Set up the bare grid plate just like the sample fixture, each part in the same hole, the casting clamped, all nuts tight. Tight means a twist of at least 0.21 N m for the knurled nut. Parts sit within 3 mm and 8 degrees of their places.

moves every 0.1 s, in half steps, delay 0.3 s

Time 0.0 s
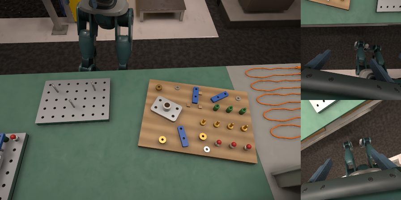C559 R432622434500600500401500517110e358579430 L499605426500600501402500517110e551561479

hold
B500501498
B500504494
B499508489
B498512483
B498516477
B498520472
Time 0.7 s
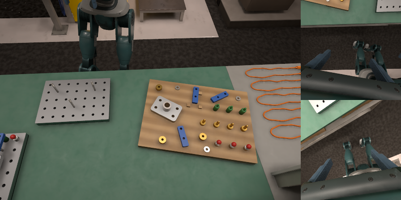C559 R432622433500600500402500518110e358579431 L499605425500600501402500519110e552561478

B498524467
B498527463
B498529459
B498531456
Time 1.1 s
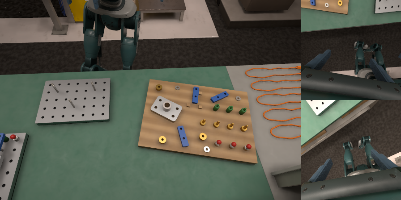C559 R434622433500600500403500525110e360579436 L501605420500600501403500526110e556561470

B498533453
B497535450
B497537448
B497538447
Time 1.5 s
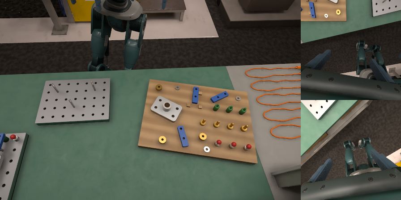C559 R438622432500600500407500538110e365579443 L502605410500600501408500538110e564561453

B498538447
B498537447
B497537448
B497536449
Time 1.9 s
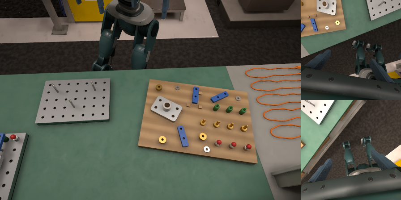C559 R443622429500600500415500552110e372579453 L503605398501600501415500553110e570560430

B498535451
B498532454
B498530457
B497528461
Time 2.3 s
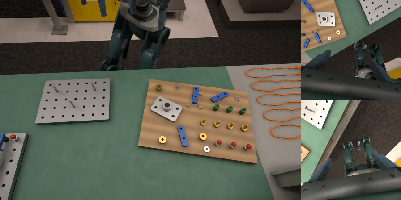C559 R447622426500600500424500565110e381579461 L501605385501600501424500566110e572560407

B497525465
B498521470
B499518474
B499515479
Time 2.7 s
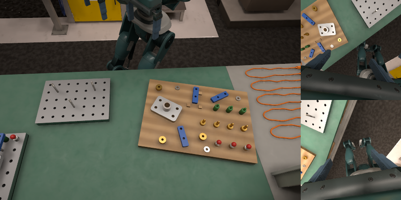C559 R449622423500600500433500574110e389579466 L498605376501600501434500575110e571561387

B499511485
B499506491
hold
hold
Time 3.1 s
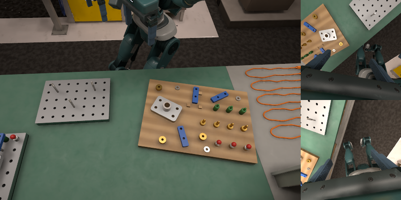C559 R451622421500600500439500579110e394579469 L495605370501600501439500579110e569561375

hold
hold
hold
L500500498
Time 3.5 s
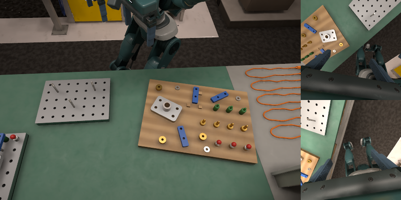C559 R451622421500600500440500580110e395579470 L495605370501600500440500580110e569561373

L503500492
L506502483498500502500e507502505
L509502473498498502500e511500511
L512502466498498502500e513504511
L517504458496498504500e518508512
L524506449496498504500e522508514
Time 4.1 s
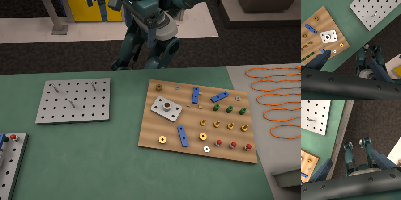C559 R451622421500600500440500580110e395579470 L495605368500600500440500580110e570561373

L530508444495498505500e522510516
L537510439494496503500e524514517
L547514436494496503500e526516519
L555520433496496502500e526518519
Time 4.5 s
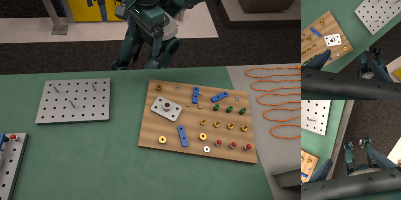C559 R451622421500600500440500580110e395579470 L499606359497600498439500579110e574563376

L563526434496496500500e526520519
L569530438496498500500
L574536441496498498500
L580544444e526528517
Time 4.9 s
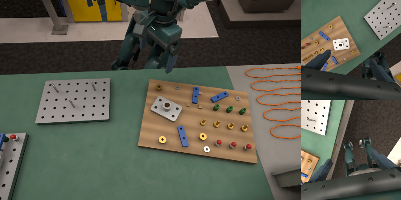C559 R451622421500600500440500580110e395579470 L509609345494600495437500577110e579566380

L583548452e526534515
L582554460502500496500e524534515
L579556469501502494500e520532514
L574556475502502496500e518532512
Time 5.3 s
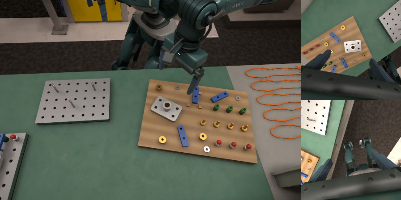C559 R451622421500600500440500580110e395579470 L525617332494600493435502576110e585572384

L570558482504502496500e518532512
L561556491504504496500e513528511
L552552494504504496500e511526509
L544544497505504495500e509524505
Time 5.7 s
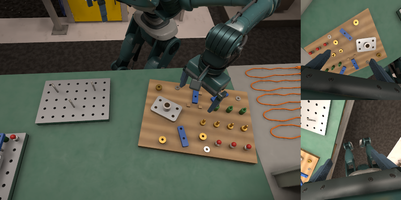C559 R451622421500600500440500580110e395579470 L543630325496600495436502577110e590580387

L536538500e507518505
L526530501504502498500e504514504
L518520500502502498500e502510500
L508510501
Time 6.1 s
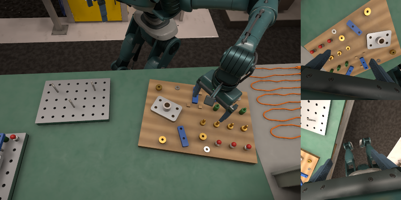C559 R451622421500600500440500580110e395579470 L555641323499600498439500579110e593586389

hold
hold
hold
R481500508500506500500 L500512500500500500460
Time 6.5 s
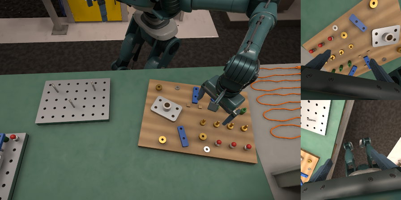C559 R451622421500600500440500580110e395579470 L559646323500600500440500580110e594588390

R460500517500514500500 L502526500500500500460
R437500527500522500500 L500546502500500500460
R421500533500528500500 L500564502502500498460
R414500536500530500500 L500566502502500498460
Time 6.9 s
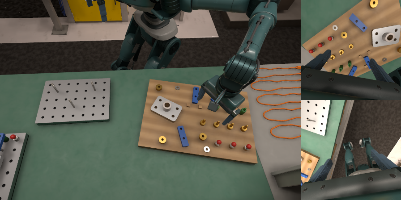C559 R449622422500600500441500581110e394579471 L559647323500600500440500580105e594588390

R415500534500528500500 L502556502500500500460
R433500530500524500500 L502540502500500500460
R452500522502518500500 L500524500500500500462
R473500509 L500512500
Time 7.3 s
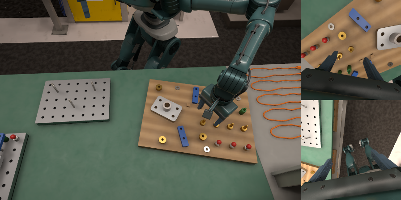C559 R433622429500600500458500591110e386582485 L559659324501600501440500580070e593589388

R492500501500502502500
hold
hold
L500510500
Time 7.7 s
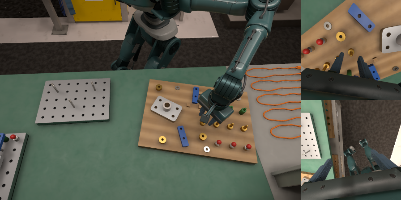C559 R422622434501600500470500595110e382584495 L560666324501600501440500580035e593590387

L500522500
L500528500e499514494
L500528500e499514494
L498522498e497502494
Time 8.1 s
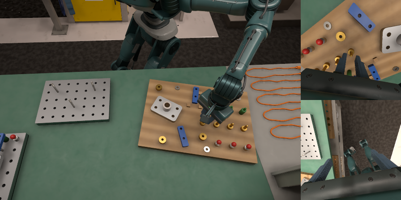C559 R422622434500600500471500596110e382583495 L560667324500600501440500580024e593590387

L498514500e498498496
L500506500e500500500
L500502500e500504498
hold
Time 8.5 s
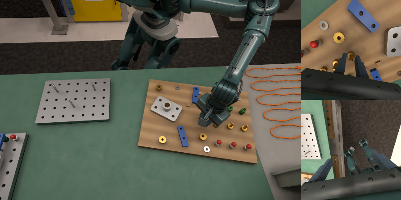C559 R422622433500600500471500596110e382583495 L560672324500600501440500580024e592591385

L500500500500500500476
hold
hold
hold
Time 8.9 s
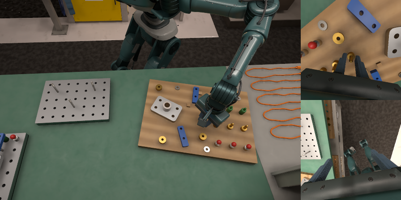C559 R422622433500600500470500596110e382583495 L559673324500600501440500580024e592592385

hold
hold
hold
hold
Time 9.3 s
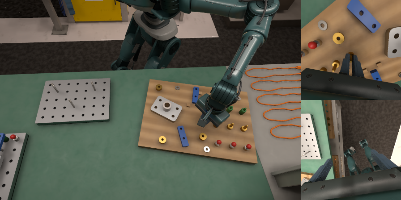C559 R422622433500600500471500596110e382583495 L559673324500600501440500580009e592592385

R496500502 L500490500
R493500505500502500500 L500476500
R487500506500504500500 L500458502
R485500506500506500500 L494442503
R483500508500506500500 L465438508
R483500508500506500500 L433444516
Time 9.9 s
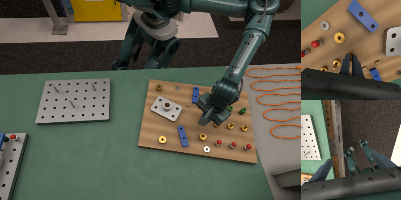C559 R421622434500600500472500596110e382584495 L559670324500600501440500580009e593591386

R481500508500506500500 L410462523
R481500506500506500500 L398480526
R483500506500506500500 L392494527
R483500508500506500500 L392498527e470520447
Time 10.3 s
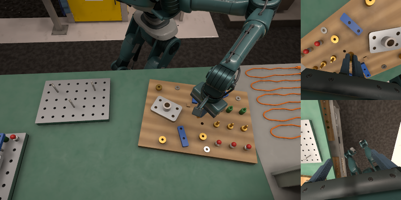C559 R417622436500600500476500597110e381584498 L550657326501600500440500580009e593589387

R483500508500506500500e498496516 L394500526e465526446
R483498508500506500500 L394500526e459526440
R483498508500506500500 L394500524e448530436
R483502506500506500500 L394500526
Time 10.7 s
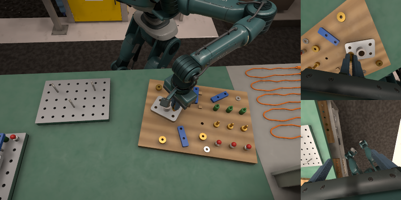C559 R413622437500600500480500598110e380585502 L526656332501600501440500580009e587592377

R483502506500506500500 L392500527
R483500508500506500500e502490516 L392500527
R483500508500506500500e502484520 L394500526500500502500
R483498508500506500500e502486518 L394500526
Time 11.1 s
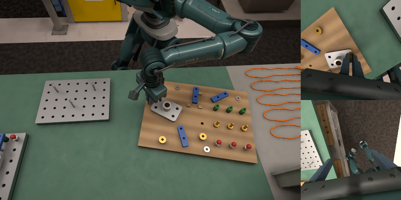C559 R409622439500600500485500599110e380585505 L503656338501600501440500580009e575598363

R483500508500506500500e502494514 L392500527
R483500506500506500500 L392500527
R483500506500506500500 L393500529
R483500508500506500500 L393500529
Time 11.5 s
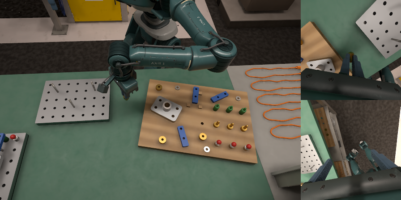C559 R406622441500600500490500599110e380582509 L479656344501600501440500580009e556606350

R483500508500506500500 L396502526
R483500508500506500500 L396504526
R483500508500506500500 L396506526
R483500508500506500500 L394508526
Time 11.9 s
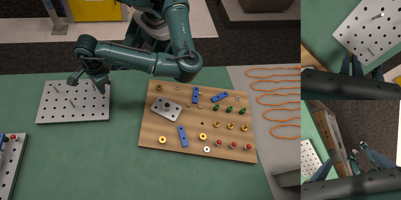C559 R402622442500600500494500600110e380583512 L455656350501600501440500580009e532612344

R483500506500506500500 L396516526
R483500506500506500500 L402524525e407504529
R483500508500506500500 L418532520e425504529
R483500508500506500500 L441536515e446508524
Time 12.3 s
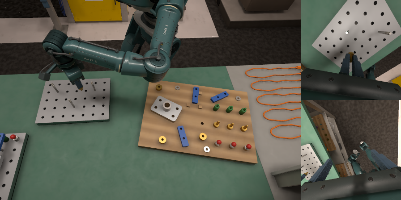C559 R398622444500600500499500600110e380584514 L432658356501600500440500580009e508615346

R487500506500506500500 L467534508
R490500503 L488526501
L498514498
hold
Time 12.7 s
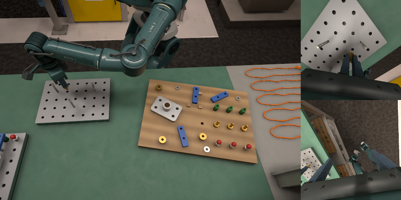C559 R394622445500600500504500600110e380584517 L416665360501600500440501580009e490616352

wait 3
L500502500
L500506500
L500508500
L500508500
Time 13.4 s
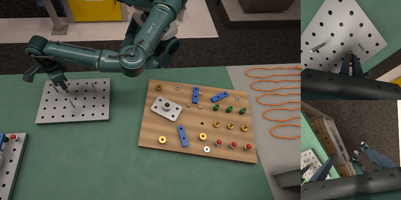C559 R393622446500600500505500600110e380584517 L415667360500600500440500580009e489617353

L500508500
L500510500
L500510500
L500508500
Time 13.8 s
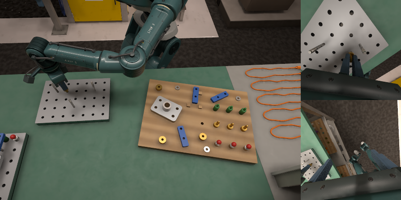C559 R393622446500600500505500600110e380584517 L415669360500600500440500580009e489618353

L500508500
L500508500
L500508500
L500506500
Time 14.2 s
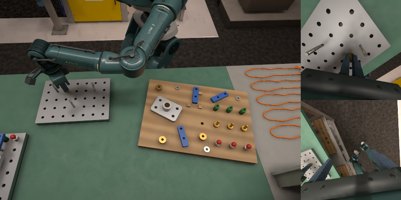C559 R393622446500600500504500600110e380584517 L415671360500600500440500580009e489619353

hold
hold
L500502500500500500511
hold
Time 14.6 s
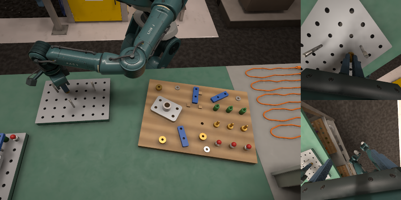C559 R393622446500600500504500600110e380584517 L415673360500600500440500580009e489620353

hold
hold
L500496500
L500484500
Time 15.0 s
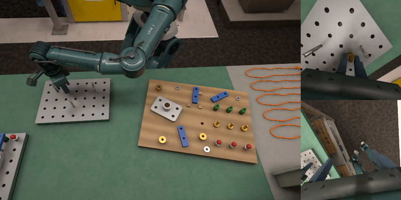C559 R393622446500600500504500600110e380584517 L415673360500600500440500580020e489620353

L502468500
L506446499
L518430496500500500504
L553452486
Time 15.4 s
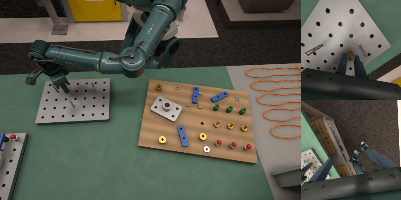C559 R393622446500600500505500600110e380584517 L415671360500600500440500580020e489620353

L586480478
L604498474e601494466
L604498474
L604498476
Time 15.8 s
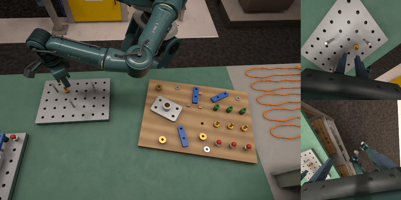C559 R393622446500600500505500600110e380584517 L423660358500600500440500580024e494615350

L604500476
L604502474
L604502474
L604500474
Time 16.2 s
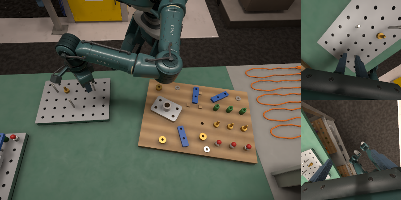C559 R393622446500600500505500600110e380584517 L446659353500600500440500580024e517614344

L604500474
L604500476
L604500476
L604500474
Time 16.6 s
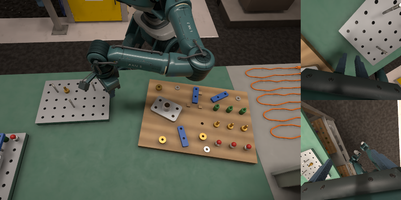C559 R393622446500600500505500600110e380584517 L469659347500600500440500580024e541611345

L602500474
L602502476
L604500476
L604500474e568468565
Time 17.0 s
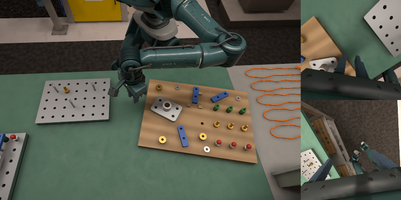C559 R393622446500600500505500600110e380584517 L492659341500600501440499580024e563604354

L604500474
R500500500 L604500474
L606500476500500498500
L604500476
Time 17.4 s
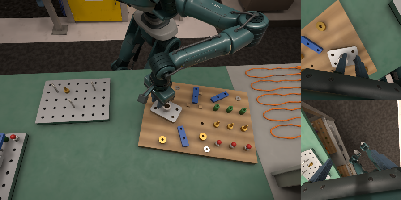C559 R393622446500600500505500600110e380584517 L515659336500600501440499580024e580595367

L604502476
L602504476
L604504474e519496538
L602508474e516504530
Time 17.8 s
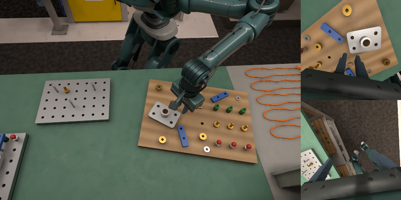C559 R393622446500600500505500600110e380584517 L538659331500600501440499580024e589589381

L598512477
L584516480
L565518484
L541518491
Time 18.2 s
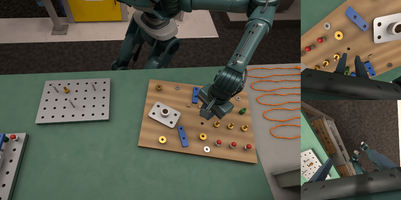C559 R393622446500600500505500600110e380584517 L561661325500600501440499580024e593588389

L518516496
L506510497
hold
hold
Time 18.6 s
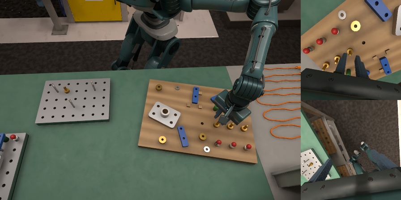C559 R393622446500600500504500600110e380584517 L573665322500600501440499580024e594588391

hold
L498512500
L498522500
L500528500
L500530500
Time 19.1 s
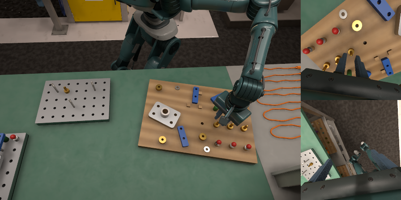C559 R393622446500600500505500600110e380584517 L573665322500600500440500580024e594589390

L498524498
L500514500
L500506500
hold
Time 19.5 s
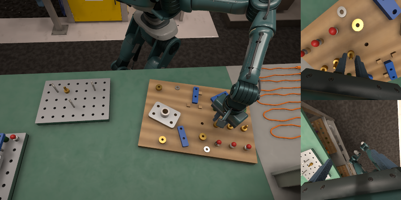C559 R393622446500600500505500600110e380584517 L573671322500600501440500580024e594590389

hold
L500500500500500500476
hold
hold
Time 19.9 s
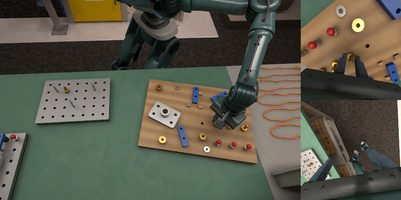C559 R393622446500600500505500600110e380584517 L573673322500600500440500580024e593590388

hold
hold
hold
hold
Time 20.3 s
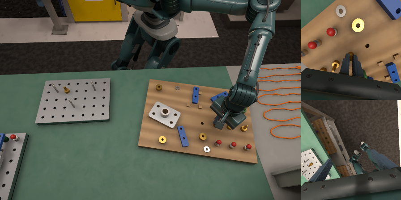C559 R393622446500600500504500600110e380584517 L573673322500600500440500580009e593590388

hold
L500490500
L500476500
L500458500
L494444503
L461442509
L425450513e498496496
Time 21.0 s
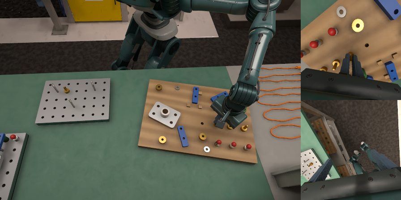C559 R393622446500600500505500600110e380584517 L573671322500600500440500580009e594590389

L403468517
L395482518
L393490518
L391492519
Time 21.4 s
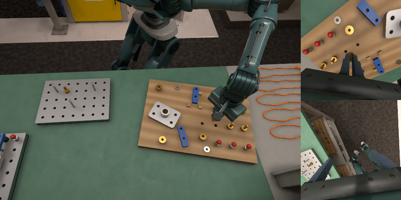C559 R393622446500600500505500600110e380584517 L565659324500600500440500580009e594587390

L393496518
L391498519
L389500519
L391500519
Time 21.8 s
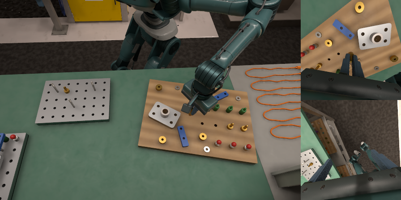C559 R393622446500600500505500600110e380584517 L541656328501600500440500580009e590588382

L393500518
L394500520
L394500520
L391500519
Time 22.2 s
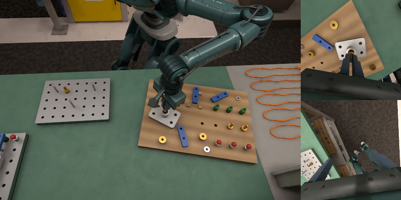C559 R393622446500600500504500600110e380584517 L517656332501600501440500580009e581593369

L391498519
L391498519
L392500521e399532459
L392500521
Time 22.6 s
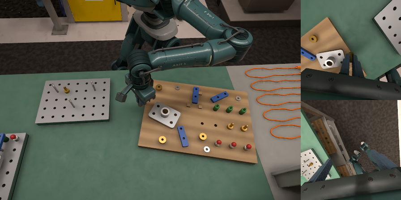C559 R393622446500600500504500600110e380584517 L494656336501600501440500580009e565603355

L391498519
L394500520
L394500520
L392500521
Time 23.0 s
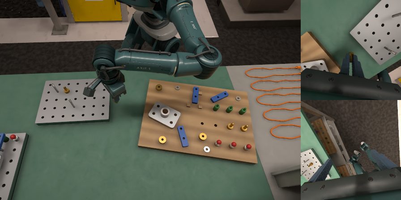C559 R393622446500600500505500600110e380584517 L469656340501600500440500580009e543611346

L392502521
L393504518
L397510518
L401520518500500502500
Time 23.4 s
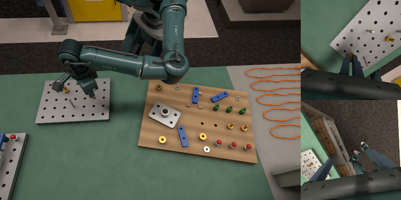C559 R393622446500600500505500600110e380584517 L446656345501600500440500580009e518615344

L425536513
L451548508
L476542503e483508510
L494530501
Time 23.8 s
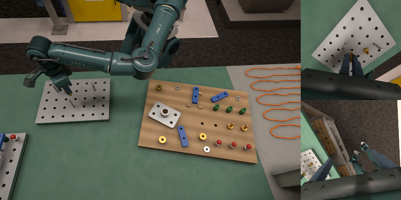C559 R393622446500600500505500600110e380584517 L423658349501600500440500580009e496616349

L502514498
hold
hold
L500500500
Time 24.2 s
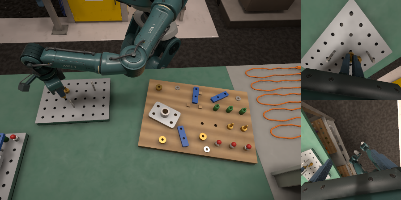C559 R393622446500600500504500600110e380584517 L416667350501600500440500580009e490618352

hold
L500502500
L498504500
L498506500
L500508500
L500510500
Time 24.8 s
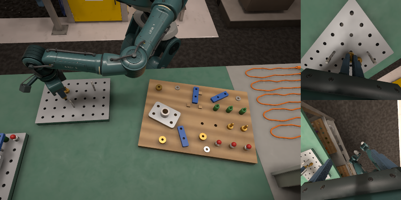C559 R393622446500600500505500600110e380584517 L416668350501600500440500580009e490618352

L500510500
L500508500
L500508500
L500508500
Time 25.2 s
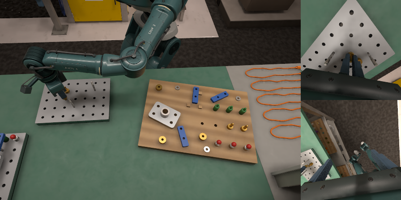C559 R393622446500600500505500600110e380584517 L416669350501600500440500580009e490619353

L500510500
L500510500
L500508500
L500504500
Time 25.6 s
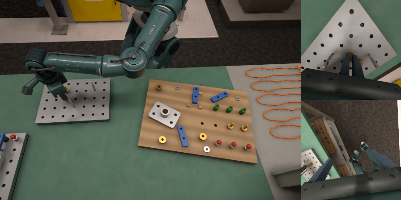C559 R393622446500600500505500600110e380584517 L416671350500600500440500580009e490620353

hold
hold
L500502500500500500511
hold
hold
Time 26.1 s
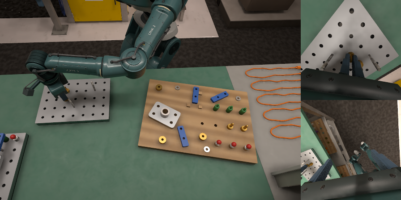C559 R393622446500600500505500600110e380584517 L416673350500600500440500580009e490621353

hold
L500492500
L502478500
L506454499
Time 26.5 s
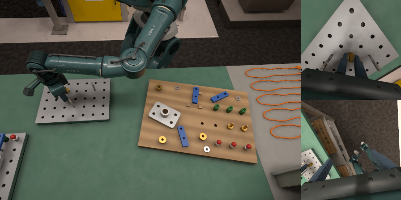C559 R393622446500600500505500600110e380584517 L416673350501600500440500580020e490621353

L516428498
L538422494500500500504
L567438488
L589462484
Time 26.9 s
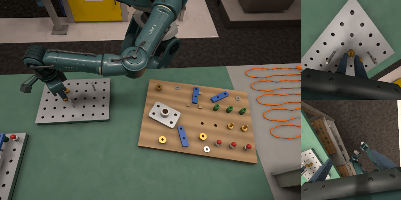C559 R393622446500600500505500600110e380584517 L417666350500600500440500580020e491619352

L602484480
L604498480e606496480
L605502482e605488486
L609502481
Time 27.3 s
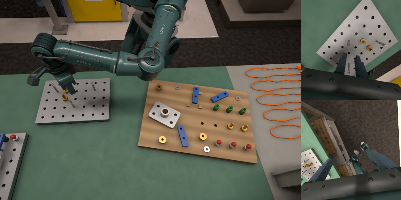C559 R393622446500600500504500600110e380584517 L433654347500600500440500580024e503614347

L607502482
L607502482
L607502482
L606500480
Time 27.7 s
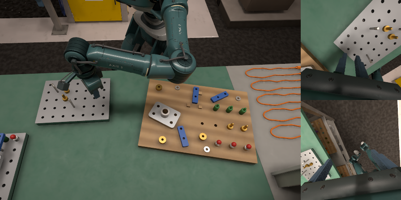C559 R393622446500600500505500600110e380585517 L456654343500600500440500580024e527613344

L606500480500500500500
L605500482
L607500482
L607500482
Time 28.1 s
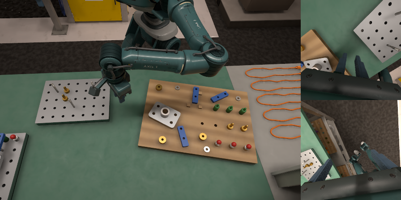C559 R393622446500600500505500600110e380584517 L479654339500600500440500580024e550609348

L605500482
L605500482
L607500482500500498500
L609500481e552472564
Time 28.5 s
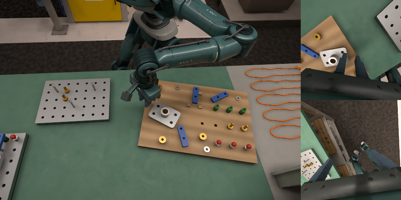C559 R393622446500600500505500600110e380584517 L503654335500600500440500580024e571600359

L605500482
L606500480
L607500482
L605502482
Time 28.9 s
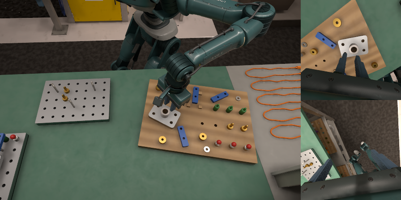C559 R393622446500600500504500600110e380584517 L526654331500600500440500580024e585591373

L607504482
L607506482
L603508482
L603512482e510508521
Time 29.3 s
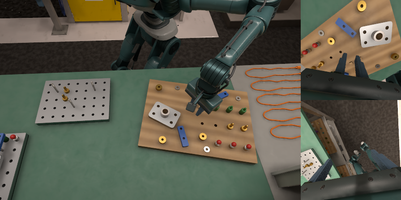C559 R393622446500600500505500600110e380584517 L550654327500600500440500580024e592587386

L601518482
L589528484
L571536488
L545534491
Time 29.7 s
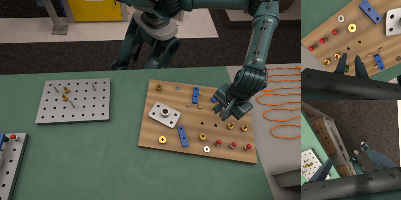C559 R393622446500600500505500600110e380584517 L573657323500600500440500580024e595587392

L520528496
L506518499
L500508500
hold
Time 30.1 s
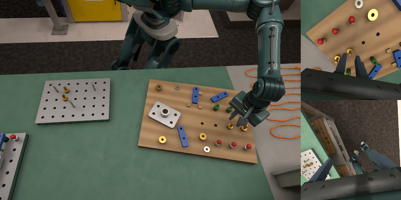C559 R393622446500600500505500600110e380584517 L587664320500600500440500580024e595589392

hold
hold
L500510500
L500522500
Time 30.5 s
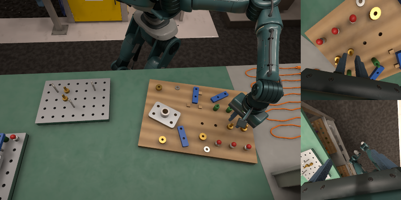C559 R393622446500600500505500600110e380584517 L587666320500600500440500580024e595590392

L500528500
L500530498
L500524500
L500514500
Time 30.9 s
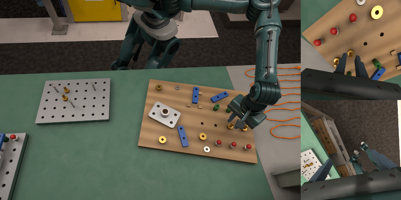C559 R393622446500600500504500600110e380584517 L587669320500600500440500580024e595591391

L500506500
hold
hold
L500500500502500500476
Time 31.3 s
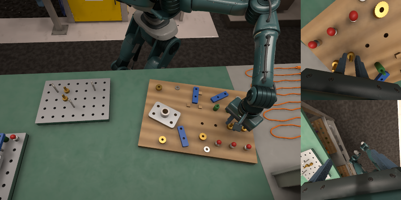C559 R393622446500600500504500600110e380584517 L587673320500600500440500580024e594592390

hold
hold
hold
hold
hold
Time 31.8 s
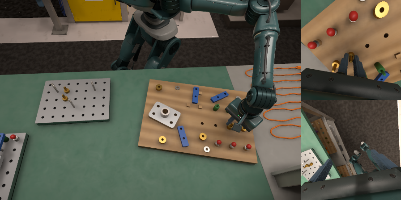C559 R393622446500600500505500600110e380584517 L587673320500600501440499580011e594592389

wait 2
L500490500
L500478500
L500462500
L496446502
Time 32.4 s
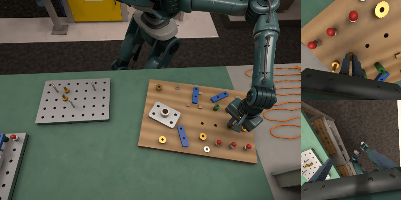C559 R393622446500600500505500600110e380584517 L587673320500600501440499580009e594592389

L485426506
L469414510
L443422515
L424442521e501490510
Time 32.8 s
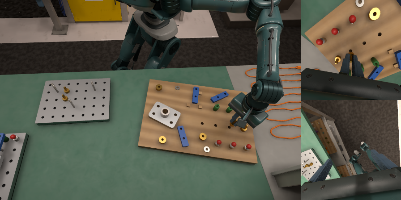C559 R393622446500600500505500600110e380584517 L586663320500600501440500580009e595590391

L410460525e501494506
L405470527
L401480528
L398488526500500502500
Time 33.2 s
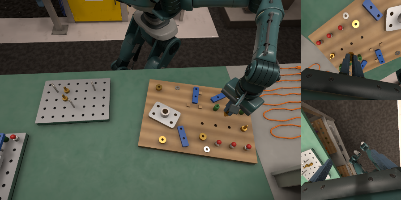C559 R393622446500600500505500600110e380584517 L572648324501600500440500580009e595585394

L399494528
L399496528
L399498528
L399500528
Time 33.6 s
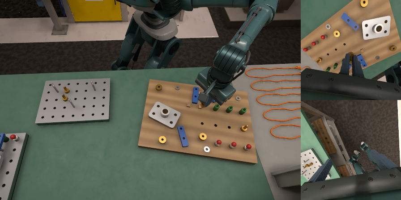C559 R393622446500600500505500600110e380584517 L550644330501600500440500580009e593583392

L399500528
L399500528
L398500526
L398500526
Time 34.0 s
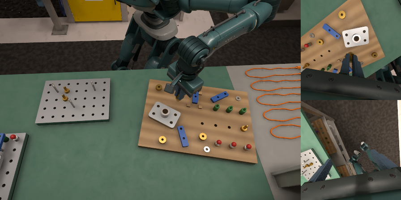C559 R393622446500600500504500600110e380584517 L528643336501600501440500580009e589585382

L399500528
L399500528
L399500528
L399500528
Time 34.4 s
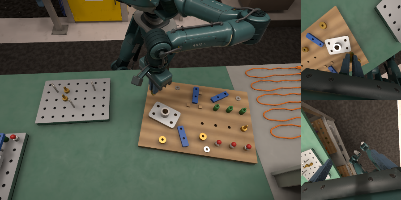C559 R393622446500600500504500600110e380584517 L506643342501600501440500580009e578592366

L399500528e390554450
L399500528e391540462
L399500528e394520472
L399500530e397494478
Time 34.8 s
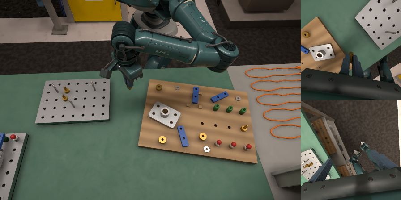C559 R393622446500600500504500600110e380584517 L483643348501600501440500580009e558607351

L401502530e404476485
L401504528e409472493
L401516528e409484500
L408532525e416506508
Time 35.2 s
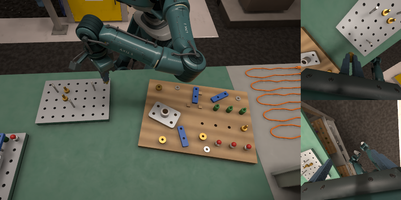C559 R393623446500600500505500600110e380584517 L461644355501600500440501580009e533611344

L428558518e437526511
L451578514e463534510
L477580507
L494570501
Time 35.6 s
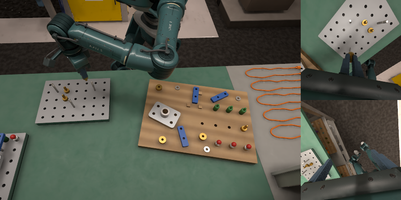C559 R393622446500600500504500600110e380584517 L440649360501600500440501580009e513608344

L502550498
L502530500
L502514500
hold
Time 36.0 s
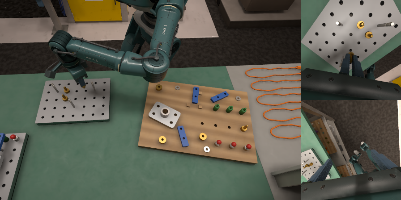C559 R393622446500600500505500600110e380584517 L435665362501600500440500580009e507615346

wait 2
L500502500
L500504500
L498506500
L498508500
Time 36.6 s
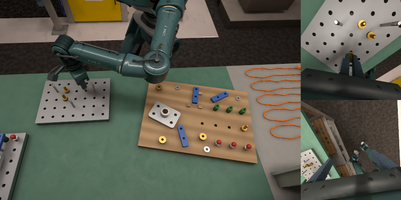C559 R393622446500600500505500600110e380584517 L435667361501600500440500580009e508617346

L500508500
L500508500
L500508500
L500508500
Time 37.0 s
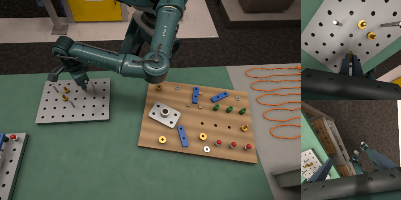C559 R393622446500600500505500600110e380584517 L435669361501600500440500580009e508617346

L500508500
L500510500
L500510500
L500508500
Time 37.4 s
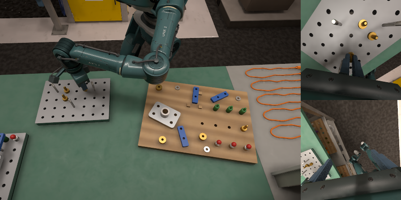C559 R393622446500600500505500600110e380584517 L435671361501600500440500580009e508618346

L500506500
hold
hold
L500502500500500500511
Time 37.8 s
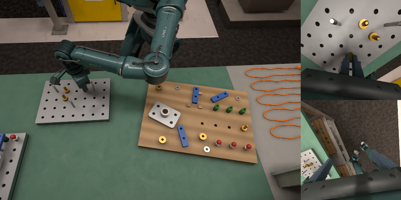C559 R393622446500600500504500600110e380584517 L435673361501600500440500580009e508619346

hold
hold
hold
L500496500
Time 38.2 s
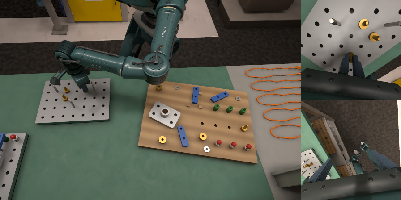C559 R393622446500600500505500600110e380584517 L435673361501600500440500580016e508619346

L500486500
L502468500
L512442499
L523424493500500500504
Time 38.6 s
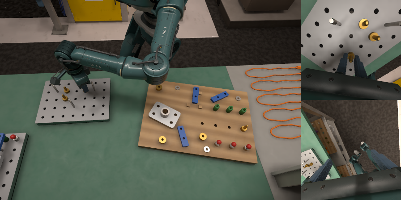C559 R393622446500600500505500600110e380584517 L435673361501600500440500580020e508619346

L549430486
L576448479
L594472475
L599492472e604478498
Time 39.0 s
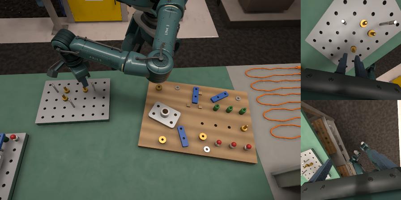C559 R393622446500600500505500600110e380584517 L439659361500600500440500580024e510615345

L601500472e612482507
L604500474e611484517
L604502474
L601502472
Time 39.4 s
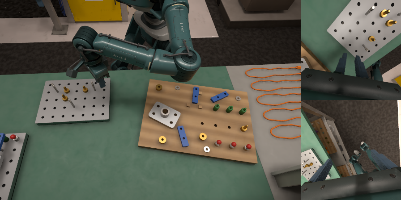C559 R393622446500600500505500600110e380585517 L460654355500600500440500580024e530610343

L601500472
L601500472
L601500472
L604500474
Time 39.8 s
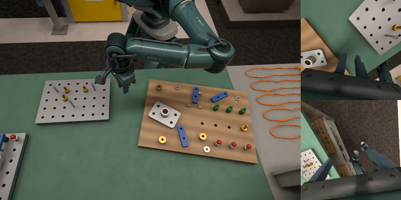C559 R393622446500600500505500600110e380584517 L483654349500600501440500580024e554606349

L602500474e572472566
L601500472e569478571
L603500472
L603500472
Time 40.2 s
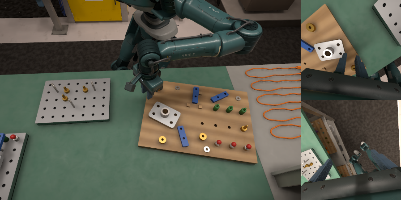C559 R393622446500600500505500600110e380584517 L505654343500600501440499580024e575598362

L602500474
L604500474
L601500472
L603500472e521496546
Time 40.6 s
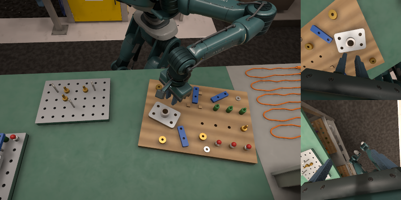C559 R393622446500600500505500600110e380584517 L528654337500600501440499580024e588593378

L602500474e517500538
L602500474e514500535
L602502474e509500523
L601504472e506502515
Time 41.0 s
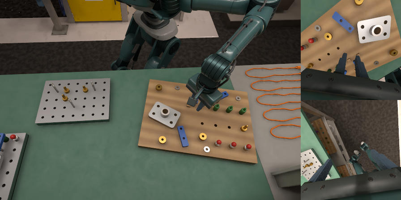C559 R393622446500600500505500600110e380584517 L551654331500600501440499580024e594590390

L601508472e503504506
L600510474e502508502
L598516475
L594524475
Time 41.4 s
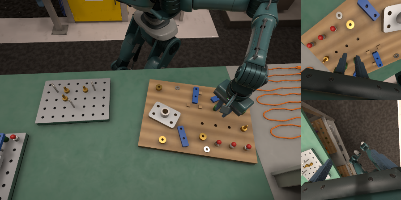C559 R393622446500600500504500600110e380584517 L573655325499600501440499580024e596590395

L574532477
L554536484
L531532490
L509522495
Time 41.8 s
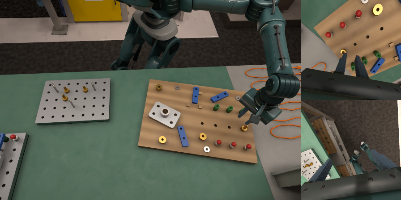C559 R393622446500600500505500600110e380584517 L595659320500600501440499580024e596593394

L502512500
L500504500
hold
hold
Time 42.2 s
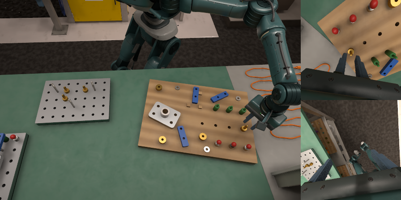C559 R393622446500600500505500600110e380584517 L601665318500600501440499580024e595596391

L498510500
L498522498
L500528498
L500530498
L500524500
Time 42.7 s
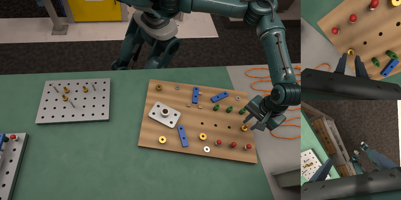C559 R393622446500600500505500600110e380584517 L600666318500600501440500580024e595596391

L500514500
L500506500
hold
L500500500
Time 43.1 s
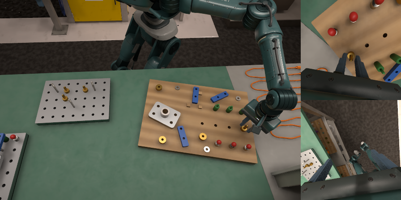C559 R393622446500600500504500600110e380584517 L600672318500600501440500580024e595598390

L500500500500500500476
hold
hold
hold
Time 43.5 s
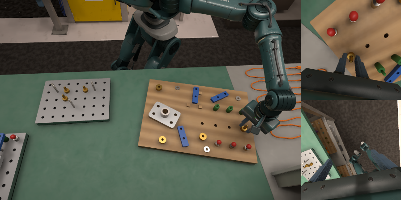C559 R393622446500600500505500600110e380584517 L600673318500600501440500580024e595598389

hold
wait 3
L500490500
L500476500
L500460502
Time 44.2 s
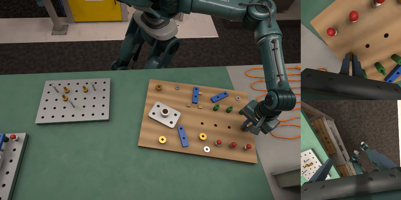C559 R393622446500600500505500600110e380584517 L600673318500600501440500580009e595598389

L494448503
L465444508
L433450514
L410464519
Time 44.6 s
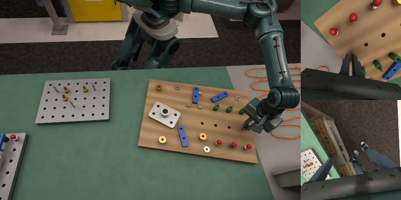C559 R393622446500600500505500600110e380584517 L600668318500600501440500580009e595596390

L400480520
L396488520e500498502
L396492520
L396496522500502500500
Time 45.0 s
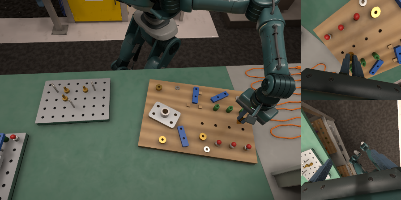C559 R393622446500600500505500600110e380584517 L587658321501600500440500580009e596592394

L396498522
L396500520
L398500520
L396500520500500502500
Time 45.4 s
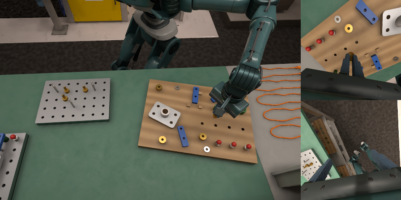C559 R393622446500600500505500600110e380584517 L564656325501600500441500580009e595591392

L396500522e476514452
L394500522e469524443
L394500520
L394500520
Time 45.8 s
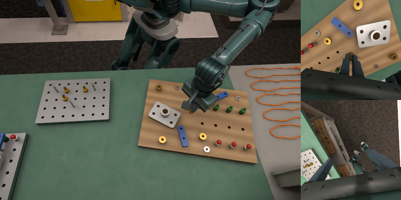C559 R393622446500600500504500600110e380584517 L542656330501600500441500580009e592591384

L398500522
L396500522
L396500522
L396500522
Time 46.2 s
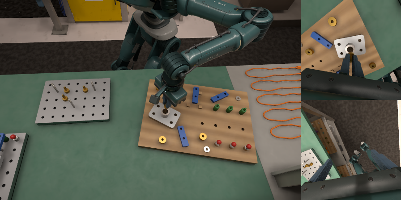C559 R393622446500600500505500600110e380584517 L518656335501600501441500581009e583595371

L394500520
L396500520
L396500522
L396502522
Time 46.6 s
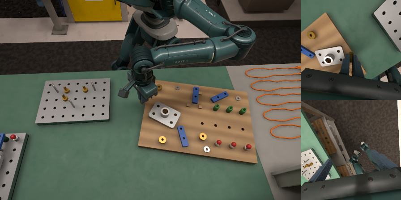C559 R393622446500600500505500600110e380584517 L495656340501600500441500581009e568601356

L396504522
L396506522
L398510522
L400516522500500502500e403510495
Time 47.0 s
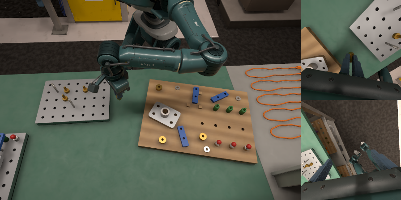C559 R393622446500600500504500600110e380584517 L472656344501600500441500581009e546608346

L406522519
L423530515
L443538513
L468534506
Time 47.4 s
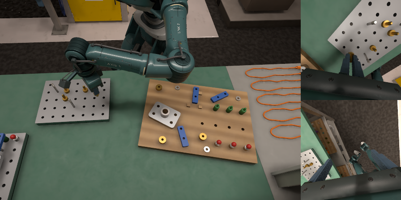C559 R393622446500600500505500600110e380584517 L449659349501600501441500581009e523612344

L488524501
hold
L500502500
L500500500
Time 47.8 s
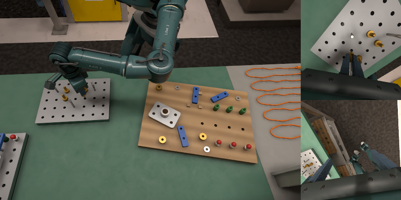C559 R393622446500600500505500600110e380584517 L436666352501600500441500581009e510615345

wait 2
L500502500
L500504500
L500506500
L500508500
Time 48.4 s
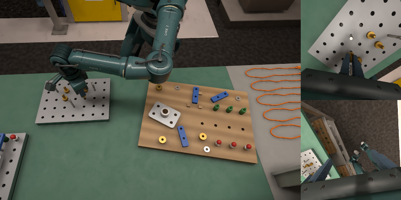C559 R393622446500600500504500600110e380584517 L436667352500600500441500581009e510616345

L500510500
L500510500
L500510502
L500508500
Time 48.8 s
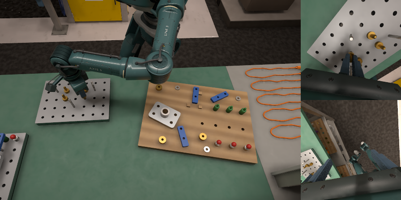C559 R393622446500600500505500600110e380584517 L436669351500600500441500581009e510617345

L500508500
L500508500
L498508500
L498508500
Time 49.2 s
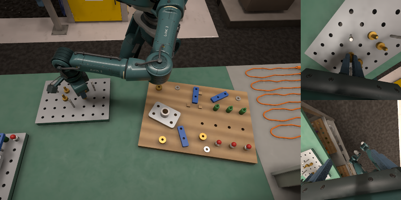C559 R393622446500600500505500600110e380584517 L436671352500600500441500581009e510617346

L500506500
hold
hold
L500502500500500500511
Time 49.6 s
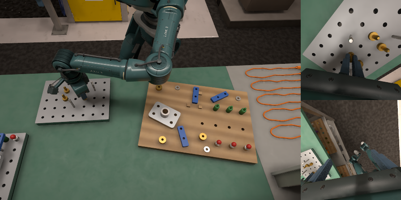C559 R393622446500600500505500600110e380584517 L436673352500600500441500581009e510618346

hold
hold
hold
L500494500
L500480500
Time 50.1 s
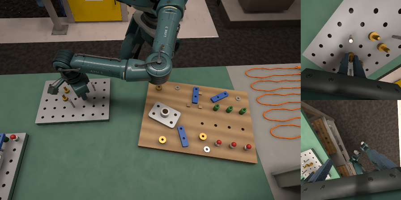C559 R393622446500600500505500600110e380584517 L436673352500600500441500581018e510618346

L508460499500500500529
L520438496
L541436489
L569452484
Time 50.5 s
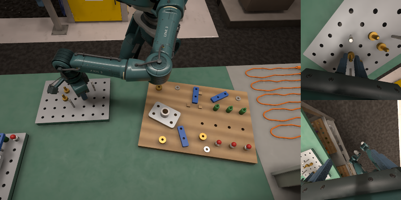C559 R393622446500600500505500600110e380584517 L436671352500600500441500581020e510618346

L588476480
L596492477
L598498479
L598500479
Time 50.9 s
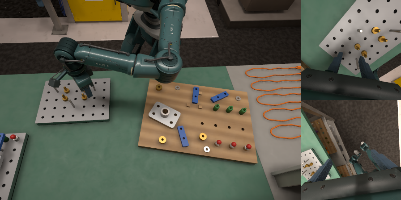C559 R393622446500600500505500600110e380584517 L445659350500600500441500581049e519613344

L598502477
L598500477
L598500477
L598500477
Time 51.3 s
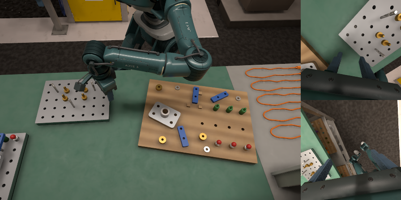C559 R393622446500600500505500600110e380584517 L467658345500600500441500581049e541610345

L598502479
L600504478
L598508479e569472552
L594510477
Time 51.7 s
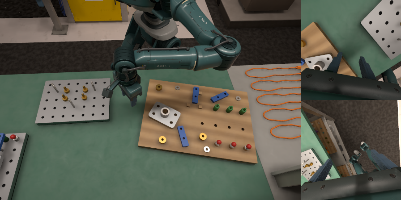C559 R393622446500600500505500600110e380584517 L488658340500600501441500581049e562604353

L584514480
L571518486
L547520488
L523520493
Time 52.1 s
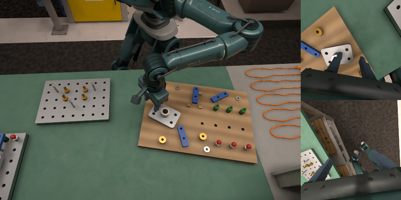C559 R393622446500600500505500600110e380584517 L510659335500600501441499581049e578597365

L510514497
hold
hold
hold
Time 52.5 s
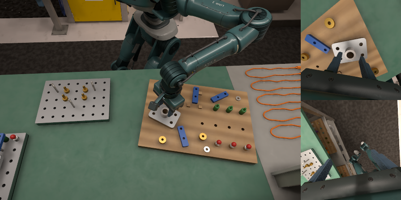C559 R393622446500600500505500600110e380584517 L521664333500600501441499581049e583594371

hold
hold
L498500500
hold
L498500500
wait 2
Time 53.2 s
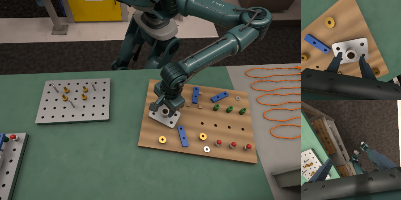C559 R393622446500600500504500600110e380584517 L521664333500600501441499580049e583594371

L500510500
L500522500
L500530500
L500530500
L500522500
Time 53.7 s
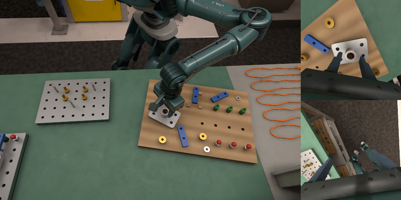C559 R393622446500600500504500600110e380584517 L521665333500600501441499581049e583594371

L500514500
L500506500
hold
hold
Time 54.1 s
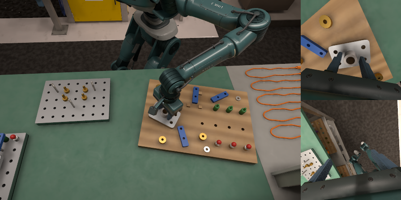C559 R393622446500600500504500600110e380584517 L521671333500600501441499580049e582595369

L500500500500500500460
L500500500500500500460
L500500500500500500460
L500500500500500500462
hold
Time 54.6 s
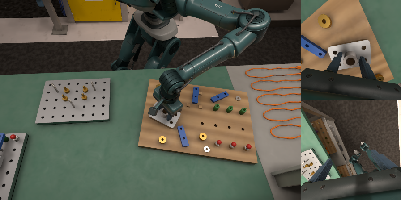C559 R393622446500600500505500600110e380584517 L521672333500600501441499580047e582595369

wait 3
L500486500
L496468502
L478442505500496500500
L459422511500492500500
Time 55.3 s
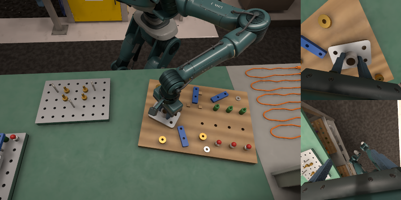C559 R393622446500600500505500600110e380584517 L521672333500600501441499580035e582595369

L435426516500488500500
L418442520500486500500
L404458523500484500500
L400470526500484500500
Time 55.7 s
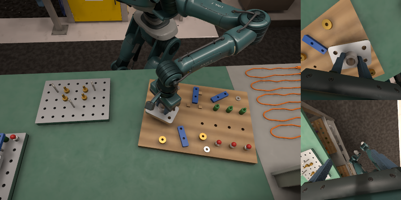C559 R393622446500600500505500600110e380584517 L516661334500600501438499579035e581595368

L398478526500484502500
L396484524500484502500
L396492524500486500500e402522453
L394494526500486500500
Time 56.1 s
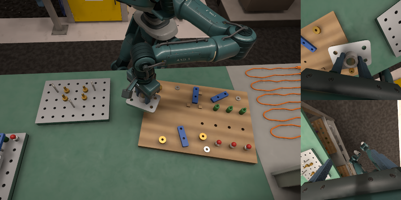C559 R393622446500600500505500600110e380584517 L496651339501600501430500571035e568601357

L394496526498484502500
L397498528500484502500
L396498526500484500500
L396498526500484500500
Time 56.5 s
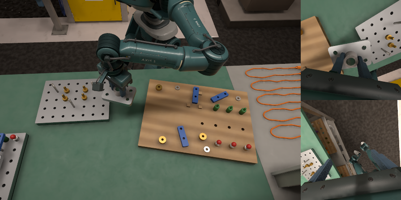C559 R393622446500600500504500600110e380584517 L473649344501600501422500562035e546607346

L396500526500486502500
L396500526500486502500
L400502526498484500500e401496518
L408510525498484500500e408498523
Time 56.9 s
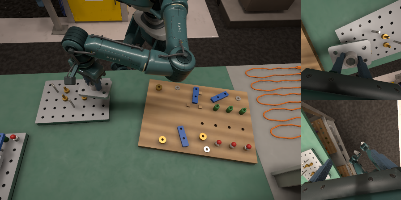C559 R393622446500600500504500600110e380584517 L450649349501600501414501552035e522610343

L441532515500486502500e448510516
L480552502500488502500
R502498500 L500546496500490502500
L502528498500494500500
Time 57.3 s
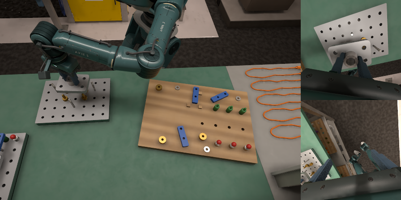C559 R393622446500600500505500600110e380584517 L428651355501600500409501541035e500611347

L500510500
L502502502
hold
hold
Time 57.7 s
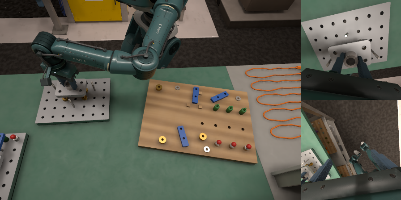C559 R393622446500600500504500600110e380584517 L425660355500600500406500534035e499615348

hold
hold
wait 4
L502500500
L502504500
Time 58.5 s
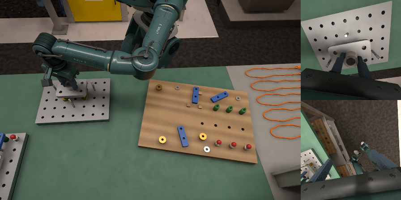C559 R393622446500600500505500600110e380584517 L425661356501600500406501534035e499615348

L500508500
L500508500
L500508500
L500508500
L500508500
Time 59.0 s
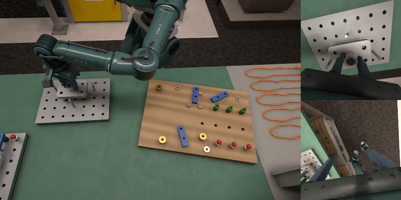C559 R393622446500600500505500600110e380584517 L426662355501600500406501534035e499616348

L500508502
L500508502
L500508500
L500508500
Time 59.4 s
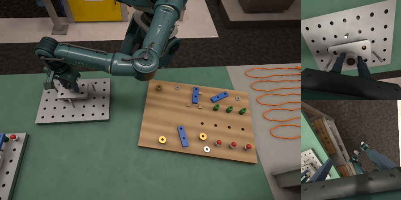C559 R393622446500600500505500600110e380584517 L426665355501600500406501534035e499617348

L500508500
L500508500
L500506500
hold
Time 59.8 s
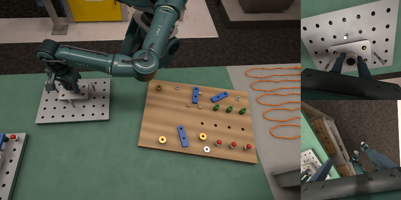C559 R393622446500600500505500600110e380584517 L426667355501600500406501534035e500618348

hold
L500502502500500500510
hold
hold
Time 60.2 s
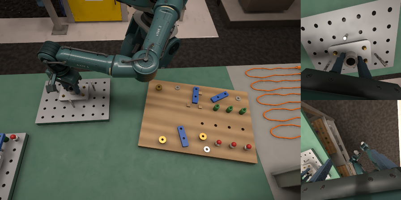C559 R393622446500600500505500600110e380584517 L426668355501600500406500534035e500618349

L500500500
L500498500
L500484500
L502468500
L506442499
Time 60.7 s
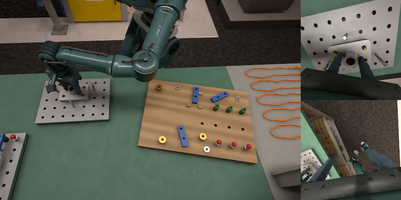C559 R393622446500600500505500600110e380584517 L426669356501600500406500534045e500619349

L516424498500500500489
L552440494500502500500e544472483
L589468490e586480476
L605488488500502500500
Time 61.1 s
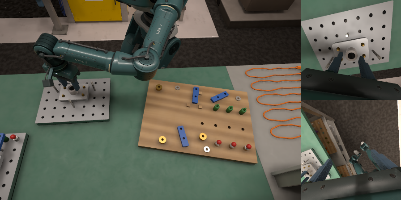C559 R393622446500600500505500600110e380584517 L426659355500600500406500534045e500616348

L609496489500504500500
L609500489
L609502489502504498500
L609502487
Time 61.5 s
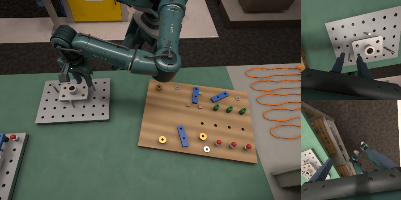C559 R393622446500600500504500600110e380585517 L445652354500600500407500536034e515611344

L609502487500504498500
L609500489
L608500490500504500500
L609500489
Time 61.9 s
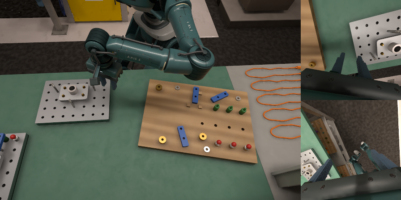C559 R393622446500600500505500600110e380585517 L469652351500600500408500538034e540610345

L609500489502504498500
L608500490502504498500
L608502490500504498500
L608500490
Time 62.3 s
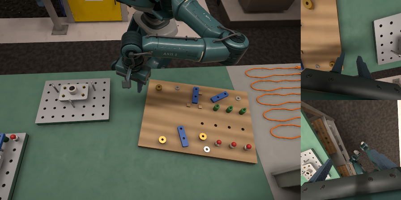C559 R393622446500600500505500600110e380585517 L493652349500600500409500541034e565603355

L608500490500504500500e567470591
L609500489e555478590
L609500487500504498500e546482587
L608502490
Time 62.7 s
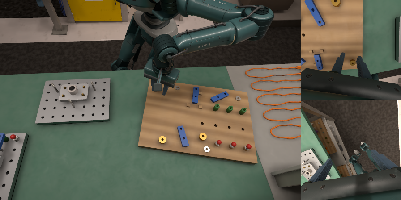C559 R393622446500600500505500600110e380585517 L517652347500600500410500543034e584593373

L608504490502504500500
L608506490
L607510488500504498500
L606516490e514506553
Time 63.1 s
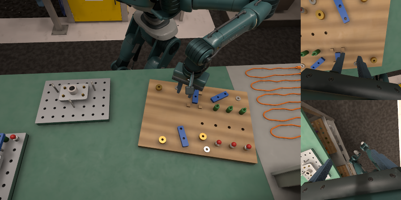C559 R393622446500600500505500600110e380584517 L541653344500600500411500546034e595589392

L600522490500504498500
L584530492500504500500
L560536493
L534532496500502498500
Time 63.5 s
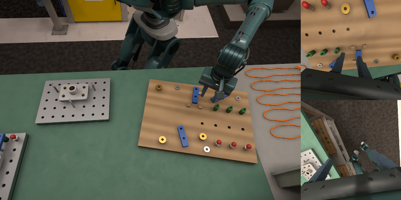C559 R393622446500600500505500600110e380584517 L564656342500600501412499548034e599588406

L514524498
L502514500
L500504500
hold
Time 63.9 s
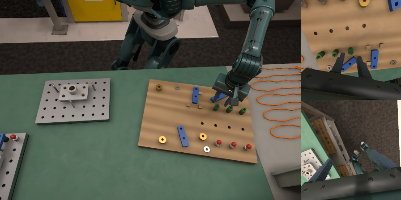C559 R393622446500600500505500600110e380584517 L576663341500600501413499550034e600590409

hold
L498508498
L498518498
L500530498
L500538500
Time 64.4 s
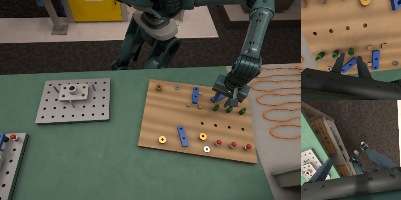C559 R393622446500600500505500600110e380584517 L576664341500600501413500550034e600590409

L500536500
L500528500e502516496
L500520500e502514500
L500512500e500506496
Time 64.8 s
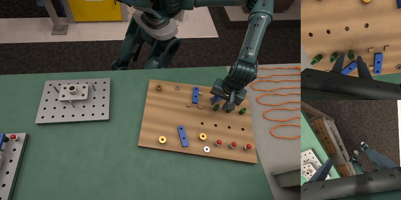C559 R393622446500600500504500600110e380584517 L575670341500600501413500550034e600592407

hold
hold
L500500500500500500466
hold
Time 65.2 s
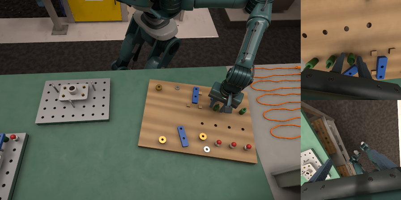C559 R393622446500600500504500600110e380584517 L576675341500600501413500550034e600594406

hold
hold
hold
hold
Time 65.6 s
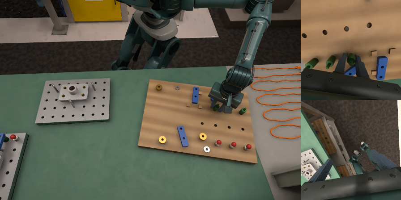C559 R393622446500600500505500600110e380584517 L576675341500600501413500550021e600594406

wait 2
L500490500
L500478500
L500460502
L496444500
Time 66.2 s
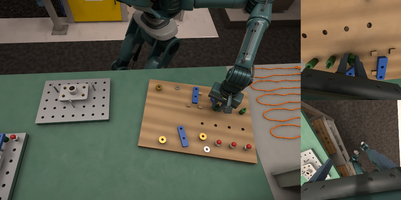C559 R393622446500600500505500600110e380584517 L576675341500600501413500550019e600594406

L480428502
L460418505
L436424507
L418442507e495492478
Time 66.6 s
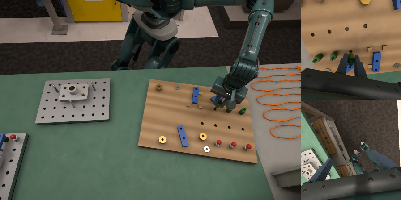C559 R393622446500600500505500600110e380584517 L575664341500600501413500550019e600591408

L406458509500500502500
L400470510
L396480510
L394486510
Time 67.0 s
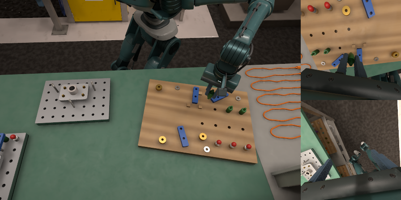C559 R393622446500600500505500600110e380584517 L560649342500600500413500550019e599587406

L394492510
L394494510e466518417
L394498510e458526412
L394500508
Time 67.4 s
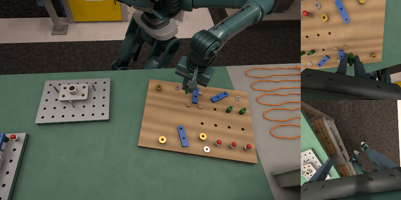C559 R393622446500600500505500600110e380584517 L537645345500600501413500550019e595586394

L394500510
L392500510
L394500510
L396500510
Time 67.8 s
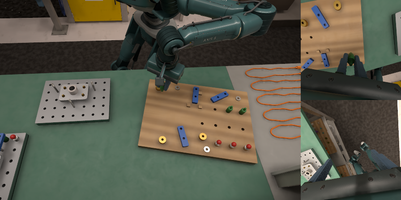C559 R393622446500600500505500600110e380584517 L514645347500600501413500550019e586591375

L394498510
L394498510
L394500510e392536456
L395500512e389526467
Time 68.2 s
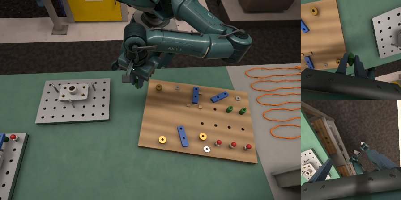C559 R393622446500600500504500600110e380584517 L490645349501600501413500550019e567601356

L397500512e391518476
L397500512e396506486
L395498512e398486492
L394498510e401482499
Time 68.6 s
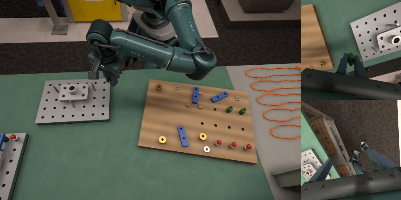C559 R393622446500600500505500600110e380584517 L467645351501600501414500550019e541610345

L396498510e402488507
L394500510
L396502510
L394500510
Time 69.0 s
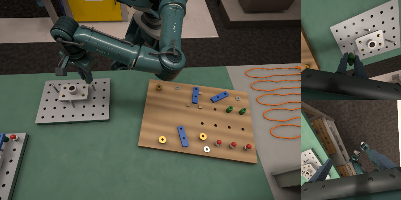C559 R393622446500600500504500600110e380585517 L444644353501600500414501550019e518609343

L396500510
L396502510
L399514512
L406530509
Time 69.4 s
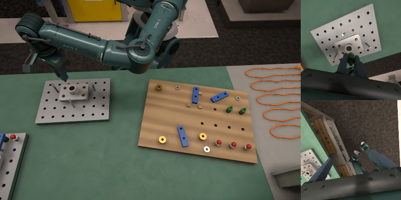C559 R393622446500600500505500600110e380584517 L420645356501600500413501550019e495607349

L432560506
L456584503
L480584498
L494574497e499528506
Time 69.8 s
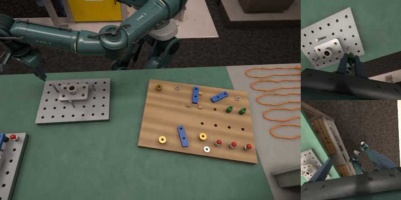C559 R393622446500600500505500600110e380584517 L399649358501600500413501550019e474606361

L500552498
L502530498
L502514498
hold
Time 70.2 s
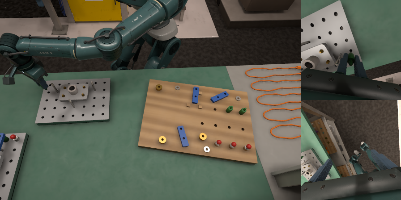C559 R393622446500600500504500600110e380584517 L395666358500600499414500550019e470612366

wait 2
L500500500
L498502500
L498506500
L500508500
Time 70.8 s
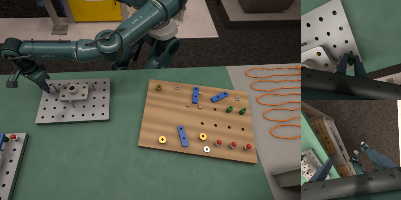C559 R393622446500600500505500600110e380584517 L395669358500600500414500550019e470614366

L500508500
L500508500
L500508502
L500510502
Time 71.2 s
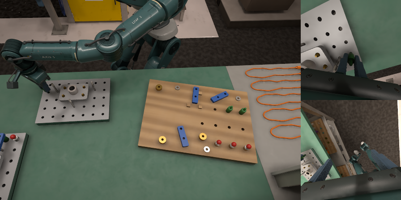C559 R393622446500600500505500600110e380584517 L395670358500600500414500550019e470615366

L500510500
L500508500
L500508500
L500508500
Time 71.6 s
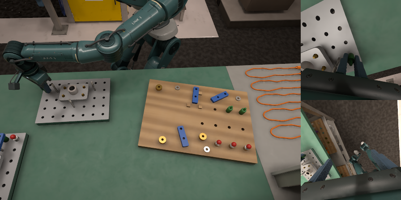C559 R393622446500600500505500600110e380584517 L395672358500600500414500550019e470616367

L500506500
hold
hold
hold
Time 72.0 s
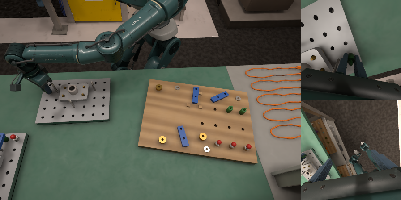C559 R393622446500600500505500600110e380584517 L395674358500600500414500550019e470617367

L500502500500500500511
hold
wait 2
L500496500
L500484500
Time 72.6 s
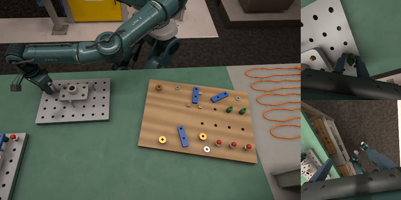C559 R393622446500600500505500600110e380584517 L395674358500600500414500550030e470617367

L500466500
L504436500
L512412499500500500504
L530406495
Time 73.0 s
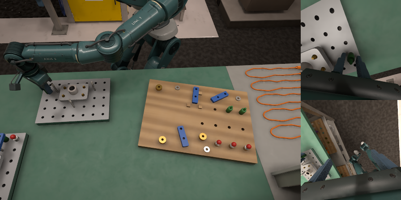C559 R393622446500600500505500600110e380584517 L395672358500600500414500550030e470616367

L552414494e547464456
L579446491
L601476488
L611494487
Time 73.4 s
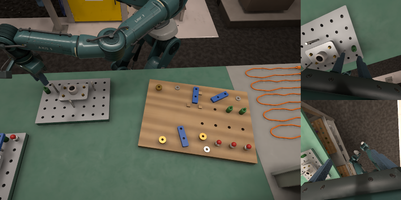C559 R393622446500600500505500600110e380584517 L400654358499600499414500550034e473610363

L609500487
L611502489
L611504489
L611504489e608496479
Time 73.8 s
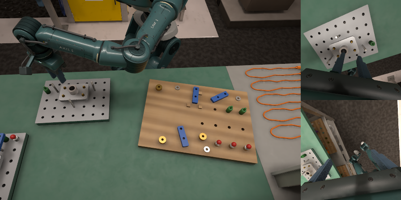C559 R393622446500600500504500600110e380584517 L422648355499600499414500550034e492609350

L611502489
L611500489
L609502489
L609504487
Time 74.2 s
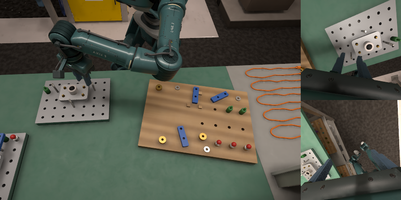C559 R393622446500600500505500600110e380585517 L446648353500600500414500550034e515610344

L611502487
L611500489
L609500489
L609502489
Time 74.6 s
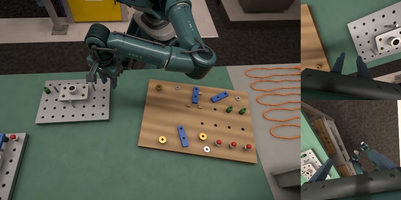C559 R393622446500600500505500600110e380585517 L470648350500600500414500550034e540608345

L609502487
L611500489
L611500489
L609500489
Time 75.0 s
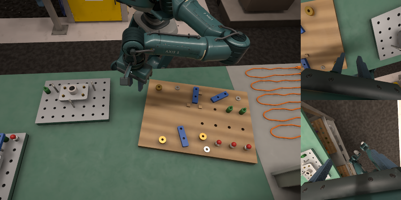C559 R393622446500600500505500600110e380585517 L495649348500600500414499550034e566602355

L609500489500500498500
L609500487e555484588
L611500487
L611500489
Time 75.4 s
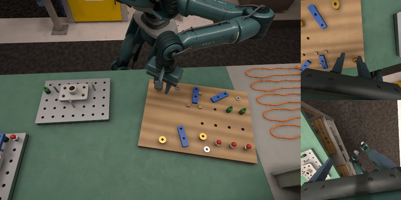C559 R393622446500600500505500600110e380585517 L519648346499600501413499550034e586594374

L609502489
L609504489
L609506489e515504559
L609508489e512508551
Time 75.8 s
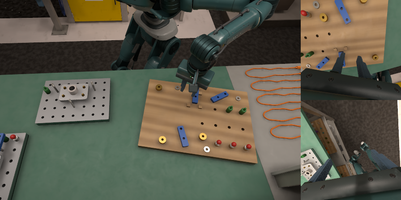C559 R393622446500600500504500600110e380584517 L543649344499600501413499550034e596591394

L608514490e509508539
L606524490
L599534488
L577544491
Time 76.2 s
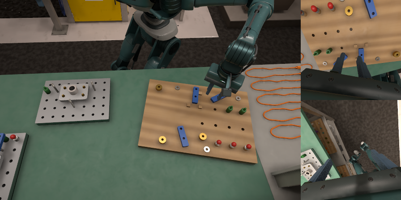C559 R393622446500600500505500600110e380584517 L568650341499600500413499550034e600591407

L552548494
L528540497
L510526499
L502514498
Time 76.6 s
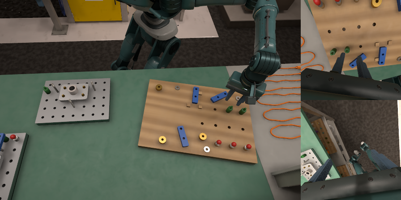C559 R393622446500600500505500600110e380584517 L587659339499600500413499550034e601593412

hold
hold
hold
L498508500
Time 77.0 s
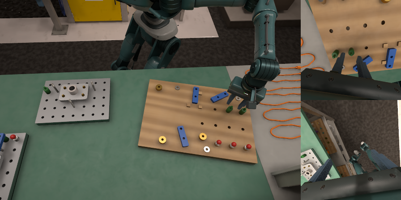C559 R393622446500600500505500600110e380584517 L589664339500600500413500550034e601595411

L498518500
L498530498
L500538500
L500536500e499516492
Re500500500 L500530500e497516494
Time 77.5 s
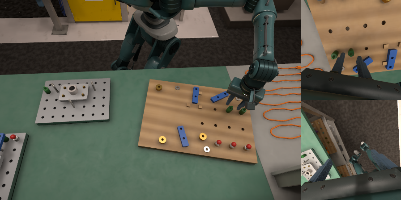C559 R393622446500600500505500600110e380584517 L589666339500600500413500550034e601595411

L500518500e499508494
L500510500e499502494
L500506500e500504496
Le500500496
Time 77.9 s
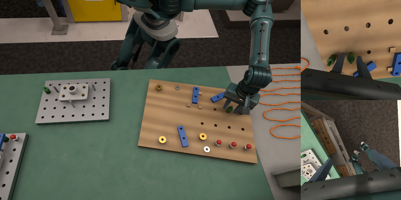C559 R393622446500600500505500600110e380585517 L589673339500600500413500550034e601599410

hold
L500498500500500500466
hold
L500500500
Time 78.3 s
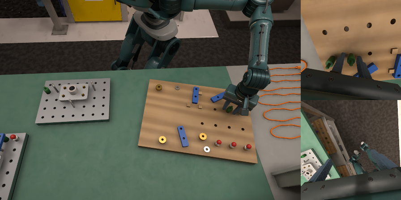C559 R393622446500600500504500600110e380584517 L589675339500600500413500550034e601599409

hold
hold
hold
L500490500
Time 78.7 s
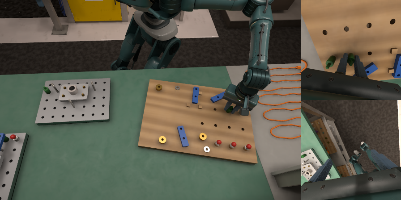C559 R393622446500600500505500600110e380584517 L589675339500600500413500550019e601599409

L500478500
L500460502
L492448501
L456454499e500492498
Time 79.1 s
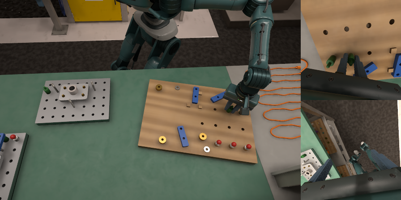C559 R393622446500600500505500600110e380584517 L589673339500600500413500550019e601598409

L417472496
L399486494
L393492494
L393496494
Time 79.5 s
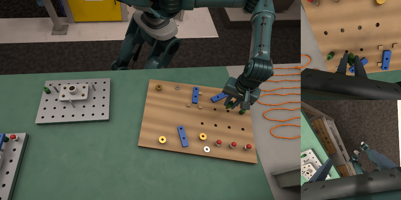C559 R393622446500600500504500600110e380584517 L582664339500600500413500550019e601596410

L393498494e485508443
L393498494
L391498495
L393500494
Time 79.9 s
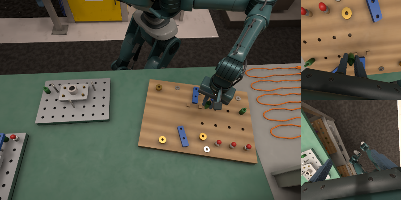C559 R393622446500600500505500600110e380584517 L559662337500600501413500550019e599594401

L393500494
L395500494
L391500495e449522421
L391498495
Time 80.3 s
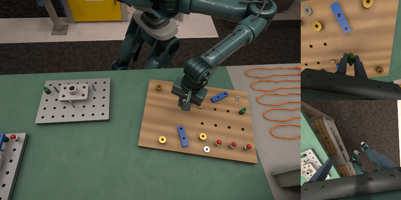C559 R393622446500600500505500600110e380584517 L535662336500600501413500550019e593596385

L393498494
L393500496
L395500496
L393498494
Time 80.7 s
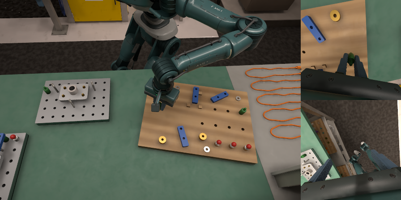C559 R393622446500600500504500600110e380584517 L511662335500600501413500550019e581600368

L393500494
L395500496
L393500496
L391498497
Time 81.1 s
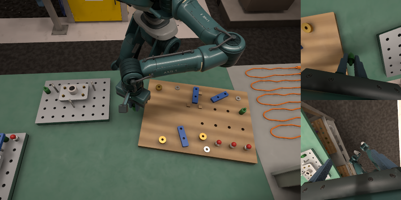C559 R393622446500600500505500600110e380584517 L488662334501600501413500550019e562603353

L393500496
L395502496
L395504494e397500494
L395508494
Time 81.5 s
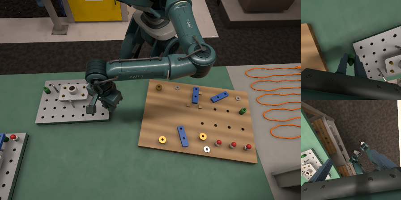C559 R393622446500600500505500600110e380584517 L464662333501600501414501550019e540606345

L399510496
L413514496
L431518496
L459520497
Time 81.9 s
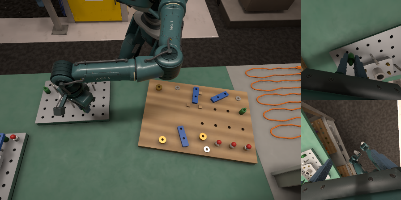C559 R393622446500600500505500600110e380585517 L441664331501600500413501550019e517608343

L484518498
L496512498
hold
hold
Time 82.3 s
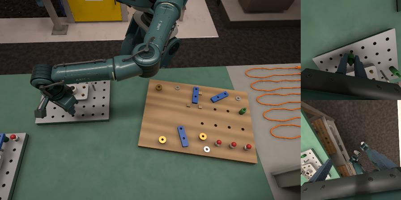C559 R393622446500600500504500600110e380584517 L428668331501600500414501550019e501610347

hold
L500500500
L500502500
L500506500
L500508500
L500508500
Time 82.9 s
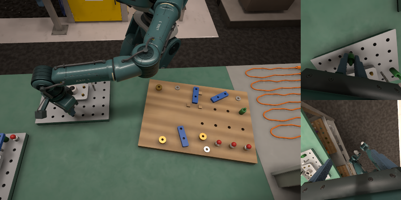C559 R393622446500600500505500600110e380584517 L427669331501600500414501550019e500610347

L500508500
L500508500
L500510500
L500510500
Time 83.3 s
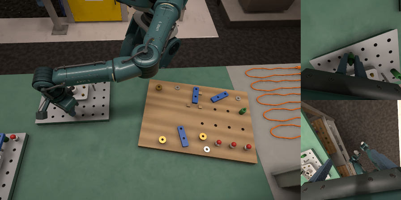C559 R393622446500600500505500600110e380585517 L427670331501600500414501550019e500611347

L500508500
L500508500
L500508500
L500506500
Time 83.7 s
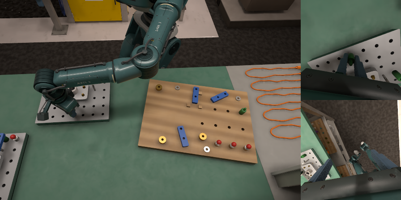C559 R393622446500600500505500600110e380584517 L427673331501600500414501550019e500612347

hold
hold
L500502500500502500511
hold
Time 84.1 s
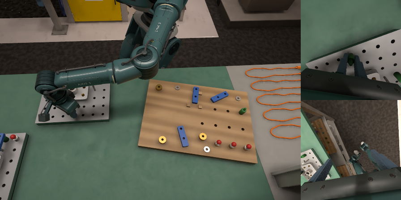C559 R393622446500600500505500600110e380584517 L427674331501600500414501550019e500613347

hold
hold
L500496500
L500484500
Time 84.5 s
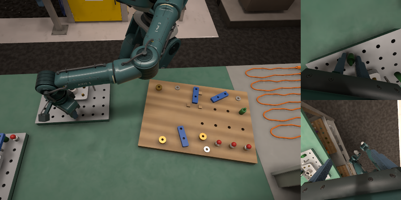C559 R393622446500600500505500600110e380584517 L427675331501600500414501551030e500613347

L500468500
L504442502
L516424502500500500504e521464491
L553440502e558466483
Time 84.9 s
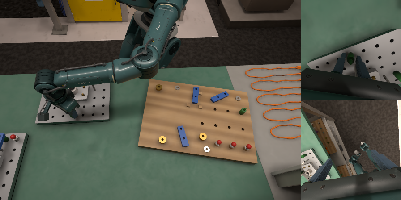C559 R393622446500600500505500600110e380585517 L427672331500600500414501551030e500612347

L589470502e588484480
L607486500
L609492501
L607496504
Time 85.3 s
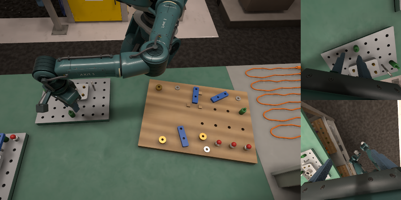C559 R393622446500600500505500600110e380584517 L435659331500600499414501551034e506606345

L609500503
L611500503
L609500503
L609502503
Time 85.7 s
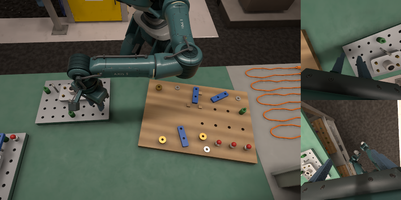C559 R393622446500600500505500600110e380584517 L459657332500600500414500551034e530605343

L607502504
L609500503
L609500503
L609500503
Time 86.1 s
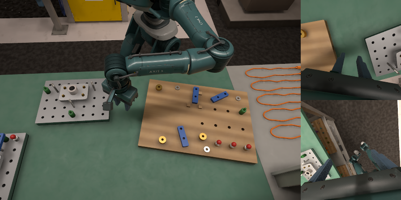C559 R393622446500600500505500600110e380584517 L483657333500600500414500551034e553604349

L607500504e580490565
L607500504
L609500501
L609502503
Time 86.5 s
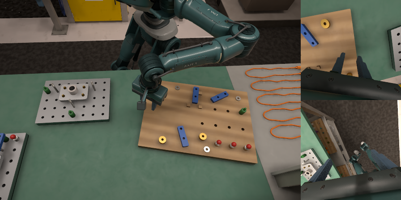C559 R393622446500600500505500600110e380584517 L507657334500600500414500551034e574601361

L607500504e551492579
L607500504e541496574
L607500504e535496572
L607500504e528496569
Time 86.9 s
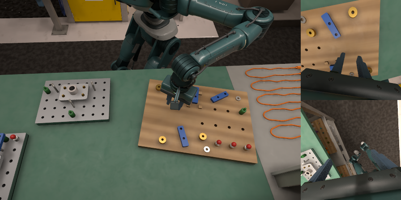C559 R393622446500600500505500600110e380584517 L531657334500600501414499551034e589598378

L607500504e521498562
L609500503e517498556
L609500503e512496549
L607500504e509500541
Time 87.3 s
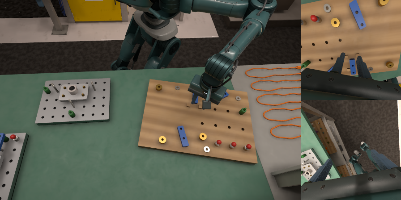C559 R393622446500600500505500600110e380584517 L555657335499600501414499551034e597597394

L607500504
L605504504
L601510504
L587518502
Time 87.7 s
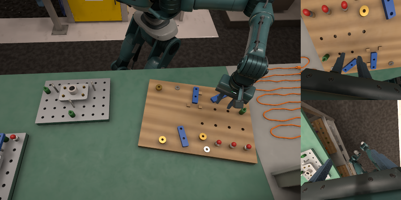C559 R393622446500600500504500600110e380584517 L579657336499600501414499551034e600597406

L567524502
L540524501
L516520500
hold
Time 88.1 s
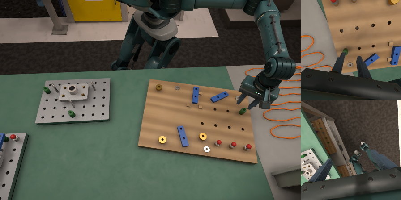C559 R393622446500600500505500600110e380584517 L599660337499600500414499551034e601598411

L500504500
hold
hold
L500508498
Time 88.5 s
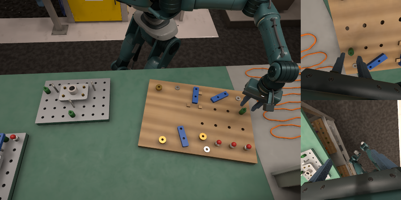C559 R393622446500600500505500600110e380584517 L603664337500600500414499551034e601599411

L500518498
L500530498
L500538500
L500536500e502518496
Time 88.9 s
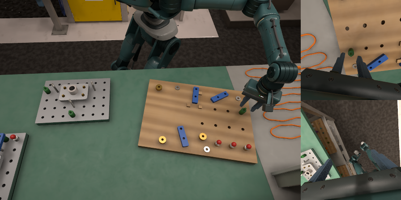C559 R393622446500600500505500600110e380584517 L603665337500600500414500551034e601599411

L500528500e500518496
L500518500
L500510500
L500506500
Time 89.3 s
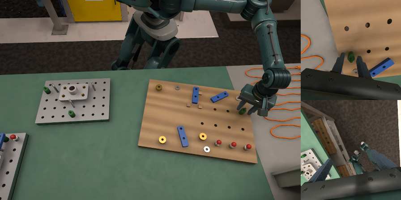C559 R393622446500600500505500600110e380584517 L603673337500600500414499551034e601602410

hold
hold
L500500500500500500466
hold
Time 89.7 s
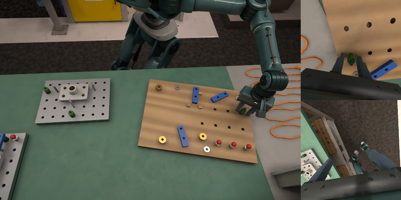C559 R393622446500600500505500600110e380585517 L603675337500600500414500551034e601604410

hold
hold
hold
hold
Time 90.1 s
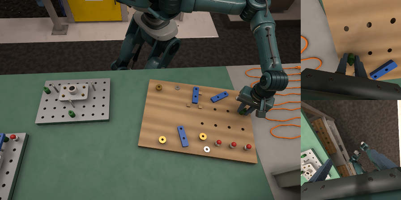C559 R393622446500600500504500600110e380585517 L603675337500600500414500551019e601604410

L500488500
L500476500
L498460500
L492448501
L457456509
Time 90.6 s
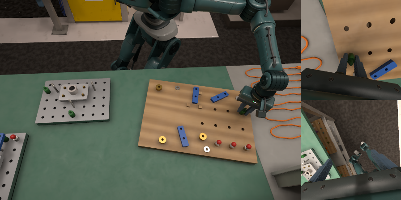C559 R393622446500600500504500600110e380585517 L603674337500600500414500551019e601604410

L419472515
L399486518
L397494518e500498496
L395496518e499502488
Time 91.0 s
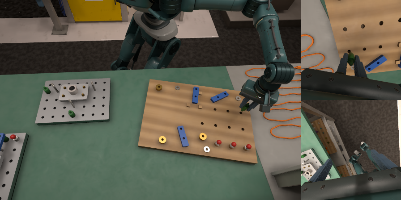C559 R393622446500600500505500600110e380585517 L599665337500600500414500551019e601600411

L393498518e498504480
L393500518
L395500518
L393500518
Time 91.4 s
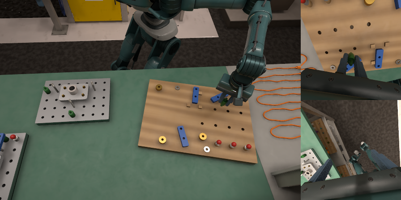C559 R393622446500600500504500600110e380584517 L576663341500600500414500551019e601598411

L395500518500500500500e488502445
L395500518e482508436
L395500518e473510425
L395500518e466510419
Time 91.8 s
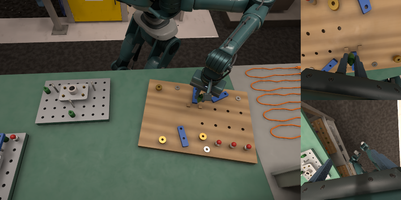C559 R393622446500600500505500600110e380584517 L553662346500600500414500551019e599598403

L396500520
L392498521
L391498519
L395500518
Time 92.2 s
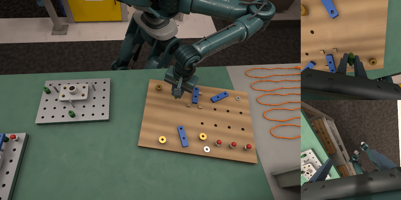C559 R393622446500600500504500600110e380584517 L530663350501600501414500551019e594599387

L393500518
L394500520
L394502520500500502500
L394502520
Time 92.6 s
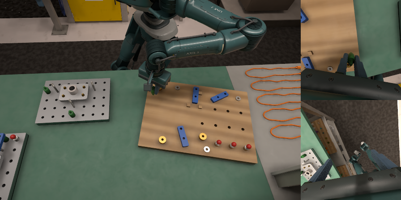C559 R393622446500600500505500600110e380584517 L506662354501600501414501551019e579601366

L395504518e394508450
L396506520e389506461
L398508520e392504470
L413514516
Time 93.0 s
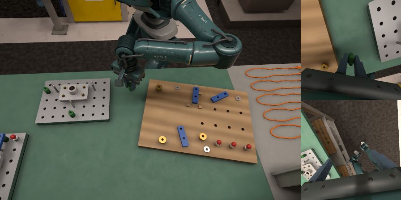C559 R393622446500600500504500600110e380584517 L483663358501600501414501551019e557604350

L433518512
L459520509
L482518504
L494510501
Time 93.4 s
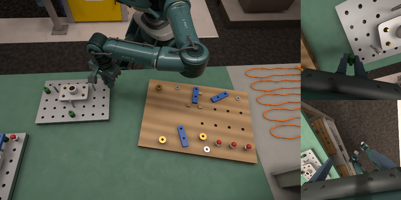C559 R393622446500600500505500600110e380585517 L461665362501600500414501551019e533605343

hold
hold
hold
L500502500
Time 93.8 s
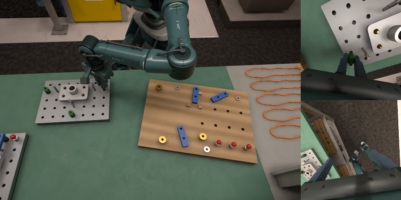C559 R393622446500600500504500600110e380585517 L456669363501600500414500551019e527607343

L500504500
L500506500
L500508500
L500510500
L500510500
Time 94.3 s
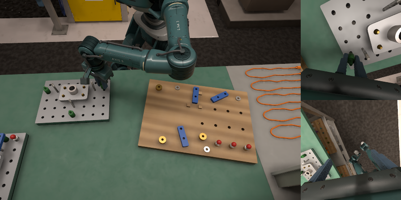C559 R393622446500600500505500600110e380585517 L455670363501600500414500551019e527607343

L500508500
L500508500
L500508500
L500508500
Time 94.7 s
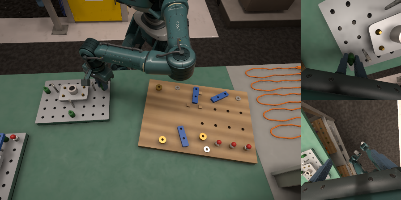C559 R393622446500600500505500600110e380585517 L456672363501600500414500551019e527608343

L500508500
L500508500
L500506500
hold
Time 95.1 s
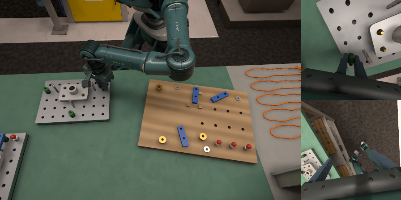C559 R393622446500600500505500600110e380585517 L455674363501600500414500551019e527609343

hold
L500502500502500500511
hold
hold
hold
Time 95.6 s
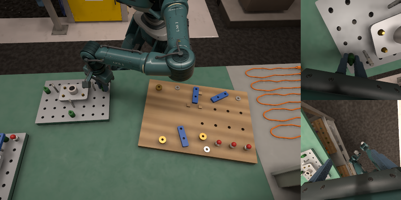C559 R393622446500600500505500600110e380585517 L455674363501600500414500551019e526609343

L500490500
L500476500
L502452500
L506426497
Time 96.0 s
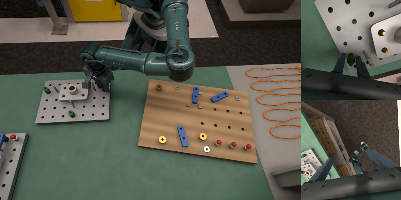C559 R393622446500600500505500600110e380585517 L456675363501600501414500551030e526609343

L528426485500500500503
L565448466
L589474453
L597490448e604490526
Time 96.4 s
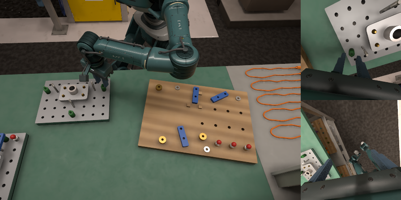C559 R393622446500600500505500600110e380585517 L457662363500600501414500551030e528606343

L598496446
L597500448498500498500
L599500448
L599500448
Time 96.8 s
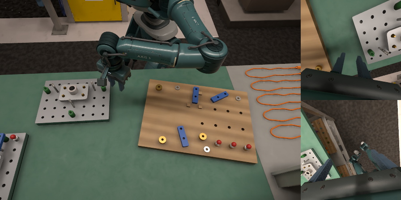C559 R393622446500600500504500600110e380584517 L476657352500600501414499551033e548603347

L599500448
L597500448
L597500448e554500546
L597500448e548504547
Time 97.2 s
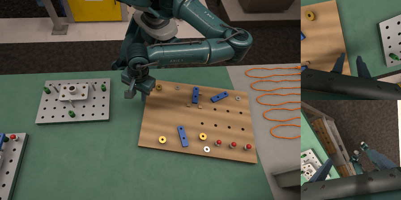C559 R393622446500600500505500600110e380584517 L497657341500600501414500551033e568602357

L597500448e539502542
L597500448e530500537
L599500448
L595502449
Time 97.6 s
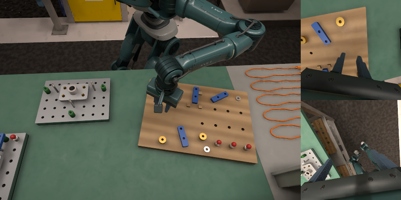C559 R393622446500600500505500600110e380584517 L519657330500600501414500551033e581602368

L597504448
L597506448
L597510448e504506504
L593514449
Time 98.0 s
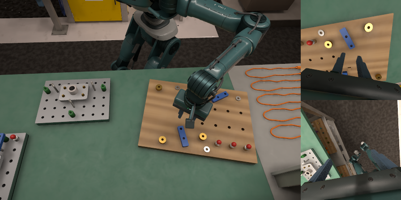C559 R393622446500600500505500600110e380584517 L540657318500600501414500551033e587601375

L583520454500500500500
L570526462
L547528474
L523526487
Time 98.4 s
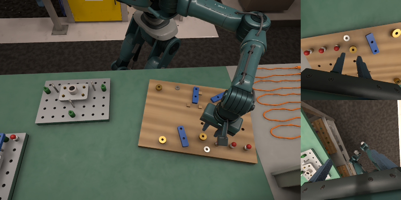C559 R393622446500600500505500600110e380584517 L561659307500600501414499551033e588602377

L505518495
L500508498
hold
L500500500
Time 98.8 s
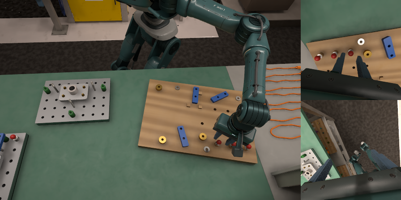C559 R393622446500600500505500600110e380584517 L570665302500600501414499551033e587602375

hold
L500508500
L500520498
L500532498
L500538498
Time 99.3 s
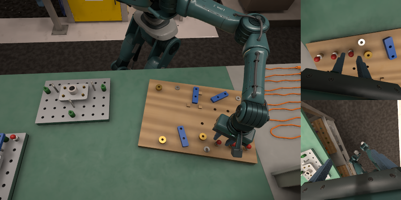C559 R393622446500600500505500600110e380584517 L570666302500600500414500551033e586602375

L498534500
L498524500
L500514500
hold
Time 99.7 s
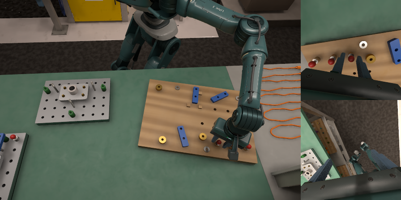C559 R393622446500600500504500600110e380584517 L570673302500600501414500551033e586602373

hold
L500500500500500500467
hold
hold
hold
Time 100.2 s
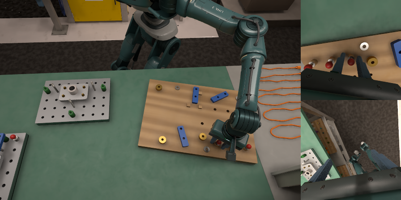C559 R393622446500600500504500600110e380584517 L570675302500600501414500551033e585602373

hold
hold
hold
hold
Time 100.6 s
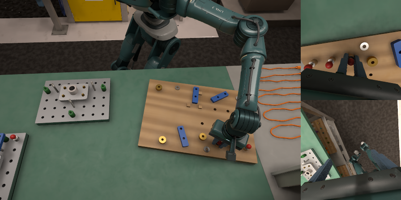C559 R393622446500600500505500600110e380584517 L570676302500600501414500551017e585602373

L500488500
L500474500
L500458502
L496440502e507500507
L473428511e509504509
L446424520e507500507
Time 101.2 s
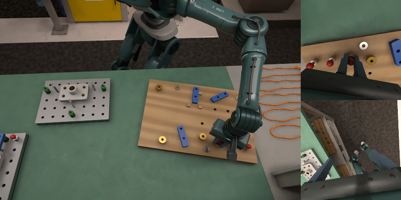C559 R393622446500600500505500600110e380584517 L570673302500600500414500551017e586602373

L425440529
L409460535
L400474538
L398484538
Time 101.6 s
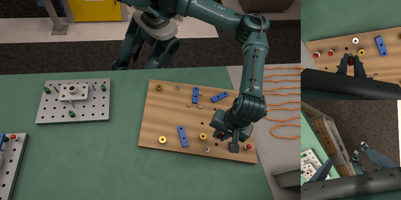C559 R393622446500600500504500600110e380584517 L564658304500600500414500551017e587602375

L394490539
L396494538
L398498538
L396498538500500500500
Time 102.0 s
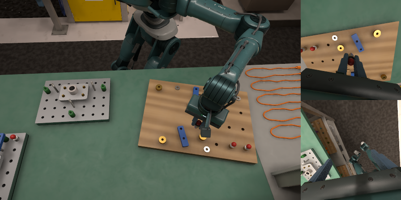C559 R393622446500600500505500600110e380584517 L543651312501600500414500551017e586601373

L396498538
L396500540
L396500538
L396500538
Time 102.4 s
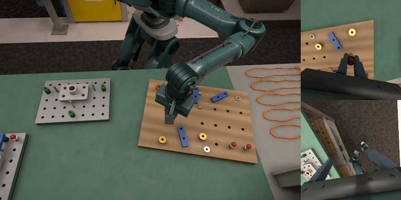C559 R393622446500600500505500600110e380584517 L520650321501600500414500551017e579601366

L396500540
L398500538
L398498538
Re500502500 L398500538500500502500e413500466
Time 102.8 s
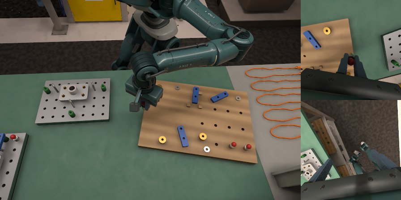C559 R393622446500600500505500600110e380584517 L497650330501600500414501551017e566601355

L396500540e408498468
L394498541e402500475
L398500538e401500481
L398500538e400498489
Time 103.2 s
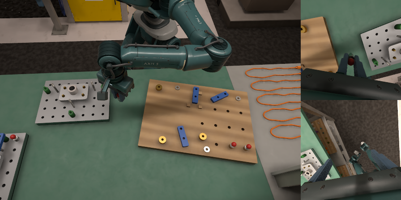C559 R393622446500600500504500600110e380584517 L474651338501600501414501551017e548602347

L396498540e397498500
L396498540e396500506
L396500540e397500514
L398500540e400498522
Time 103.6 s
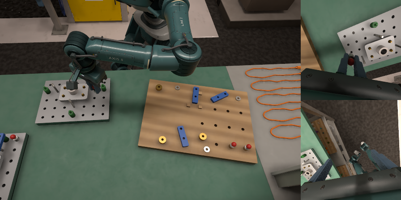C559 R393622446500600500504500600110e380584517 L451651347501600500414501551017e525602343

L398500540e401496530
Re502498500 L398500540e400494540
L398500538
L400506538
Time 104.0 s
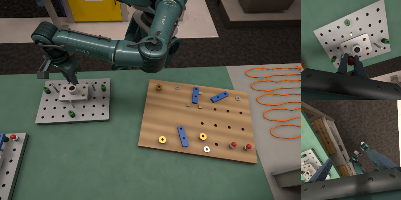C559 R393622446500600500505500600110e380584517 L428651355501600500414501551017e502602346

L409530535
L427560527
L455572515
L481572506
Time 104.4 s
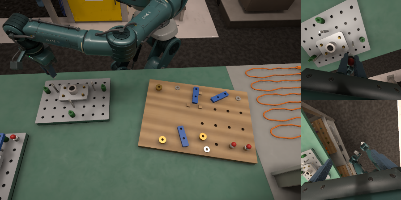C559 R393622446500600500505500600110e380584517 L406651364501600500414501551017e480601357

L494554499
L498534498
L500514500
L502504500
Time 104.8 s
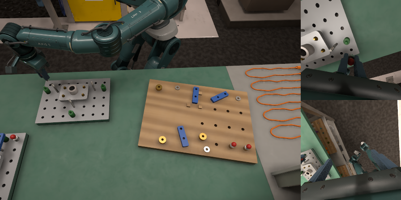C559 R393622446500600500505500600110e380584517 L395665368500600500414501551017e469608366

L502500498
hold
hold
hold
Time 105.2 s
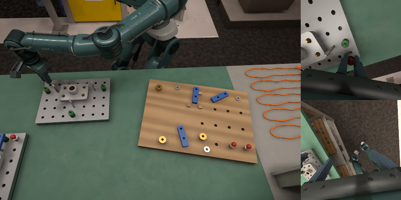C559 R393622446500600500504500600110e380584517 L395669368500600499414500551017e469610366

L500500500
L498502500
L498506500
L500508500
L500510500
L500510500
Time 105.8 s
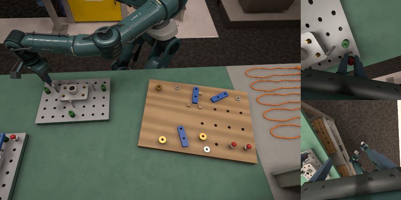C559 R393622446500600500505500600110e380584518 L394670368500600500414500551017e469611366

L500508500e500496500
L500508500
L500508500
L500510500
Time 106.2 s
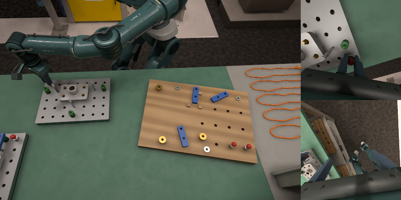C559 R393622446500600500505500600110e380584518 L394672368500600499414500551017e469612366

L500508500
L500508500
L500506500
hold
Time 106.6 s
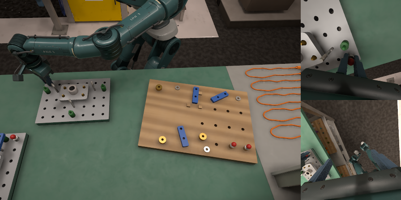C559 R393622446500600500505500600110e380584518 L394674368500600499414500551017e469612367

hold
L500502500500500500511
hold
hold
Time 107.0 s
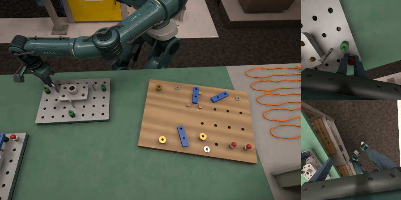C559 R393622446500600500505500600110e380584517 L394675368500600500414500551017e469612367

hold
L500492500
L500478500
L500454500
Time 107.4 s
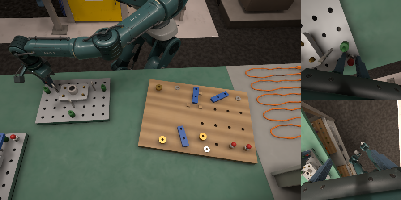C559 R393622446500600500505500600110e380584517 L394675368500600500414500551028e469613367

L500428500
L517418494500500500504
L546428483
L573448471e570472442
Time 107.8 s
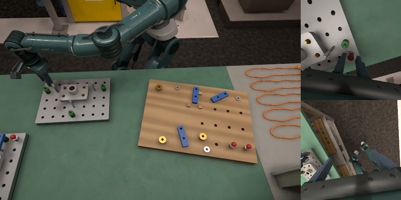C559 R393622446500600500505500600110e380584517 L394668368500600500414500551028e469610366

L589476468
L599494464
L600502462
L602502462
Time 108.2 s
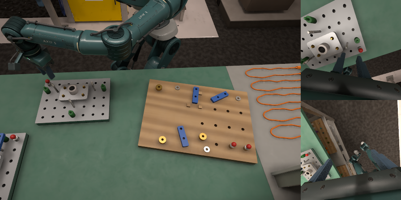C559 R393622446500600500504500600110e380584518 L406654364500600499414500551032e478603358

L601502464
L601502464e598494475
L600502462
L600502462
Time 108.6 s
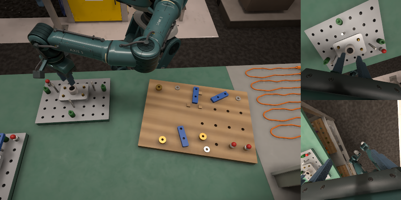C559 R393622446500600500504500600110e380584518 L428654356500600500414500551032e499604347

L601502464
L601502464
L599502464
L599500464
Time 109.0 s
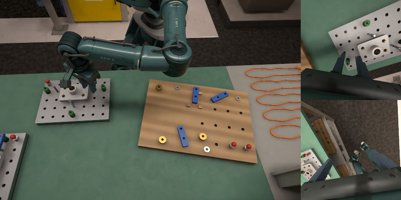C559 R393622446500600500504500600110e380584518 L450654348500600500414500551032e522603343

L599500464
L599500464
L600500462500500498500
L601500464
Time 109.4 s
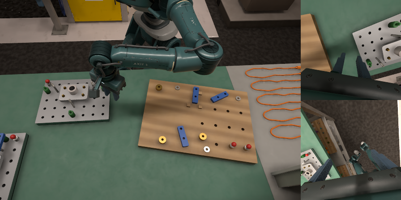C559 R393622446500600500505500600110e380584518 L472654340500600500414500551032e544604346

L599500464
L599500464
L601500464
L601500464
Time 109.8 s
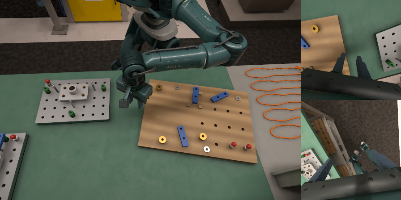C559 R393622446500600500505500600110e380584518 L495654332500600500414500551032e564603354

L597500465
L599500464e541500542
L601500464e535502538
L599500464e528502533
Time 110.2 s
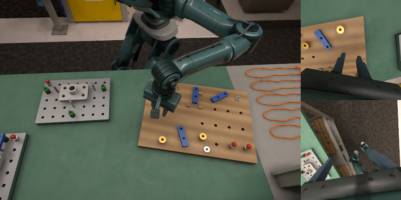C559 R393622446500600500505500600110e380584517 L516654324500600500414500551032e577601364

L599502464
L599502464
L601502464
L601506464
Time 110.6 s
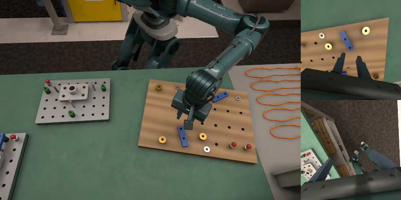C559 R393622446500600500504500600110e380583518 L538654317500600501414499551032e585601373

L599510466
L597514465e500506498
L595520465
L581528470
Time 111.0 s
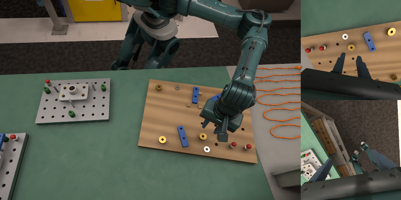C559 R393622446500600500505500600110e380584518 L561655309500600501414500551032e588600377

L564536476
L540536483
L517528492
L506516497
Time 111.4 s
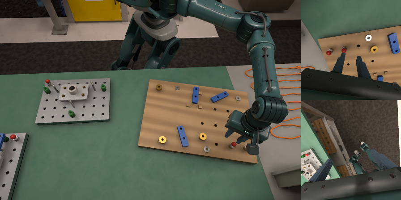C559 R393622446500600500504500600110e380584518 L580660302500600500414500551032e588601376

hold
L498502500
hold
L500500500
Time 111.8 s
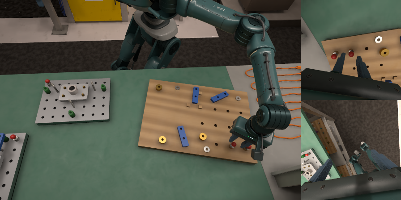C559 R393622446500600500505500600110e380584518 L584665300500600500414500551032e586602374

L500506500
L500520500
L500532498
L500538498
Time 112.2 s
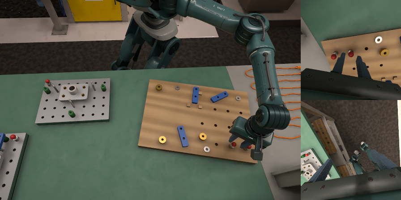C559 R393622446500600500505500600110e380584518 L584666300500600500414500551032e586602374

L498536498
L500524500
L500512500
hold
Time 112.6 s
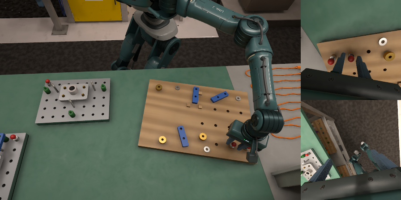C559 R393622446500600500504500600110e380584518 L584673300500600500414500551032e586602373

hold
L500500500502500500468
hold
hold
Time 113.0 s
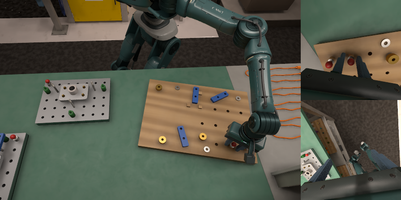C559 R393622446500600500504500600110e380584518 L584675300500600500414500551032e585603373

hold
hold
hold
hold
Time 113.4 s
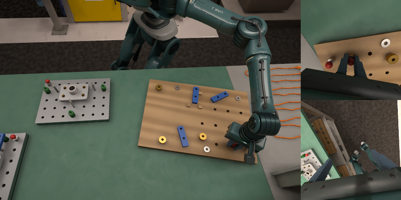C559 R393622446500600500505500600110e380584518 L584675300500600501414500551017e585603372

hold
L500490500
L500478500
L500460502
L494444503
L470436505
L439436511
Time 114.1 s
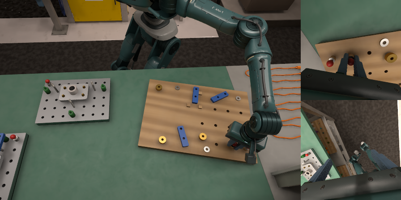C559 R393622446500600500505500600110e380584518 L584673300501600501414500551017e585603373

L417450514e502502502
L403468515500500500500
L395482516
L393488518
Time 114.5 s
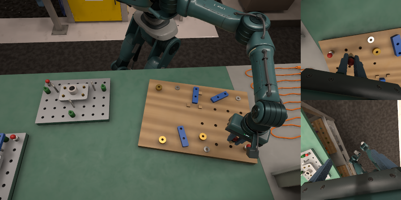C559 R393622446500600500505500600110e380584517 L577660301501600501414500551017e587600375

L393492518
L391494517
L395498516
L393500516
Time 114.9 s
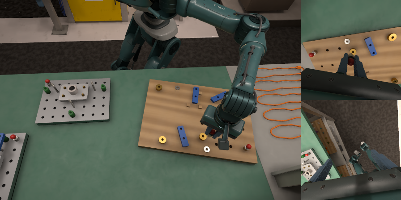C559 R393622446500600500505500600110e380584517 L555655305501600500414501551017e585601373

L395500516
L393498516
L393500518
L393500518
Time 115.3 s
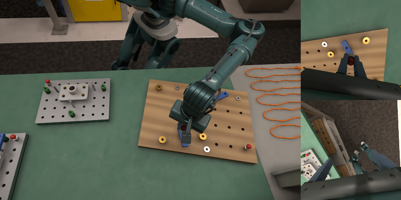C559 R393622446500600500504500600110e380584517 L531654309501600501414500551017e579601365

L395498516
L393498516
L393500518498500502500
Re500500500 L393500518e424498467
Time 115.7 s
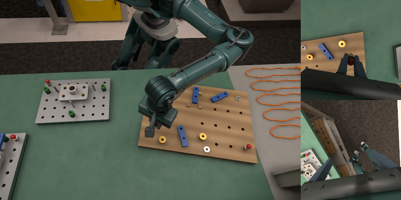C559 R393622446500600500504500600110e380584518 L507654313501600501414500551017e567602356

L393500518
L391498517
L393500518
L393500518
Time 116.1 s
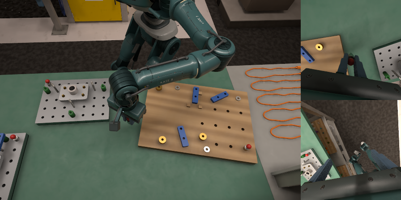C559 R393622446500600500505500600110e380584517 L484654316501600500414500551017e551603348

L395500518
L395500518
L393502518e400496506
L393506518e393494512
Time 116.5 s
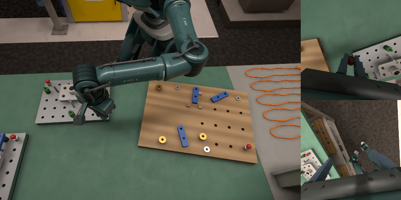C559 R393622446500600500505500600110e380584517 L460654320501600500414500551017e531603343

L395510518
L395518518
L399526516500502500500
L407534515
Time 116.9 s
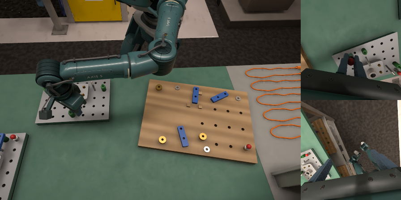C559 R393622446500600500505500600110e380584517 L437655324501600500414501551017e508603344

L427544513
L449550508
L476542503
L492528501
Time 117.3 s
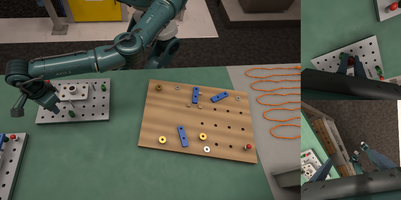C559 R393622446500600500505500600110e380584517 L415660328501600500414501551017e484605354

L498514498
hold
hold
hold
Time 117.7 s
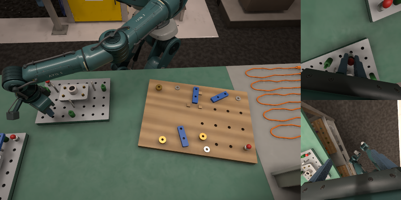C559 R393622446500600500504500600110e380584517 L407669329500600499414501552017e475609360

hold
L500502500
L500506500
L500508500
L500508500
L500510500
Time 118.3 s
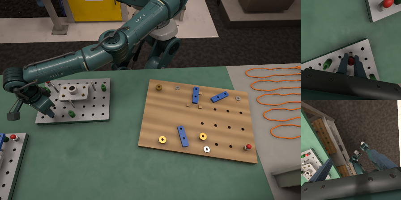C559 R393622446500600500504500600110e380584518 L407669329500600499414501552017e475610361

L500510500
L500508500
L500508500
L500510500
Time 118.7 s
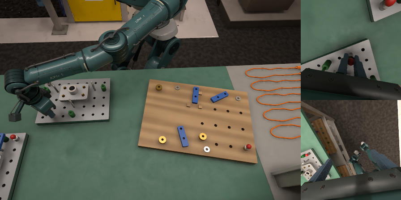C559 R393622446500600500505500600110e380584518 L407671329500600499414501552017e475611361

L500510500
L500508500
L500506500
hold
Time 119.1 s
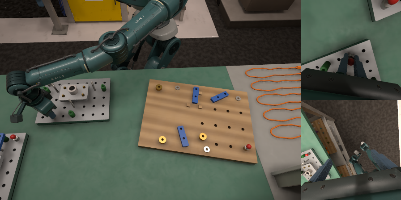C559 R393622446500600500505500600110e380584518 L407673329500600499414501552017e474612361

hold
L500502500500500500511
hold
hold
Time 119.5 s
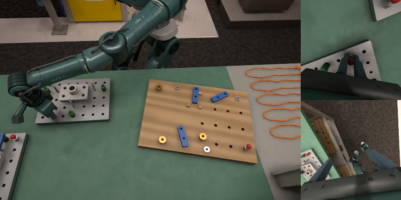C559 R393622446500600500505500600110e380584518 L407675329500600499414501552017e474612362

hold
L500492500
L500478500
L500454500
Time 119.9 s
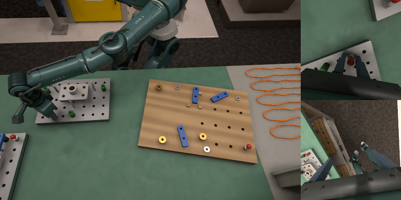C559 R393622446500600500505500600110e380584518 L407675329500600499414501552028e474612362

L504428500
L526430495500500500504e535462468
L563454489e580476444
L593480483e605494437
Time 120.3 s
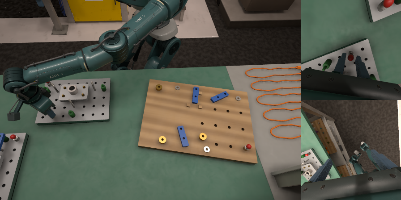C559 R393622446500600500505500600110e380584518 L407668329500600499414501552028e475610361

L603492482e611496447
L603500482
L605500482
L607502482
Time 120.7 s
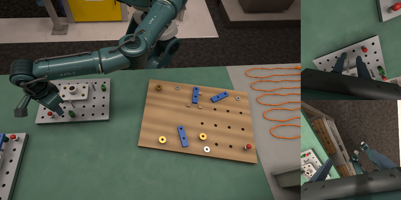C559 R393622446500600500504500600110e380584518 L422659326500600499414501552032e490605351

L607502482
L607502482
L605500484
L603500484
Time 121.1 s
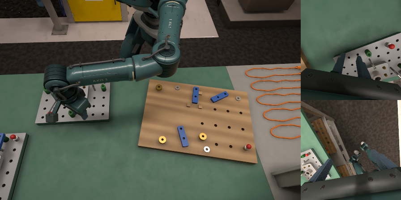C559 R393622446500600500504500600110e380584518 L445659323500600499414500552032e514605344

L605500482
L605500482
L605502482
L603502484
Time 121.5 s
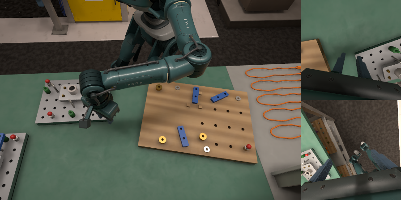C559 R393622446500600500505500600110e380584518 L468659319500600500414500552032e536605344

L605500484
L603500482
L603500482
L603500484
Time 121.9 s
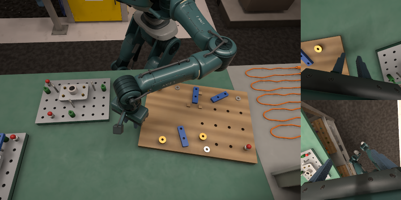C559 R393622446500600500505500600110e380584518 L492659315500600500414500552032e555604350

L605500484
L607500482
L605500482e545498539
L603500484e538502536
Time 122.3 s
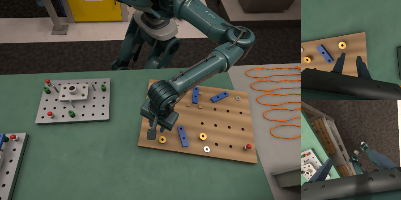C559 R393622446500600500505500600110e380584518 L515659312500600500414500552032e570602358

L603500484e534500536
L605500484
L603502484
L603500484
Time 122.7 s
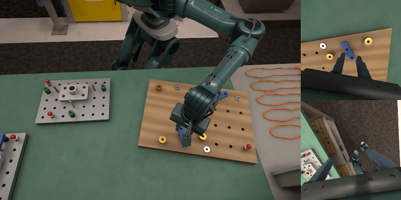C559 R393622446500600500504500600110e380584518 L538659308500600501414500552032e580601367

L605500484
L605500482
L603500482
L603502484
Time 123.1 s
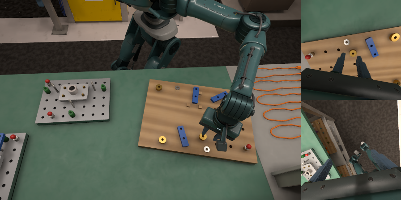C559 R393622446500600500505500600110e380584518 L561659304500600501414500552032e586600374

L601506484
L591512485
L571520488
L545526491
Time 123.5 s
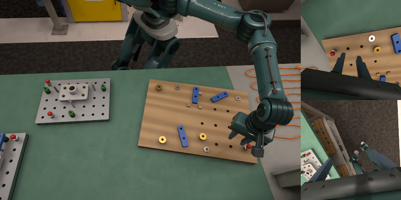C559 R393622446500600500505500600110e380584518 L584659300500600501414500551032e587599375

L520526496
L502518498
L500508500
hold
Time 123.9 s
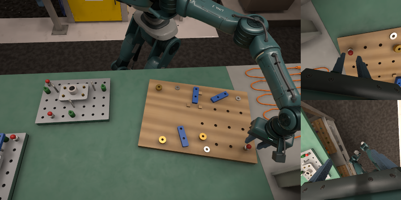C559 R393622446500600500505500600110e380584518 L598664298500600500414500551032e584601372

hold
L500512498
L498528498
L498538500
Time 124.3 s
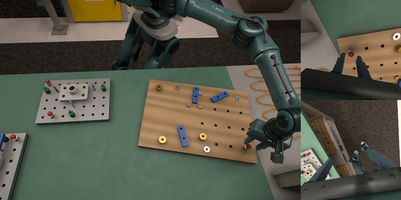C559 R393622446500600500505500600110e380584518 L598665298500600500414500551032e584601371

L500538500
L500528498
L498518498
L500508500
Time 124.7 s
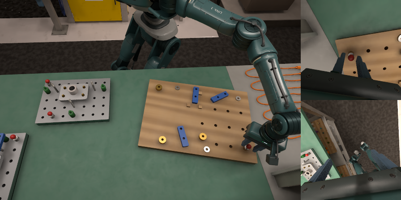C559 R393622446500600500504500600110e380584518 L598672298501600500414500551032e583602370

hold
hold
L500500500500500500468
hold
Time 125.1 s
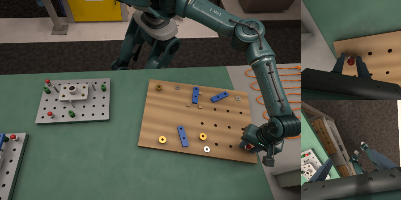C559 R393622446500600500504500600110e380584518 L598675298501600500414500551032e582603369

hold
hold
hold
hold
hold
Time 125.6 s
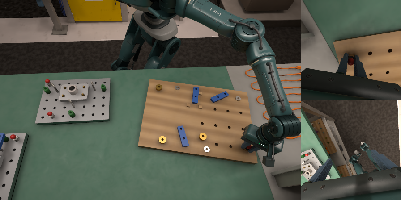C559 R393622446500600500505500600110e380584518 L598675298501600500414500551017e582603369

hold
L500490500
L500478500
L502462502e507500509
L494452503
L461458511
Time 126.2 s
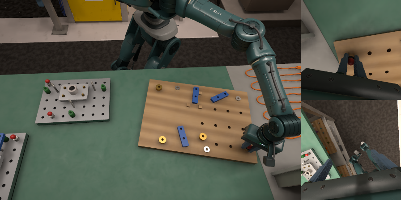C559 R393622446500600500505500600110e380584518 L598674298500600500414500552017e582603369

L428470518
L408482523
L402490525
L400496526
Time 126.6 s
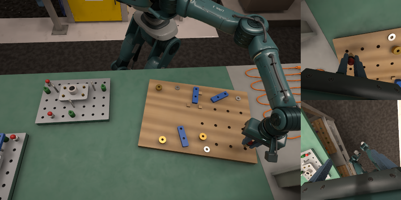C559 R393622446500600500504500600110e380584517 L592665300501600500414501551017e585602373

L398498524
L398498524
L400500526
L398500526e488508481
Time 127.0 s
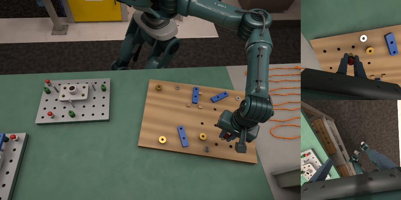C559 R393622446500600500505500600110e380584517 L570663305501600500414501551017e588600377

L398500524
L398500524
L398500526
L398500526
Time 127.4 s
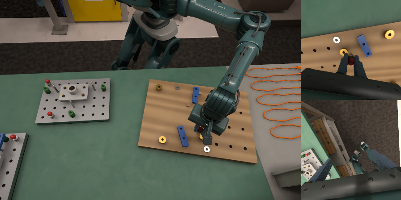C559 R393622446500600500504500600110e380584517 L548663311501600500414500551017e587600375

L398500526
L400500526
L398500526
L398500524
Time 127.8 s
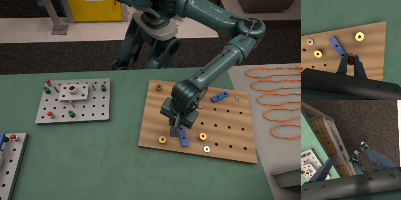C559 R393622446500600500505500600110e380584518 L525663316501600500414500551017e581601368

L398500524
L398502526
L400502526
L400504526e425506462
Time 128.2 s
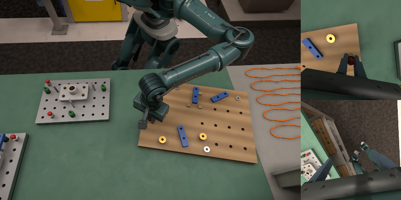C559 R393622446500600500505500600110e380584518 L503663322501600501414500551017e570602358

L400504526e422502467
L400506526e416504471
L404510525
L420516519
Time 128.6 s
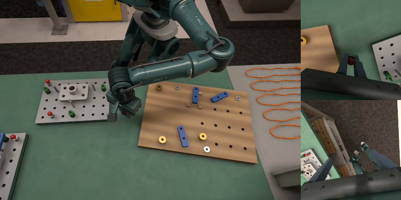C559 R393622446500600500504500600110e380583518 L481664327501600501414500552017e554604349

L437520515
L463520510
L484516504
L494510501
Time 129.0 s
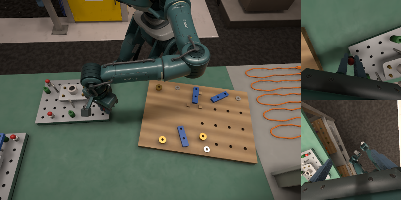C559 R393622446500600500505500600110e380584518 L461667332501600501414501552017e536606344

hold
hold
hold
hold
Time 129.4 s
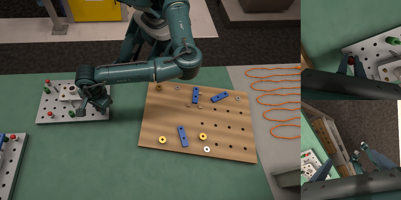C559 R393622446500600500504500600110e380584517 L457670333501600500414500551017e531607343

L500502500
L500506500
L500508500
L498508500
L498510500
L500510500
L500508500
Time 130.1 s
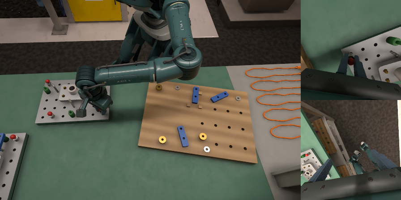C559 R393622446500600500505500600110e380584518 L458671333501600500414500552017e531608343

L500508500
L500508500
L500508500
L500510500
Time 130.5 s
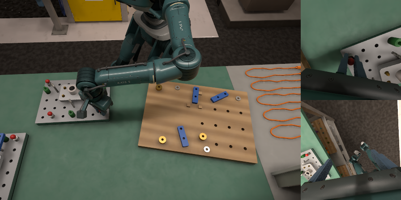C559 R393622446500600500505500600110e380584518 L457673333501600500414500552017e530608343

L500508500
hold
hold
L500502500502500500511
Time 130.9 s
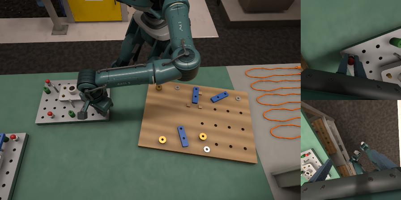C559 R393622446500600500505500600110e380584518 L457675333501600500414500552017e530609343

hold
L500502500500500500500
hold
L500492500
L500478500
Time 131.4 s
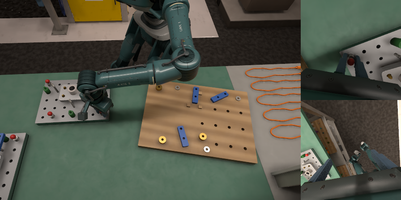C559 R393622446500600500505500600110e380584518 L457675333501600501414500552026e530609343

L502454500500500500510
L506428501
L529430507500498500500
L568456516500496500500e572478510
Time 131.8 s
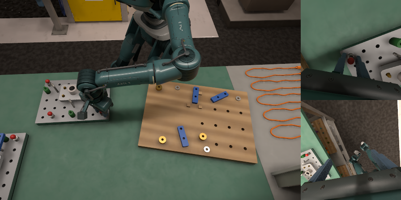C559 R393622446500600500505500600110e380584518 L457673333500600501414500552028e530609343

L597482521500494500500
L605496522500492500500
L603500524500490500500
L605502524502488498500
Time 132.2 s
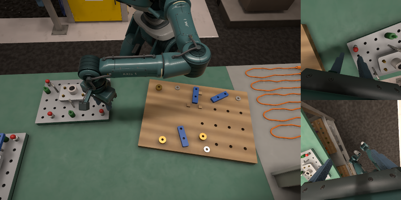C559 R393622446500600500505500600110e380584517 L465660335500600500414500550038e539604344

L605502524502490498500
L605502522500490500500
L605500522500490500500
L605500524502490500500e584494581
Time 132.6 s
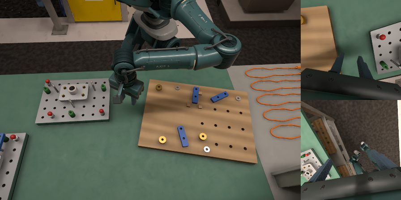C559 R393622446500600500505500600110e380584518 L488659340500600500410500544038e561603353

L605502524502490498500e579496589
L603504524500490498500e572498596
L605506524500490498500
L605510524502490500500
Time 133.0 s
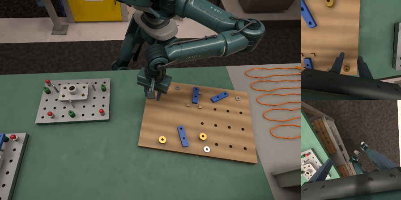C559 R393622446500600500505500600110e380584518 L511659345499600501407499537038e582601369

L603514522502490500500
L601518522500490498500e532496605
L587526520500490498500e518502583
L570536516502490500500e511502563
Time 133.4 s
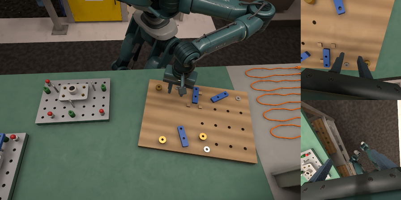C559 R393622446500600500505500600110e380583518 L534661351499600501404499530038e596599392

L547536509500492500500
L523528503500496498500
L506518501500498498500
hold
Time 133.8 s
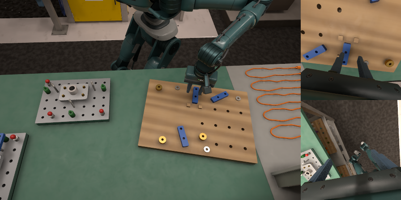C559 R393622446500600500505500600110e380584518 L553666355499600501402499522038e601599411

hold
hold
L498508500
L498516500
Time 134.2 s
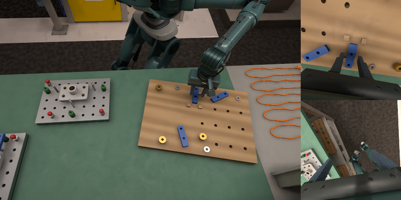C559 R393622446500600500504500600110e380584517 L556671356500600501402499520038e601599413

L498520498
L500522500
L500516500
L500510500
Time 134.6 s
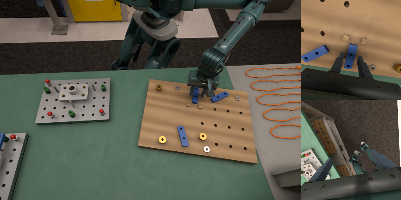C559 R393622446500600500504500600110e380584518 L556672356500600501402500520038e601599412

hold
hold
L500500500500500500462
hold
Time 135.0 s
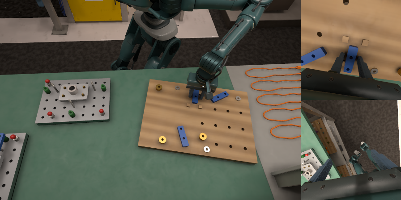C559 R393622446500600500505500600110e380584518 L555676356500600501402500520038e601599411

hold
hold
hold
hold
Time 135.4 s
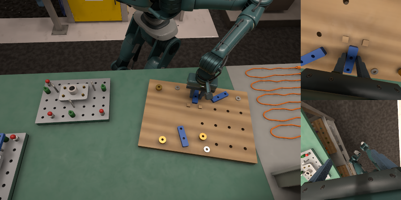C559 R393622446500600500505500600110e380584518 L555676356500600501402500520024e601600411

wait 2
L498486500
L492468501500502500500e500498504
L474448501500508500500e500500496
L450434504500518500500
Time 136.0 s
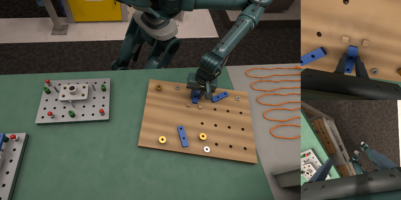C559 R393622446500600500505500600110e380584518 L555676356500600501402500520024e601600411

L424440505500526500500
L406454505500532500500
L398470506502534500500e475508404
L394480506500536500500e466510397
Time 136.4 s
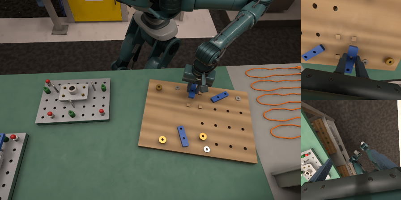C559 R393622446500600500505500600110e380584518 L547664356500600500404500529024e601599409

L392486507500536502500e453510393
L392490508500534502500
L392494505500534502500
L394498506500534500500
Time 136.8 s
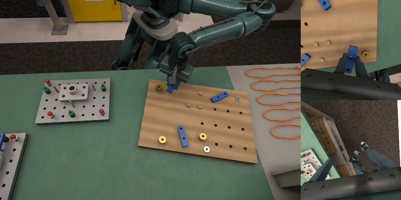C559 R393622446500600500504500600110e380583518 L525658358500600501416500553024e595599390

L394498506500534500500
L392498508500534500500
L392500508500534502500
L392500507500534502500
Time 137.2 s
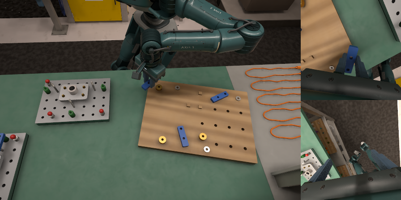C559 R393622446500600500504500600110e380584518 L502657359501600501432500574024e579601366

L392498507500536502500
L394498508500534500500e389500463
L394498508500534500500
L398498508500534502500
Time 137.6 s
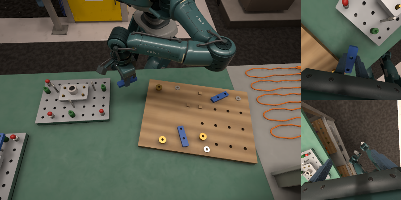C559 R393622446500600500504500600110e380584518 L478657360501600501454499589024e554604349

L412500506500532502500
L430502504498528500500
L454506503498522500500
L476508501500514502500
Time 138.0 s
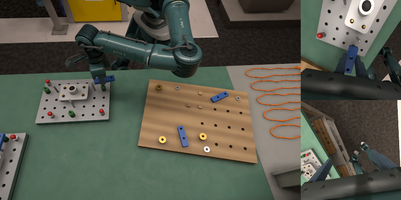C559 R393622446500600500505500600110e380584518 L455657362501600501479499598024e529604343

hold
L498500500
hold
hold
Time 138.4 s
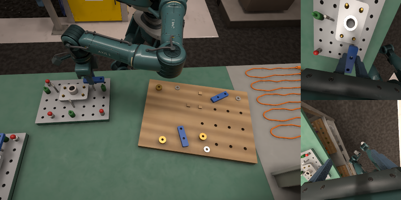C559 R393622446500600500504500600110e380584518 L446659362501600501493499600024e518605343

hold
L500500500
L500504500
L500508500
L500510500
L500510498
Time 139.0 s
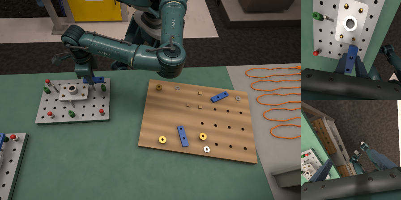C559 R393622446500600500505500600110e380584518 L446659362500600501493499600024e518605343

L500510500
L500510500
L500510500
L500510500
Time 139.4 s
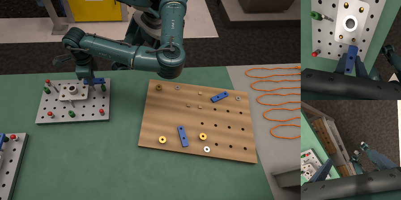C559 R393622446500600500505500600110e380584518 L446661362500600501493499600024e518606343

L500510500
L500510500
L500510500
L500510500
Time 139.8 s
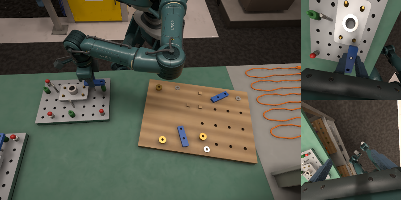C559 R393622446500600500505500600110e380584518 L446663362500600501493499600024e518607343

L500510500
L500510500
L500510500
L500510500
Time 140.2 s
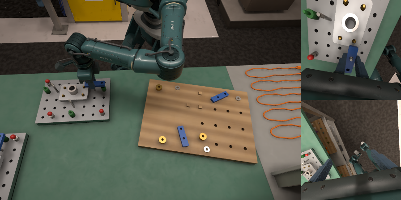C559 R393622446500600500505500600110e380584518 L446666362500600501493499600024e518608343

L500508500
L500504500
hold
hold
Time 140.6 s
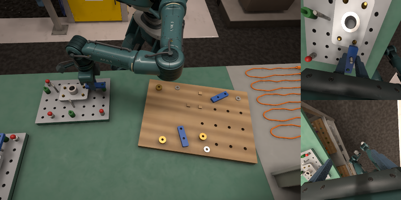C559 R393622446500600500505500600110e380584518 L446668362500600501493499600024e518609343

L500502500500502500510
hold
L500502500500500500500
hold
L500492500
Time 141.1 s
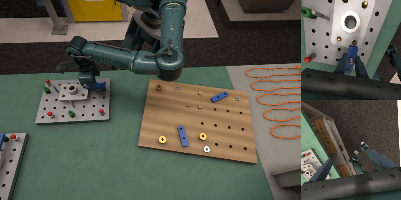C559 R393622446500600500504500600110e380584518 L446669362501600501494499600024e518610343

L500480502
L508458499
L524434495
L547430490500500500504
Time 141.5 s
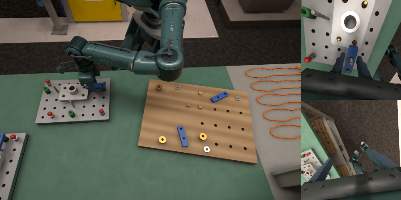C559 R393622446500600500505500600110e380584518 L446669362501600501494499600034e518609343

L573444485e574472499
L592464481
L600482480
L600494480
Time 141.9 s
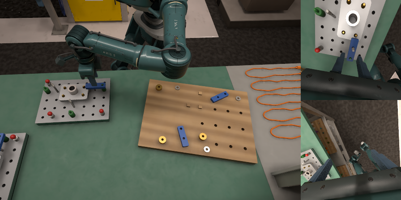C559 R393622446500600500505500600110e380584518 L451656361500600500494500600037e524605343

L602500480
L592502481
L577504485
L555506490
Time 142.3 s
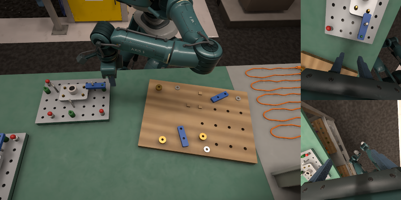C559 R393622446500600500504500600110e380584518 L472651357500600501494499600038e546602346

L533508492
L518506496
hold
hold
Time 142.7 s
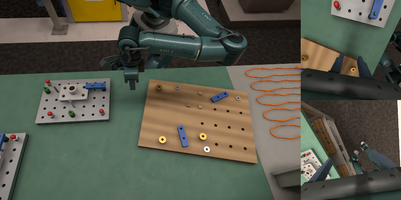C559 R393622446500600500505500600110e380584518 L489652354500600501494499600038e564602354

hold
hold
B500499501
B500495511
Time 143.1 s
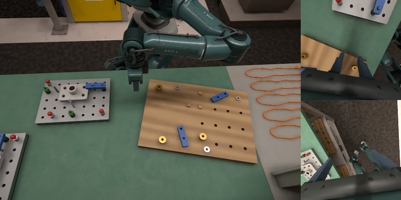C559 R393622446500600500505500600110e380584518 L492653354500600501494499600038e566602355

B500489526
L500500500 B501484537
B501484536
B500489524
hold
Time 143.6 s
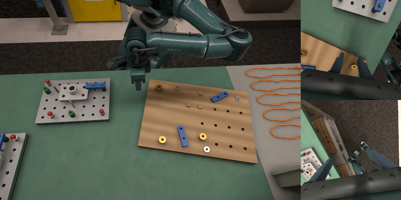C559 R393622443500600500501500600110e377584515 L495653355500600501490499599038e569602360

hold
hold
hold
hold
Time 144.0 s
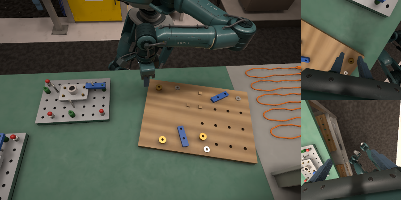C559 R392622440500600500493500600110e371584509 L501653359500600501482499598038e574602369

hold
L514502498
L534506498500498500500
L562510499500494500500
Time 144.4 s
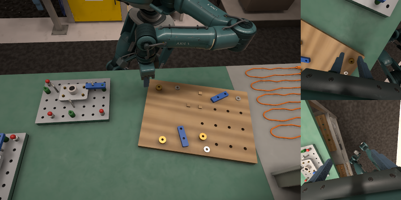C559 R393622440500600500494500600110e372584509 L501653359500600501483499598038e574602369

L586514496500490500500
L600516496500490500500
L608518495500490500500
L606518496500490500500e555496596
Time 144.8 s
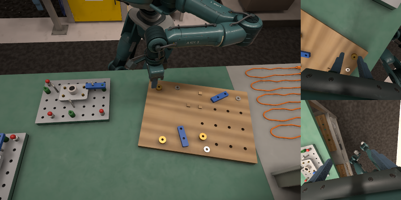C559 R393622440500600500493500600110e372584509 L510654358500600501480499598038e581601375

L606520496500490498500
L608520495500490498500
L606520498500490500500
L606520496500490500500
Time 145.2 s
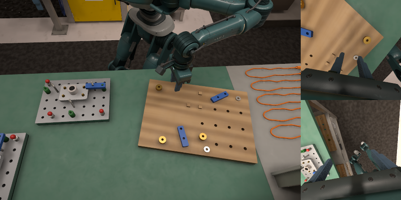C559 R393622440500600500493500600110e372583510 L534658358499600501472499596038e595599395

L606520496500490498500e514500567
L604522496500490498500e508502555
L600524496500490500500e505504546
L588524496500490500500
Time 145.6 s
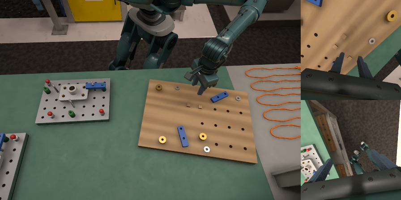C559 R393622440500600500494500600110e372583510 L557663357499600501465499594038e601597414

L568522498500492500500
L544520499500494498500
L524516499
L510508499
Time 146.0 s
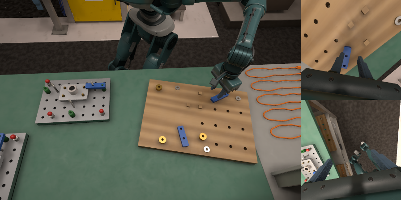C559 R393622440500600500493500600110e372584509 L578668356499600501458499591038e603598424

hold
L500500500
hold
L500502500
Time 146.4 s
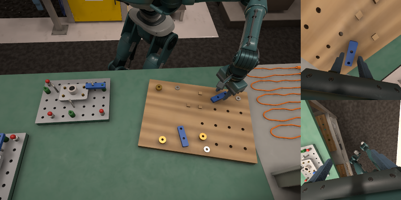C559 R393622440500600500493500600110e372584509 L583671356500600501456499590038e603598425

L500508500
L500514498
L500520498
L498520500
L498516500
L500510500
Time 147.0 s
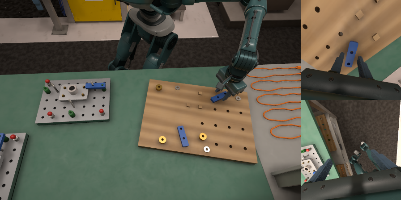C559 R393622440500600500493500600110e372584509 L583673356500600501456499590038e603599425

hold
hold
L500500500498500500462
hold
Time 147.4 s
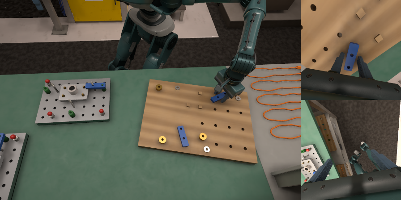C559 R393622440500600500493500600110e372584509 L583676356500600501456499590038e603599424

hold
hold
hold
hold
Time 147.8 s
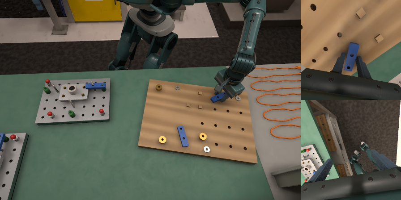C559 R393622440500600500493500600110e372584509 L583676356500600500456500590028e603599424

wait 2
L498486500e500502504
L492468499e501500506
L473448497500508500500
L451434494500520500500
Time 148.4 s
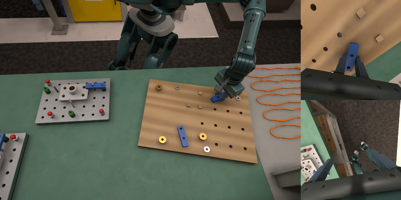C559 R393622440500600500493500600110e372584509 L583676356500600500456500590024e603599424

L424440491500530500500
L408456491500534500500e495496456
L400470489500536500500e491502443
L396478488500536502500e488506433
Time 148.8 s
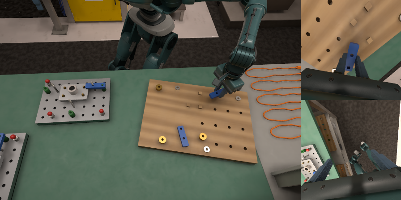C559 R393622440500600500494500600110e372583510 L577666355500600500463500593024e603598424

L396486488500536502500e481508422
L396490486500536500500e474504414
L394494488500538500500e465506409
L392498488500538500500e459514408
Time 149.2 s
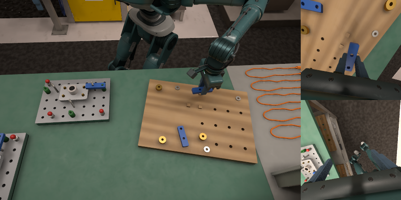C559 R393622440500600500493500600110e372584509 L555658353500600500489500599024e601597412

L392498488500536502500
L394498488500536502500
L394498488500538500500
L394500488498536500500
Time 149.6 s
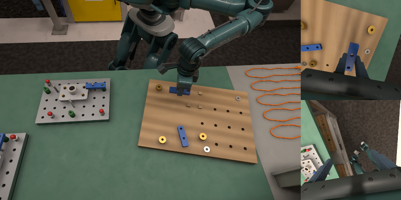C559 R393622440500600500493500600110e372583509 L532657350500600500518500598024e593599392

L394500488498536502500
L394498488500536502500
L394498488500536500500
L394498490500538500500
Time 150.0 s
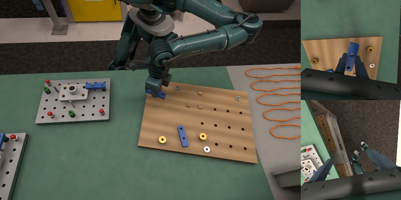C559 R393622440500600500494500600110e372583510 L508657347500600500545500589024e578601372

L394498490498538500500
L394498488498536500500
L396498488500536502500
L394498488500536502500e399500480
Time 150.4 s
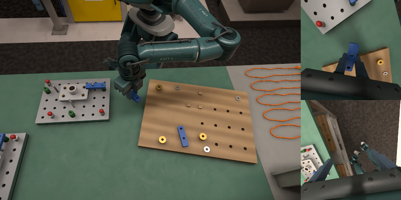C559 R393622440500600500493500600110e372583510 L485657344500600501568499573024e558604359

L394498488498536500500e400496487
L394498488498538500500e393496494
L398500490500536500500
L400498489500536502500
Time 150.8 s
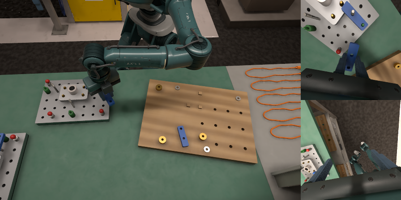C559 R393622440500600500493500600110e372583509 L461657342500600501586499551024e535606352

L410500490498534502500
L428502490498530502500
L455504493500522502500
L477506495500514500500
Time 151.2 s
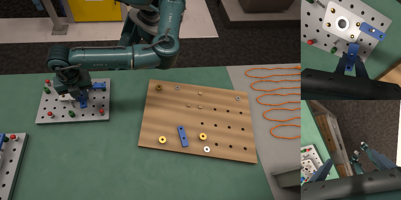C559 R393622439500600500493500600110e372584509 L438657339501600501597499525024e512606352

L492504497498506500500
hold
hold
L502500500
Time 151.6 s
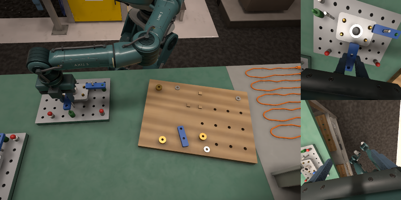C559 R393622440500600500493500600110e372584509 L427658338501600501600499507024e499606356

hold
L500502500
L500504500
L500506500
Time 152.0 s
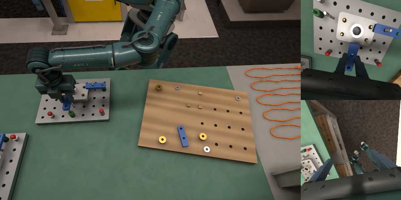C559 R393622440500600500493500600110e372584509 L427659338500600500600500507024e499606356

L500508500
L500510500
L500512500
L500510500
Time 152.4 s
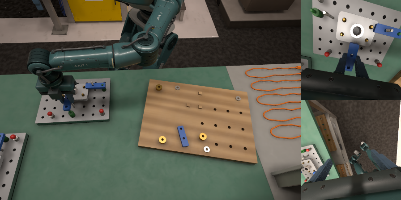C559 R393622440500600500494500600110e372584509 L427660338500600500600500507024e499606356

L500508500
L500510500
L500510500
L500510500
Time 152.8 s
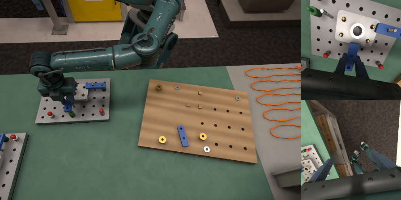C559 R393622440500600500494500600110e372584509 L427662338500600500600500507024e499608356

L500510500
L500510500
L500510500
L500510500
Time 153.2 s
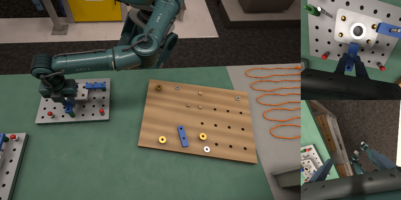C559 R393622440500600500494500600110e372584509 L427665338500600500600500507024e499609356

L500510500
L500510500
L500510500
hold
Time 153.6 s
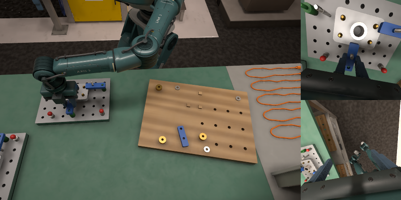C559 R393622440500600500493500600110e372584509 L427667338500600500600500507024e499610356

hold
L500502500500500500510
hold
hold
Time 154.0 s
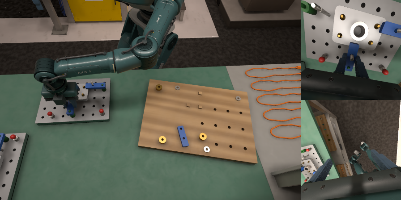C559 R393622440500600500493500600110e372584509 L427669338500600500600500507024e499611356

hold
L500498500
L500486500
L502468500
L516442498e515470492
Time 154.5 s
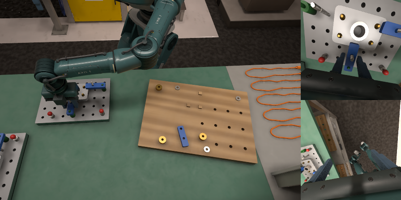C559 R393622440500600500493500600110e372584509 L427669338500600500600500507034e499611356

L533424492500500500504e535462488
L564440482e558470481
L590468475
L603486472502498500500
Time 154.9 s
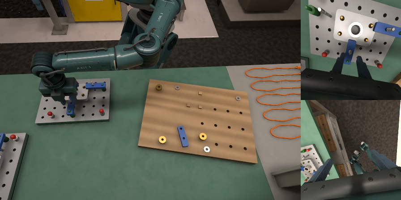C559 R392622440500600500493500600110e372584509 L429660337500600500600500507034e501608355

L604494474502496500500
L606500474
L606500474500498500500
L605500472500496500500
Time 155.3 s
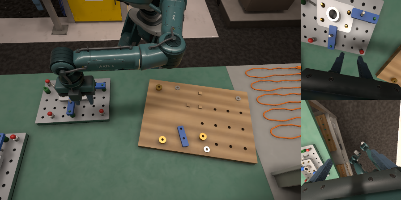C559 R393622440500600500493500600110e372584509 L449653332500600500600500508038e518604352

L605502472500496498500
L606500474e583492521
L606500474500498500500e582490527
L606500474500496500500
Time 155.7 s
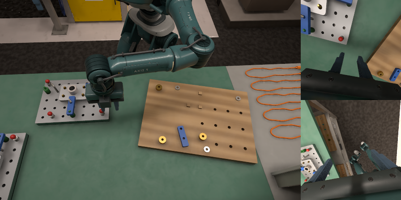C559 R393622440500600500493500600110e372584509 L472653326500600500599500511038e540604353

L605504472
L605506472502496498500
L606508474
L606514474500496500500
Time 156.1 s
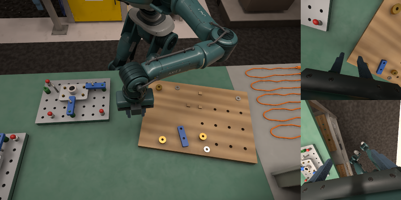C559 R393622440500600500493500600110e372584510 L496653321500600500599500513038e558603358

L602520474
L598532475500498500500
L590544475500496500500
L568552482
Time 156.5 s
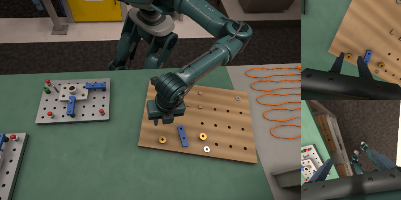C559 R393622440500600500493500600110e372584510 L519656315500600500599500515038e571603366

L543554489500498498500
L522544495500498498500
L508530497
L502514500
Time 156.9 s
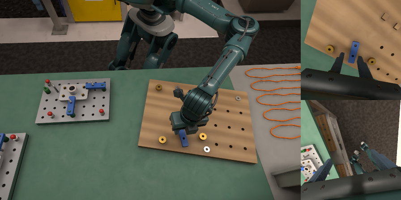C559 R393622440500600500494500600110e372584510 L536666310500600501599500517038e577602371

hold
hold
hold
L498506500
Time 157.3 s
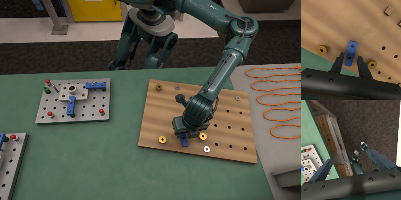C559 R393622440500600500494500600110e372584510 L538671310500600501598500518038e577602371

L498514498
L500522498
L500522500
L500516502
L498510500
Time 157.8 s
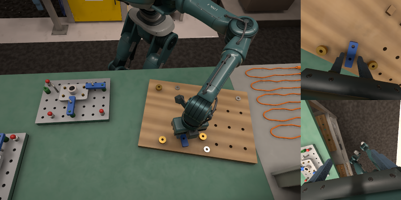C559 R393622440500600500493500600110e372584509 L538673310500600501598500518038e577602371

hold
hold
L500500500500498500462
hold
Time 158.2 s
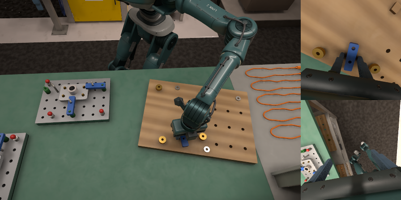C559 R393622440500600500493500600110e372584509 L538676310500600501598500518038e577603371

hold
hold
hold
hold
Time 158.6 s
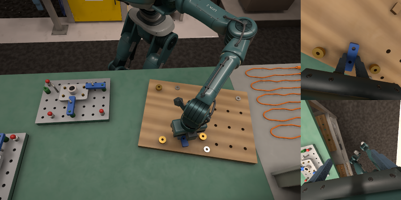C559 R393622440500600500493500600110e372584509 L538676310500600501598500519024e576603371

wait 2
L500486500
L494468503
L475446509500494500500
L454434517500484500500
L433440526500476500500
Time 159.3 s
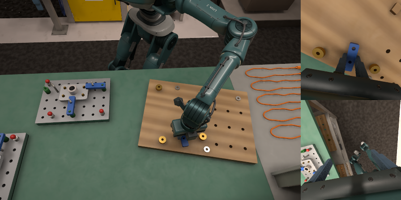C559 R393622440500600500493500600110e372584509 L538675310500600501598500519024e577603371

L415454530500472500500
L405468533500472500500
L403478535500470500500
L401484536500470500500
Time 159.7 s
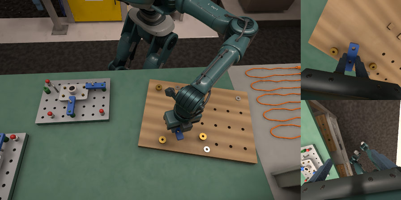C559 R393622440500600500494500600110e372584509 L528663313500600500596500529024e576602370

Re500502500 L401490536500470502500e450500468
L400494538500470502500
L399494536500470500500
L399498536500470500500
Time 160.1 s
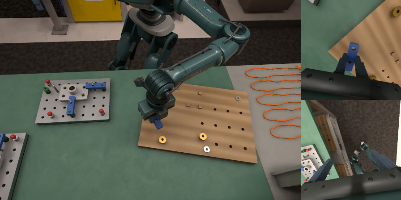C559 R393622440500600500493500600110e372584509 L507658321501600500587499550024e568604364

L397500536500470502500
L400500538500470502500
L402500538500470500500
L400500538500470500500e411498482
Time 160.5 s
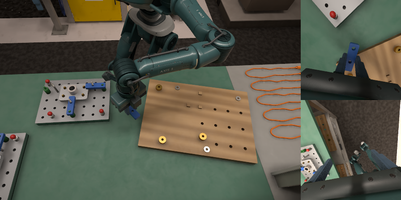C559 R393622440500600500493500600110e372584509 L485657329500600500573500568024e554604357

L399498536500470502500
L399496536500470502500
L402498538500470500500
L402500538500470500500
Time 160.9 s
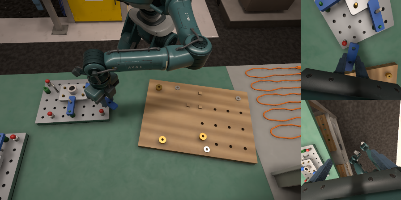C559 R393622440500600500494500600110e372584509 L463657337501600500556500583024e536605352

L401500536500470502500
L400498538500470502500
L400498538500470500500e403494529
L401500536498472500500e404492537
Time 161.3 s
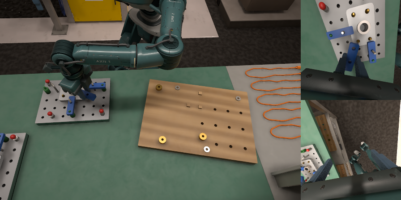C559 R393622440500600500493500600110e372584509 L441657345501600500535500594024e515606352

L405500535498472502500e410496543
L419502532500472502500e422498543
L435502526500476500500e432496542
L457504515500482500500
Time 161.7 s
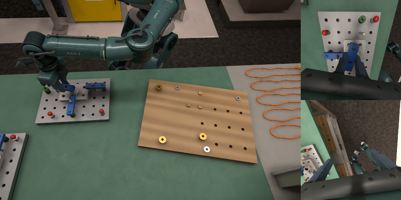C559 R393622440500600500493500600110e372583509 L418657353501600500513500599024e492605359

L477504507498490502500
L490504503500496502500
hold
hold
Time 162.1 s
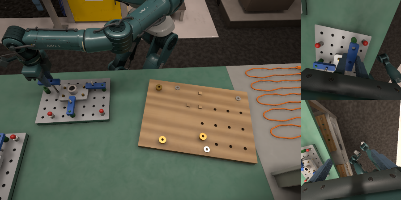C559 R392622440500600500494500600110e372584509 L404658358501600500495500600024e478605367

hold
hold
L500502500
L500504500
L500506500
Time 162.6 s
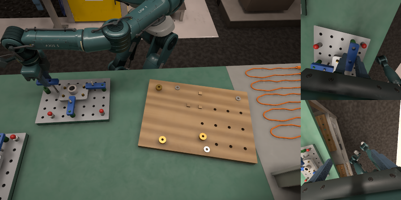C559 R393622440500600500493500600110e372584509 L402658359500600500493500600024e477605368

L500508500
L500508500
L500508500
L502510500
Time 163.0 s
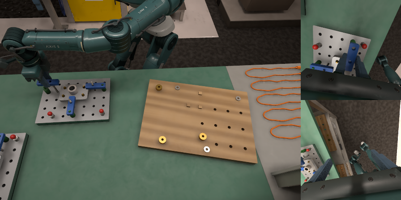C559 R393622440500600500493500600110e372584509 L402660359500600500493500600024e477606368

L502510500
L500508500
L500508500
L500510500
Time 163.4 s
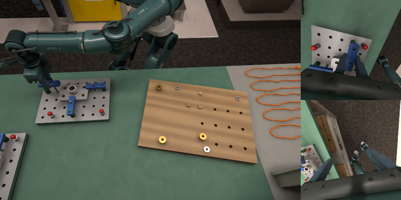C559 R393622440500600500493500600110e372584509 L403662359500600500493500600024e477607368

L500510500
L500508500
L500508500
L500508500
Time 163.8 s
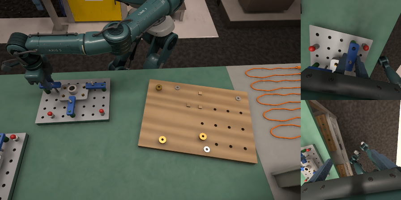C559 R393622440500600500494500600110e372584509 L403664358500600500493500600024e477608368

L500508500
L500510500
L500510500
L500508500
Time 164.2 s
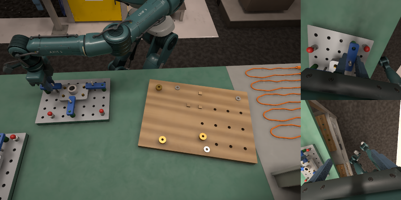C559 R393622440500600500494500600110e372584509 L403666358500600500493500600024e477609368

L500508500
hold
hold
L500502500500500500510
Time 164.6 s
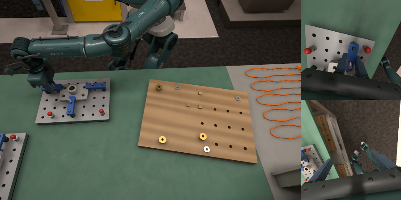C559 R393622440500600500493500600110e372584509 L403669358500600500493500600024e477610369

hold
hold
hold
L500496500
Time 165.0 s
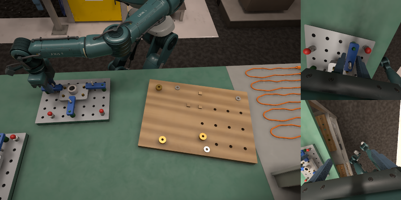C559 R393622440500600500493500600110e372584509 L403669359500600500493500600033e477611369

L500484500
L506468501
L532452502
L563446503500500500503
L589458504e589480447
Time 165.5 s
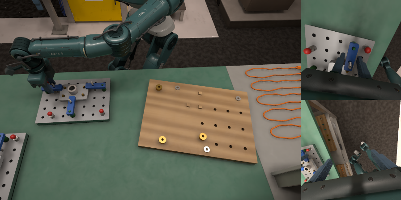C559 R393622440500600500493500600110e372584509 L403668359500600500493500600034e477610369

L603476506e601488448
L612492507e608498457
L614500507e607504465
L612498507
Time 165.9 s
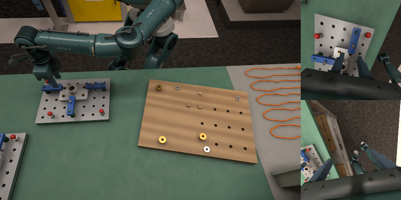C559 R393622440500600500493500600110e372583509 L415658359500600499493501600037e490606360

L612502507
L612498507
L614502507
L614502507
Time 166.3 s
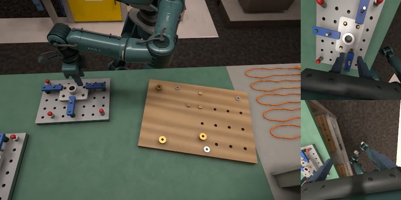C559 R393623440500600500494500600110e372584509 L439657361499600500493500600037e514606352

L612502507
L614502507e614486529
L612502507
L612502507
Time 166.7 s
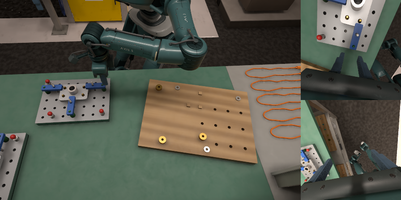C559 R393622440500600500493500600110e372584509 L464656363499600500493500600037e538606352

L612502509
L612504507
L614508507
L612512507
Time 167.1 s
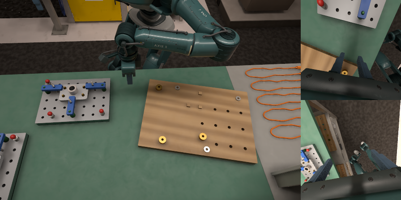C559 R393622440500600500493500600110e372584509 L488656364499600500493500600037e563604361

L610516507
L606526508
L601536506
L579546505
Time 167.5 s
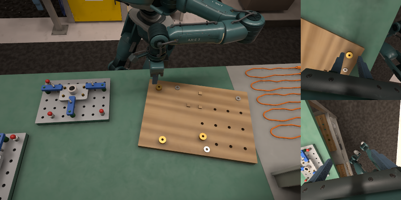C559 R393622440500600500493500600110e372584509 L513658366499600501493499600037e586601381

L553550502
L528544501500500498500
L510530501
L502514500
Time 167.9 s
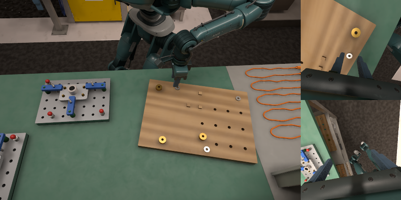C559 R393622440500600500494500600110e372584509 L533665368499600501493499600037e598596403

hold
L500500500
hold
L500502500
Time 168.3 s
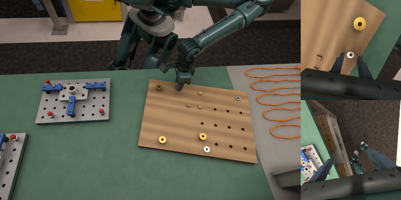C559 R393622440500600500494500600110e372584509 L537672368499600501493499600037e598595405

L500510500
L500518500
L498518498e499508492
L498514500
L500508500
hold
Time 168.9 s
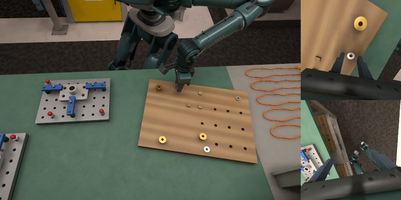C559 R393622440500600500493500600110e372584509 L537675368500600501493499600037e598595404

hold
L500498500500500500463
hold
L500500500
hold
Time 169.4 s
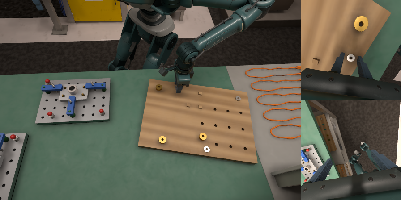C559 R393622440500600500493500600110e372584509 L537677368499600501493499600037e598596403

hold
hold
hold
hold
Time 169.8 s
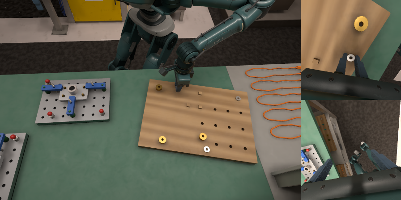C559 R393622440500600500494500600110e372584509 L537676368499600501493499600022e598596403

hold
hold
L500502498
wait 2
L500488500
L494470499
L474450499
L449436498
L425442495
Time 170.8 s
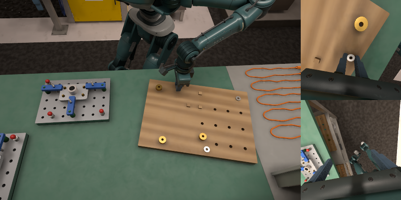C559 R393622440500600500493500600110e372584509 L537674368500600501493499600022e598596403

L409456494
L399468494
L394478492
L392486492
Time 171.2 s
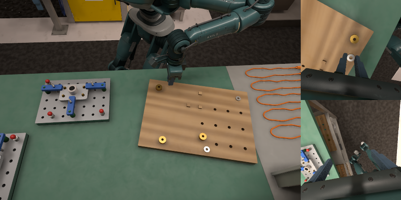C559 R393622440500600500494500600110e372584509 L524662367500600501493499600022e595597396

L393490494498500502500
L395494494
L393498494e395510432
L390500493e391502442
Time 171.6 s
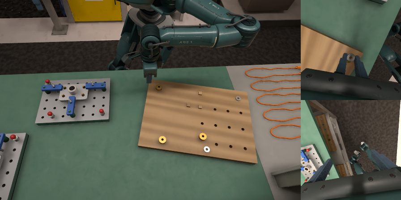C559 R393622440500600500493500600110e372584509 L501658365501600501493499600022e578602372

L392498492e392502456
L395500494e395506466
L395500494e395508478
L397500494e400510485
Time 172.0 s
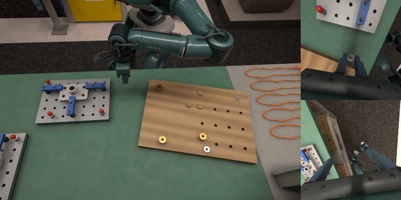C559 R393622440500600500494500600110e372584509 L478657364500600500493500600022e555604357

L395502494e397504494
L394502492e397500500
L394500492500500502500
L397500494
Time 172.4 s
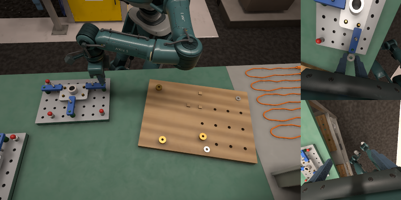C559 R393622440500600500493500600110e372583509 L454657362500600500493500600022e531605352

L397498494
L396500492
L400502491
L412504492
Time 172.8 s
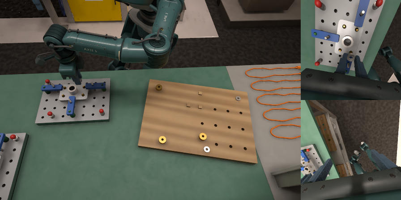C559 R393622439500600500493500600110e372584509 L431657361500600500493500600022e508606353

L431504494498500500500
L455506495
L475508495
L491506495
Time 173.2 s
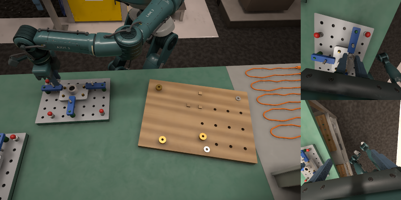C559 R392622440500600500494500600110e372584509 L410658359500600500493500600022e487606361

hold
hold
L500502500
L500504500
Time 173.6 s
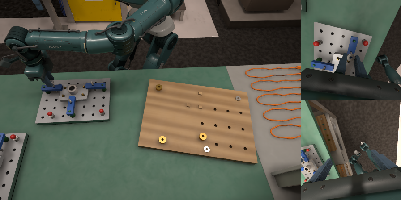C559 R393622440500600500493500600110e372584509 L405659359500600499493501600022e480606366

L500504500
L500506500
L500510500
L500512500
L500510500
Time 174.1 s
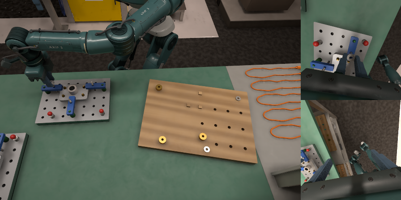C559 R393622440500600500493500600110e372584509 L405659359500600499493501600022e480606366

L500510500
L500510500
L500510500
L500510500
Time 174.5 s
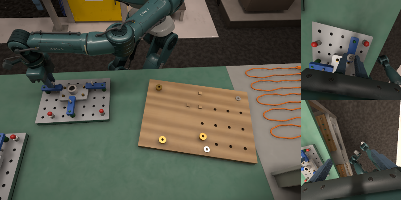C559 R393622440500600500494500600110e372584509 L405662359500600499493501600022e480607366

L500510500
L500510500
hold
L500504498
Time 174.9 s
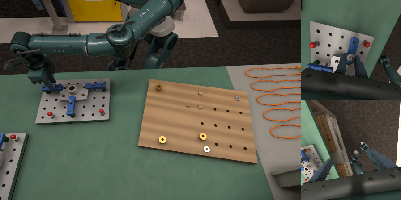C559 R393622440500600500494500600110e372584509 L405664359500600499493501600022e480609366

L500506500
L502506502
L500506502
L498506502
L498506500
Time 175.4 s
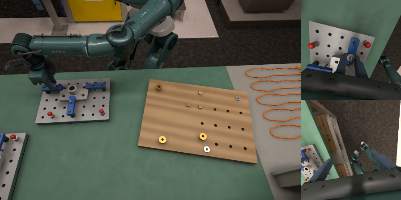C559 R393622440500600500493500600110e372584509 L405665359500600499493501600022e480609366

L500508498e500496500
L500504498
L500504500
hold
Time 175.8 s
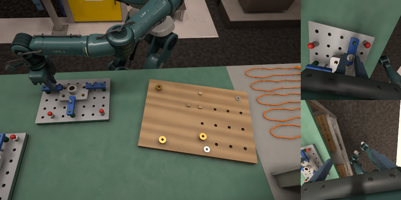C559 R393622440500600500493500600110e372584509 L405665359500600499493501600022e480609366

hold
L500504500502500500511
hold
hold
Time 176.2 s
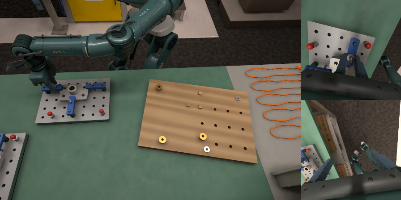C559 R393622440500600500493500600110e372584509 L405666359500600499493501600022e480609366

hold
L502496500
L502484500
L508472497500502500504
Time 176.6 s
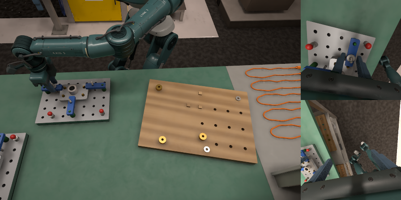C559 R393622440500600500494500600110e372584509 L405667359500600500493500600033e480609366

L535466486498504500500
L565464472498508500500
L588472462500512500500
L596484461502514500500e596488457
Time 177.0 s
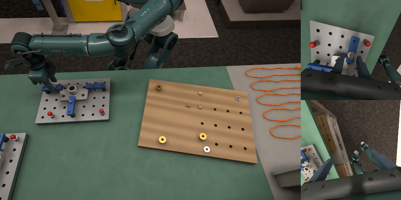C559 R392622440500600500494500600110e372584509 L407663358500600500494500600033e480608366

L600490460502514500500e601494464
L598492460500516498500e594496473
L600498458500516498500
L600498458500516498500
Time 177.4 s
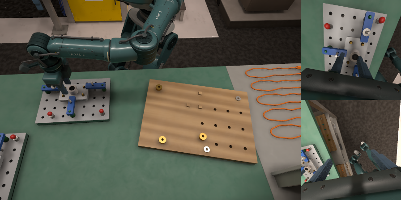C559 R393622440500600500493500600110e372584509 L426657350500600500503500600037e498605356

L600496458500516500500
L598500460502514500500
L600502460502514498500
L600502460500516498500e588490512
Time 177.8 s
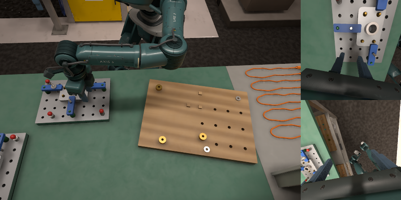C559 R393622439500600500493500600110e372584509 L448656342500600499515501599037e520605351

L598500460500516500500
L598498460500514500500
L598502460500514498500
L598500458500516498500
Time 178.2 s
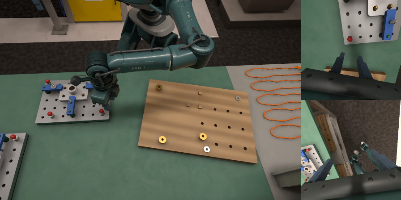C559 R393622440500600500493500600110e372584509 L470656333500600500527500596037e540605353

L598500460500516500500
L600500460500516500500
L600500460500514498500
L600500460500514498500
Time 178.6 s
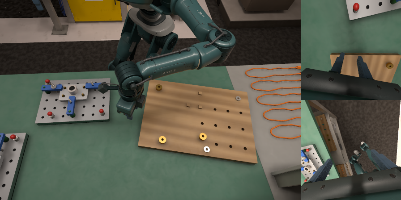C559 R393622440500600500494500600110e372584509 L492656324500600500538500593037e556604358

L598500460500516500500
L598502460500516500500
L598506460500516498500
L598508460500516498500
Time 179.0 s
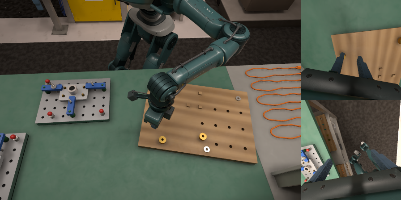C559 R393622440500600500494500600110e372584509 L514656315500600500548500588037e569603364

L598512460500514500500
L596518461500514500500
L592528463500516500500
L585538466498516500500
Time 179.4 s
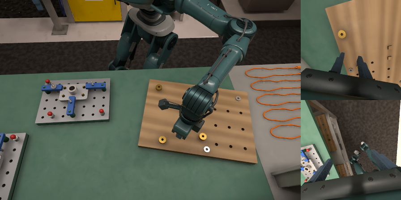C559 R393622440500600500493500600110e372584509 L536658306500600501558499581037e575602369

L563548474498514498500
L542550483500514498500
L521540491500510500500
L507528495
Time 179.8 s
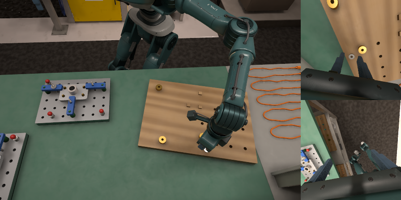C559 R393622440500600500493500600110e372584509 L556665299500600500567500574037e576602370

L500514498498502498500
hold
L500500502500500500500
hold
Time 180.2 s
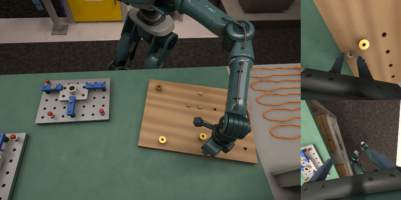C559 R393622440500600500494500600110e372584509 L560673297500600500572500570037e574603369

hold
L500510500
L500518500
L498518498
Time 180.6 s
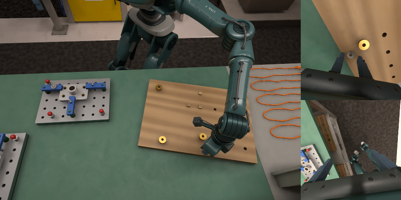C559 R393622440500600500494500600110e372584509 L560673297500600500572500570037e574603369

L498514498
L500508500
hold
hold
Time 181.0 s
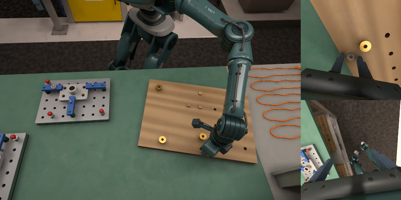C559 R393622440500600500493500600110e372584509 L560676297500600500572500570037e574604368

L500500500500500500463
hold
hold
hold
hold
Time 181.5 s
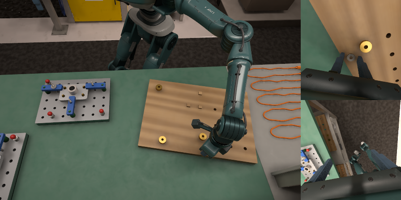C559 R393622440500600500493500600110e372584509 L560677297500600500572500570033e574604368

hold
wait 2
L500486500
L496470502
L481448508
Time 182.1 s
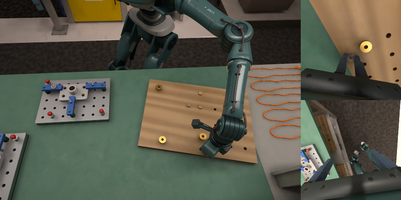C559 R393622440500600500493500600110e372584509 L560677297500600500572500570021e574604368

L461434513
L436440522500504500500
L417456528500508500500
L407470529500512500500
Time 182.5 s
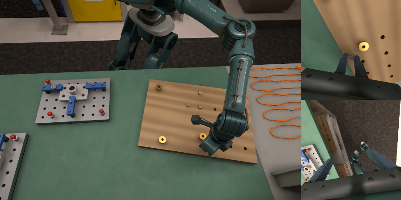C559 R393622440500600500493500600110e372584509 L557668298500600500572500570021e575603369

L403480529502514500500
L403486531502516500500
L401492532500516500500
L401496532500516502500
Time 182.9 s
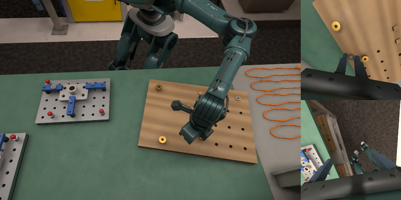C559 R393622440500600500494500600110e372584509 L538659304501600499577500564021e575602370

Re500500502 L401498534500516502500e463498474
L401498534500516500500
L401496532500516500500
L401502534502516500500
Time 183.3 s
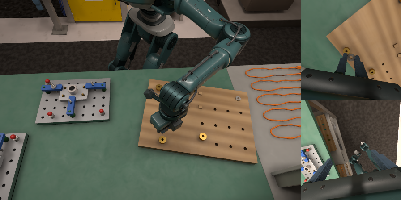C559 R393622440500600500493500600110e372584509 L516658311500600500584500554021e569604365

L401502532500514502500
L399500532500514502500
L401500532500516500500
L401500534500516500500
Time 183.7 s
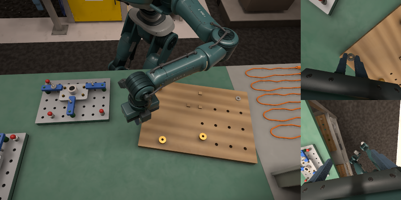C559 R393622440500600500494500600110e372584509 L494657318501600500590499544021e559604359

L403500531500516500500e427496482
L401500532500516500500
L399500534500514502500
L401500534500514502500
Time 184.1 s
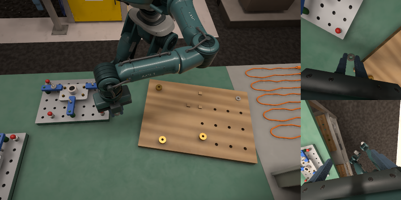C559 R393622440500600500493500600110e372584509 L473658325501600500594499533021e544605354

L403500531500516500500
L403500531500516500500
L407500531500516500500
L419502528498514502500
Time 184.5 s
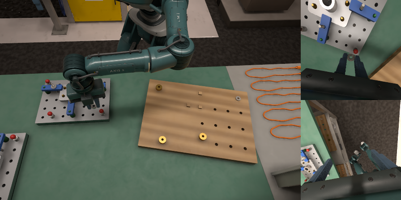C559 R393622440500600500493500600110e372584509 L450658333500600500598500522021e525605351

L434504522498512502500
L457506515500510500500e461494513
L479508509500506500500
L492506503
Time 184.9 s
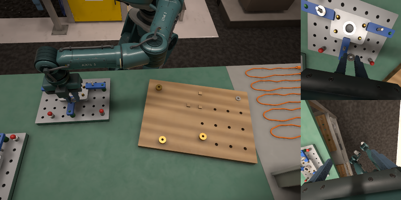C559 R392622440500600500493500600110e372584509 L431658339500600500599500511021e506606354

hold
hold
hold
L500500500
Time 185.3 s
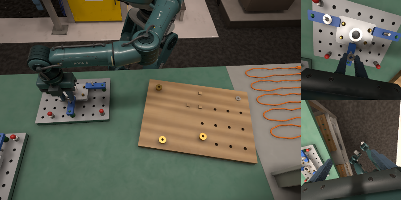C559 R393622440500600500493500600110e372584509 L427659340500600500600500507021e500605356

L500502498
L500506498
L500510500
L500510500
L500510500
L500512500
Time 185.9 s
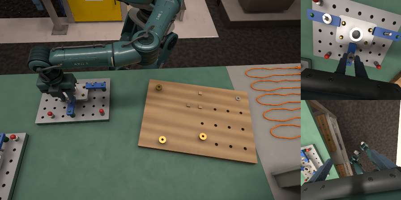C559 R393622440500600500494500600110e372584509 L427660340500600500600500507021e500606356

L500512500
L500510500
L500510500
L500510500
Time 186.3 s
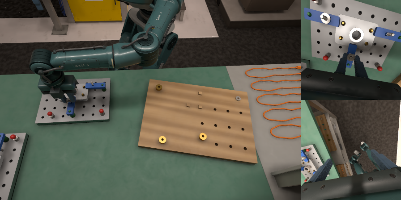C559 R393622440500600500494500600110e372584509 L427662340500600500600500507021e500607356

L500510500
L500508498
hold
L502504498
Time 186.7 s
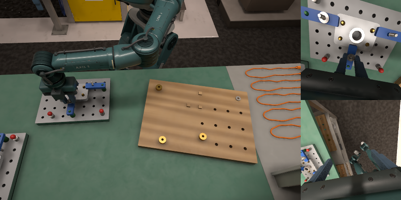C559 R393622440500600500494500600110e372584509 L427665340500600500600500507021e500608356

L502504500
hold
L500506500
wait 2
L500508498
L500512500
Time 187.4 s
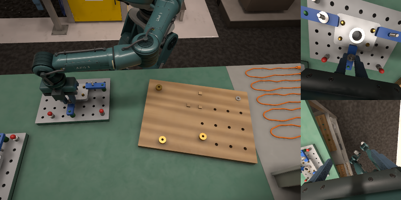C559 R393622440500600500493500600110e372584509 L427665340500600500600500507021e500608356

L500514500
hold
L500502498
hold
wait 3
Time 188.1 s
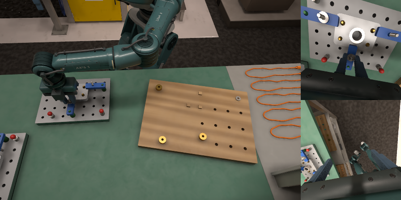C559 R393622440500600500493500600110e372584509 L427665340501600500600499507021e500608356

hold
hold
L500500498
L500498498
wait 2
L500500498
L500504498
hold
L500506496
L502506498
hold
L502506500
L500506500
hold
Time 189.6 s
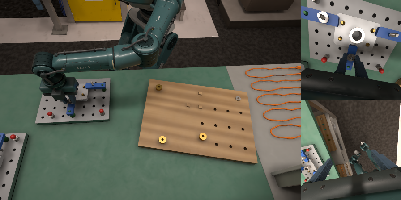C559 R393622440500600500493500600110e372584509 L427665340500600500600500507021e500608356

L500508498
L500510498
L500514498
hold
L500502498
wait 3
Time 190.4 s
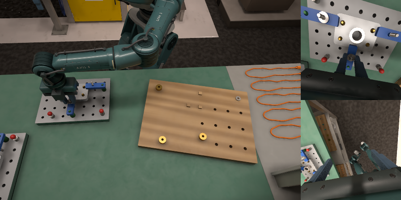C559 R393622440500600500493500600110e372584509 L427665340500600500600500507021e500608356

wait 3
L500504496
L500506496
L500508496
hold
hold
L502510498
hold
L502508500
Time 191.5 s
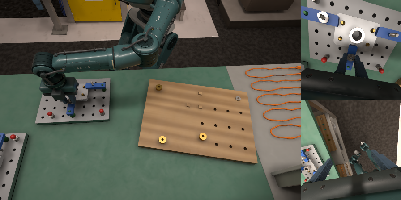C559 R393622440500600500493500600110e372584509 L427665340500600500600500507021e499608356

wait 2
L502510498
L500510500
hold
L502508500
hold
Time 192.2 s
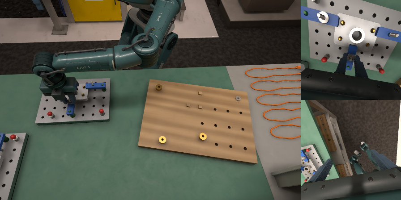C559 R393622440500600500493500600110e372584509 L427665340500600500600500507021e500609356

L504510500
L504510498
L502510496
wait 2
L500508496
L497508494
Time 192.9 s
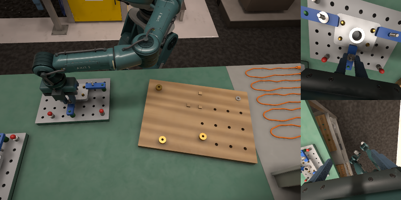C559 R393622440500600500494500600110e372584510 L427665340500600500600500507021e500609356

L498510496
L498510498
L496508498
hold
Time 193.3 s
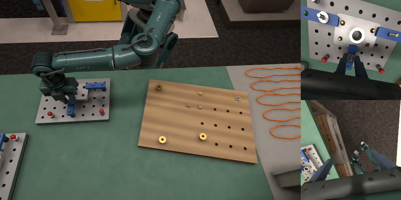C559 R393622440500600500493500600110e372584509 L427665340501600500600499507021e499609356

L498508500
L498508502
hold
L500510504
hold
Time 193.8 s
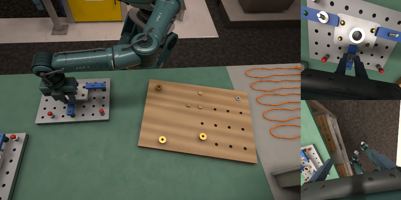C559 R393622440500600500493500600110e372584509 L427665340501600500600499507021e499609356

L502508502
L504508502
hold
L506510499
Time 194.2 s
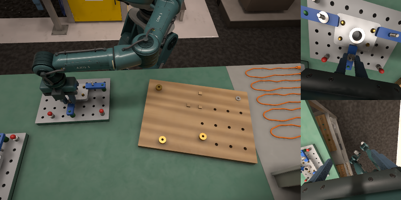C559 R393622440500600500494500600110e372584509 L427665340500600499600500507021e500609356

L502504500
L502504500
L500506500500500500500
L500506500
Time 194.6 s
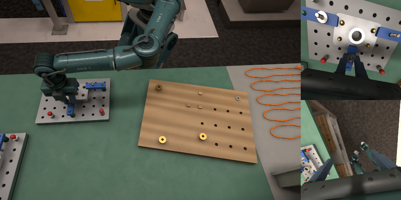C559 R392622440500600500494500600110e372584510 L427666340500600500600500507021e500609356

L500508500
hold
L502510500
L502510500498500500500
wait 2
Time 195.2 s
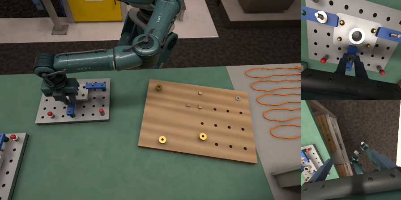C559 R393622440500600500493500600110e372584509 L427666340500600500600500507021e500609356

hold
hold
L500500500
hold
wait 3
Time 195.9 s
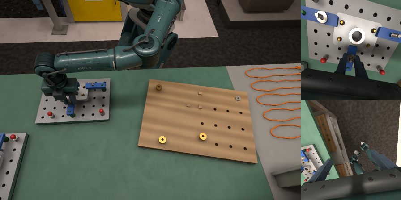C559 R393622440500600500493500600110e372584509 L427666340500600499600501507021e500609356

L500502500500500500512
hold
hold
hold
L500490500
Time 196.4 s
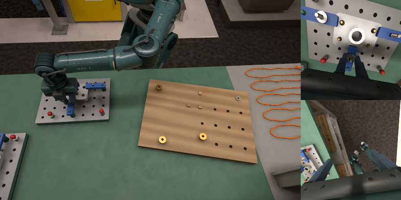C559 R393622440500600500494500600110e372584509 L427666340500600499600500507027e500609356

L500476500
L512458501500500500504
L534442502
L561446505500498500500
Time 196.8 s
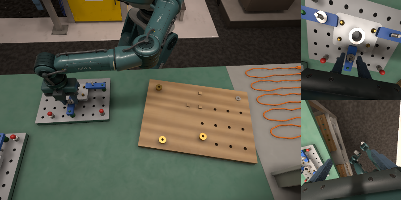C559 R393622440500600500493500600110e372584509 L427666340500600499600500507033e500609356

L589468506500494500500
L605492506500490500500
L610500507502486500500e610494493
L610502507502486500500
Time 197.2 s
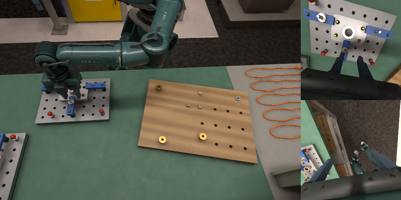C559 R392622440500600500493500600110e372584509 L434655341499600498600501507037e508605353

L610502507502484500500
L612502509502484500500
L610502509502484498500
L610502507502484498500
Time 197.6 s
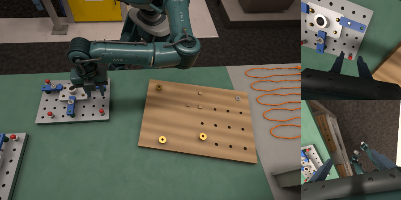C559 R393622440500600500493500600110e372584509 L458654343499600498599501516037e532604352

L612502507500484500500
L610502509500486500500
L610500509502486498500
L610500507502484498500
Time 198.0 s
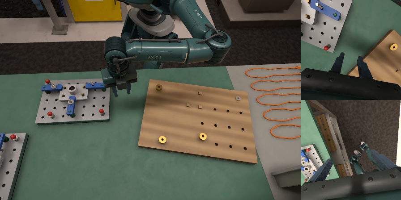C559 R393622440500600500493500600110e372584509 L482654344499600499596501529037e556604358

L612500507502484500500
L612500509500484500500
L610500509500484498500e566492585
L608502508502486498500e556500584
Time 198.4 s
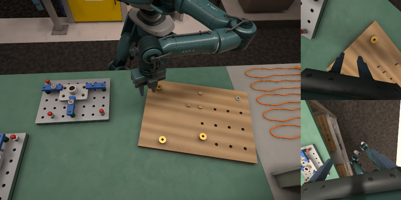C559 R393622440500600500494500600110e372584509 L506654346499600499592501539037e577602371

L608502508502486500500
L612500509502484500500
L610498509500484498500
L610500507500484498500
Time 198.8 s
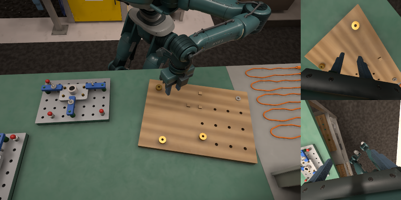C559 R393622440500600500493500600110e372584509 L530654348499600499587501550037e593600390

L610502507502484498500e518498572
L610504509502486500500e514502569
L608508510500486500500e509504559
L608512508500484498500e506502550
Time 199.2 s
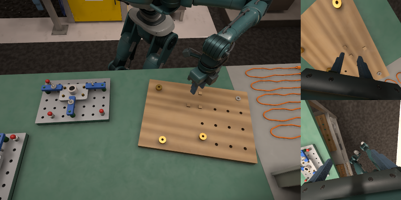C559 R393622440500600500494500600110e372584510 L554654350499600499580501560037e600598410

L606518508500484498500e502500538
L604528508500484500500e501504530
L598540509500484500500e501510524
L581550507500486498500e501516510
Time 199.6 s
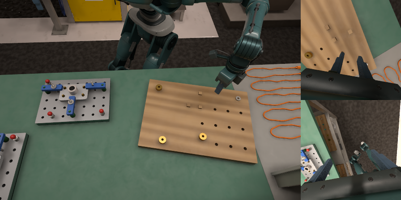C559 R393622440500600500493500600110e372584509 L578656352499600500572501569037e603599423

L555556504500488498500e502520502
L530552501500488498500e498518498
L512538501500492498500
L504518500500496500500
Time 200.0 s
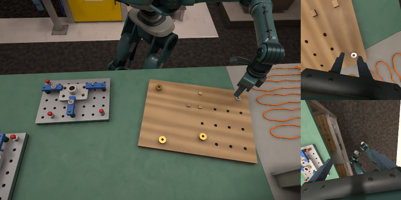C559 R393622440500600500493500600110e372584509 L599664354499600500564500577037e603601428

L500506500
hold
hold
hold
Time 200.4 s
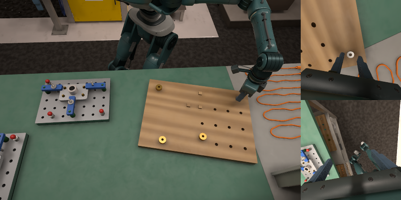C559 R393622440500600500494500600110e372584509 L604673354499600500559500581037e603604428

L498510498
L498520498
L500520498
L500514500
L500508500
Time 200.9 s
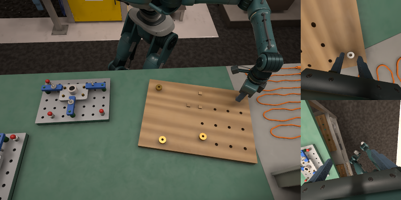C559 R393622440500600500493500600110e372584509 L603673354499600500559500581037e603604427

L500502500500500498500
hold
L500500500500500500463
hold
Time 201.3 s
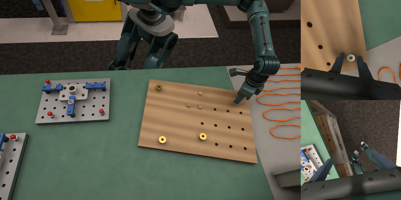C559 R393622440500600500493500600110e372584509 L603677354499600500559500581037e603605427

hold
hold
hold
hold
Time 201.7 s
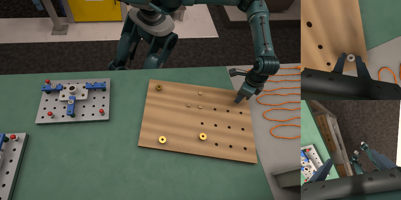C559 R393622440500600500493500600110e372584509 L603677354500600500559500581026e603605427

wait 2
L498486500
L492468501
L472448503500496500500
L448436504500494500500
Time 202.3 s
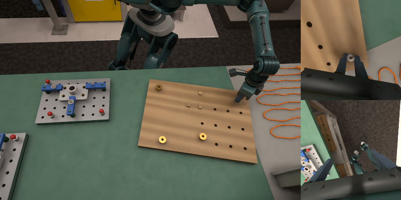C559 R393622440500600500493500600110e372584509 L603677354500600500559500581021e603605427

L424442505500490500500
L408458505500488500500e499490490
L398470504500488500500e500500484
L396480504500486502500
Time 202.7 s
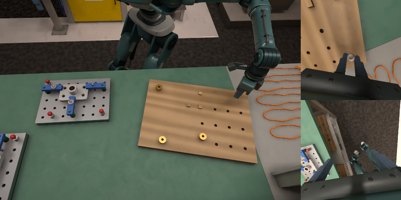C559 R393622440500600500494500600110e372584509 L597666354500600500557500582021e603601428

L394486504500486502500
L392492505502488502500
L390496505502488500500
L394500504500486500500e491506437
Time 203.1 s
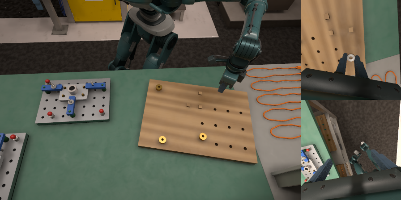C559 R393622440500600500493500600110e372583510 L576659356500600500548500588021e603599425

L392500507498486502500e484512429
L392500507500486502500
L390500505500486502500
L394500504500486502500
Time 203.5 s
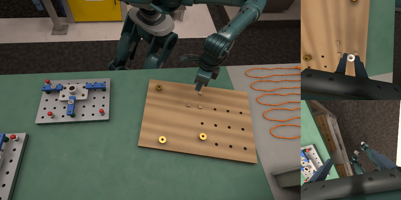C559 R393622440500600500494500600110e372583510 L552658357501600500540499592021e601599412

L392500505500486502500
L390500507500488500500
L390500507500488500500
L394500504500486502500
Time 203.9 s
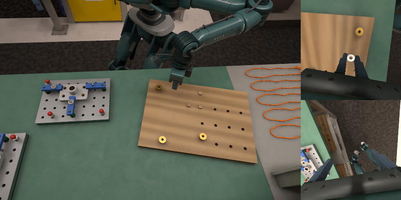C559 R393622440500600500493500600110e372583510 L528658358500600500530500595021e594599393

L392500505500486502500
L392500507500486502500
L390498507500486502500
L394498506500486500500
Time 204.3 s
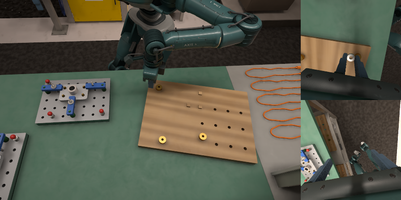C559 R393622440500600500493500600110e372583510 L504658359501600501520499598021e578601372

Re500500502 L392500507500486500500e392504456
L392500505498488502500
L394498504498488502500
L398500506500488502500
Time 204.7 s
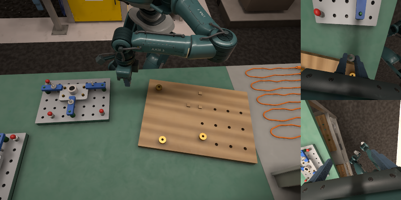C559 R393622440500600500493500600110e372583510 L481658360501600501510499600021e555604357

L410502506500488500500
L428504504500488500500
L452506504500492502500
L476508501500496502500
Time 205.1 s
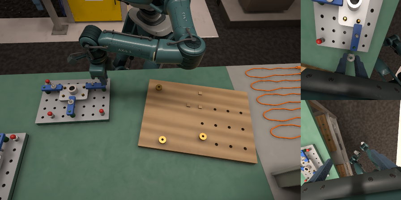C559 R393622440500600500493500600110e372583510 L457658362501600501500499600021e531605351

L492506499
L498502500
hold
hold
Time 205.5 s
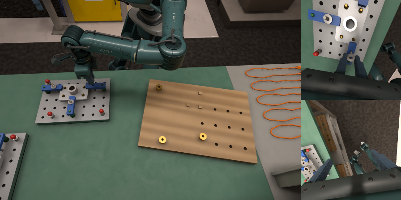C559 R393622440500600500493500600110e372583510 L446659362501600501494499600021e519606352

hold
L500502500
L500504500
L500508500
L500510500
L500510500
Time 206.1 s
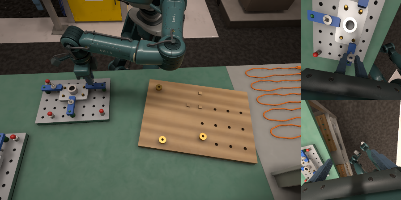C559 R393622440500600500493500600110e372583510 L445659362501600501494499600021e519606352

L500510500
L500510500
L500510500
L500510500e498498500
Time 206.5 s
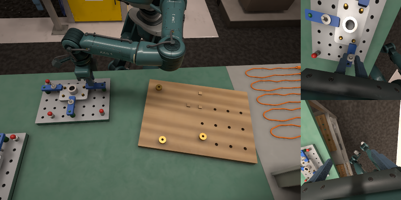C559 R393622440500600500494500600110e372583510 L445662362501600501494499600021e519607352

L500510500e500498500
L500510500
L500510500
L500506498
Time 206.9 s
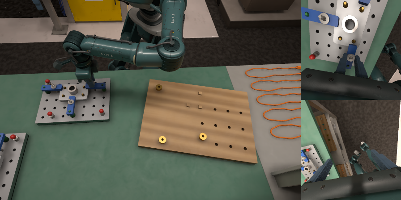C559 R393622440500600500493500600110e372583510 L445664362501600501494499600021e519608352

hold
L502500500
L502500502
L500502502
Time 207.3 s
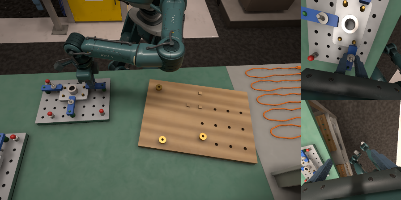C559 R393622440500600500493500600110e372583510 L445666362501600501494499600021e519608352

L498502502
L498500500
L500500498
L500504498
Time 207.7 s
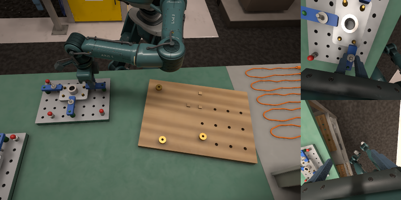C559 R393622440500600500494500600110e372583510 L445666362501600501494499600021e519608352

L500508500
hold
hold
L500502500500500500512
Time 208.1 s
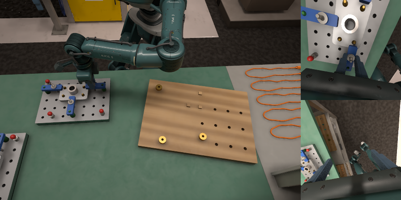C559 R393622440500600500494500600110e372583510 L445666362501600501494499600021e519609352

hold
hold
hold
L502498502
L506488501
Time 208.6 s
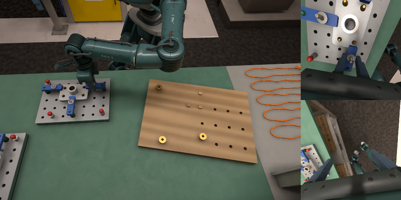C559 R393622440500600500493500600110e372583510 L445667362501600500494500600031e519609352

L514478500500498500509
L536476502500490500500
L557482503500482500500
L569490502500474500500
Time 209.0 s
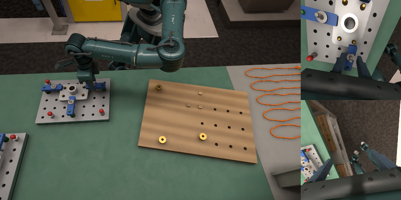C559 R393622440500600500493500600110e372583510 L446666362501600500494500600033e520608352

L573496504500468500500
L573500504500464500500
L571500504500464500500
L571500504502466498500
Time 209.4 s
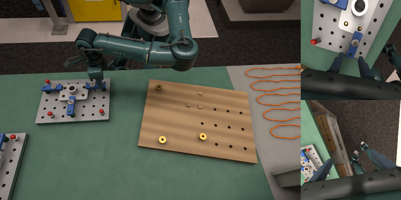C559 R393622440500600500493500600110e372583510 L457662363500600500481500598042e531607352

L571500504502466498500
L571500504500464500500
L571500504500464500500
L573502504500466500500
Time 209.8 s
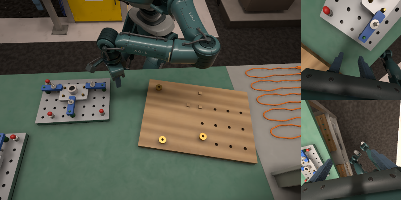C559 R393622440500600500493500600110e372583510 L473662364500600500455500589042e547606354

L573504504500466500500
L571504504502464498500
L571506504502466498500
L571510502500466500500
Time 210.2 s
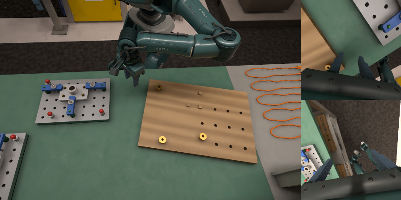C559 R393622440500600500494500600110e372583510 L489662365500600500433500574042e564604361

L569514502500464500500e561490557
L565522503500464500500e551496555
L553526504500468500500
L532526502500474500500
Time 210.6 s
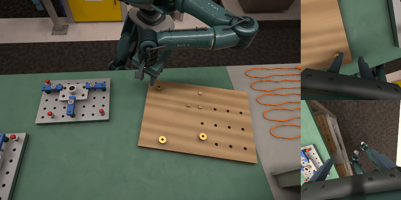C559 R393622440500600500494500600110e372583510 L504663366500600501415499553042e579601373

L514522500502484498500
L502512500500492498500
L500504500500498500500
hold
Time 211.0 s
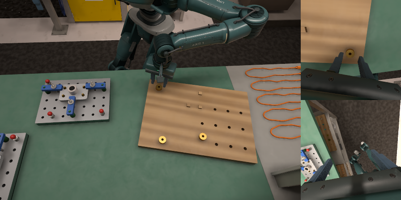C559 R393622440500600500493500600110e372583510 L516668367499600501405499531042e588600383

hold
hold
hold
L498508500
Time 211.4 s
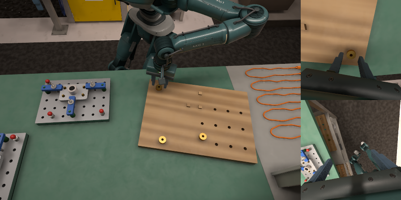C559 R393622440500600500493500600110e372583510 L516670367500600501404500528042e587600383

L498518500
L500524500
L502524500
L500518500
L498510500
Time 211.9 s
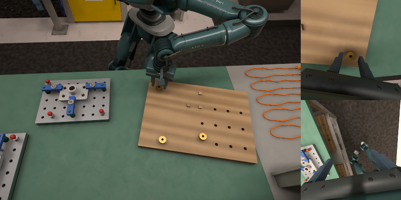C559 R393622440500600500494500600110e372583510 L516672367500600501404500528042e587600382

L500504500
hold
hold
L500500500500500500460
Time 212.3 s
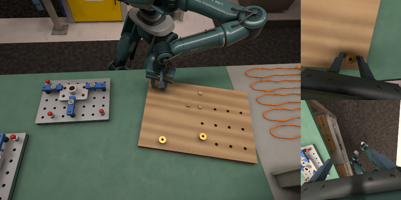C559 R393622440500600500494500600110e372583510 L516676367500600501404500528042e586600381

L500500500500500500460
L500500500500500500463
hold
hold
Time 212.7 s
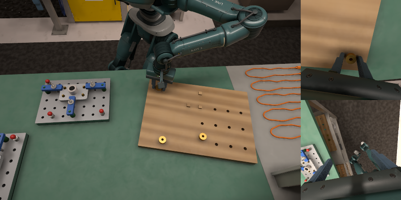C559 R393622440500600500493500600110e372583510 L516676367500600501404500528033e586600381

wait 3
L498486500
L492468499500498500500
L471448497500490500500
L449436498500482500500
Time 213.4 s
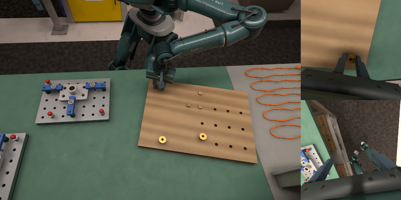C559 R393622440500600500493500600110e372583510 L516676367500600501404500528027e586600381

L425440497500472500500
L407454495500466500500
L397470494500464500500
L392480492500462502500
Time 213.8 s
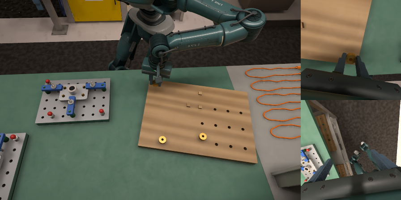C559 R393622440500600500494500600110e372583510 L510665366500600501402500521027e583601377

L392486492500462502500e393504442
L391490495500462500500e390498450
L391494495498462500500e389500463
L393498494498464502500
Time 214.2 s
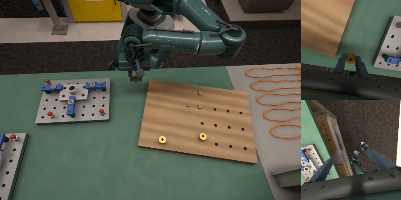C559 R393622440500600500493500600110e372583510 L488658365500600501400501494027e563604361

L395498494500464502500
L394500492500462502500
L392502492500462502500
L392502492498464502500
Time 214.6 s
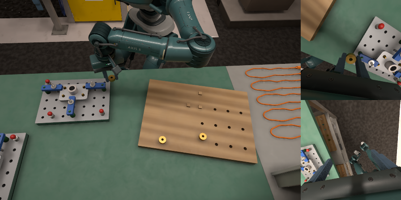C559 R392622440500600500493500600110e372583510 L464656363501600500406501465027e538604352

L394500492498464500500
L394500492500462500500
L394502492500462502500
L396502492498464502500e402494540
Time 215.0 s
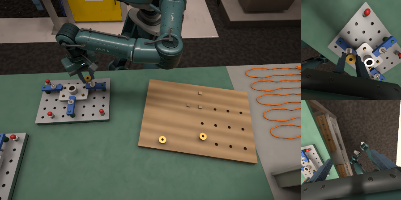C559 R393622440500600500493500600110e372583510 L440656361501600501420501440027e514605352

Re500502498 L411502492498466502500e415490544
L429506494498468502500
L453510493498476500500
L475508495498486500500
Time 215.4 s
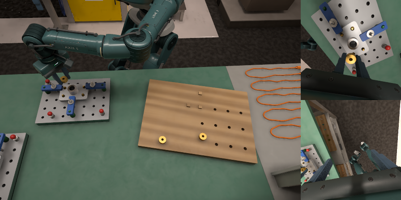C559 R393622440500600500493500600110e372583510 L417656360501600501440501420027e491605359

L492506497
hold
hold
hold
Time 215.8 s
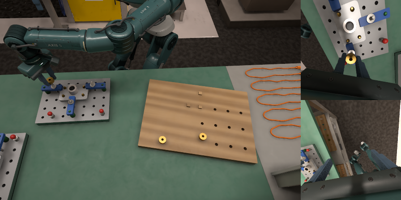C559 R392622440500600500493500600110e372584509 L405658359501600500455500411027e479604366

L500502500
L500504500
L500506500
L500508500
L500510498
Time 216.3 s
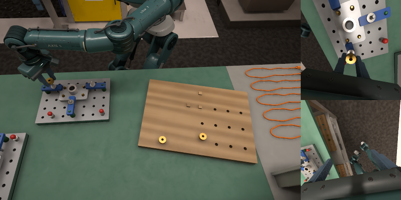C559 R393622440500600500493500600110e372584509 L405658359501600500456500410027e479605366

L500510498
L500510500
L500512500
L500512500
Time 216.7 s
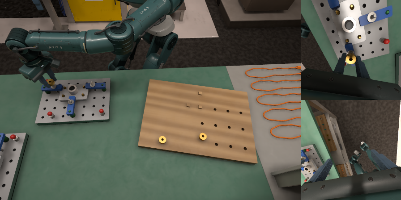C559 R393622440500600500493500600110e372584509 L405660359501600500455500410027e479606366

L500512500
L500508500
hold
hold
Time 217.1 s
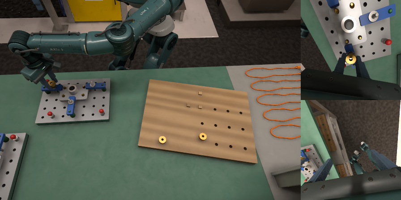C559 R393622440500600500493500600110e372584509 L405663359501600500455500410027e479607366

L500504500500542502500
L500504500500586502500
L500504500500602500500e498498500
L500504500500604498500
L500504500500604500500
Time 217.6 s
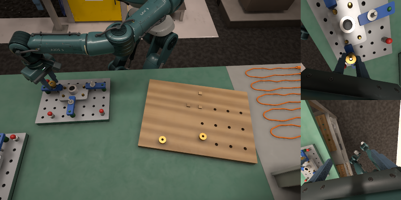C559 R393622440500600500493500600110e372584509 L405663359500600500445500417027e480607366

L500502500500604500500
L500502500500604500500e498496500
L500502500500606500500
L500502500500604500500
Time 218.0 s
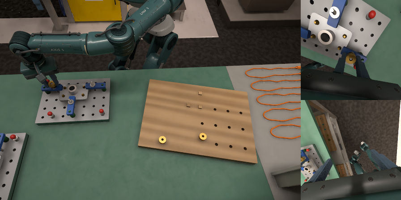C559 R393622440500600500493500600110e372583509 L405663359500600500402500480027e480607366

L500502500500602500500
L500502500500602500500e498492498
L500502500500604500500
L500502500500604500500
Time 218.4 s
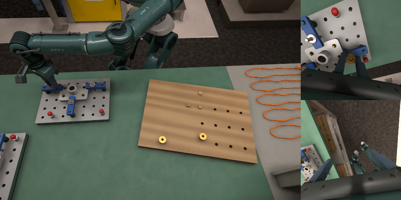C559 R393622440500600500494500600110e371583510 L405663359500600500417500556027e480607366

L500502500500604500500
L500502500500602500500
L500502500500602500500e500494500
L500502500500604500500
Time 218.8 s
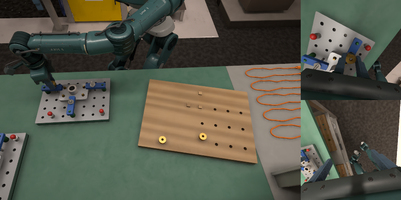C559 R393622440500600500494500600110e372584509 L405663359500600500480500598027e480606366

L500502500498604500500
L500502500498602500500
L500502500500604500500
L500502500500604500500e502498500
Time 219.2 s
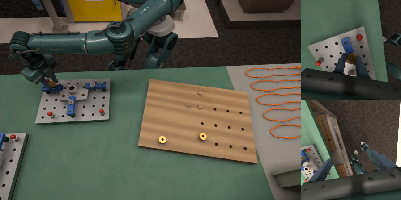C559 R393622440500600500493500600110e372584509 L405663359500600500555500583027e480606366

L500502500500602500500
L500502500500602500500
L500502500500602500500
L500502500500604500500e502498500
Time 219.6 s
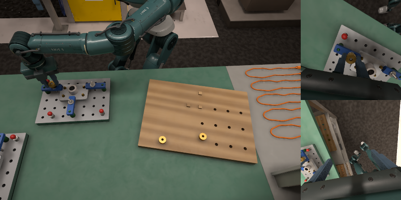C559 R393622440500600500493500600110e372583509 L405663359500600499598500520027e480606366

L500502500500604500500
L500502500500604500500
L500502500500596500500
L500502500500560500500
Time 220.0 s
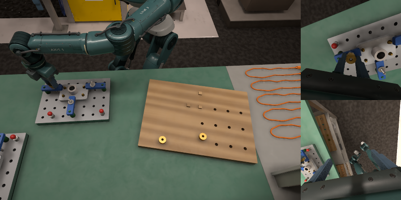C559 R393622440500600500493500600110e372583510 L405663359500600500584500445027e480606366

hold
hold
hold
L500502500500500500510
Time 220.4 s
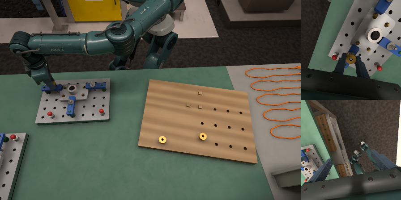C559 R393622440500600500494500600110e371583510 L405663359500600500533500406027e480606366

hold
hold
hold
L500498498500474500500
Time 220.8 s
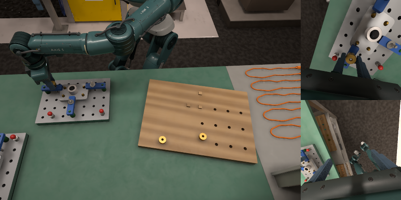C559 R393622440500600500494500600110e371583510 L405664359500600500532500405035e480606366

L500498498500432500500
L500500500500404500500
L500500502500394500500
L500500500500392500500e498500500
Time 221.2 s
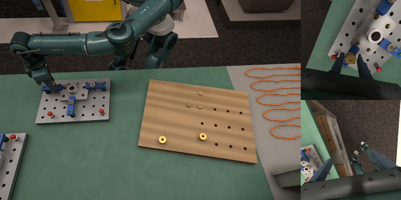C559 R393622440500600500494500600110e371583510 L405663359500600500546500411037e480606366

L500500500500392500500
L498500500500394500500
L500500500500394500500e498498500
L500500500500392500500
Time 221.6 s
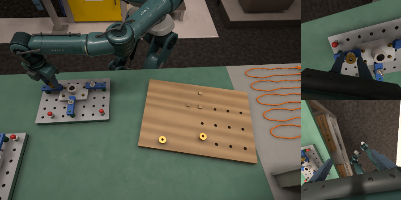C559 R393622440500600500493500600110e371583510 L405663359500600500596500471037e480607366

L500500500500392500500
L500502500500394500500
L500500500500394500500e500500500
L500500500500392500500
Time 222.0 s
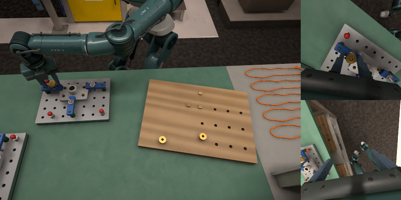C559 R393622440500600500493500600110e371583510 L405663359500600499587500549037e480607366

L500498500500394500500
L500500500500394500500
L500500500500394500500e500498500
L500500500502394500500
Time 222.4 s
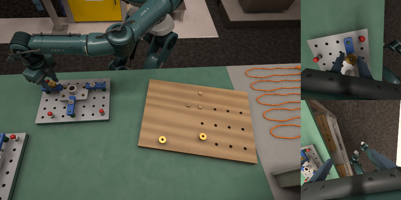C559 R393622440500600500493500600110e371583510 L405663359500600499524501597037e479608367

L502500500500392500500
L502502500500394500500
L500500500500394500500
L500500500500394500500e500500500
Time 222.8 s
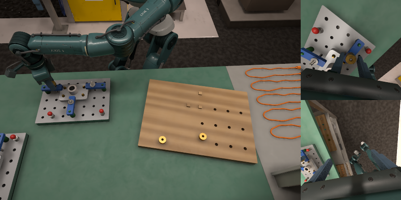C559 R393622440500600500494500600110e371583510 L405663359501600500446500584037e479609367

L500500500500392500500
L500500500500392500500
L500500500500394500500
L500500500500394500500e502502500
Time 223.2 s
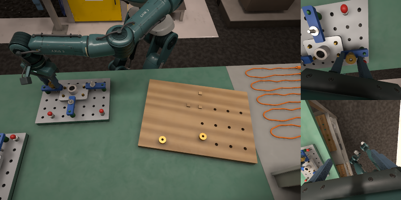C559 R393622440500600500493500600110e372583510 L405663359501600500402501519037e479610367

L500500500500394500500
L500500500500394500500
L500502500500394500500e502502500
L500500500500418500500
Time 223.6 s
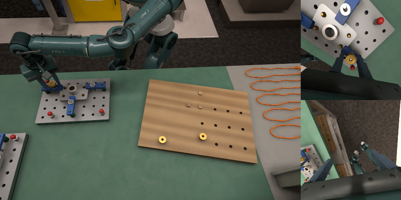C559 R393622440500600500493500600110e371583510 L405663359500600500419500442037e479611367

L500498500500460500500
hold
hold
L500500500498500500486
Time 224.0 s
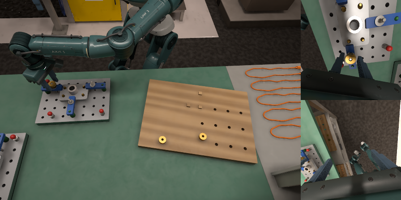C559 R393622440500600500493500600110e371583510 L405663359500600500473500404037e479611367

hold
L500500498
hold
L500500500500526500500
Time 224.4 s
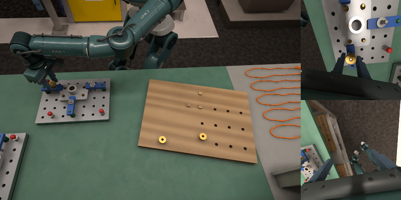C559 R393622440500600500493500600110e371583510 L405663359500600499474499403027e479612367

L500500500500568500500
L500500500500596500500
L500500500500606500500
L500500500500606500500e500492498
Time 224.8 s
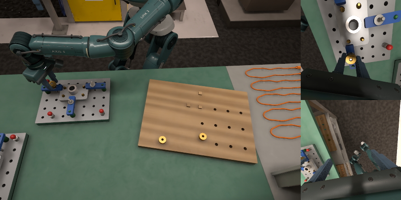C559 R393622440500600500493500600110e371583510 L405663359500600499460500408027e479612367

L500500500500606500500
L500500500500606500500
L500500500500606500500
L500500500500606500500e498490498
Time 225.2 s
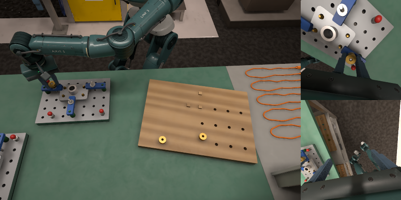C559 R393622440500600500493500600110e371583510 L405663359500600499406500465027e480611367

L500500500500606500500
L500500500500608500500
L500500500500606500500
L500500500500608500500
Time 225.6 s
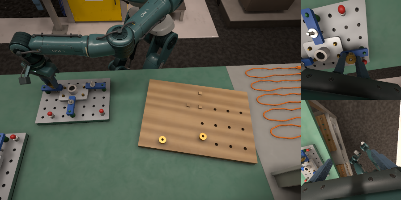C559 R393622440500600500493500600110e371583510 L405664359500600500410500544027e480610367

L500500500500608500500e498494500
L500500500500606500500
L500500500500606500500
L500500500500608500500
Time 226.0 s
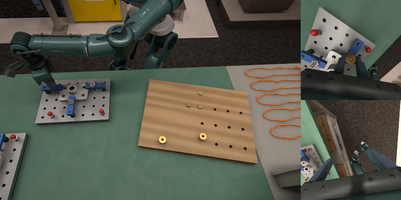C559 R393622440500600500493500600110e371583510 L405664359500600500470500596027e480609367

L500500500500606500500e500490498
L500500498498606500500
L500500498498606500500
L500500498500608500500
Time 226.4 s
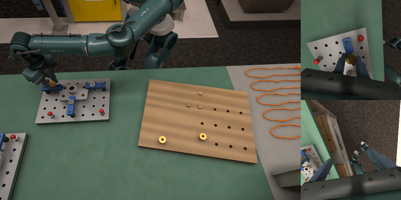C559 R393622440500600500493500600110e371583510 L405664359500600500549500587027e479609367

L500500498500608500500
L500500498498606500500
L500500498500606500500e502494500
L500500498500606500500
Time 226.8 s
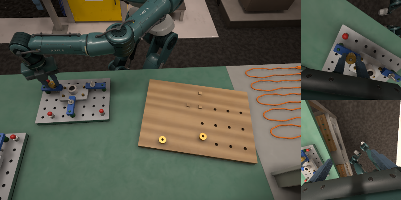C559 R393622440500600500494500600110e372583510 L405664359500600500597500524027e479608366

L500500498498606500500
L500500498500606502500
L500500498500606500500e502494500
L498500498500582500500
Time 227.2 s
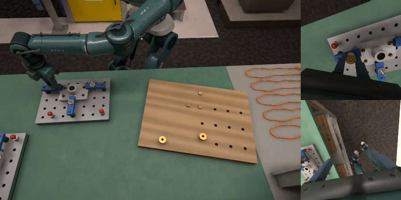C559 R393622440500600500493500600110e371583510 L405664359500600500585499447027e479607366

L498500500500540500500
hold
hold
hold
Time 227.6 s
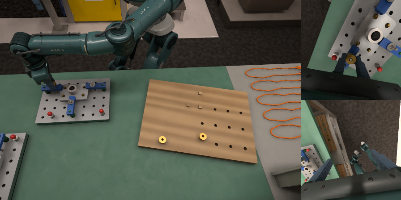C559 R393622440500600500493500600110e371582510 L405664359500600500534500406027e479607367

L500500498500500502510
hold
hold
hold
L498500502500476498500
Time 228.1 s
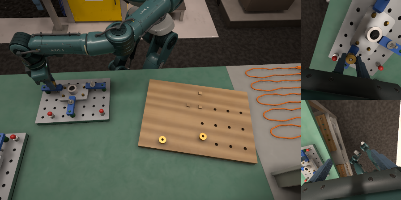C559 R393622440500600500493500600110e371583510 L405664359500600500532500405032e480607366

L500500502500432498500
L500500500500404500500e502500500
L500500498500396500500
L500500500500394500500
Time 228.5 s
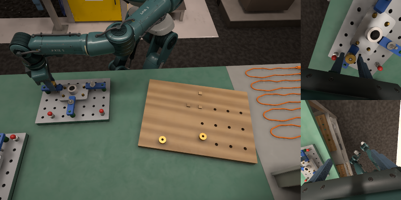C559 R393622440500600500494500600110e371583510 L405664359500600500539500408037e479607366

L500500502500392500500e502498498
L500500500500392500500
L500498498500394500500
L500500500500394500500
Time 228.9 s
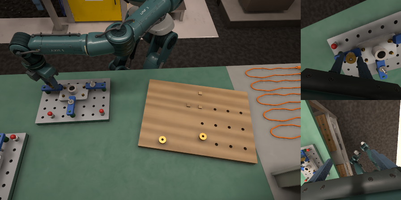C559 R393622440500600500493500600110e371582510 L405664359500600500592500460037e479608367

L500502500500394500500
L500500502500394500500e498500500
L500500500500394500500
L500500500500394500500
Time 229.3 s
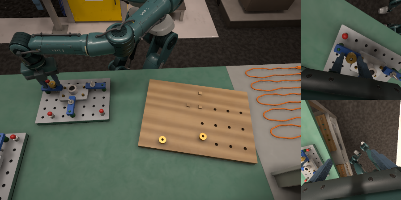C559 R393622440500600500493500600110e372583510 L405664359500600500592500540037e480608366

L500500500500392500500e498498500
L500500500500394500500
L500500500500394500500
L500500500502392500500
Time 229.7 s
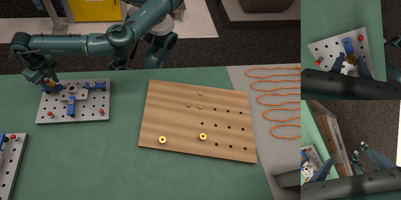C559 R393622440500600500493500600110e371583510 L405664359500600499534501594037e480609367

L500500500502392500500
L502500500500394500500e500502500
L502500500500394500500
L500500500500394500500
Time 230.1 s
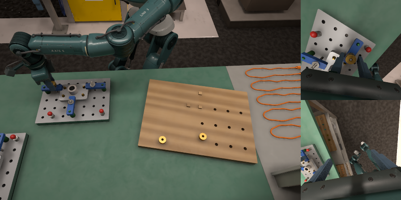C559 R393622440500600500493500600110e372583510 L405664359500600500455501589037e479609367

L500502500500394500500e500504500
L500500500500394500500
L500500500500394500500
L500500500500394500500e502502500
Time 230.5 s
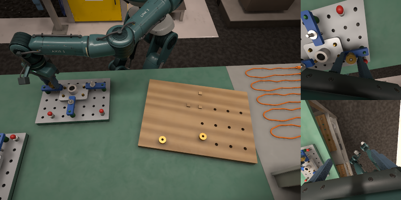C559 R393622440500600500493500600110e371583510 L405664359500600500404500528037e479610367

L500500500500394500500
L500500500500394500500
L500500500500394500500e500502500
L500500500500418500500
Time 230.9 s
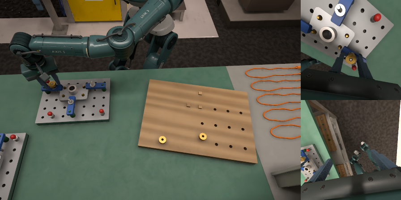C559 R393622440500600500494500600110e371583510 L405664359500600500413500450037e479611367

L500500500500460500500
hold
hold
L500500500500500500483
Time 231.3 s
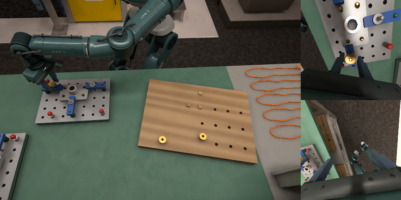C559 R393622440500600500493500600110e371583510 L405664359500600500469500405037e479612367

hold
hold
hold
hold
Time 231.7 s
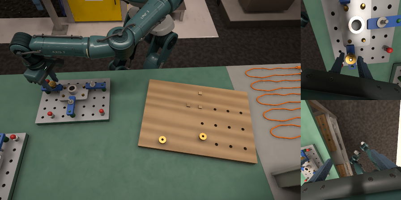C559 R393622440500600500493500600110e371583510 L405664359500600500474500403034e479612367

hold
L500500500500526500504
L500500500500568500500
L500500500500596500500
L500500500500604500500e500490498
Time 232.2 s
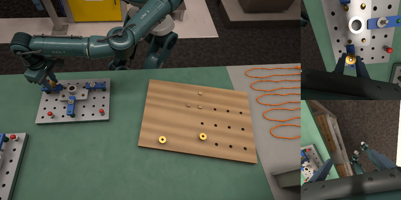C559 R393622440500600500493500600110e371583510 L405664359500600500474500403027e479612367

L500500500500606500500
L500500500500606500500
L500500500500608500500
L500500500500608500500
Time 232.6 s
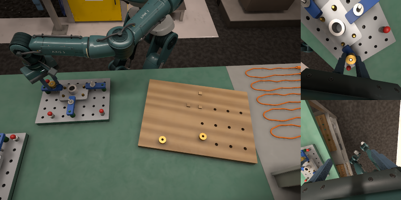C559 R393622440500600500493500600110e371583510 L405664359500600500421500438027e479611367

L500500500500606500500e500490498
L500500500500608500500
L500500500500606500500
L500500500500606500500
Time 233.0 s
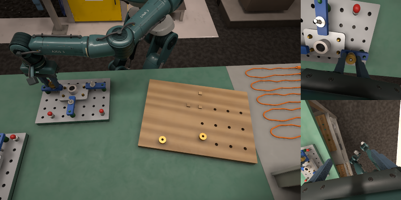C559 R393622440500600500494500600110e372583510 L405664359501600500401501514027e479611367

L500500500500608500500
L500500500500608500500e500494500
L500500500500606500500
L500498500500606500500
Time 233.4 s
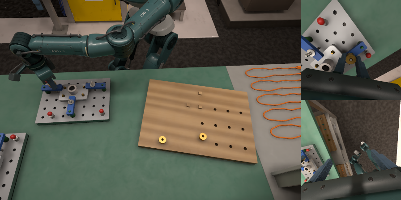C559 R393622440500600500493500600110e372583510 L405664359500600499442501582027e479609367

L500498500500606500500
L500498500500606500500e500492498
L500498498500606500500
L500498498500606500500
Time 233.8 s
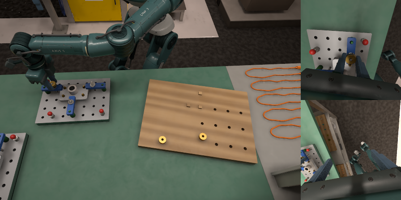C559 R393622440500600500493500600110e371583510 L405664359500600499520501598027e480609367

L500498498500606500500
L500498498498608500500
L500498498498606500500e500494500
L500498498500608500500
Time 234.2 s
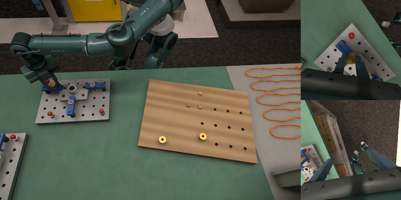C559 R393622440500600500494500600110e372583510 L405664359500600500585500553027e480608366

L500498498500606500500
L500498498500606500500e500494500
L500498498500608500500
L500498498498606500500
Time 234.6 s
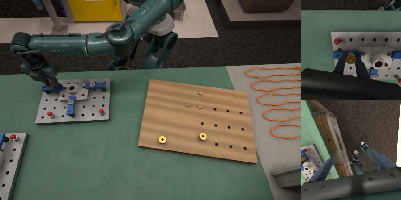C559 R393622440500600500493500600110e371582510 L405664359500600500597500474027e480608367

L498498498500582502500
L498498498500538502500
hold
hold
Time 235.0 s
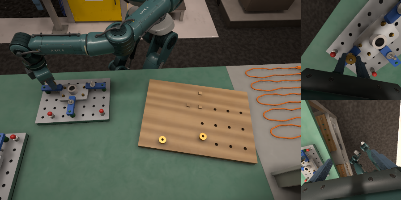C559 R393622440500600500493500600110e371582510 L405664359500600500548500412027e479607367

L500500500500500500500
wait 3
L500500500500500500510
hold
hold
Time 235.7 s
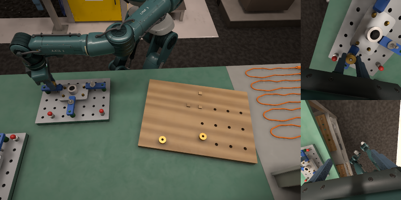C559 R393622440500600500493500600110e371582510 L405664359500600500532500405027e480607366

hold
L500500500500496500500
L500500500500462500500
L500500500500420500500
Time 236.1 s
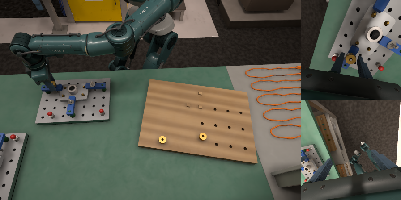C559 R393622440500600500493500600110e371582510 L405664359500600500532500405037e480607366

L500500500500398500500
L498500500500394500500
L500500500500394500500e498500500
L500500500500394500500
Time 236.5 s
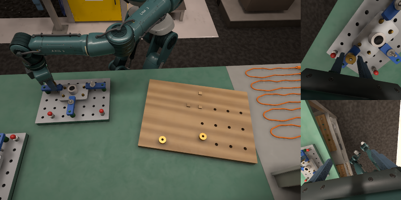C559 R393622440500600500493500600110e371582510 L405664359500600500559500419037e480608366

L500500500500394500500
L500502500500394500500e498500500
L500500500500394500500
L500498500500394500500
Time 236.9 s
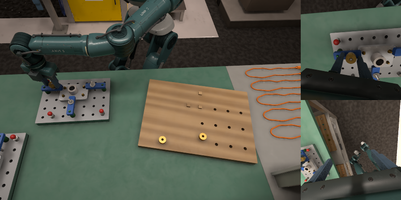C559 R393622440500600500493500600110e371582510 L405664359500600500599500487037e480609367

L502500500500394498500
L500500500500394500500
L500500500500394500500e500498500
L502500500500394500500
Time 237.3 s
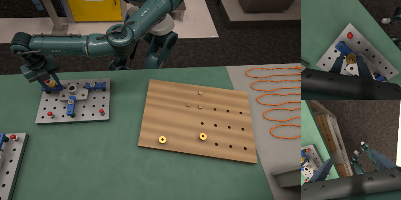C559 R393622440500600500494500600110e371582510 L405664359500600499578500563037e480609367

L500500500500394500500
L500500500500394500500
L500500500500394500500
L500500500500394500500e500504502
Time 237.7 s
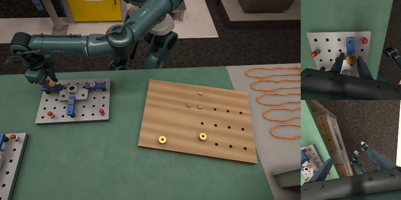C559 R393622440500600500493500600110e371582510 L405664359500600499508501600037e479610367

L500500500500394500500
L500500500500394502500
L500502500500394500500e502504500
L500502500500392500500
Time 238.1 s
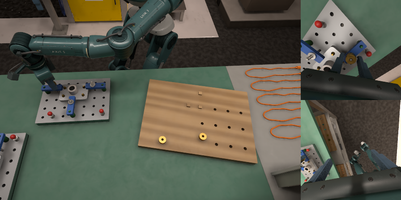C559 R393622440500600500493500600110e371582510 L405664359501600499433501574037e479611367

L500498500500394500500
L500500500500396500500
L500500500500394500500e500500500
L500500500500394500500
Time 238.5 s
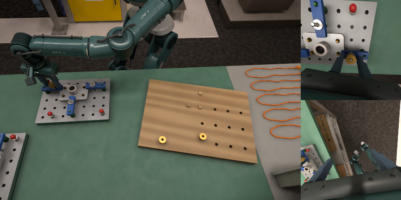C559 R393622440500600500494500600110e371583510 L405664359500600500400500502037e479613368

L500500498500394500500
L500502500500396500500
L500500500500428500500
L500500502500472500500
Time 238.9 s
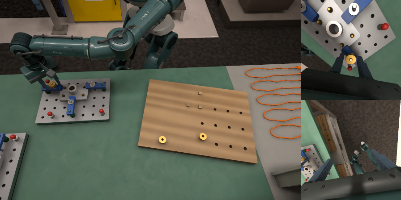C559 R393622440500600500493500600110e371582510 L405664359500600500429500429037e479614368

hold
L500500500500500500481
hold
hold
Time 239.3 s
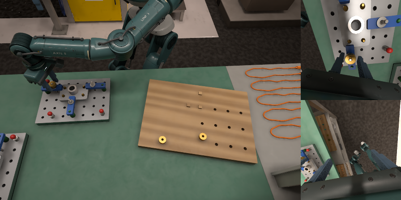C559 R393622440500600500493500600110e371582510 L405664359500600500474500403037e479615368

hold
L500500498500504500500
L500500498500538500500
L500500500500580500500
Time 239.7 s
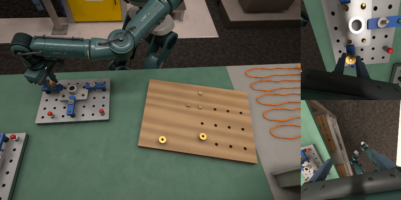C559 R393622440500600500493500600110e371582510 L405664359500600500474500403027e479615368

L500500500500600500500e502490498
L500500500500604500500
L500500500500606502500
L500500500500608502500
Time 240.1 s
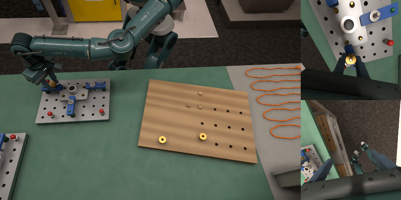C559 R393622440500600500493500600110e371582510 L405664359500600500446500416027e479615368

L500498500500608500500e502490498
L500498500500606500500
L500498500500606500500
L500498500500606500500
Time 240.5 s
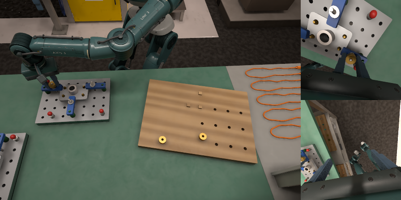C559 R393622440500600500493500600110e371582510 L405664359500600500402500480027e479614368

L500498500500608500500e502490498
L500498500500608500500
L500498500500608500500
L500498500500606500500
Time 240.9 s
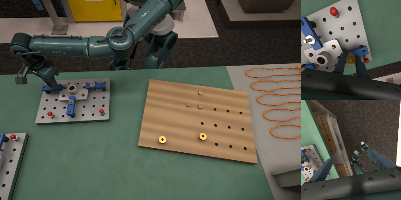C559 R393622440500600500493500600110e371582510 L405664359501600500418501557027e479612368

L500498500500606500500e502490498
L500498500500606500500
L500498500500606500500
L500498498500606500500
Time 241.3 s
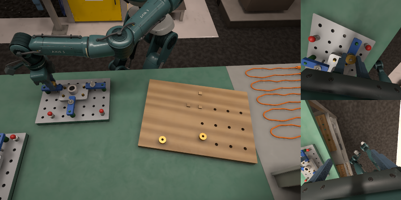C559 R393622440500600500494500600110e371582510 L405664359501600499486501599027e479611367

L500498498500606500500
L500498498500608500500e502490498
L500498498500606500500
L500498498500606500500
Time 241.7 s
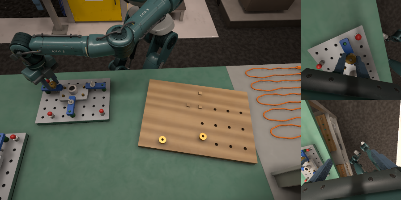C559 R393622440500600500493500600110e371582510 L405664359500600499562500579027e479610367

L500498498500606500500
L500498498500606500500
L500498498500606500500e500494500
L500498498500608500500
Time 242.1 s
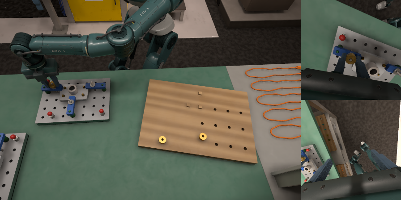C559 R393622440500600500493500600110e371582510 L405664359500600499600500509027e480609367

L500498498500608500500
L498498498500602500500
L498498498500570500500e500492500
hold
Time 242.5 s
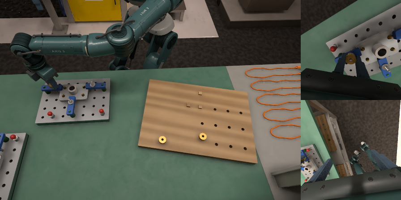C559 R393622440500600500493500600110e371582510 L405664359500600500575500433027e480608367

hold
L498498498500500502500
hold
L500500500500500500500
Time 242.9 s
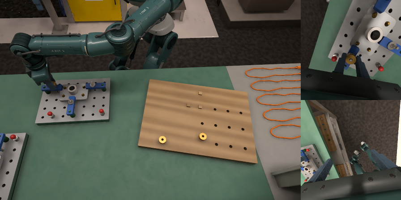C559 R393622440500600500494500600110e371582510 L405664359501600500532500405027e479608367

hold
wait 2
L500500500500500500510
hold
hold
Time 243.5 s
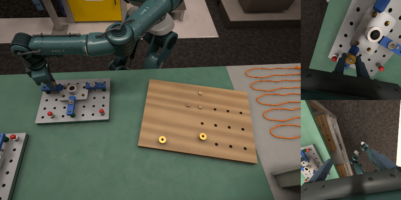C559 R393622440500600500493500600110e371582510 L405664359500600500532500405027e480608366

hold
L500500500500498500500
L500500500500470500500
L498498500500428500500
L498500500500402500500
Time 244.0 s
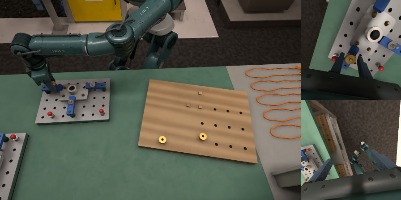C559 R393622440500600500493500600110e371582510 L405664359500600500532500405037e480608366

L500500500500394500500
L502500500500392500500e500498498
L500500500500392500500
L500500500500394500500
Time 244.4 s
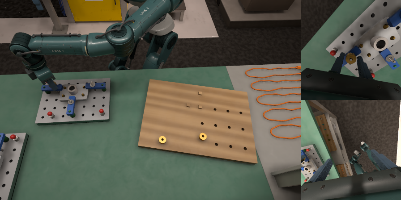C559 R393622440500600500493500600110e371582510 L405664359500600500570500429037e479608367

L500500500500394500500
L500500500500392500500
L500500500500392500500e498498500
L500500500500394498500
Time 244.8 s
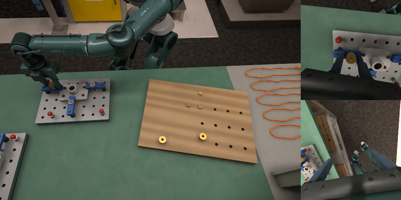C559 R393622440500600500494500600110e371582510 L405664359500600500600500503037e480609367

L500500498500394500500
L500500500500394500500
L502500500500394500500
L500500500500394500500e500500500
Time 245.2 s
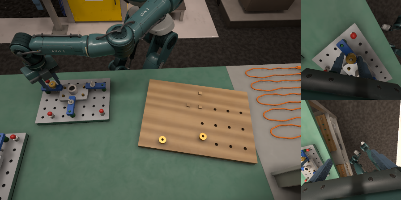C559 R393622440500600500493500600110e371582510 L405664359500600499566500575037e479609367

L500502500500394500500
L500500500500392500500
L500500500500394500500
L500500500500394500500
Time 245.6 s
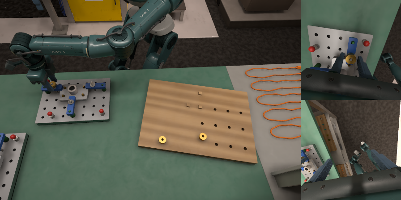C559 R393622440500600500493500600110e371583510 L405664359500600499492501600037e479610367

L500500500500392500500e502504502
L500500500500394500500
L500500500500394500500
L500502500500392500500e502502500
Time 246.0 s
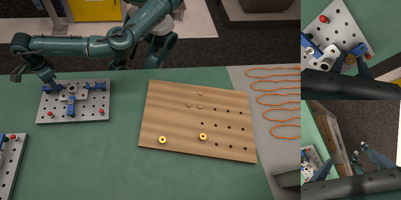C559 R393622440500600500493500600110e371583510 L405664359501600499422501562037e479612368

L500500500500392500500
L500498500500392500500
L500500502500394500500
L500500500500394500500
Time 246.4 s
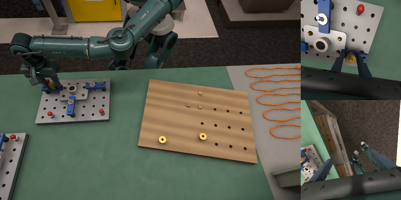C559 R393622440500600500493500600110e371582510 L405664359501600500401501486037e479613368

L500500500500392500500e502504500
L500500500498422500500
L500500500498466500500
hold
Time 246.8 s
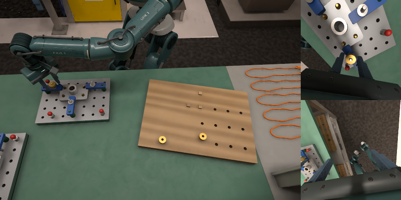C559 R393622440500600500493500600110e371582510 L405664359500600500442500419037e479615368

L500500500500500500482
hold
L500500500
hold
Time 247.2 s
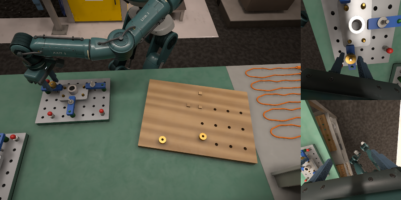C559 R393622440500600500494500600110e371582510 L405664359500600499475499403037e479615368

hold
L500500500500528500500
L500500500500570500500
L500500500500596500500
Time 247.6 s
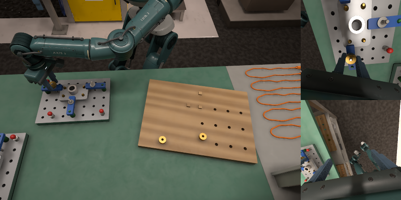C559 R393622440500600500493500600110e371582510 L405664359500600500474500403027e479615368

L500500500500604500500
L500500500500604500500e502486496
L500500500500604500500
L500500500500604500500
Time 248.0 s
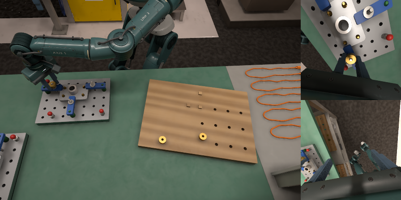C559 R393622440500600500493500600110e371582510 L405664359500600499435500424027e479615368

L500500500500604500500
L500500500500604500500
L500500500500604500500
L500500500500604500500e500492498
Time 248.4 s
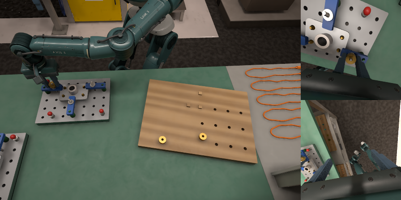C559 R393622440500600500493500600110e371582510 L405664359500600499400500493027e479613368

L500500500500604500500
L500500500500604500500
L500500500500606500500
L500500500500604500500e498490498
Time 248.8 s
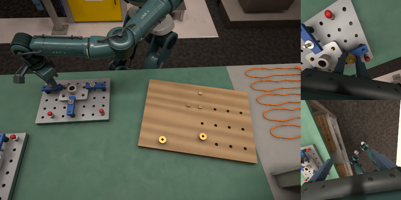C559 R393622440500600500493500600110e371582510 L405664359500600500425500566027e479612367

L500500500500604500500
L500500500500606500500
L500500498500604500500
L500500498500578500500
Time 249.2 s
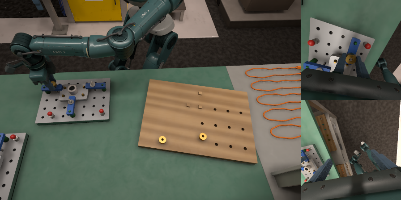C559 R393622440500600500493500600110e371582510 L405664359500600500495500600027e480611367

L500500498500536500500
hold
hold
L500500500498526500500
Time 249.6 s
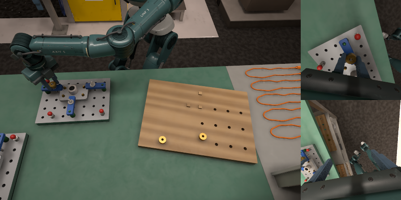C559 R393622440500600500493500600110e371582510 L405664359500600500561500580028e480610367

L500500500498552500500
L500500500500562500500e498490498
L498500500500562500500
L500500500500538500500
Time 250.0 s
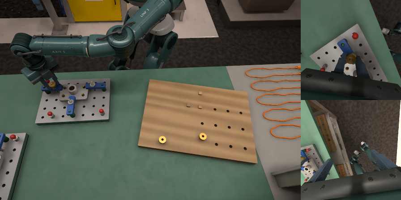C559 R393622440500600500493500600110e371582510 L405664359500600499570500571027e480610367

hold
L500500500500504500500
hold
hold
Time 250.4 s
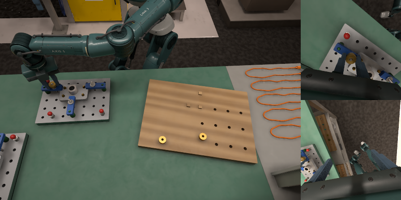C559 R393622440500600500493500600110e371582510 L405664359500600499591500540027e480609367

hold
L500500500500502500511
hold
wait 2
L500498500
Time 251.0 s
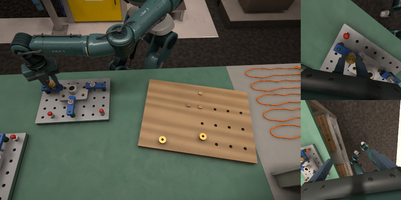C559 R393622440500600500493500600110e371582510 L405664359500600499592500539030e480609367

L500486500
L502468500
L511446495
L527436487500500500504
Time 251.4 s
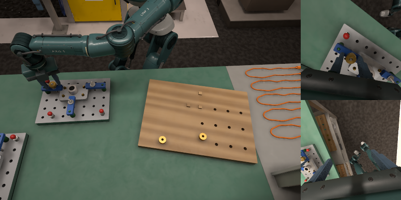C559 R393622440500600500493500600110e371582510 L405664359500600499592500539038e480609367

L555448471500492500500
L578468461500482500500
L588482458502474500500
L590490457502468498500e587496466
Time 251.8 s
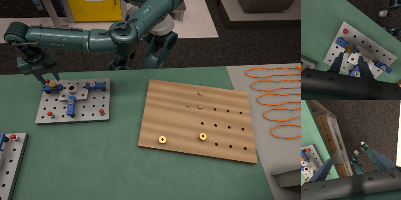C559 R392622440500600500493500600110e371582510 L410652357500600499592500539042e482604364

L588494458500466498500e581494472
L589496455500466500500e586500478
L591498455502466500500e589504484
L590498457500466500500e579502489
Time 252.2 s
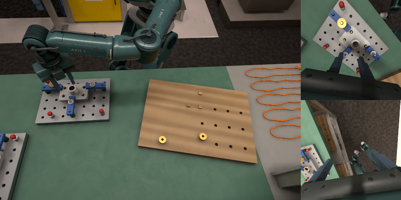C559 R393622440500600500493500600110e371582510 L429649348500600499582500558042e500603355

L590500457500466498500e582498495
L590500457502466498500
L590500457502466500500
L590500457500464500500
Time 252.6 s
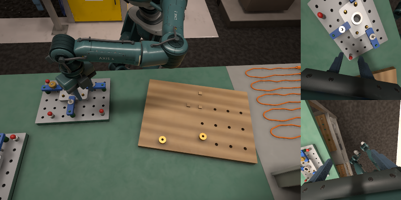C559 R393622440500600500494500600110e371582510 L449648338500600499564501577042e519604352

L589500455500466498500
L590500457500466498500
L590504457500466500500
L590506457500466500500
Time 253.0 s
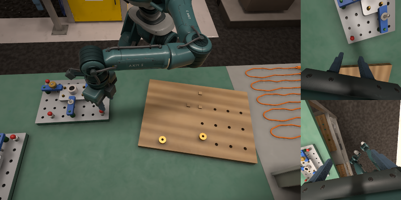C559 R393622440500600500493500600110e371582510 L469648329500600500541500591042e537603352

L589510455500466500500
L588514458500466500500
L588522458500466500500
L584528460500466500500
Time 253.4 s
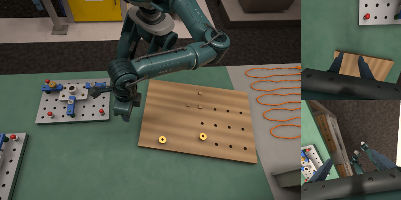C559 R393622440500600500493500600110e371582510 L489649319500600500515500599042e551603356

L578542463500466498500
L571554466500466498500
L550560476500468500500
L530560484500470500500
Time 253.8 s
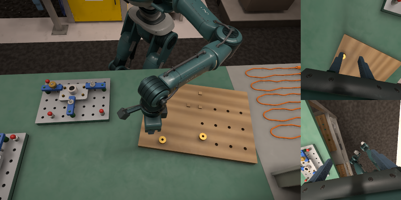C559 R393622440500600500493500600110e371582510 L508654310500600500489500599042e561603360

L513546492500478500500
L504530498500486500500
L500514500
L500504500498498500500
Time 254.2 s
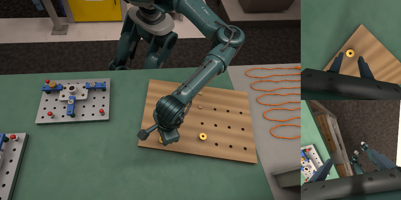C559 R393622440500600500493500600110e371582510 L518667305501600501466500594042e565604362

hold
hold
L500508500
L500516500
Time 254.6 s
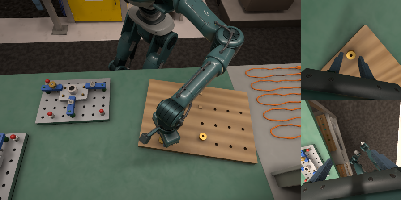C559 R393622440500600500493500600110e371582510 L518670305500600500462500592042e565605362

L500522500
L500524500e496500496
L500518500e498496498
L500510500
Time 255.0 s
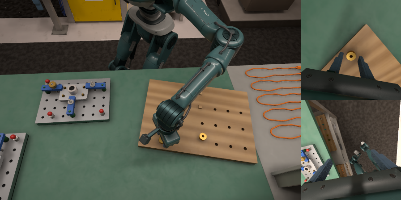C559 R393622440500600500493500600110e371582510 L518672305500600500462500592042e565605362

hold
L500502500
L500500500500500500460
L500500500500500500460
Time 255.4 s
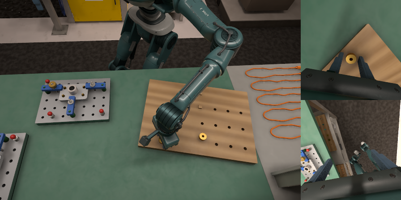C559 R393622440500600500493500600110e371582510 L518676305500600500462500592042e564605362

L500500500500500500462
hold
hold
hold
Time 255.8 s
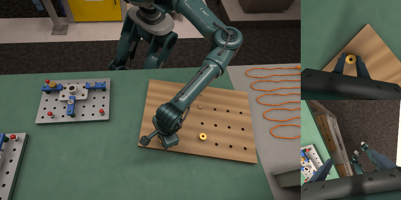C559 R393622440500600500493500600110e371582510 L518676305500600500462500592028e564605362

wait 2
L500486500
L494470503500498500500
L479450509500490500500
L462438517502482500500
L440444523502472500500
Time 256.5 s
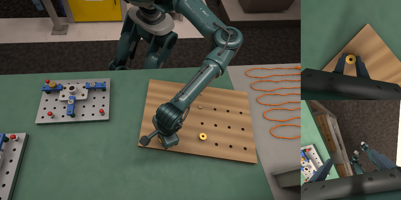C559 R393622440500600500493500600110e371582510 L518675305500600500462500592027e564605362

L425456529500466500500
L415466532500464500500
L415476534500462500500
L411484534500462500500
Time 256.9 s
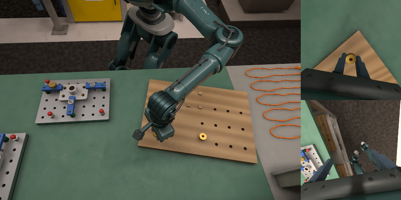C559 R393622440500600500494500600110e371582510 L510663308500600500450500586027e562604361

L411490534500464500500e447500480
L409494535500464500500
L411496534500462502500
L409498535500462502500
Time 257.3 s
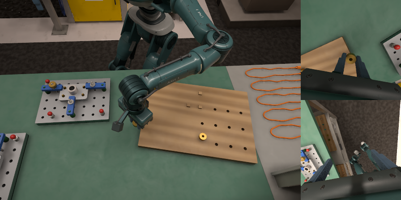C559 R393622440500600500493500600110e371582510 L491658316501600500427500569027e553605357

L411498534500462500500
L411498534500462500500
L411500534500464502500
L411500534500464502500
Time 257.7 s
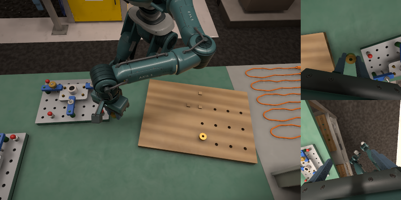C559 R393622440500600500493500600110e371582510 L471657323500600500411500546027e539606353

L411500534500462500500e420498503
L411500534500462500500e418494507
L413500534500464502500
L425502531500466502500
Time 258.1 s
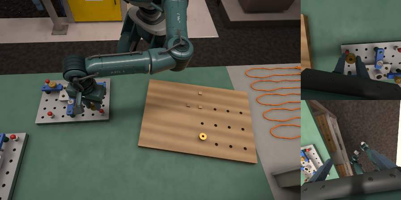C559 R393622440500600500493500600110e371582510 L451657331500600500402500519027e522607352

L440504525500470500500
L460506517500478500500
L479506509498486500500
L492504503498492502500
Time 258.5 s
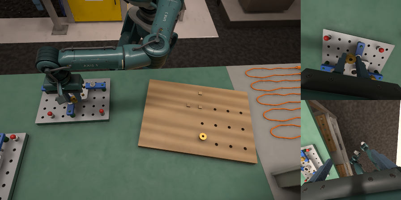C559 R393622440500600500493500600110e371582510 L433657338500600500400500491027e505607354

L498502500
hold
hold
hold
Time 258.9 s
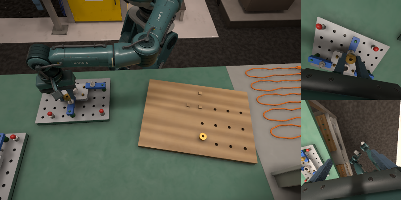C559 R393622440500600500493500600110e371582510 L427658341500600500402500478027e500608356

L500502500
L500504500
L500508500
L500510500
L500510500
L500510500
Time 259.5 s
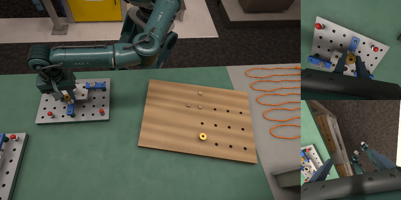C559 R393622440500600500493500600110e371582510 L427659340500600500402500478027e500608356

L500510500
L500510500500500498500
L500510500
L500510500
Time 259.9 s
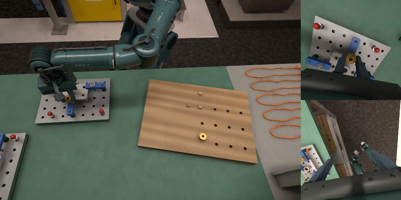C559 R393622440500600500493500600110e371582510 L427661340500600500402500478027e500609356

L500506500
hold
hold
L500504500500546500500
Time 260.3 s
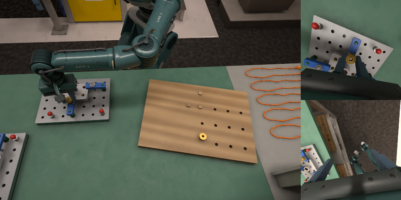C559 R393622440500600500493500600110e371582510 L427663341501600500402501478027e499610356

L500504500500590500500e500492498
L500502500500606500500
L500502500502608500500
L500502500500608500500
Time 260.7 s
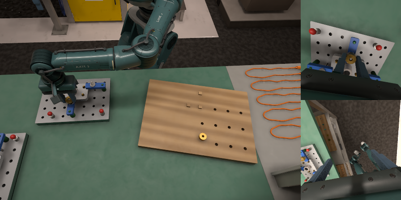C559 R393622440500600500493500600110e371582510 L427663340501600500400501502027e499610356

L500502500500608500500
L500502500500608500500e502496500
L500502500500608500500
L500502498500606500500
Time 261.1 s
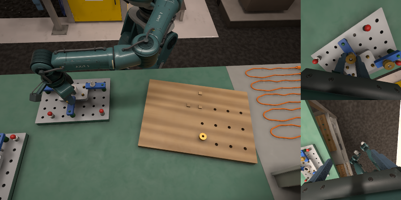C559 R393622440500600500494500600110e371583510 L427663341500600500433501574027e500609356

L500502498500608500500e502496500
L500502498500608500500
L500502498500608500500
L500502498500606500500e498492498
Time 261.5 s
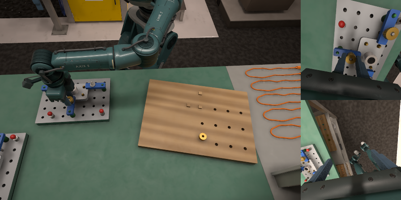C559 R393622440500600500493500600110e371582510 L427663341500600500508500600027e500609356

L500502498500608500500
L500502498500608500500
L500502498498606500500
L500502498498606500500
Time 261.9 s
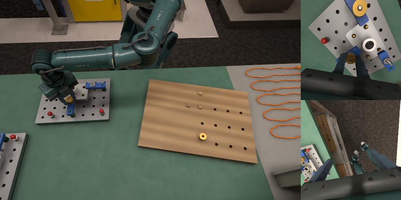C559 R393622440500600500494500600110e371582510 L427663341500600500578500562027e500607356

L500502498500606500500e500496500
L500502498500606500500
L498502498498606500500
L498500498498608500500
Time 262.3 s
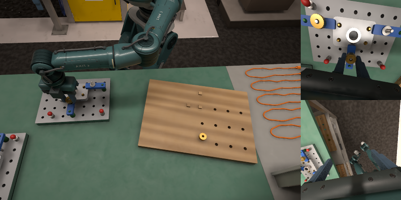C559 R393622440500600500493500600110e371583510 L427663341500600500599500486027e500607356

L498500498500600500500e500492500
L498500498500562500500
hold
hold
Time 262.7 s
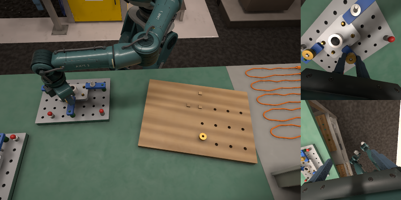C559 R393622440500600500493500600110e371582510 L427663341500600500558500418027e500607356

hold
L500500500500500500500
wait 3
L500500500500500500510
hold
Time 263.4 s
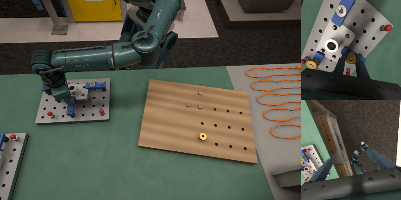C559 R393622440500600500494500600110e371582510 L427663341500600500542500409027e500606356

hold
hold
L500500500500482500500
L498500498500440500500
L498502498500408500500
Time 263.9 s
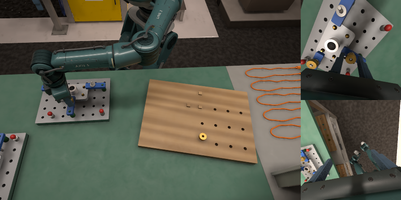C559 R393622440500600500493500600110e371582510 L427663341500600500542500409037e500606356

L500502500500396500500
L500500500500394500500e502498500
L500500500500394500500
L500498500500392500500
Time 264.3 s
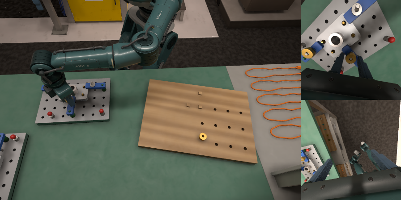C559 R393622440500600500493500600110e371582510 L427663340500600500574500433037e500607356

L500500500500394500500
L500500500500392500500e500500500
L500500500500394500500
L500500500500394500500
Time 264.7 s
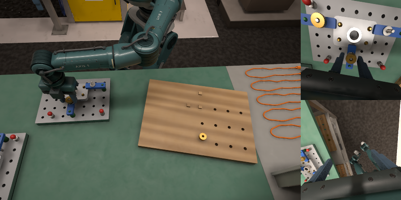C559 R393622440500600500493500600110e371582510 L427663340500600500600500507037e500607356

L500502502500394500500
L500500500500394500500e500498500
L500500500500394500500
L500498500500394500500
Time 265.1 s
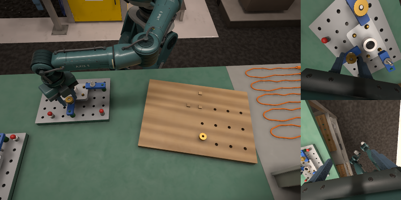C559 R393622440500600500493500600110e371582510 L427663340500600500563500578037e500608356

L500500502502394500500
L500500500500396500500e498500500
L500502500500394500500
L500500500500392500500
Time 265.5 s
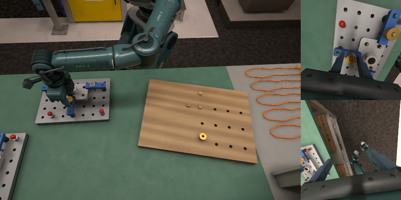C559 R393622440500600500493500600110e371582510 L427663341500600499486501599037e500608356

L500500500500392500500
L500500500500394500500e500500500
L500500500500394500500
L500500500500392500500
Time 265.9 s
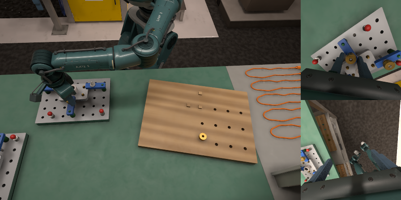C559 R393622440500600500494500600110e371582510 L427663340501600500419501559037e499609356

L500502500500394502500
L500500500500394500500e502500500
L500498500500394500500
L500498500500394500500
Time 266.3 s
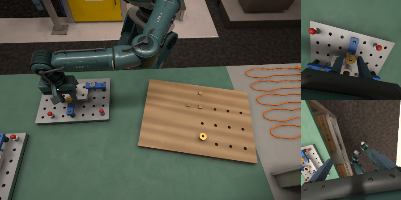C559 R393622440500600500494500600110e371582510 L427663341501600500402501482037e499610356

L500502500500392500500
L500502500500412500500
L500500500500452500500
hold
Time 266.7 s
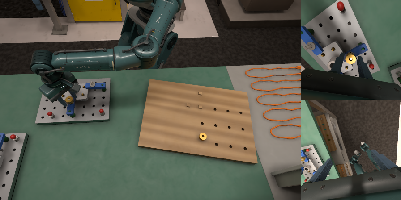C559 R393622440500600500493500600110e371583510 L427663341500600500446500416037e499611356

hold
L500500500500500500485
Le500490498
hold
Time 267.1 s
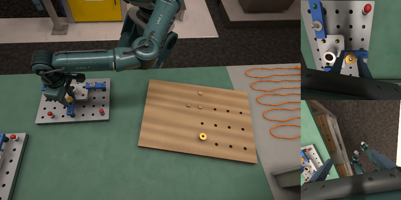C559 R393622440500600500493500600110e371583510 L427663340500600500484500401037e499612357

hold
L500500500500518500500
L500500500500560500500
L500500500500594500500
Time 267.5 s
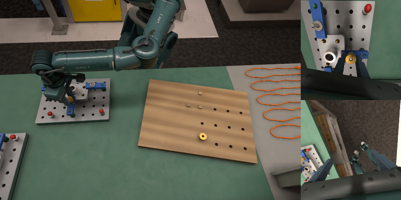C559 R393622440500600500493500600110e371582510 L427663341500600500485500401028e499611356

L500500500500604500500
L500500500500604500500
L500500500500606500500e500488498
L500500500500606500500
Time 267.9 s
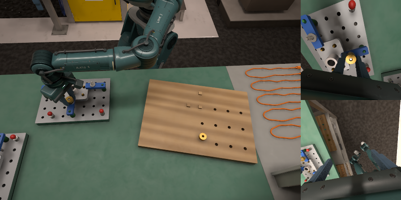C559 R393622440500600500493500600110e371583510 L427663341501600500447500415028e499611356

L500500500500606500500
L500500500500608500500
L500500500500608500500
L500500500500606500500
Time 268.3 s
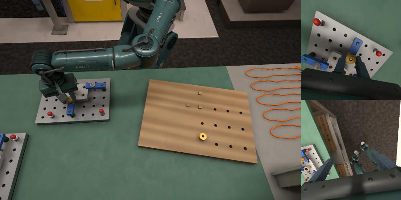C559 R393622440500600500493500600110e371583510 L427664341501600500402501479028e499610356

L500500500500606500500e498490498
L500500500500608500500
L500500500500606500500
L500500500500606500500
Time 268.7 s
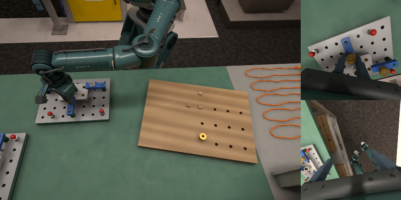C559 R393622440500600500494500600110e371583510 L427664341501600500418501557028e500610356

L498500500500606500500
L498500500500606500500e500494500
L498500500500606500500
L500500500500608500500
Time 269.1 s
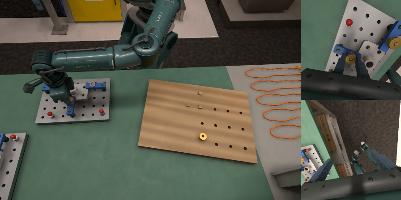C559 R393622440500600500493500600110e371583510 L427664341500600500485501599028e500609356

L498500500500606500500
L498500500500606500500e500494500
L498500500500606500500
L498500500500608500500
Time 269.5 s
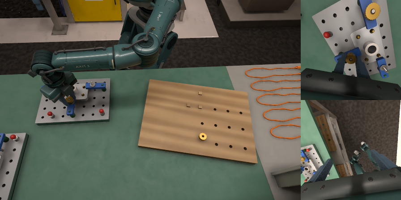C559 R393622440500600500493500600110e371582510 L427664341500600500562500579028e500608356

L500500500500608500500
L500500500500606500500e498492498
L500500500500606500500
L500500500500606500500
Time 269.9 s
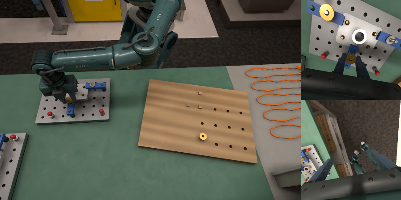C559 R393622440500600500493500600110e371582510 L427664341500600500600500509028e500607356

L500500500500606500500
L500500500500590500500
L500500500500548500500
hold
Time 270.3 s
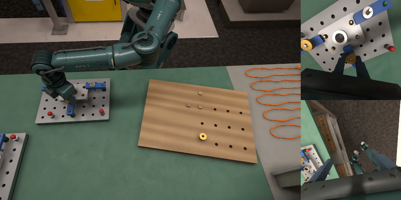C559 R393622440500600500494500600110e371583510 L427664341500600500575500434028e500607356

hold
L500498500500500500510
hold
hold
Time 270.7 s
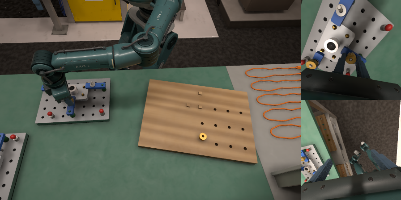C559 R393622440500600500494500600110e371583510 L427664341500600500542500409028e500607356

hold
L500500500500496500500
L500502500500462500500e500496500
L500502500500420500500
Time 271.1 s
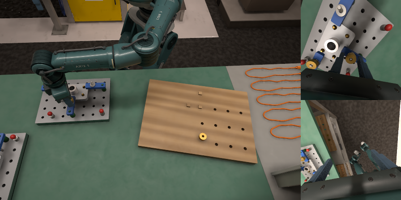C559 R393622440500600500493500600110e371583510 L427664341500600500542500409038e500607356

L500500500500400500500
L500500500500396500500e502498500
L500500500500394500500
L500500500500394500500
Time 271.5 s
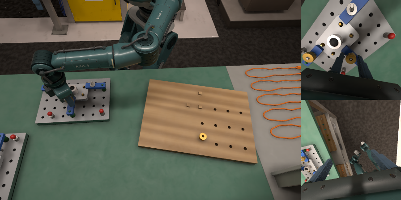C559 R393622440500600500493500600110e371582510 L427664341500600500567500426038e500607356

L500500500500394500500
L500500500500394500500e498500500
L500500500500394500500
L500500500500394500500
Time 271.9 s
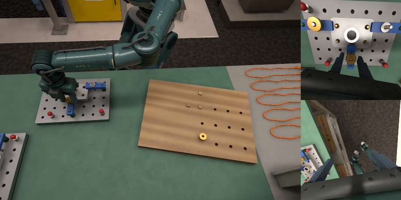C559 R393622440500600500494500600110e371582510 L427664341500600500600500497038e500607356

L500502500500394500500
L500500500500394500500e500498500
L500500500500394500500
L500498500500394500500
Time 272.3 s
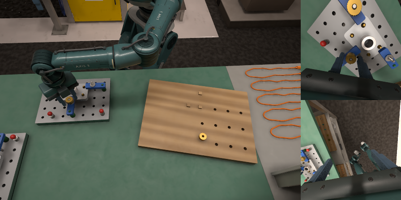C559 R393622440500600500493500600110e371582510 L427664341500600499571500570038e500608356

L500500500502394500500
L500500500500394500500e498498500
L500500500500392500500
L500500500500392500500
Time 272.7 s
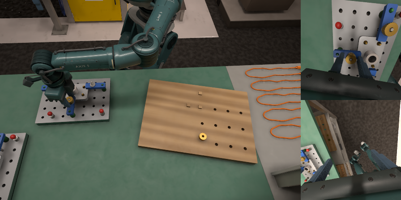C559 R393622440500600500494500600110e371582510 L427664341501600499498501600038e500608356

L500502500500394500500
L500500500500394500500
L500500500500394502500e500500498
L500500500500394500500
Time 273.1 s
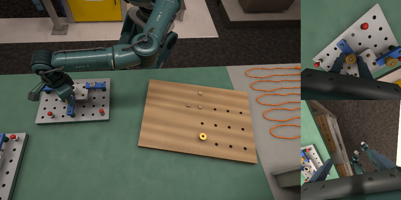C559 R393622440500600500493500600110e371582510 L427664341501600500425501567038e499609356

L500500500500394500500
L500500502500394500500
L500500500500394500500e500500500
L500500500500394500500
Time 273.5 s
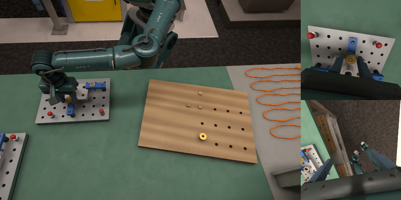C559 R393622440500600500493500600110e371583510 L427664340501600500400501492038e499610356

L500500500500394500500
L500500500500396500500
L500500500500430500500
L500500500500474500500
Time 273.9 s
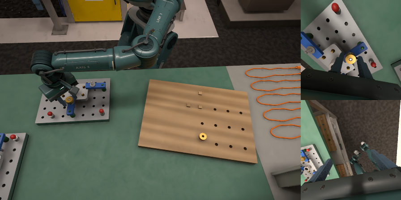C559 R393622440500600500493500600110e371582510 L427664341500600500437500422038e499611356

hold
L500500500498500500483
hold
hold
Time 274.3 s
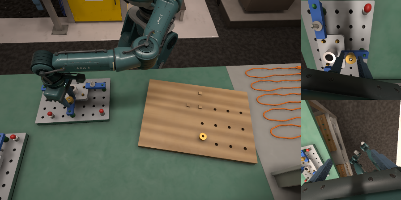C559 R393622440500600500493500600110e371582510 L427664341500600500484500401038e499612357

hold
L500500500502504500500
L500500500502538500500
L500500500500580500504e500488498
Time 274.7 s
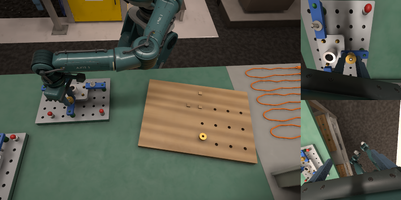C559 R393622440500600500493500600110e371582510 L427664341500600499485499401028e500612357

L500500500500600500500
L500500500500606500500
L500500500500606500500
L500500500500606500500
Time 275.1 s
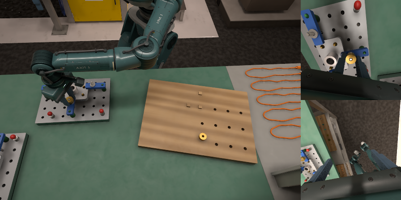C559 R393622440500600500493500600110e371582510 L427664341500600500456500410027e499611356

L500500500500606500500
L500500500500606500500e500490498
L500500500500606500500
L500500500500608500500
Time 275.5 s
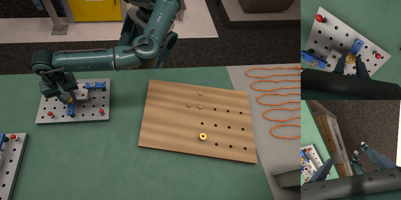C559 R393622440500600500493500600110e371582510 L427664341500600500405500470027e500611356

L500500500500606500500
L500500500500606500500
L500500500500606500500e496490498
L500500500500606500500
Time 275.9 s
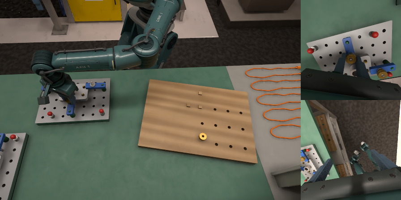C559 R393622440500600500494500600110e371583510 L427664341500600500413500549027e500609356

L500500500500606500500
L498500500500608500500
L498500500500608500500
L498500500500608500500e500492500
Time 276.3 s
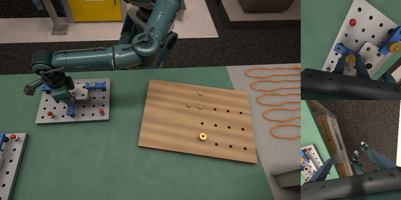C559 R393622440500600500493500600110e371582510 L427664341500600500475500597027e500608356

L498500500500608500500
L498500500500606500500
L498500500500606500500
L498500500500606500500
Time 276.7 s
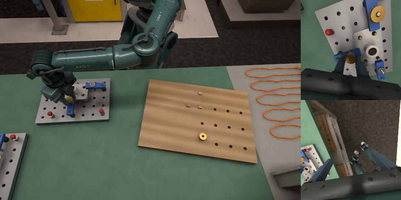C559 R393622440500600500493500600110e371582510 L427664341501600500553500585027e500608356

L498500500500608500500e502492500
L498500500500608500500
L500500500500608500500
L500500500500606500500
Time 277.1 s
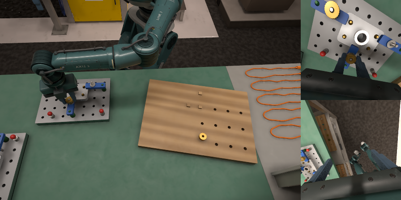C559 R393622440500600500493500600110e371582510 L427664341500600500598500520027e500608356

L500500500500606500500
L498500500500604500500e500492500
L500500500500570500500
L500500500500526500500
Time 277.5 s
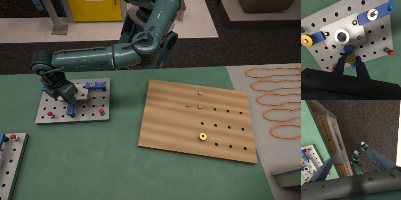C559 R393622440500600500494500600110e371582510 L427664341500600500582500442027e500607356

hold
hold
L500500500500500500510
hold
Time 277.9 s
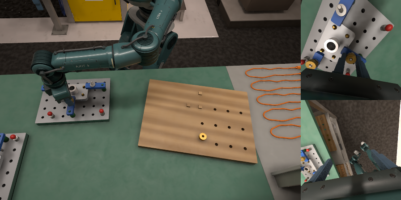C559 R393622440500600500494500600110e371582510 L427664341500600500542500409027e500606356

hold
hold
L500500500500482500500
L500500500500442500500
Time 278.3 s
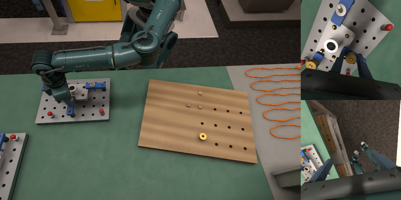C559 R393622440500600500494500600110e371582510 L427664341500600500542500409037e500606356

L500500500500408500500
L500500500500396500500
L500500500500394500500e500498500
L500500500500392500500
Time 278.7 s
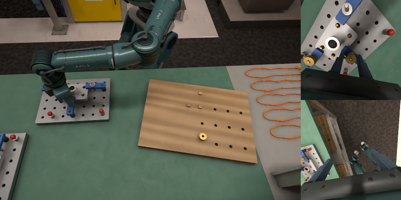C559 R393622440500600500493500600110e371582510 L427664341500600500559500419037e500606356

L500500500500394500500
L500500500500394500500
L500500500500392500500e500500500
L500500500500392500500
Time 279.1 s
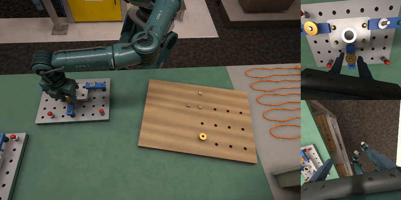C559 R393622440500600500493500600110e371582510 L427664341500600500599500487037e500607356

L500500500500394500500
L500500500500394500500
L500500500500394500500e498498500
L500500500500394500500
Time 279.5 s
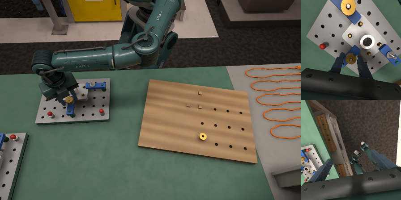C559 R393622440500600500494500600110e371582510 L427664340500600499578500563037e500607356

L500500500500394500500
L500502500500394500500
L500500500500394500500e500500500
L500500500500394500500
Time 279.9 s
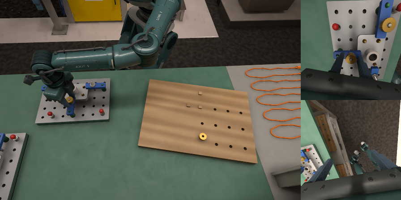C559 R393622440500600500493500600110e371582510 L427664340501600499508501600037e500608356

L500498500500394500500
L500500500500394502500
L500502500500394502500e504504500
L500500500500394500500
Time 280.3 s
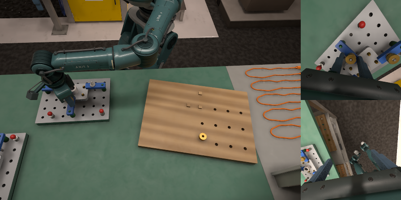C559 R393622440500600500494500600110e371583510 L427664340501600499433501574037e499609356

L500498500500394500500
L500500500500394500500e500502500
L500500500500394500500
L500500500500394500500
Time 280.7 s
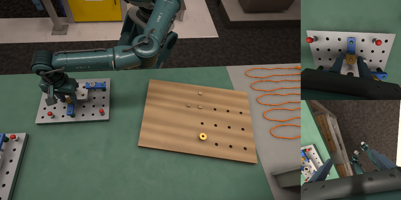C559 R393622440500600500493500600110e371582510 L427664340500600500400500502037e499610356

L500502500500394500500e500502500
L500502500500396500500
L500500500500412500500
L500500500500452500500
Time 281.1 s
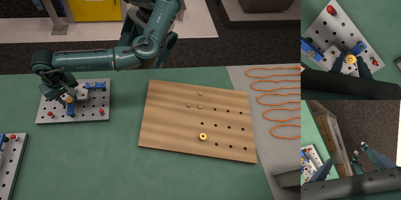C559 R393622440500600500493500600110e371582510 L427664341501600500430500429037e499611357

L500500500500486500500
hold
L500500500500500500480
hold
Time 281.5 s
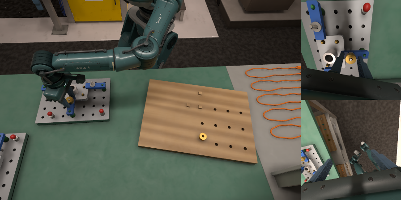C559 R393622440500600500494500600110e371582510 L427664340501600500483500401037e499612357

hold
hold
hold
hold
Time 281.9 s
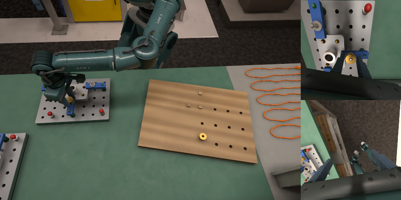C559 R393622440500600500493500600110e371582510 L427664341501600500484500401029e499612357

L500500500500518502500
L500500500500560502500
L500500500500592500500
L500500500500604500500e498488498
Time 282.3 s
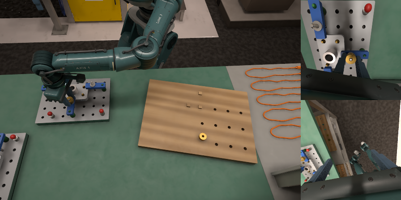C559 R393622440500600500493500600110e371582510 L427664341501600500482500402027e499612357

L500500500500606500500
L500500500500606500500
L500500500500608500500
L500500500500608500500
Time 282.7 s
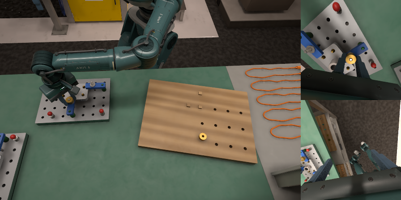C559 R393622440500600500493500600110e371582510 L427664341500600500424500435027e500611356

L500500500500608500500e498490498
L500500500500606500500
L500500500500606500500
L500500500500608500500
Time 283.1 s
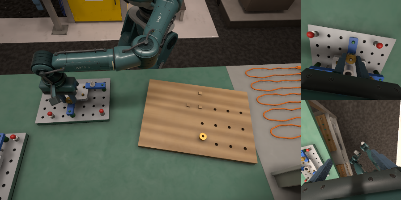C559 R393622440500600500493500600110e371582510 L427664341501600500401501511027e499610356

L500500500500606500500
L500500500500606500500e502494500
L498500500500606500500
L498500500500606500500
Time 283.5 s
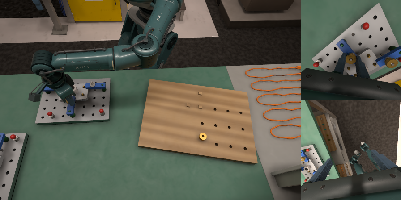C559 R393622440500600500494500600110e371583510 L427664341501600500439501579027e499609356

L498500500500608500500e502496500
L498500500500606500500
L498500500500606500500
L498500500500606500500e502496500
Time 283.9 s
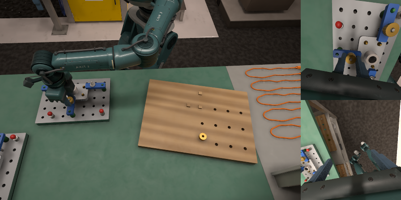C559 R393622440500600500493500600110e371582510 L427664341501600500516500599027e499609356

L498500500500606500500
L498500500500606500500
L498500500500608500500e502494500
L498500500500608500500
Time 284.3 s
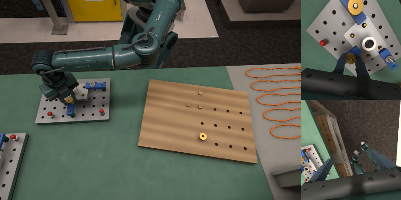C559 R393622440500600500494500600110e371582510 L427664341500600499582500557027e500608356

L500500500500606500500
L500500500500606500500
L500500500500606500500e496494498
L498500500500606500500
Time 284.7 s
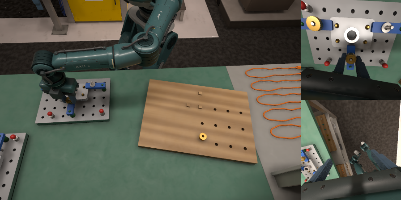C559 R393622440500600500493500600110e371582510 L427664341500600499598500479027e500607356

L500500500500590500500
L500500500500548500500
L500498500500514500500
hold
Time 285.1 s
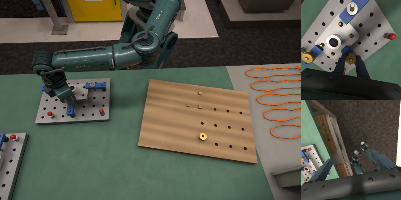C559 R393622440500600500494500600110e371583510 L427664341500600500553500415027e500606356

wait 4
L500496500
hold
hold
L500496500500500500510
hold
hold
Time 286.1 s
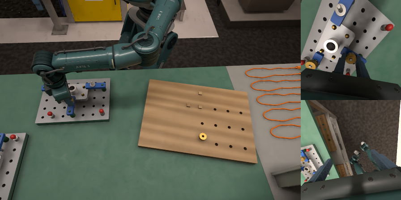C559 R393622440500600500493500600110e371583510 L427664341500600500542500409027e500607356

hold
L500502500500484498500
L500502500500442500500
L500500502500408500500e500498500
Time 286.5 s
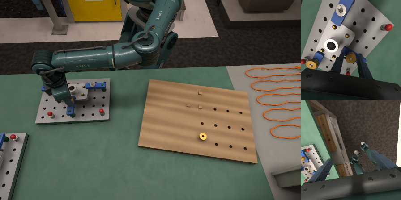C559 R393622440500600500493500600110e371583510 L427664341500600500542500409037e500606356

L500500500500396500500
L500500500500394500500
L500502500500392500500
L500500500500392500500e500498500
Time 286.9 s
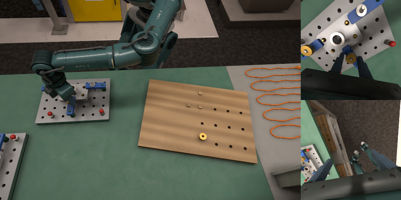C559 R393622440500600500493500600110e371582510 L427664341500600500580500440037e500606356

L500500500500394500500
L500500500500394500500
L500500500500394500500
L500500500500394500500e498500500
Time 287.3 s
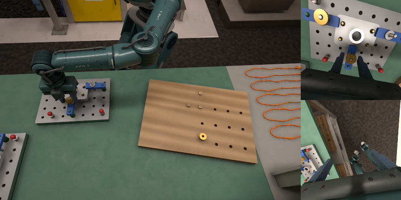C559 R393622440500600500493500600110e371582510 L427664341500600499599500517037e500607356

L500500500500392500500
L500500500500392500500
L500500502500394500500
L500500500500394500500e498500500
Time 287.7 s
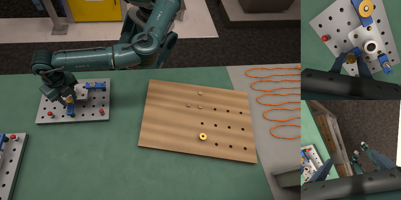C559 R393622440500600500494500600110e371582510 L427664340501600499556500583037e500608356

L500500500500392500500
L500500500500392502500
L500500500500394502500e504504500
L502500500500394500500
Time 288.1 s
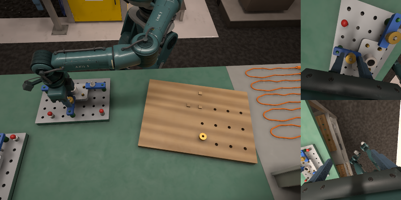C559 R393622440500600500493500600110e371582510 L427664340501600499478501598037e499608356

L500500500500392500500
L500502500500394500500e500500500
L500500500500394500500
L500498500500394500500
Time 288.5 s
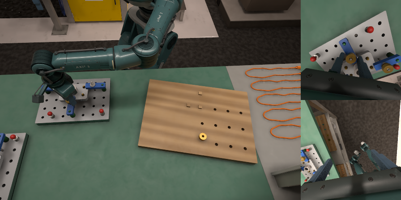C559 R393622440500600500493500600110e371582510 L427664341501600499414501551037e500609356

L500500500502394502500
L500502500500394502500e504504500
L500500500500394500500
L500498500500394500500
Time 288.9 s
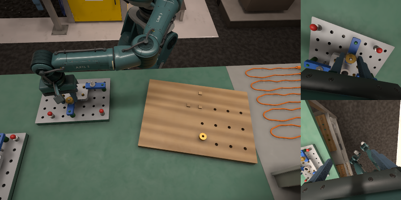C559 R393622440500600500493500600110e371582510 L427664341501600500404500472037e499610356

L500500500500392500500e500502500
L500502500500410500500
L500500500500454500500
L500500502500486500500
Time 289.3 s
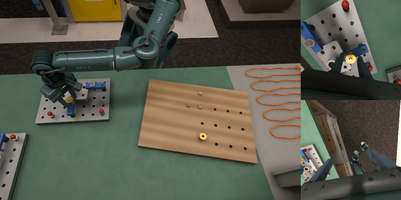C559 R393622440500600500493500600110e371582510 L427664341500600500454500411037e500611356

hold
L500500500500500500482
hold
hold
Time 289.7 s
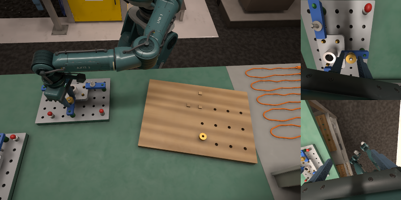C559 R393622440500600500493500600110e371582510 L427664341500600500484500401037e500611356

hold
hold
L500500500
L500500500500518500500
L500500500500560500500
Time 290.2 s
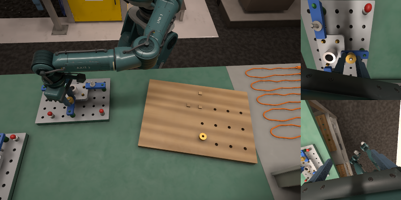C559 R393622440500600500493500600110e371582510 L427664341500600500484500401028e500611356

L500500500500596500500
L500500500500608500500e498492498
L500500500500608500500
L500500500500610500500
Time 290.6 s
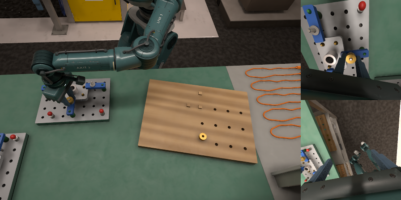C559 R393622440500600500493500600110e371582510 L427664341500600500464500407027e500611356

L500500500500610500500
L500500500500608500500e496490498
L500500500500610500500
L500500500500608500500
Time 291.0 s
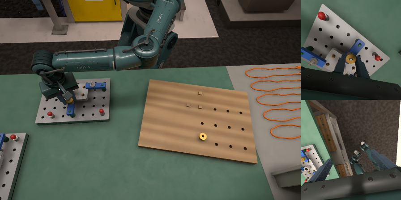C559 R393622440500600500493500600110e371583510 L427664341500600500407500464027e500610356

L500500500500610500500
L500500500500608500500
L500500500500608500500e502492500
L500500500500608500500
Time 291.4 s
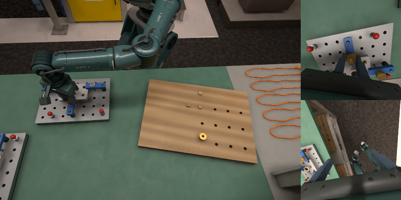C559 R393622440500600500493500600110e371583510 L427664341500600500410500544027e500609356

L500500500500610500500
L500500500500610500500
L498500500500608500500e500492500
L498500500500608500500
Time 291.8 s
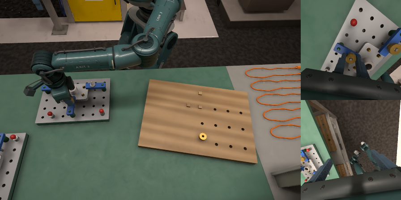C559 R393622440500600500493500600110e371582510 L427664341501600500472500596027e500608356

L500500500500610500500
L500500500500612500500
L500500500500610500500
L500500500500610500500e504492500
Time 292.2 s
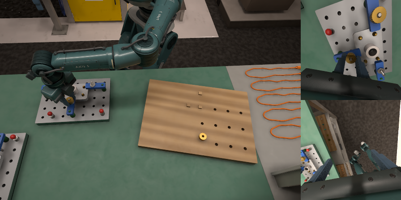C559 R393622440500600500493500600110e371582510 L427664341501600500552500586027e499607356

L500500500500594502500
L500500500500552500500
L500500500500518500500
hold
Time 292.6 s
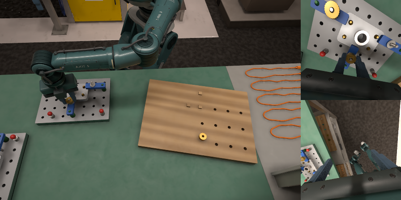C559 R393622440500600500493500600110e371582510 L427664341501600500598499520027e500607356

hold
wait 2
L500502500
hold
hold
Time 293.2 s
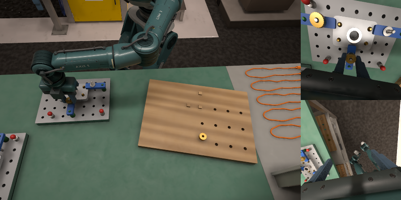C559 R393622440500600500494500600110e371582510 L427664341500600500600500498027e500607356

L500502500500502500511
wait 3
L500494500
L500482500
L506464499
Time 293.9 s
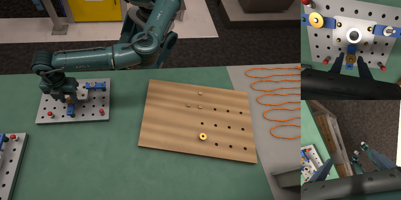C559 R393622440500600500493500600110e371582510 L427664341500600500600500497038e500607356

L520442496
L541440489500496500504
L572464482500488500500
L596488475500480500500e592494481
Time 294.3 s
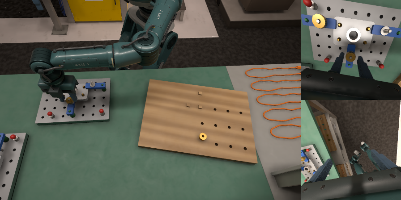C559 R393622440500600500493500600110e371582510 L427660341500600500600500497038e500605356

L606498474500472500500e599496486
L604498474500468500500e598498495
L602500474502466500500e593498501
L604502474502464500500
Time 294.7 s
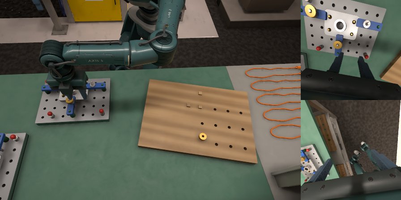C559 R393622440500600500494500600110e371582510 L442652337500600499600500505042e515602352

L602502476500466498500
L604500474500466498500
L604498474500466500500
L602500474500466500500
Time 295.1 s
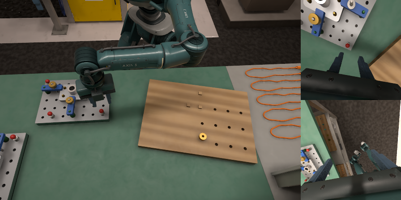C559 R393622440500600500493500600110e371582510 L465652331500600500595500531042e536602352

L602500474502464500500
L604500476502464500500
L604500476500466500500
L604500474500466498500
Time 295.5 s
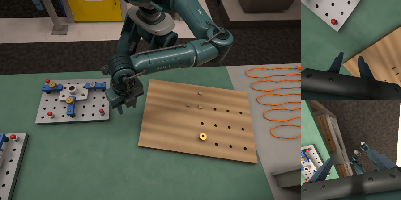C559 R393622440500600500493500600110e371582510 L488652326500600499584500555042e555601357

L602502474500466498500
L604504474500466500500
L602506476500466500500
L602510476500466500500
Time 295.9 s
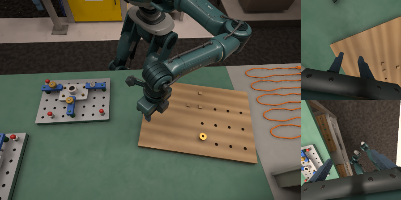C559 R393622440500600500493500600110e371582510 L510652320500600500566500575042e570600365

L600516476500466500500
L602524474500464498500e525502523
L594536477500466498500e518504518
L578546481500468500500e511500511
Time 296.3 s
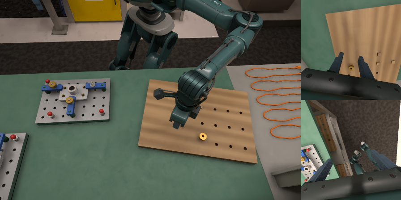C559 R393622440500600500493500600110e371582510 L533653315500600500544500590042e580599373

L551552486500468500500e502498502
L527552493500472500500e500502498
L510540497500482500500
L502522500500490500500
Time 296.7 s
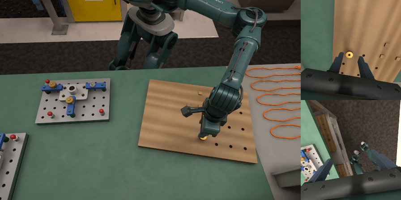C559 R393622440500600500493500600110e371582510 L554661310500600500519500598042e584598378

L500510500
hold
hold
L500508500
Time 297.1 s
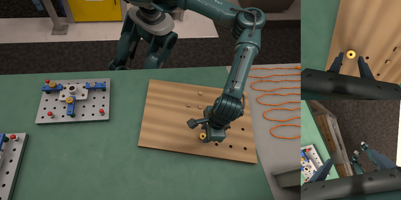C559 R393622440500600500493500600110e371582510 L557669309500600501504499600042e583599377

L498518500
L498522500
L500522500
L500518500
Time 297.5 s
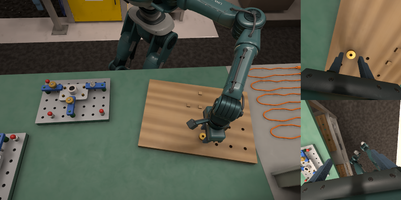C559 R393622440500600500493500600110e371582510 L557670309500600501503499600042e583599377

L500512500
L500506500
hold
hold
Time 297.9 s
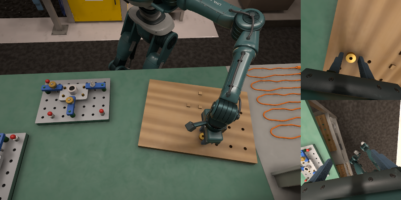C559 R393622440500600500493500600110e371582510 L557675309500600501503499600042e582599376

L498500500500500500460
L500500500500500500460
L500500500500500500462
hold
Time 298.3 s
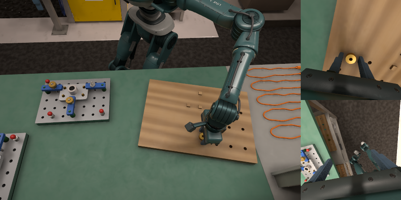C559 R393622440500600500493500600110e371582510 L557676309500600501503499600042e582599376

hold
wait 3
L498486500
L494468503
L477448511500492500500
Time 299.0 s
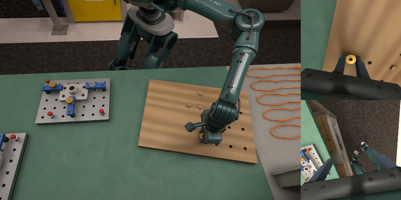C559 R393622440500600500493500600110e371582510 L557676309500600500503499600027e582599376

L460436521500482500500
L439442529500474498500
L424456535500468500500
L418470540500466500500
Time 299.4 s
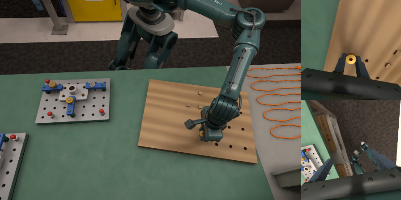C559 R393622440500600500493500600110e371582510 L555669310500600500501500600027e583599377

L416478542500466500500
L412486542502466500500
L410490543502464502500
L410494541500464502500
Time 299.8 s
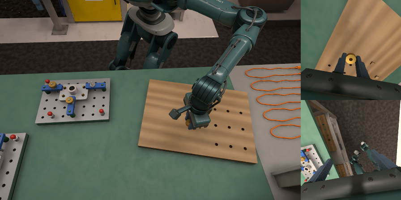C559 R393622440500600500493500600110e371582510 L539659318501600500478501598027e583598377

L410498541500466502500
L410498543500466500500
L412498542500466500500
L410500543500464502500
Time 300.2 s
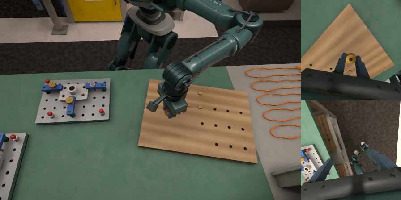C559 R393622440500600500493500600110e371582510 L520657327501600500453500588027e578599372

L410500543500464502500e445504462
L410500543500464500500e437500461
L410500543500466500500e431502464
L410500543502466502500
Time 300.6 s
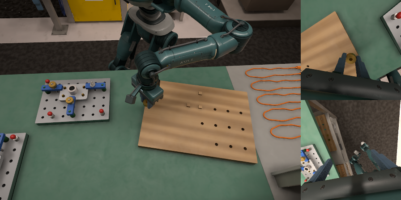C559 R393622440500600500493500600110e371582510 L500656336501600500432501573027e569601365

L410500543502464502500
L412500542500466502500
L411500545500466500500
L410500543500464500500e414500484
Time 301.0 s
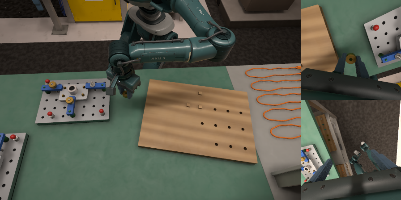C559 R393622440500600500494500600110e371582510 L480657346501600500415501553027e553602357

L412500542500464502500
L422500537500466502500
L439502531500470500500
L460506521500478500500
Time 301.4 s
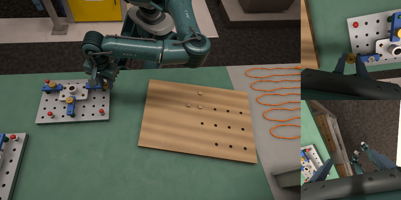C559 R393622440500600500493500600110e371582510 L460657355501600501404501528027e534603352

L479508510500488502500
L490506503500494502500
hold
hold
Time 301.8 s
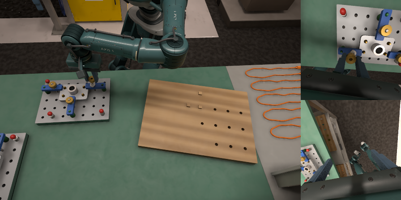C559 R392622440500600500493500600110e371582510 L446657362501600501400501506027e520604352

hold
hold
L500504500
L500506500
L500508500
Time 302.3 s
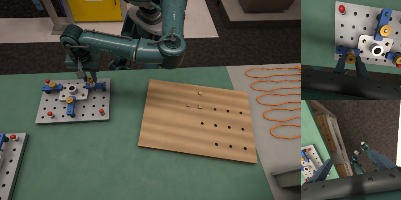C559 R393622440500600500493500600110e371582510 L445658362500600501400500503027e519605352

L500510500
L500510500
L500510500
L500510500
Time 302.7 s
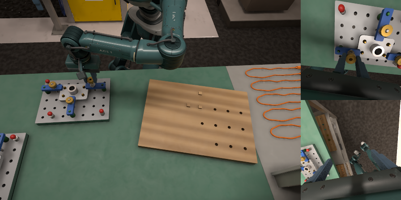C559 R393622440500600500493500600110e371582510 L445660362500600501400500504027e519605352

L500510500
L500510500
L500508500
hold
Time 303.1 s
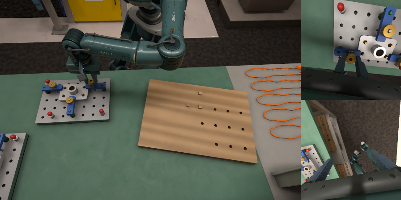C559 R393622440500600500493500600110e371582510 L445662362500600501400500504027e519606352

hold
L500502500500546500500
L500502500500592500500e498496500
L500502500500608500500
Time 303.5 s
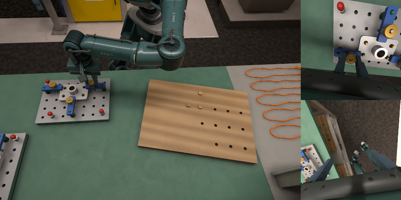C559 R393622440500600500493500600110e371582510 L445663362500600501400500504027e519607352

L500502500500610500500
L500502500500610500500e498496500
L500502500500608500500
L500502500500608500500
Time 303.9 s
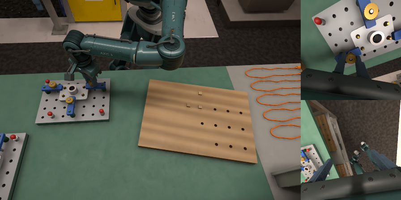C559 R393622440500600500493500600110e371582510 L445663362501600501423500564027e519606352

L500502500500610500500
L500502500500610500500e500490498
L500502500500610500500
L500502500500610500500
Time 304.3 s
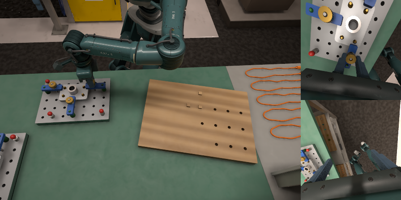C559 R393622440500600500493500600110e371582510 L445663362501600500495500600027e519606352

L500502500500610500500
L500500500500610500500
L500500500500608500500e500492500
L500500500500610500500
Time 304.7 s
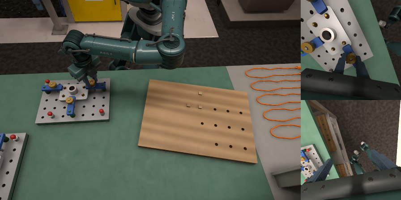C559 R393622440500600500494500600110e372583510 L445663362501600500571499570027e519605352

L498500500500608500500
L498500500500608500500
L498500500500610500500
L498500500500610500500e500496500
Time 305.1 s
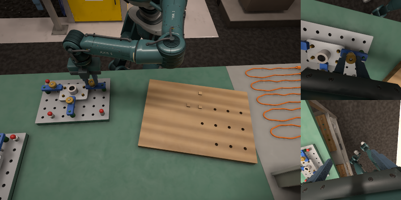C559 R393622440500600500493500600110e371582510 L445663362501600500600499495027e519604352

L498500500500608500500
L498500500500610500500
L498500500500604500500e500496500
L498500500500564500500
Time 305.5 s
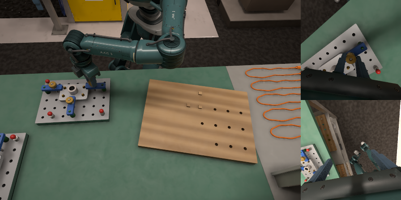C559 R393622440500600500493500600110e371582510 L445663362500600500564500423027e519604352

hold
hold
hold
L498500500500500500510
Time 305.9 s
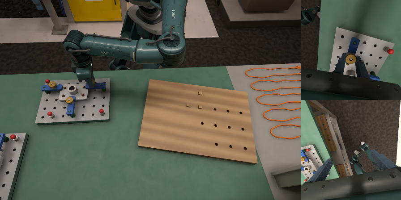C559 R393622440500600500493500600110e371582510 L445663362500600500509500400027e519604352

hold
hold
hold
L502500500500474500500
L502500500500432500500
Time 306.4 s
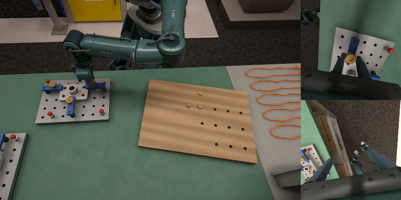C559 R393622440500600500494500600110e371582510 L445663362500600500509500400035e519604352

L500500500500404500500
L500500500500394500500
L500500500500394500500e500500500
L500500500500394500500
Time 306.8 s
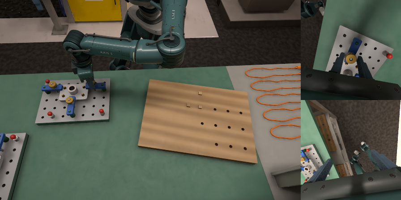C559 R393622440500600500494500600110e371582510 L445663362500600500532500405037e519604352

L500500500500392500500
L500500500500394500500e500500500
L500500500500394500500
L500500500500394500500
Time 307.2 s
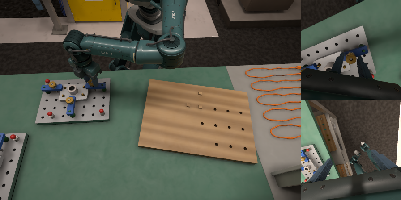C559 R393622440500600500493500600110e371582510 L445663362500600500591500458037e519605352

L500500500500394500500
L500500500500394500500e500500500
L500500500500394500500
L500500500500392500500
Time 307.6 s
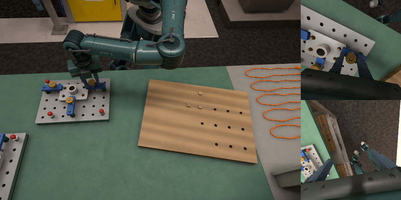C559 R393622440500600500493500600110e371582510 L445663362500600500593500537037e519606352

L500500500500394500500e500502500
L500500500500392500500
L500500500500394500500
L500500500500394500500e500500500
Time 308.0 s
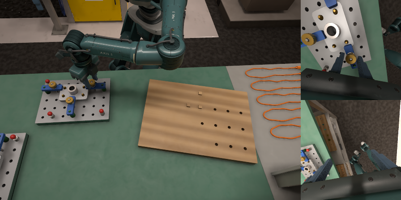C559 R393622440500600500493500600110e371582510 L445663362501600500537500593037e519606352

L500500500500394500500
L500500500500392500500
L500500500500392500500
L500502500500394500500e502500500
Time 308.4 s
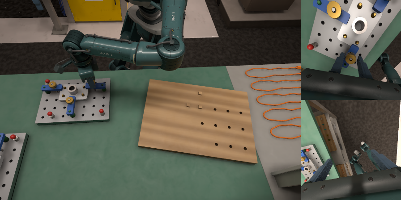C559 R393622440500600500494500600110e371582510 L445663362501600500458500591037e519607352

L500500500500394502500
L500498500500394502500
L500500500500396500500
L500500500500394500500
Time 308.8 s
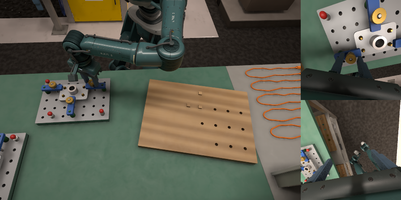C559 R393622440500600500493500600110e371582510 L445664362501600500405501531037e519608352

L500502500500394500500e500502500
L500500500500394500500
L500498500500418500500
L500500500500462500500
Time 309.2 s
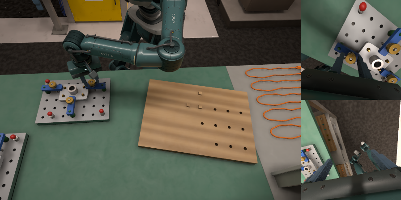C559 R393622440500600500493500600110e371582510 L445663362500600500412501453037e519609352

hold
hold
L500500500500500500486
hold
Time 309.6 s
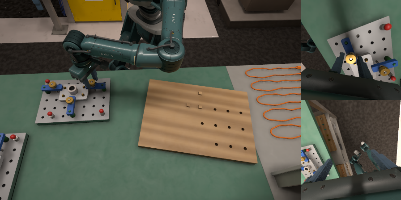C559 R393622440500600500493500600110e371582510 L445663362501600500452501412037e519610352

hold
L500500500
hold
hold
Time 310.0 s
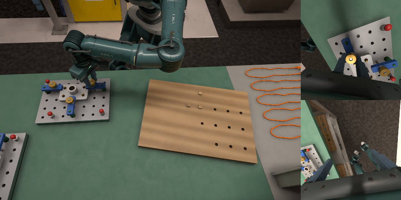C559 R393622440500600500493500600110e371582510 L445663362501600500452501412027e519610352

L500500500500526500500
L500500500500568500500
L500500500500596500500e500494500
L500500500500606500500
L500500500500606500500
L500500500500606500500e500490498
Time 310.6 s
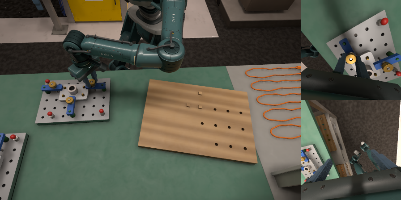C559 R393622440500600500493500600110e371582510 L445663362501600500432501426027e519610352

L500500500500606500500
L500500500500606500500
L500500500500606500500
L500500500500608500500
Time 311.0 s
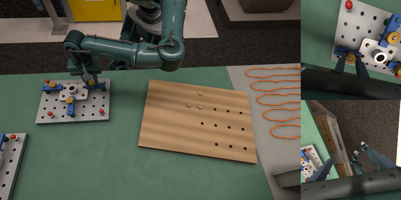C559 R393622440500600500494500600110e371582510 L445663362500600500400500498027e519608352

L500500500500606500500e500494500
L500500500500608500500
L500500500500606500500
L500500500500606500500
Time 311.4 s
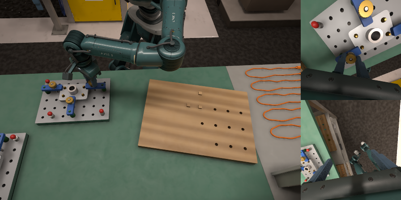C559 R393622440500600500494500600110e371582510 L445663362500600500429500571027e519608352

L500500500500606500500e498490498
L500500500500608500500
L500500500500606500500
L500500500498606500500
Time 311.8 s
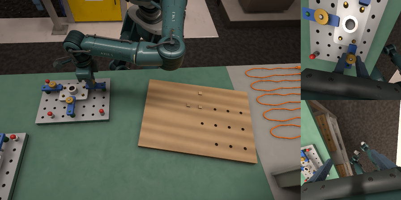C559 R393622440500600500493500600110e371581510 L445663362500600500503500600027e519607352

L500500500498606500500
L500500500500606500500e500492500
L500500500500608500500
L500500500500608500500
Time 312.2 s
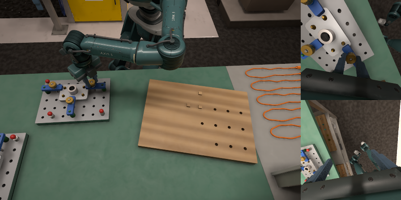C559 R393622440500600500494500600110e371582510 L445663362500600500575500566027e519606352

L500500500500604500500
L500500500500606500500e500496500
L500500500500608500500
L500500500500606500500
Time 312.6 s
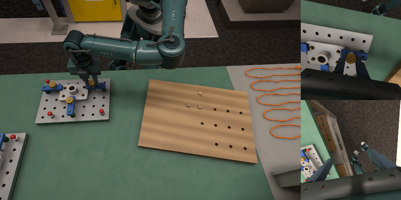C559 R393622440500600500493500600110e371582510 L445664362500600500600500491027e519605352

L500500500500606500500
L500500500500606500500e500494500
L500500500500582500500
L500500500500540500500
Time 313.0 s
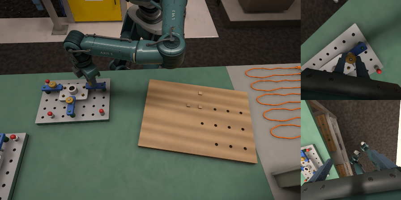C559 R393622440500600500493500600110e371581510 L445664362500600500562500421027e519605352

hold
hold
L500500500500500500510
hold
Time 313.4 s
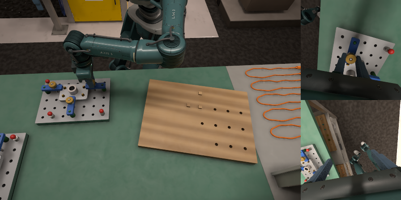C559 R393622440500600500493500600110e371581510 L445664362500600500509500400027e519604352

hold
hold
L500500500500492500500
L500500500500454500500
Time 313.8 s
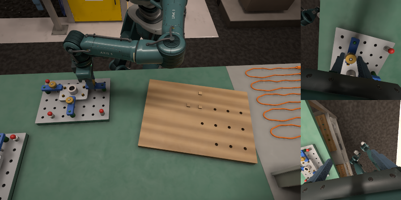C559 R393622440500600500493500600110e371581510 L445664362500600500509500400037e519604352

L500500500500414500500
L500500500500396500500
L500500500500394500500e498500500
L500500500500394500500
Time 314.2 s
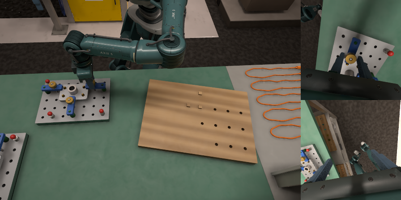C559 R393622440500600500493500600110e371581510 L445664362500600500523500403037e519604352

L500500500500394500500
L500500500500394500500
L500500500500394500500e498500500
L500500500500394500500
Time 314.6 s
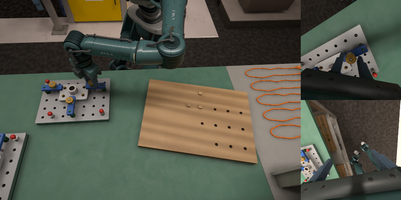C559 R393622440500600500493500600110e371581510 L445664362500600500586500449037e519605352

L500500500500394500500
L500500500500392500500
L500500500500394500500
L500500500500394500500e498500500
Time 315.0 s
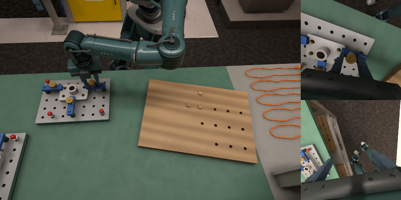C559 R393622440500600500493500600110e371581510 L445664362500600500596500527037e519606352

L500500500500394500500
L500500500500394500500
L500500500500394500500
L500500500500392500500e500500500
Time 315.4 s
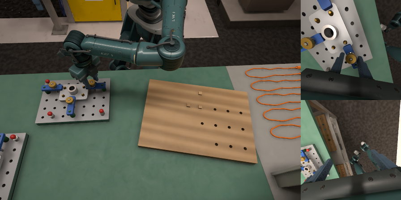C559 R393622440500600500493500600110e371581510 L445664362500600500546500589037e519607352

L500500500500392500500
L500500500500394500500
L500502500502396500500
L500500500500394500500e502502500
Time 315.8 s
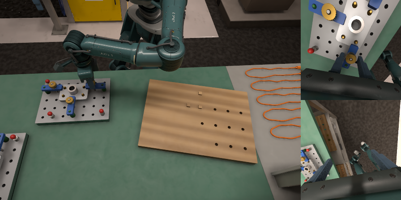C559 R393622440500600500493500600110e371581510 L445664362501600500467500594037e519608352

L500500502500394500500
L500500500500394502500
L500500500500392500500
L500500500500392500500e500500500
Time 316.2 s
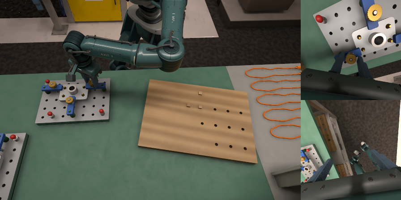C559 R393622440500600500493500600110e371581510 L445664362501600500409501541037e519609352

L500500500500394500500
L500500500500394500500
L500500500500402500500
L500500500500438500500
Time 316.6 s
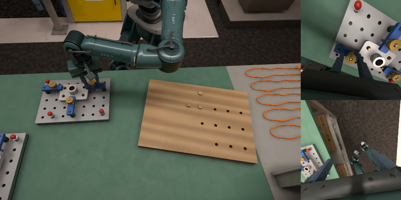C559 R393622440500600500493500600110e371581510 L445664362501600500408501462037e519610352

hold
hold
L500500500500500500483
hold
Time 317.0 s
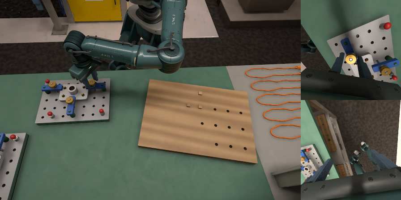C559 R393622440500600500493500600110e371581510 L445664362501600501451501413037e519612353

hold
hold
L500500500500508500500
L500500500500546500500
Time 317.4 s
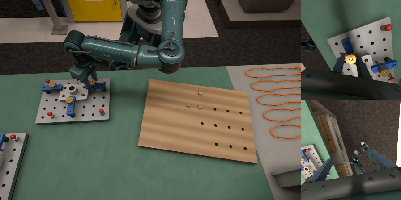C559 R393622440500600500493500600110e371581510 L445664362500600501452501412028e519612353

L500500500500586500504e500490498
L500500500500604500500
L500500500500604500500
L500500500500604500500
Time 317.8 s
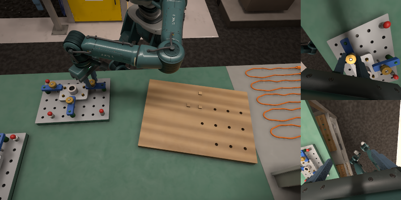C559 R393622440500600500493500600110e371581510 L445664362501600501440501420027e519612353

L500500500500606500500
L500500500500606500500e500488498
L500500500500608500500
L500500500500608500500
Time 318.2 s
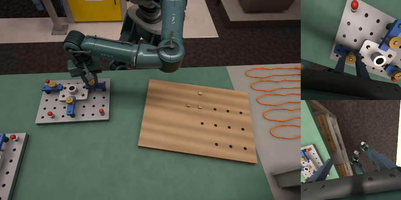C559 R393622440500600500493500600110e371581510 L445664362501600500401501488027e519610352

L500500500500606500500
L500500500500606500500
L500500500500606500500e500494500
L500500500500606500500
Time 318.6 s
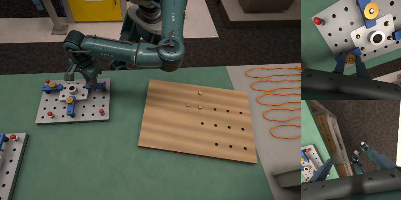C559 R393622440500600500493500600110e371581510 L445664362501600500423500564027e519609352

L500500500500606500500
L500500500500608500500e500492498
L500500500500606500500
L500500500500606500500
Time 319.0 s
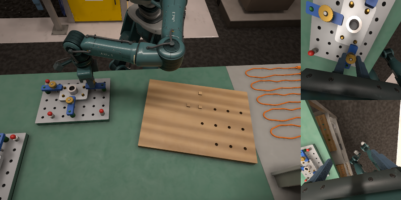C559 R393622440500600500493500600110e371581510 L445664362501600500493500600027e519608352

L500500500500608500500
L500500500500606500500e500494500
L500500500500606500500
L500500500500606500500
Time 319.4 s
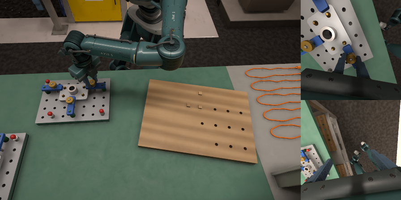C559 R393622440500600500494500600110e371581510 L445664362500600500568500573027e519607352

L500500500500606500500
L500500500500606500500e500490498
L500500500500606500500
L500500500500608500500
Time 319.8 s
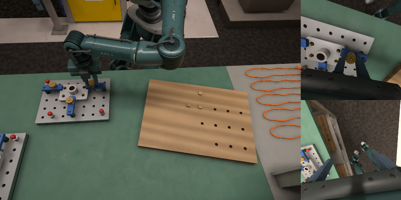C559 R393622440500600500493500600110e371581510 L445664362500600500600500501027e519606352

L500500500500608500500
L500500500500606500500
L498500500500598500500e498494500
L498500500500562500500
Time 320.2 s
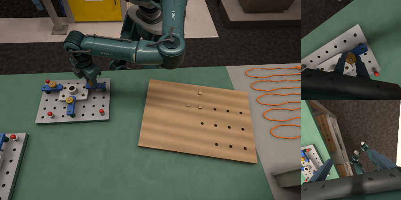C559 R393622440500600500494500600110e371581510 L445664362500600500570500428027e519605352

hold
hold
hold
L500500500500500500510
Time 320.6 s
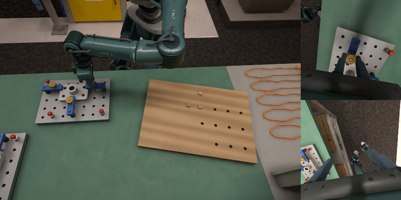C559 R393622440500600500493500600110e371581510 L445664362501600501511501401027e519604352

hold
hold
L500500500
L500500500500492500500
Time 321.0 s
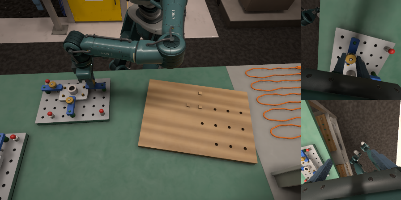C559 R393622440500600500493500600110e371581510 L445664362501600501509501400033e519604352

L500500500500454500500
L500500500500414500500
L500500500500398500500e500500500
L500500500500394500500
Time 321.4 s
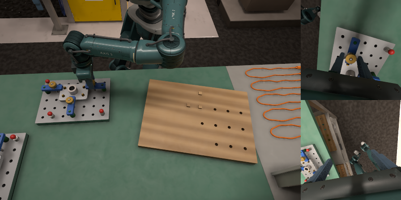C559 R393622440500600500493500600110e371581510 L445664362500600501516501401037e519604352

L500500500500394500500
L500500500500394500500
L500500500498394500500e500500500
L500500500500394500500
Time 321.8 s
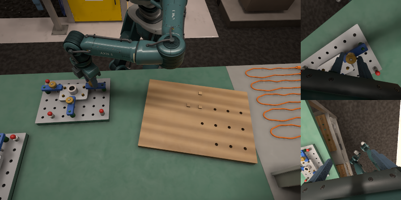C559 R393622440500600500493500600110e371581510 L445664362500600501581500441037e519605352

L500500500500394500500
L500502500500392500500
L500500500500394500500e498500500
L500500500500394500500
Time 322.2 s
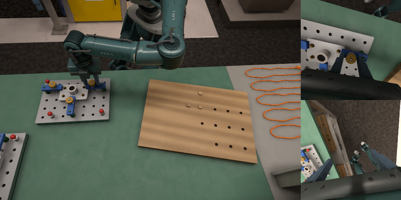C559 R393622440500600500493500600110e371581510 L445664362500600500598500518037e519606352

L500500500500394500500
L500500500502394500500
L500500500500392500500e500502500
L500500500500392500500
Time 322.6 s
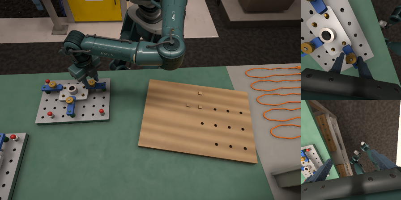C559 R393622440500600500493500600110e371581510 L445664362500600500555500583037e519607352

L500500500500394500500
L500500500500394500500
L500500500500394500500e500500500
L500500500500394500500
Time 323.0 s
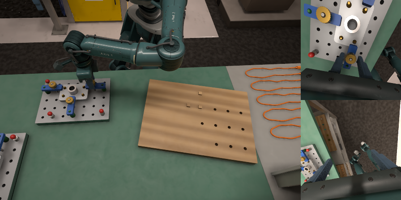C559 R393622440500600500494500600110e371581510 L445664362501600500477500597037e519608352

L500500500500392500500
L500500500500394500500
L500500500500394500500e502502500
L500500500500392502500
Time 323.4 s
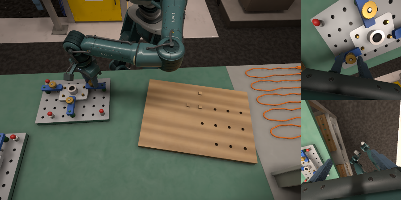C559 R393622440500600500493500600110e371581510 L445664362501600500413501550037e519609352

L500500500500394502500
L500500500500394500500
L500500500500394500500e500500500
L500500500500400500500
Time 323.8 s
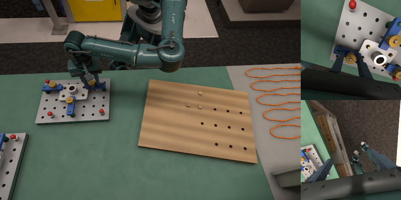C559 R393622440500600500493500600110e371581510 L445664362500600500404500471037e519610352

L500500500500438500500
hold
L500500500500498500500
L500498500500500500481
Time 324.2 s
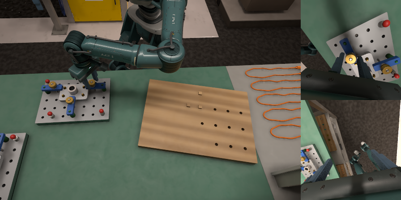C559 R393622440500600500493500600110e371581510 L445664362500600500449500414037e519611353

hold
L500500500
hold
L500500500500508500500
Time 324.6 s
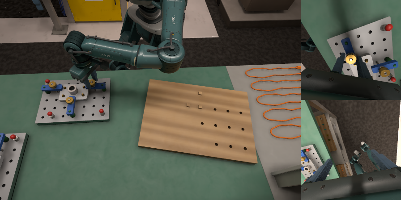C559 R393622440500600500493500600110e371581510 L445664362500600500452501412029e519611353

L500500500500546500500
L500500500500584500500
L500500500500602500500
L500500500500606500500
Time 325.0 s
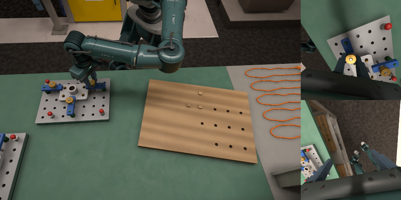C559 R393622440500600500493500600110e371581510 L445664362500600500446501416027e519611353

L500500500500606500500e500488498
L500500500500608500500
L500500500500606500500
L500500500500606500500
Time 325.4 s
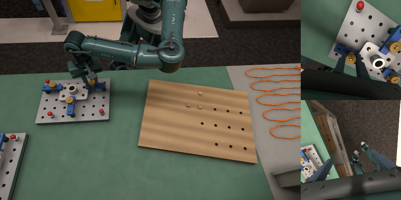C559 R393622440500600500493500600110e371581510 L445664362501600500403501477027e519611353

L500500500500606500500
L500500500500606500500e500488498
L500500500500606500500
L500500500500608500500
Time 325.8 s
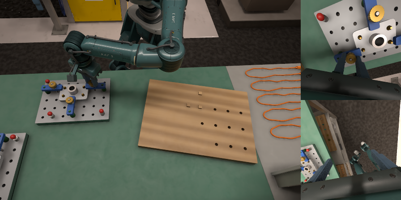C559 R393622440500600500493500600110e371581510 L445664362501600500417500555027e519609352

L500500500500608500500
L500500500500606500500
L500500500500606500500
L500500500500608500500e500492500
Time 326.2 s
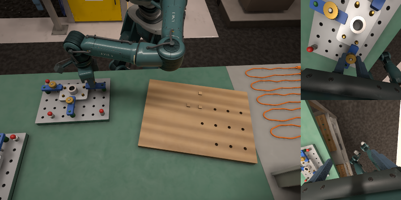C559 R393622440500600500493500600110e371581510 L445664362501600500483500598027e519608352

L500500500500608500500
L500500500500606500500
L500500500500606500500
L500500500500608500500e500492498
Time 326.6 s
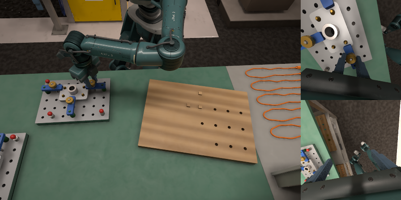C559 R393622440500600500493500600110e371581510 L445664362501600500560499580027e519607352

L500500500500608500500
L500500500500606500500
L500500500500606500500
L500500500500606500500e500494500
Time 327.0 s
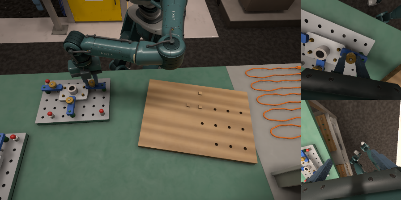C559 R393622440500600500494500600110e371581510 L445664362501600500599499512027e519606352

L500500500500606500500
L500500500500606500500
L500500500500606500500
L500500500500600500500e500494500
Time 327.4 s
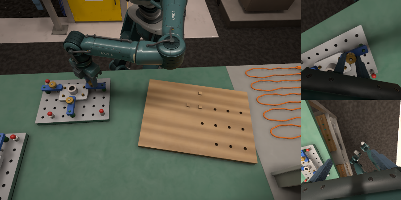C559 R393622440500600500493500600110e371581510 L445664362500600500577500436027e519605352

L500500500500562500500
L500500500500522500500
hold
hold
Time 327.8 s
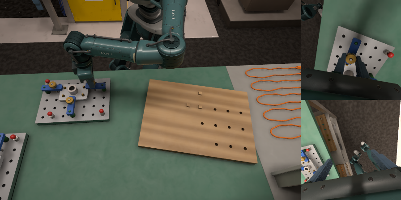C559 R393622440500600500493500600110e371581510 L445664362500600500513500401027e519605352

L500500500500500500510
hold
hold
hold
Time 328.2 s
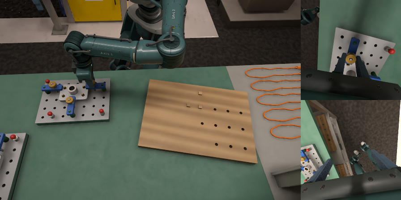C559 R393622440500600500493500600110e371581510 L445664362500600500509500400028e519604352

L500500500500492500500
L500500500500454500500
L500500500500416500500
L500500500500400500500e500500500
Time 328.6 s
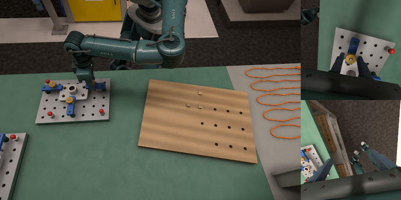C559 R393622440500600500493500600110e371581510 L445664362500600500510500400037e519604352

L500500500500394500500
L500500500500394500500
L500502500500394500500
L500500500500396500500e500500498
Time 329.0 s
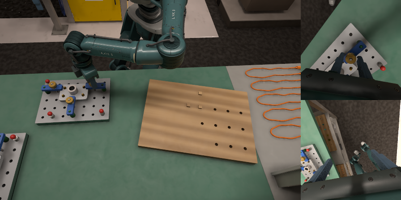C559 R393622440500600500493500600110e371580510 L445664362500600500566500425037e519605352

L500500500500394500500
L500498500500396500500
L500498500500396500500
L500502500500394500500e498502502
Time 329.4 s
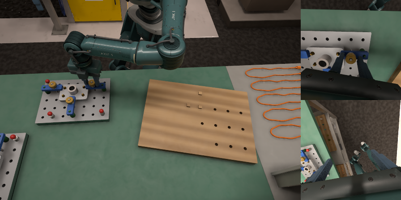C559 R393623440500600500494500600110e371581510 L445665362500600500600500496037e519606352

L500500500500396500500
L500500502500396500500
L500502500500396500500e498504500
L498500500500394500500
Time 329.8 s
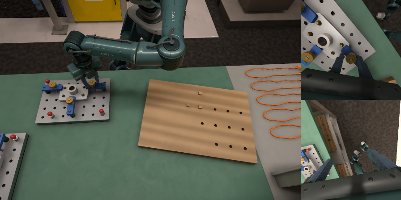C559 R393622440500600500493500600110e371581510 L445664362500600500572500569037e519607352

L500500500500394500500
L500500500500394500500
L500500500500394500500e500500500
L500500500500394500500
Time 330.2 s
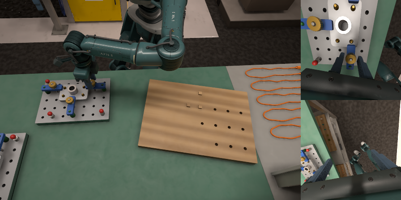C559 R393622440500600500493500600110e371581510 L445664362501600500501500600037e519607352

L500500500500394500500
L500500500500396500500
L500500500500394500500e502502500
L500500500500394502500
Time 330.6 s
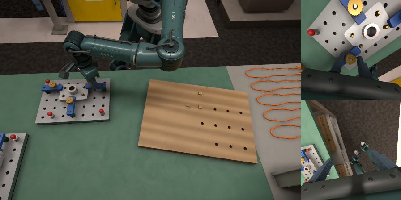C559 R393622440500600500493500600110e371581510 L445664362501600500429501570037e519608352

L500500500500394502500
L500500500500396500500
L500500500500396500500e500502500
L500502500500394500500
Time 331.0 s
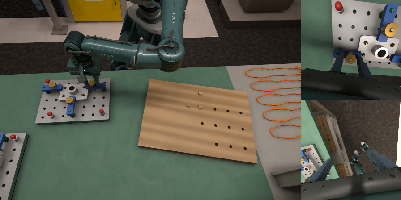C559 R393622440500600500493500600110e371581510 L445664362500600500400500497037e519610352

L500500500500402500500
L500500500500440500500
L500500500500478500500
hold
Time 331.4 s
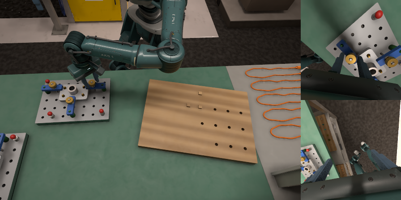C559 R393622440500600500493500600110e371581510 L445664362500600500432501427037e519611353

L500500500500500500482
hold
hold
hold
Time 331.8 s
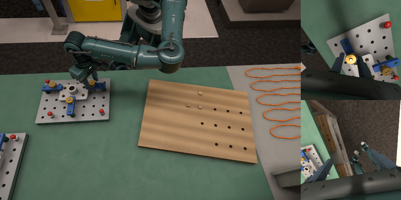C559 R393622440500600500493500600110e371581510 L445664362501600500447501415037e519612353

L500500500500508500500
L500500500500546500491
L500500500500586500500e500490498
L500500500500604500500
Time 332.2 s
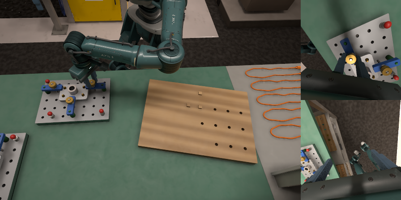C559 R393622440500600500493500600110e371581510 L445664362501600500446501416027e519612353

L500500500500606500500
L500500500500606500500
L500500500500608500500
L500500500500606500500e500488498
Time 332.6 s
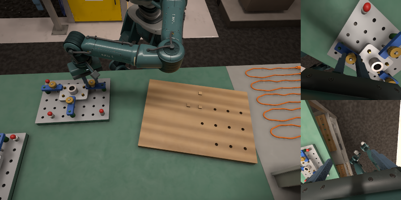C559 R393622440500600500493500600110e371581510 L445664362501600500407501465027e519611353

L500500500500606500500
L500500500500606500500
L500500500500606500500
L500500500500608500500
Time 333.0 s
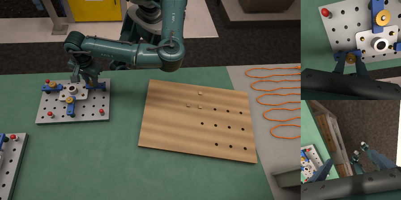C559 R393622440500600500493500600110e371581510 L445664362501600500410500544027e519609352

L500500500500608500500e500488498
L500500500500606500500
L500500500500608500500
L500500500500606500500
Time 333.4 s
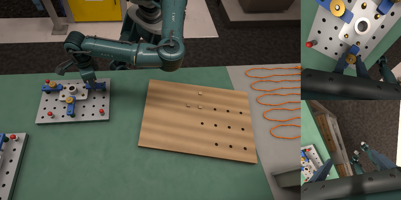C559 R393622440500600500493500600110e371581510 L445664362501600500470500595027e519609352

L500500500500606500500
L500500500500608500500
L500500500500608500500e500492500
L500500500500608500500
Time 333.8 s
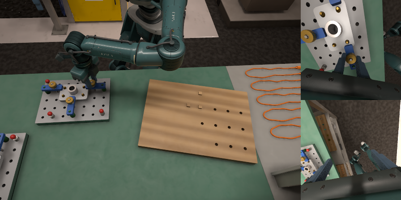C559 R393622440500600500493500600110e371581510 L445664362501600500549500587027e519607352

L500500500500606500500
L500500500500608500500
L500500500500600500500
L500500500500564500500e500492498
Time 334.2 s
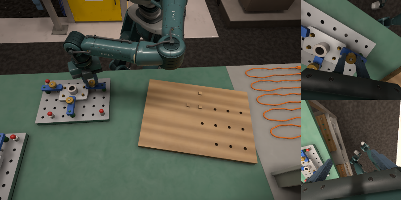C559 R393622440500600500493500600110e371581510 L445664362501600500597499524027e519606352

hold
hold
hold
L500500500500502500511
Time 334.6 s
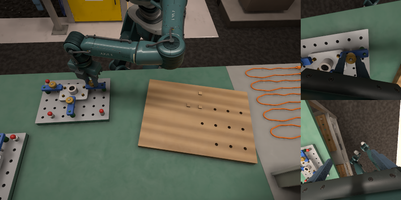C559 R393622440500600500494500600110e371581510 L445664362501600500595500468027e519605352

hold
hold
hold
L500498500
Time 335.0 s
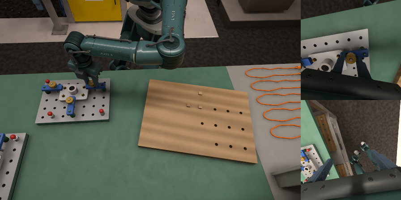C559 R393622440500600500494500600110e371582510 L445664362501600500595500467036e519605352

L500486500
L500470502500500500522
L505444505
L509420509
L521414522
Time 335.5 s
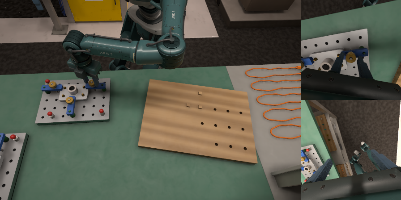C559 R393622440500600500493500600110e371582510 L445662362501600500594500467038e519605352

L534418536500502500500
L550446553
L560476562e542486499
L557494558e536490502
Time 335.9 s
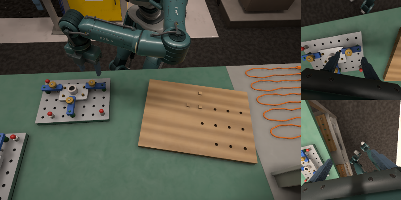C559 R393622440500600500493500600110e371582510 L449645366500600500594500467060e521599351

L546502549
L530508535
L516508516
L507508507
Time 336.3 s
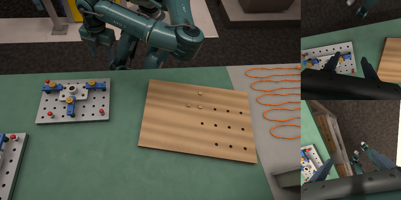C559 R393623440500600500494500600110e371581510 L461640378500600500594500466060e529595351

hold
hold
L500500500
hold
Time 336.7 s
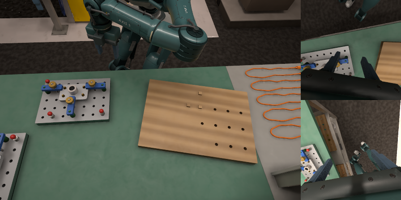C559 R393622440500600500493500600110e371582510 L464641382500600500594500466060e531596352

hold
hold
hold
hold
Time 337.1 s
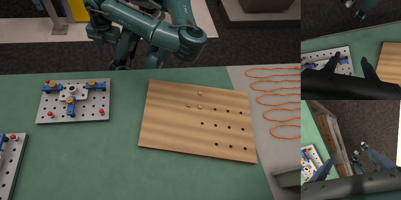C559 R393622440500600500493500600110e371582510 L464641382501600500594500466060e531596352

hold
hold
hold
hold
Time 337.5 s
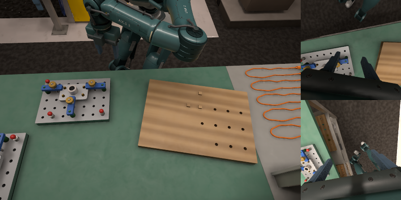C559 R393622440500600500493500600110e371582510 L464641382501600501594500466060e531596352

done
